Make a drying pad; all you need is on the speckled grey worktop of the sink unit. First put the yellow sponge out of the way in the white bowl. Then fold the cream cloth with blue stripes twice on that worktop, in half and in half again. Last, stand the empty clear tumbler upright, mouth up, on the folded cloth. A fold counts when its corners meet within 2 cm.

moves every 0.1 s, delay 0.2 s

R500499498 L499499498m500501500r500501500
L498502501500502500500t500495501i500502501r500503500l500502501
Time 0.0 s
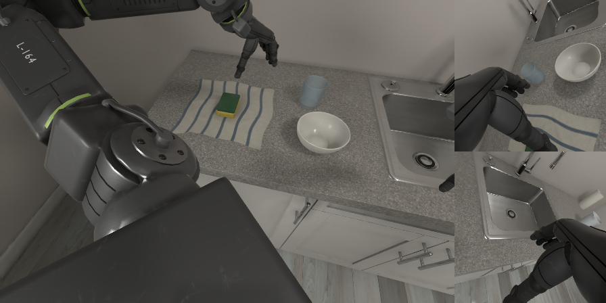C554 R597578294500600500586500550081t513490603i518589604m503590605r489590602l476588586e592515209 L515571360500600500414500449081t513510603i518411604m503410605r489410602l476412586e423529327 E559553

L496507505500506500500t500480504i500510503m500506501
L493515512500511500500t500493502i500505502m500504500
L489522519500516500500t500504499i500499500m500501500
L487528524501520500500
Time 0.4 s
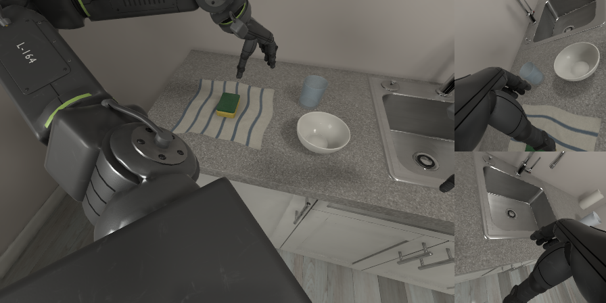C554 R597578294500600500586500550081t513490603i518589604m503590605r489590602l476588586e592515209 L514573362500600499411499454069t513498606i518418606m503415606r490413602l476414587e423530327 E559553

R499500499 L485531527501522500500
L485532527501523500500
L485532527501524500500
L485532527501524500500
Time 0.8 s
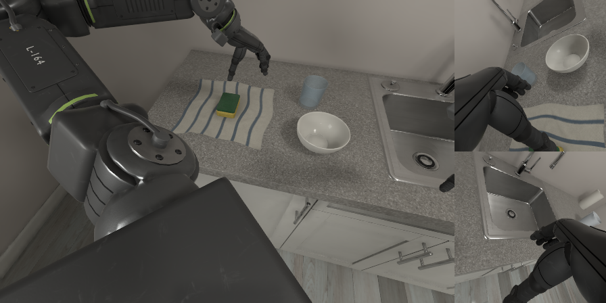C554 R597578294500600500586500550081t513490603i518589604m503590605r489590602l476588586e592515209 L510582370500600499403500475081t512507604i518414605m503414606r489413602l476414587e423534329 E559553

L485532528501524500500
L484535529501524500500
L484538530501523500500
L484543530501521500500
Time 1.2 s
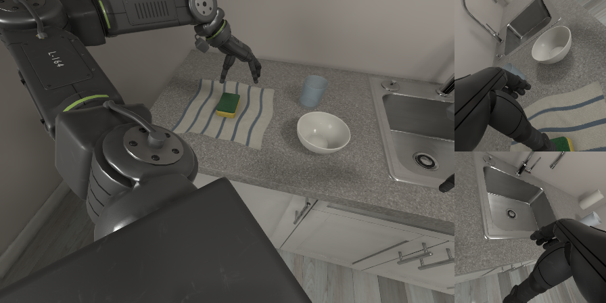C554 R597578294500600500586500550081t513490603i518589604m503590605r489590602l476588586e592515209 L505593380500600500400500501081t512508604i518413605m503414606r489413602l476414587e427540334 E559553

L484547529501518500500
L486545524501513500500
L489538518
L493525510
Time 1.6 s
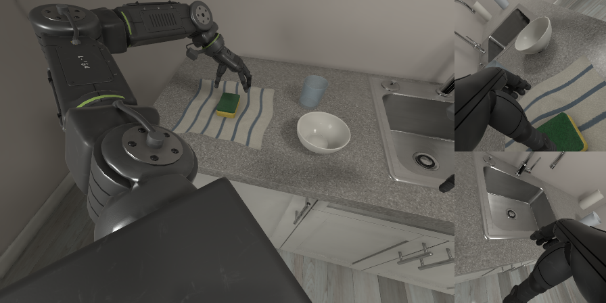C554 R597578293500600500586500550081t513490603i518589604m503590605r489590602l476588586e592515209 L500608389500600499403500522081t512508604i518413605m503414606r489413602l476414587e434547340 E559553

L496514504
hold
hold
L500499499
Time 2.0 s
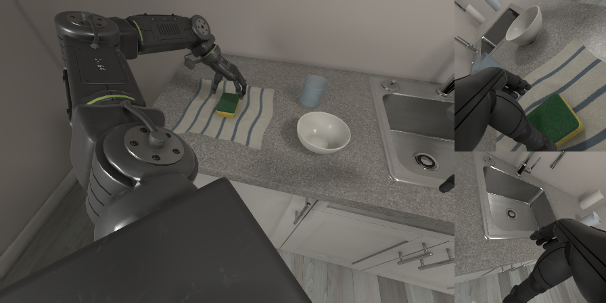C554 R597578293500600500586500550081t513490603i518589604m503590605r489590602l476588586e592515209 L499615392500600500403500525081t512508604i518413605m503414606r489413602l476414587e437549342 E559553

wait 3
L499497498
L499497497
hold
hold
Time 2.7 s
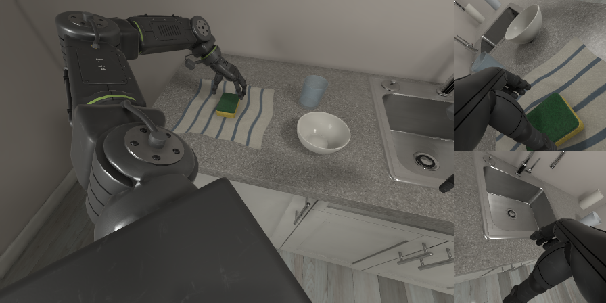C554 R597578293500600500586500550081t513490603i518589604m503590605r489590602l476588586e592515209 L499614392500600500403500525081t512508604i518413605m503414606r489413602l476414587e437549342 E559553

hold
L500500499t500499500r500501500l500498499
L500507501t500495500i500505500m500504499r500505500l500501501
L500515503
L500523503t500495501i500501500m500501500l500504502
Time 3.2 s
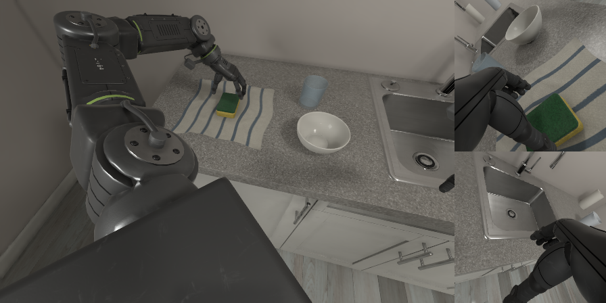C554 R597578293500600500586500550081t513490603i518589604m503590605r489590602l476588586e592515209 L499614392500600500403500525080t513507604i518414605m503414605r490414602l476413586e437549342 E559553

L500528501t500499500i500501500m500502500
L500528500i500501500l500502501
L499524499t500501500
L499516499
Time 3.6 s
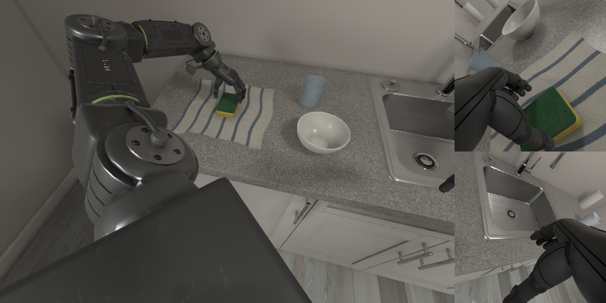C554 R597578293500600500586500550081t513490603i518589604m503590605r489590602l476588586e592515209 L499622393500600500403500525072t513502605i518418605m503418605r490418602l476417588e440552343 E559553

L499508498
hold
hold
hold
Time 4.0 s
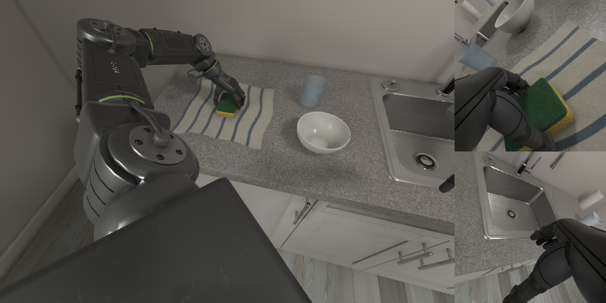C554 R597578293500600500586500550081t513490603i518589604m503590605r489590602l476588586e592515209 L499627393500600500403500525072t513503605i518419605m503419605r490418602l476418589e442553344 E559553

Lt500495500i500506500m500506501r500506500l500503501
Lt500490500i500511500m500512501r500511500l501508503
Lt500489500i500512500m500512500r500512500
Lt500491500i500505500m500505500r500505500l500509502
Lt500496500i500504500m500504500r500504500
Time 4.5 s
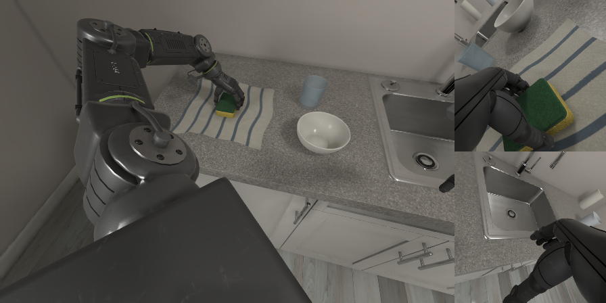C554 R597578293500600500586500550081t513490603i518589604m503590605r489590602l476588586e592515209 L499627393500600500403500525059t513497605i518426605m503426606r490426602l477423591e442553344 E559553

Lt500494500m500502500r500505500l500506500
Lt500487499i500507499m500504499r500506500
Lt500480498i500510499m500506499l500503500
L500493498t500480498i500511499m500506499r500505500l500503500
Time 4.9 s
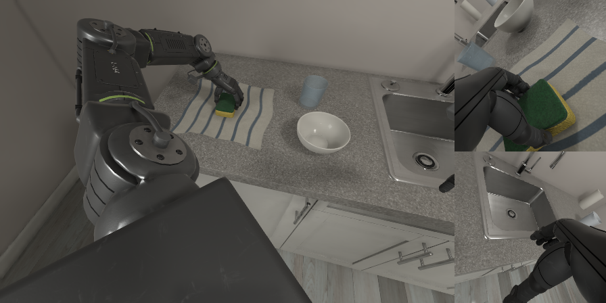C554 R597578293500600500586500550081t513490603i518589604m503590605r489590602l476588586e592515209 L499627393500600500403500525053t513495605i518429605m503430606r489431602l477431592e442553344 E559553

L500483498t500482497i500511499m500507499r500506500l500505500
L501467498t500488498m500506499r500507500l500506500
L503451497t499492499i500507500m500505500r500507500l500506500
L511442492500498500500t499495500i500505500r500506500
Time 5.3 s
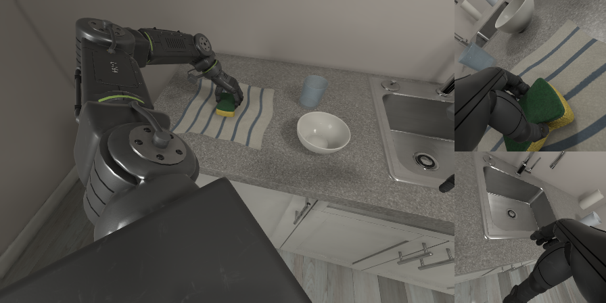C554 R597578293500600500586500550081t513490603i518589604m503590605r489590602l476588586e592515209 L499625393500600500403500525038t514485604i518435605m503435605r489435602l477435592e440552343 E559553

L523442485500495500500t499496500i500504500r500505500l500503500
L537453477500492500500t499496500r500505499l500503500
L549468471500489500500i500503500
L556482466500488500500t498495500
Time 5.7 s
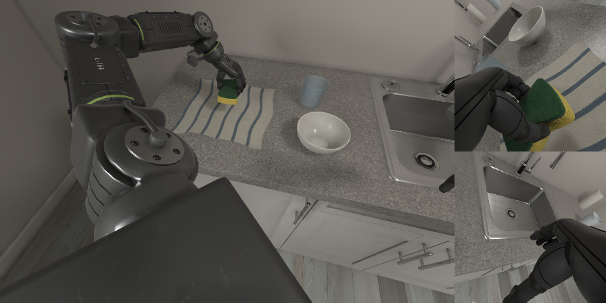C554 R597578293500600500586500550081t513490603i518589604m503590605r489590602l476588586e592515209 L503608391500600500402500522040t514489605i517436605m503437605r489440603l476440592e437548341 E559553

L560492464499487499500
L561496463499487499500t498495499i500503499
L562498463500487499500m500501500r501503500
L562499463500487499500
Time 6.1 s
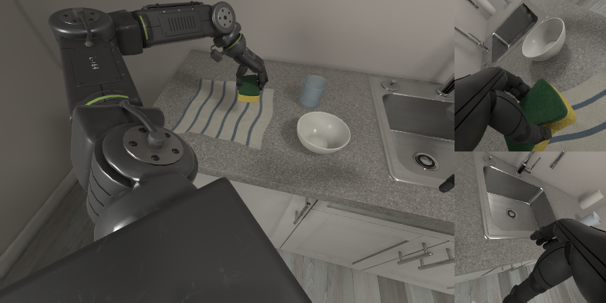C554 R597578294500600500586500550081t513490603i518589604m503590605r489590602l476588586e592515209 L521602381499600500400499509043t514492605i517436606m503438605r489441602l476441592e439549343 E559553

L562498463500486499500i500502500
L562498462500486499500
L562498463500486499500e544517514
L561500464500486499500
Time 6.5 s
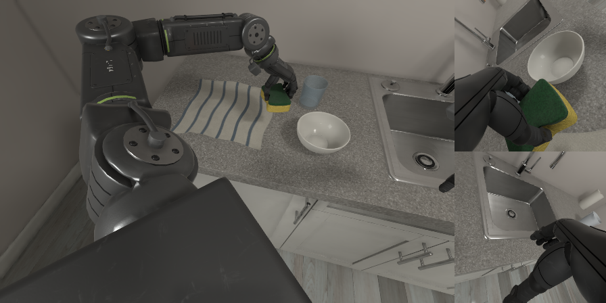C554 R597578294500600500586500550081t513490603i518589604m503590605r489590602l476588586e592515209 L540602370499600500400499495044t514493604i517436605m503437605r489441603l476441592e449554347 E559553

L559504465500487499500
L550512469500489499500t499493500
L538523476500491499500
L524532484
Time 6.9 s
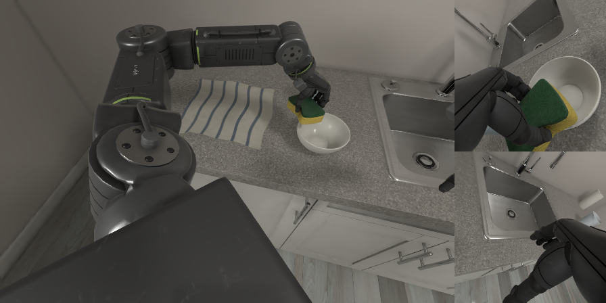C554 R597578294500600500586500550081t513490603i518589604m503590605r489590602l476588586e592514209 L560603359499600500402499480045t514494604i517435606m503437605r489441603l476441592e464560351 E559553

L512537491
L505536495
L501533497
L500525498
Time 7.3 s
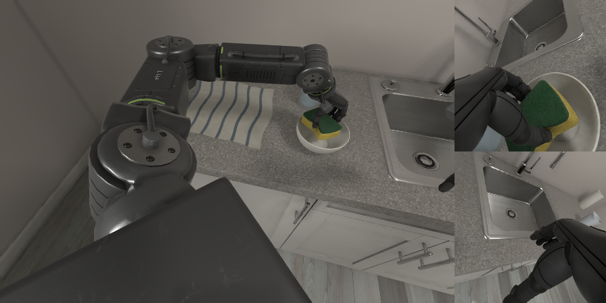C554 R596578294500600500586500550081t513490603i518589604m503590605r489590602l476588586e591514209 L568613354500600499403500474045t514494604i517435606m503437605r489441603l476441592e470565350 E559553

L499515499
L499506499
hold
hold
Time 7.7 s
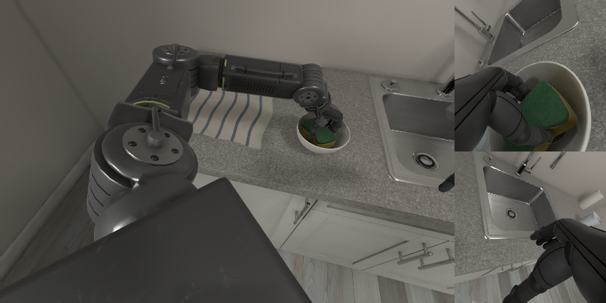C554 R596578294500600500586500550081t513490603i518589604m503590605r489590602l476588586e592514209 L568620354500600500403500474045t514494604i517435606m503437605r489441603l477441592e471567350 E559553

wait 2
Lt498494500i500501500m500499500r500501500l500499500
Lt498498500i500495500m500494500r500493500l500491501
Lt498503500i500489500m500487500r500487500l499484500
Lt499505500i500489500m500487500r500484499l500484498
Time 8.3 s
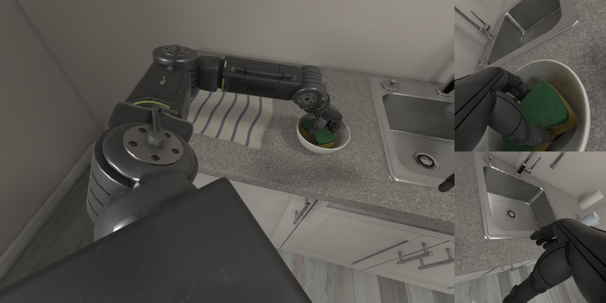C554 R596578294500600500586500550081t513490603i518589604m503590605r489590602l476588586e592514209 L568621354500600500403500474047t514494604i517434606m503436606r489440603l477440592e471567350 E559553

Lt499504500i500491499m500490499r500486498l501491498
Lt499503500i500496500m500496500r500491498l501495498
Lt500501500i500499500m500499500r500497500
Li500501500r500501501
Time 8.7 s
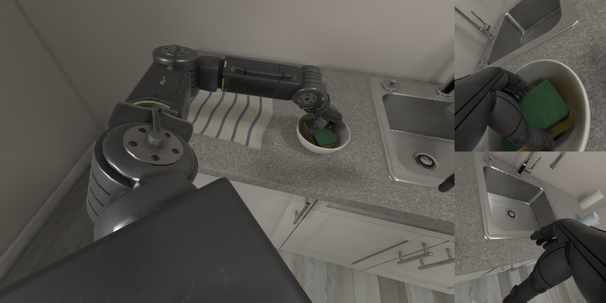C554 R596578294500600500586500550081t513490603i518589604m503590605r489590602l476588586e592514209 L568621354500600500403500474066t513500604i517421605m503422605r489421602l477422591e471567350 E559553

L500493498t500499500
L499482498
L498466499
L496451500500499500500
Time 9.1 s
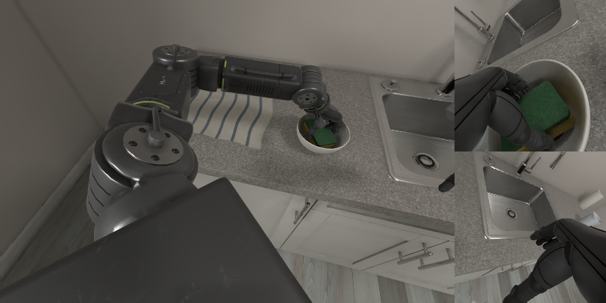C554 R596578294500600500586500550081t513490603i518589604m503590605r489590602l476588586e592514209 L568620354500600500403500474066t513500604i517422605m503421605r489421602l477420590e470567350 E559553

L485450504499496499500
L467459512497492498500
L449476520495488497500
L437489525493485496500
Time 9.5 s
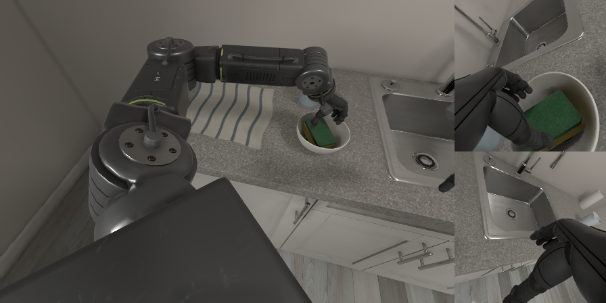C554 R596578294500600500586500550081t513490603i518589604m503590605r489590602l476588586e591514209 L566606355501600499404500472066t513500604i517422605m503421605r489421602l477420590e466562351 E559553

L432497526492484496500
L431500527492484496500
L431502526492484496500
L431502527493483496500
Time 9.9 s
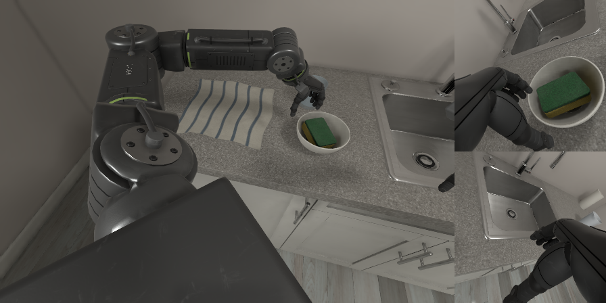C554 R596578294500600500586500550081t513490603i518589604m503590605r489590602l476588586e592514209 L547603362506600492410502457066t513500604i517422605m503421605r489421602l477420590e446553346 E559553

L432504526493484496500e455474472
L432507526493485497500
L435513525494486497500
L439522524495488498500
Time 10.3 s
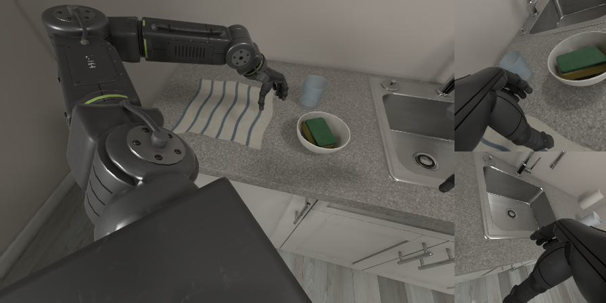C554 R597578294500600500586500550081t513490603i518589604m503590605r489590602l476588586e592515209 L525604371512598486419502441066t513500604i517422605m503421605r489421602l477420590e431544337 E559553

L446530521496491498500
L453538518497494499500
L462539515
L470536511
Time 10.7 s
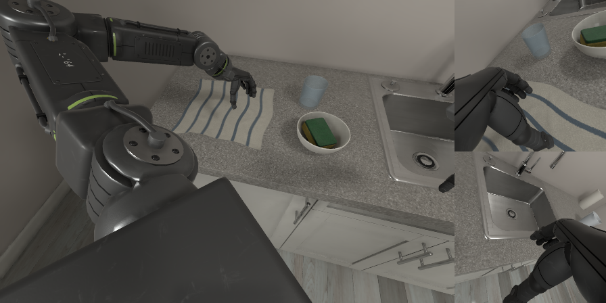C554 R597578294500600500586500550081t513490603i518589604m503590605r489590602l476588586e592515209 L507611379518597482427500432066t513500604i517422605m503421605r489421602l477420590e425541332 E559553

L480526507
L489515503
hold
hold
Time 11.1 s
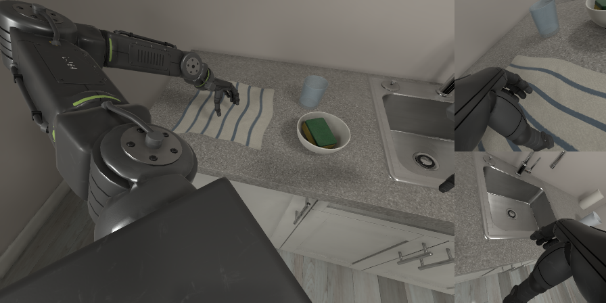C554 R597578294500600500586500550081t513490603i518589604m503590605r489590602l476588586e592515209 L498622383518596481428500430066t513500604i517422605m503421605r489421602l477420590e424543332 E559553

hold
hold
Li500499500m500501500
Lt500502500i499497500m500511498r500506500l500501501
Lt500506500i497493500m500528486r501525493l501515503
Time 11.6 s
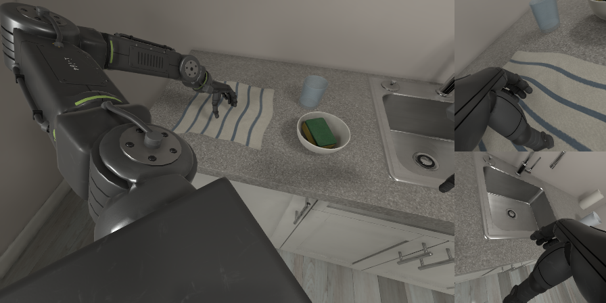C554 R597578294500600500586500550081t513490603i518589604m503590605r489590602l476588586e592515209 L497623383518597481428500430066t513500604i517422605m503422605r489421602l477420590e424543332 E559553

Lt500509499i496491499m501538468r502541474l505539494
Lt500508499m502527464r502536461l506545472
Li498497499m501512476r502518463l503527458
Ll500506468
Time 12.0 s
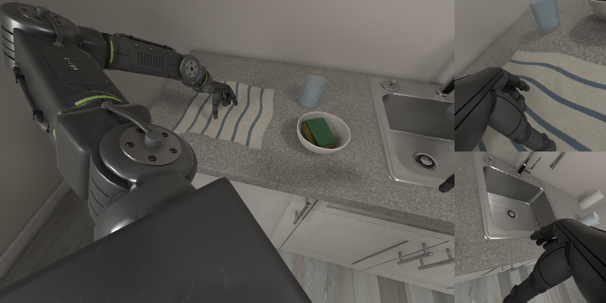C554 R597578294500600500586500550081t513490603i518589604m503590605r489590602l476588586e592515209 L497623383518597481428500430060t513509604i514412604m504461575r491462577l482461583e424543332 E559553

Lm500501494l500499487
Lr500500497
Rm500499500 Ll501500498
Ri498500500m500487500r500493501l500499501 Ll500500499
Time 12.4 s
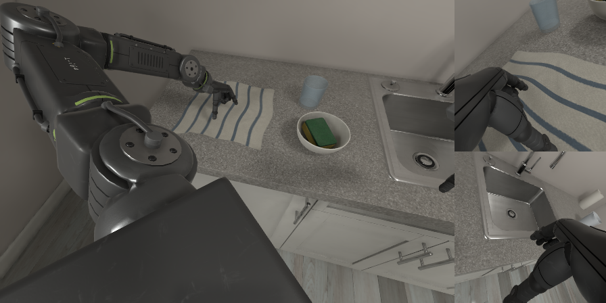C554 R597578294500600500586500550081t513490603i518589604m503590605r489590602l476588586e592515209 L497623383518597481428500430061t513510603i513411604m505463563r492467556l482468552e424543332 E559553

Ri497500500m500460488r500468497l501483506
Ri496500500m501454471r501447475l505457499 Ll500499499
Ri497500500m502466461r502456458l506448476
Rm502486470r501479462l504466460
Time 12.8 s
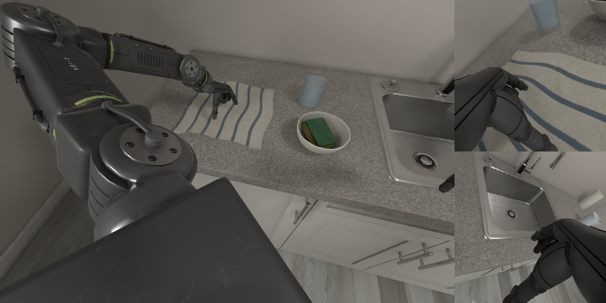C554 R597578294500600500586500550068t513490603i515589604m504551593r490555597l478567592e592515209 L497623383518597481428500430061t513510603i513411604m505463562r492467555l482468551e424543332 E559553

Rr500497480
Rr500500492l500501485
Rr501500496
Rr501500498 E491502
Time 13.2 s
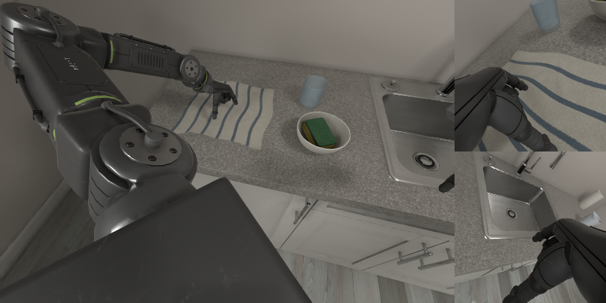C554 R597578294500600500586500550061t513489603i513589604m505537563r491534558l482533552e592515209 L497623383518597481428500430061t513510603i513411604m505463562r492467555l482467550e424543332 E559553

Rr500500499l500500499 E468506
Rr500500499 E436512
E411517
E403518
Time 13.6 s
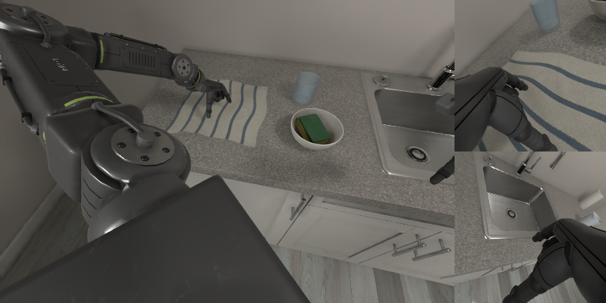C555 R590578303500600500581500559061t513489603i513589604m506537563r492534556l482533550e594514219 L482623383520597483436500424061t513510603i513411604m505463562r492467555l482467550e415543325 E554554

L500499498 E419515
hold
hold
hold
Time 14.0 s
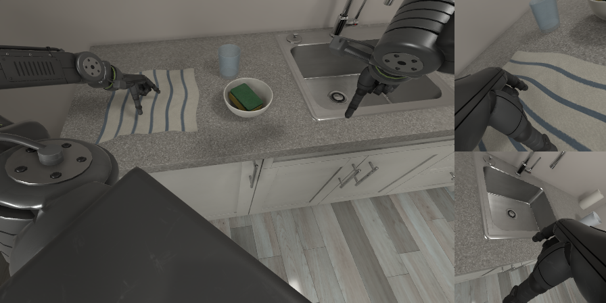C558 R558576331500600500556500583061t513489603i513589604m506537563r492534556l482533550e591513253 L430621368524597491466500406061t513510603i513411604m505463562r492467555l482467550e386541291 E534558

hold
hold
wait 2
L497502493500503500500
L493505486499507500500
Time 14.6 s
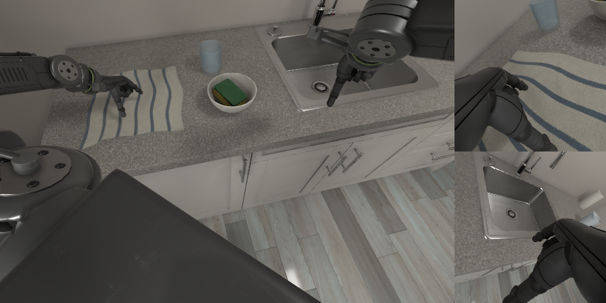C559 R555576333500600500553500585061t513489603i513589604m506537563r492534556l482533550e590513256 L426621366525597492469500405061t513510603i513411604m505463562r492467555l482467550e385541288 E532558

L488510478498512501500
L485514473498515501500
L487517477498514501500
L491518483499510501500
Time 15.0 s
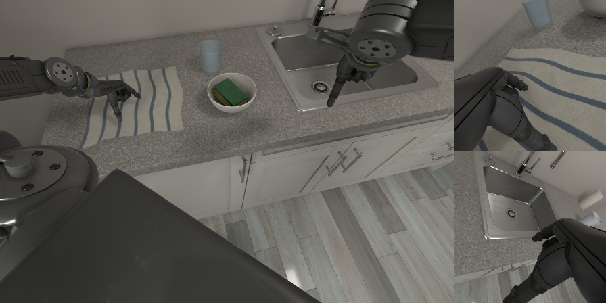C559 R555576333500600500553500585061t513489603i513589604m506537563r492534556l482533550e590513256 L422624361523597488459498409061t513510603i513411604m505463562r492467555l482467550e383543285 E532558

L496513491
hold
hold
hold
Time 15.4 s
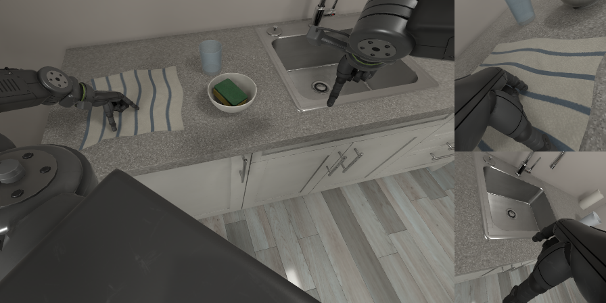C559 R556576333500600500553500585061t513489603i513589604m506537563r492534556l482533550e590513256 L420629357521597485451497413061t513510603i513411604m505463562r492467555l482467550e383546284 E532558

hold
hold
R489502499501497502500t500503501i500498501 L502500496498500501500
R477506499501493505500t500508501i500492501 L503500492497500501500
R459512499501488509500t500511501i500489501 L506500484
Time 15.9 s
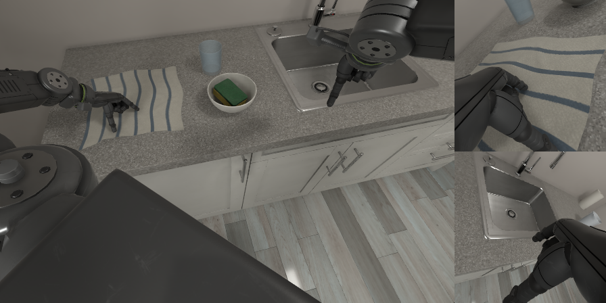C559 R555576333500600500553500585060t513490603i513589604m506537563r492534556l482533550e590513256 L420629357521597485451496413061t513510603i513411604m505463562r492467555l482467550e383546284 E532558

R445516498502484512500t500512500i500488500 L507500477
R435519498502481514500t500511500e490518518 L509500472i500502501
R432520499503480514500t500512500i500492499e487520520 L510500470
R430520499503480515500t500508500i500489500e484522522 L511500469i500503501
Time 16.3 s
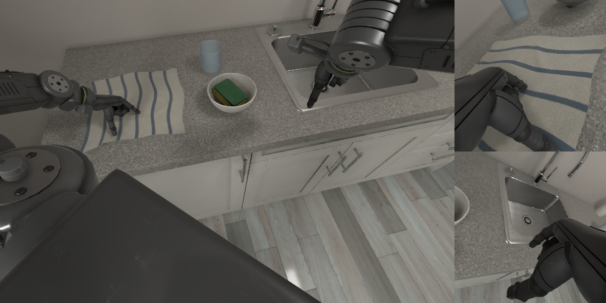C559 R539581333489599501539504592039t513504604i513574605m506537563r492534556l482533550e589517260 L422629352520596483452495413062t513510603i513409603m505463562r492467555l482467550e382543281 E532558

R430521499502480515500t500505500i500495500m500500499l501500499e483526523 L511500469
R430521499502479515500t499500500l501500500e482530523 L510501469i500504501
R430521500502479515500t500502500i500497500e480532523 L510501468
R429521500503479516500t500503500 L510500468
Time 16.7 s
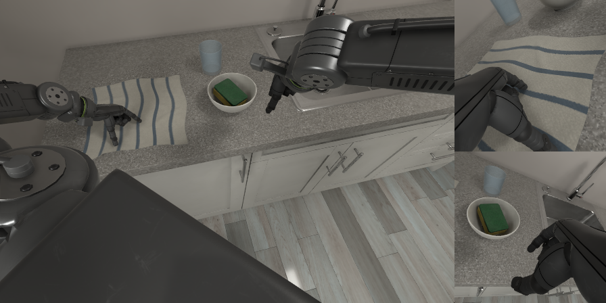C559 R517588334474597498517506598027t513512605i513566605m506537562r492534556l482533550e583524267 L425629342520597483451495413061t513510603i513410603m505463562r492467555l482467550e382539277 E532558

R429521500503480516500t500504500e479550522 L511500468i500504502
R430523501503480515500t500505500i500496500e477567521 L511500468
R434526503503481514500t500501500i499499500e474578517 L511500468
R441533508503484513500t500503500i500497500e466583513 L511501468i501505502
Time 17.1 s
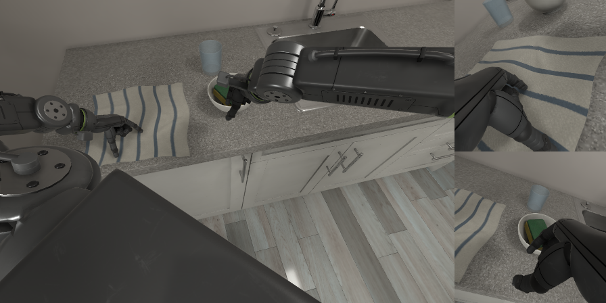C559 R494595334460591493494505600021t513516605i513562605m506537562r492534556l482533550e577538275 L428629333520596483452495413061t513510603i512410603m505463562r492467555l482467550e382535273 E532558

R448540512502487511500t500499500i500501500m500500501e461581506 L511501469
R459547517502491508500e457573501 L510501469
R468550520501494505500t500499500e456561496 L510501469
R479546519 L509501471
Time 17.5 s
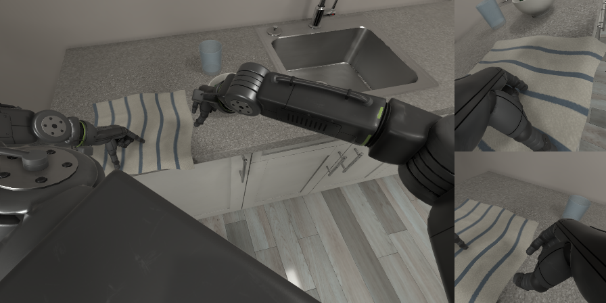C559 R476606338450586487477501597020t513516605i513562605m506537563r492534556l482533550e565563278 L431629324520597483452495413061t513510603i513411604m505463562r492467555l482467550e382530271 E532558

R487538515 L508501475
R494525509 L506501483
hold
hold
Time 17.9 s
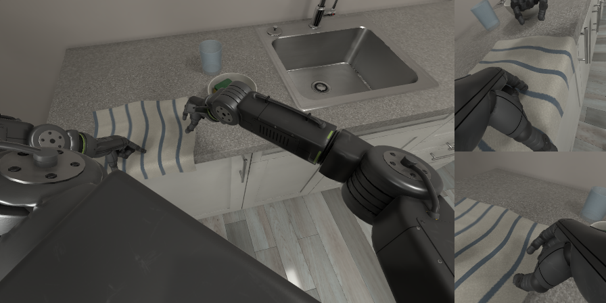C559 R470619343449585486474501597021t513516605i513562605m506537563r492534556l482533550e555575277 L434629316520596483452495413061t513510603i513411604m505463562r492467555l482467550e384525272 E532558

hold
hold
Li499503501
hold
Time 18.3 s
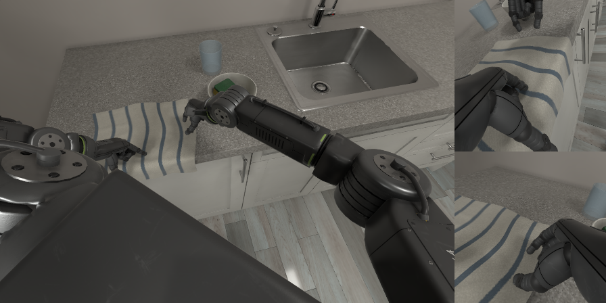C559 R470620344449585486474500597021t513516605i513562605m506537563r492534556l482533550e554575276 L434629315520596483452495413061t513510603i513411604m505463562r492467555l482467550e384525272 E532558

hold
hold
R500498498 L500501498
hold
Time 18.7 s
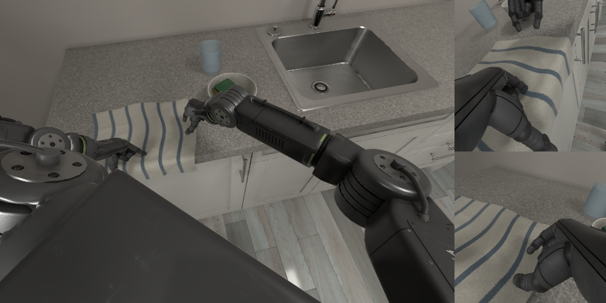C559 R470620344449585486474500597021t513516605i513562605m506537563r492534556l482533550e554575276 L434629315520596483451495413061t513510603i513411604m505463562r492467555l482467550e384525272 E532558

hold
hold
L499490498t500498501i500504502
L497479500499498500500t500492501i500509501
L489473503500492499500t500488501i500511501
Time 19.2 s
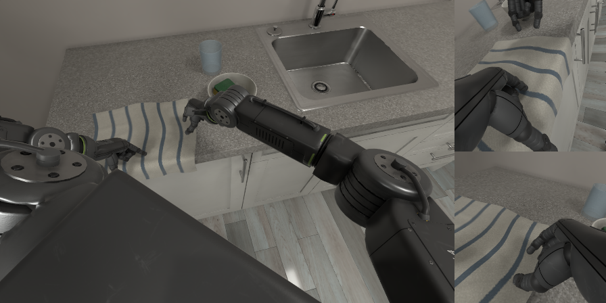C559 R470620344449585486474500597021t513516605i513562605m506537563r492534556l482533550e554575276 L434628315520596483451495413060t513510603i513413604m505463562r492467555l482467550e384525271 E532558

R501499498 L480475507501485497500t500489501i500512500
L473484509501480494500i500512500
L469492511501477493500t500496499i500512500
L468497512501476493500t500496498i500505500
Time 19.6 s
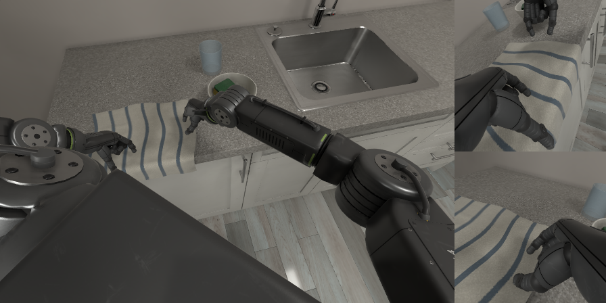C559 R470620344449585486474500597021t513516605i513562605m506537563r492534556l482533550e554575276 L429621317525596486462496407038t513497606i513428605m505463562r492467555l482467550e384523259 E532558

L468499513501475493500t500493499i500505500
L468499513501475494500t500491500
L468500512501475494500t500499500
L468500512502476494500t500495500i500508499m500500499r500500499l500500499
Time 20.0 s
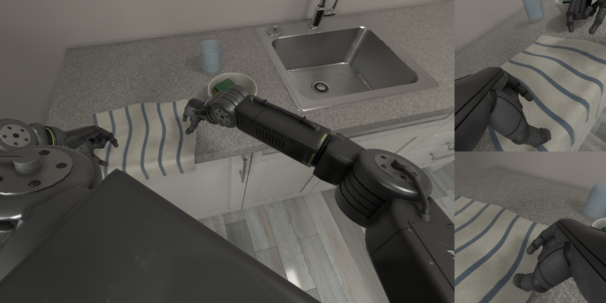C559 R470620344449585486474500597021t513516605i513562605m506537563r492534556l482533550e554575276 L419620322535593495488499401028t513490605i513436605m505463562r492467555l482467550e383528251 E532558

L469500511502477494500t500497500i500501500m501500500r500499500l500501500
L474499509502480495500t500496500l500500501
L480499507501485496500t500497500i500501500m500500501l501500500
L488499504500491498500i500499500
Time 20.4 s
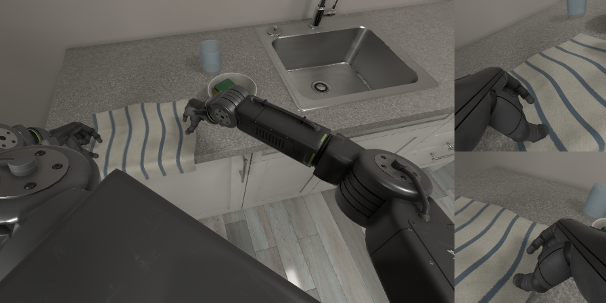C559 R470620344449585486474500597021t513516605i513562605m506537563r492534556l482533550e554575276 L410620327541591506514500401023t513486605i513438605m506464562r492466555l482468550e383529248 E532558

L495499501500495499500r500501500
hold
hold
hold
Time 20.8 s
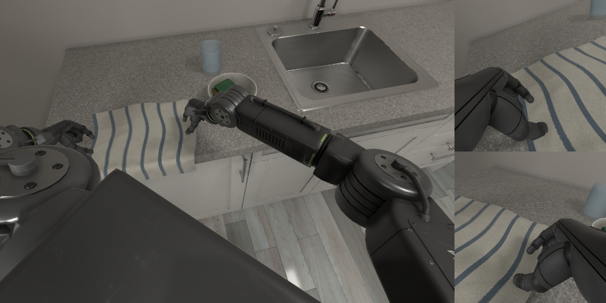C559 R470620344449585486474500597021t513516605i513562605m506537563r492534556l482533550e554575276 L407620328543590509522500403021t513484605i513438605m505464562r492466555l483467550e383529249 E532558

R501505496 L500506499
R502511493 L499513498
R503520491 L499519498
R503524490e499522491 L498521497
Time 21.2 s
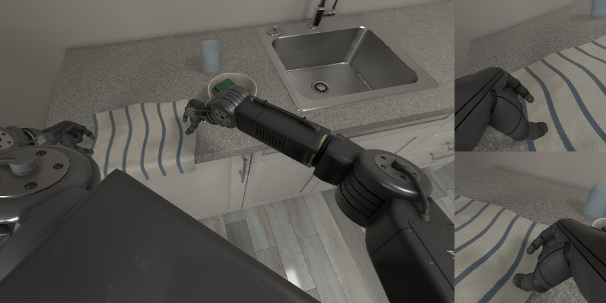C559 R470621343449585486474500597021t513516605i513562605m506537563r492534556l482533550e555576276 L407622328543590510522500403021t513484605i513438605m505464562r492467555l483467550e383530249 E532558

R503524492 L499520497
R502519494 L499518498
R501512497 L500512498
L500507498
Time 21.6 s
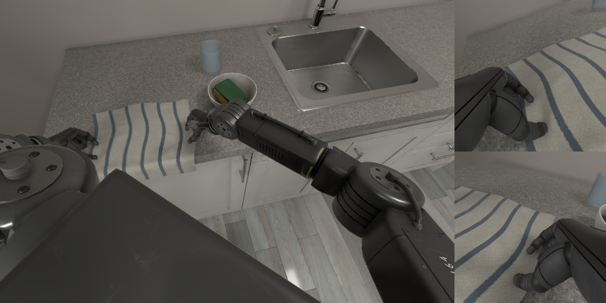C559 R471629341449585486474500597021t513516605i513562605m506537563r492534556l482533550e555582273 L406628327543590510522500403021t513484605i513438605m505464562r492467555l483467550e381536250 E532558

hold
Rt498498500i499499500 Lt498501500i499501500
hold
Lt497501500
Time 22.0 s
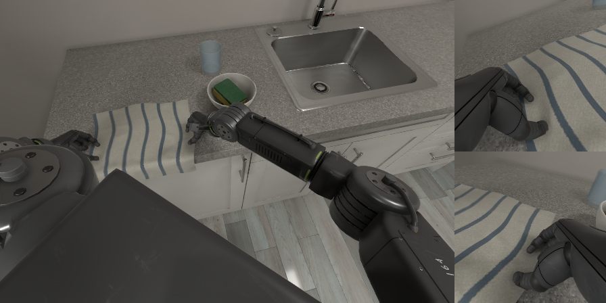C558 R471629341448585486474500597020t514518604i513563605m506537563r492534556l482533550e554583274 L405629328543590510522500403021t514483604i513436605m505464562r492467555l483467550e381537251 E532558

Rt498504500i499495500 Lt498496500i499505500
hold
Rt499504500
Rt499504500i500494500 Lt498496500i499506500
Rt499504500 Lt498495500
Rt499504500i500493500 Li499507499
Rt499505500i500492499 Li499508499
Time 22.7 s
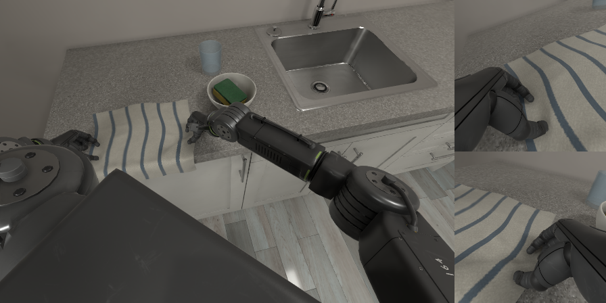C558 R471629342448585487474499597017t514520605i513562606m506537563r492534556l482533550e554583274 L405629328543590510522501403020t514483605i513437606m505464562r492467555l483467550e381537251 E532558

Rt498505500 Lt498494499
Ri500491499 Lt498494500
Rt498505500 Li500507500
Rt498505500i500494500 Lt498495500
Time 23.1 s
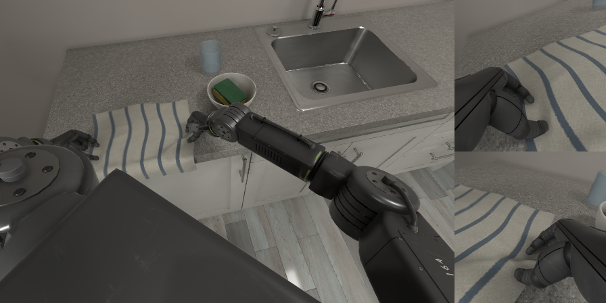C558 R471629342448585487474499597011t515524605i513559606m506537563r492534556l482533550e554583274 L405629328543590511522501403018t514482605i513439606m505464562r492467555l483467550e381537251 E532558

Rt498506499i500493499 Lt498493499i500508499
Rt498507499i500492499 Lt498493499i500510499
Rt498506499i500492499
Lt498495500
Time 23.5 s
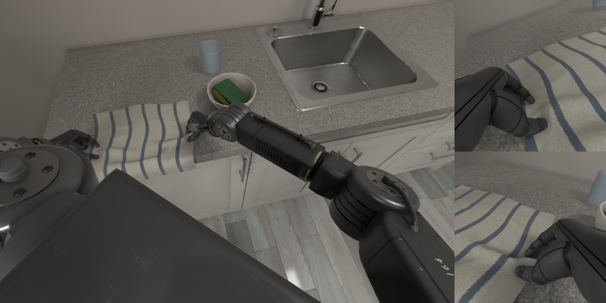C558 R471629342448585487474499597006t514528605i513556606m506537563r492534556l482533550e554583274 L405629328542590511523501403013t515478605i513440606m505464562r492467555l483467550e381537250 E532558

Rt499504500i500492499 Lt499496500i500511499
Rt499504500i500491499 Lt499496500
Rt499504500i500490499 Lt499494500i501513499
Rt500505500i501489498 Lt499495500i501515498
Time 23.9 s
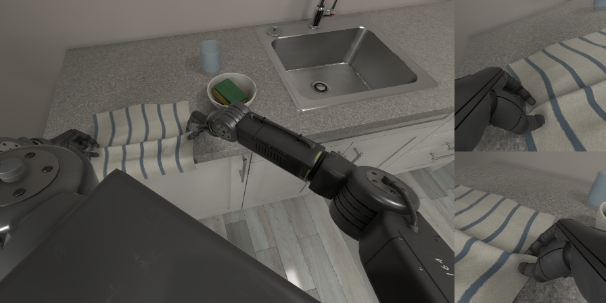C559 R471629342448585487474499597000t513533605i513554607m506537563r492534556l482533550e554583274 L405629328542590512523502403007t514473605i513442607m505464562r492467555l483467550e381538250 E532558

Rt500505500i501488498 Lt499495500i501516497
Rt500505500i501489498 Lt499494499i501515496
Ri501492498 Lt498496500
Rt500509497i502485495m500500498r500500499l500500499 Lt499496498
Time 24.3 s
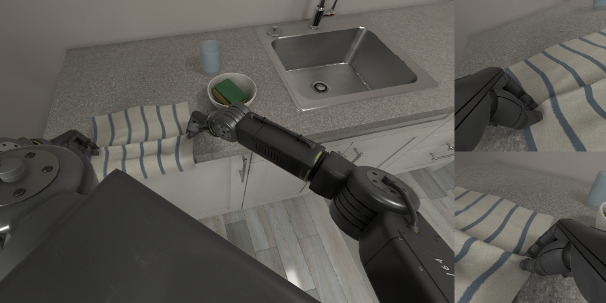C558 R471629342448585487474499597000t513538605i513550607m506537563r492534556l482533550e554583274 L405629328542590511523501403000t514466605i514454606m505464562r492467555l483467550e381537251 E532558

Rt500514495i503480493m500500497r500500497l500500498 Lt499492497i502513496m500500498r500499498l500500499
Lt500489495i503516494m500500497r500500497l500500498
Rm500500497l501500498
Rm500500497r500500498l501500498 Lm500500497r500500498l501500498
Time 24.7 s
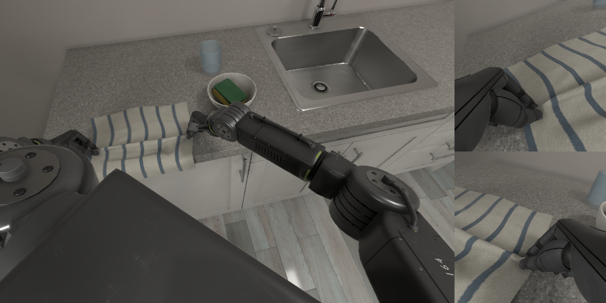C558 R471629342448585487474500597000t514537605i514549607m506537561r492534554l482533549e554582274 L405629328543590510523500403000t514467605i514455606m505463561r492466554l483467549e381537251 E532558

Rr500500498 Lr500500498l501500498
R500502499m500500497r500500498l500500498 L503502500t499488496m500500497r500500498
R499498499r500500498l500500498 L503498500r500500498l500500498
R499491499m500500498r500500498 L503491500m500500497r500500498l500500498
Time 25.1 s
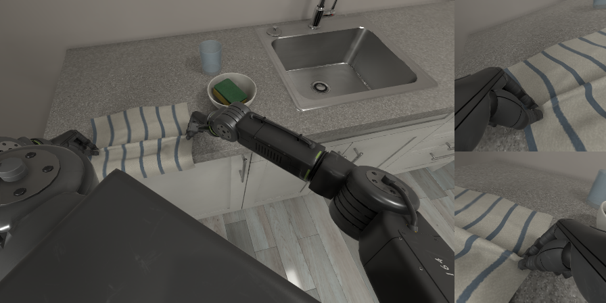C558 R471629341449585486474500597000t515536606i515548607m506537557r492534551l483533546e554582274 L405629328542590510523500403000t515467605i514456606m505463557r492467551l483467546e381537251 E532558

R499483499m500500498r500500498l500500498 L503482500r500500498
R500476498t499515495i501486495m500500498r500501498 L502475499t499490496i502513495m500500498r500499498l500499499
R501474498t499512496i500489496l500501499 L502473498t498493498i501509497m500499499
R500479498t499511497i500491497m500500501r499502500l500501500 L502479498t498494498i501508497m500499500r499498500l500499500
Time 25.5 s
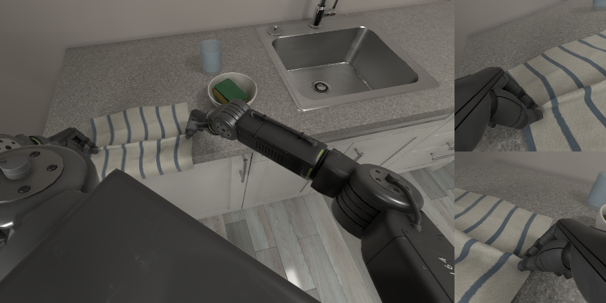C559 R471625340449585486474500597000t515534606i516546606m506537554r492534549l482533544e556581274 L406625327542590510522500403000t515467605i514456606m505463554r492466549l482467544e382532249 E532558

R500487499i500491497m500500502r499501501l500501501 L501487499t499494498m500500502
Rr500500502l500500502 Lr500499501l500500501
Rm500500502 Lr500500501
Lm500500501l500500501
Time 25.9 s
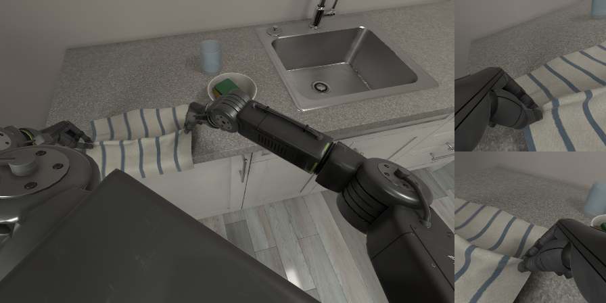C559 R471620341449585486474500597000t513533606i514545606m506537555r491535549l482534545e556579275 L406620328542590510523500403000t514467605i514455606m505463556r492465549l482466545e383528248 E532558

Lr500500501
hold
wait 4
R499490493499503500500 L498490499499503500500
R498478488497505500500 L496479500497506499500
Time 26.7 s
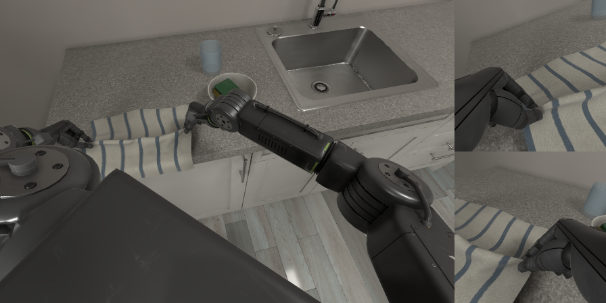C559 R471620341449585486474500597000t513533606i514545606m506537557r492535550l482534546e557579275 L406620327543590510522500403000t514467605i514455606m505463556r492465550l482466546e383529248 E532558

R496462481495509499500 L492463502495509499500e505495484
R494451475493512499500e508476507 L490452503493512499500e505493486
R492445467491515499500t500513496i501490497e509464510 L488445502491514499500
R490445460490516500500t500514496i501489496m500500499e506459511 L488444500490517499500t499493498i502510497
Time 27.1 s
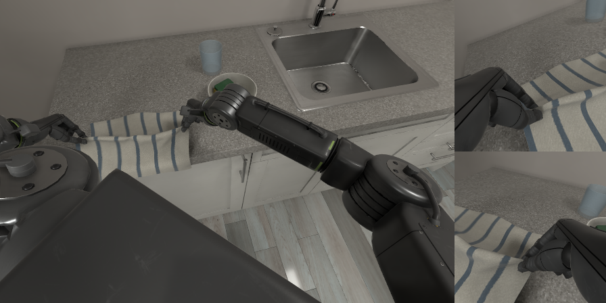C559 R469610336448585486482505598000t513534606i514545606m506537557r492535550l482534546e559575276 L404611328544590502514495401000t514467605i514455606m505463556r492465550l482466546e385527244 E532558

R488449452488518500500t500515495i501488495r500501499l500500499e503452511 L488448495488518500500t499492497i502511496r500500499
R486454445487518501500t500516495i502486495m500500498r500501498l500501498e497443511 L489453491487519500500t499491497i502512496m500500499l500500499
R484459440486519501500t501516495i503484495m500500498e493437509 L490460487487519501500t499490496i502513495m500500498r500500498l500499498
R484466438486519502500t501517494i503483494m500500498r499501498e488434506 L492465485486520502500t499489496i502514495e500493508
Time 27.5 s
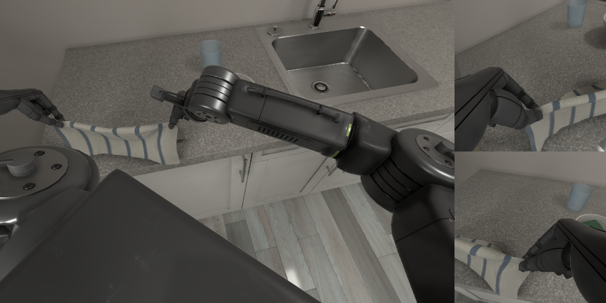C559 R466594323445583487501516599000t513535606i513547606m506537556r492535549l482534545e561561279 L400594327542589483496483402000t514467605i514456606m505463556r492465550l482466545e386524243 E532558

R487476444486518502500l500500499e485443503 L495475487487518502500t499488496m500500498r500499498e500490518
R490488454487516502500t500518494m500500499e487456500 L499486493488516502500m500499498l500500499
R497504476489512502500r500500499e491480500 L504503506490513502500
R504517497492509502500e496502501 L511517520493510502500t499491497i502510496
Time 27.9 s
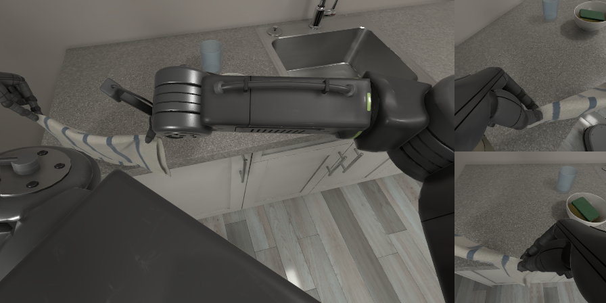C559 R461584306440579487520530593000t514534606i516545606m506537554r491536547l481535543e558542281 L398585323535586462477469408000t514467605i514456606m505463554r492464548l482465543e386521247 E532558

R510522516495507501500t499516495i499487495e503517501 L517522534496508501500t499494498i501508497m500500501r500500501l501500501
R515522526498507500500t499513496i499490496 L521521543498507501500t499493498m500501502r500501502
R517518530499507500500t500512497i500491497m500500501r500499502l501500501 L524518547500508501500i502510497
R518516531500508500500m500500502l501499502 L525515548501508501500t500491497i502511496
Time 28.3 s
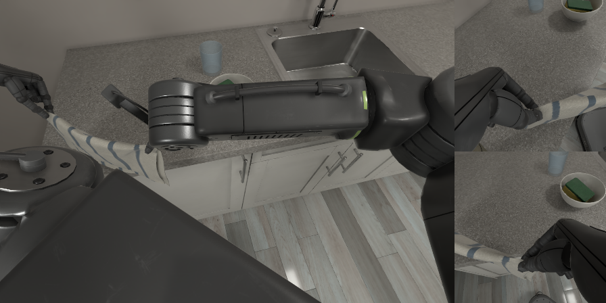C559 R463590307438577487528537588000t512534606i514545606m506537553r491536547l481535543e558545281 L401591331529583453468462413000t514467605i514455606m505462554r492464548l482465544e384523261 E532558

R517515531500508500500m500500503r500499502 L526515548501508500500i502512496r500500499
R517516530501508500500r500500502l500500502e504521499 L527516548501508500500t500489496i502513495m500499499
R517518530501508500500l500500501e502525499 L527519547501507500500t500488496i503514495r499499498l500500499
R518522528500508500500r500500501e504525498 L527522544501507500500m500499498
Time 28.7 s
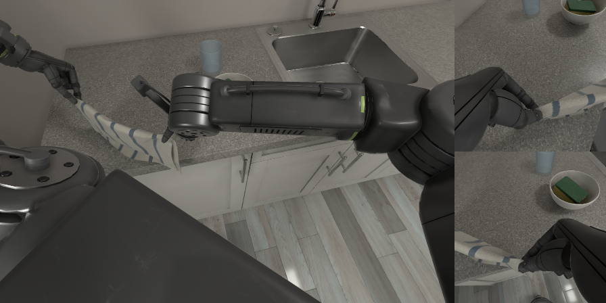C559 R468595318437577492536538585000t513533606i514545606m506537556r491535550l482534545e560549280 L409595347524583451460462416000t514467605i514456606m505463555r492465548l482465544e384530278 E532558

R518526526500508500500e502531497 L527526540501507500500
R518530523500507500500e501533496 L526529537501506500500
R518533521501507500500e501534495 L525532534501506500500t502489496i494509496
R517534519501506500500e500535493 L525534532501506500500t504489497
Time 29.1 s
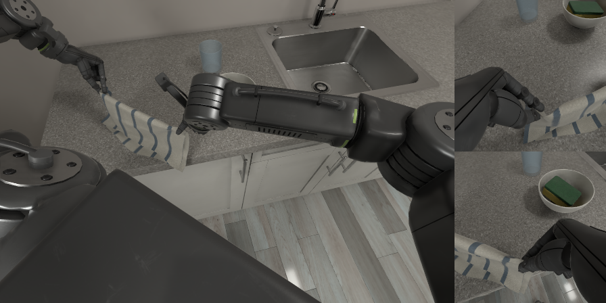C559 R473603327437577497543538582000t513533606i514545606m506537556r491535550l482534546e561558279 L417603361520583449454462420000t510464604i521462604m505462553r491464547l482465543e388539293 E532558

R517535519501506500500e498536492 L525535531501506500500i497510495
R517535519500506500500e497538490 L526535531500506500500
R518536519500507499500t501513496i502490497e495533491 L526535531501506501500i502511495
R517535517500507500500t501514496i502489497r500500499e494526493 L527534530501506501500
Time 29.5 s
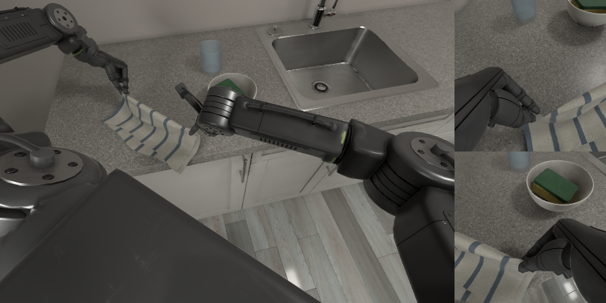C559 R479614334436577502548538579000t513533606i514545606m506537556r491535550l482534546e562570277 L425615371517583448448462423000t505463604i516460605m505462553r491464547l482465543e395550306 E532558

R515530508500510501500t501516495i502488496m500500499l500500499 L532530528500510501500
R513524497499514502500t501517495i502487495m500500498r500501498l500501498 L537524525499515502500
R510516484499517503500t501515495 L543516519498520503500
R507510475499519504500t500512497i501491497 L546509512498523504500
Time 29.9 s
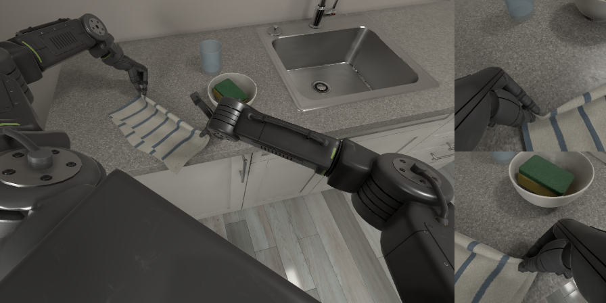C559 R484625338436577507555539574000t513534606i514546606m506537555r492535549l482534545e561577274 L434625381511583445441462429000t504463603i514460604m505462553r491464547l482465543e407561318 E532558

R503505468499519505500m500500501r500499501l501500501 L547504503497524504500e548506527
R501503463499519506500 L547501496497524505500e542497524
R498501458499518507500m500499502l501499502 L546499488498524505500t509493499i501508497e530491517
R497500455500517507500t501512496i502489496e506515490 L545499481498523506500t509496499i501505498m500501501r500500501l500500501e522491512
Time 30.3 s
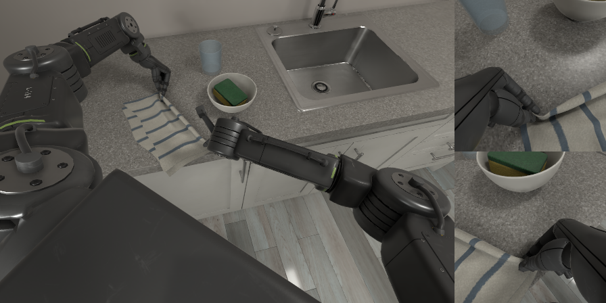C559 R485627330435574520567543560000t513535606i514546606m506538555r492535549l482535544e564583270 L448628384494581442427457448000t504463603i514460604m505462553r491464547l482465543e422564327 E532558

R496500456500515506500t501513496i502488496e505501498 L541499477498521505500m500501503r500501502e514493508
R497500462501512505500t501514495i502487495m500500499r500501499l500500499e505487506 L534499477498517504500t509494499i501506497l500501502e511495506
R498500474500508503500t501516495i502485495e503484508 L523499484499512503500t509492499i501506498
R499500486500504502500m500500498r500501498l500501498e501488506 L512499490t509491498i501507497l501500500
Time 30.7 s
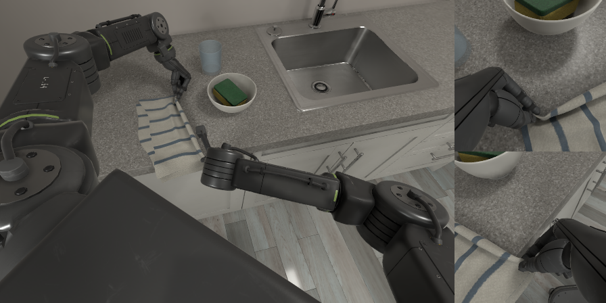C559 R484628317435569532574548548000t513535606i515546606m506537556r492535550l482534545e566585269 L461628378475579444419451467000t504465603i515462604m505463555r491465549l482465544e427562330 E532558

R500500494t500513496i500488496m500501498 Lt509493499i501504498l501500500
Rt499511497i497491497m500501500r499500500
Rm500500501r500499501l500500501 Lm500500501r500500501l500500501
Rm500499502r500499502l500499502
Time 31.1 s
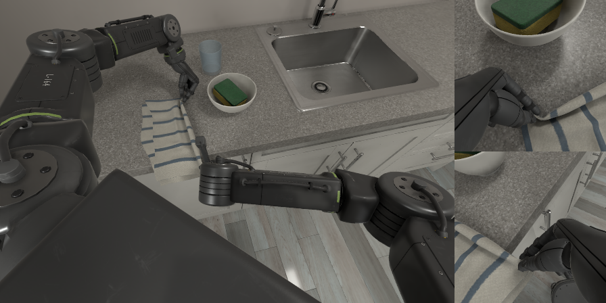C559 R483628314435568534575549545000t512534606i516545606m506538554r492536548l482535543e566582270 L464628376470578445418450472000t505464604i515462604m505463556r491465549l482466545e427561331 E532558

hold
hold
hold
Rm500500502
hold
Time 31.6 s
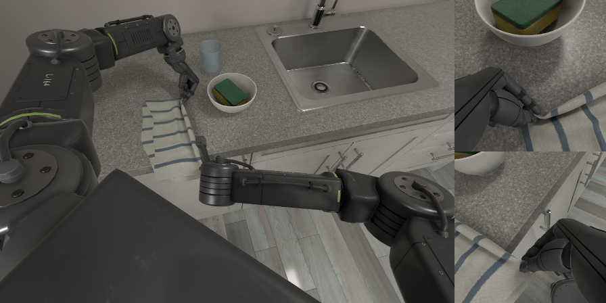C559 R483628314435568534574549545000t511534606i514546606m505537556r492535550l482534545e566582270 L464628376471578445418450472000t505464604i516462604m505463556r491465550l482466546e427561331 E532558

Lt508500501i499498501m500501502r500500501l501500501
Lt508511501i498485502m500501504r500501504l500500501
Lt508519501i497477502m500500505l501502503
Lt507519500i497477500r500501504
Lt502511499r500500502l501501502
Li498487500m500500501l500500501
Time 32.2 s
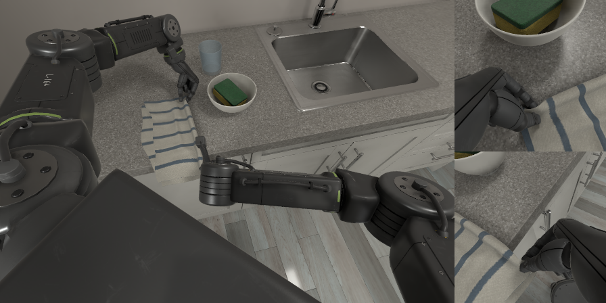C559 R483628314435568534574549545000t511534606i514546606m505537557r492535550l482534545e566582270 L464628376471578445418450472008t512477605i514449605m505463561r491466554l482467548e427561331 E532558

L501500499t500501500i499487501l500500501
Li499487501
Li499486501
Li498486501
Li498485502e503498502
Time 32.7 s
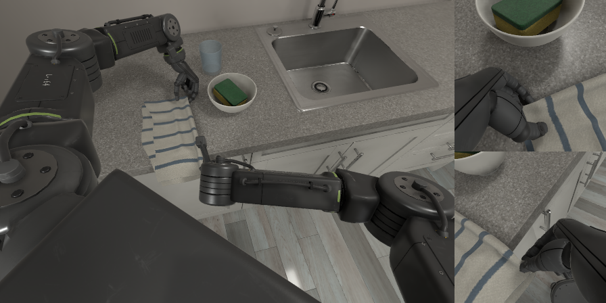C559 R484628314435568534574549546000t511534606i514546606m505537557r492535550l482534545e566582271 L464627376471578445418450472019t513484604i513442604m505463562r491466555l482468550e428561331 E532558

Li498485502
L501501499i498484502
L501500499500499500500i498483501e502495501
L501492499501497499500i498482501e497490501
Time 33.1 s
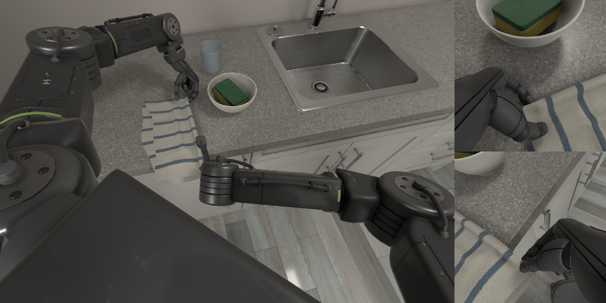C559 R484628314435568534574549546000t511534606i514546606m505537557r492535550l482534545e566582271 L464627377471579445418450472019t513484604i513442605m505463562r491466555l482468550e428560331 E532558

L501482499503494499500i498481500
L496475498506489498500i498483500
L488472497508485497500i499493499
L478477494510482495500i501509500
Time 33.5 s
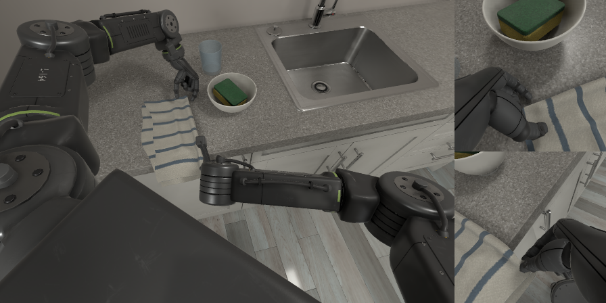C559 R483628314435568534574549545000t511534606i514546606m505537557r492535550l482534545e566582270 L464623376475580446419452466028t513484604i511425605m505463562r491466555l482468550e424556330 E532558

L470485493511480495500i502513500
L466492492511479495500i501511500
L464496492510479495500
L464498492510479495500
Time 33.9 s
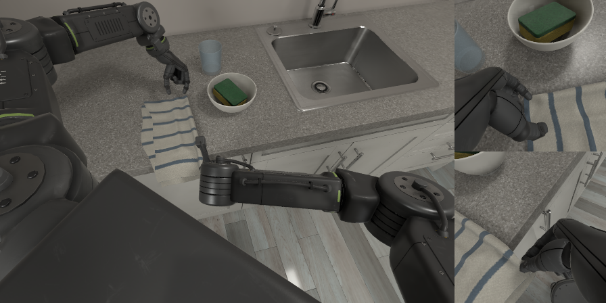C559 R483628314435568534574549546000t511534606i514546606m505537557r492535550l482534545e566582270 L456618375489587452426461445023t513484604i513435605m505463562r491466555l482468550e409553321 E532558

L464498491510480495500
L464498491511480495500
L463498490511480495500
L464500490511480495500
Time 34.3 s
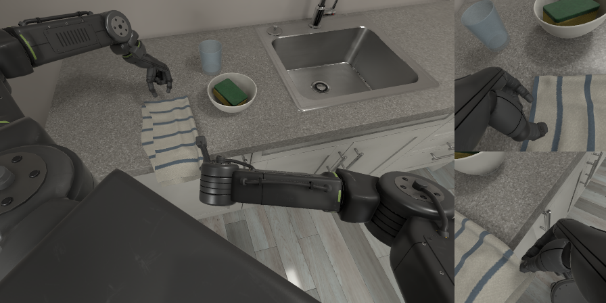C559 R484628314435568534574549546000t511534606i514546606m505537557r492535550l482534545e566582270 L445618374504592461439472426022t513484604i512437605m505463562r491466555l482468550e397551309 E532558

L466504491510481496500
L474511493508485497500
L483517495505490498500
L492514497
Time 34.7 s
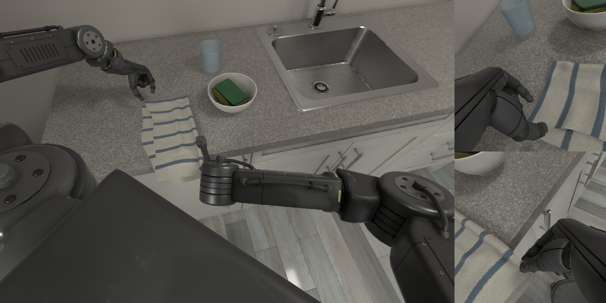C559 R484628314435568534574549546000t511534606i514546606m505537557r492535550l482534545e567582271 L435619372516595474455484412022t513484604i512437605m505463562r491466555l482468550e389549298 E532558

L497509498
hold
hold
hold
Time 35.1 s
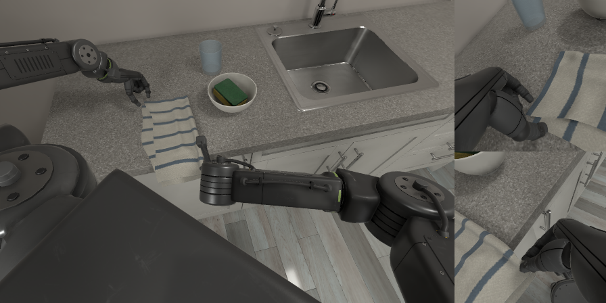C559 R484628314435568534574549545000t511534606i514546606m505537557r492535550l482534545e567582270 L432623371518596477459486410022t513484604i512437605m505463562r491466555l482468550e389549297 E532558

hold
hold
L501498499
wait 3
L496505498
L492511497
L491516497
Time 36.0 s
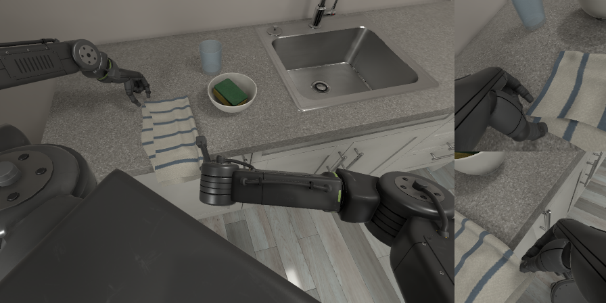C559 R484628314435568534574549545000t511534606i514546606m505537557r492535550l482534545e567582270 L432623371518596477459486410022t513484604i512437605m505463562r491466555l482468550e389549297 E532558

L493515497
R501499499 L495510496
R502499499 L495505495
R503499499 L494502493
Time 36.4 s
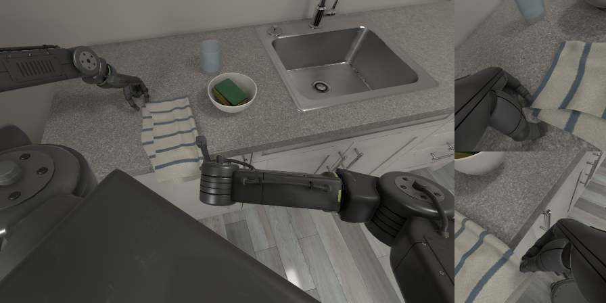C559 R484628314435568534574549545000t511534606i514546606m505537557r492535550l482534545e567582270 L430628371518596477459486410022t513484604i513437605m505463562r491466555l482468550e389549298 E532558

R503499499 L493501493
R503500500 L493501493
R503500500 L494501494
L496501495
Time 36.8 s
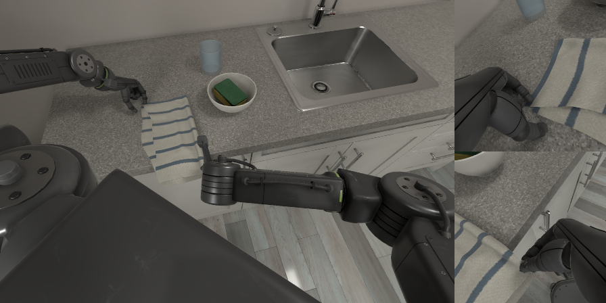C559 R484628314435568534574549546000t511534606i514546606m505537557r492535550l482534545e567582271 L428628370518596477459486410022t513484604i513437605m505463562r491466555l482468550e388549297 E532558

hold
hold
hold
Li500501501
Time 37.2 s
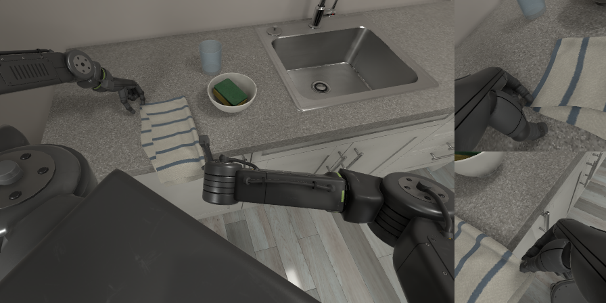C559 R485628314435568534574549546000t511534606i514546606m505537557r492535550l482534545e568582270 L427628369518596477459486410022t513484604i513437605m505463562r491466555l482468550e388549296 E532558

hold
L500500497
L501492493
L502484486
L507483469
L511488453i500500499
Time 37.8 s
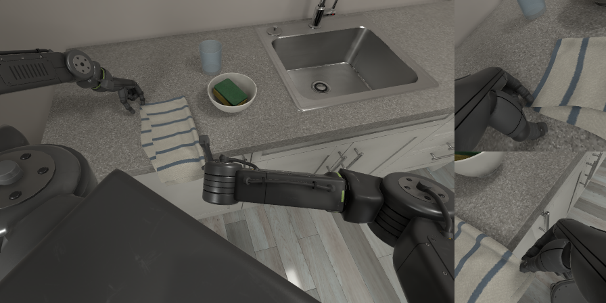C559 R485628314435568534574549545000t511534606i514546606m505537557r492535550l482534545e568582270 L427627368518596477459486410021t513484604i513438606m505463562r491466555l482468550e387548294 E532558

L514497444e487488464
L513504447
L509511462
L505514479
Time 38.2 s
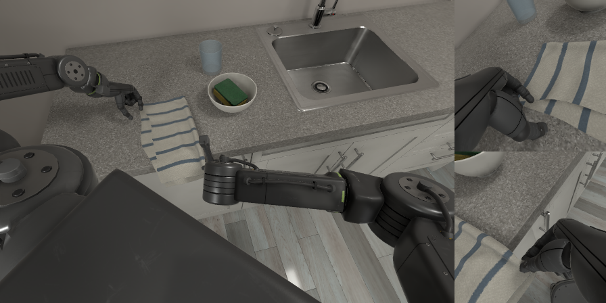C559 R485628314435568534574549546000t511534606i514546606m505537557r492535550l482534545e568582270 L430624355517596477459486410021t513484604i513438605m505463562r491466555l482468550e383544283 E532558

L501512493
L499507501
L497502504
L496501505i499498501
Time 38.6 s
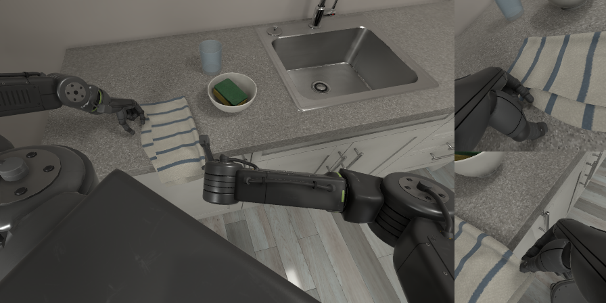C559 R485628314435568534574549545000t511534606i514546606m505537557r492535550l482534545e568582270 L431628348518596477459486410021t513484604i513438605m505463562r491466555l482468550e383544282 E532558

L496501506
L496501505i499496501
L497501503
hold
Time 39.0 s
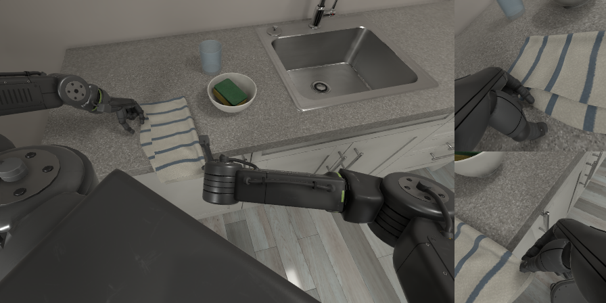C559 R485628315435568534574549546000t511534606i514546606m505537557r492535550l482534545e568582271 L430628350518596477459486410020t513484604i513441605m505463562r491466555l482468550e383544284 E532558

Li498494500
R500499499 Li498493500
hold
Li498493501
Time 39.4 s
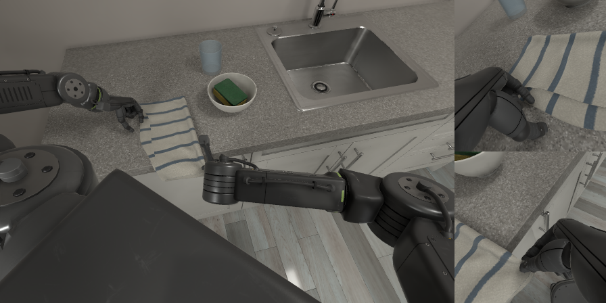C559 R485628315435568534574549546000t511534606i514546606m505537557r492535550l482534545e568582271 L430628351518596477459486410020t513484604i513439605m505463562r491466555l482468550e383544284 E532558

Rt502509498i501493498r500500501l501500501
Rt502498500i500502500m500500502r500500502l501499502
Rt502486500i499513500l501499503 Li499493501
Rt502482498i499517499m500500505r500500502l500499502
Ri499515498
Ri499508499m500500502r500500502l500500502
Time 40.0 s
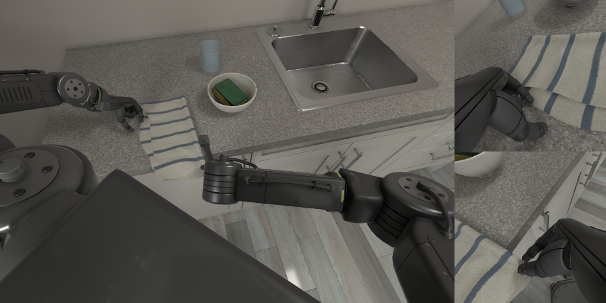C559 R485628315435568534574549546009t513524606i513555606m505537560r492535552l482533548e568582271 L430628351518596477459486410021t513484604i512438606m505463562r491466555l482468550e383544284 E532558

Rm500500501
hold
Rr500499501
Li499493500
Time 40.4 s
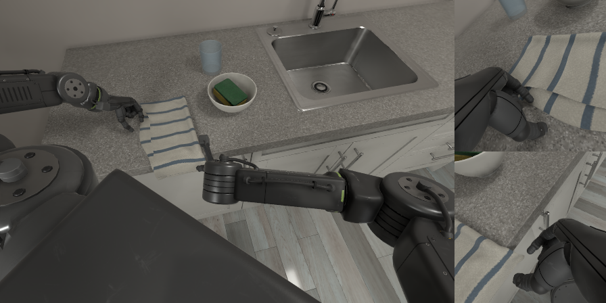C559 R485628315435568534574549546021t513516604i512563605m505537562r492535554l482533550e568582271 L430628351518596477459486410021t513484604i512438606m505463562r491466555l482468550e383544284 E532558

R500499499 L500499499
Rr500500501 L500493499
R500493499e500494503 L501486499500498500500
R501484497501499500500e502482508 L503478497501495499500i500498500
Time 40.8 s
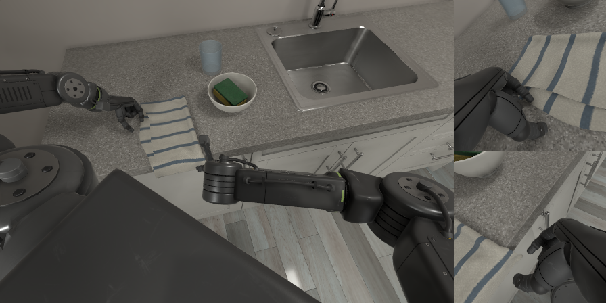C559 R485628315435568534574549545022t513516604i512563605m505537562r492534555l482533550e568582271 L430627351518596477459486410023t513484604i512434606m505463562r491466555l482468550e383544283 E532558

R500475499502495499500 L506475494502491497500i501504500
R497472504505489497500e503479508 L508478492502487496500i501506500
R494476512506484495500e501489504 L509484492502485496500
R492483517508480494500e499499500 L510489492502484496500
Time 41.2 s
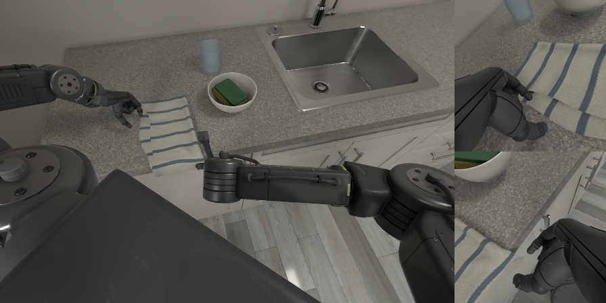C559 R485621315434568532573547549022t513516604i512563605m505537562r492534556l482533550e569576273 L431621350522596480466488407023t513484604i512435606m505463562r491466555l482468550e382542279 E532558

R491490520508479494500e498505498 L510493492503484496500e499496488
R490494521509478494500e498508497 L510495492503484496500
R490496521509478494500e496509498 L510496491503484495500
R490496521509478495500e495509498 L511497491503484495500
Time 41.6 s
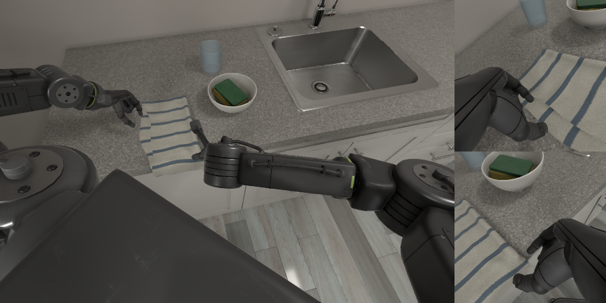C559 R482618320433570523563538568022t513516604i512563605m505537562r492534556l482533550e569577272 L434618348528595487483492402022t513484604i513437606m505463562r491466555l482468550e381540275 E532558

R490497521509479495500e494509498 L510498491503483495500
R490497522509479495500e492508499 L511498492503483495500
R490498522509479494500e490507500 L510498492503483496500
R490497522509479494500e489506500 L511498492503484496500
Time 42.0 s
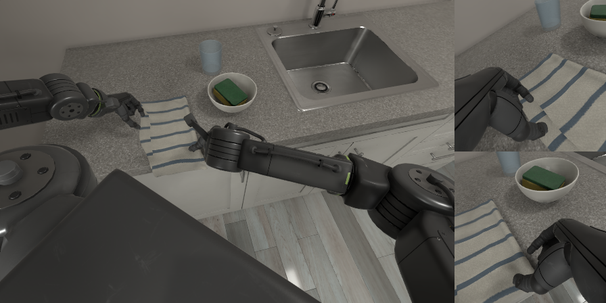C559 R479617327433573513546527585022t513516604i512563605m505537562r492534556l482533550e567579272 L437618346535594496500495400022t513484604i513437606m505463562r491466555l482468550e380544270 E532558

R490498521509478494500e489501503 L511498492503484496500
R489497521509478495500 L511499491503484495500
R489499521509478495500 L511500491503484495500
R489499522509479495500 L512502491503484495500
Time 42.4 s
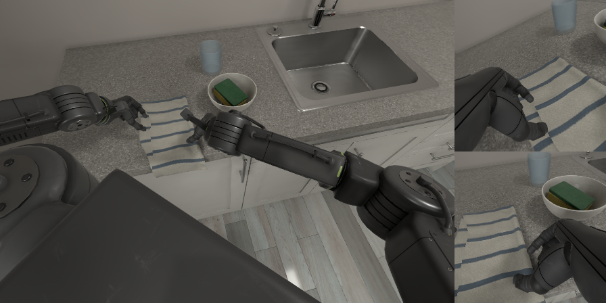C559 R475616335436576504525516595022t513516604i512563605m505537562r492534556l482533550e564580273 L441617344539592505518498402022t513484604i513437606m505463562r491466555l482468550e380552266 E532558

R489502522509479494500e481492507 L512504490502484496500
R490506523509479494500e477496506 L512506490502485496500
R492509522508481495500 L511507491502488497500
R494511519507485496500 L509507493502491497500e502511504
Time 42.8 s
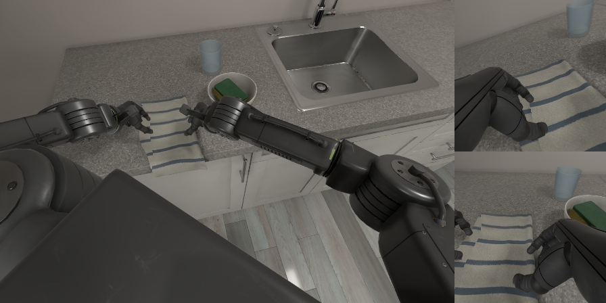C559 R472617342441580496503506600022t513516604i512563605m505537563r492534556l482533550e559577275 L445618342542590515535499406022t513484604i513437606m505463562r491466555l482468550e380559264 E532558

R497509513505490497500 L507505495501494498500e501505506
hold
hold
L501500498
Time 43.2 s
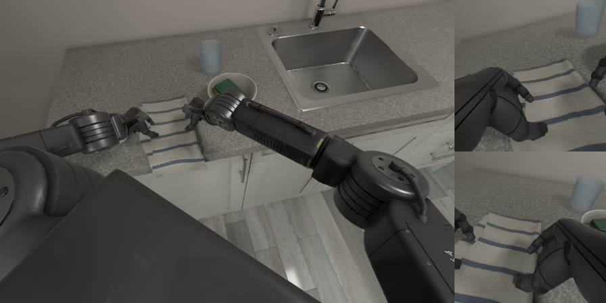C559 R470620347445583493488501599022t513516604i512563605m505537563r492534556l482533550e553576276 L447620340543588520543500410022t513484604i513437606m505463562r491466555l482468550e381562265 E532558

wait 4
R500499499
L500500498
hold
hold
hold
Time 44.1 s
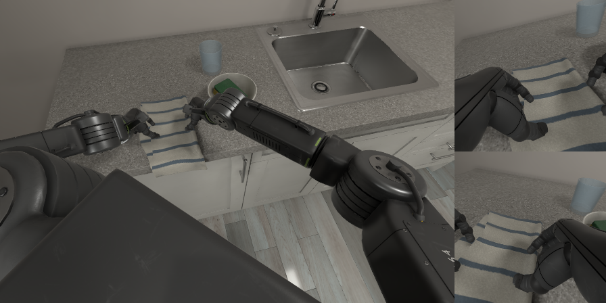C559 R470621347445583493488500599022t513516604i512563605m505537563r492534556l482533550e553576276 L447621340543588520543500410022t513484604i513437606m505463562r491466555l482468550e381562265 E532558

R500505500500502502500 L499505501500499501500
R500511502500503503500 L498510503500498501500e500498511
R499518504500505504500 L497518506500497500500e501497518
R499523505500506504500 L496521507501497500500e501493522
R499522503 L497521505e503495522
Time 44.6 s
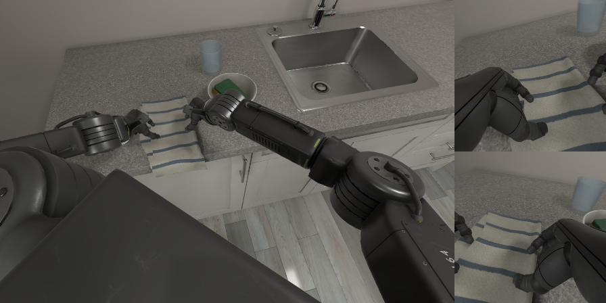C559 R470623348443582494490500600022t513516604i512563605m505537563r492534556l482533550e552578276 L447623341542589520544500410022t513484604i513437606m505463562r491466555l482468550e381562268 E532558

R500519501500503502500 L498517502e502494518
R500511499 L500511500
hold
Rt499500501
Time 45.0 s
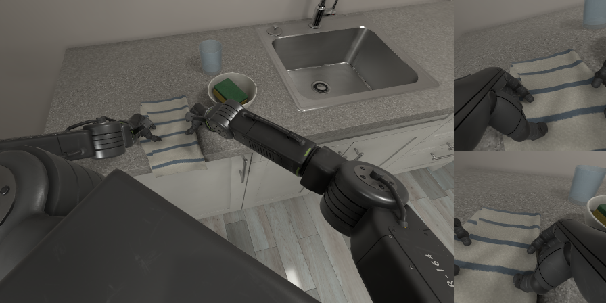C559 R470629350440580497495500600022t513516604i513563605m505537563r492534556l482533550e549581274 L446629343542588522546501411022t513484604i513437606m505463562r491466555l482468550e381560273 E532558

R500505500t499502500i500496499 Lt498501500
Rt499507500i500491499m500500498r500500498l500500498 Lt499498500i500504499
Rt499510498i500488498m500500497l501500498 L500505500t499493499i500509498m500500498r500500498l500499499
Rr500500497l501500498 Lt499490498i500511498m500500497l501500498
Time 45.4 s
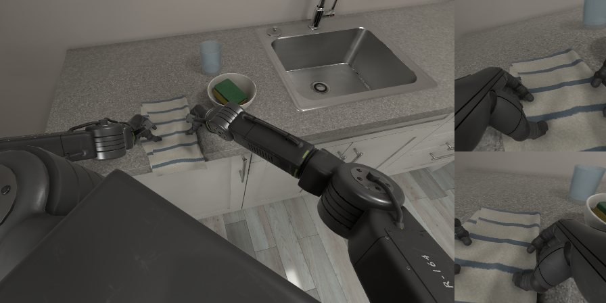C558 R469629350440580498495499600020t515517604i514563605m505537562r492534556l482533550e549582275 L445629344541588523546501411021t514483604i513436606m505463562r491466555l482468550e381560275 E532558

Rt498506499m500500497l501500498 Lr500500497l501500498
Rt498501500i500498500r500500498l500500498 Lt498494499m500500497l501500498
Rt498499501m500500497r500500498l500500498 Lt498498500r500500498l501500498
Rt498504499i500495499r500500498 Lt498496500i500504500m500500497r500500498l500500498
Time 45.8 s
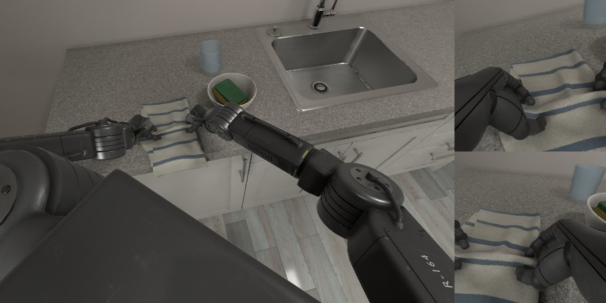C559 R469629350440580498495499600008t515526603i514554604m505537559r492534553l483533547e549582275 L445629344542588523546501411008t515475603i514445603m505463559r491466553l482467548e381560274 E532558

Rt498505499i500494499m500500497r500500498l500501498 Li500505500r500500498l500500498
Rt498505499i500494499r500500498 Lt498495499i500506499m500500497r500500498l500500498
Rm500500498r500500498 Lt498496499i500506499r500500498l500499498
R500499499t498504499i500497500m500501498r500501498l500501499 L501499499t498496499i500505499m500500498r500499498
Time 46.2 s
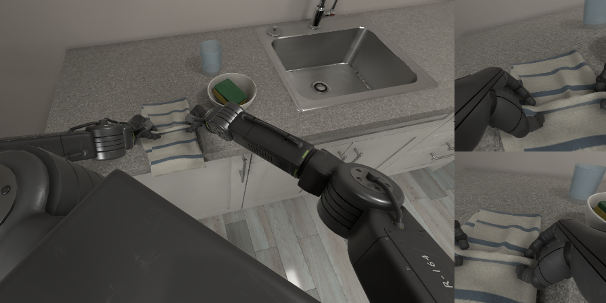C559 R469630350440580497495500600003t516528603i514550603m506537555r492534550l482533545e549582275 L445629344541588523546501411005t515472603i514447604m505463556r492466551l482467545e381560274 E532558

R499494499t497501500i499499501 L501494500m500499498e500494503
R499486499m500500501r500501500e502501500 L502486500t498497500r500499499l500499499e499488504
R499479498t499502500i500498500e503500500 L502479499t499498500i500501500r500499499e498483503
R500475497m500500501r499501500e505497501 L502475498500500500500t499501501i499498501e498481501
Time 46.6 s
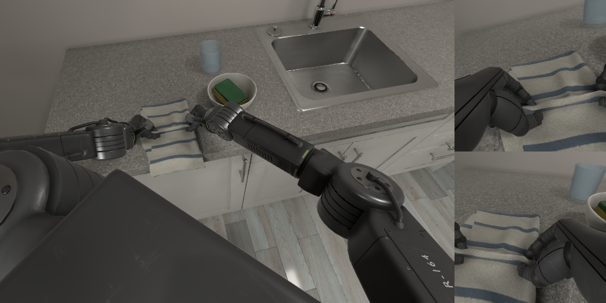C559 R469629350440580497495500600001t514530602i514549604m506538553r492535548l482534544e549581274 L446629343541588522546500411000t514469602i514452603m505463553r492466548l482466544e381559274 E532558

R501475497t500500501i500501500 L501475498t499502501m500500502r500499500l500500501e498483498
R500481498i499501501m500500501r500500501l500500501 L501482498m500501503r500500501l500500502
Rm500499502 Lr500500502
Rt500502500i500498500l500499501 Li500501500m500500502
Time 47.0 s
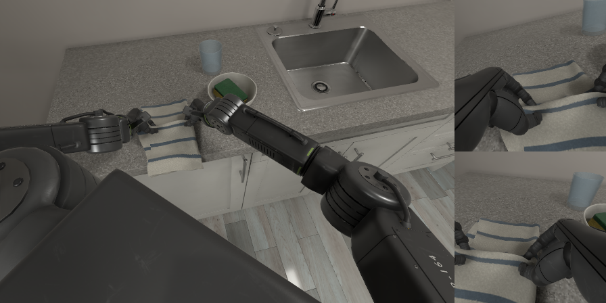C559 R469621349440580497495500600000t513531603i514548604m506538554r491535548l482534544e551580275 L446621343541588522546500411001t513470603i513450604m505463554r492465548l482466543e381553274 E532558

Rt499498501i500501501m500499506r500499505l501498505 Ll501501501
Rt499502501i500498501m500500506r500499506l501499505 L500499499m500500501r500500501
R501499498i500497501 Lt500499500
Rt500504500i501494500l500500502
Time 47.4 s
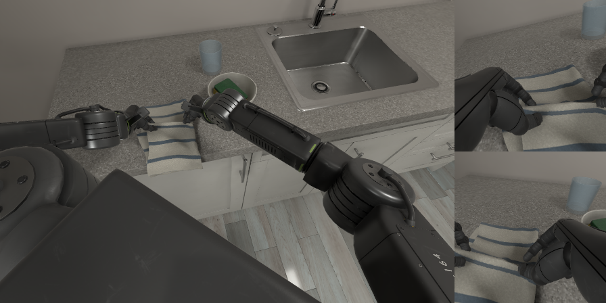C559 R469620349440580497495500600000t513530604i513549605m506536559r492534552l482533547e551579275 L446620343541588522546500411002t513471603i513450604m505463556r492465550l482466545e381553274 E532558

Rt500505500i501494499
Li500501500
Rt501504499i501494498
Rt501505498i501493498m500500499r500500499l500500499
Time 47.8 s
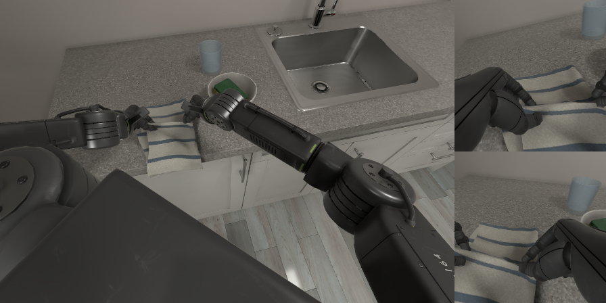C559 R469620349440580497495500600000t513534605i514544606m506537562r492534555l482533550e551579275 L446620343541588522546500411001t513470603i513450604m505463556r492465550l482467546e381553274 E532558

Rt500499499i500500499 Lt500499500i500501500
Rt500488500i499512501m499500500r499500500
Rt500483500i498520500m500500501r500500501l500500501
Rt500485500i498522500m500500501 Lt500499500i500501500
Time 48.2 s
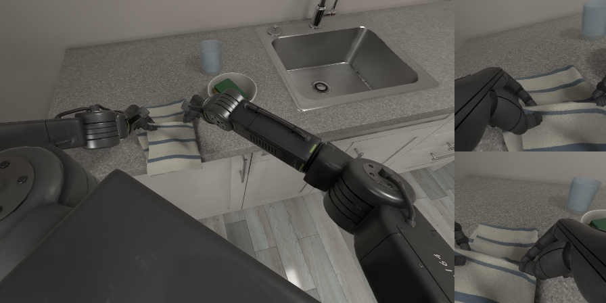C559 R469620349440580497495500600000t513532605i514543605m506537561r492534555l482533549e551579275 L446620343541588522546500411000t513470604i513451604m505463556r492465550l482467546e381553274 E532558

Ri500512498
Li500502500
Lt500499500
Lt500498500
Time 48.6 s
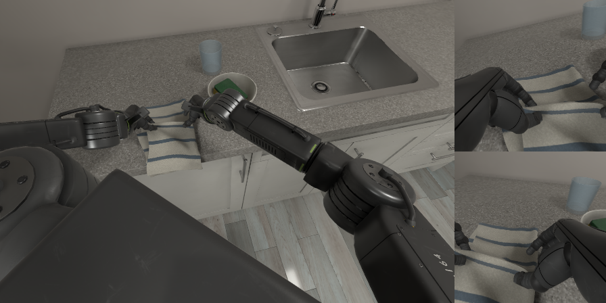C559 R469620349440580497495500600021t513517605i513563606m505537562r492534556l482533550e551579275 L446620343541588522546500411000t513469604i513451604m505463556r492465550l482467546e381553274 E532558

Li500502500
hold
Re500493503 Lt500498499i500503499
Re501486506 Lt500497499
R500501498
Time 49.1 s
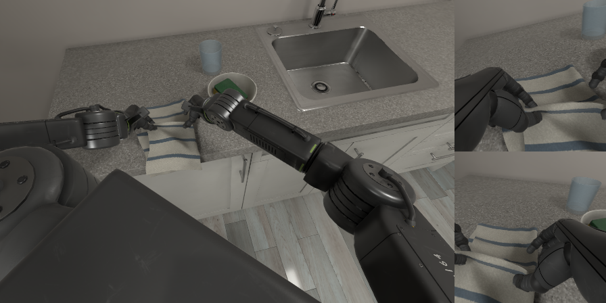C559 R469620349440580497495500600022t513516604i513564605m505537562r492534556l482533550e551579275 L446620343541588522546500411000t513468604i514453605m505463556r492465550l482467546e381553274 E532558

R500507498500500499500
R500514497e493509497
R499520497
R499521497500500499500
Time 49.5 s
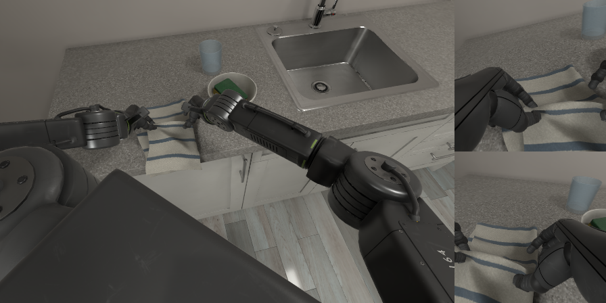C559 R469622349441580497495500600022t513516604i513564605m505537562r492534556l482533550e551577276 L446620343541588522546500411000t512467603i514454604m505463556r492465550l482467546e381553274 E532558

R500520497
R501516498e494503499
Re496500500
hold
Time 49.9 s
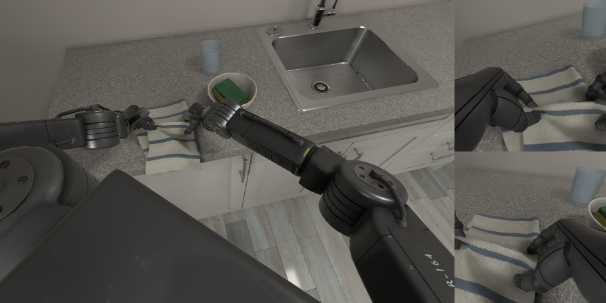C559 R469629349441581497495500600022t513516604i513563605m505537562r492534556l482533550e549581274 L446620343541588522546500411000t512467603i514454604m505463556r492465550l482467546e381553274 E532558

Ri499500500
hold
Rt497499500
Rt498501500i499499500
Rt498505500i499496500
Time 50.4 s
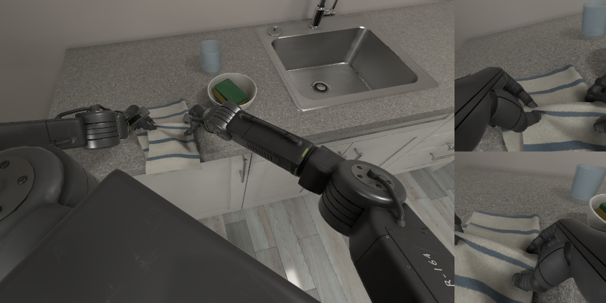C559 R469629349441581497495500600022t514516604i514563605m505537562r492534556l482533550e549580275 L446620343541588522546500411000t512467603i514454604m505463556r492465550l482467546e381553274 E532558

hold
Ri499495500
Rt498505500i499495500
Ri499495500
Rt498505500i499494500
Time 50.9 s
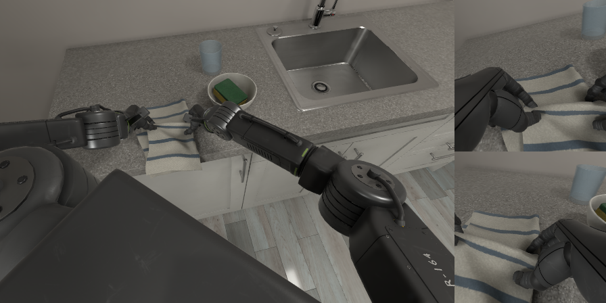C559 R469629349441581497495500600017t514520605i513562606m505537562r492534556l482533550e549580275 L446620343541588522546500411000t512467603i514454604m505463556r492465550l482467546e381553274 E532558

Rt498505500i499493500
Rt499505500i500492499
Rt499505500i500490499
Rt499506500i500491499
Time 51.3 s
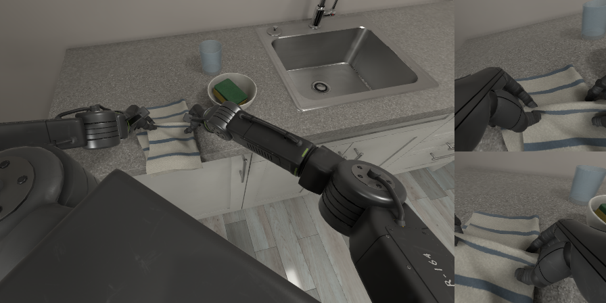C559 R469629349441581498495499600011t514525605i513559606m505537562r492534556l482533550e549580275 L446620343541588522546500411000t512467603i514454604m505463556r492465550l482467546e381553274 E532558

Rt498506499i500493499
Rt498506499i500493499
Rt498506500i500494500
Rt498505500i500495500
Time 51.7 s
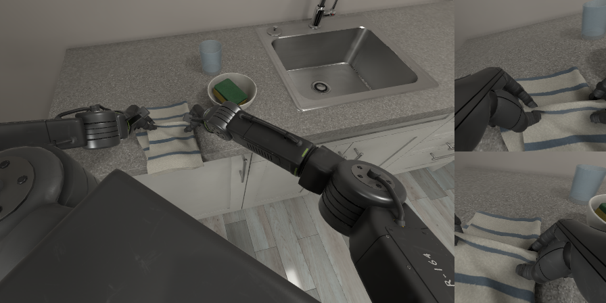C559 R469629349441581497495500600001t515530605i514550605m505537562r492534556l482533550e549580275 L446620343541588522546500411000t512467603i514454604m505463556r492465550l482467546e381553274 E532558

Rt498506500i500494500
Rt498508499i501493499
Rt498509499i501492498
Rt498509497i501491497l500500499
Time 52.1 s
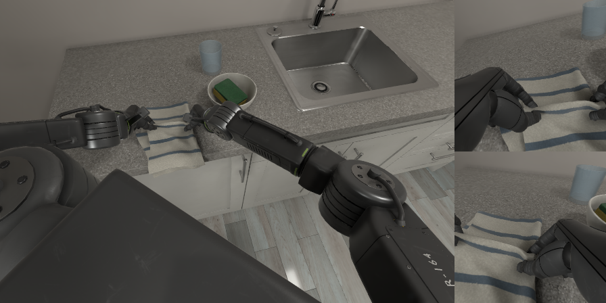C559 R469629349441581497495500600000t515533606i514548607m505537562r492534556l482533550e549580275 L446620343541588522546500411000t512467603i514454604m505463556r492465550l482467546e381553274 E532558

Rt499515495i502485495m500500498r500500498l500500498
Rt499517494i503483494m500500497l501500498
Rr500500497l501501498
Ri499484494m500500497l501501498
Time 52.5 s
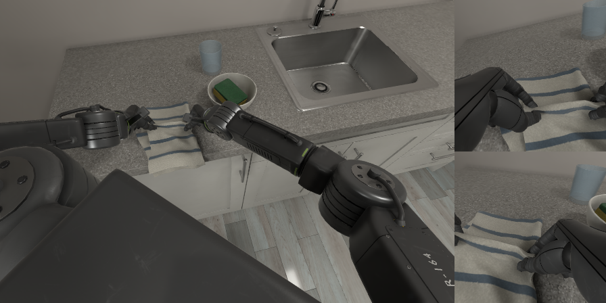C559 R469629349441581497495500600000t516534606i517546607m505537560r492534554l482533549e549580275 L446620343541588522546500411000t512467603i514454604m505463556r492465550l482467546e381553274 E532558

Ri493486494r500500498
Rm500500497r500500498l500500498
Rr500500498l500500498
R502503499m500500497r500500498
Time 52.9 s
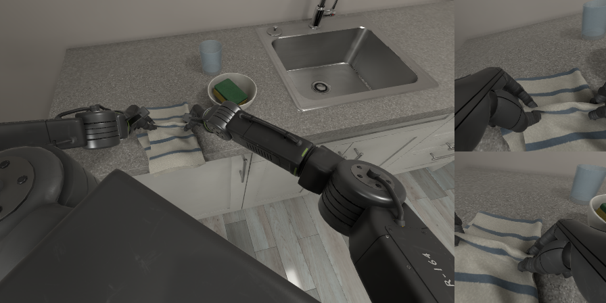C559 R469629349441581497495500600000t514534606i514546606m505537557r492534552l483534546e549580275 L446620343541588522546500411000t512467603i514454604m505463556r492465550l482467546e381553274 E532558

R500501498r500500498l500500498e498506497
R500500498m500500498r500500498e497508497
R500499498m500501498r500501498l500501498
R500497498
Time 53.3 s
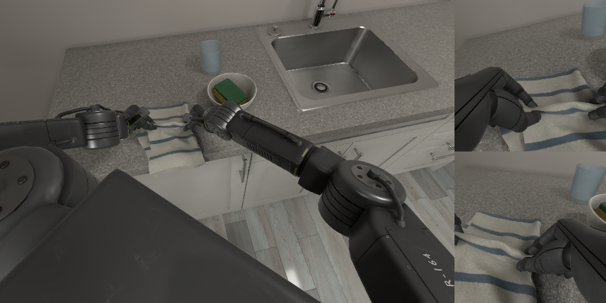C559 R469629349441581497495500600000t516533606i518546606m505537554r492534549l482534544e549581274 L446620343541588522546500411000t512467603i514454604m505463556r492465550l482467546e381553274 E532558

R500493498
R500489498t498516495i498487495r499501499
R500485499t498513496i498490496
R501482499t499512497i499491497m500500502r500501501l500500501
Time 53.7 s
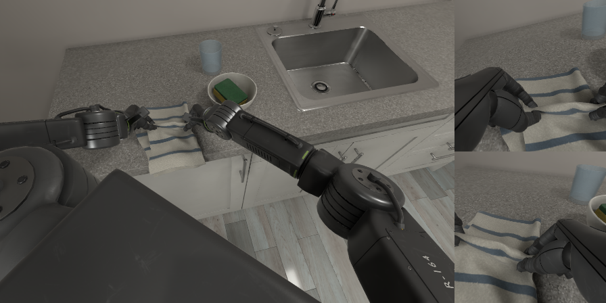C559 R469627349441581497495500600000t514533606i516545606m505538553r492535548l482535543e549581274 L446620343541588522546500411000t512467603i514454604m505463556r492465550l482467546e381553274 E532558

R501485498m500499503r500500502l500500502
Rl500499502
R500496498m500500502r500499502
hold
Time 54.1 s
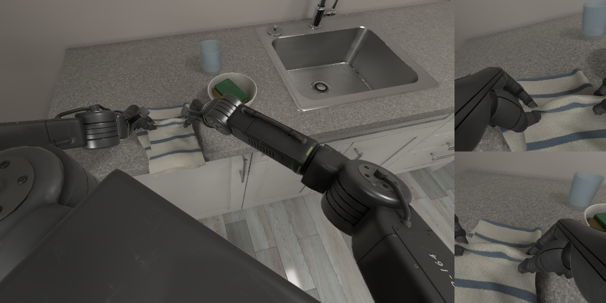C559 R469623349441581497495500600000t513533606i514545606m505537555r492535549l482534545e551580275 L446620343541588522546500411000t512467603i514454604m505463556r492465550l482467546e381553274 E532558

Rm500500501l501500501
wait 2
R502490502502501503500 L501489503501502500500
R503480505503501506500 L502478509503505501500
R505466510505502510500 L503464517505509501500
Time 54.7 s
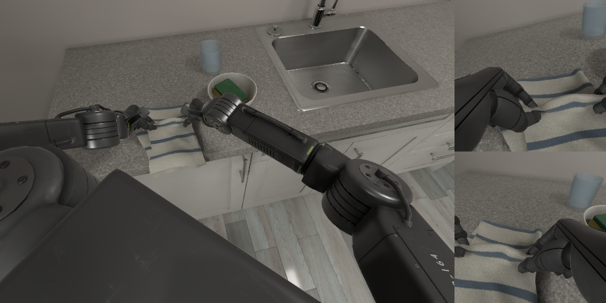C559 R469622349441581497495500600000t513533606i514545606m505537556r492535551l482534546e551580275 L446620343541588522546500411000t512467603i514454604m505463556r492465550l482467546e381553273 E532558

R507456513507503513500e512493502 L504455524507512501500
R509452518509506514500e513488504 L505451532509515501500
R510454522510508513500e509486505 L506452539510518501500
R510460525510511510500t500513497i501490497e503487505 L508458544511521500500t501498499i501503499
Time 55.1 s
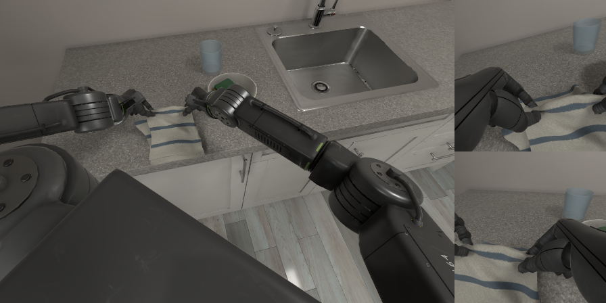C559 R470610354432573504499493600000t513533606i514546606m505537556r492535551l482534546e555578275 L447607350543588522536506407000t512467603i514454604m505463556r492465550l482467546e380549273 E532558

R511466527511513507500e497491504 L509464547511522500500t501497499i501504499r500500499
R510471528511514504500e492492504 L511469548511522499500t501496499i501505499m500499499l500499499
R510473528511515503500t501514496i502488496e489491504 L512472548511522498500t501494498m500499498r500499498
R510476527511515502500t501515496i502487496m500500499r500501499l500500499e487492504 L513475547511522497500t501493498i501506498m500500498l500499498
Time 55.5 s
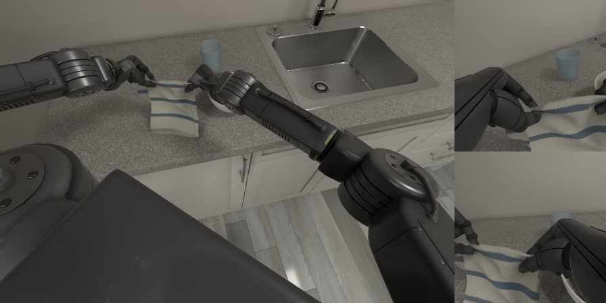C559 R473598363427565521513482598000t512533606i513546606m505537556r492535551l482534546e555574276 L450595365548585521513517402000t513467603i514455604m505463556r492465550l482466545e382546279 E532558

R509481524511514501500t501516495i502486495m500500498r500501498e484495504 L513480544511521497500i501507497m500500498r499499498
R505496514512511499500t502517495i503485495l500500498e486507499 L508496531512516496500t501492497
R499512501511508498500t502518494i503484494m500500498r500501498l500501498e487520494 L502512513512511496500
R493523484509505497500e493531489 L494523490510505497500m500500499r500500499
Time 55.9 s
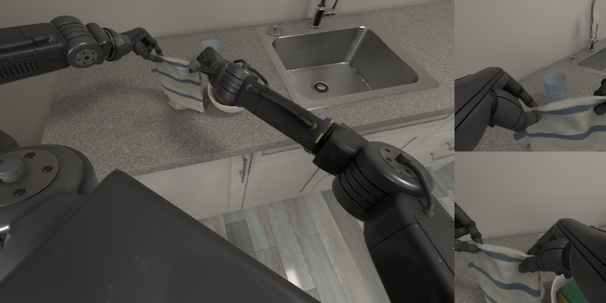C559 R476592372431561539527471592000t512533606i514546606m505537555r492535549l482534545e552572277 L454589379555582518490527404000t513467603i514455604m505463554r491464548l482465543e385543289 E532558

R489524471507502498500t500515496i499488496e499534486 L488524472507502498500
R486519461t499512497i498490497l500500501e503532485 L485521460t500494498i500505498
R484515457m500500502r500499501e504528485 L484517454t500497499i500502499
R483513455r500499502l500499502e504525486 L484515452t500496499i500503499m500500501r500500501
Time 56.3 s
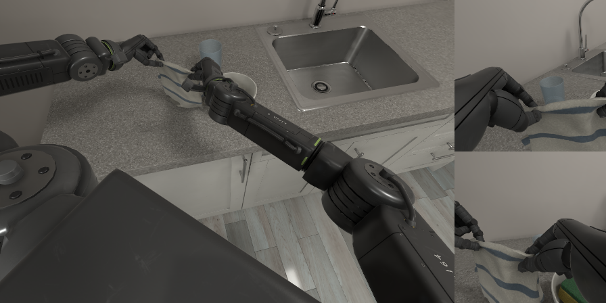C559 R474599366434559547530463588000t512533606i514546606m505537554r492536548l482535543e551582273 L451596374558578523487536408000t513467603i514455604m505463553r491464547l482465543e383547284 E532558

R483512456t502513496i502489496e502523487 L484514451t501495499i501505499
R483513456t502514496i502488496e500522487 L483516452t501494498i501506498
R484515458t502516495i502487495r500500499l501500499e497525483 L483518454t501493498i501507498r500500499
R485519461t502515496i502489496m500500499e494526482 L484522458t501492497i501508497m500500499
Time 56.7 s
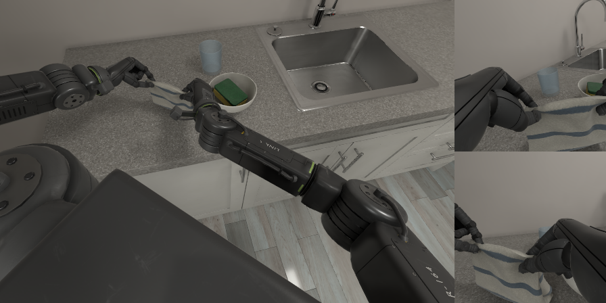C559 R468604352434558548530462588000t512532606i514545606m505537556r492535550l482534545e553590269 L446601360558578523487537408000t513467604i514455605m505463554r491464548l482465543e380548270 E532558

R487522466t501513496i501491497 L486525462
R489525471m500500501r500500501l500500501 L488528468t501491497
R490527474 L490530472t501493498i501506498
R491528476 L491531475500501500500t501494498i501505498
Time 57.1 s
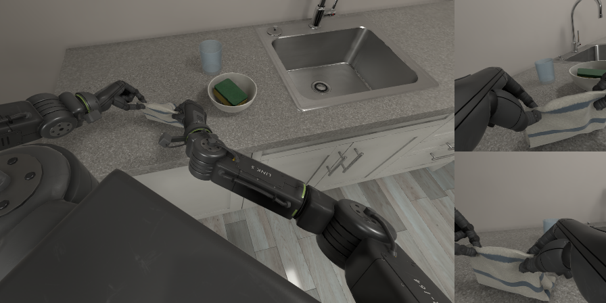C559 R464610341434558548530462588000t512534606i513546606m505537555r492535549l482534544e552598263 L441608348558578523488537408000t513467604i514455605m505463553r491464547l482465543e380549260 E532558

R491528477i502490497 L492531475t500497499i500502499m500500501r500500501
R491527477e495511489 L492531476m500500502r500501502l500500501
R492527477e496508492 L492530476m500500503l500501502
R493524478t501512497e498503497 L492527478r500501502
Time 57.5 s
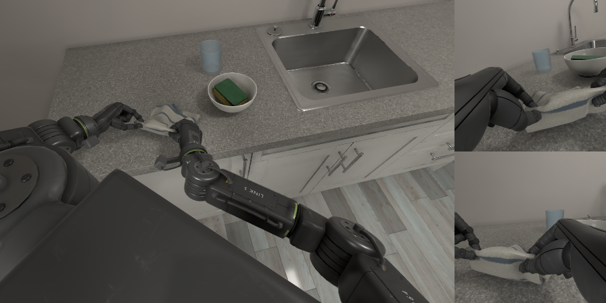C559 R461619334434558547530463588000t512533606i514546606m505537556r492535550l482534545e549604258 L438618340559578523487537408000t513467604i514454605m505463554r492464548l482465543e380552255 E532558

R494521481e498501500 L493524481
R496513487e498499502 L496515487
R498507493 L498508493m500501501
Ll501500501
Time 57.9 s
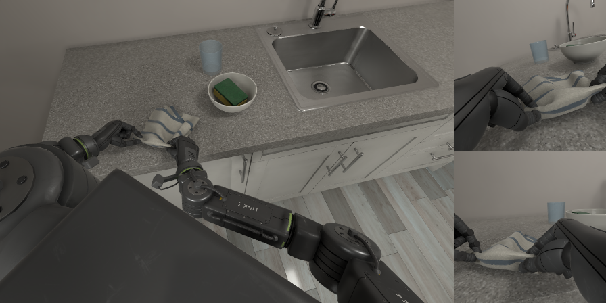C559 R458627328434558548530462588000t512533606i514546606m505537556r492535550l482534545e549605257 L435626334559578523487537408000t512467604i514454605m505463556r492465550l482466545e380555253 E532558

Rl500500501
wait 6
Lt500499500i500501500r500500501
Lt500506501i499494501m500500502r500500502l500500501
Lt500514501i499486501m500500504r500500503l500500502
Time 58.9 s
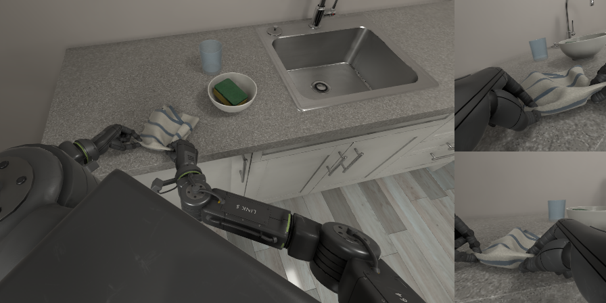C559 R458627328434558547530463588000t512533606i514546606m505537556r492535550l482534546e549605257 L435627334559578523487537408000t512467604i514454605m506463557r492465551l482466546e380555252 E532558

L501498499t500516500i499485500m500500504l500500503
Ll500500501
L501499499t500509500m500500502r500500502l500500501
Lt500507500i500498500l500500501
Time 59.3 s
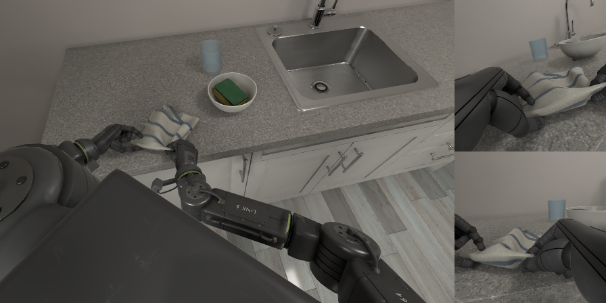C559 R458627328434558547530463588000t512533606i514546606m505537556r492535550l482534546e549605257 L435627334559578523487537408016t513480604i513439605m506464561r492465553l482466549e380555252 E532558

hold
Lt499506500r500501501
Lt499506501
Lt498506501
hold
L499494499t498506501
L496485500
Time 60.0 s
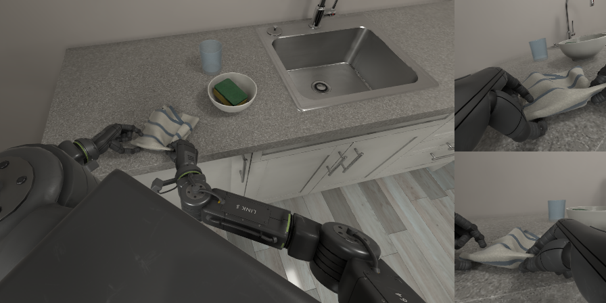C559 R458627328434558547530463588000t512533606i514546606m505537556r492535550l482534546e549605257 L435627334559578523487537408020t514483604i513437605m506464562r492466556l482466549e380555253 E532558

L492476504502502501500
L489471510505507503500t500499500
L489474515508512504500t501496500
L490483520510517506500
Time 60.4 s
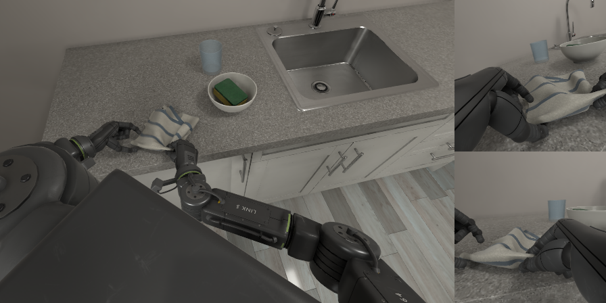C559 R458627328434558547530462588000t512533606i514546606m505537556r492535550l482534546e549605257 L433622335558578523486537408025t512488605i513437605m506464562r492466556l482466549e380548254 E532558

L492492522511519506500
L493498523512520507500
L494500522512520507500
L494501521512520508500
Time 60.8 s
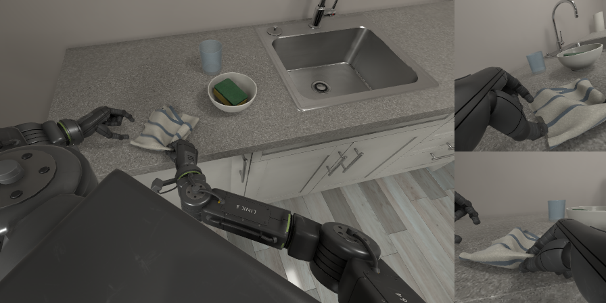C559 R458627328434558547530462588000t512533606i514546606m505537556r492535550l482534546e549605257 L430617341557579520467545417022t513485605i513437605m506464562r492466556l482466549e380541266 E532558

L494500521512519508500
L494501521512519508500
L493501522512519507500
L493501522512520507500
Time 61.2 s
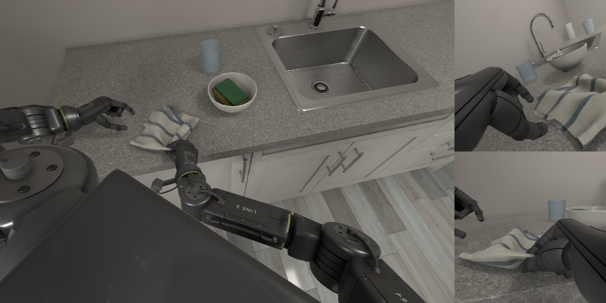C559 R458627328434558547530463588000t512533606i514546606m505537556r492535550l482534546e549605257 L428617348555582519446551433021t513484605i513437605m506464562r492466556l482466549e382541277 E532558

L493501522512520507500
L494500521512519508500
L495500518511517507500
L496500515509514506500
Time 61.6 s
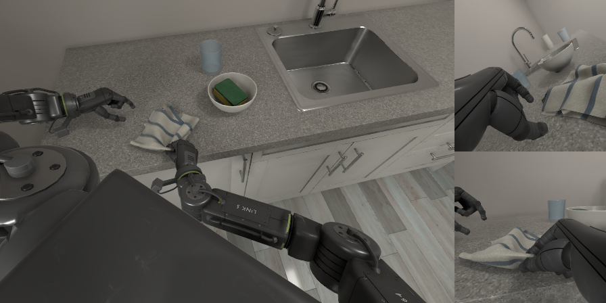C559 R458627328434559547530463588000t512533606i514546606m505537556r492535550l482534546e549605257 L425618355553583518430554454021t513484605i513437605m506464562r492466556l482466549e384544287 E532558

L497500510506510504500
hold
hold
hold
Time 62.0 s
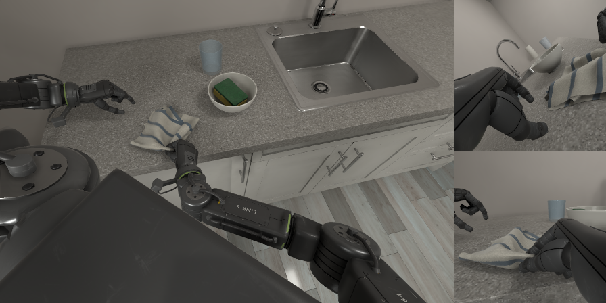C559 R458627327434559547530463588000t512533606i514546606m505537556r492535550l482534546e549605257 L424619360550585518421553470021t513484605i513437605m506464562r492466556l482466549e386547292 E532558

hold
R502494502499500500500e498501499 L501497499497498499500t500503499i500497500
R504488505498501500500e498502497 L501494500494497497500
R507479509497501500500e499502498 L501490502488495495500t500502500
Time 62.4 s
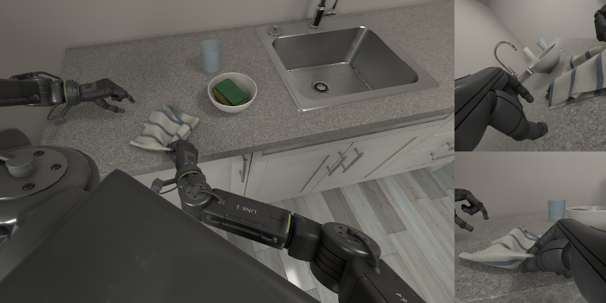C559 R458627328434559547530463588000t512533606i514546606m505537556r492535550l482534546e549605257 L424618361550585517420553471022t513485605i513437605m506464562r492466556l482466549e387547292 E532558

R508473511496501500500e500499501 L501487503484494494500
R509468513495501500500e502494507 L502485503481493493500
R510466514495501500500e503488512 L502484503480492493500
R510466514495501501500e505483516 L502484503480492492500
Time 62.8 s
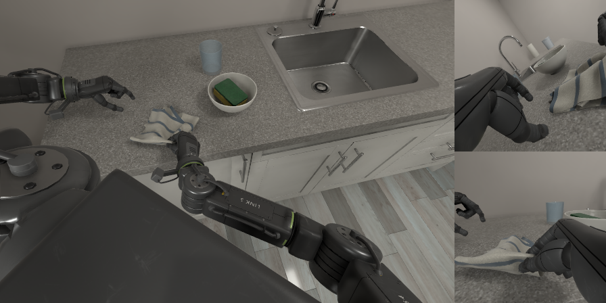C559 R460620331435561545531466589000t512533606i514546606m505537556r492535550l482534546e550605257 L424615362554584507425552458025t513487605i513435605m506464562r492466556l482466549e387546293 E532558

R510466513495501501500e507477520 L503484503479492492500
R509466513495501501500e507476521 L504486503479492492500
R508465512495501500500e506475521 L506487502479492492500
R508465511495500500500e506472522 L507488502480491492500
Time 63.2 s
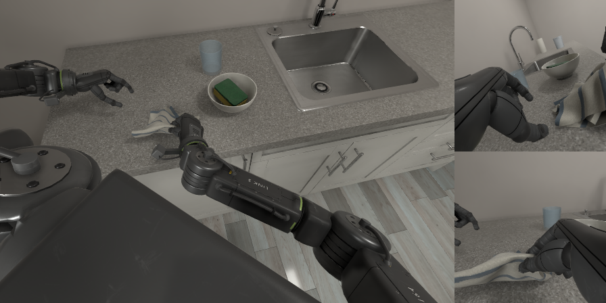C559 R463610336435563542532472591000t512533606i514546606m505537556r492535550l482534546e552599262 L425611362561579494434546440025t513487605i513435605m506464562r492466556l482466549e387545293 E532558

R508464510495500500500e508466523 L508488501480491492500
R508464510495500500500e509461524 L509490500480492492500
R508464509495501500500e509457523 L510491500479492492500
R507464509495501500500e508455522 L512492500479492492500
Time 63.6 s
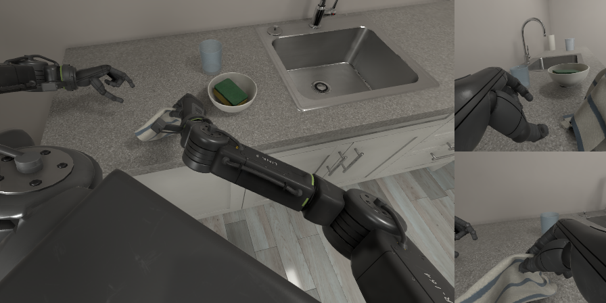C559 R466598340435565539532477592000t512533606i514546606m505537556r492535550l482534546e555589269 L427607363569571483444536425025t513487605i513435605m506464562r492466556l482466549e387545293 E532558

R508464509495501500500e508454520 L513493500479492492500
R508464509495501500500e507454517 L514494499480492492500
R508464509495501500500e506453515 L515495498480492492500
R507464509495501501500e505454512 L515496498480492492500
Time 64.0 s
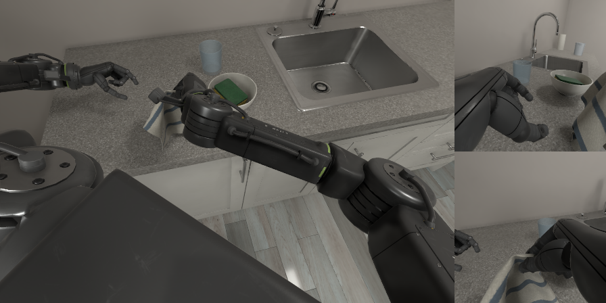C559 R468587343435567536533483593000t512533606i514546606m505537556r492535550l482534546e558575276 L432604363576559474454521414025t513487605i513435605m506464562r492466556l482466549e387544294 E532558

R507465509495500501500e504454510 L515496498480492493500
R506470508496500500500e502461507 L513496498484493494500
R505476505497500500500e501467505 L510497498488495495500
R503485502 L506498498493497497500
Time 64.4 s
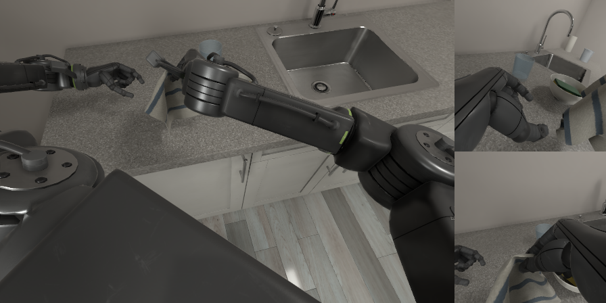C559 R470577346435569532534488593000t512533606i514546606m505537556r492535550l482534546e560561279 L436603363583546469463505407025t513487605i513435605m506464562r492466556l482466549e387544294 E532558

hold
hold
hold
hold
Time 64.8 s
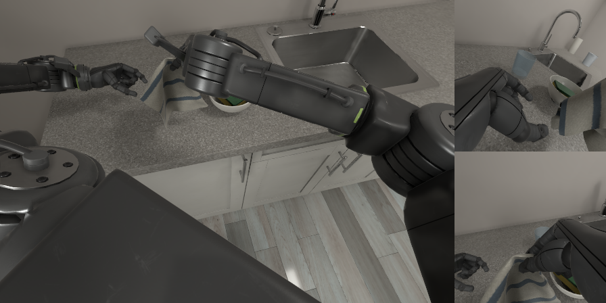C559 R471573347435569531534490593000t512533606i514546606m505537556r492535550l482534546e560555280 L438602363585542469465500406025t513487605i513435605m506464562r492466556l482466549e387544294 E532558

hold
hold
hold
hold
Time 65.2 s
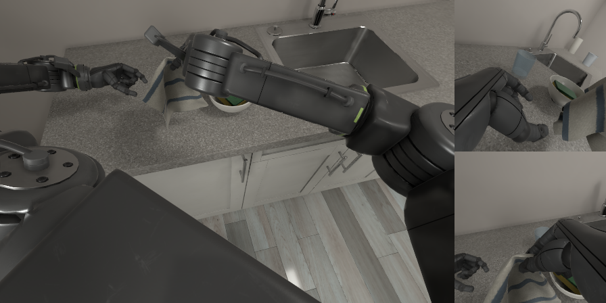C559 R471573347435569531534490593000t512533606i514546606m505537556r492535550l482534546e560555280 L438602363585542469465500406025t513487605i513435605m506464562r492466556l482466549e387544294 E532558

hold
hold
hold
hold
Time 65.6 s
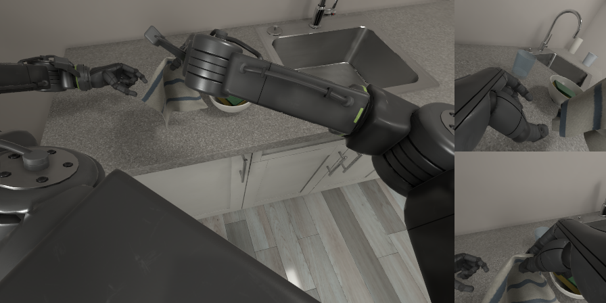C559 R471573347435569531534489593000t512533606i514546606m505537556r492535550l482534546e560555280 L438602363585542469465500406025t513487605i513435605m506464562r492466556l482466549e387544294 E532558

hold
hold
hold
hold
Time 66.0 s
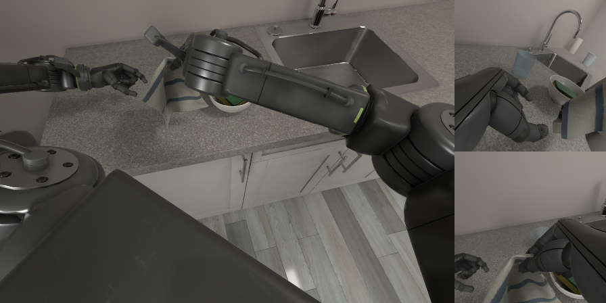C559 R471573347435569531534489593000t512533606i514546606m505537556r492535550l482534546e560555280 L438602363585542469465500406025t513487605i513435605m506464562r492466556l482466549e387544294 E532558

R502498499500502500500e497496501 L502497496500497500500t500498500i500501500l501501501
R504498499500505500500e498491501 L503495494500494499500t500494500i500505500
R508497500500509500500e499484501 L506492490500490498500
R510496500500512500500e498480501 L508489487500487497500t500495500i500505500
R512495500500514500500e495477501 L510487484500484497500
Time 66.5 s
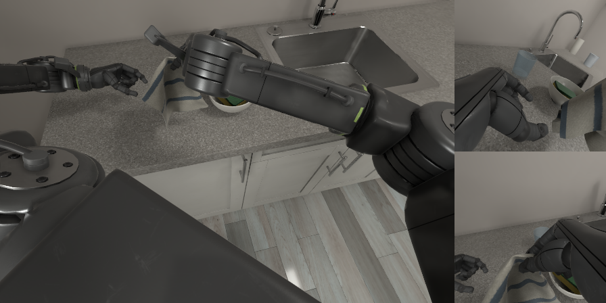C559 R472573347436569533537490592000t512533606i514546606m505537556r492535550l482534546e560553280 L438602362586542472469500405020t513484605i513437605m506464562r492467556l482467550e386542291 E532558

R513495501500516500500e494479501 L511485483500482497500t500492499i501507499m500500498r500500498l500500498
R514495501500517500500e492480501 L511486482500481497500t500498500i500501500m499500500r500500499l500500499
R514495501500517500500e490480501 L511485482500481497500t500501500m500500501r500499500
R515495501500517500500e489482501 L511486482500481496500m500500501r500500501l500500501
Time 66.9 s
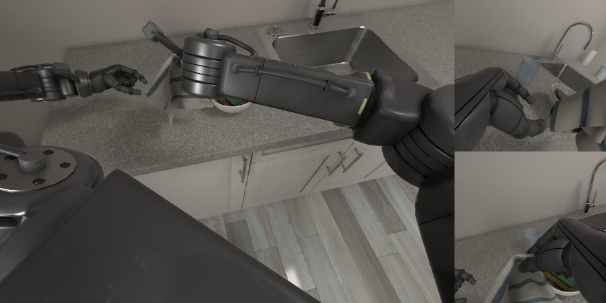C559 R476572349442569543551490586000t512533606i514546606m505537556r492535550l482534546e559547280 L442598358591539487486501401011t513477604i513443605m506464561r492467555l482467549e383538282 E532558

R515495501500518500500 L512486482500481496500
R515495501500518499500e486488501 L512486482500481496500
R514494501500517499500e485482500 L512486482500481497500
R513495501500516499500e482474499 L512487482500482497500
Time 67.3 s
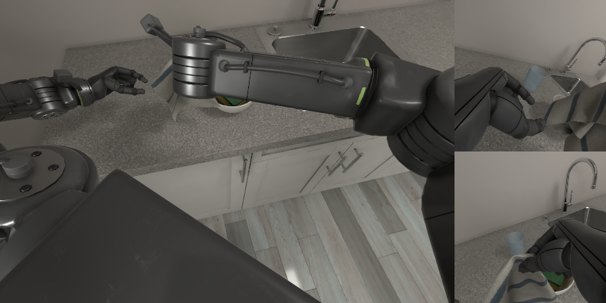C559 R481571350451569553566490575000t512533606i514546606m505537556r492535550l482534546e556542281 L445594354593535508508501400014t513480605i513442605m505464562r492467556l482467550e380542268 E532558

R512495501501515500500e482469497 L512487483500484497500
R509496501501512500500e483471496 L511489486500487497500
R508496501500509500500t501513496i501489496e487477496 L508492490500490498500
L505495494
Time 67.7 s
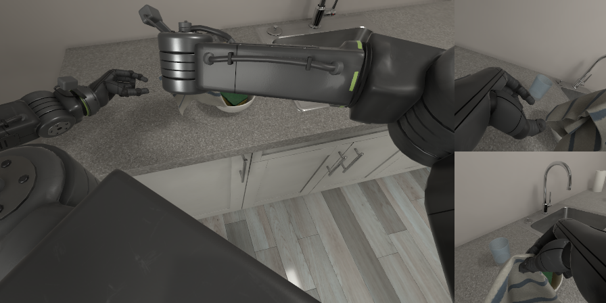C559 R485569351461569561578490562000t512533606i514546606m505537556r492535550l482534546e552533280 L448590350591532526527501404015t513480605i513442605m505464562r492467556l482467550e381559251 E532558

R503498499500503500500t501511497i501490497
Rt502511497
hold
hold
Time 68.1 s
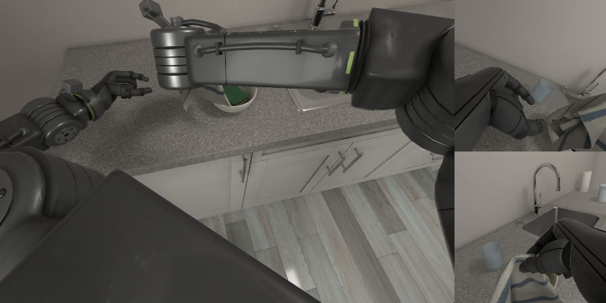C559 R486569352465569563582490557000t511534606i513547606m505537556r492535550l482534546e550530279 L450588348589531532534500406015t513480605i513442605m505464562r492467556l482467550e383566247 E532558

hold
hold
R500500498
hold
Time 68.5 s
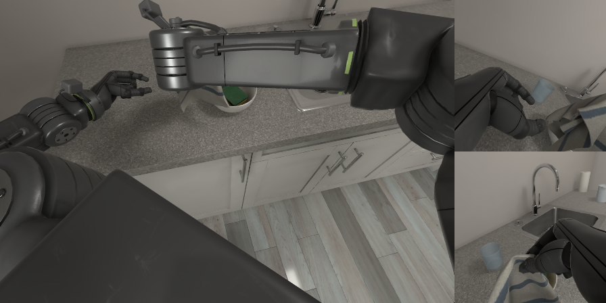C559 R486568352465569564582489556000t511533606i513546606m505537556r492535550l482534546e550530279 L450588348589531532534500406015t513480605i513442605m505464562r492467556l482467550e383566247 E532558

hold
hold
hold
hold
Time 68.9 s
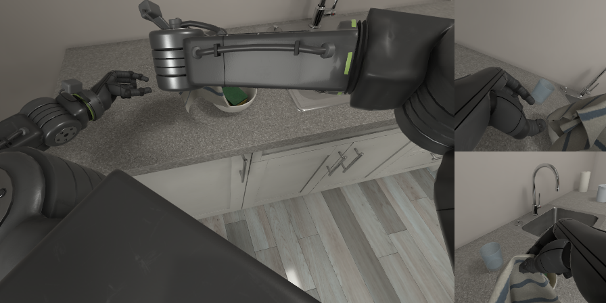C559 R486569352465569564582489557000t511533606i513546606m505537556r492535550l482534546e550530279 L450588348589531532534500406015t513480605i513442605m505464562r492467556l482467550e383565247 E532558

hold
hold
R500499498
hold
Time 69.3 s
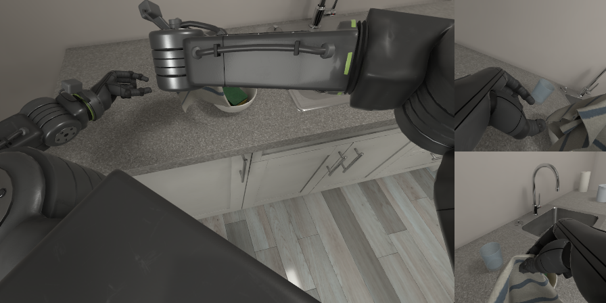C559 R486569352465569563582489557000t511533606i513546606m505537556r492535550l482534546e550530279 L450588348589531532534500406015t513480605i513442605m505464562r492467556l482467550e383565247 E532558

hold
hold
hold
hold
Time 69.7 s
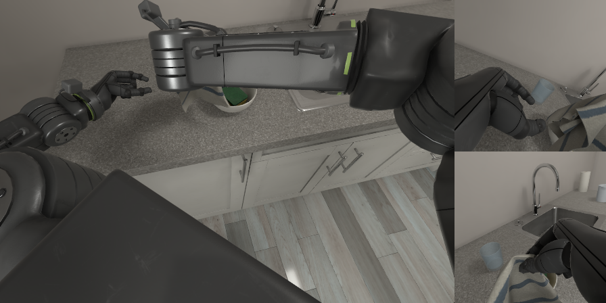C559 R486569351465569563582489557000t511533606i513546606m505537556r492535550l482534546e550530279 L450588348589531532534500406015t513480605i513442605m505464562r492467556l482467550e383565247 E532558

hold
hold
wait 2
Le498493503
hold
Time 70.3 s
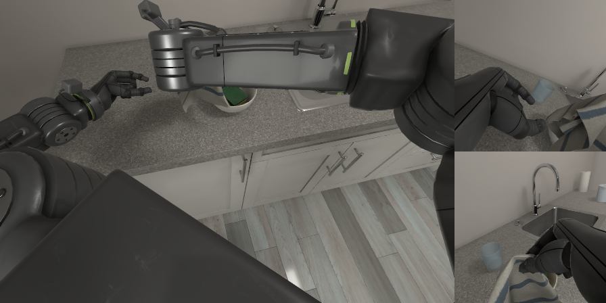C559 R486569351465569563582489557000t511533606i513546606m505537556r492535550l482534546e550530279 L450588348589531532534500406015t513480605i513442605m505464562r492467556l482467550e383565247 E532558

Le497488506
Le497487506
hold
Le498489506
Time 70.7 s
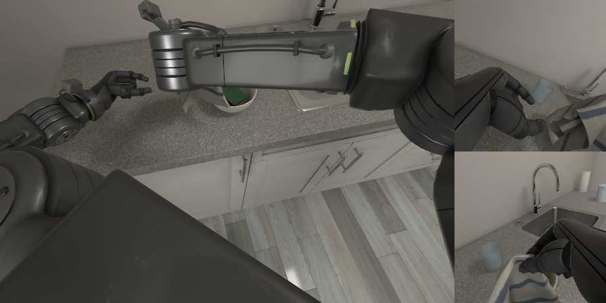C559 R486569351465569563582489557000t511533606i513546606m505537556r492535550l482534546e550530279 L450588348589531532534500406015t513480605i513442605m505464562r492467556l482467550e382562249 E532558

L505501499500500499500t500502500i500498500
L513504500501499498500
L523508501501498496500t500502500e504528509
L532510502502497495500e508540513
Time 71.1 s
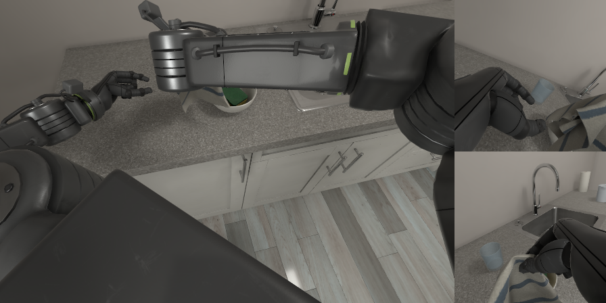C559 R486569351465569563582489557000t511533606i513546606m505537556r492535550l482534546e550530279 L451589348590531532534500406016t513481604i513440605m505464562r492467556l482467550e381561250 E532558

L535511503502497495500
L533509504
L529508505501499498500
L525506506
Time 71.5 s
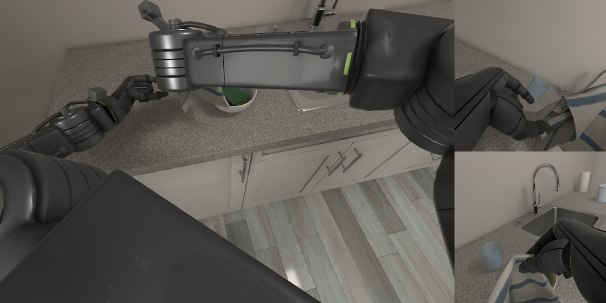C559 R486569351465569563582489556000t511533606i513546606m505537556r492535550l482534546e550530279 L461592350590525536537500407018t513482604i513440605m505464562r492467556l482467550e384574254 E532558

L522505507
L519506507499500501500e498495531
L516504505500500500500e492475539
L511502502e491472532
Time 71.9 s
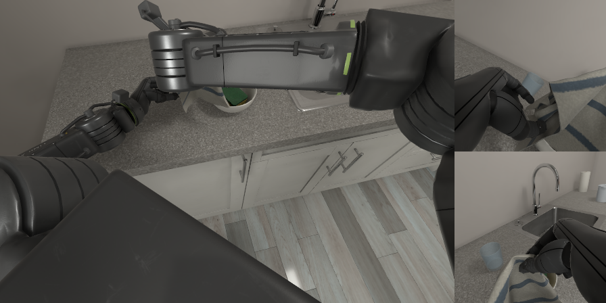C559 R486569351465569563582489556000t511533606i513546606m505537556r492535550l482534546e550530279 L469594352590524536537500407018t513482604i513440605m505464562r492467556l482467550e386580261 E532558

hold
hold
hold
hold
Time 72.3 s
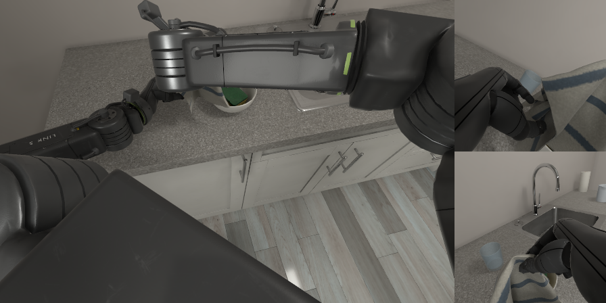C559 R486569351465569563582489557000t511533606i513546606m505537556r492535550l482534546e550530279 L471595353590524536537500407018t513482604i513440605m505464562r492467556l482467550e384573269 E532558

hold
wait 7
L503500501t500494500i500504500e499494509
L505500502e498490514
Li500504500
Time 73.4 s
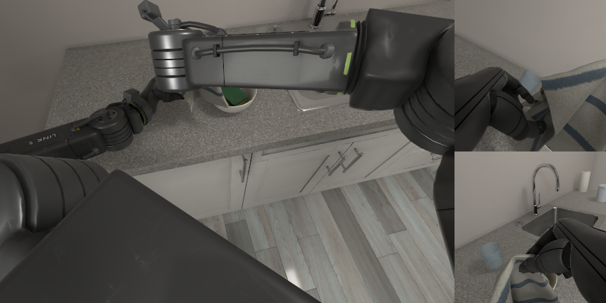C559 R486569351465569563582489557000t511533606i513546606m505537556r492535550l482534546e550530279 L471595353590524536537500407017t513482604i513440605m505464562r492467556l482467550e384573270 E532558

L504499500t500496500i500505500
Lt500496500
Lt500496500i500505500
Lt500496500i500505500
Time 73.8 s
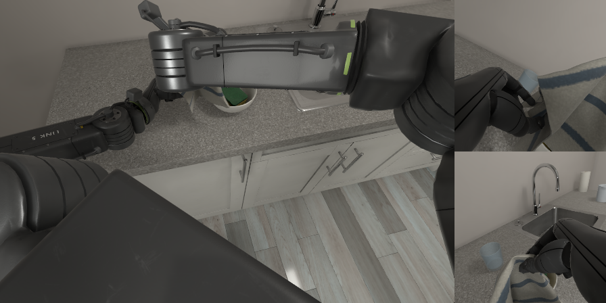C559 R486569351465569563582489557000t511533606i513546606m505537556r492535550l482534546e550530279 L472595354590524536537500407008t513475605i513445605m505464562r492467556l482467550e384571273 E532558

Lt500496500i500505500
Lt500495500i501505500
Lt500495500i501505500
Lt500495500i501505500
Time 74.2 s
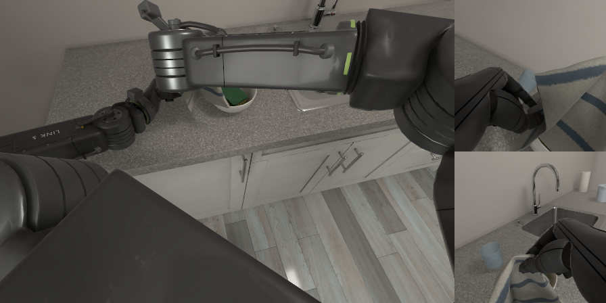C559 R486569351465569564582489557000t511533606i513546606m505537556r492535550l482534546e550530279 L473595354590524536537500407000t513470605i513451606m505464562r492467556l482467550e384571273 E532558

Lt500495500i501506499
Lt500494500i501507499
Lt500492499i501507498
Li500504499
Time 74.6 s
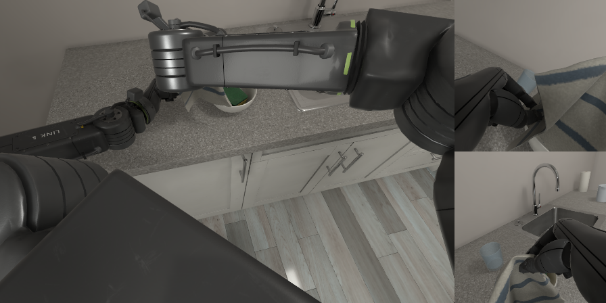C559 R486569351465569563582489557000t511533606i513546606m505537556r492535550l482534546e550530279 L473595354590524536537500407000t513467606i514454606m505464562r492467556l482467550e384571273 E532558

Lt501488497i501510497m500500499r500500499l500500499
Lt501483495i502515495m500500497r500500497l500500498
Lt502482494i503516494l501500498
Lm500500497r500500497l501500498
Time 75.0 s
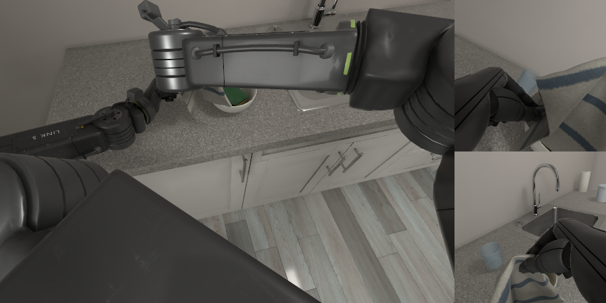C559 R486569351465569563582489557000t511533606i513546606m505537556r492535550l482534546e550530279 L473595354590524536537500407000t512466606i514454606m505463562r492467555l482467549e384571273 E532558

Lm500500497l501500498
Lr500500498l500500498
Lm500500497r500500498l500500498
Lt504488496r500500498l500500498
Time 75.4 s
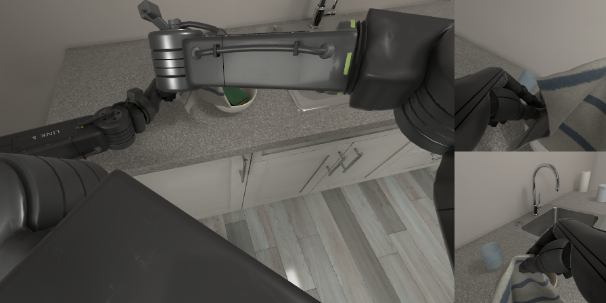C559 R486569351465569563582489557000t511533606i513546606m505537556r492535550l482534546e550530279 L473595354590524536537500407000t510462605i520456606m505463558r492467552l483467547e384571273 E532558

Lr500500498
Lm500500497r500499498l500499498
hold
hold
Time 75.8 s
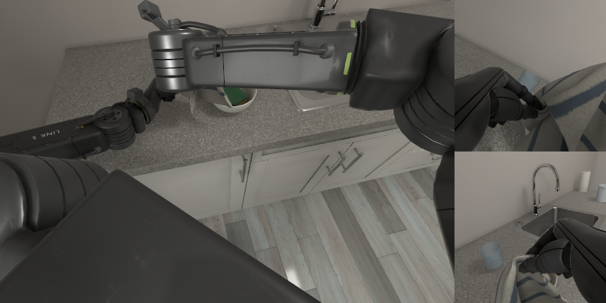C559 R486569351465569563582489557000t511533606i513546606m505537556r492535550l482534546e550530279 L473595354590524536537500407000t509461604i520457606m505463557r492467549l482467545e384571273 E532558

Lm500500498r499499499l500499499
Lm500500498
hold
Lr500499499l500499500
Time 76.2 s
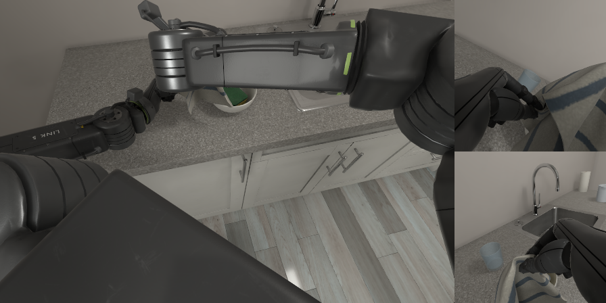C559 R486569351465569563582489557000t511533606i513546606m505537556r492535550l482534546e550530279 L473595354590524536537500407000t509461604i520457606m505462554r491465548l482465543e384571273 E532558

hold
Lr500499499
hold
L500499499
R500500499500498500500 L497500501500502500500
R499502501500496500500 L492500504500504500500
R498503503500494500500 L486500507500506501500e499501490
R497505505500493500500 L482500509500507502500e498499489
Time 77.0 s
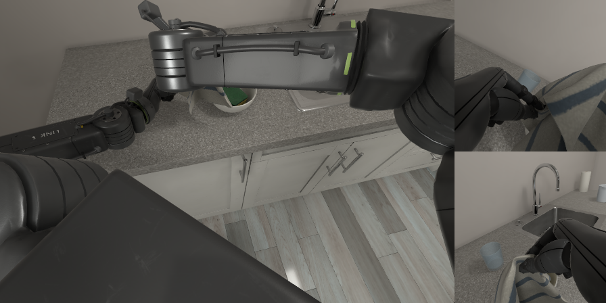C559 R486569352464569563581489558000t511533606i513546606m505537556r492535550l482534546e550530279 L472595354591524535536500407000t509461604i520457606m505462554r491464547l482465543e384570273 E532558

R496505506500492501500e506513502 L479498511499509505500e496488495
R496506506501491501500e507517503 L477496513498510509500e494471506
R496507507501490501500e508520503 L476494515497511512500e493455515
R496508508501489501500e507519503 L477492516497512515500e495445522
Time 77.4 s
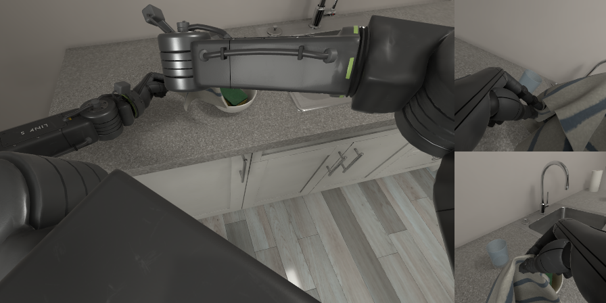C559 R485571354459569560576490564000t511533606i513546606m505537556r492535550l482534546e552533280 L466595358592529526527500404000t509461604i520457606m505462554r491464547l482465543e383567271 E532558

R495508509501488501500e508519502 L477490517497512516500
R495508509501488501500e506519502 L478489518497512517500
R494508509501488501500e505519502 L479487519498513518500e509438528
R494508509501488501500e504519501 L480485519499513518500e514439529
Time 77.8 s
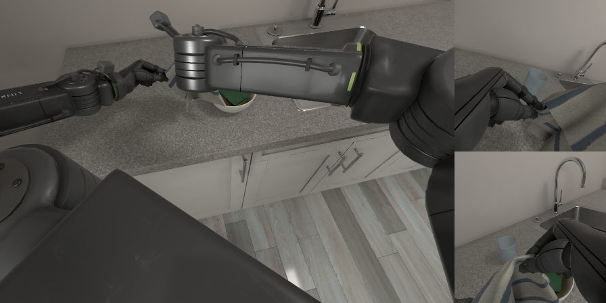C559 R483574357451568554567490573000t511533606i513546606m505537556r492535550l482534546e555539280 L457594363588545513514500401000t509461604i520457606m505462554r491464547l482465543e381549277 E532558

R494508509500488500500t502512497i502489497e503519501 L482484519500514518500e518446530
R494509509501487500500t502514496i502488496e502519501 L484482519500513518500e513466520
R495509509501488501500t502512497i502489497l500500499e501519501 L486482519501513518500e521459525
R494509509501488501500e500518500 L487482518501512518500e523461524
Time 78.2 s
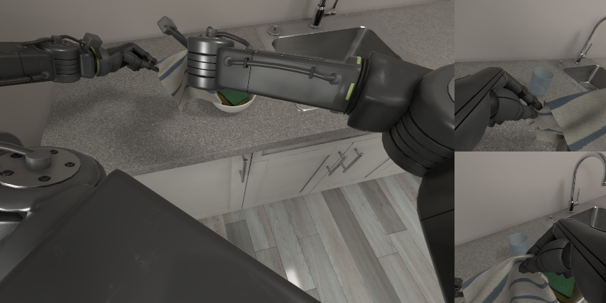C559 R480577360444568547557490582000t512534606i514546606m505537556r492535550l482534546e556545281 L451590369579562499499500400000t509461604i520457606m505462554r491464547l482465543e386531286 E532558

R495507509501489501500i501490497e499517500 L490482516502512517500e526460525
R495507508501489501500t501513496i501489496e498516500 L495482515502512516500e524468522
R496507507500490501500i501490497e497514500 L496483513503511515500e523473519
R496506506500490501500t502512497 L497484511503510514500
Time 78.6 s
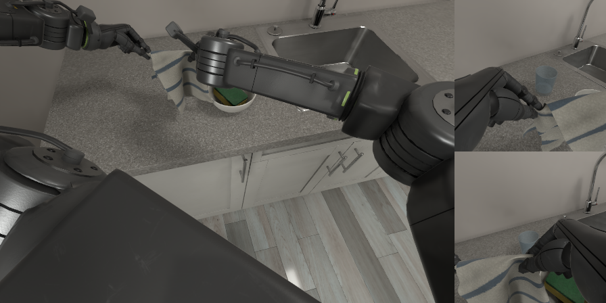C559 R478580363438567540546490588000t511533606i513546606m505537556r492535550l482534545e556550281 L446584375565576491486500401000t509461604i520457606m505462554r491464547l482465543e393519292 E532558

R496505506501492500500 L498485509503509512500
R496504505501493500500 L499486508503508511500
R498503503501495500500l501500501e494508501 L500490505502506508500
hold
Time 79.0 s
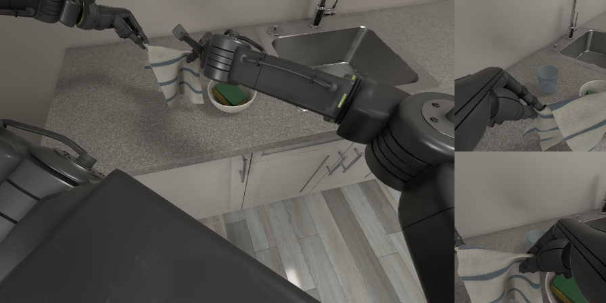C559 R476582365434567534537489592000t512533606i513546606m505537556r492535550l482534545e555553281 L445580378552584487475500403000t508461604i520457606m505462554r491464547l482465543e399512296 E532558

hold
hold
R500499498
hold
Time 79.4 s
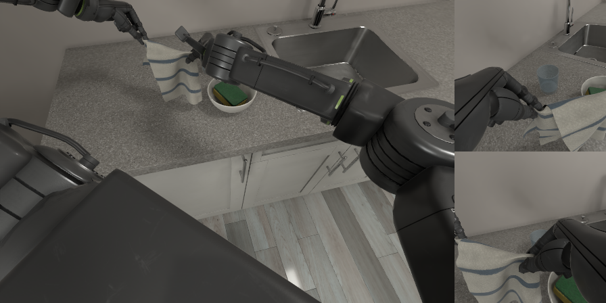C559 R476583366433567533535489593000t512533606i513546606m505537556r492535550l482534546e555554280 L445579379548587486472500404000t508461604i520457606m505462554r491464547l482465543e401511297 E532558

hold
hold
hold
L500499497
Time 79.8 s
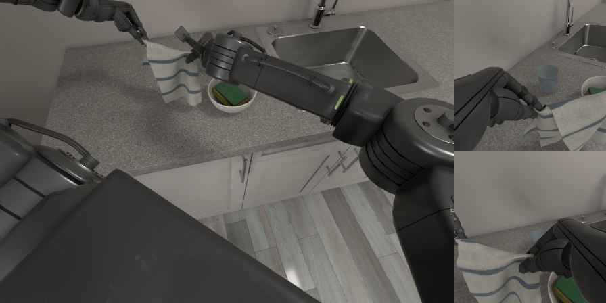C559 R476583366433567533535489593000t512533606i513546606m505537556r492535550l482534546e555554280 L445579379548587486472500404000t508461604i520457606m505462554r491464547l482465543e401511297 E532558

hold
hold
hold
hold
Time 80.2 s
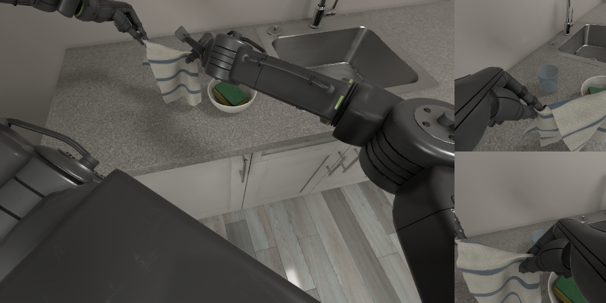C559 R476583366433567533535489593000t512533606i513546606m505537556r492535550l482534546e555554281 L445579379548587486472500404000t508461604i520457606m505462554r491464547l482465543e401511297 E532558

hold
hold
R502497496500502500500 L501501494499498497500
R504495494500505500500 L502504489499496494500
R506493492500508500500 L503507484498493491500
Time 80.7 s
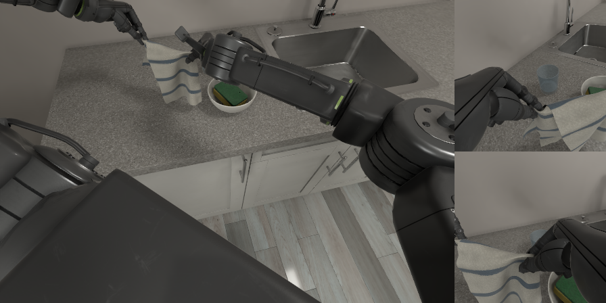C559 R476582366433567533535489593000t512533606i513546606m505537556r492535550l482534546e555554280 L445579379548586486473500404000t508461604i520457606m505462554r491464547l482465543e400511297 E532558

R507492490500510499500 L504508480498492489500
R508491489500511499500 L505509478497491488500
R508490489500512499500 L506510476497490487500
R509489488500513500500 L509512474498489486500
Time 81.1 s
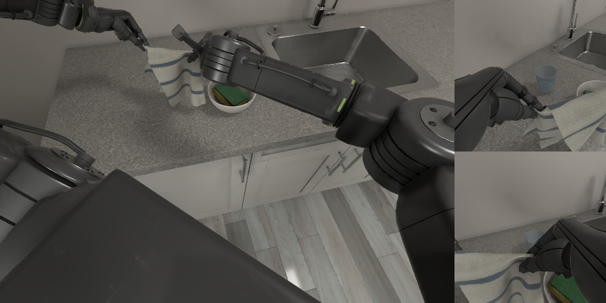C559 R478580364437567539544489589000t511533606i513546606m505537556r492535550l482534546e556554280 L446582374559580489481500402000t508461604i520457606m505462554r491464547l482465543e396513293 E532558

R509489488499514500500 L511512473498488485500
R509489487499514500500e497491501 L513512472499488485500
R509489487499514499500t502513496i502489496 L515512472499488484500
R509489487500514499500t502512497i502490497l500500499 L517512472499488484500
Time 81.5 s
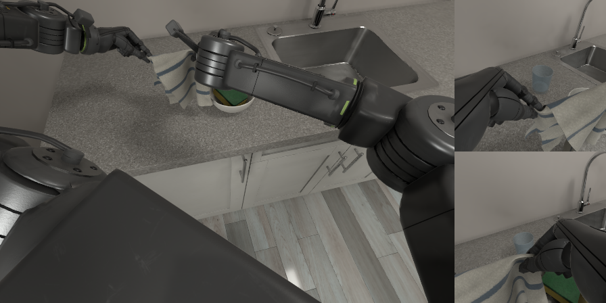C559 R481577361443567547557490582000t511533606i513546606m505537556r492535550l482534546e557553280 L449585367572569495493500400000t508461604i520457606m505462554r491464547l482465543e390519286 E532558

R509489487500514499500i502489497 L519511473500489484500
R509489488500514499500t502513496i502488496e492486502 L520510474500489485500
R509489488499513499500t501512497i501489497e493481501 L521509476501490486500
R508490489499513499500e492475500 L521507478501490486500
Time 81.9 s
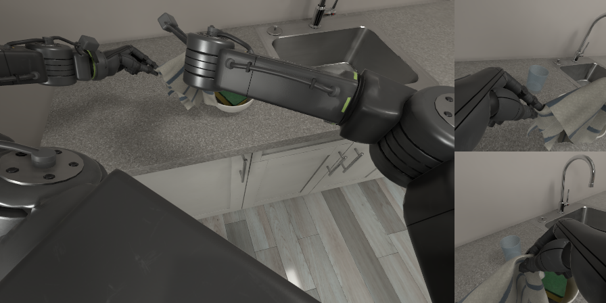C559 R484574358452568555568490572000t512534606i514546606m505537556r492535550l482534545e556549281 L455589359583556506507500400000t508461604i520458606m505462554r491464547l482465543e383533277 E532558

R508491490499512499500e490475500 L521506480502491487500
R506492491500511499500e490470498 L520505483502491488500
R506492492500509499500l500500501e490468497 L518504486502493490500
R505495494500506500500e490474498 L514502490501495493500
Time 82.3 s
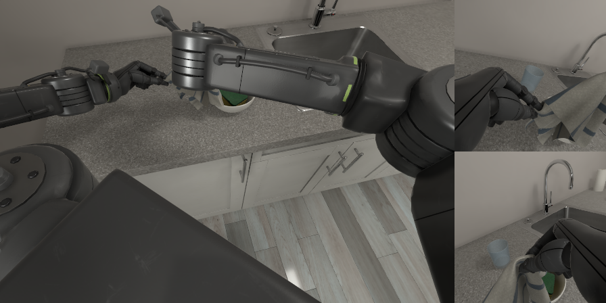C559 R487571355460569561577490562000t511533606i514546606m505537556r492535550l482534545e554541281 L461591353589543516518500402000t508461604i520458606m505462554r491464547l482465543e380551269 E532558

hold
hold
hold
hold
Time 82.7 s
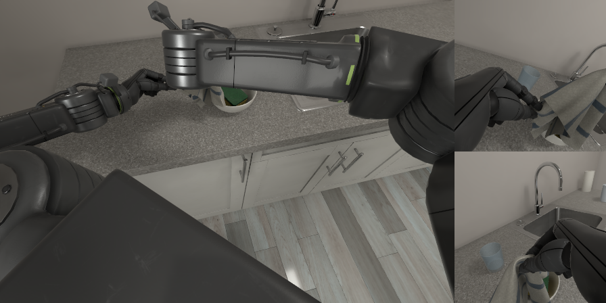C559 R488570354464569563581490558000t511533606i514546606m505537556r492535550l482534546e552535280 L465591351591537520522500402000t508461604i520458606m505462554r491464547l482465543e381560266 E532558

R500498498
hold
hold
hold
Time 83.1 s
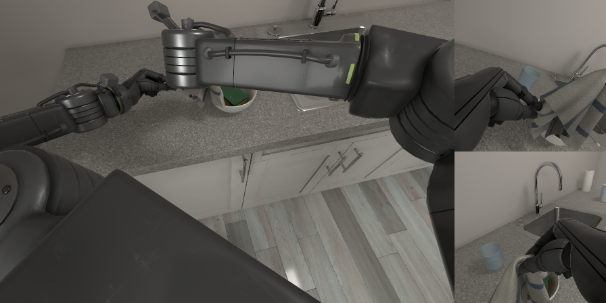C559 R488570354464569563581490558000t511533606i514546606m505537556r492535550l482534546e552535280 L465591351591537520522499402000t508461604i520458606m505462554r491464547l482465543e381560266 E532558

hold
hold
hold
hold
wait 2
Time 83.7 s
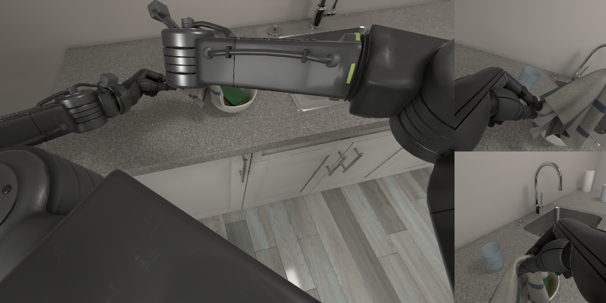C559 R488570354464569563581490558000t511533606i514546606m505537556r492535550l482534546e552535280 L465591351591537520522499402000t508461604i520458606m505462554r491464547l482465543e381560266 E532558

hold
hold
R502498498497498499500 L504501499501501499500
R503496498493496498500 L508504500501502499500
R505495499490493497500 L513506500501504498500
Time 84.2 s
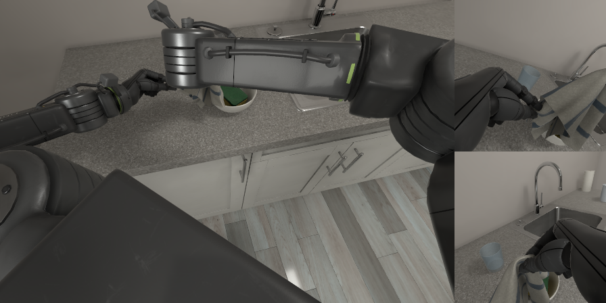C559 R488570354464569562580490559000t511533606i514546606m505537556r492535550l482534546e552535280 L465591351591537520522500402000t508461604i520458606m505462554r491464547l482465543e381560266 E532558

R506494499488491497500 L516507501501504497500
R506493499486490497500e506489497 L519508501501505496500
R507492499484489496500e504488497 L521508501501506496500
R507492499483488496500e502484496 L523507501501506496500
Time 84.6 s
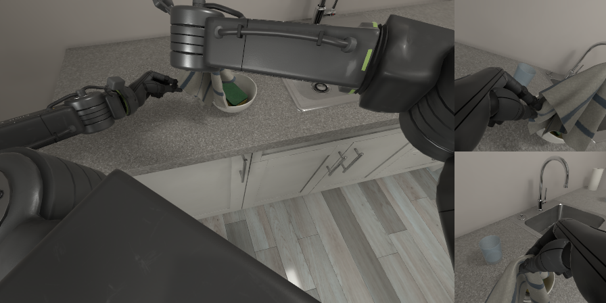C559 R489569354461578550575495566000t511533606i514546606m505537556r492535550l482534546e555533279 L470594352592534517518500402000t508461604i520458606m505462554r491464547l482465543e382565269 E532558

R507492499483487495500t502513496i502489496e499483496 L524506501501507496500
R508491498484486495500i502490497e498482496 L522503502500508496500
R508489498486485494500t502514496i502489496l500500499e498486496 L519499502500510497500
R508489497487484494500t502516496i502488496m500500499r500500499e498491498 L516496502500511498500
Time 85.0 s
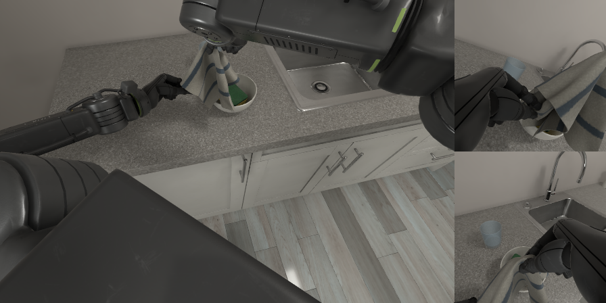C559 R491567353460587529565505576000t511532606i514545606m505537556r492535550l482534546e555527278 L477596352595529510510500401000t508461604i520458606m505462554r491464547l482465543e384570275 E532558

R507489497488484494500t502514496i502489496e496492498 L514494502500512498500
R507489497489484494500t502512497i501490497e495491498 L513493502500513498500
R507489497490484494500t501512497r500500501e493493499 L512493501500512498500
R506490497491485494500m500500501e492496499 L511493500500511498500
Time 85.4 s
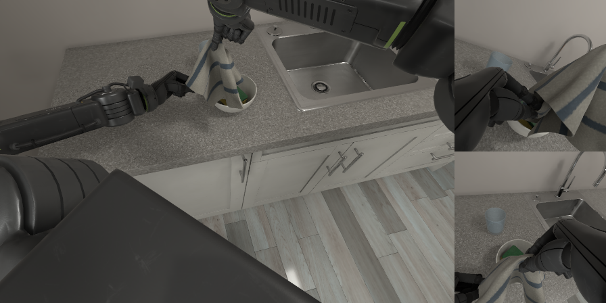C559 R494564352463593509552512585000t512533606i515546606m505537556r492535549l482534545e555524277 L482595353596527498498500400000t508461604i520458606m505462554r491464547l482465543e385567282 E532558

R506491497492486494500l501500501e490496500 L510493500500510498500
R505492497492488495500e489496499 L509494500500510498500
R505493497493490496500e490496499 L508495500500508499500
R504495497495493498500m500499501e492498500 L506496499500506499500
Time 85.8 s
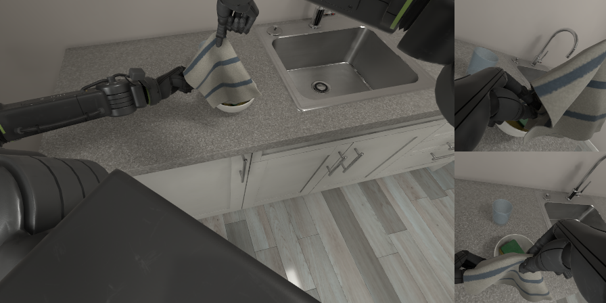C559 R496562352469595495539518590000t511533606i514546606m505538556r492535550l482534546e553522276 L485593353596525486486500401000t508461604i520458606m505462554r491464547l482465543e386564288 E532558

R502497497
hold
hold
hold
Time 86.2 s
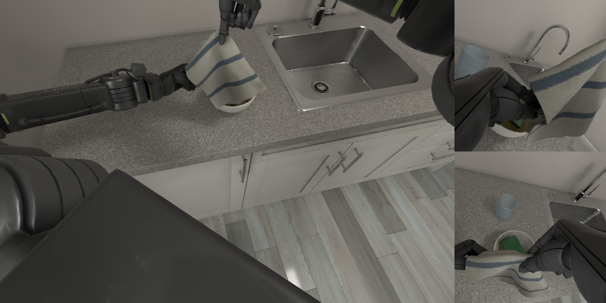C559 R497560351471595488534521592000t512533606i514546606m505537557r492535550l482534546e551521276 L487592353595524481480500402000t508461604i520458606m505462554r491464547l482465543e387562291 E532558

hold
hold
R501499499
hold
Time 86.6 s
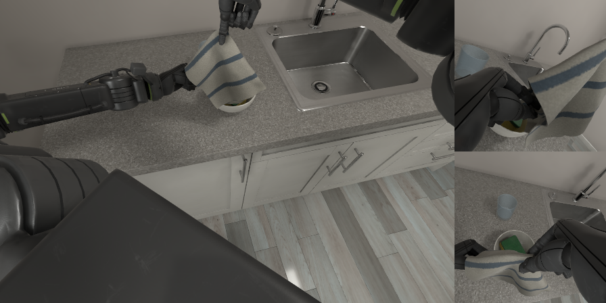C559 R497560351471595488534521592000t512533606i514546606m505537557r492535550l482534546e551521276 L487592353595524481480500402000t508461604i520458606m505462554r491464547l482465543e387562291 E532558

R501499499
hold
R501499499501500499500
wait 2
R501499498500500500500
hold
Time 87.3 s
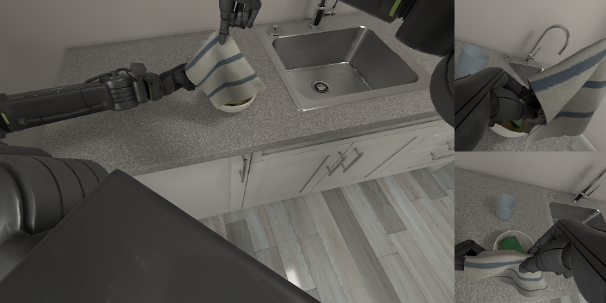C559 R497560351472595489534520592000t512533606i514546606m505537557r492535550l482534546e551521276 L487592353595524481480500402000t508461604i520458606m505462554r491464547l482465543e387562291 E532558

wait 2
L500499499
L496498499500499500500
L492497499500498501500e497493496
L488496498e496492493
L486494498501497501500e495488492
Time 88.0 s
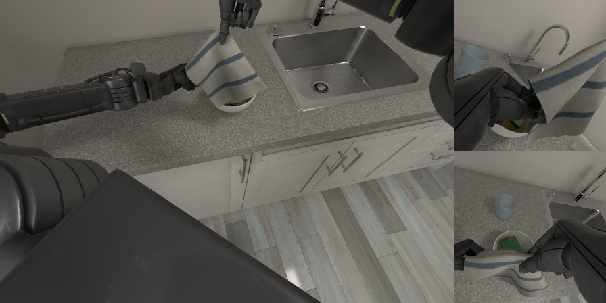C559 R497561351472595489534521592000t512533606i514546606m505537557r492535550l482534546e551521276 L486591353595524482481500402000t508461604i520458606m505462554r491464547l482465543e387562290 E532558

L485493498501497501500e495491490
L484492497501497501500
L483490497500497501500
L481488496500497502500
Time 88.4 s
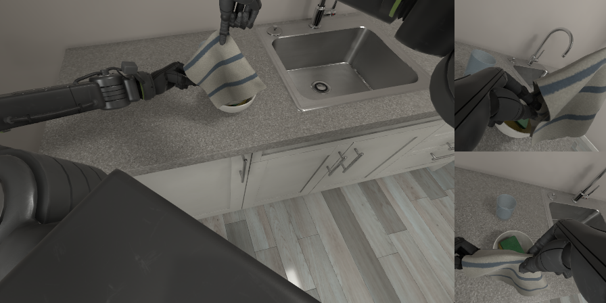C559 R497561351472595489534521592000t512533606i514546606m505537557r492535550l482534546e551521276 L481590353596525485484500401000t508461604i520458606m505462554r491464547l482465543e385559287 E532558

R500499498 L480485497501497504500
R499499499501500501500 L479483498501497506500
L479480499501498508500
R499500500502501502500 L479477500501498509500e498459490
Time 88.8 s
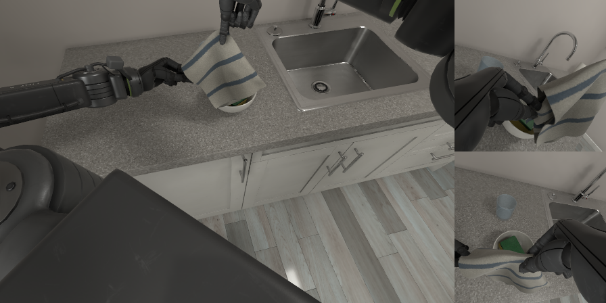C559 R497561352472595489534521592000t511533606i514546606m505537557r492535550l482534546e551521276 L474586353595529488488500401000t508461604i520458606m505462554r491464547l482465543e383553282 E532558

R499500500502501502500 L480474501501498511500e501452492
R498501500503501502500 L481473503502498511500e504449494
R495502502505501504500 L481475506503500513500
R492504505507501506500 L481479511503502513500
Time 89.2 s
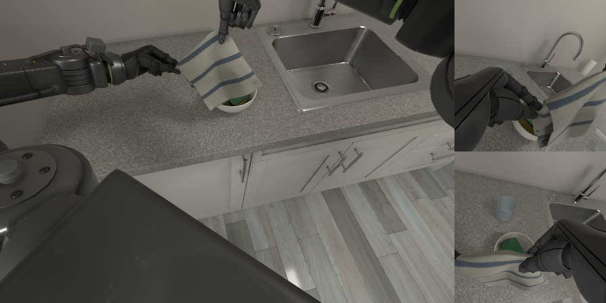C559 R496561352470595491534519592000t511533606i514546606m505537557r492535550l482534546e552522276 L467579354591539491490499400000t508461604i520458606m505462554r491464547l482465543e382538278 E532558

R488507509509501509500 L480484517504503515500e513459508
R485510511511501511500 L479489521504504515500e515463513
R482512513513501513500e505518505 L479491524505504516500e517467516
R482512513514502514500i502489497e505522506 L479492525505504515500e516473517
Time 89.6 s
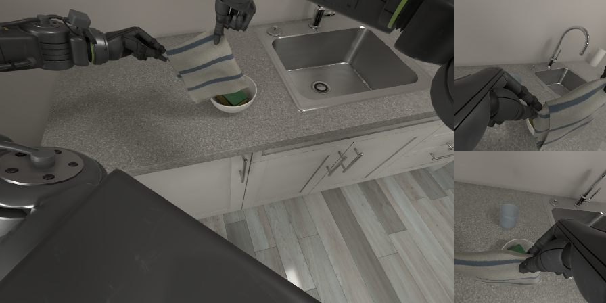C559 R493563355463593499534514593000t512533606i514546606m505537557r492535550l482534546e553524277 L461574359584554491488502401000t508461604i520458606m505462554r491464547l482465543e386524280 E532558

R482512513514502514500t502514496i502488496m500500499e504525507 L480492525506504515500
R482512513513502513500t502515496i502487496r499500499l500500499e502527506 L481493524506504515500
R483514512513501512500t501516495i501486495m500500498r499500498e501529506 L483496523507504514500e514486518
R485516512513500511500t501515496i501487496e499529506 L485500522507504513500
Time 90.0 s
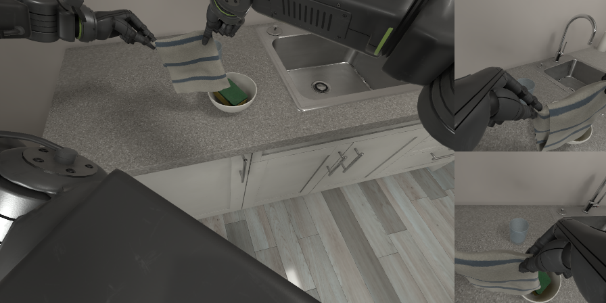C559 R486567361450585514534505594000t512534606i515546606m505537556r492535550l482534546e555531279 L453572367573568490482505402000t508461604i520458606m505462554r491464547l482465543e391516285 E532558

R488519511513499509500t502516495i502486495l500501499e500532505 L489505521507504511500
R491520511512499508500t502515496i502487496m500501498r500501499l500501499e498535505 L492508520507503509500
R493521511511499506500t502516495i502486495 L494511518507503507500
R494522510510499506500t501512497i501489497 L495513517507503506500
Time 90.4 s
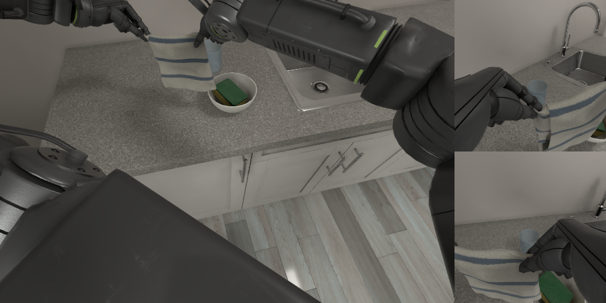C559 R482572365441577524534496594000t512534606i514546606m505537555r491535549l482535544e555540280 L449574375563577492477509403000t508461604i520458606m505462554r491464547l482465543e394514290 E532558

R494521509510499505500m500499501r500500501l500500501e495532501 L496513515507503505500e499512511
R494521508510499505500m500499502r500499501e494535500 L496513515507502505500e499516514
R495519508509499504500m500499503r500499502l501499501e492534499 L497511513507502505500
R496518507509499504500e492528499 L497511512506502504500
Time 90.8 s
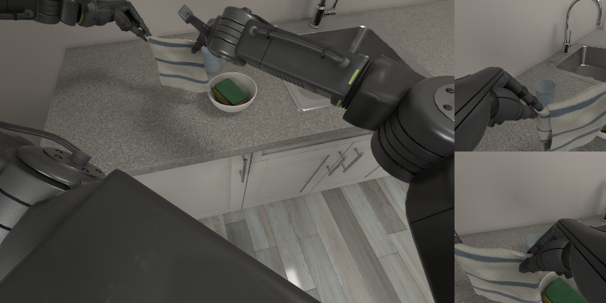C559 R479579369436570532533488594000t511534606i513546606m505537554r491535549l481535545e555550281 L447578380558581496473515405000t508461604i520458606m505462554r491464547l482465543e394518294 E532558

R496517507508499504500e490524499 L497509511506502504500
R497515506507499503500 L497509510505501503500
R498510503
Rl500500501 L500503502502500502500
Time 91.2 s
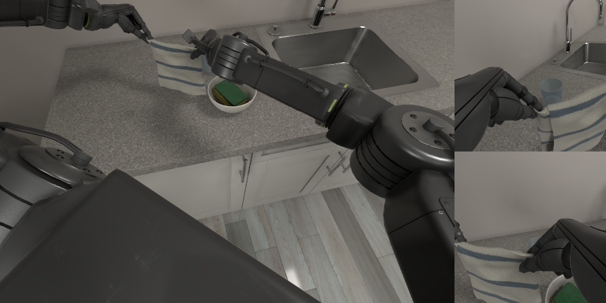C559 R478585372433564537532481593000t511534606i513546606m505537556r491535550l482534545e553559280 L446582385554584500470520407000t508460604i520458606m505462554r491464547l482465543e394523297 E532558

R499501499501500501500 L500500499501500501500
R500499498
hold
hold
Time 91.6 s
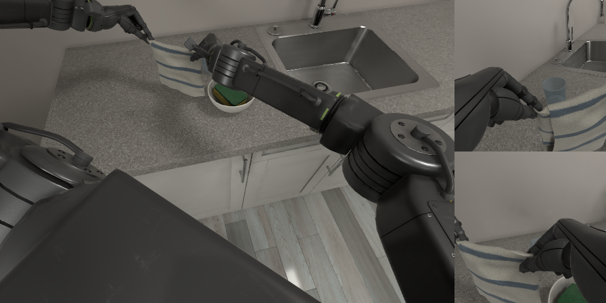C559 R477586373432563538532479592000t511534606i513547606m505537556r491535551l482534546e552561280 L446583386553585502470521407000t508460604i520458606m505462554r491464547l482465543e394523298 E532558

hold
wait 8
R500500498501500500500 L500500498
R499508495504500499500 L499508496504500499500
R498517492508500498500 L497517492507500497500
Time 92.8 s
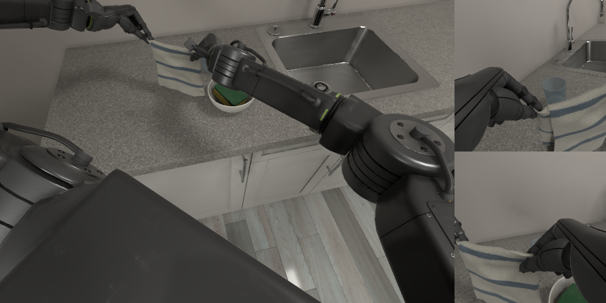C559 R477586373432563538532479592000t511534606i513547606m505537556r491535551l482534546e552561280 L446583386553585502470521407000t508460604i520458606m505462554r491464547l482465543e394524298 E532558

R496527487511500497500 L495527487511500495500
R493532481513500496500 L493532481512501495500
R490530473511500497500e502539487 L492531473511501496500
R488525466508500498500 L489526465
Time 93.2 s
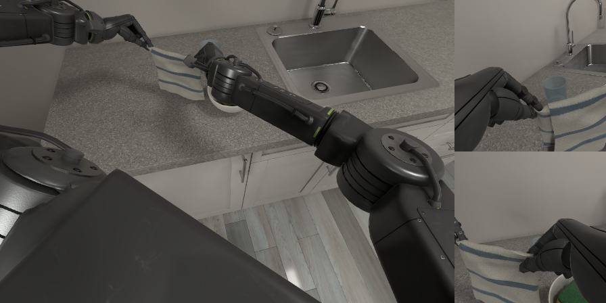C559 R476593371434561544531469590000t511534606i513547606m505537556r491535551l482534546e552570278 L444590383557582510471531409000t508460604i520458606m505462554r491464547l482465543e389532294 E532558

R486519461 L486520459504500499500
R485515459 L484516455
R483513458e500528487 L482514454
R483512458e498529485 L482514455
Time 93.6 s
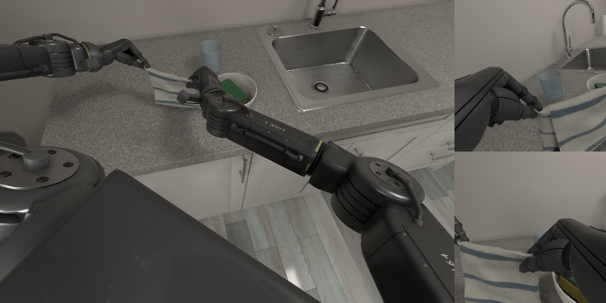C559 R472601360435559548531463587000t511534606i513547606m505537556r491535551l482534546e554581274 L440598372559580515471538412000t508460604i520458606m505462554r491464547l482465543e384538284 E532558

R484514460e497527485 L482516456
R485516462e494529483 L483519458
R487520466e492531480 L485523462
R488523470e491531479 L487526467
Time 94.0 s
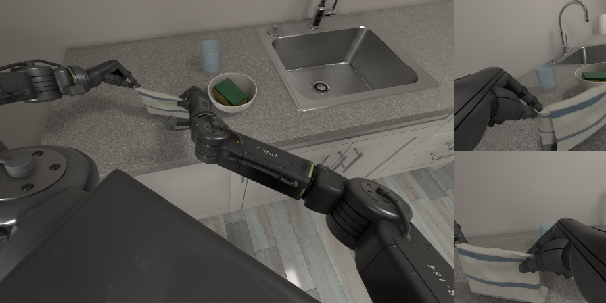C559 R467606348435559548531462587000t511534606i513547606m505537556r491535551l482534546e554590269 L434603359559580515472538412000t508460604i520458606m505462554r491464547l482465543e381539273 E532558

R490525474e489530478 L489528472
R491526476e488529477 L490529475
R492526478 L491529477
R492526478e492517484 L491529477
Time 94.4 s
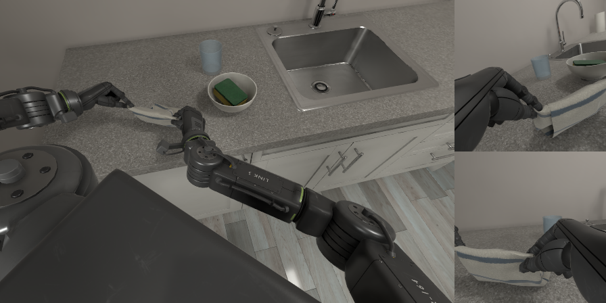C559 R463613339435559548531463587000t511534606i513547606m505537556r491535551l482534546e551599262 L430611349559579515472538412000t508460604i520458606m505462554r491464547l482465543e380543266 E532558

R492526478e494512488 L492529477
R492526479e496507493 L492529478
R493524480e497502498 L493527480
R494520483e498498502 L493522483
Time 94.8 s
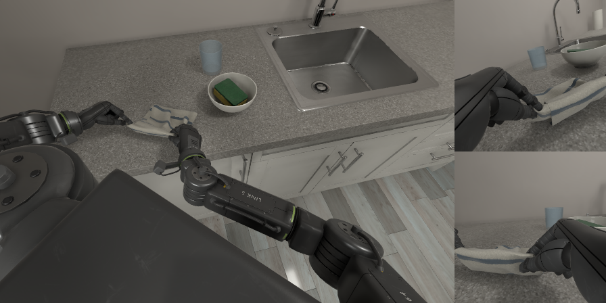C559 R460622333435559548531463587000t511534606i513547606m505537556r491535551l482534546e549605257 L428621343559579515471538412000t508460604i520458606m505462554r491464547l482465543e380548262 E532558

R496513488e499496504 L496514488
Re499497503 L498507493
hold
hold
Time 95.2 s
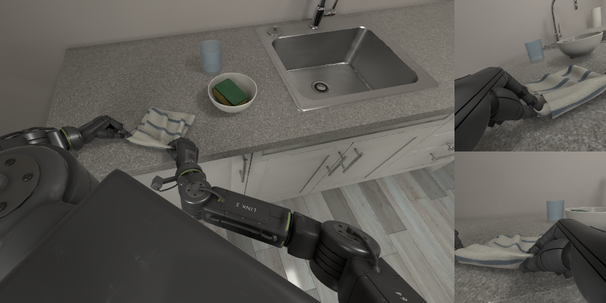C559 R458627328435559548531462587000t511534606i513547606m505537556r491535551l482534546e549604258 L426627338559580515471538412000t508460604i520458606m505462554r491464547l482465543e380551260 E532558

hold
Rt502511497i502490497
Rt502505499i501495499m500500502r500500501 Lt505497499i496506497m500501501r500500501l500500501
Rt501493500i499506500r500500502l501499502 Lt505512501i495494500m500501503r500501503l501502504
Rt501485498i499514499m500500505r500501503l500499503 Lt505521501i496483500m500501507r500502507l501502504
Rt501485498i499517499m500500505r500500502l500499503 Lt507523500i497479500m500500505r500501504l501502505
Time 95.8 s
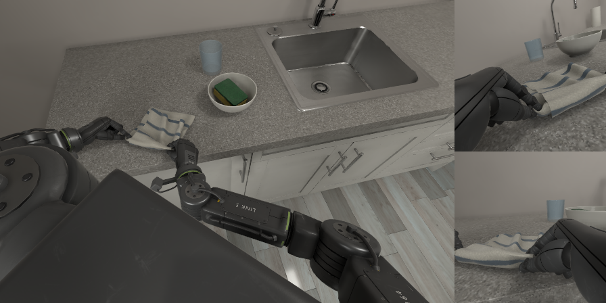C559 R458627328435559548531463588000t512532606i514547606m505537558r491535552l482533547e549604258 L426627338559580515471537412000t506462604i516457605m505462555r491465548l482465544e380551260 E532558

Ri499510498r500500502 Lt503516499i497484499m500500505r500500502
Ri500504499m500500501 Lt501511499i498494499r500500502l500500503
Rt499496500 Lt499509500i499499500m500501502
Rr500499501 Lt499508500r500500502l500500501
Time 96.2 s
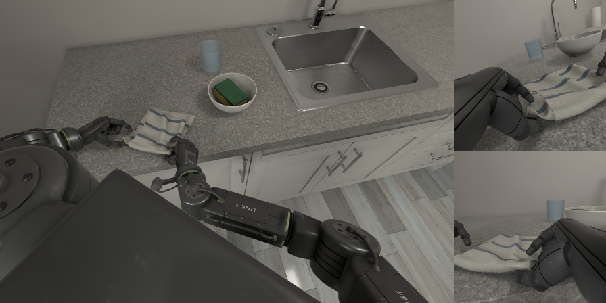C559 R458627328435559548531463588016t513520604i513561605m505537563r491535554l482532550e549604258 L426627338559580515471537412019t514481604i513437605m505463562r492466553l482467549e380551260 E532558

Rt499496500
R500499499 Lt498507501r500500501
Rt498496500
R501498499t498497501 L500498499t497507501
R505492496t498497501e504504496 L500489499
R510485492e509508491 L501479500501501500500
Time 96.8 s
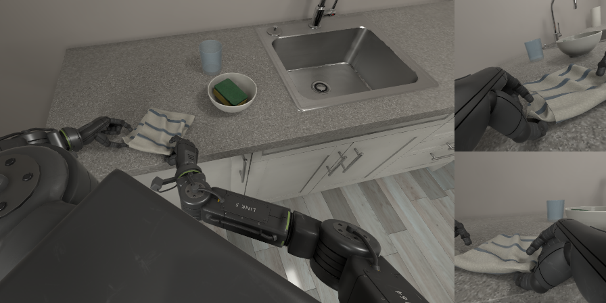C559 R458627328435559548531463588018t513518604i513561605m505537562r492534555l482532550e549604258 L426627338559580515471537412021t514484604i512437605m505464562r492466555l482467550e380551260 E532558

R516477487t499500500e515512485 L503469502502504502500t497503501
R522470485499499500500t500502500e522505491 L507465503503507504500t500496500
R529466486495498498500t501502500e531493501 L512470503505512507500t501494500
R535463489491496497500t501502500e539481511 L517479504507516508500
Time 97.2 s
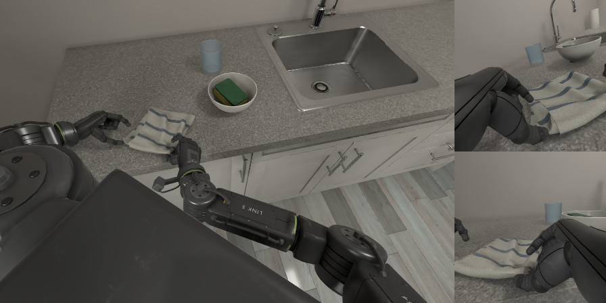C559 R462621325435559548531463588020t512516605i513561605m505537562r492534555l482532550e554607255 L426619339558581514468538413026t511489605i512437605m505464562r492466555l482467550e380545260 E532558

R539462492486494496500e544470517 L519488504508519510500
R541462493483492495500e547462520 L520493504509520510500
R542463494481491494500e546455520 L520495503509520511500
R540464494482491494500e542453518 L520497502509520511500
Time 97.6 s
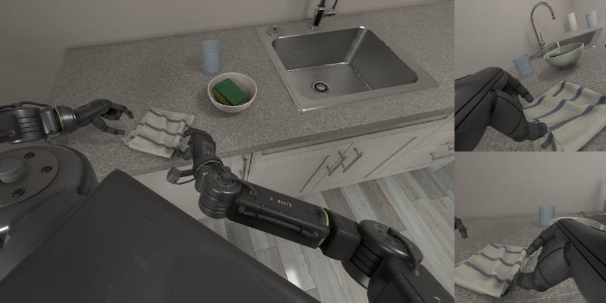C559 R474610322435567536525474593018t513518605i513561605m505537562r492534555l482532550e567599259 L431614340551585510448540424022t512484605i512437605m505464562r492466555l482467550e380540265 E532558

R534469494484493495500e534458513 L520497502509520511500
R526476495488495496500 L520497502509520511500
R515485497492497498500 L519497502509520511500
R507493498496498499500 L519498502509520511500
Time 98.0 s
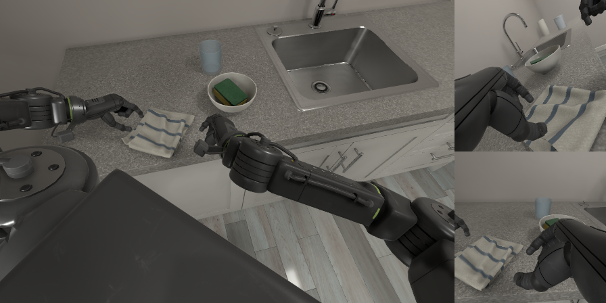C559 R485600320437575518516490598018t513518605i513561605m505537562r492534555l482532550e579586263 L437613341543590508429539442022t512484605i512437605m505464562r492466555l482467550e381538272 E532558

L519498502509520511500
L520498502509520511500
L520497502509520511500
L520497502509520511500
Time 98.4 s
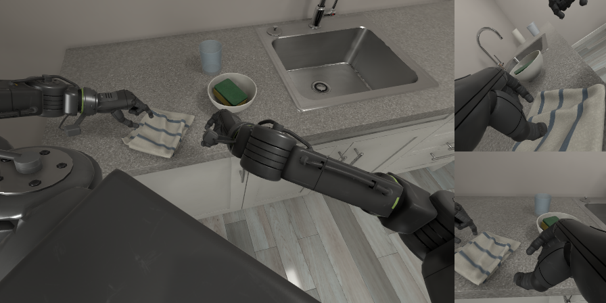C559 R487599320437576514514493599018t513518605i513561605m505537562r492534555l482532550e581584263 L443613342533594509413534463022t512484605i512437605m505464562r492466555l482467550e383536279 E532558

L520497501508520511500
L520498501508520511500e506501519
L522499502509520511500
L523500503509519511500
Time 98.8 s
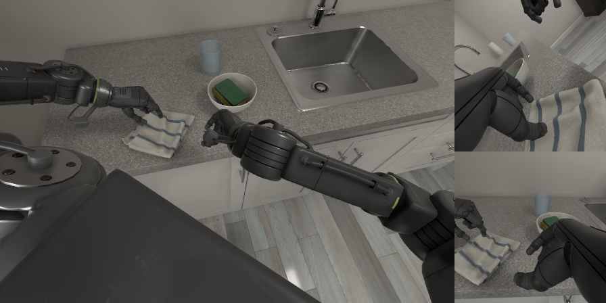C559 R487599320437576514514493599018t513518605i513561605m505537562r492534555l482532550e581584263 L449613343524597511404525487022t512484605i512437605m505464562r492466555l482467550e385534285 E532558

L527504505509519511500
L529507507508518510500
L529511509506514507500
L526513509504508504500
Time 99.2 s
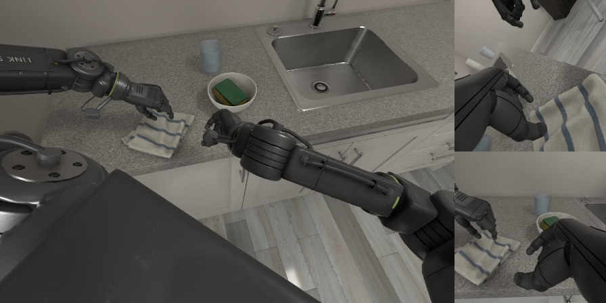C559 R487599320437576514514493599018t513518605i513561605m505537562r492534555l482532550e581584263 L456614345515598516401513510022t512484605i512437605m505464562r492466555l482467550e388536293 E532558

L518510506502504502500
hold
hold
hold
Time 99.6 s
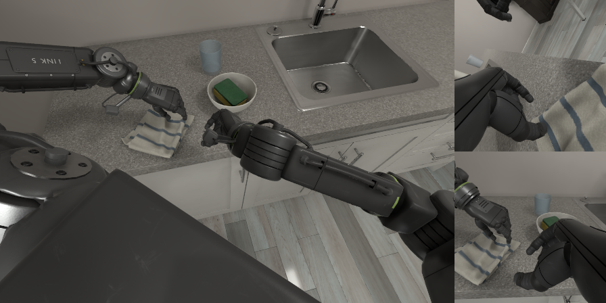C559 R487599320437576514514493599018t513518605i513561605m505537562r492534555l482532550e580584263 L463617348512598518402509518022t512484605i512437605m505464562r492466555l482467550e390542299 E532558

hold
hold
L501504500501500503500t500496500i500505500
L501509500501500505500t501496499
L502515501501500507500t500499500i500502500
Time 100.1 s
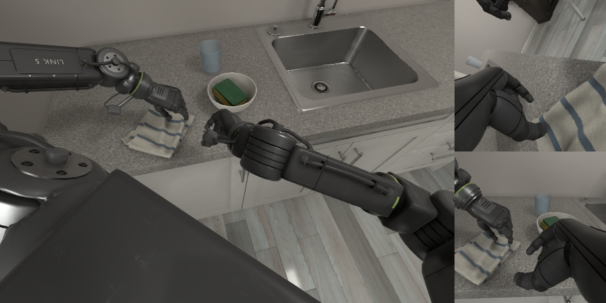C559 R487599320437576514514493599018t513518605i513561605m505537562r492534555l482532550e580584263 L463617348512598518402509518021t512484605i512437605m505464562r492466555l482467550e390542300 E532558

L502518501501499507500t500499500i500502500
L501519501t501494500i501506499m500500499r500500499l500500499
L501516500501500503500t501500500i500501500m500499500r500500501l501500500
L500511498t500500501r500500501
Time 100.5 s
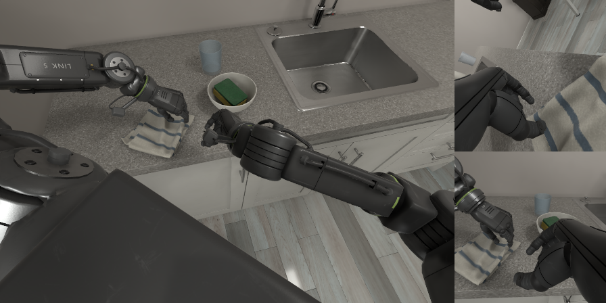C559 R487599320437576514514493599018t513518605i513561605m505537562r492534555l482532550e580584263 L463622349505598519402502518016t513481604i513441605m505464562r492466555l482467550e392545302 E532558

L500505498t499502500m500500501
hold
hold
hold
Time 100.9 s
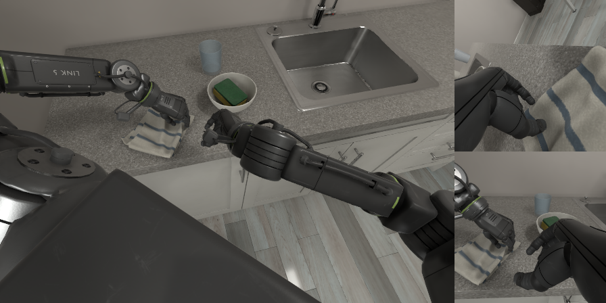C559 R487599320437576514514493599018t513518605i513561605m505537562r492534555l482532550e580584263 L463626349504598520402500518015t513480605i513442605m505463562r492466556l483467550e392546303 E532558

Lt500497500i500503500
Lt500495500i500505500
Lt500495500i500505500
Lt500496500i500505500
Lt500496500i500505500
Lt500496500i500506500
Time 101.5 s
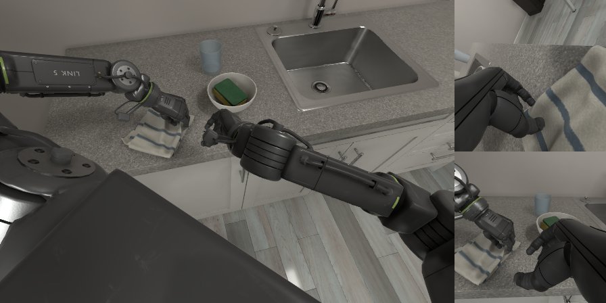C559 R487599320437576514514493599018t513518605i513561605m505537562r492534555l482532550e580584263 L463626349504598520402500518008t512476604i513446606m505464563r492466556l483467550e392546303 E532558

Lt500496500i501506500
Lt500496500i501506500
Lt500496500i501506499
Lt500496500i501506499
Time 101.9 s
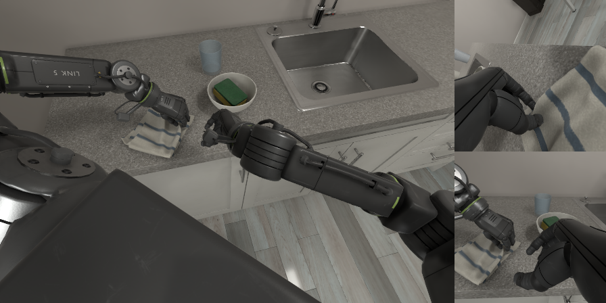C559 R487599320437576514514493599018t513518605i513561605m505537562r492534555l482532550e580584263 L463626349504598520402500518000t513471604i513453606m505464563r492466556l483467550e392546303 E532558

Lt500495500i501505499
Lt500495500i501505499
Lt500493499i501506498
Lt500493499i500503499
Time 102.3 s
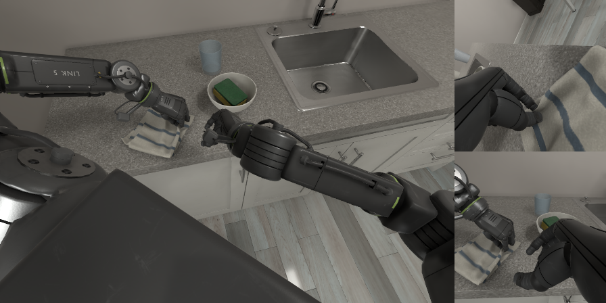C559 R487599320437576514514493599018t513518605i513561605m505537562r492534555l482532550e580584263 L463626349504598520402500518000t513469605i514456606m505464563r492466556l483467550e392546303 E532558

Lt501492498i501507498m500500499r500500499
Lt501488496i501513496m500500498r500500497l500500498
Lt501486495i502515494m500500497
Lt502486495m500500497l500500498
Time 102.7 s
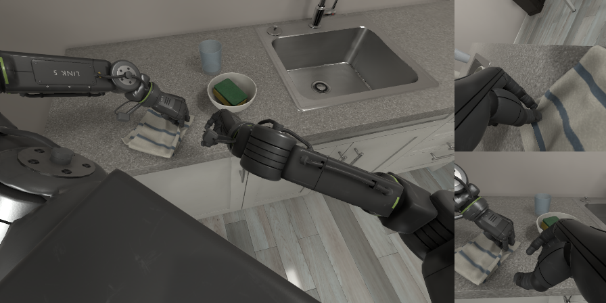C559 R487599320437576514514493599018t513518605i513561605m505537562r492534555l482532550e580584263 L463626349504598520402500518000t512467606i514455606m505464562r492466555l483467550e392546303 E532558

Lm500500497r500500498l500500498
Lm500500497r500500498
L501499499r500500498l501500498
L503498502501501503500m500500497r500500498
L506497506502501506500r500500498l500500498
L508496511502502509500m500500498r500500498
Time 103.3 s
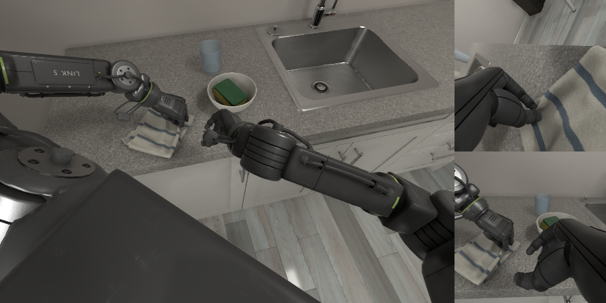C559 R487599320437576514514493599018t513518605i513561605m505537562r492534555l482532550e580584263 L463626349504598520402500518000t512467605i514455606m505463557r492466551l483467546e392546303 E532558

L509497514502502511500m500499498r500499498l500500498
L510498515503502512500l500499499
L510500515503502512500r500499499l500499499
L509500513503502511500
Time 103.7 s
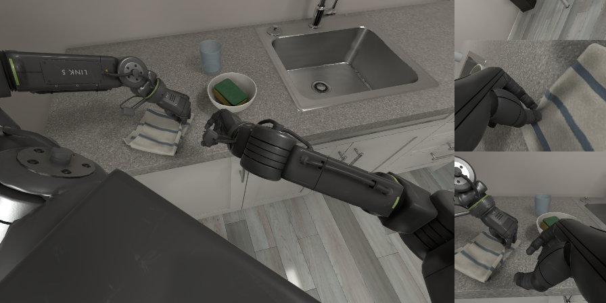C559 R487599320437576514514493599018t513518605i513561605m505537562r492534555l482532550e580584263 L465625353495597522403490520000t512467605i514455606m505463554r492466549l482467544e395551307 E532558

L508501511503502510500m500500499r499499499l500499499
L506500507502501507500
hold
Lr500499499
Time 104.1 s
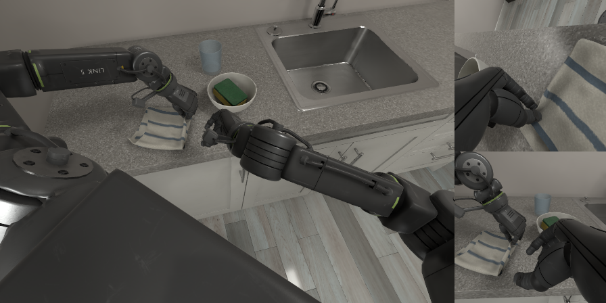C559 R487599320437576514514493599018t513518605i513561605m505537562r492534555l482532550e580584263 L468626357484596525405478522000t512467605i514455606m505462553r492465548l482466543e398556311 E532558

hold
L500499499
hold
Lt501488496i502512496m500500501r500500501l500500501
Lt501498498i501503498m500501504r500500503l500500502
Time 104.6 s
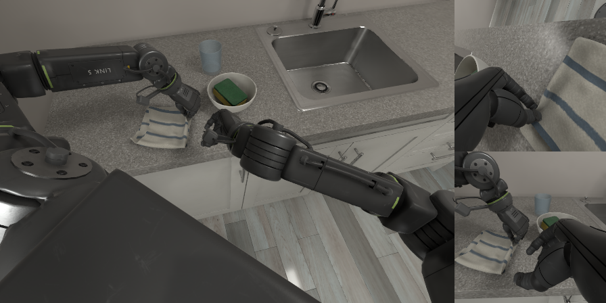C559 R487599320437576514514493599018t513518605i513561605m505537562r492534555l482532550e580584263 L468626358482595525405476522000t512467605i514455606m505462552r491464547l482465543e399557311 E532558

Lt500508499i499491499m500502507r500502506l501502506
Lt500511499i498485500m500500505r500502506l500501504
Lt500511500i498485499m500500505
Lt500506500i499492500m500499504r500501503l500500501
Li500498500m500500502r500500502l500500501
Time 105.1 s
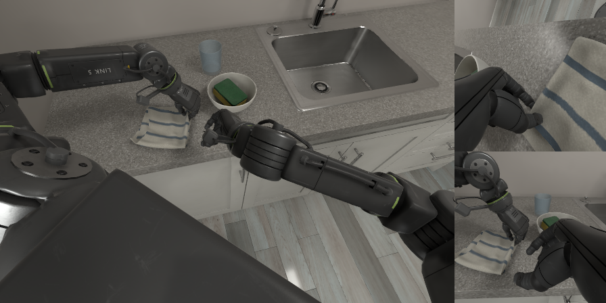C559 R487599320437576514514493599018t513518605i513561605m505537562r492534555l482532550e580584263 L468626358482595525405476522008t512476604i513446606m505464559r492466553l482467548e399557311 E532558

Lm500500501
Li500501500l501500501
hold
L500493499
L500484500l500500501
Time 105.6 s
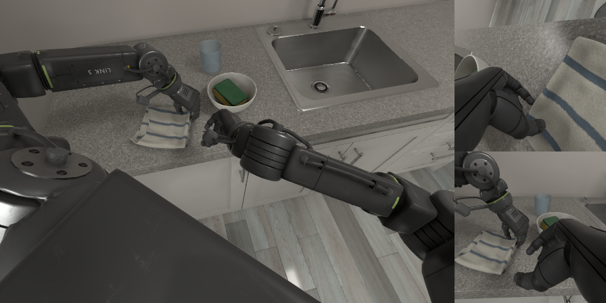C559 R487599320437576514514493599018t513518605i513561605m505537562r492534555l482532550e580584263 L468626358482595525405476522014t512479604i513442606m505464562r492466555l482467549e399557311 E532558

L497474502501501498500
L493468505501501494500
L488470509502502489500
L483478513503502484500
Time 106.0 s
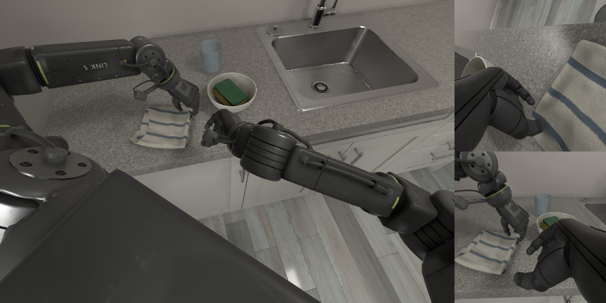C559 R487599320437576514514493599018t513518605i513561605m505537562r492534555l482532550e580584263 L467620359484595526405478522014t512479604i513442606m505464562r492466556l482467550e397554310 E532558

L479489515504503481500
L477497517505503479500
L477501517505503478500
L477503518505502478500
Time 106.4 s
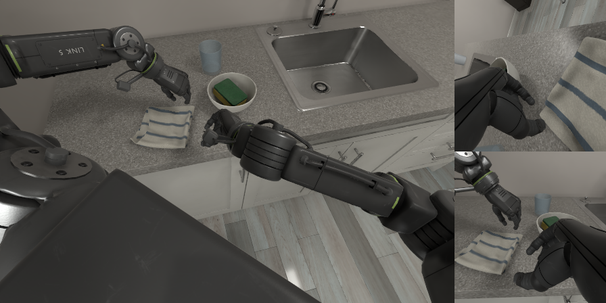C559 R487599320437576514514493599018t513518605i513561605m505537562r492534555l482532550e580584263 L462615364503596529403495525014t512479604i513442606m505464562r492466556l482467550e394548306 E532558

L477504517505502478500
L477504517506502478500
L477504517506503477500
L477504519506503477500
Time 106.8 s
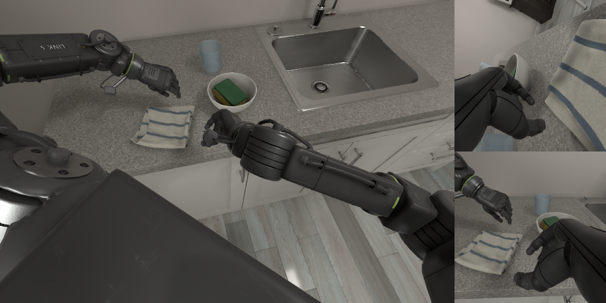C559 R487599320437576514514493599018t513518605i513561605m505537562r492534555l482532550e580584263 L455616370527591533406518528014t512479604i513442606m505464562r492466556l482467550e393548304 E532558

L475507521506503478500
L471511525505502481500
L470514525504501485500
L473515521
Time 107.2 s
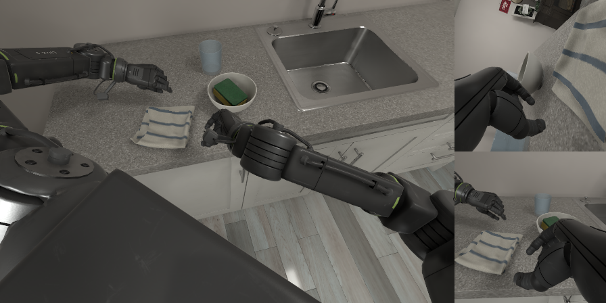C559 R487599320437576514514493599018t513518605i513561605m505537562r492534555l482532550e581584263 L448618377549579536413538532014t512479604i513442606m505464562r492466556l482467550e396554308 E532558

L481512514
R501499498
hold
hold
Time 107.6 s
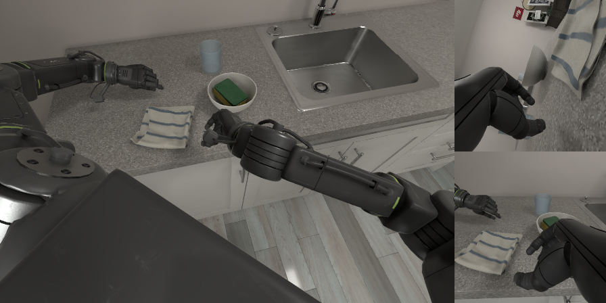C559 R487599319437576514514493599018t513518605i513561605m505537562r492534555l482532550e581584263 L441622383555574538417545534014t512479604i513442606m505464562r492466556l482467550e401563312 E532558

hold
hold
R499503502t500503500i500498500 L506495495499499503500t500501500i500499500
R498507506500501501500t500506500i500496500 L512489491497498506500
R496514511500502502500i500496500 L520482484493497511500
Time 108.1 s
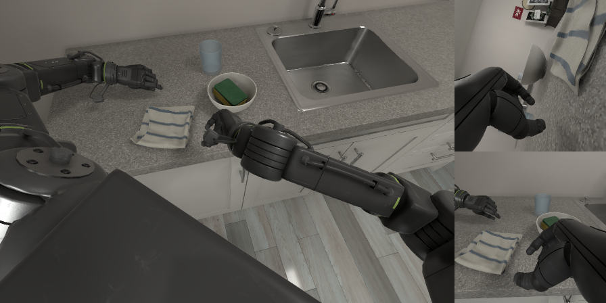C559 R487599320437576514514493599018t513518605i513561605m505537562r492534555l482532550e581584263 L441622383555575538417544533014t512479604i513442606m505464562r492466556l482467550e401563312 E532558

R495519516500503503500t500505500i500496500 L527478477490495515500
R493523519500503503500t500505500i500496500 L533480472489494518500
R493525522500504503500i500496500 L536485469489494519500
R493526523500504503500t500503499e483511501 L539492468488494520500
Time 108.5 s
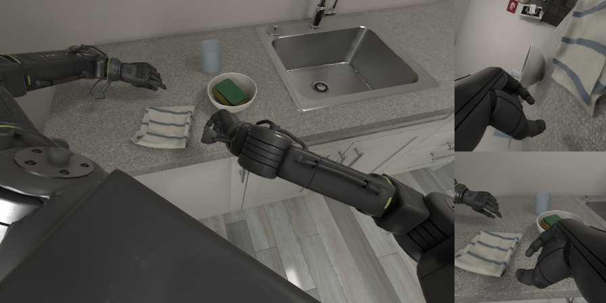C559 R486603324436575515516494598009t513524605i513556605m505537562r492534555l482532550e578587263 L447618378543584533411536527015t512480604i513441606m505464562r492466556l482467550e395553307 E532558

R493526524500504504500t500507498i500493498m500500498r500500499l501501499e482510502 L540498467488494520500
R493526524500504504500t500501500i500499500m499500500r500500501l501500500e481510502 L541502467488493519500
R492526523500504504500t500504499i500496499m500500499r500500499e479510502 L540505467489493518500
R493525522500504503500t500496501i500502501m500500501r500500501l500500501 L534512472491494515500
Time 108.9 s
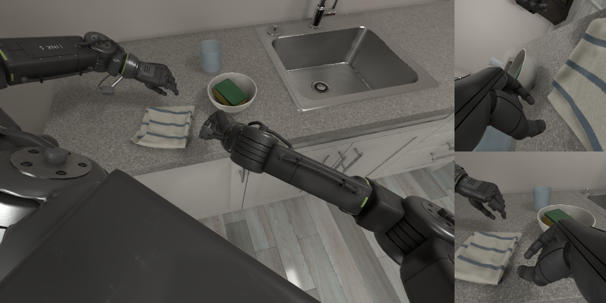C559 R483612332434573518520495598000t513530604i513550604m505537561r492534555l482533549e572591263 L458616368521595524403517517016t512480604i513441606m505464562r492466556l482467550e394549305 E532558

R493523520500504503500 L526520478493495512500
R495519517 L515525487495497508500
R495514512500503502500 L508525492
R498508507 L503517497
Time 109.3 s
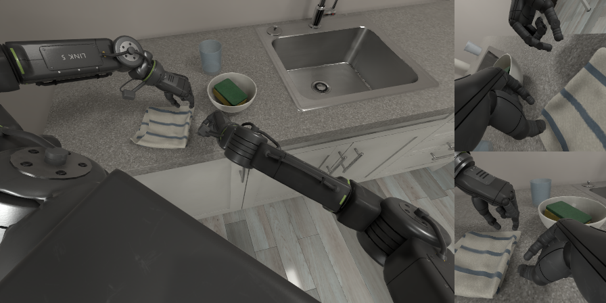C559 R480619339432570520524496597004t513528604i513551605m505537562r492534556l482533550e566593264 L468621360504599515401502510016t512480604i513441606m505464562r492466556l482467550e396552308 E532558

R499503502
L500502498
hold
hold
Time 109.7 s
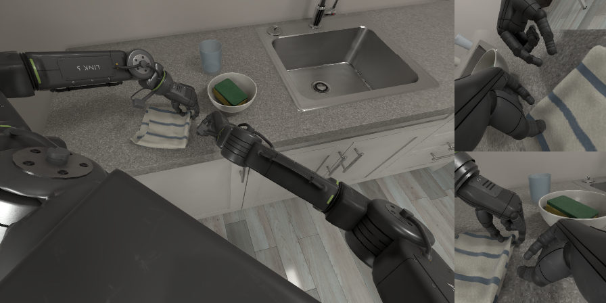C559 R480622342431570521526497596005t513527605i513552605m505537562r492534556l482533550e564594263 L469626358501599513400500509016t512480604i513441606m505464562r492466556l482467550e397554309 E532558

hold
Lt500495500i500506500
hold
Lt500495500i500506500
Lt500496500i500506500
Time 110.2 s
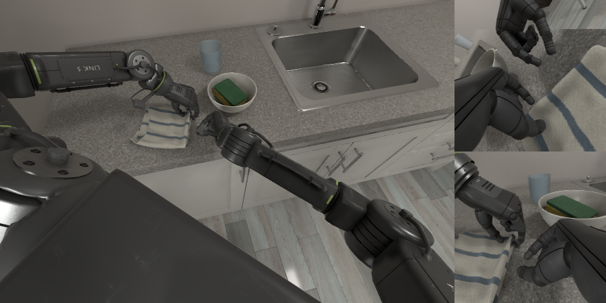C559 R480622342431570521527497596005t513527605i513552605m505537562r492534556l482533550e564594263 L469627358501599513400500509012t512478605i513444606m505464562r492466556l482467550e397554309 E532558

Lt501496500i501506500
Lt500496500i501507500
Lt500495500i501507500
Lt500495500i501507499
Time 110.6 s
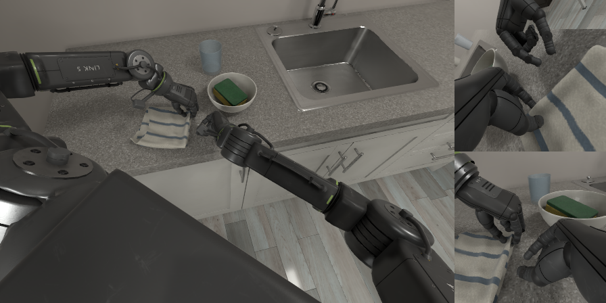C559 R480622342431570521527497596005t513527605i513552605m505537562r492534556l482533550e564594263 L469627358501599513400500509003t513473605i513451606m505464562r492466556l482467550e397554309 E532558

Lt500495500i501507498
Lt500495500i501506498
Lt500493499
Lt500492499
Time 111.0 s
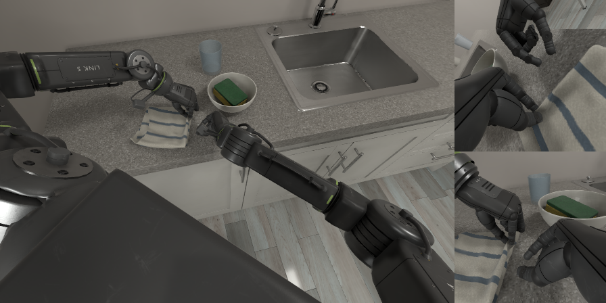C559 R480622342431570521527497596005t513527605i513552605m505537562r492534556l482533550e564594263 L469627358501599513400500509000t513469605i514457606m505464562r492466556l482467550e397554309 E532558

Lt501493498
Lt501488496i502511496m500500498r500500498l500500498
Lt501486495i502514495m500500497
Lr500500497l501500498
Lm500500497l501499498
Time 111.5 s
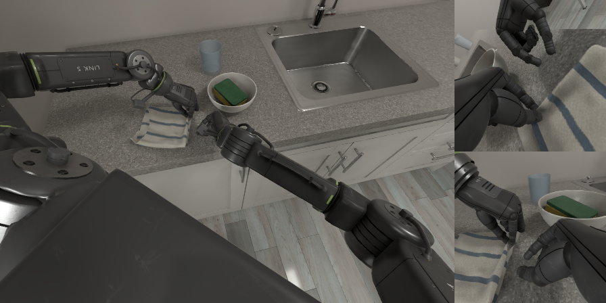C559 R480622342431570521527497596005t513527605i513552605m505537562r492534556l482533550e564594263 L469627358501599513400500509000t513468605i514456606m505464561r492466555l482467549e397554309 E532558

Lr500500498
Lm500500497r500500498l500500498
Lr500500498l500500498
L500496499m500500497r500500498
L499492499r500500498l500500498
L498486498500500497500m500500498r500499498
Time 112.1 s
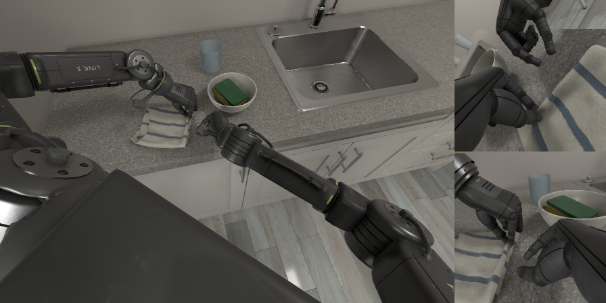C559 R480622342431570521527497596005t513527605i513552605m505537562r492534556l482533550e564594263 L469627358501599513400500509000t512468606i514457605m505463556r492466551l482466545e397554309 E532558

L496481497500500493500m500499498r500499498l500499498
L494479496500500490500
L494481496499500489500r500499499
L495486497499500491500
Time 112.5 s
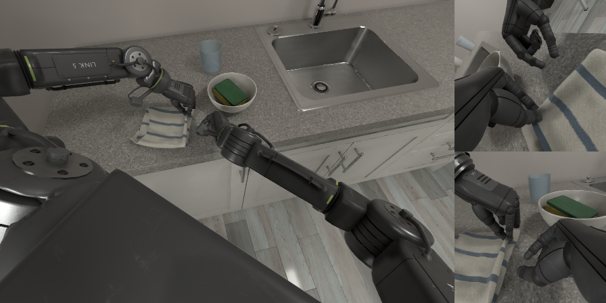C559 R480622342431570521526497596005t513527605i513552605m505537562r492534556l482533550e564594263 L468622358505599513400504509000t512468606i514457605m505463553r492465548l482465543e395551307 E532558

L497491498499500494500
L499496499500500497500r499499499
hold
hold
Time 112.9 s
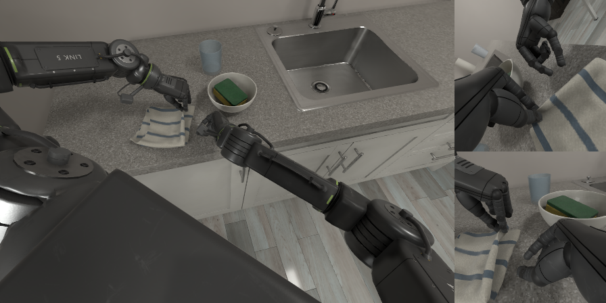C559 R480622342431570521526497596005t513527605i513552605m505537562r492534556l482533550e564594263 L467618358515598512401513509000t512468606i514457605m505462553r492465547l482465543e394549305 E532558

L500499498
R499500498
R494503499
R487507500
R481510501
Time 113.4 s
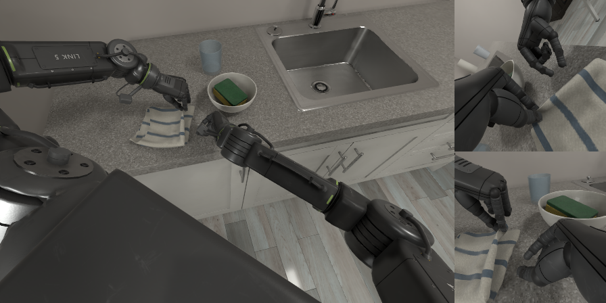C559 R480623342431570521527497596005t513527605i513552605m505537562r492534556l482533550e563595263 L467618358515598512401514509000t512468606i514457605m505462553r491464547l482465543e394548305 E532558

R477511501
R478510500
R481508500
R487507499
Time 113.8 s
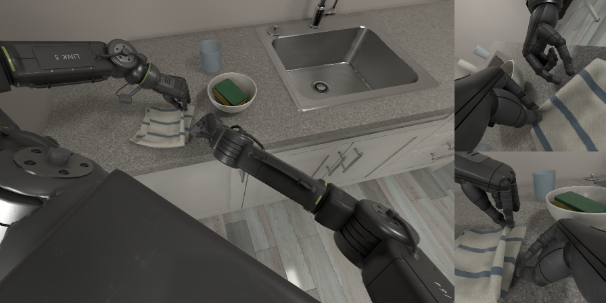C559 R474626343431570521526497596005t513527605i513552605m505537562r492534556l482533550e557596264 L467618358515598512401514509000t512468606i514457605m505462553r491464547l482465543e394548305 E532558

R493508499 L501499499
L502501503
L502503506
Rt499500500 L503505509500500501500
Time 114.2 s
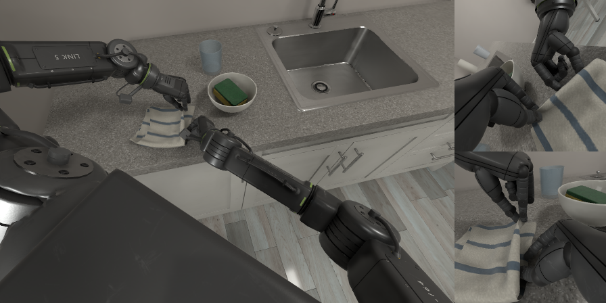C559 R470629343431570521526496596004t513527605i513552605m505537562r492534556l482533550e553597264 L467618358515598512401514509000t512468606i514457605m505462553r491464547l482465543e394549305 E532558

R500501499 L503507510500500502500
Rt498499500 L503508509501500503500
Rt497499500i499500500 L503508507501500504500
L502508505501500505500
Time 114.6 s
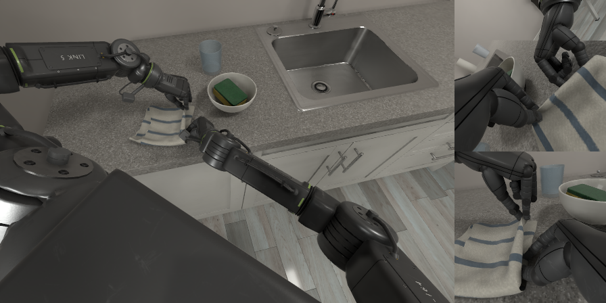C559 R469629343431569521526496596004t514528604i513552605m505537562r492534556l482533550e553597264 L467620361514598512401513509000t512468606i514457605m505462553r491464547l482465543e396552308 E532558

L502508504
Rt496499500 L502506502501500503500
L501503501
hold
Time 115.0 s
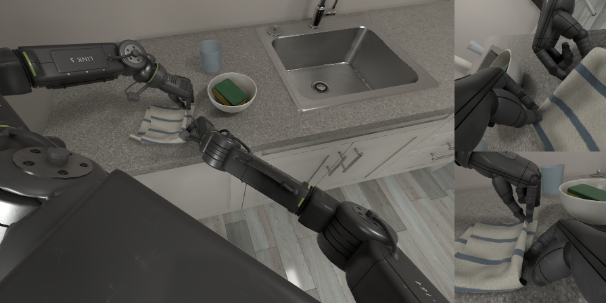C559 R469629343431569521526496596004t514528604i513552605m505537562r492534556l482533550e552597264 L468623363509599513401508509000t512468606i514457605m505462553r491464547l482465543e397554309 E532558

hold
Rt496498500
Rt495498500
L500499499
L498499498
Rt495498501 L496499498
L495499498
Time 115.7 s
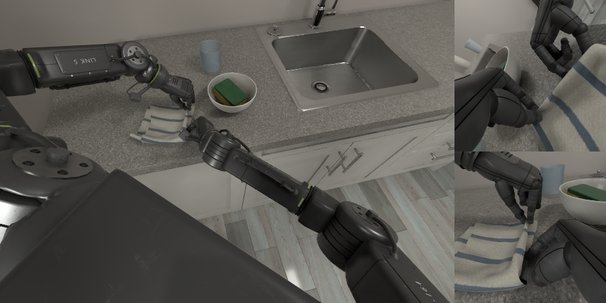C559 R469629343431569521526497596004t514528604i513552605m505537562r492534556l482533550e552597264 L468624363509599514401507509000t512468606i514457605m505462553r491464547l482465543e397555309 E532558

Rt494498501 L496499498
Rt494497500
hold
hold
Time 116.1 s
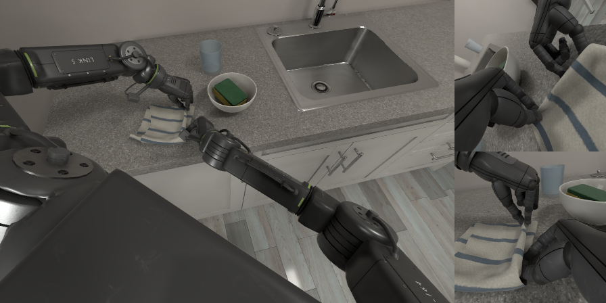C559 R469629343431569521526497596003t513528605i513552605m505537562r492534556l482533550e552597264 L467624363509599514401507509000t512468606i514457605m505462553r491464547l482465543e397554309 E532558

hold
Rt494497500 L501500499500500503500
L503502499500500505500
L506504499500500509500
Rt493496500 L507505499501500511500
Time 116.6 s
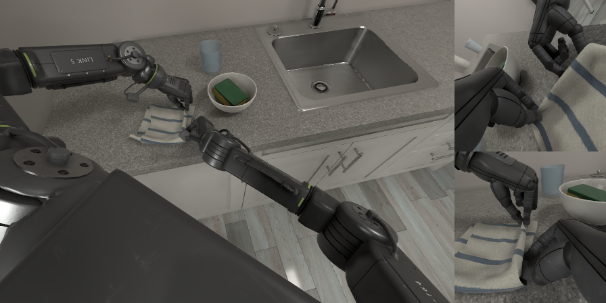C559 R469629343431569521526497596004t513528604i513552605m505537562r492534556l482533550e553597264 L466624363507599513401506509000t512468606i514457605m505462553r491464547l482465543e397554309 E532558

L507504499501500511500
L505503500501499509500
hold
L502500499501499503500
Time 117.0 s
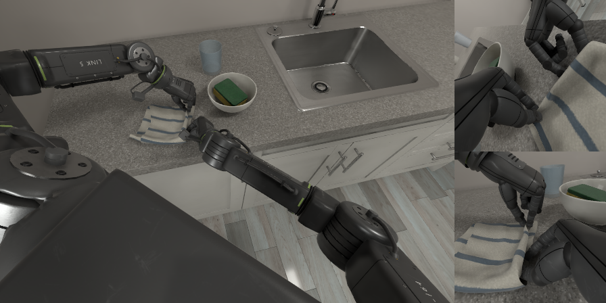C559 R469629343431569521526497596004t513527604i513552605m505537562r492534556l482533550e552597264 L468625363496599514401495509000t512468606i514457605m505462553r491464547l482465543e399557311 E532558

L501499499501500501500
hold
Rt493496500
hold
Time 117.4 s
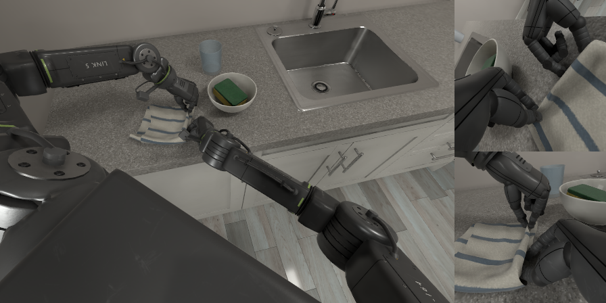C559 R469629343431569521526497596004t513527604i513552605m505537562r492534556l482533550e552597264 L468626363493599515401491509000t512468606i514457605m505462553r491464547l482465543e399557312 E532558

Lt501487495i502511496m500500501r500500501l500500501
Lt501496498i501502499m500501504l500500502
Lt500505499i499491500m500502507r500502504l501502505
Lt500508499i498486500m500500505r501502507l501502504
Lt500508499i498486499m500500505l500501503
Li499493500m500500502
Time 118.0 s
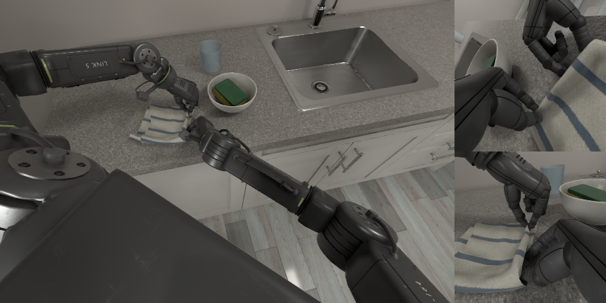C559 R469629343431569521526497596004t513527604i513552605m505537562r492534556l482533550e552597264 L468626363493599515401492509002t513472605i514451606m505464559r491466551l482467547e399557312 E532558

Lt500502500m500500502r500500502l500500501
Rt492496501 Lm500500502l501501502
hold
Ll500500501
L500494498l500500501
L498483498
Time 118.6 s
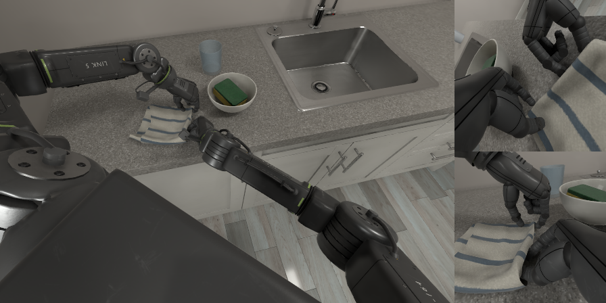C559 R469628343431569521526497596004t513528605i513552605m505537562r492534556l482533550e552597264 L468626363493599515401492509011t513477604i513444606m505464563r492466556l482467550e399557312 E532558

Rt493495500 L490475492498500499500
L477473483496499497500
Rt493495499 L464479470493499495500
L452488461492498493500e474461463
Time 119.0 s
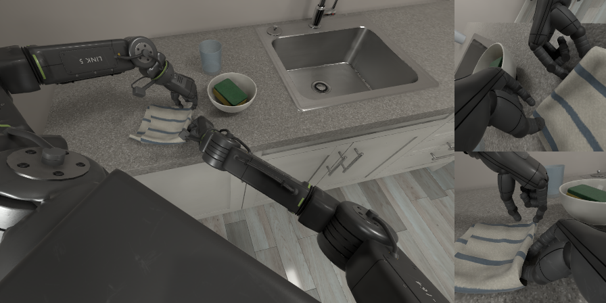C559 R469628343431569521526497596004t513527605i513552605m505537562r492534556l482533550e552597264 L466620361494599513401493509011t513477604i513444606m505464563r492466556l482468550e397553309 E532558

L448498456491498492500
L449506457491497492500
L459513464492498493500
Rt496496501i500498500 L474519477
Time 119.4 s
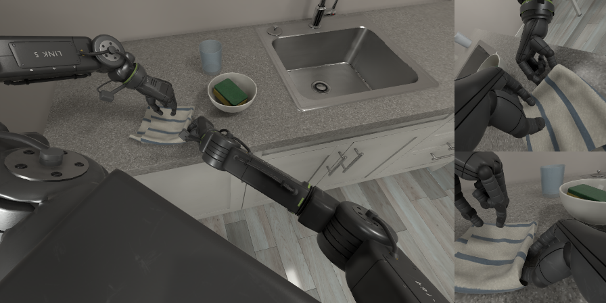C559 R469629343431569521526497596005t512527604i513552605m505537562r492534556l482533550e553597264 L451618349501600505400501507011t513477604i513444606m505464563r492466556l482468550e389541297 E532558

Rt500503499i501494498m500500499r500500499l500500499 L487519489497499498500
Rt501508498i502490497m500500497r500500497l500500498 L496514496
Rl501500498 L499507498499500500500
Rt500506498i501495498m500500497l501500498
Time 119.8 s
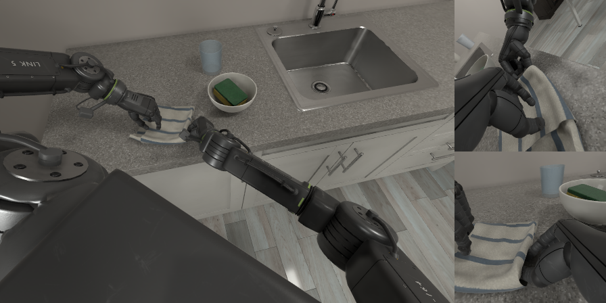C559 R469629343431569521526497596000t514529603i514546604m505537561r492534555l482533549e553597264 L444624343505600500400505505011t513477604i513444606m505464563r492466556l482468550e388539295 E532558

Rt499500500i500501500m500500497r500500498l501500498
Rt499498501i499503501r500500498l500500498
Rm500500498r500500498
Rt499497501i499502501r500501499l500501499 L500502496
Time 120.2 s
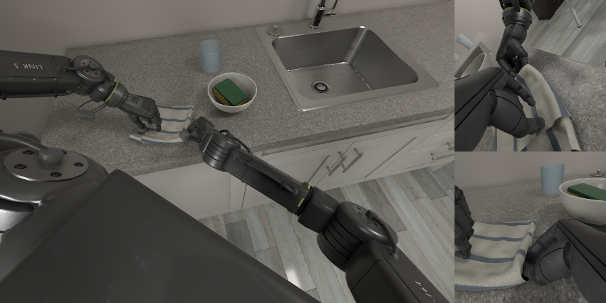C559 R469629343431570521526497596000t514533603i514545604m505537557r492534552l482533546e553597264 L444624343505600500400505506011t513477604i513444606m505464563r492466556l482468550e388540295 E532558

Rm500500501l500501500 L500505493
Rt499497501i500502501m500500502r500500501l500500501 L499505490
Rm500500502 L499504488
Rm500500502r500500502l500500502 L500501487
Rt498497501m500500502 L500500488
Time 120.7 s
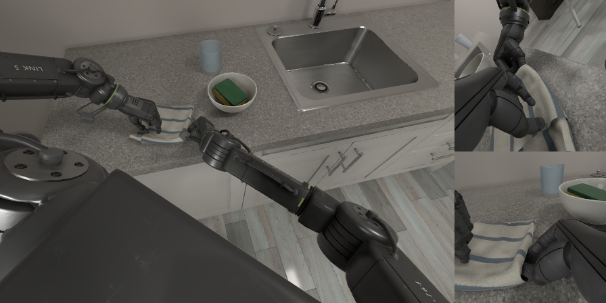C559 R469629343431570521526497596000t514532603i514546604m505537558r492534552l482533547e553597264 L444626341505600500400505506011t513477604i513444606m505464563r492466556l482468550e388539294 E532558

hold
Rr500500501 L500500495
Rm500500501
hold
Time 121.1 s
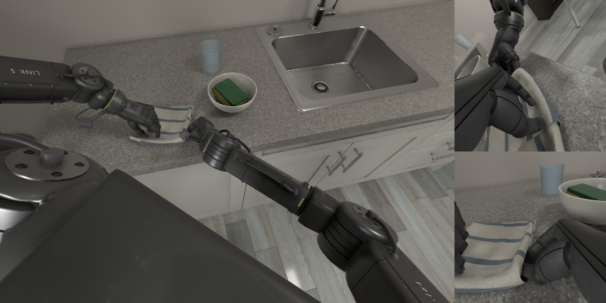C559 R469629343431570521527497596000t514531603i514547605m505537560r492534553l482534548e553597264 L444626338505600500400505506011t513477604i513444606m505464563r492466556l482468550e387538293 E532558

Rl501499501
hold
L501499498
L500499497
L500499496
L500499495
L500494495
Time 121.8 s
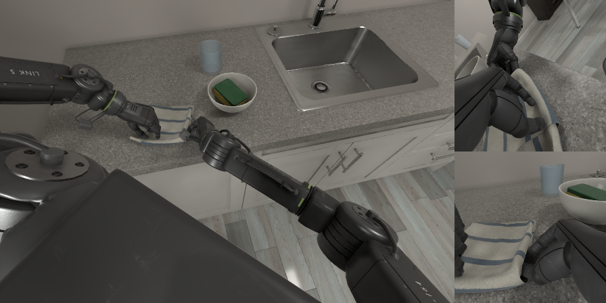C559 R469629343431570521526497596000t514531603i514547605m505537561r492534554l483533549e553597264 L444626338505600500400505506011t513477604i513444606m505464563r492466556l482468550e387538293 E532558

L500486496
R502498498 L500476501501500499500
R506494498e507495503 L500469507504501496500
R514490498 L499471516507502493500
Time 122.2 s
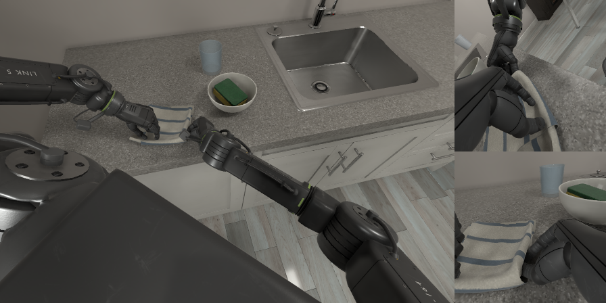C559 R469629343431570521526497596000t514531603i514547605m505537561r492534554l483533549e553597264 L444624337505600500400505506011t513477604i513444606m505464563r492466556l482468550e387536291 E532558

R524485498 L498480525511504489500
R534477496 L497489532513505486500
R541464494500499500500t500498500i499504500m500500502r500500501l500500501 L497495535515505484500
R539455485500498499500e547479500 L496497536515505484500
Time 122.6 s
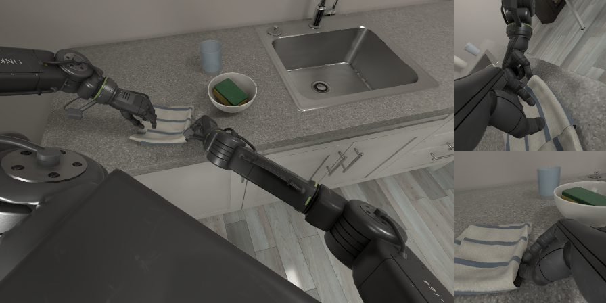C559 R474626343432570522527496596001t513529604i514547605m505537561r492534554l483533549e560596264 L443616343513599507401513509011t513477604i513444606m505464563r492466556l482468550e386536289 E532558

R529450471501495497500m500500501e545476500 L497499536516505484500
R518450457501493494500 L496499536516505484500
R509453447501492493500 L496499537516505484500
R503460448501492493500 L496500539516505485500
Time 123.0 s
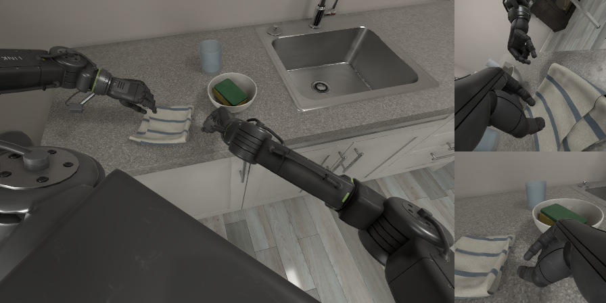C559 R486613338432571520524496597004t513527604i513551605m505537563r492534555l482533550e574589263 L443615355532592521406528518011t513477604i513444606m505464563r492466556l482468550e387543293 E532558

R501469456501493494500 L496503542516505485500
R500479469500495496500 L495509544514504487500
R500488482 L495515545510503490500
L495518541
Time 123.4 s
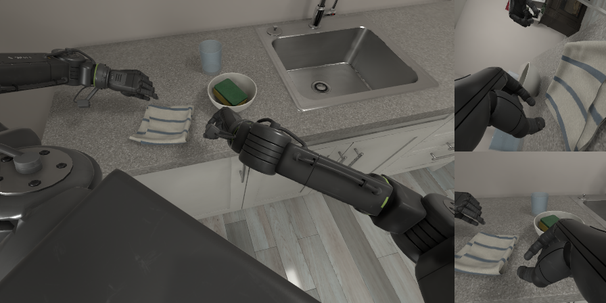C559 R487601323436575516516493598004t513527604i513551605m505537562r492534555l482533550e580585263 L442615369549581533413540529011t513477604i513444606m505464563r492466556l482468550e392550303 E532558

L496518533503500498500
L497514522
L499508511
hold
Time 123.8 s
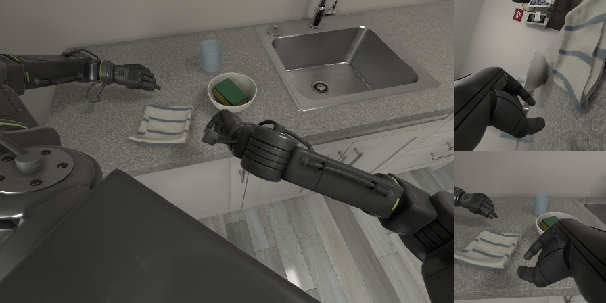C559 R487599319437576515515493599004t513527604i513551605m505537562r492534555l482533550e581584262 L440620382555575537417545534011t513477604i513444606m505464563r492466556l482468550e402559314 E532558

hold
hold
hold
L497500490
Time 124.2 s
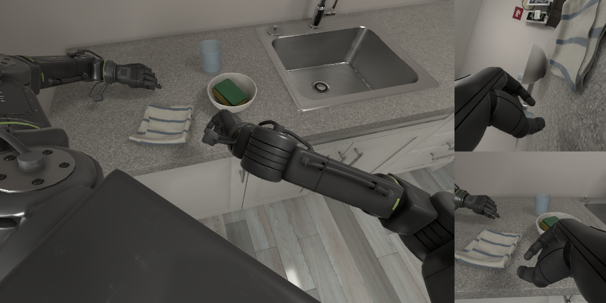C559 R487599319437576515515493599004t513527604i513551605m505537562r492534555l482533550e581584263 L440622384555575538417544534011t513477604i513444606m505464563r492466556l482468550e403560315 E532558

L494501481
L489502471
L488502465
L489506468
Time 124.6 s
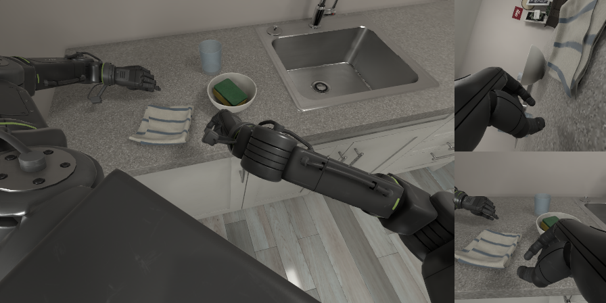C559 R487599319437576515515493599004t513527604i513551605m505537562r492534555l482533550e581584263 L439623380555575538417544533011t513477604i513444606m505464563r492466556l482468550e400558312 E532558

L492509474
L496511484
L498511491
L500508494
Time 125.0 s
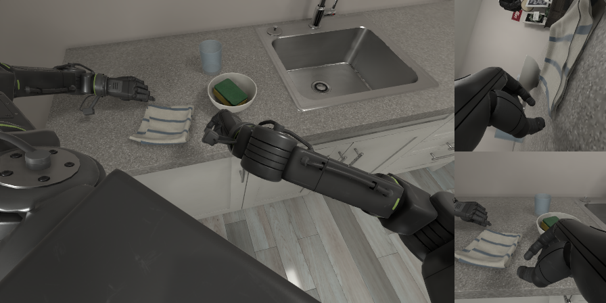C559 R487599320437576515515493599004t513527604i513551605m505537562r492534555l482533550e581584263 L436625371555575538417544533011t513477604i513444606m505464563r492466556l482468550e396555308 E532558

L500504495
L500501495
L500500495
L500499495
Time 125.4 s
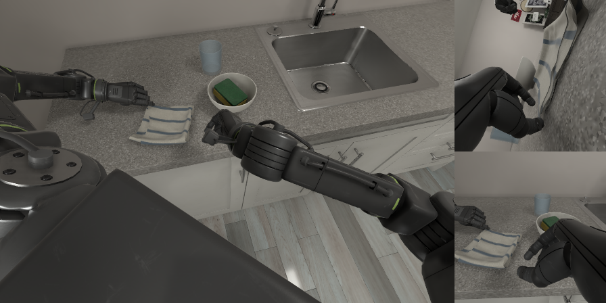C559 R487599320437576515515493599004t513527604i513551605m505537562r492534555l482533550e581584263 L435627370555575538417544534010t511476604i513444606m505464563r492466556l482468550e396556308 E532558

L500498495t503501501
L500492496t504501501
L501486498
L504481508t502501500
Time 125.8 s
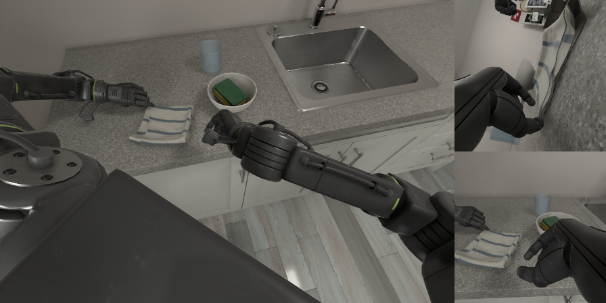C559 R487599320437576515515493599004t513527604i513551605m505537562r492534555l482533550e581584263 L435627369554575538417544533010t512476605i513444606m505464563r492466556l482468550e395555307 E532558

L507481519t499500500
L512485532
L513492538
L512498534
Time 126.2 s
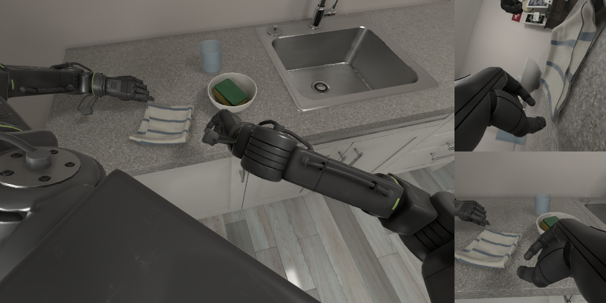C559 R487599320437576515515493599004t513527604i513551605m505537562r492534555l482533550e581584263 L437622374555575538417544534011t513477605i513444606m505464563r492466556l482468550e396555308 E532558

L509502525
L505503513
L503501505
hold
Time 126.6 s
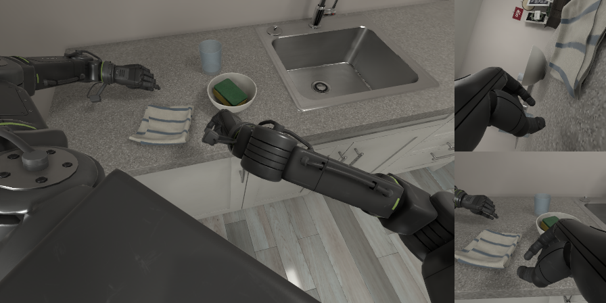C559 R487599319437576515515493599004t513527604i513551605m505537562r492534555l482533550e581584263 L440622383555575537417544534011t513477605i513444606m505464563r492466556l482468550e403560314 E532558

hold
hold
L498500489
L495501480
L491502468
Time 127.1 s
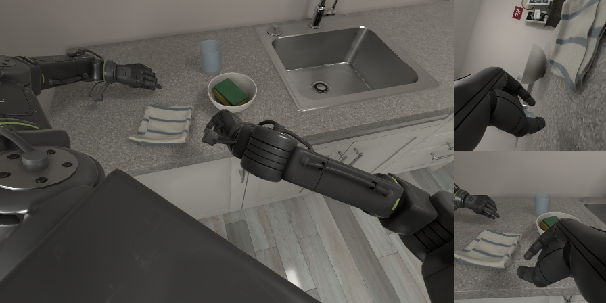C559 R487599319437576515515493599004t513527604i513551605m505537562r492534555l482533550e581584263 L440622384555575538417544534011t513477605i513444606m505464563r492466556l482468550e403560315 E532558

L489503463
L491507466
L494511474
L497513484
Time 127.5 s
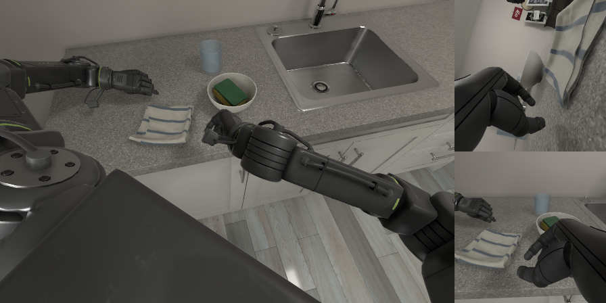C559 R487599319437576515515493599004t513527604i513551605m505537562r492534555l482533550e581584263 L437623375554575538417544533011t513477605i513444606m505464563r492466556l482468550e396556308 E532558

L499512491
L500508495
L500504495
L500502494t502502500
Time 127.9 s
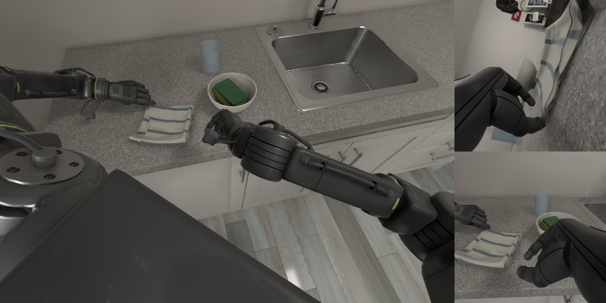C559 R487599320437576515515493599004t513527604i513551605m505537562r492534555l482533550e581584263 L436627370555575538417544533010t511476605i513444606m505464563r492466556l482468550e396556308 E532558

L501501493t504502500
L500500492
L500500492t506503501
L500500493t507504501
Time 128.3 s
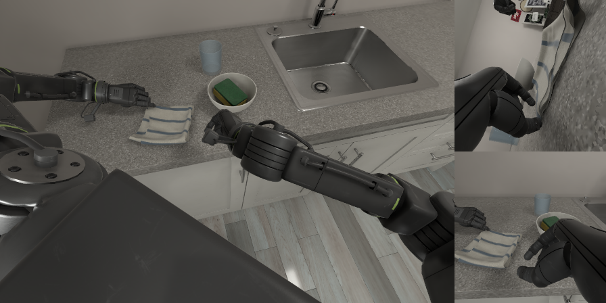C559 R487599320437576515515493599004t513527604i513551605m505537562r492534555l482533550e581584263 L436628369555575538417544534008t509475604i513444606m505464563r492466556l482468550e395555307 E532558

hold
Lt507505501
Lt508505501
hold
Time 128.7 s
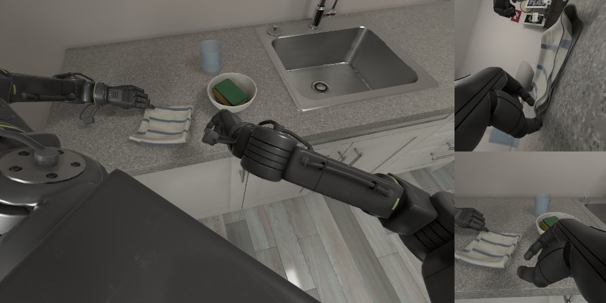C559 R487599320437576515515493599004t513527604i513551605m505537562r492534555l482533550e581584263 L436628367555575538417544534009t510475604i513444606m505464563r492466556l482468550e395555306 E532558

Lt509505502
hold
L500501497t510505502
L500501496t510506501
L500500496
L500496497t511506501
L500489498t510507501
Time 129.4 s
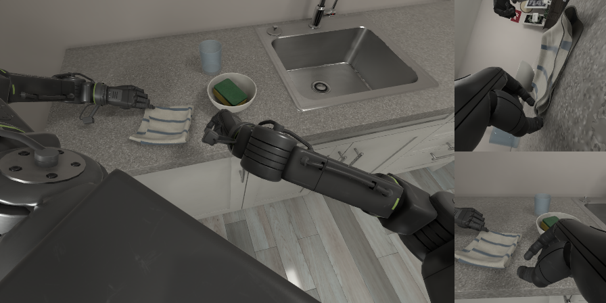C559 R487599320437576515515493599004t513527604i513551605m505537562r492534555l482533550e580584263 L436627367555574538417544534009t511476604i513444606m505464563r492466556l482468550e394554306 E532558

L502483506
L505481518
L508483531t497499500
L511488541t493496500
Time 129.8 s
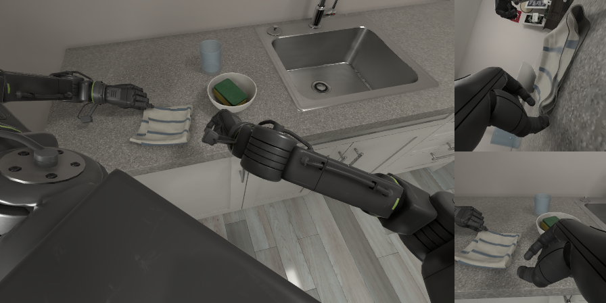C559 R487599320437576515515493599004t513527604i513551605m505537562r492534555l482533550e581584263 L436624367555575538417544534015t520481605i513444606m505464563r492466556l482468550e394553305 E532558

L512495541t493496500e526520528
Re500496503 L510500533t496497499e527518527
L507502522
L503501511501500500500
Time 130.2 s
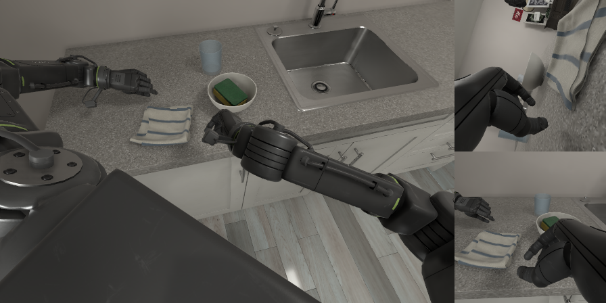C559 R487599320437576515515493599004t513527604i513551605m505537562r492534555l482533550e581584263 L439621380555575537417544534012t514478605i513444606m505464563r492466556l482468550e401558313 E532558

L501500503t499500500
hold
hold
hold
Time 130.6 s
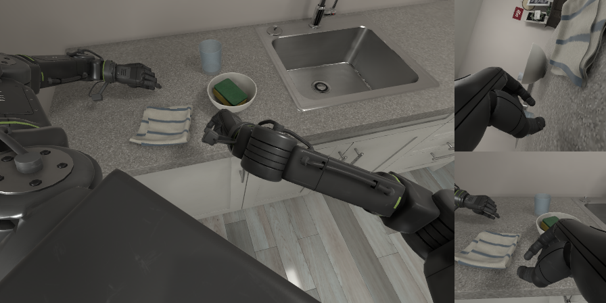C559 R487598319437576515515493599004t513527604i513551605m505537562r492534555l482533550e581583263 L440622384555575538417544534011t513477604i513444606m505464563r492466556l482468550e403560315 E532558

R494506503
R487514507
R476525513
R468533517
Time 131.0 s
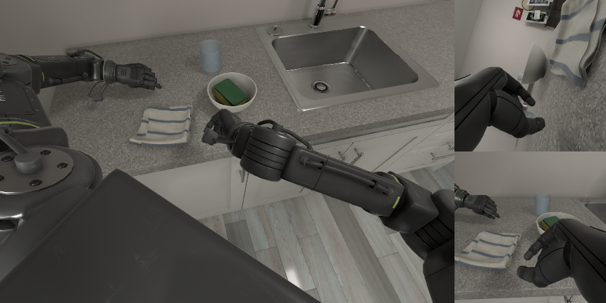C559 R485600321437576515515493599004t513527604i513551605m505537562r492534555l482533550e579584264 L440622384555575538417544534011t512477604i513444606m505464563r492466556l482468550e403560315 E532558

R463539520
R461541521e457514507
R466540519
R473537516
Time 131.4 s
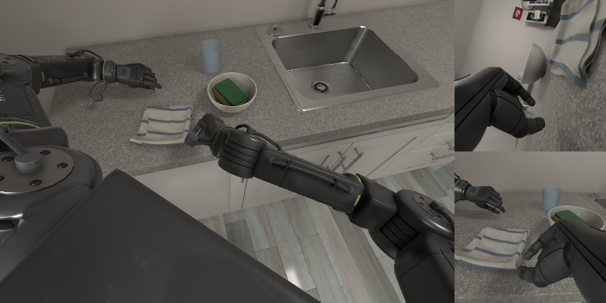C559 R475612327437576514514493599004t513527604i513551605m505537562r492534555l482533550e568589266 L440622384555575538417544534011t512477604i513444606m505464563r492466556l482468550e404560315 E532558

R484531511
R492523507
R497516504
R500511503
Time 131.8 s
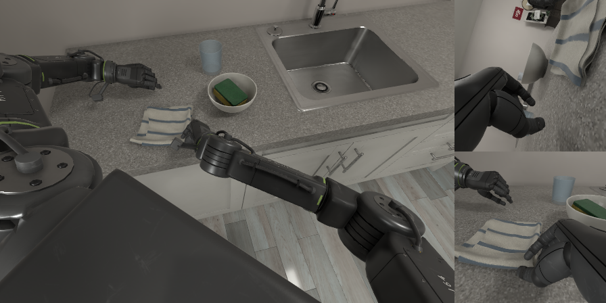C559 R468623332437576514514493599004t513527604i513551605m505537562r492534555l482533550e559593266 L440622384555575538417544534011t512477604i513444606m505464563r492466556l482468550e404560315 E532558

R500508503
R500506502
hold
R501501500
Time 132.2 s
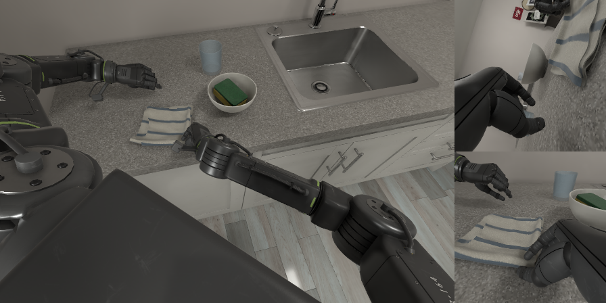C559 R468626333437576515514493599004t513527604i513551605m505537562r492534555l482533550e558594265 L440622384555574538417544534011t512477604i513444606m505464563r492466556l482468550e404560315 E532558

R501500499
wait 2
R500499500
R500500501
R500499503
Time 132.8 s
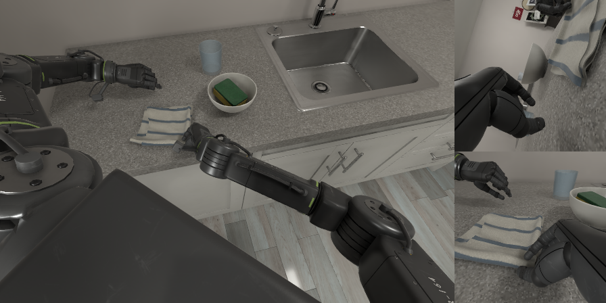C559 R468627333437576515515493599004t513527604i513551605m505537562r492534555l482533550e558594265 L440622384555574538417544534011t512477604i513444606m505464563r492466556l482468550e404560315 E532558

R501500503
hold
hold
hold
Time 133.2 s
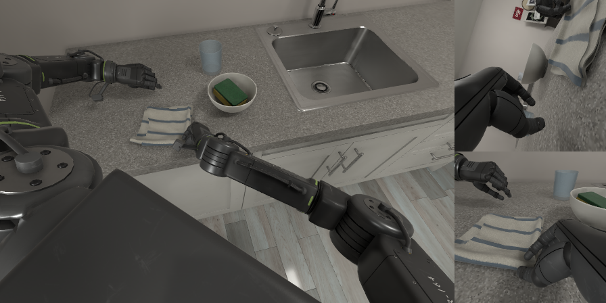C559 R468627335437576515515493599004t513527604i513551605m505537562r492534555l482533550e557594265 L440622384555574538417544534011t512477604i513444606m505464563r492466556l482468550e404560315 E532558

R500499499
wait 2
R502493499
R505488498e506492505
R512487498
R519492497
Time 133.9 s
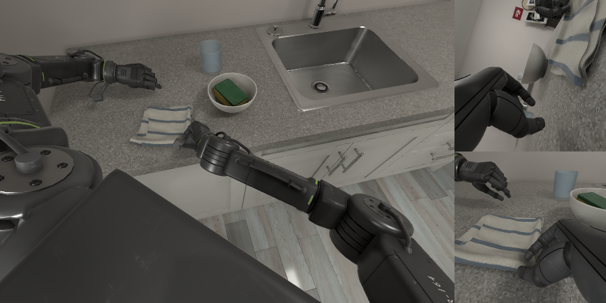C559 R468625335437576515515493599004t513527604i513551605m505537562r492534555l482533550e558593266 L440622384555574538417544534011t512477604i513444606m505464563r492466556l482468550e404560315 E532558

R521498497
R520502497
R514502498
hold
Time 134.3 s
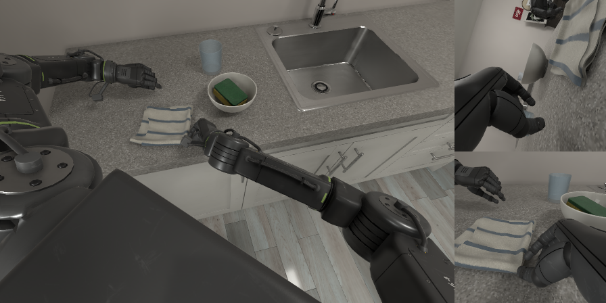C559 R474624334437576515515493599004t513527604i513551605m505537562r492534555l482533550e563592265 L440622384555574538417544534011t512477604i513444606m505464563r492466556l482468550e403560315 E532558

hold
hold
hold
R500501501499499501500 L506494498499499504500t500502500i500499500
R499503505499498503500 L512488497497498507500
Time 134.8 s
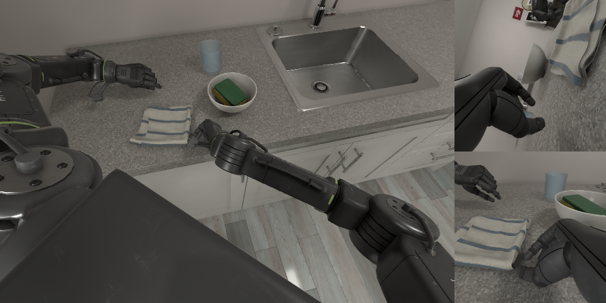C559 R476624334437576515515493599004t513527604i513551605m505537562r492534555l482533550e565592265 L440622384555574538417544534011t512477604i513444606m505464563r492466556l482468550e404560315 E532558

R498505508498496506500 L521483492494497513500i500499500
R497506511498496508500 L528482486491496517500
R496506510498496507500 L535486478489494519500
R495505508498497506500 L538491470488493520500
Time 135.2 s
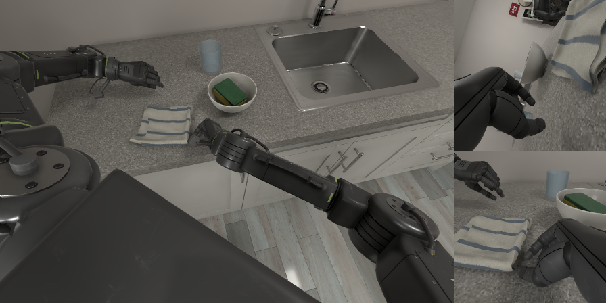C559 R475625336434574512512495599004t513527604i513551605m505537562r492534555l482533550e564592265 L444619383547581535413538530013t512479605i513443606m505464563r492466556l482468550e399555312 E532558

R495504505 L540495465488492519500
R494503502 L540497463488492519500
R494502500500500501500 L541499462488493519500
R494502499 L540502464488493518500
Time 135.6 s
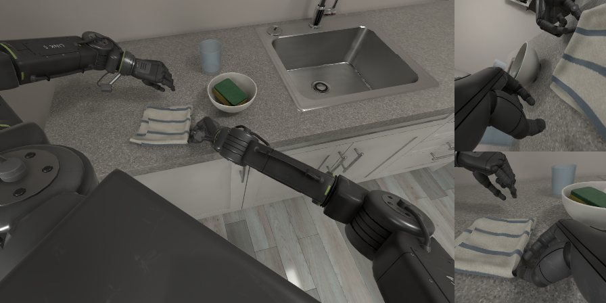C559 R473627339429570508509498600004t513527604i513551605m505537562r492534555l482533550e562591266 L455617374526593527404521519013t512479605i513443606m505464563r492466556l482468550e395551307 E532558

R495502499 L532511470490494515500
R495502499 L523519479493495511500
R496502499 L512524487
R496502499 L505523493
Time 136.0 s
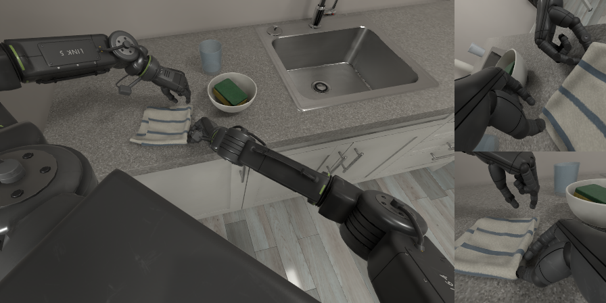C559 R471628340428569508509498600004t513527604i513551605m505537562r492534555l482533550e560592267 L466619363506599516401504511013t512479605i513443606m505464563r492466556l482468550e396551309 E532558

L502516496
R499501498
Rt499500501
hold
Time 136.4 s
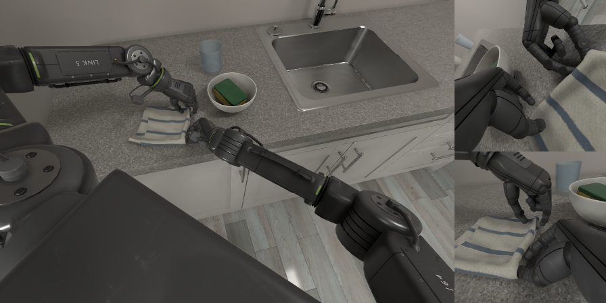C559 R470629340428569508509498600004t513527604i513551605m505537562r492534555l482533550e559592266 L468626361502599514400500509013t512479605i513443606m505464563r492466556l482468550e398553310 E532558

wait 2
Rt498498500
Rt497498500
Lt500497500i500504500
Rt497498500 Lt500494500i500506500
Li500506500
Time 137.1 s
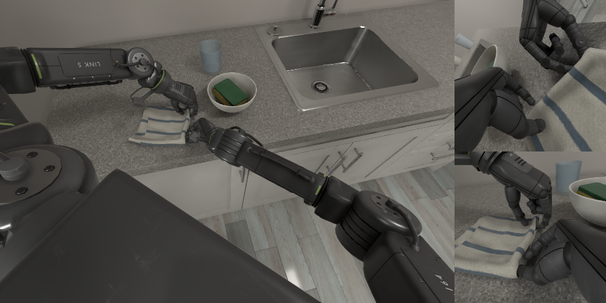C559 R470629340428569508509498600003t514528604i513551605m505537562r492534555l482533550e559592267 L468627361502599514400500509013t512479605i513444606m505464563r492466556l482468550e398553310 E532558

Rt496497500 Lt500495500i500506500
Lt500496500i501506500
Lt500496500i501507500
Lt500495500i501507499
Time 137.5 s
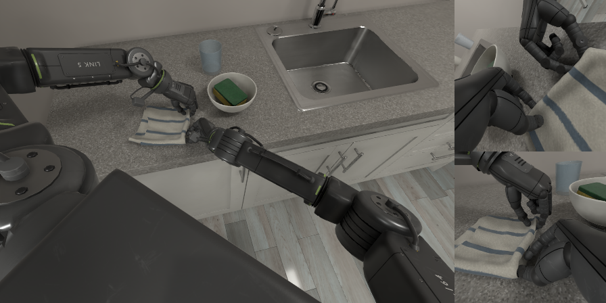C559 R470629340428569508509498600004t514528604i513551605m505537562r492534555l482533550e559592266 L468627361502599514400500509002t513472605i513451606m505464563r492466556l482468550e398553310 E532558

Rt496497501 Lt500495500i501507499
Lt500495500i501506498
Rt495497501 Lt500494499
L500499499t500495499i500503499
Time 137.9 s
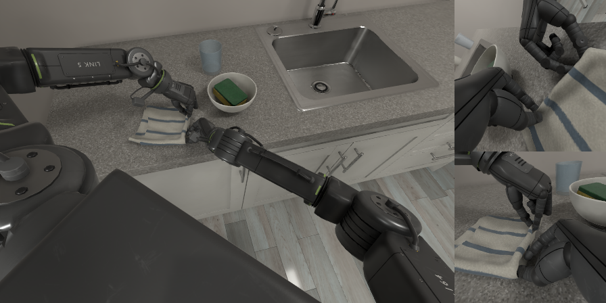C559 R470629340428569508509498600003t513528604i513551605m505537562r492534555l482533550e559592267 L468627361502599514400500509000t513469605i514457605m505464563r492466556l482468550e398553310 E532558

Lt500489497i501508497m500500499r500500499l500500499
Rt495496500 Lt501484495i502512495m500500497r500500497l500500498
Li502513495l501500498
Lt501484495m500500497l501500498
Lm500500497r500500498l501500498
Lr500500498l500500498
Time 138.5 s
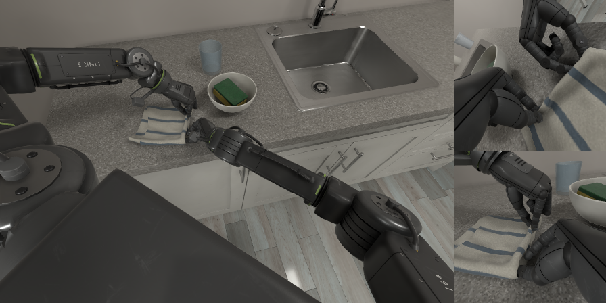C559 R470629340428569508509498600004t513528604i513551605m505537562r492534555l482533550e559592267 L468627361502599514400500509000t514469606i518458605m505464560r492466553l483468548e398553310 E532558

Rt494496501 Lm500500497r500500498l500500498
Lr500500498l500500498
Lm500500497r499500498
Rt494495500 Lt502485495r499500498l500499498
L500498500t503485495m500499498r500499498
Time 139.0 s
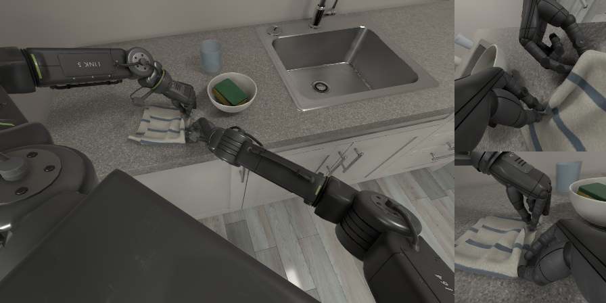C559 R470629340428569508509498600003t513528605i513551605m505537562r492534555l482533550e559592267 L468627361502599514400500509000t512468605i520460605m505464556r492466550l483467545e398553310 E532558

L499497500
L498496501m500499499r500499499l500499499
L497497502
L497498503r499499499
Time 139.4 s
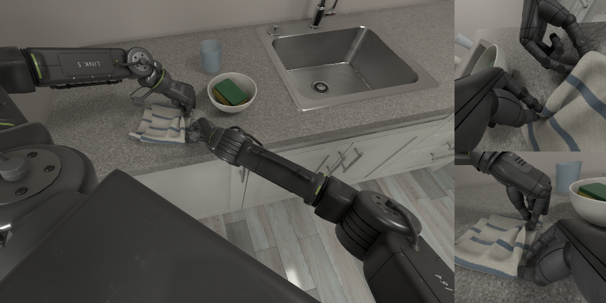C559 R470629340428569508509498600004t513527604i513551605m505537562r492534555l482533550e559592267 L468626361502599514400500509000t509464604i520461604m505463553r492466548l482466544e398553310 E532558

L497499502l500499500
Rt494495501 L498499501r500499499
hold
hold
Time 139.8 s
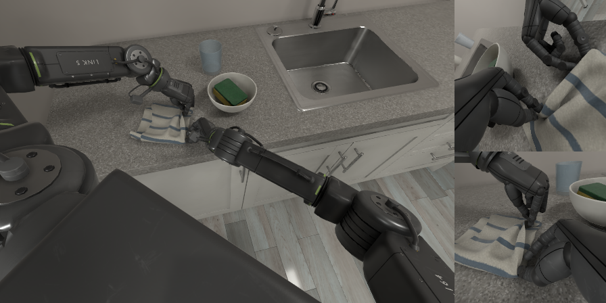C559 R470629340428569508509498600004t513527604i513551605m505537562r492534555l482533550e559592267 L467626362502599514400500509000t508464604i520462604m505462553r491465547l482465543e398553310 E532558

Rt494494500
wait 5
Rt493494501 L501500498t505491497i496508496r500500501
L501501498t505501499i496499499m500501504r500501503l501501503
L500502497t504512500i494486501m500500505r500502506l501503504
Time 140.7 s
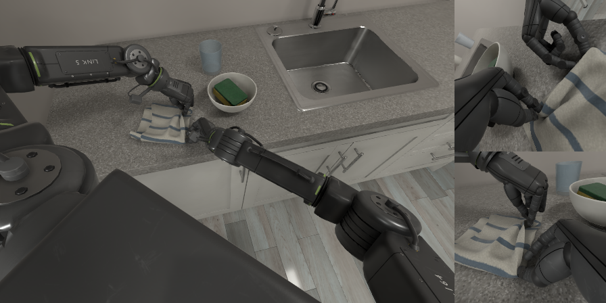C559 R470629340428569508509498600004t513527604i513551605m505537562r492534555l482533550e559592267 L466626362502599514400500509000t508464604i520462604m505462553r492464547l482465543e398553310 E532558

Lt505516501i494479502m500502507r500501504l500501503
L500501498t506517501i495480500m500500506l500500502
Lt502508500i497490500r500500502l500500501
Lt500502500i499498500l500500501
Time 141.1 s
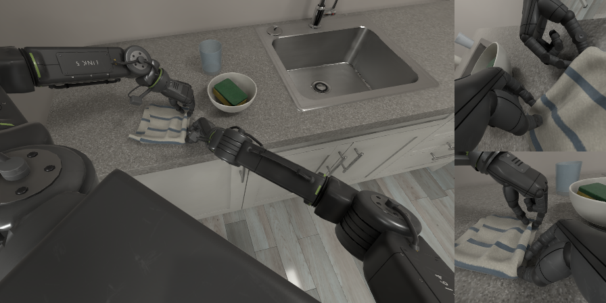C559 R470629340428569508509498600004t513527604i513551605m505537562r492534555l482533550e559592266 L466627362502599514400500509012t513478605i514443606m505464561r492466552l482467547e398553310 E532558

Ll500500501
Lr500500502l500500501
Ll500500501
Ll500500501
hold
Ll501500501
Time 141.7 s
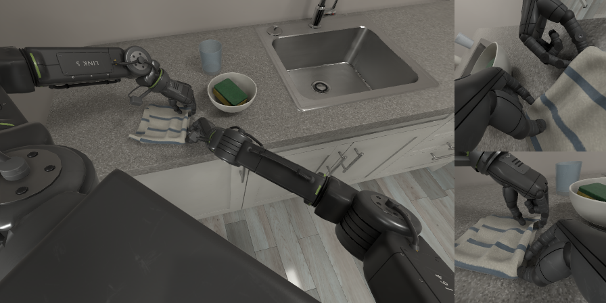C559 R470628340428569508509498600004t513527604i513551605m505537562r492534555l482533550e559592266 L466627362502599514400500509015t513480605i513441606m505463562r492466555l482467549e398553310 E532558

hold
L500494498
L500485497500500501500
L494479489499499503500
L485479476498499506500
L477487465497498509500
L473497461496498510500
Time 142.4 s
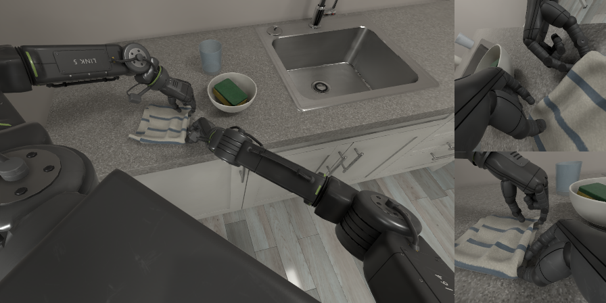C559 R470628340428569508509498600004t513527604i513551605m505537562r492534555l482533550e559592266 L465623360500599513400499509015t513480605i513441606m505463562r492466555l482467550e395551307 E532558

L477507467497499509500
L483514478
L488515487
L487511491
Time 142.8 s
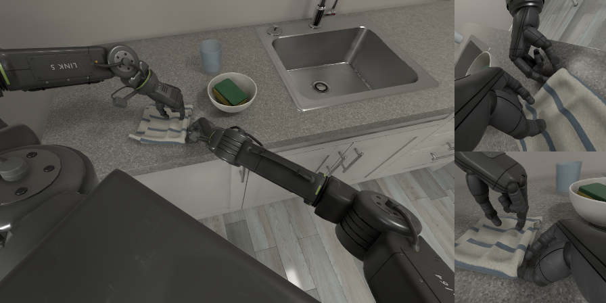C559 R470628340428569508509498600004t512527604i513551605m505537562r492534555l482533550e559592267 L457622350490599510401489507015t513480605i513441606m505463562r492466555l482467550e391548301 E532558

L484505491
L482501491
L482500491499500499500
Rt494495501 L483500492498499497500e493499487
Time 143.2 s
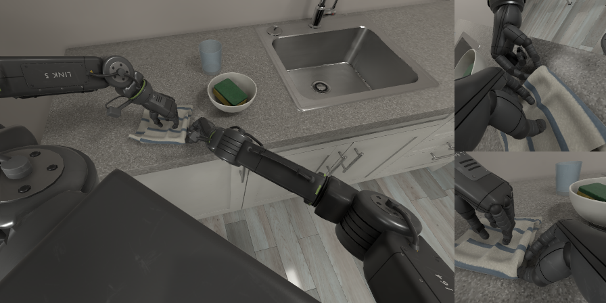C559 R470628340428569508509498600005t512527605i513551605m505537562r492534555l482533550e559592267 L453626347489599510401488507015t513480605i513441606m505463562r492466555l482467550e389547297 E532558

L485501492496499493500e493501488
L486501491493499489500
Rt494495500 L488501491493498487500
L491501490494498489500
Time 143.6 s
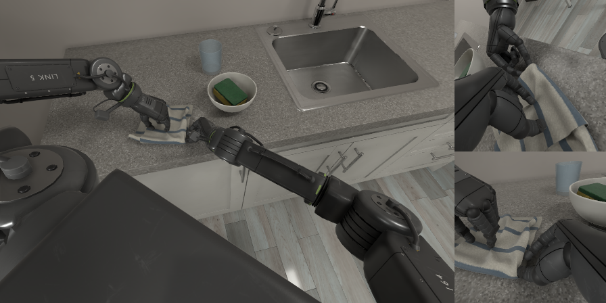C559 R470628340428569508509498600004t512527605i513551605m505537562r492534555l482533550e559592267 L447626344493600507401492507015t513480605i513441606m505463562r492466555l482467550e387547293 E532558

L494500489496499492500
L496500488
L497500487
L498500487
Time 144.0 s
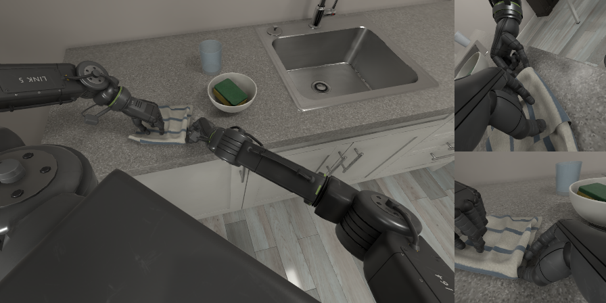C559 R470629340428569508509498600004t512527605i513551605m505537562r492534555l482533550e559592267 L445626341505600500400505505015t513480605i513441606m505463562r492466555l482467550e386547290 E532558

L498499489
hold
hold
Rt495495500
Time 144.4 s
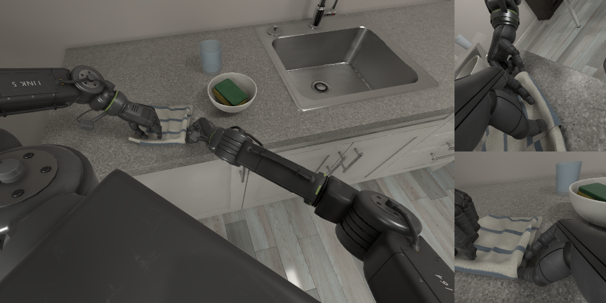C559 R470629340428569508509498600004t512527605i513551605m505537562r492534555l482533550e559592267 L444627338506600500400506506015t513480605i513441606m505463562r492466555l482467550e385546288 E532558

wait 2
L500500497
L500501496
L500501494
Rt495496501 L500501493
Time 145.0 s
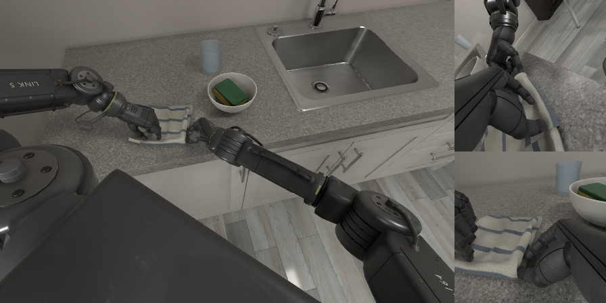C559 R470629340428569508509498600005t513526604i513551605m505537562r492534555l482533550e559592267 L444627337505600500400505506015t513480605i513441606m505463562r492466555l482467550e384546288 E532558

L500500494
hold
Rt494496500
hold
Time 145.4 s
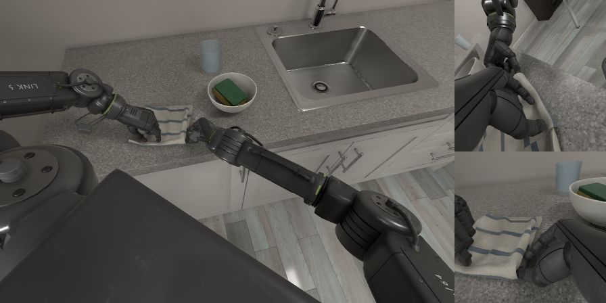C559 R470629340428569508509498600004t513527605i513551605m505537562r492534555l482533550e559592267 L444627336505600500400505506015t513480605i513441606m505463562r492466555l482467550e384546287 E532558

hold
L501490499
L500481501501500499500
L499474510504501496500
L497474521507503492500
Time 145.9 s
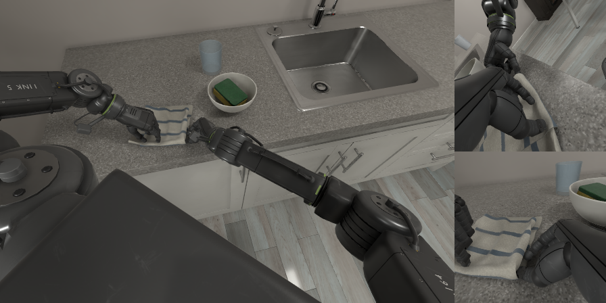C559 R470629340428569508509498600005t513527604i513551605m505537562r492534555l482533550e559592267 L444625336506600500400506506015t513480605i513441606m505463562r492466555l482467550e384545286 E532558

Rt494497501 L496481533511504488500
L495488541514505486500
L494494545515505484500
R500502499 L494497547516505484500
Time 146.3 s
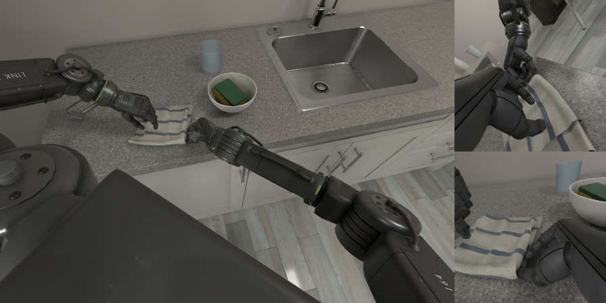C559 R470629340428569508509498600004t512527605i513551605m505537562r492534555l482533550e559592267 L443618345517598509402516510015t513480605i513441606m505463562r492466555l482467550e384547287 E532558

L493498547516505483500
L494499548516505484500
Rt495496500 L494499548517505484500
L494499548517505484500
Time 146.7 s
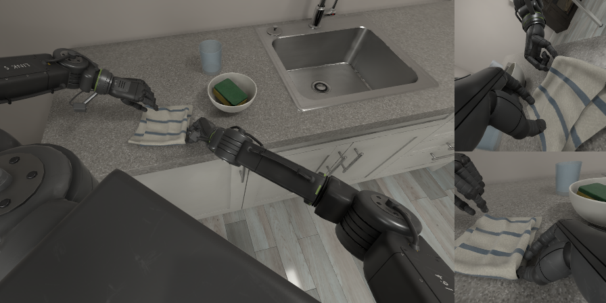C559 R470629340428569508509498600004t512527605i513551605m505537562r492534555l482533550e559592267 L442617361535591523407531520015t513480605i513441606m505463562r492466555l482467550e387551295 E532558

L494502547516504485500
Rt495497500 L495507546513504487500
L498512538510502492500
L501515528506501496500
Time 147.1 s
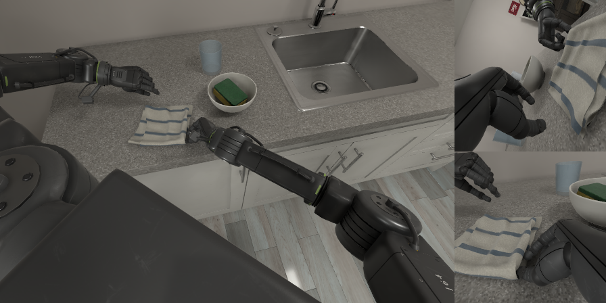C559 R470629340428569508509498600005t513527605i513551605m505537562r492534555l482533550e559592267 L440618376552578534415543531015t513480605i513441606m505463562r492466555l482467550e396553309 E532558

L502513515
Rt495498499
hold
hold
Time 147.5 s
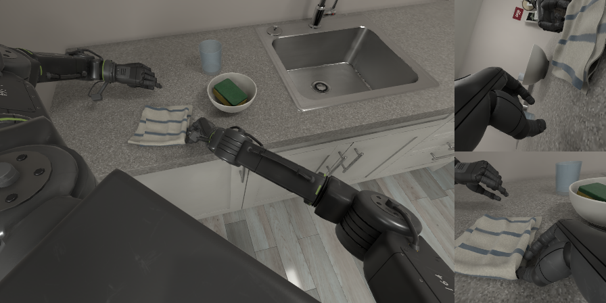C559 R470629340428569508509498600005t513526604i513551605m505537562r492534555l482533550e559592266 L440622384555574538417544534015t513480605i513441606m505463562r492466555l482467550e405557317 E532558

L500499498500500500500
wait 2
L501499499
hold
Rt495499501
L503496498499500502500t500498500i500503500
L507492498498499505500t500497499i500504499m500500499r500500499l500500499
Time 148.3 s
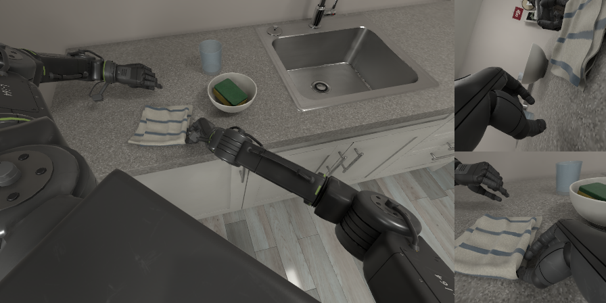C559 R470629340428569508509498600005t513526604i513551605m505537562r492534555l482533550e559592267 L440622384555574538417544534015t513480605i513441606m505463562r492466555l482467550e405557317 E532558

L514487495495498510500t500498500i500503500m499500500r500500501l500501500
L522483491492496514500t500497499i500503499r499500500
Rt495499500 L529484485490494517500t500498500m500500499r500500499l500500499
L534488478489493518500t500501500i500501500m500500501r500501500l500500501
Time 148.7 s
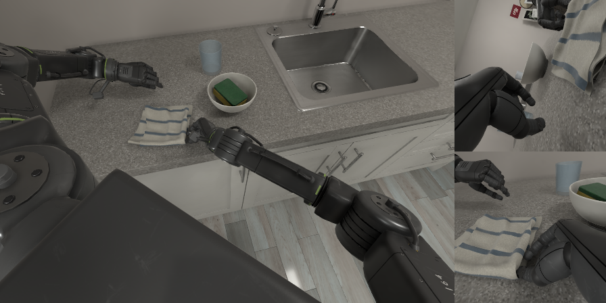C559 R470629340428569508509498600004t513527605i513551605m505537562r492534555l482533550e559592267 L443620383550579536414540531011t513478604i513444605m505463562r492466555l482467549e402554314 E532558

L536493473489492519500t500499500i500502500m500500499r500500499l500499500
L536497470488491519500m500500499r500500499l500500499
L536499469488491518500t500500501i500499500m500500501r500500501l500500501
L536501469488491518500r500500501l500500501
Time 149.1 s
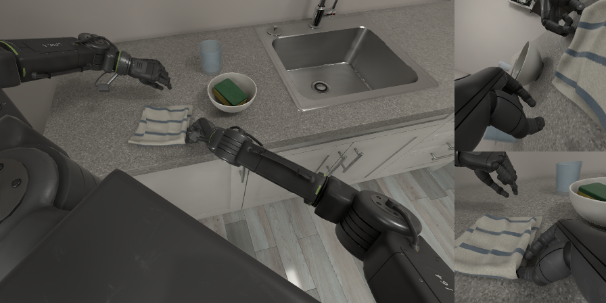C559 R470629340428569508509498600004t513527605i513551605m505537562r492534555l482533550e559592267 L452618377529591528405524521009t513476604i513447605m505463561r492466555l482467550e396551308 E532558

L532507471489492516500
L526515477491493513500
L517521484493495508500
L509523491496497504500
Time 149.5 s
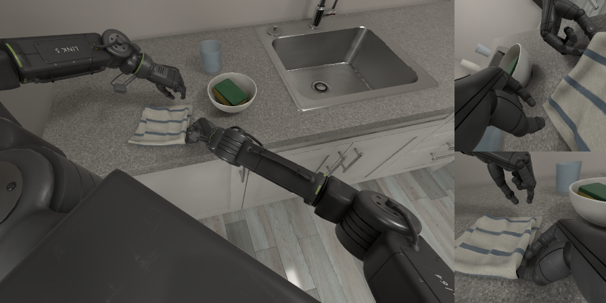C559 R470629340428569508509498600004t513527605i513551605m505537562r492534555l482533550e559592267 L463619367509598518401507509010t513477605i513445605m505463563r492466555l482467550e396551308 E532558

L504519495
L501512498
hold
L500501499
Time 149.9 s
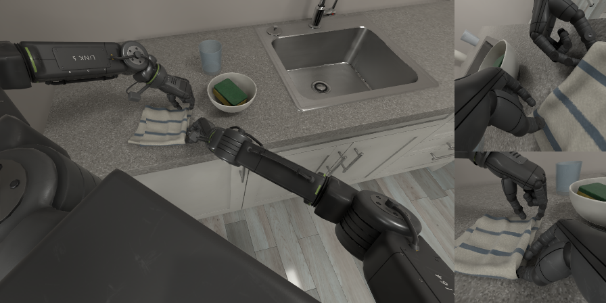C559 R470629340428569508509498600004t513527605i513551605m505537562r492534555l482533550e559592267 L466626364503599513400502506010t513477605i513445605m505463563r492466555l482467550e398551311 E532558

hold
hold
L501500499t500493499i500504500
Rt496498500 L502500499
Li500504500
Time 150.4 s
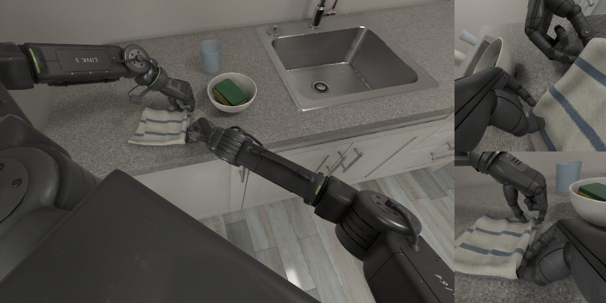C559 R470629340428569508509498600004t513527605i513551605m505537562r492534555l482533550e559592267 L466627364503599514400502506008t513475605i513446605m505463563r492466555l482467550e398551311 E532558

Lt500496500i500504500
L501499498t500499500
Lt500498499i500502499m500500499r500500499l501500499
Lt500498499i500503499m500500498r500500498l501500498
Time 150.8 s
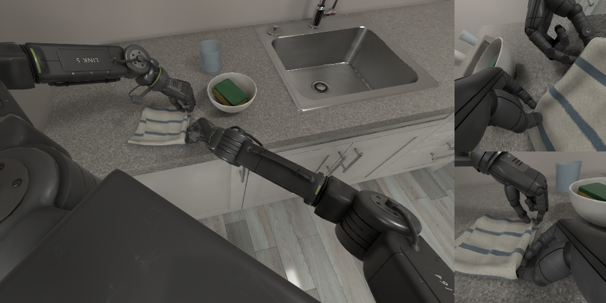C559 R470629340428569508509498600004t513527605i513551605m505537562r492534555l482533550e559592267 L466627364503599513400502506000t513469604i513451605m505463563r492466555l482467550e398551311 E532558

Lm500500497
Li500501500r500499498
Rt496499500 Ll500500499
hold
Lm500500499
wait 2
L500499500
L500499502
L501498503
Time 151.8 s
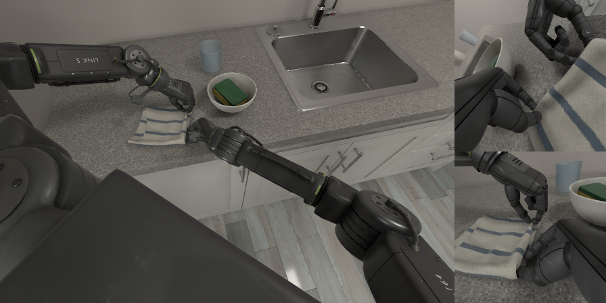C559 R470629340428569508509498600004t513527605i513551605m505537562r492534555l482533550e559592267 L466627364503599514400502506000t513468603i514453605m505463559r492465553l482467548e398551311 E532558

L501498504
hold
hold
hold
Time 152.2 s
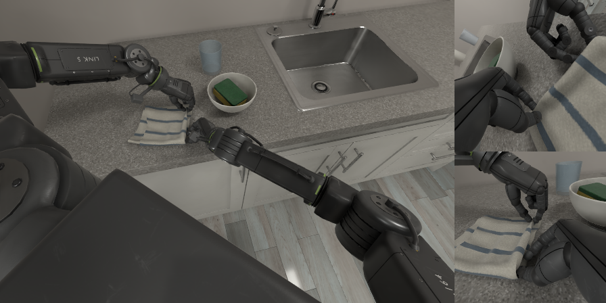C559 R470629340428569508509498600004t513527605i513551605m505537562r492534555l482533550e559592267 L466627365503599513400502506000t513468603i514453605m505463559r492465553l482467548e399551312 E532558

hold
L500500500
L500500502
hold
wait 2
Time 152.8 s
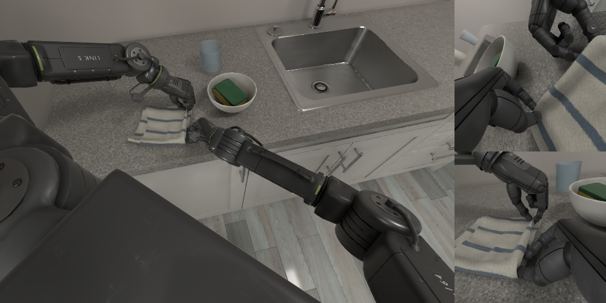C559 R470629340428569508509498600004t513527605i513551605m505537562r492534555l482533550e559592267 L466627366503599513400502506000t513468603i514453605m505463559r492465553l482467548e400551313 E532558

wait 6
Li500499500
Lt500504501i500495501m500500501r500500501l500500501
Lt500508501i499492501m500500502r500500502
Lt500510501i499491501l500500501
L500499499t500507500m500500502l500500501
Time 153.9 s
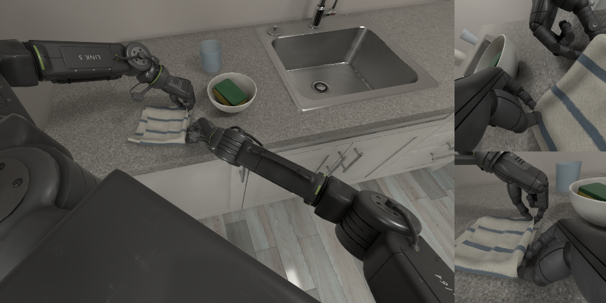C559 R470629340428569508509498600004t513527605i513551605m505537562r492534555l482533550e559592267 L466627366503599514400502506003t513471604i513449605m505463560r492466554l482467548e400551313 E532558

Lr500500501l500500501
hold
Lr500501501
hold
hold
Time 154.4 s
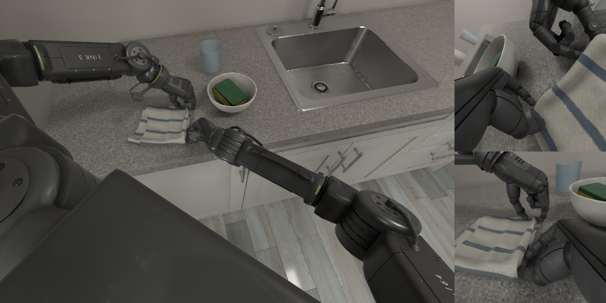C559 R470629340428569508509498600004t513527605i513551605m505537562r492534555l482533550e559592267 L466627366503599514400502506012t513478604i513443606m505463562r492466556l482467550e400551313 E532558

L500496499
L500492499
L500486499
L501481499
L501481499
hold
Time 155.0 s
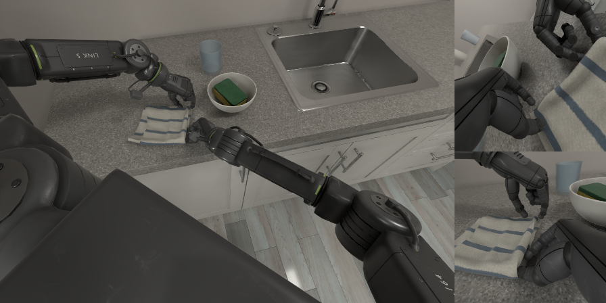C559 R470629340428569508509498600004t513527605i513551605m505537562r492534555l482533550e559592267 L466623366503599513400502506012t513478604i513443606m505463562r492466556l482467550e399551312 E532558

L500493499
hold
hold
hold
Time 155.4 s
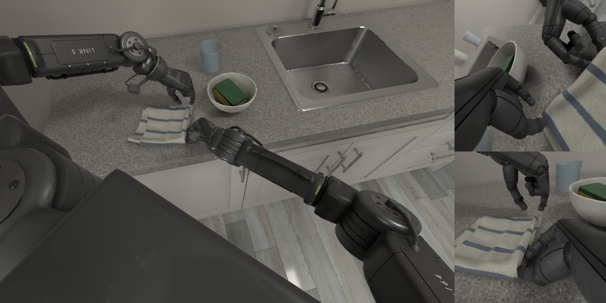C559 R470629340428569508509498600004t513527605i513551605m505537562r492534555l482533550e559592267 L466620366503599514400502505012t513478604i513443606m505463562r492466556l482467550e398550311 E532558

L496501499500500504500
L492503499499500508500
L488506499498500512500
L488508500498500514500
L493510500498500511500
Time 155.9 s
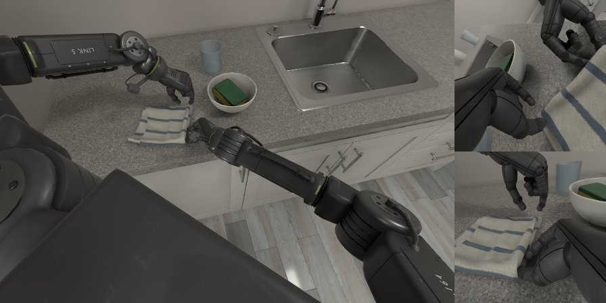C559 R470629340428569508509498600004t513527604i513551605m505537562r492534555l482533550e559592267 L465621366498599513400498506012t513478604i513443606m505463562r492466556l482467550e398550312 E532558

L499511500
L504510499
L505509499
Rt497499500 L505507499
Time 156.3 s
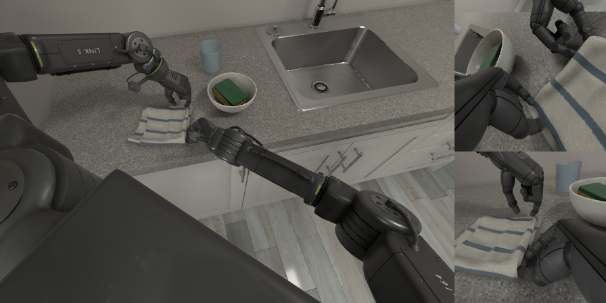C559 R470629340428569508509498600004t513527605i513551605m505537562r492534555l482533550e559592267 L462624367487599511401487506012t513478604i513443606m505463562r492466556l482467550e401550314 E532558

L505505500
L504503500
L502499499
L499489498
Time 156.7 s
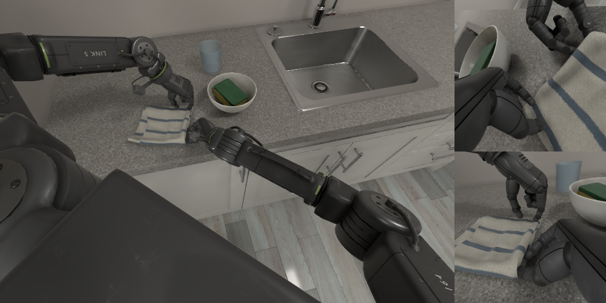C559 R470629340428569508509498600004t513527604i513551605m505537562r492534555l482533550e559592267 L464627367487599511401486506012t513478604i513443606m505463562r492466556l482467550e402550315 E532558

L496479495500500498500
Rt496499500 L487476485498500492500
L478481474496500485500
L470489465495500479500
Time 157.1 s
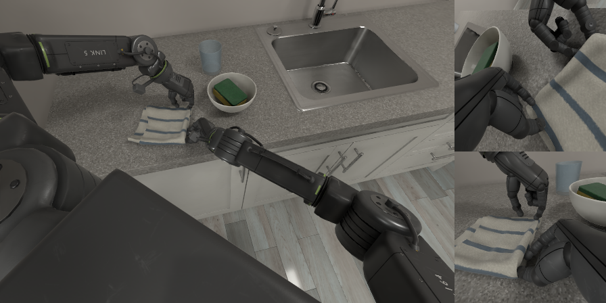C559 R470629340428569508509498600004t513527604i513551605m505537562r492534555l482533550e559592267 L463623366488599511401487506012t513478604i513443606m505463562r492466556l482467550e399550312 E532558

L466495461494501476500
L465499459494501476500e473511452
L465500460494501476500e477512454
L467502461494500476500e482515458
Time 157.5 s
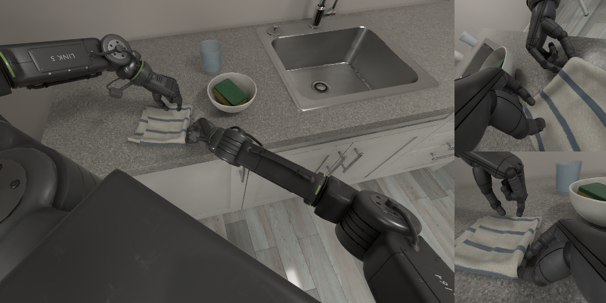C559 R470629340428569508509498600004t513527604i513551605m505537562r492534555l482533550e559592267 L455620356510599505401509506012t513478604i513443606m505463562r492466556l482467550e389552298 E532558

L470506464494500478500e487514464
L478512471496500484500
L487517479
L494516484e499499498
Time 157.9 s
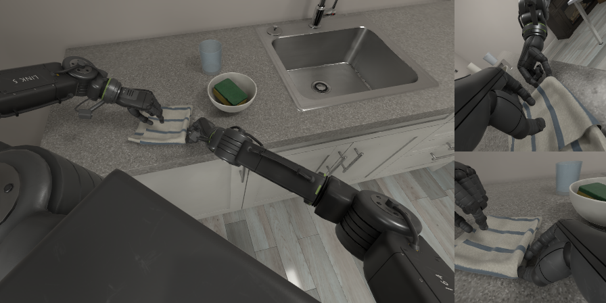C559 R470629340428569508509498600004t513527604i513551605m505537562r492534555l482533550e559592267 L445621344534594499406534505012t513478604i513443606m505463562r492466556l482467550e384557285 E532558

L497511487e499495499
L498505488
L499502489
L499500491
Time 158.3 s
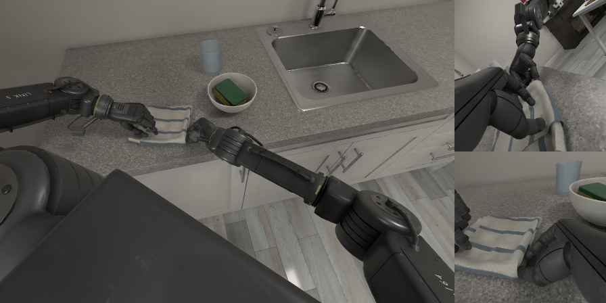C559 R470629340428569508509498600004t513527604i513551605m505537562r492534555l482533550e559592267 L443625339539592498408539505012t513478604i513443606m505463562r492466556l482467550e383556284 E532558

hold
hold
hold
hold
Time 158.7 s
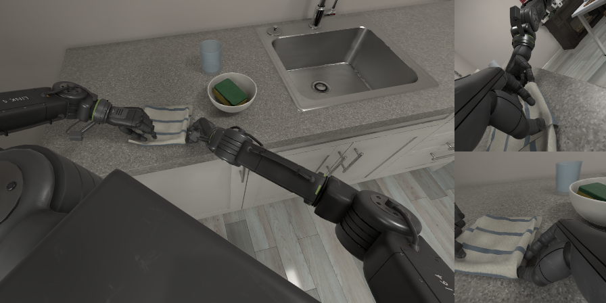C559 R470629340428569508509498600004t513527604i513551605m505537562r492534555l482533550e559592267 L442626337539592498408539505012t513478604i513443606m505463562r492466556l482467550e383556282 E532558

L500491500
L500482502501500499500
L499476513505501498500
R500501499 L498476526510502496500
R502499499 L497483541515503495500
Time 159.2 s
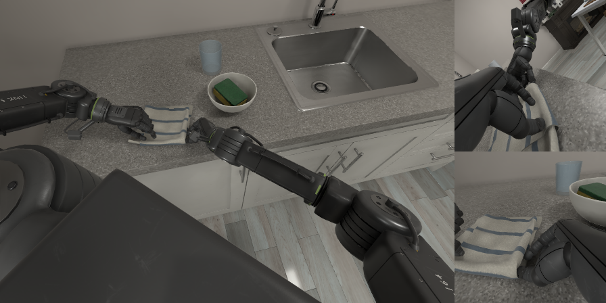C559 R470629340428569508509498600004t513527604i513551605m505537562r492534555l482533550e559592267 L442623337539592498408539505012t513478604i513443606m505463562r492466556l482467550e382555281 E532558

R504496499 L497490551518503494500
R510493498 L496495556520503493500e516497542
R514490497 L496497558521503493500e520491547
R517489496t501500500 L496497558522503494500e524488551
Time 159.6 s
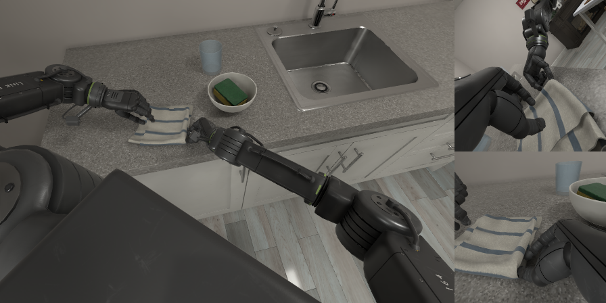C559 R471628340428569508509498600005t511527604i513551605m505537562r492534555l482533550e560592267 L442618350544589511411543514012t513478604i513443606m505463562r492466556l482467550e386556289 E532558

R516490496t503501500 L496499558522502494500
R512493497 L497504556520502495500
L497509551517501495500e540509549
L499514540512501497500
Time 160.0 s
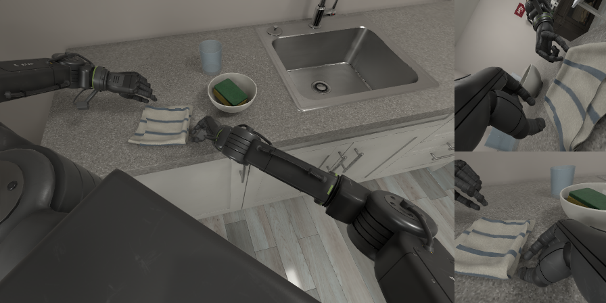C559 R476625339429569508509498600005t512526605i513551605m505537562r492534555l482533550e565590266 L440617370552581528415545527012t513478604i513443606m505463562r492466556l482467550e394553305 E532558

R501499498 L501517528
L502513514
hold
L501502500
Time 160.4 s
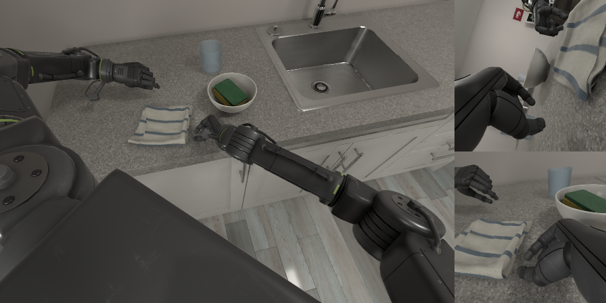C559 R477625339429569508509498600004t512527605i513551605m505537562r492534555l482533550e566590265 L440621383555575537417544534012t513478604i513443606m505463562r492466556l482467550e404557316 E532558

hold
hold
hold
R501497498e501495503 L502488500499498501500t500505500i500495499
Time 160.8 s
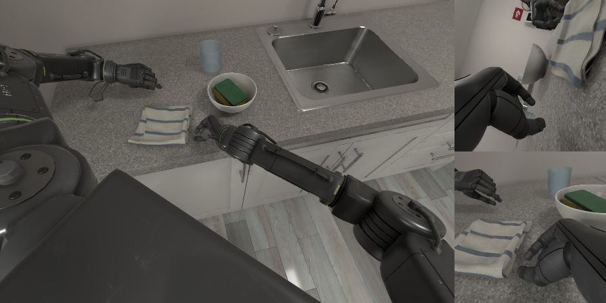C559 R477625339428569508509498600004t512527605i513551605m505537562r492534555l482533550e566590266 L440622384555574538417544534012t513478604i513443606m505463562r492466556l482467550e405558317 E532558

R501494497 L504476501497497502500t500511500i500489499
R502489495 L506457502495494503500t500516500i500484500
R502485493 L509444504493492505500t500514500i500486500
R502482491 L514438508491490506500
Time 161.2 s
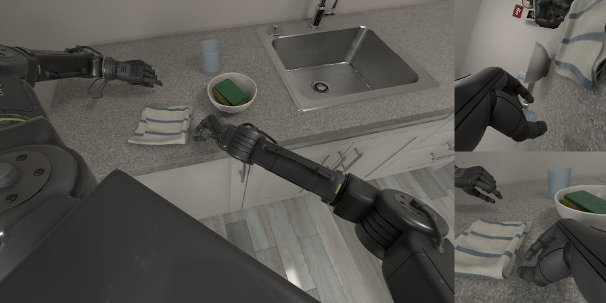C559 R477624338428569508509498600004t512527605i513551605m505537562r492534555l482533550e567589266 L441617385553576537415543531027t513488604i513433605m505463562r492466556l482467550e402555314 E532558

R503479489 L520439512489488507500
R505477488 L526451518488486508500
R507477487500501499500 L531464522487484509500t500501500
R507477485501501498500 L535478525486483509500
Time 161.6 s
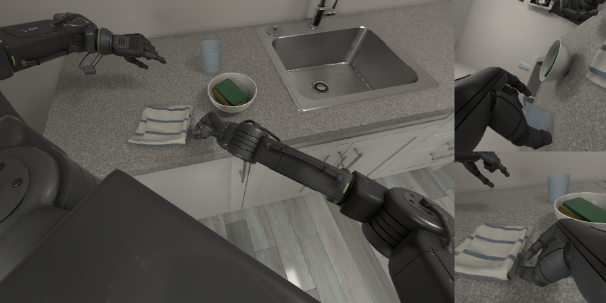C559 R478618336428569508509498600004t512527605i513551605m505537562r492534555l482533550e570588266 L446599389542584534409539515040t513497604i513425605m505463562r492467556l482467550e397550310 E532558

R508477483501501497500 L537487526486483509500
R509477481501501497500e514490500 L538493527486483509500
R510478480501501496500 L539496527486483509500
R511479479502502496500 L539498527486484510500
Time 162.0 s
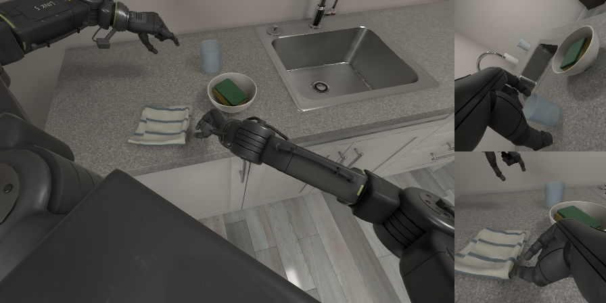C559 R480610331430571510511497599004t512527605i513551605m505537562r492534555l482533550e574586265 L456594397527593526405530493041t513497604i513425605m505463562r492467556l482467550e403548316 E532558

R511480479502502496500 L539499527486484510500e547482533
R511480479502502496500 L539498528486484510500e554483533
R510481481501502496500 L539499529486483510500
R509484483 L540503530487484510500
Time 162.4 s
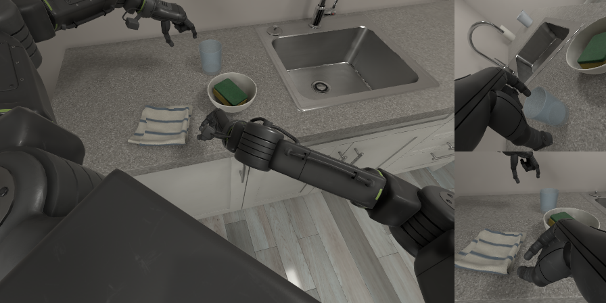C559 R484604325434574513513495599004t512527605i513551605m505537562r492534555l482533550e578583264 L468594406513598514405517472041t513497604i513425605m505463562r492467556l482467550e416543326 E532558

R507487486501501498500 L541509530488485509500
R505490489 L536514525491489507500
R504493492501500498500 L528517518
R503495495500500499500 L517513509498497502500
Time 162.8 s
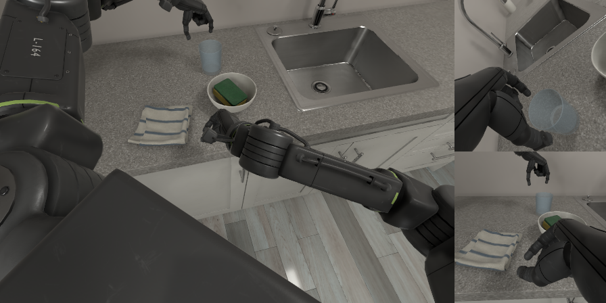C559 R486599320436576514514493599004t512527605i513551605m505537562r492534555l482533550e581581264 L480595416502600502410503456041t513497604i513425605m505463562r492467556l482467550e439543335 E532558

hold
hold
hold
hold
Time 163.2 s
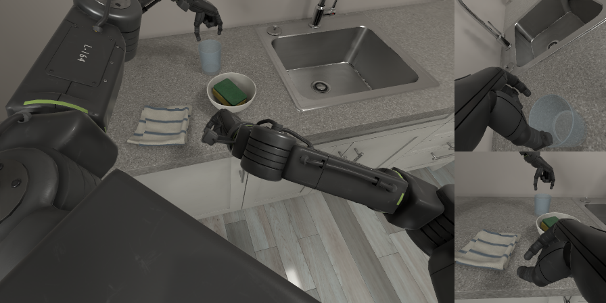C559 R487598319437576514514493599004t512527605i513551605m505537562r492534555l482533550e581581264 L484599418500600499411500453041t513497604i513425605m505463562r492467556l482467550e450547337 E532558

hold
hold
hold
Lt500504500i500494499m500500504r500500501
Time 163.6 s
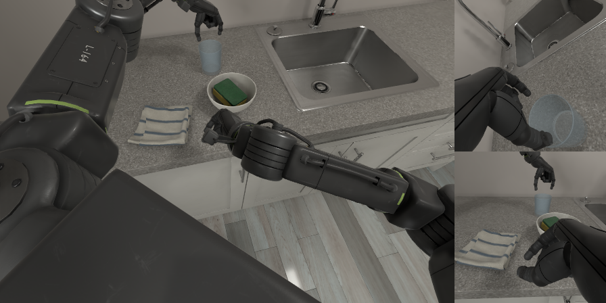C559 R487598319437576514514493599004t512527605i513551605m505537562r492534555l482533550e581581264 L484599419500600500411500453041t513497604i513425605m505463562r492467556l482467550e450547337 E532558

Lt500515498i501482495m499490521r499499512l501501506
Lt498526492i503473490m498461534r497480535l499495524
Lt498527487i505473487m498434525r497443537l495467537
Lt500519487i504483489m499438505r498431519l491433518
Li502492494m500462493r500444497l492437497
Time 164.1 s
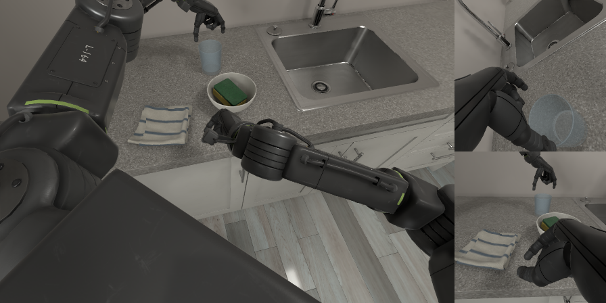C559 R487598319437576514514493599004t512527605i513551605m505537562r492534555l482533550e581581264 L484599419500600500411500453081t512517600i515402598m504441593r490458583l483466567e450547337 E532558

Lt501505495l496462482
Lt501502498r501489494l501488488
L500500497t500498502i500503502m500503502r500502502l504504504
L500508497t500492507i500509507m500509507r500510508l504509509
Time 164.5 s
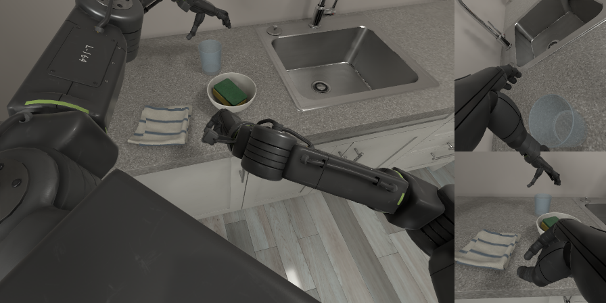C559 R487598319437576514514493599004t512527605i513551605m505537562r492534555l482533550e581581264 L484599419500600500411500453081t512531589i518390590m503390591r489391590l472398574e450547337 E532558

L500517496t500489509i500512509m500512509r500512509
L500526496t500490507i500511508m500512508
L500530495t500493504i500505504m500505504r500506503l500503502
L500531495t500495503i500504503m500504503
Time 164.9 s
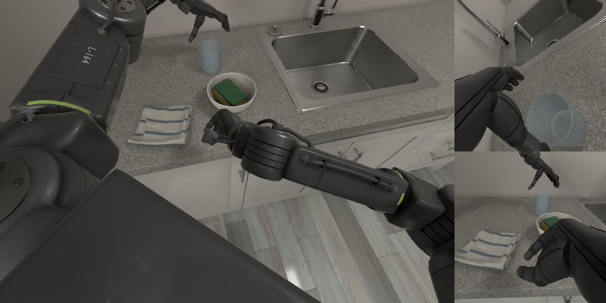C559 R487598319437576514514493599004t512527605i513551605m505537562r492534555l482533550e581581264 L484602419500600500412500453081t512523597i518400598m503399599r489401597l477406581e451550337 E532558

L500527495t500501500i500503501m500501500r500502501
L500518496t500498500i500507503m500505502
L500509496t500502498i500501500m500501500
Lt500498501
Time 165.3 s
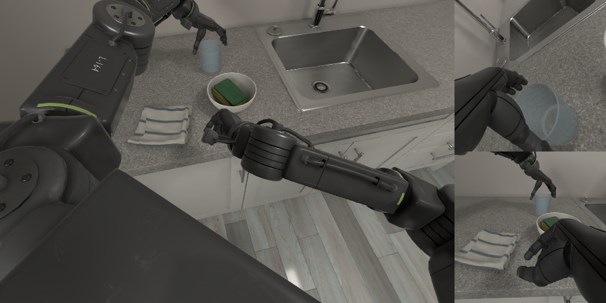C559 R487598319437576514514493599004t512527605i513551605m505537562r492534555l482533550e581581264 L484612418500600500411500454081t512518600i518406601m503405602r489405599l477408583e454556337 E532558

Lm500499500
Lt500498501
hold
hold
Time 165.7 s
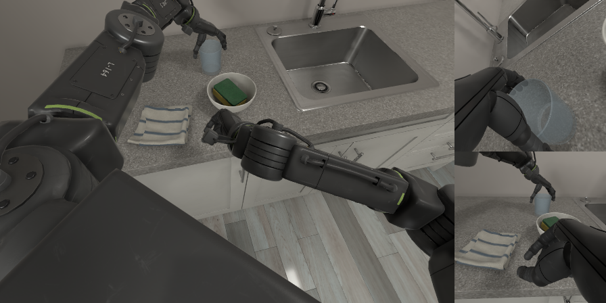C559 R487598319437576514514493599004t512527605i513551605m505537562r492534555l482533550e581581264 L484614418500600500411500453081t512516601i518406601m503405603r489405599l477408583e456558337 E532558

Lt500497502i500502501m500503502r500502501l500503502
Lt500492504i500507504m500509503r500508503l500507505
Lt500488504i500510504m500513502r500511503l500509506
Lt500499500i500501500m500512501r500510502l500508505
Li500499499m500512500r500510500l500507503
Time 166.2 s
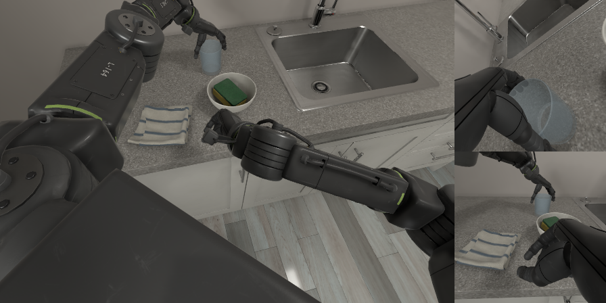C559 R487598319437576514514493599004t512527605i513551605m505537562r492534555l482533550e581581264 L484613418500600500411500453081t512513602i518408603m503411605r489410601l476412586e456558337 E532558

Lt500496501i500501501m500498500r500502500l500501500
Lt500486503i500506502m500498500
Lt500478504i500511503m500501500
L500497496m500504500
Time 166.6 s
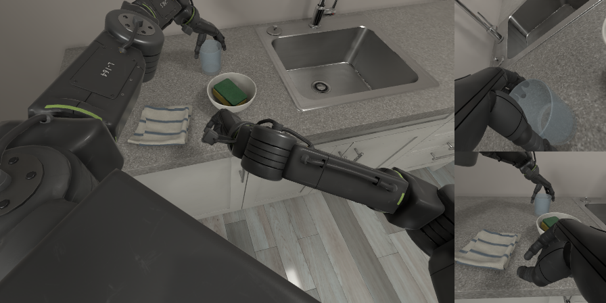C559 R487598319437576514514493599004t512527605i513551605m505537562r492534555l482533550e581581264 L484614418500600500411500453081t513511603i518409603m503418605r489419602l476419589e456558337 E532558

L501488497t501479504i499514504m500509500r500501500l500501501
L500477495t501481503i499514504m500510500r500505500l500503502
L496464488
L490456477i499515504m501508500r500503500
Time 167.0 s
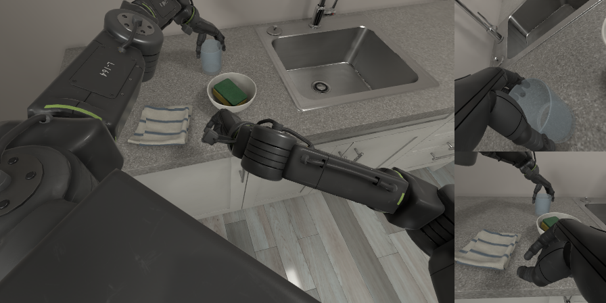C559 R487598319437576514514493599004t512527605i513551605m505537562r492534555l482533550e581581264 L484612418500600500411500454081t512507604i518409603m503418605r489418602l476418589e454555337 E532558

R499499497 L482462461
L476473448
L472486439e421484467
L471492436e425499461
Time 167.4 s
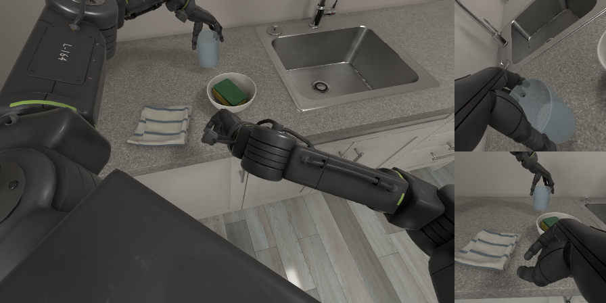C559 R487598319437576514514493599004t512527605i513551605m505537562r492534555l482533550e581581264 L480601412500600500412500453081t513507604i518410604m503418606r489422602l476421590e431541332 E532558

L470495435
L471494435
L470495436
L469495436
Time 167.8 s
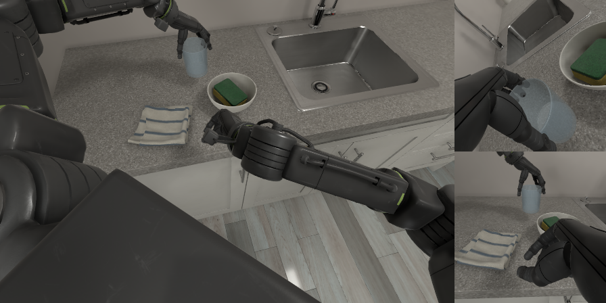C559 R487599319437576514514493599004t512527605i513551605m505537562r492534555l482533550e582581264 L471599393500600500412500453080t513507604i519410604m503418606r489422602l476421590e408542319 E532558

L469496436
L468496436
L469497437
L469500439
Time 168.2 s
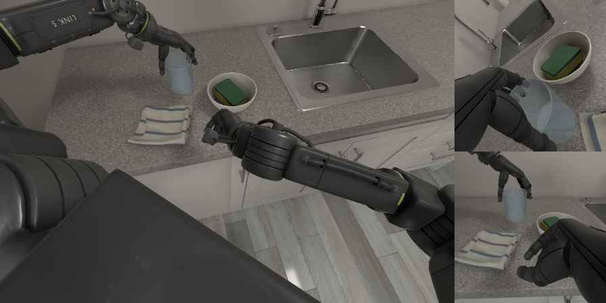C559 R487598319437576514514493599004t512527605i513551605m505537562r492534555l482533550e582581264 L461598373501600501412501453080t513507604i519410604m503418606r489422602l476421590e392552303 E532558

L475512451
L482526466
L490533481
L496532491
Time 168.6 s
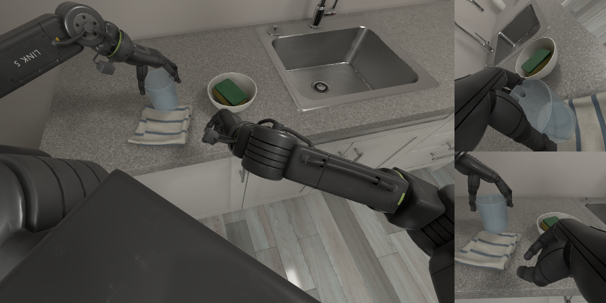C559 R487598320437576514514493599004t512527605i513551605m505537562r492534555l482533550e582581264 L452599355501600501412501453080t513507604i519410604m503418606r489422602l476421590e385561286 E532558

L498525496
L499519498
L500511498
L500505498
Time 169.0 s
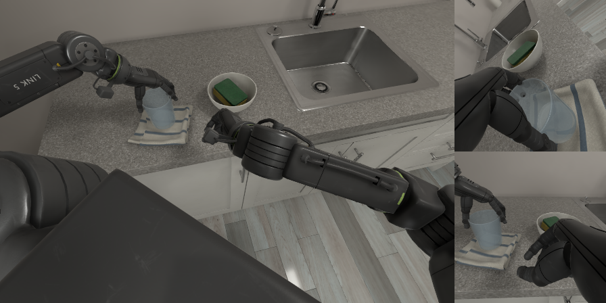C559 R487599320437576514514493599004t512527605i513551605m505537562r492534555l482533550e582581264 L451609352501600500411500453080t513507604i519410604m503418606r489422602l476421590e384561284 E532558

hold
Lt501480503i498515504m500509500
hold
hold
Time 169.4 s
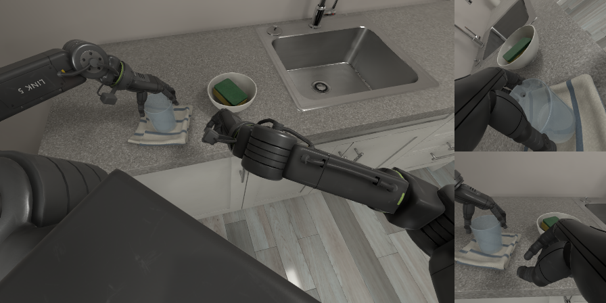C559 R487598320437576514514493599004t512527605i513551605m505537562r492534555l482533550e582581264 L451612352500600500411500453080t513507604i519410604m503418606r489422602l476421590e384561285 E532558

L500499499t500488502i499509503m501505500
Lt500498501i500502501m500501500
Lt500501500i501500500m500499500r500499500l500499500
Li500500499m500498500r500498500l500498499
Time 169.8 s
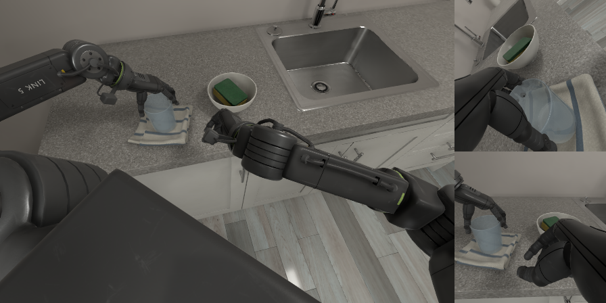C559 R487598320437576514514493599004t512527605i513551605m505537562r492534555l482533550e582581264 L450612352500600500412500453081t513509604i518407603m503418606r489422602l476421590e384561285 E532558

L501498498t500498501i500499499m500497500r500497500
Lt500498501i500497498m500497500r500496500l500497499
Lt500503498i500493495m500490497r500492500l500494497
Lt500505496i499489491m500490496r500485497l500488493
Li499489491m500492497
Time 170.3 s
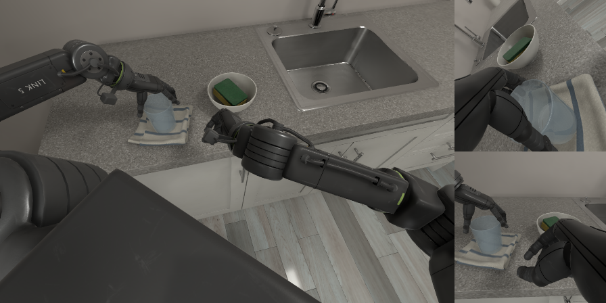C559 R487599320437576514514493599004t512527605i513551605m505537562r492534555l482533550e582581264 L451612352500600500411500453081t513513602i519405602m503414606r489418602l477419590e384561285 E532558

Lt500502499i499499498r500493497
L500496499t501500501i500505503
L500487498t501499501i500507505e500502499
L500475498t499499500i500506504e501503500
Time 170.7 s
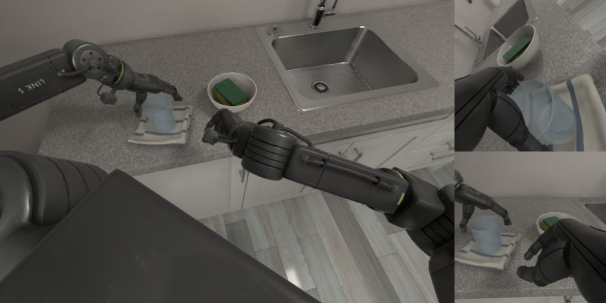C559 R487599320437576514514493599004t512527605i513551605m505537562r492534555l482533550e582581264 L451612352500600500411500453081t513517599i517397596m503405602r489405599l477411585e384561285 E532558

L500463498e500503499
L497455499t499500500e500501500
L487453500e500500499
L474456502l500498498e498500494
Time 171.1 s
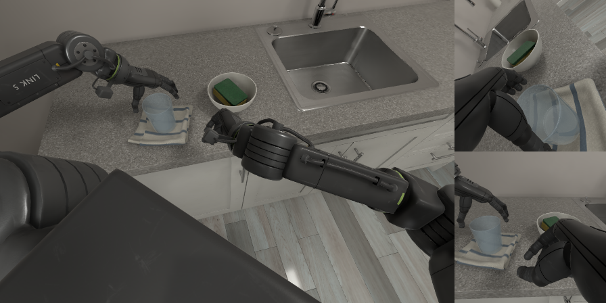C559 R487598320437576514514493599004t512527605i513551605m505537562r492534555l482533550e582581264 L450604352501600500412500453081t513516600i517404600m503405602r489404599l477410584e384561284 E532558

L457465504e496495489
L445473506e494486486
L439478506l499496497e493480484
L442481506e494477487
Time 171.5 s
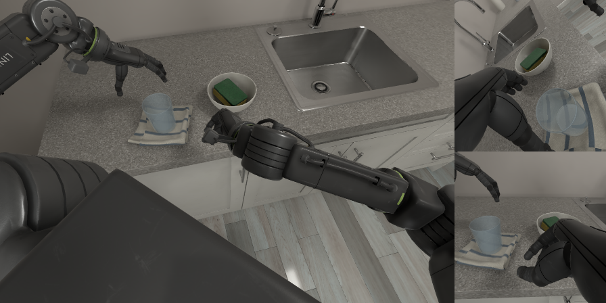C559 R487599320437576514514493599004t512527605i513551605m505537562r492534555l482533550e582581264 L442591353501600500412500453081t513517600i517404601m503405602r489404599l477410584e383560281 E532558

L452485505e496480492
L466489504l499498498e497483494
hold
L492497500
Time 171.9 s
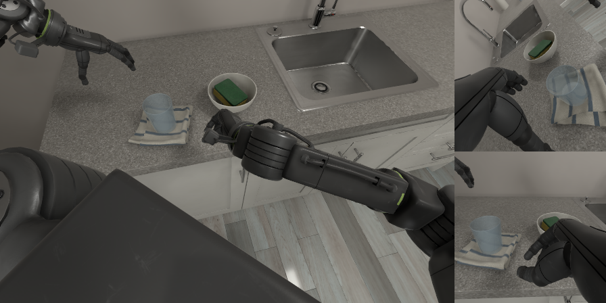C559 R487599320437576514514493599004t512527605i513551605m505537562r492534555l482533550e582581264 L424586356501600500411501454081t513517600i517404601m503405602r489404599l477409583e382554277 E532558

hold
hold
hold
hold
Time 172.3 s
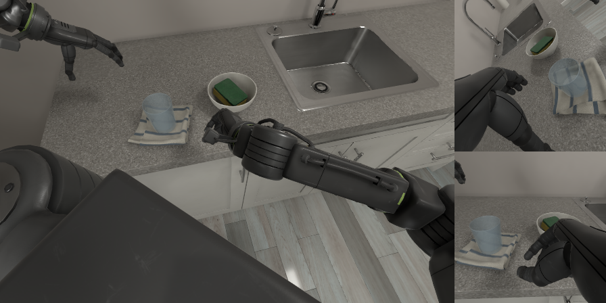C559 R487598320437576514514493599004t512527605i513551605m505537562r492534555l482533550e582581264 L421584356501600500411500453081t513517600i517404601m503405602r489404599l477409584e381552277 E532558

hold
hold
hold
hold
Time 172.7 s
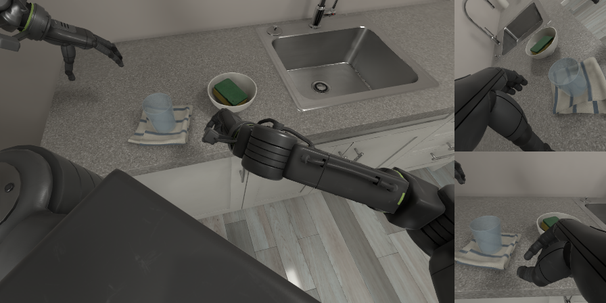C559 R487598320437576514514493599004t512527605i513551605m505537562r492534555l482533550e582581264 L421584356500600500412500453081t513517600i517404601m503405602r489404599l477409584e381553277 E532558

hold
hold
hold
hold
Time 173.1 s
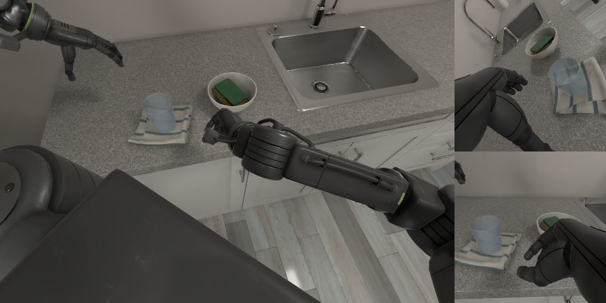C559 R487598320437576514514493599004t512527605i513551605m505537562r492534555l482533550e582581264 L421584356500600500412500453081t513517600i517404601m503405602r489404599l477409584e381553277 E532558

done
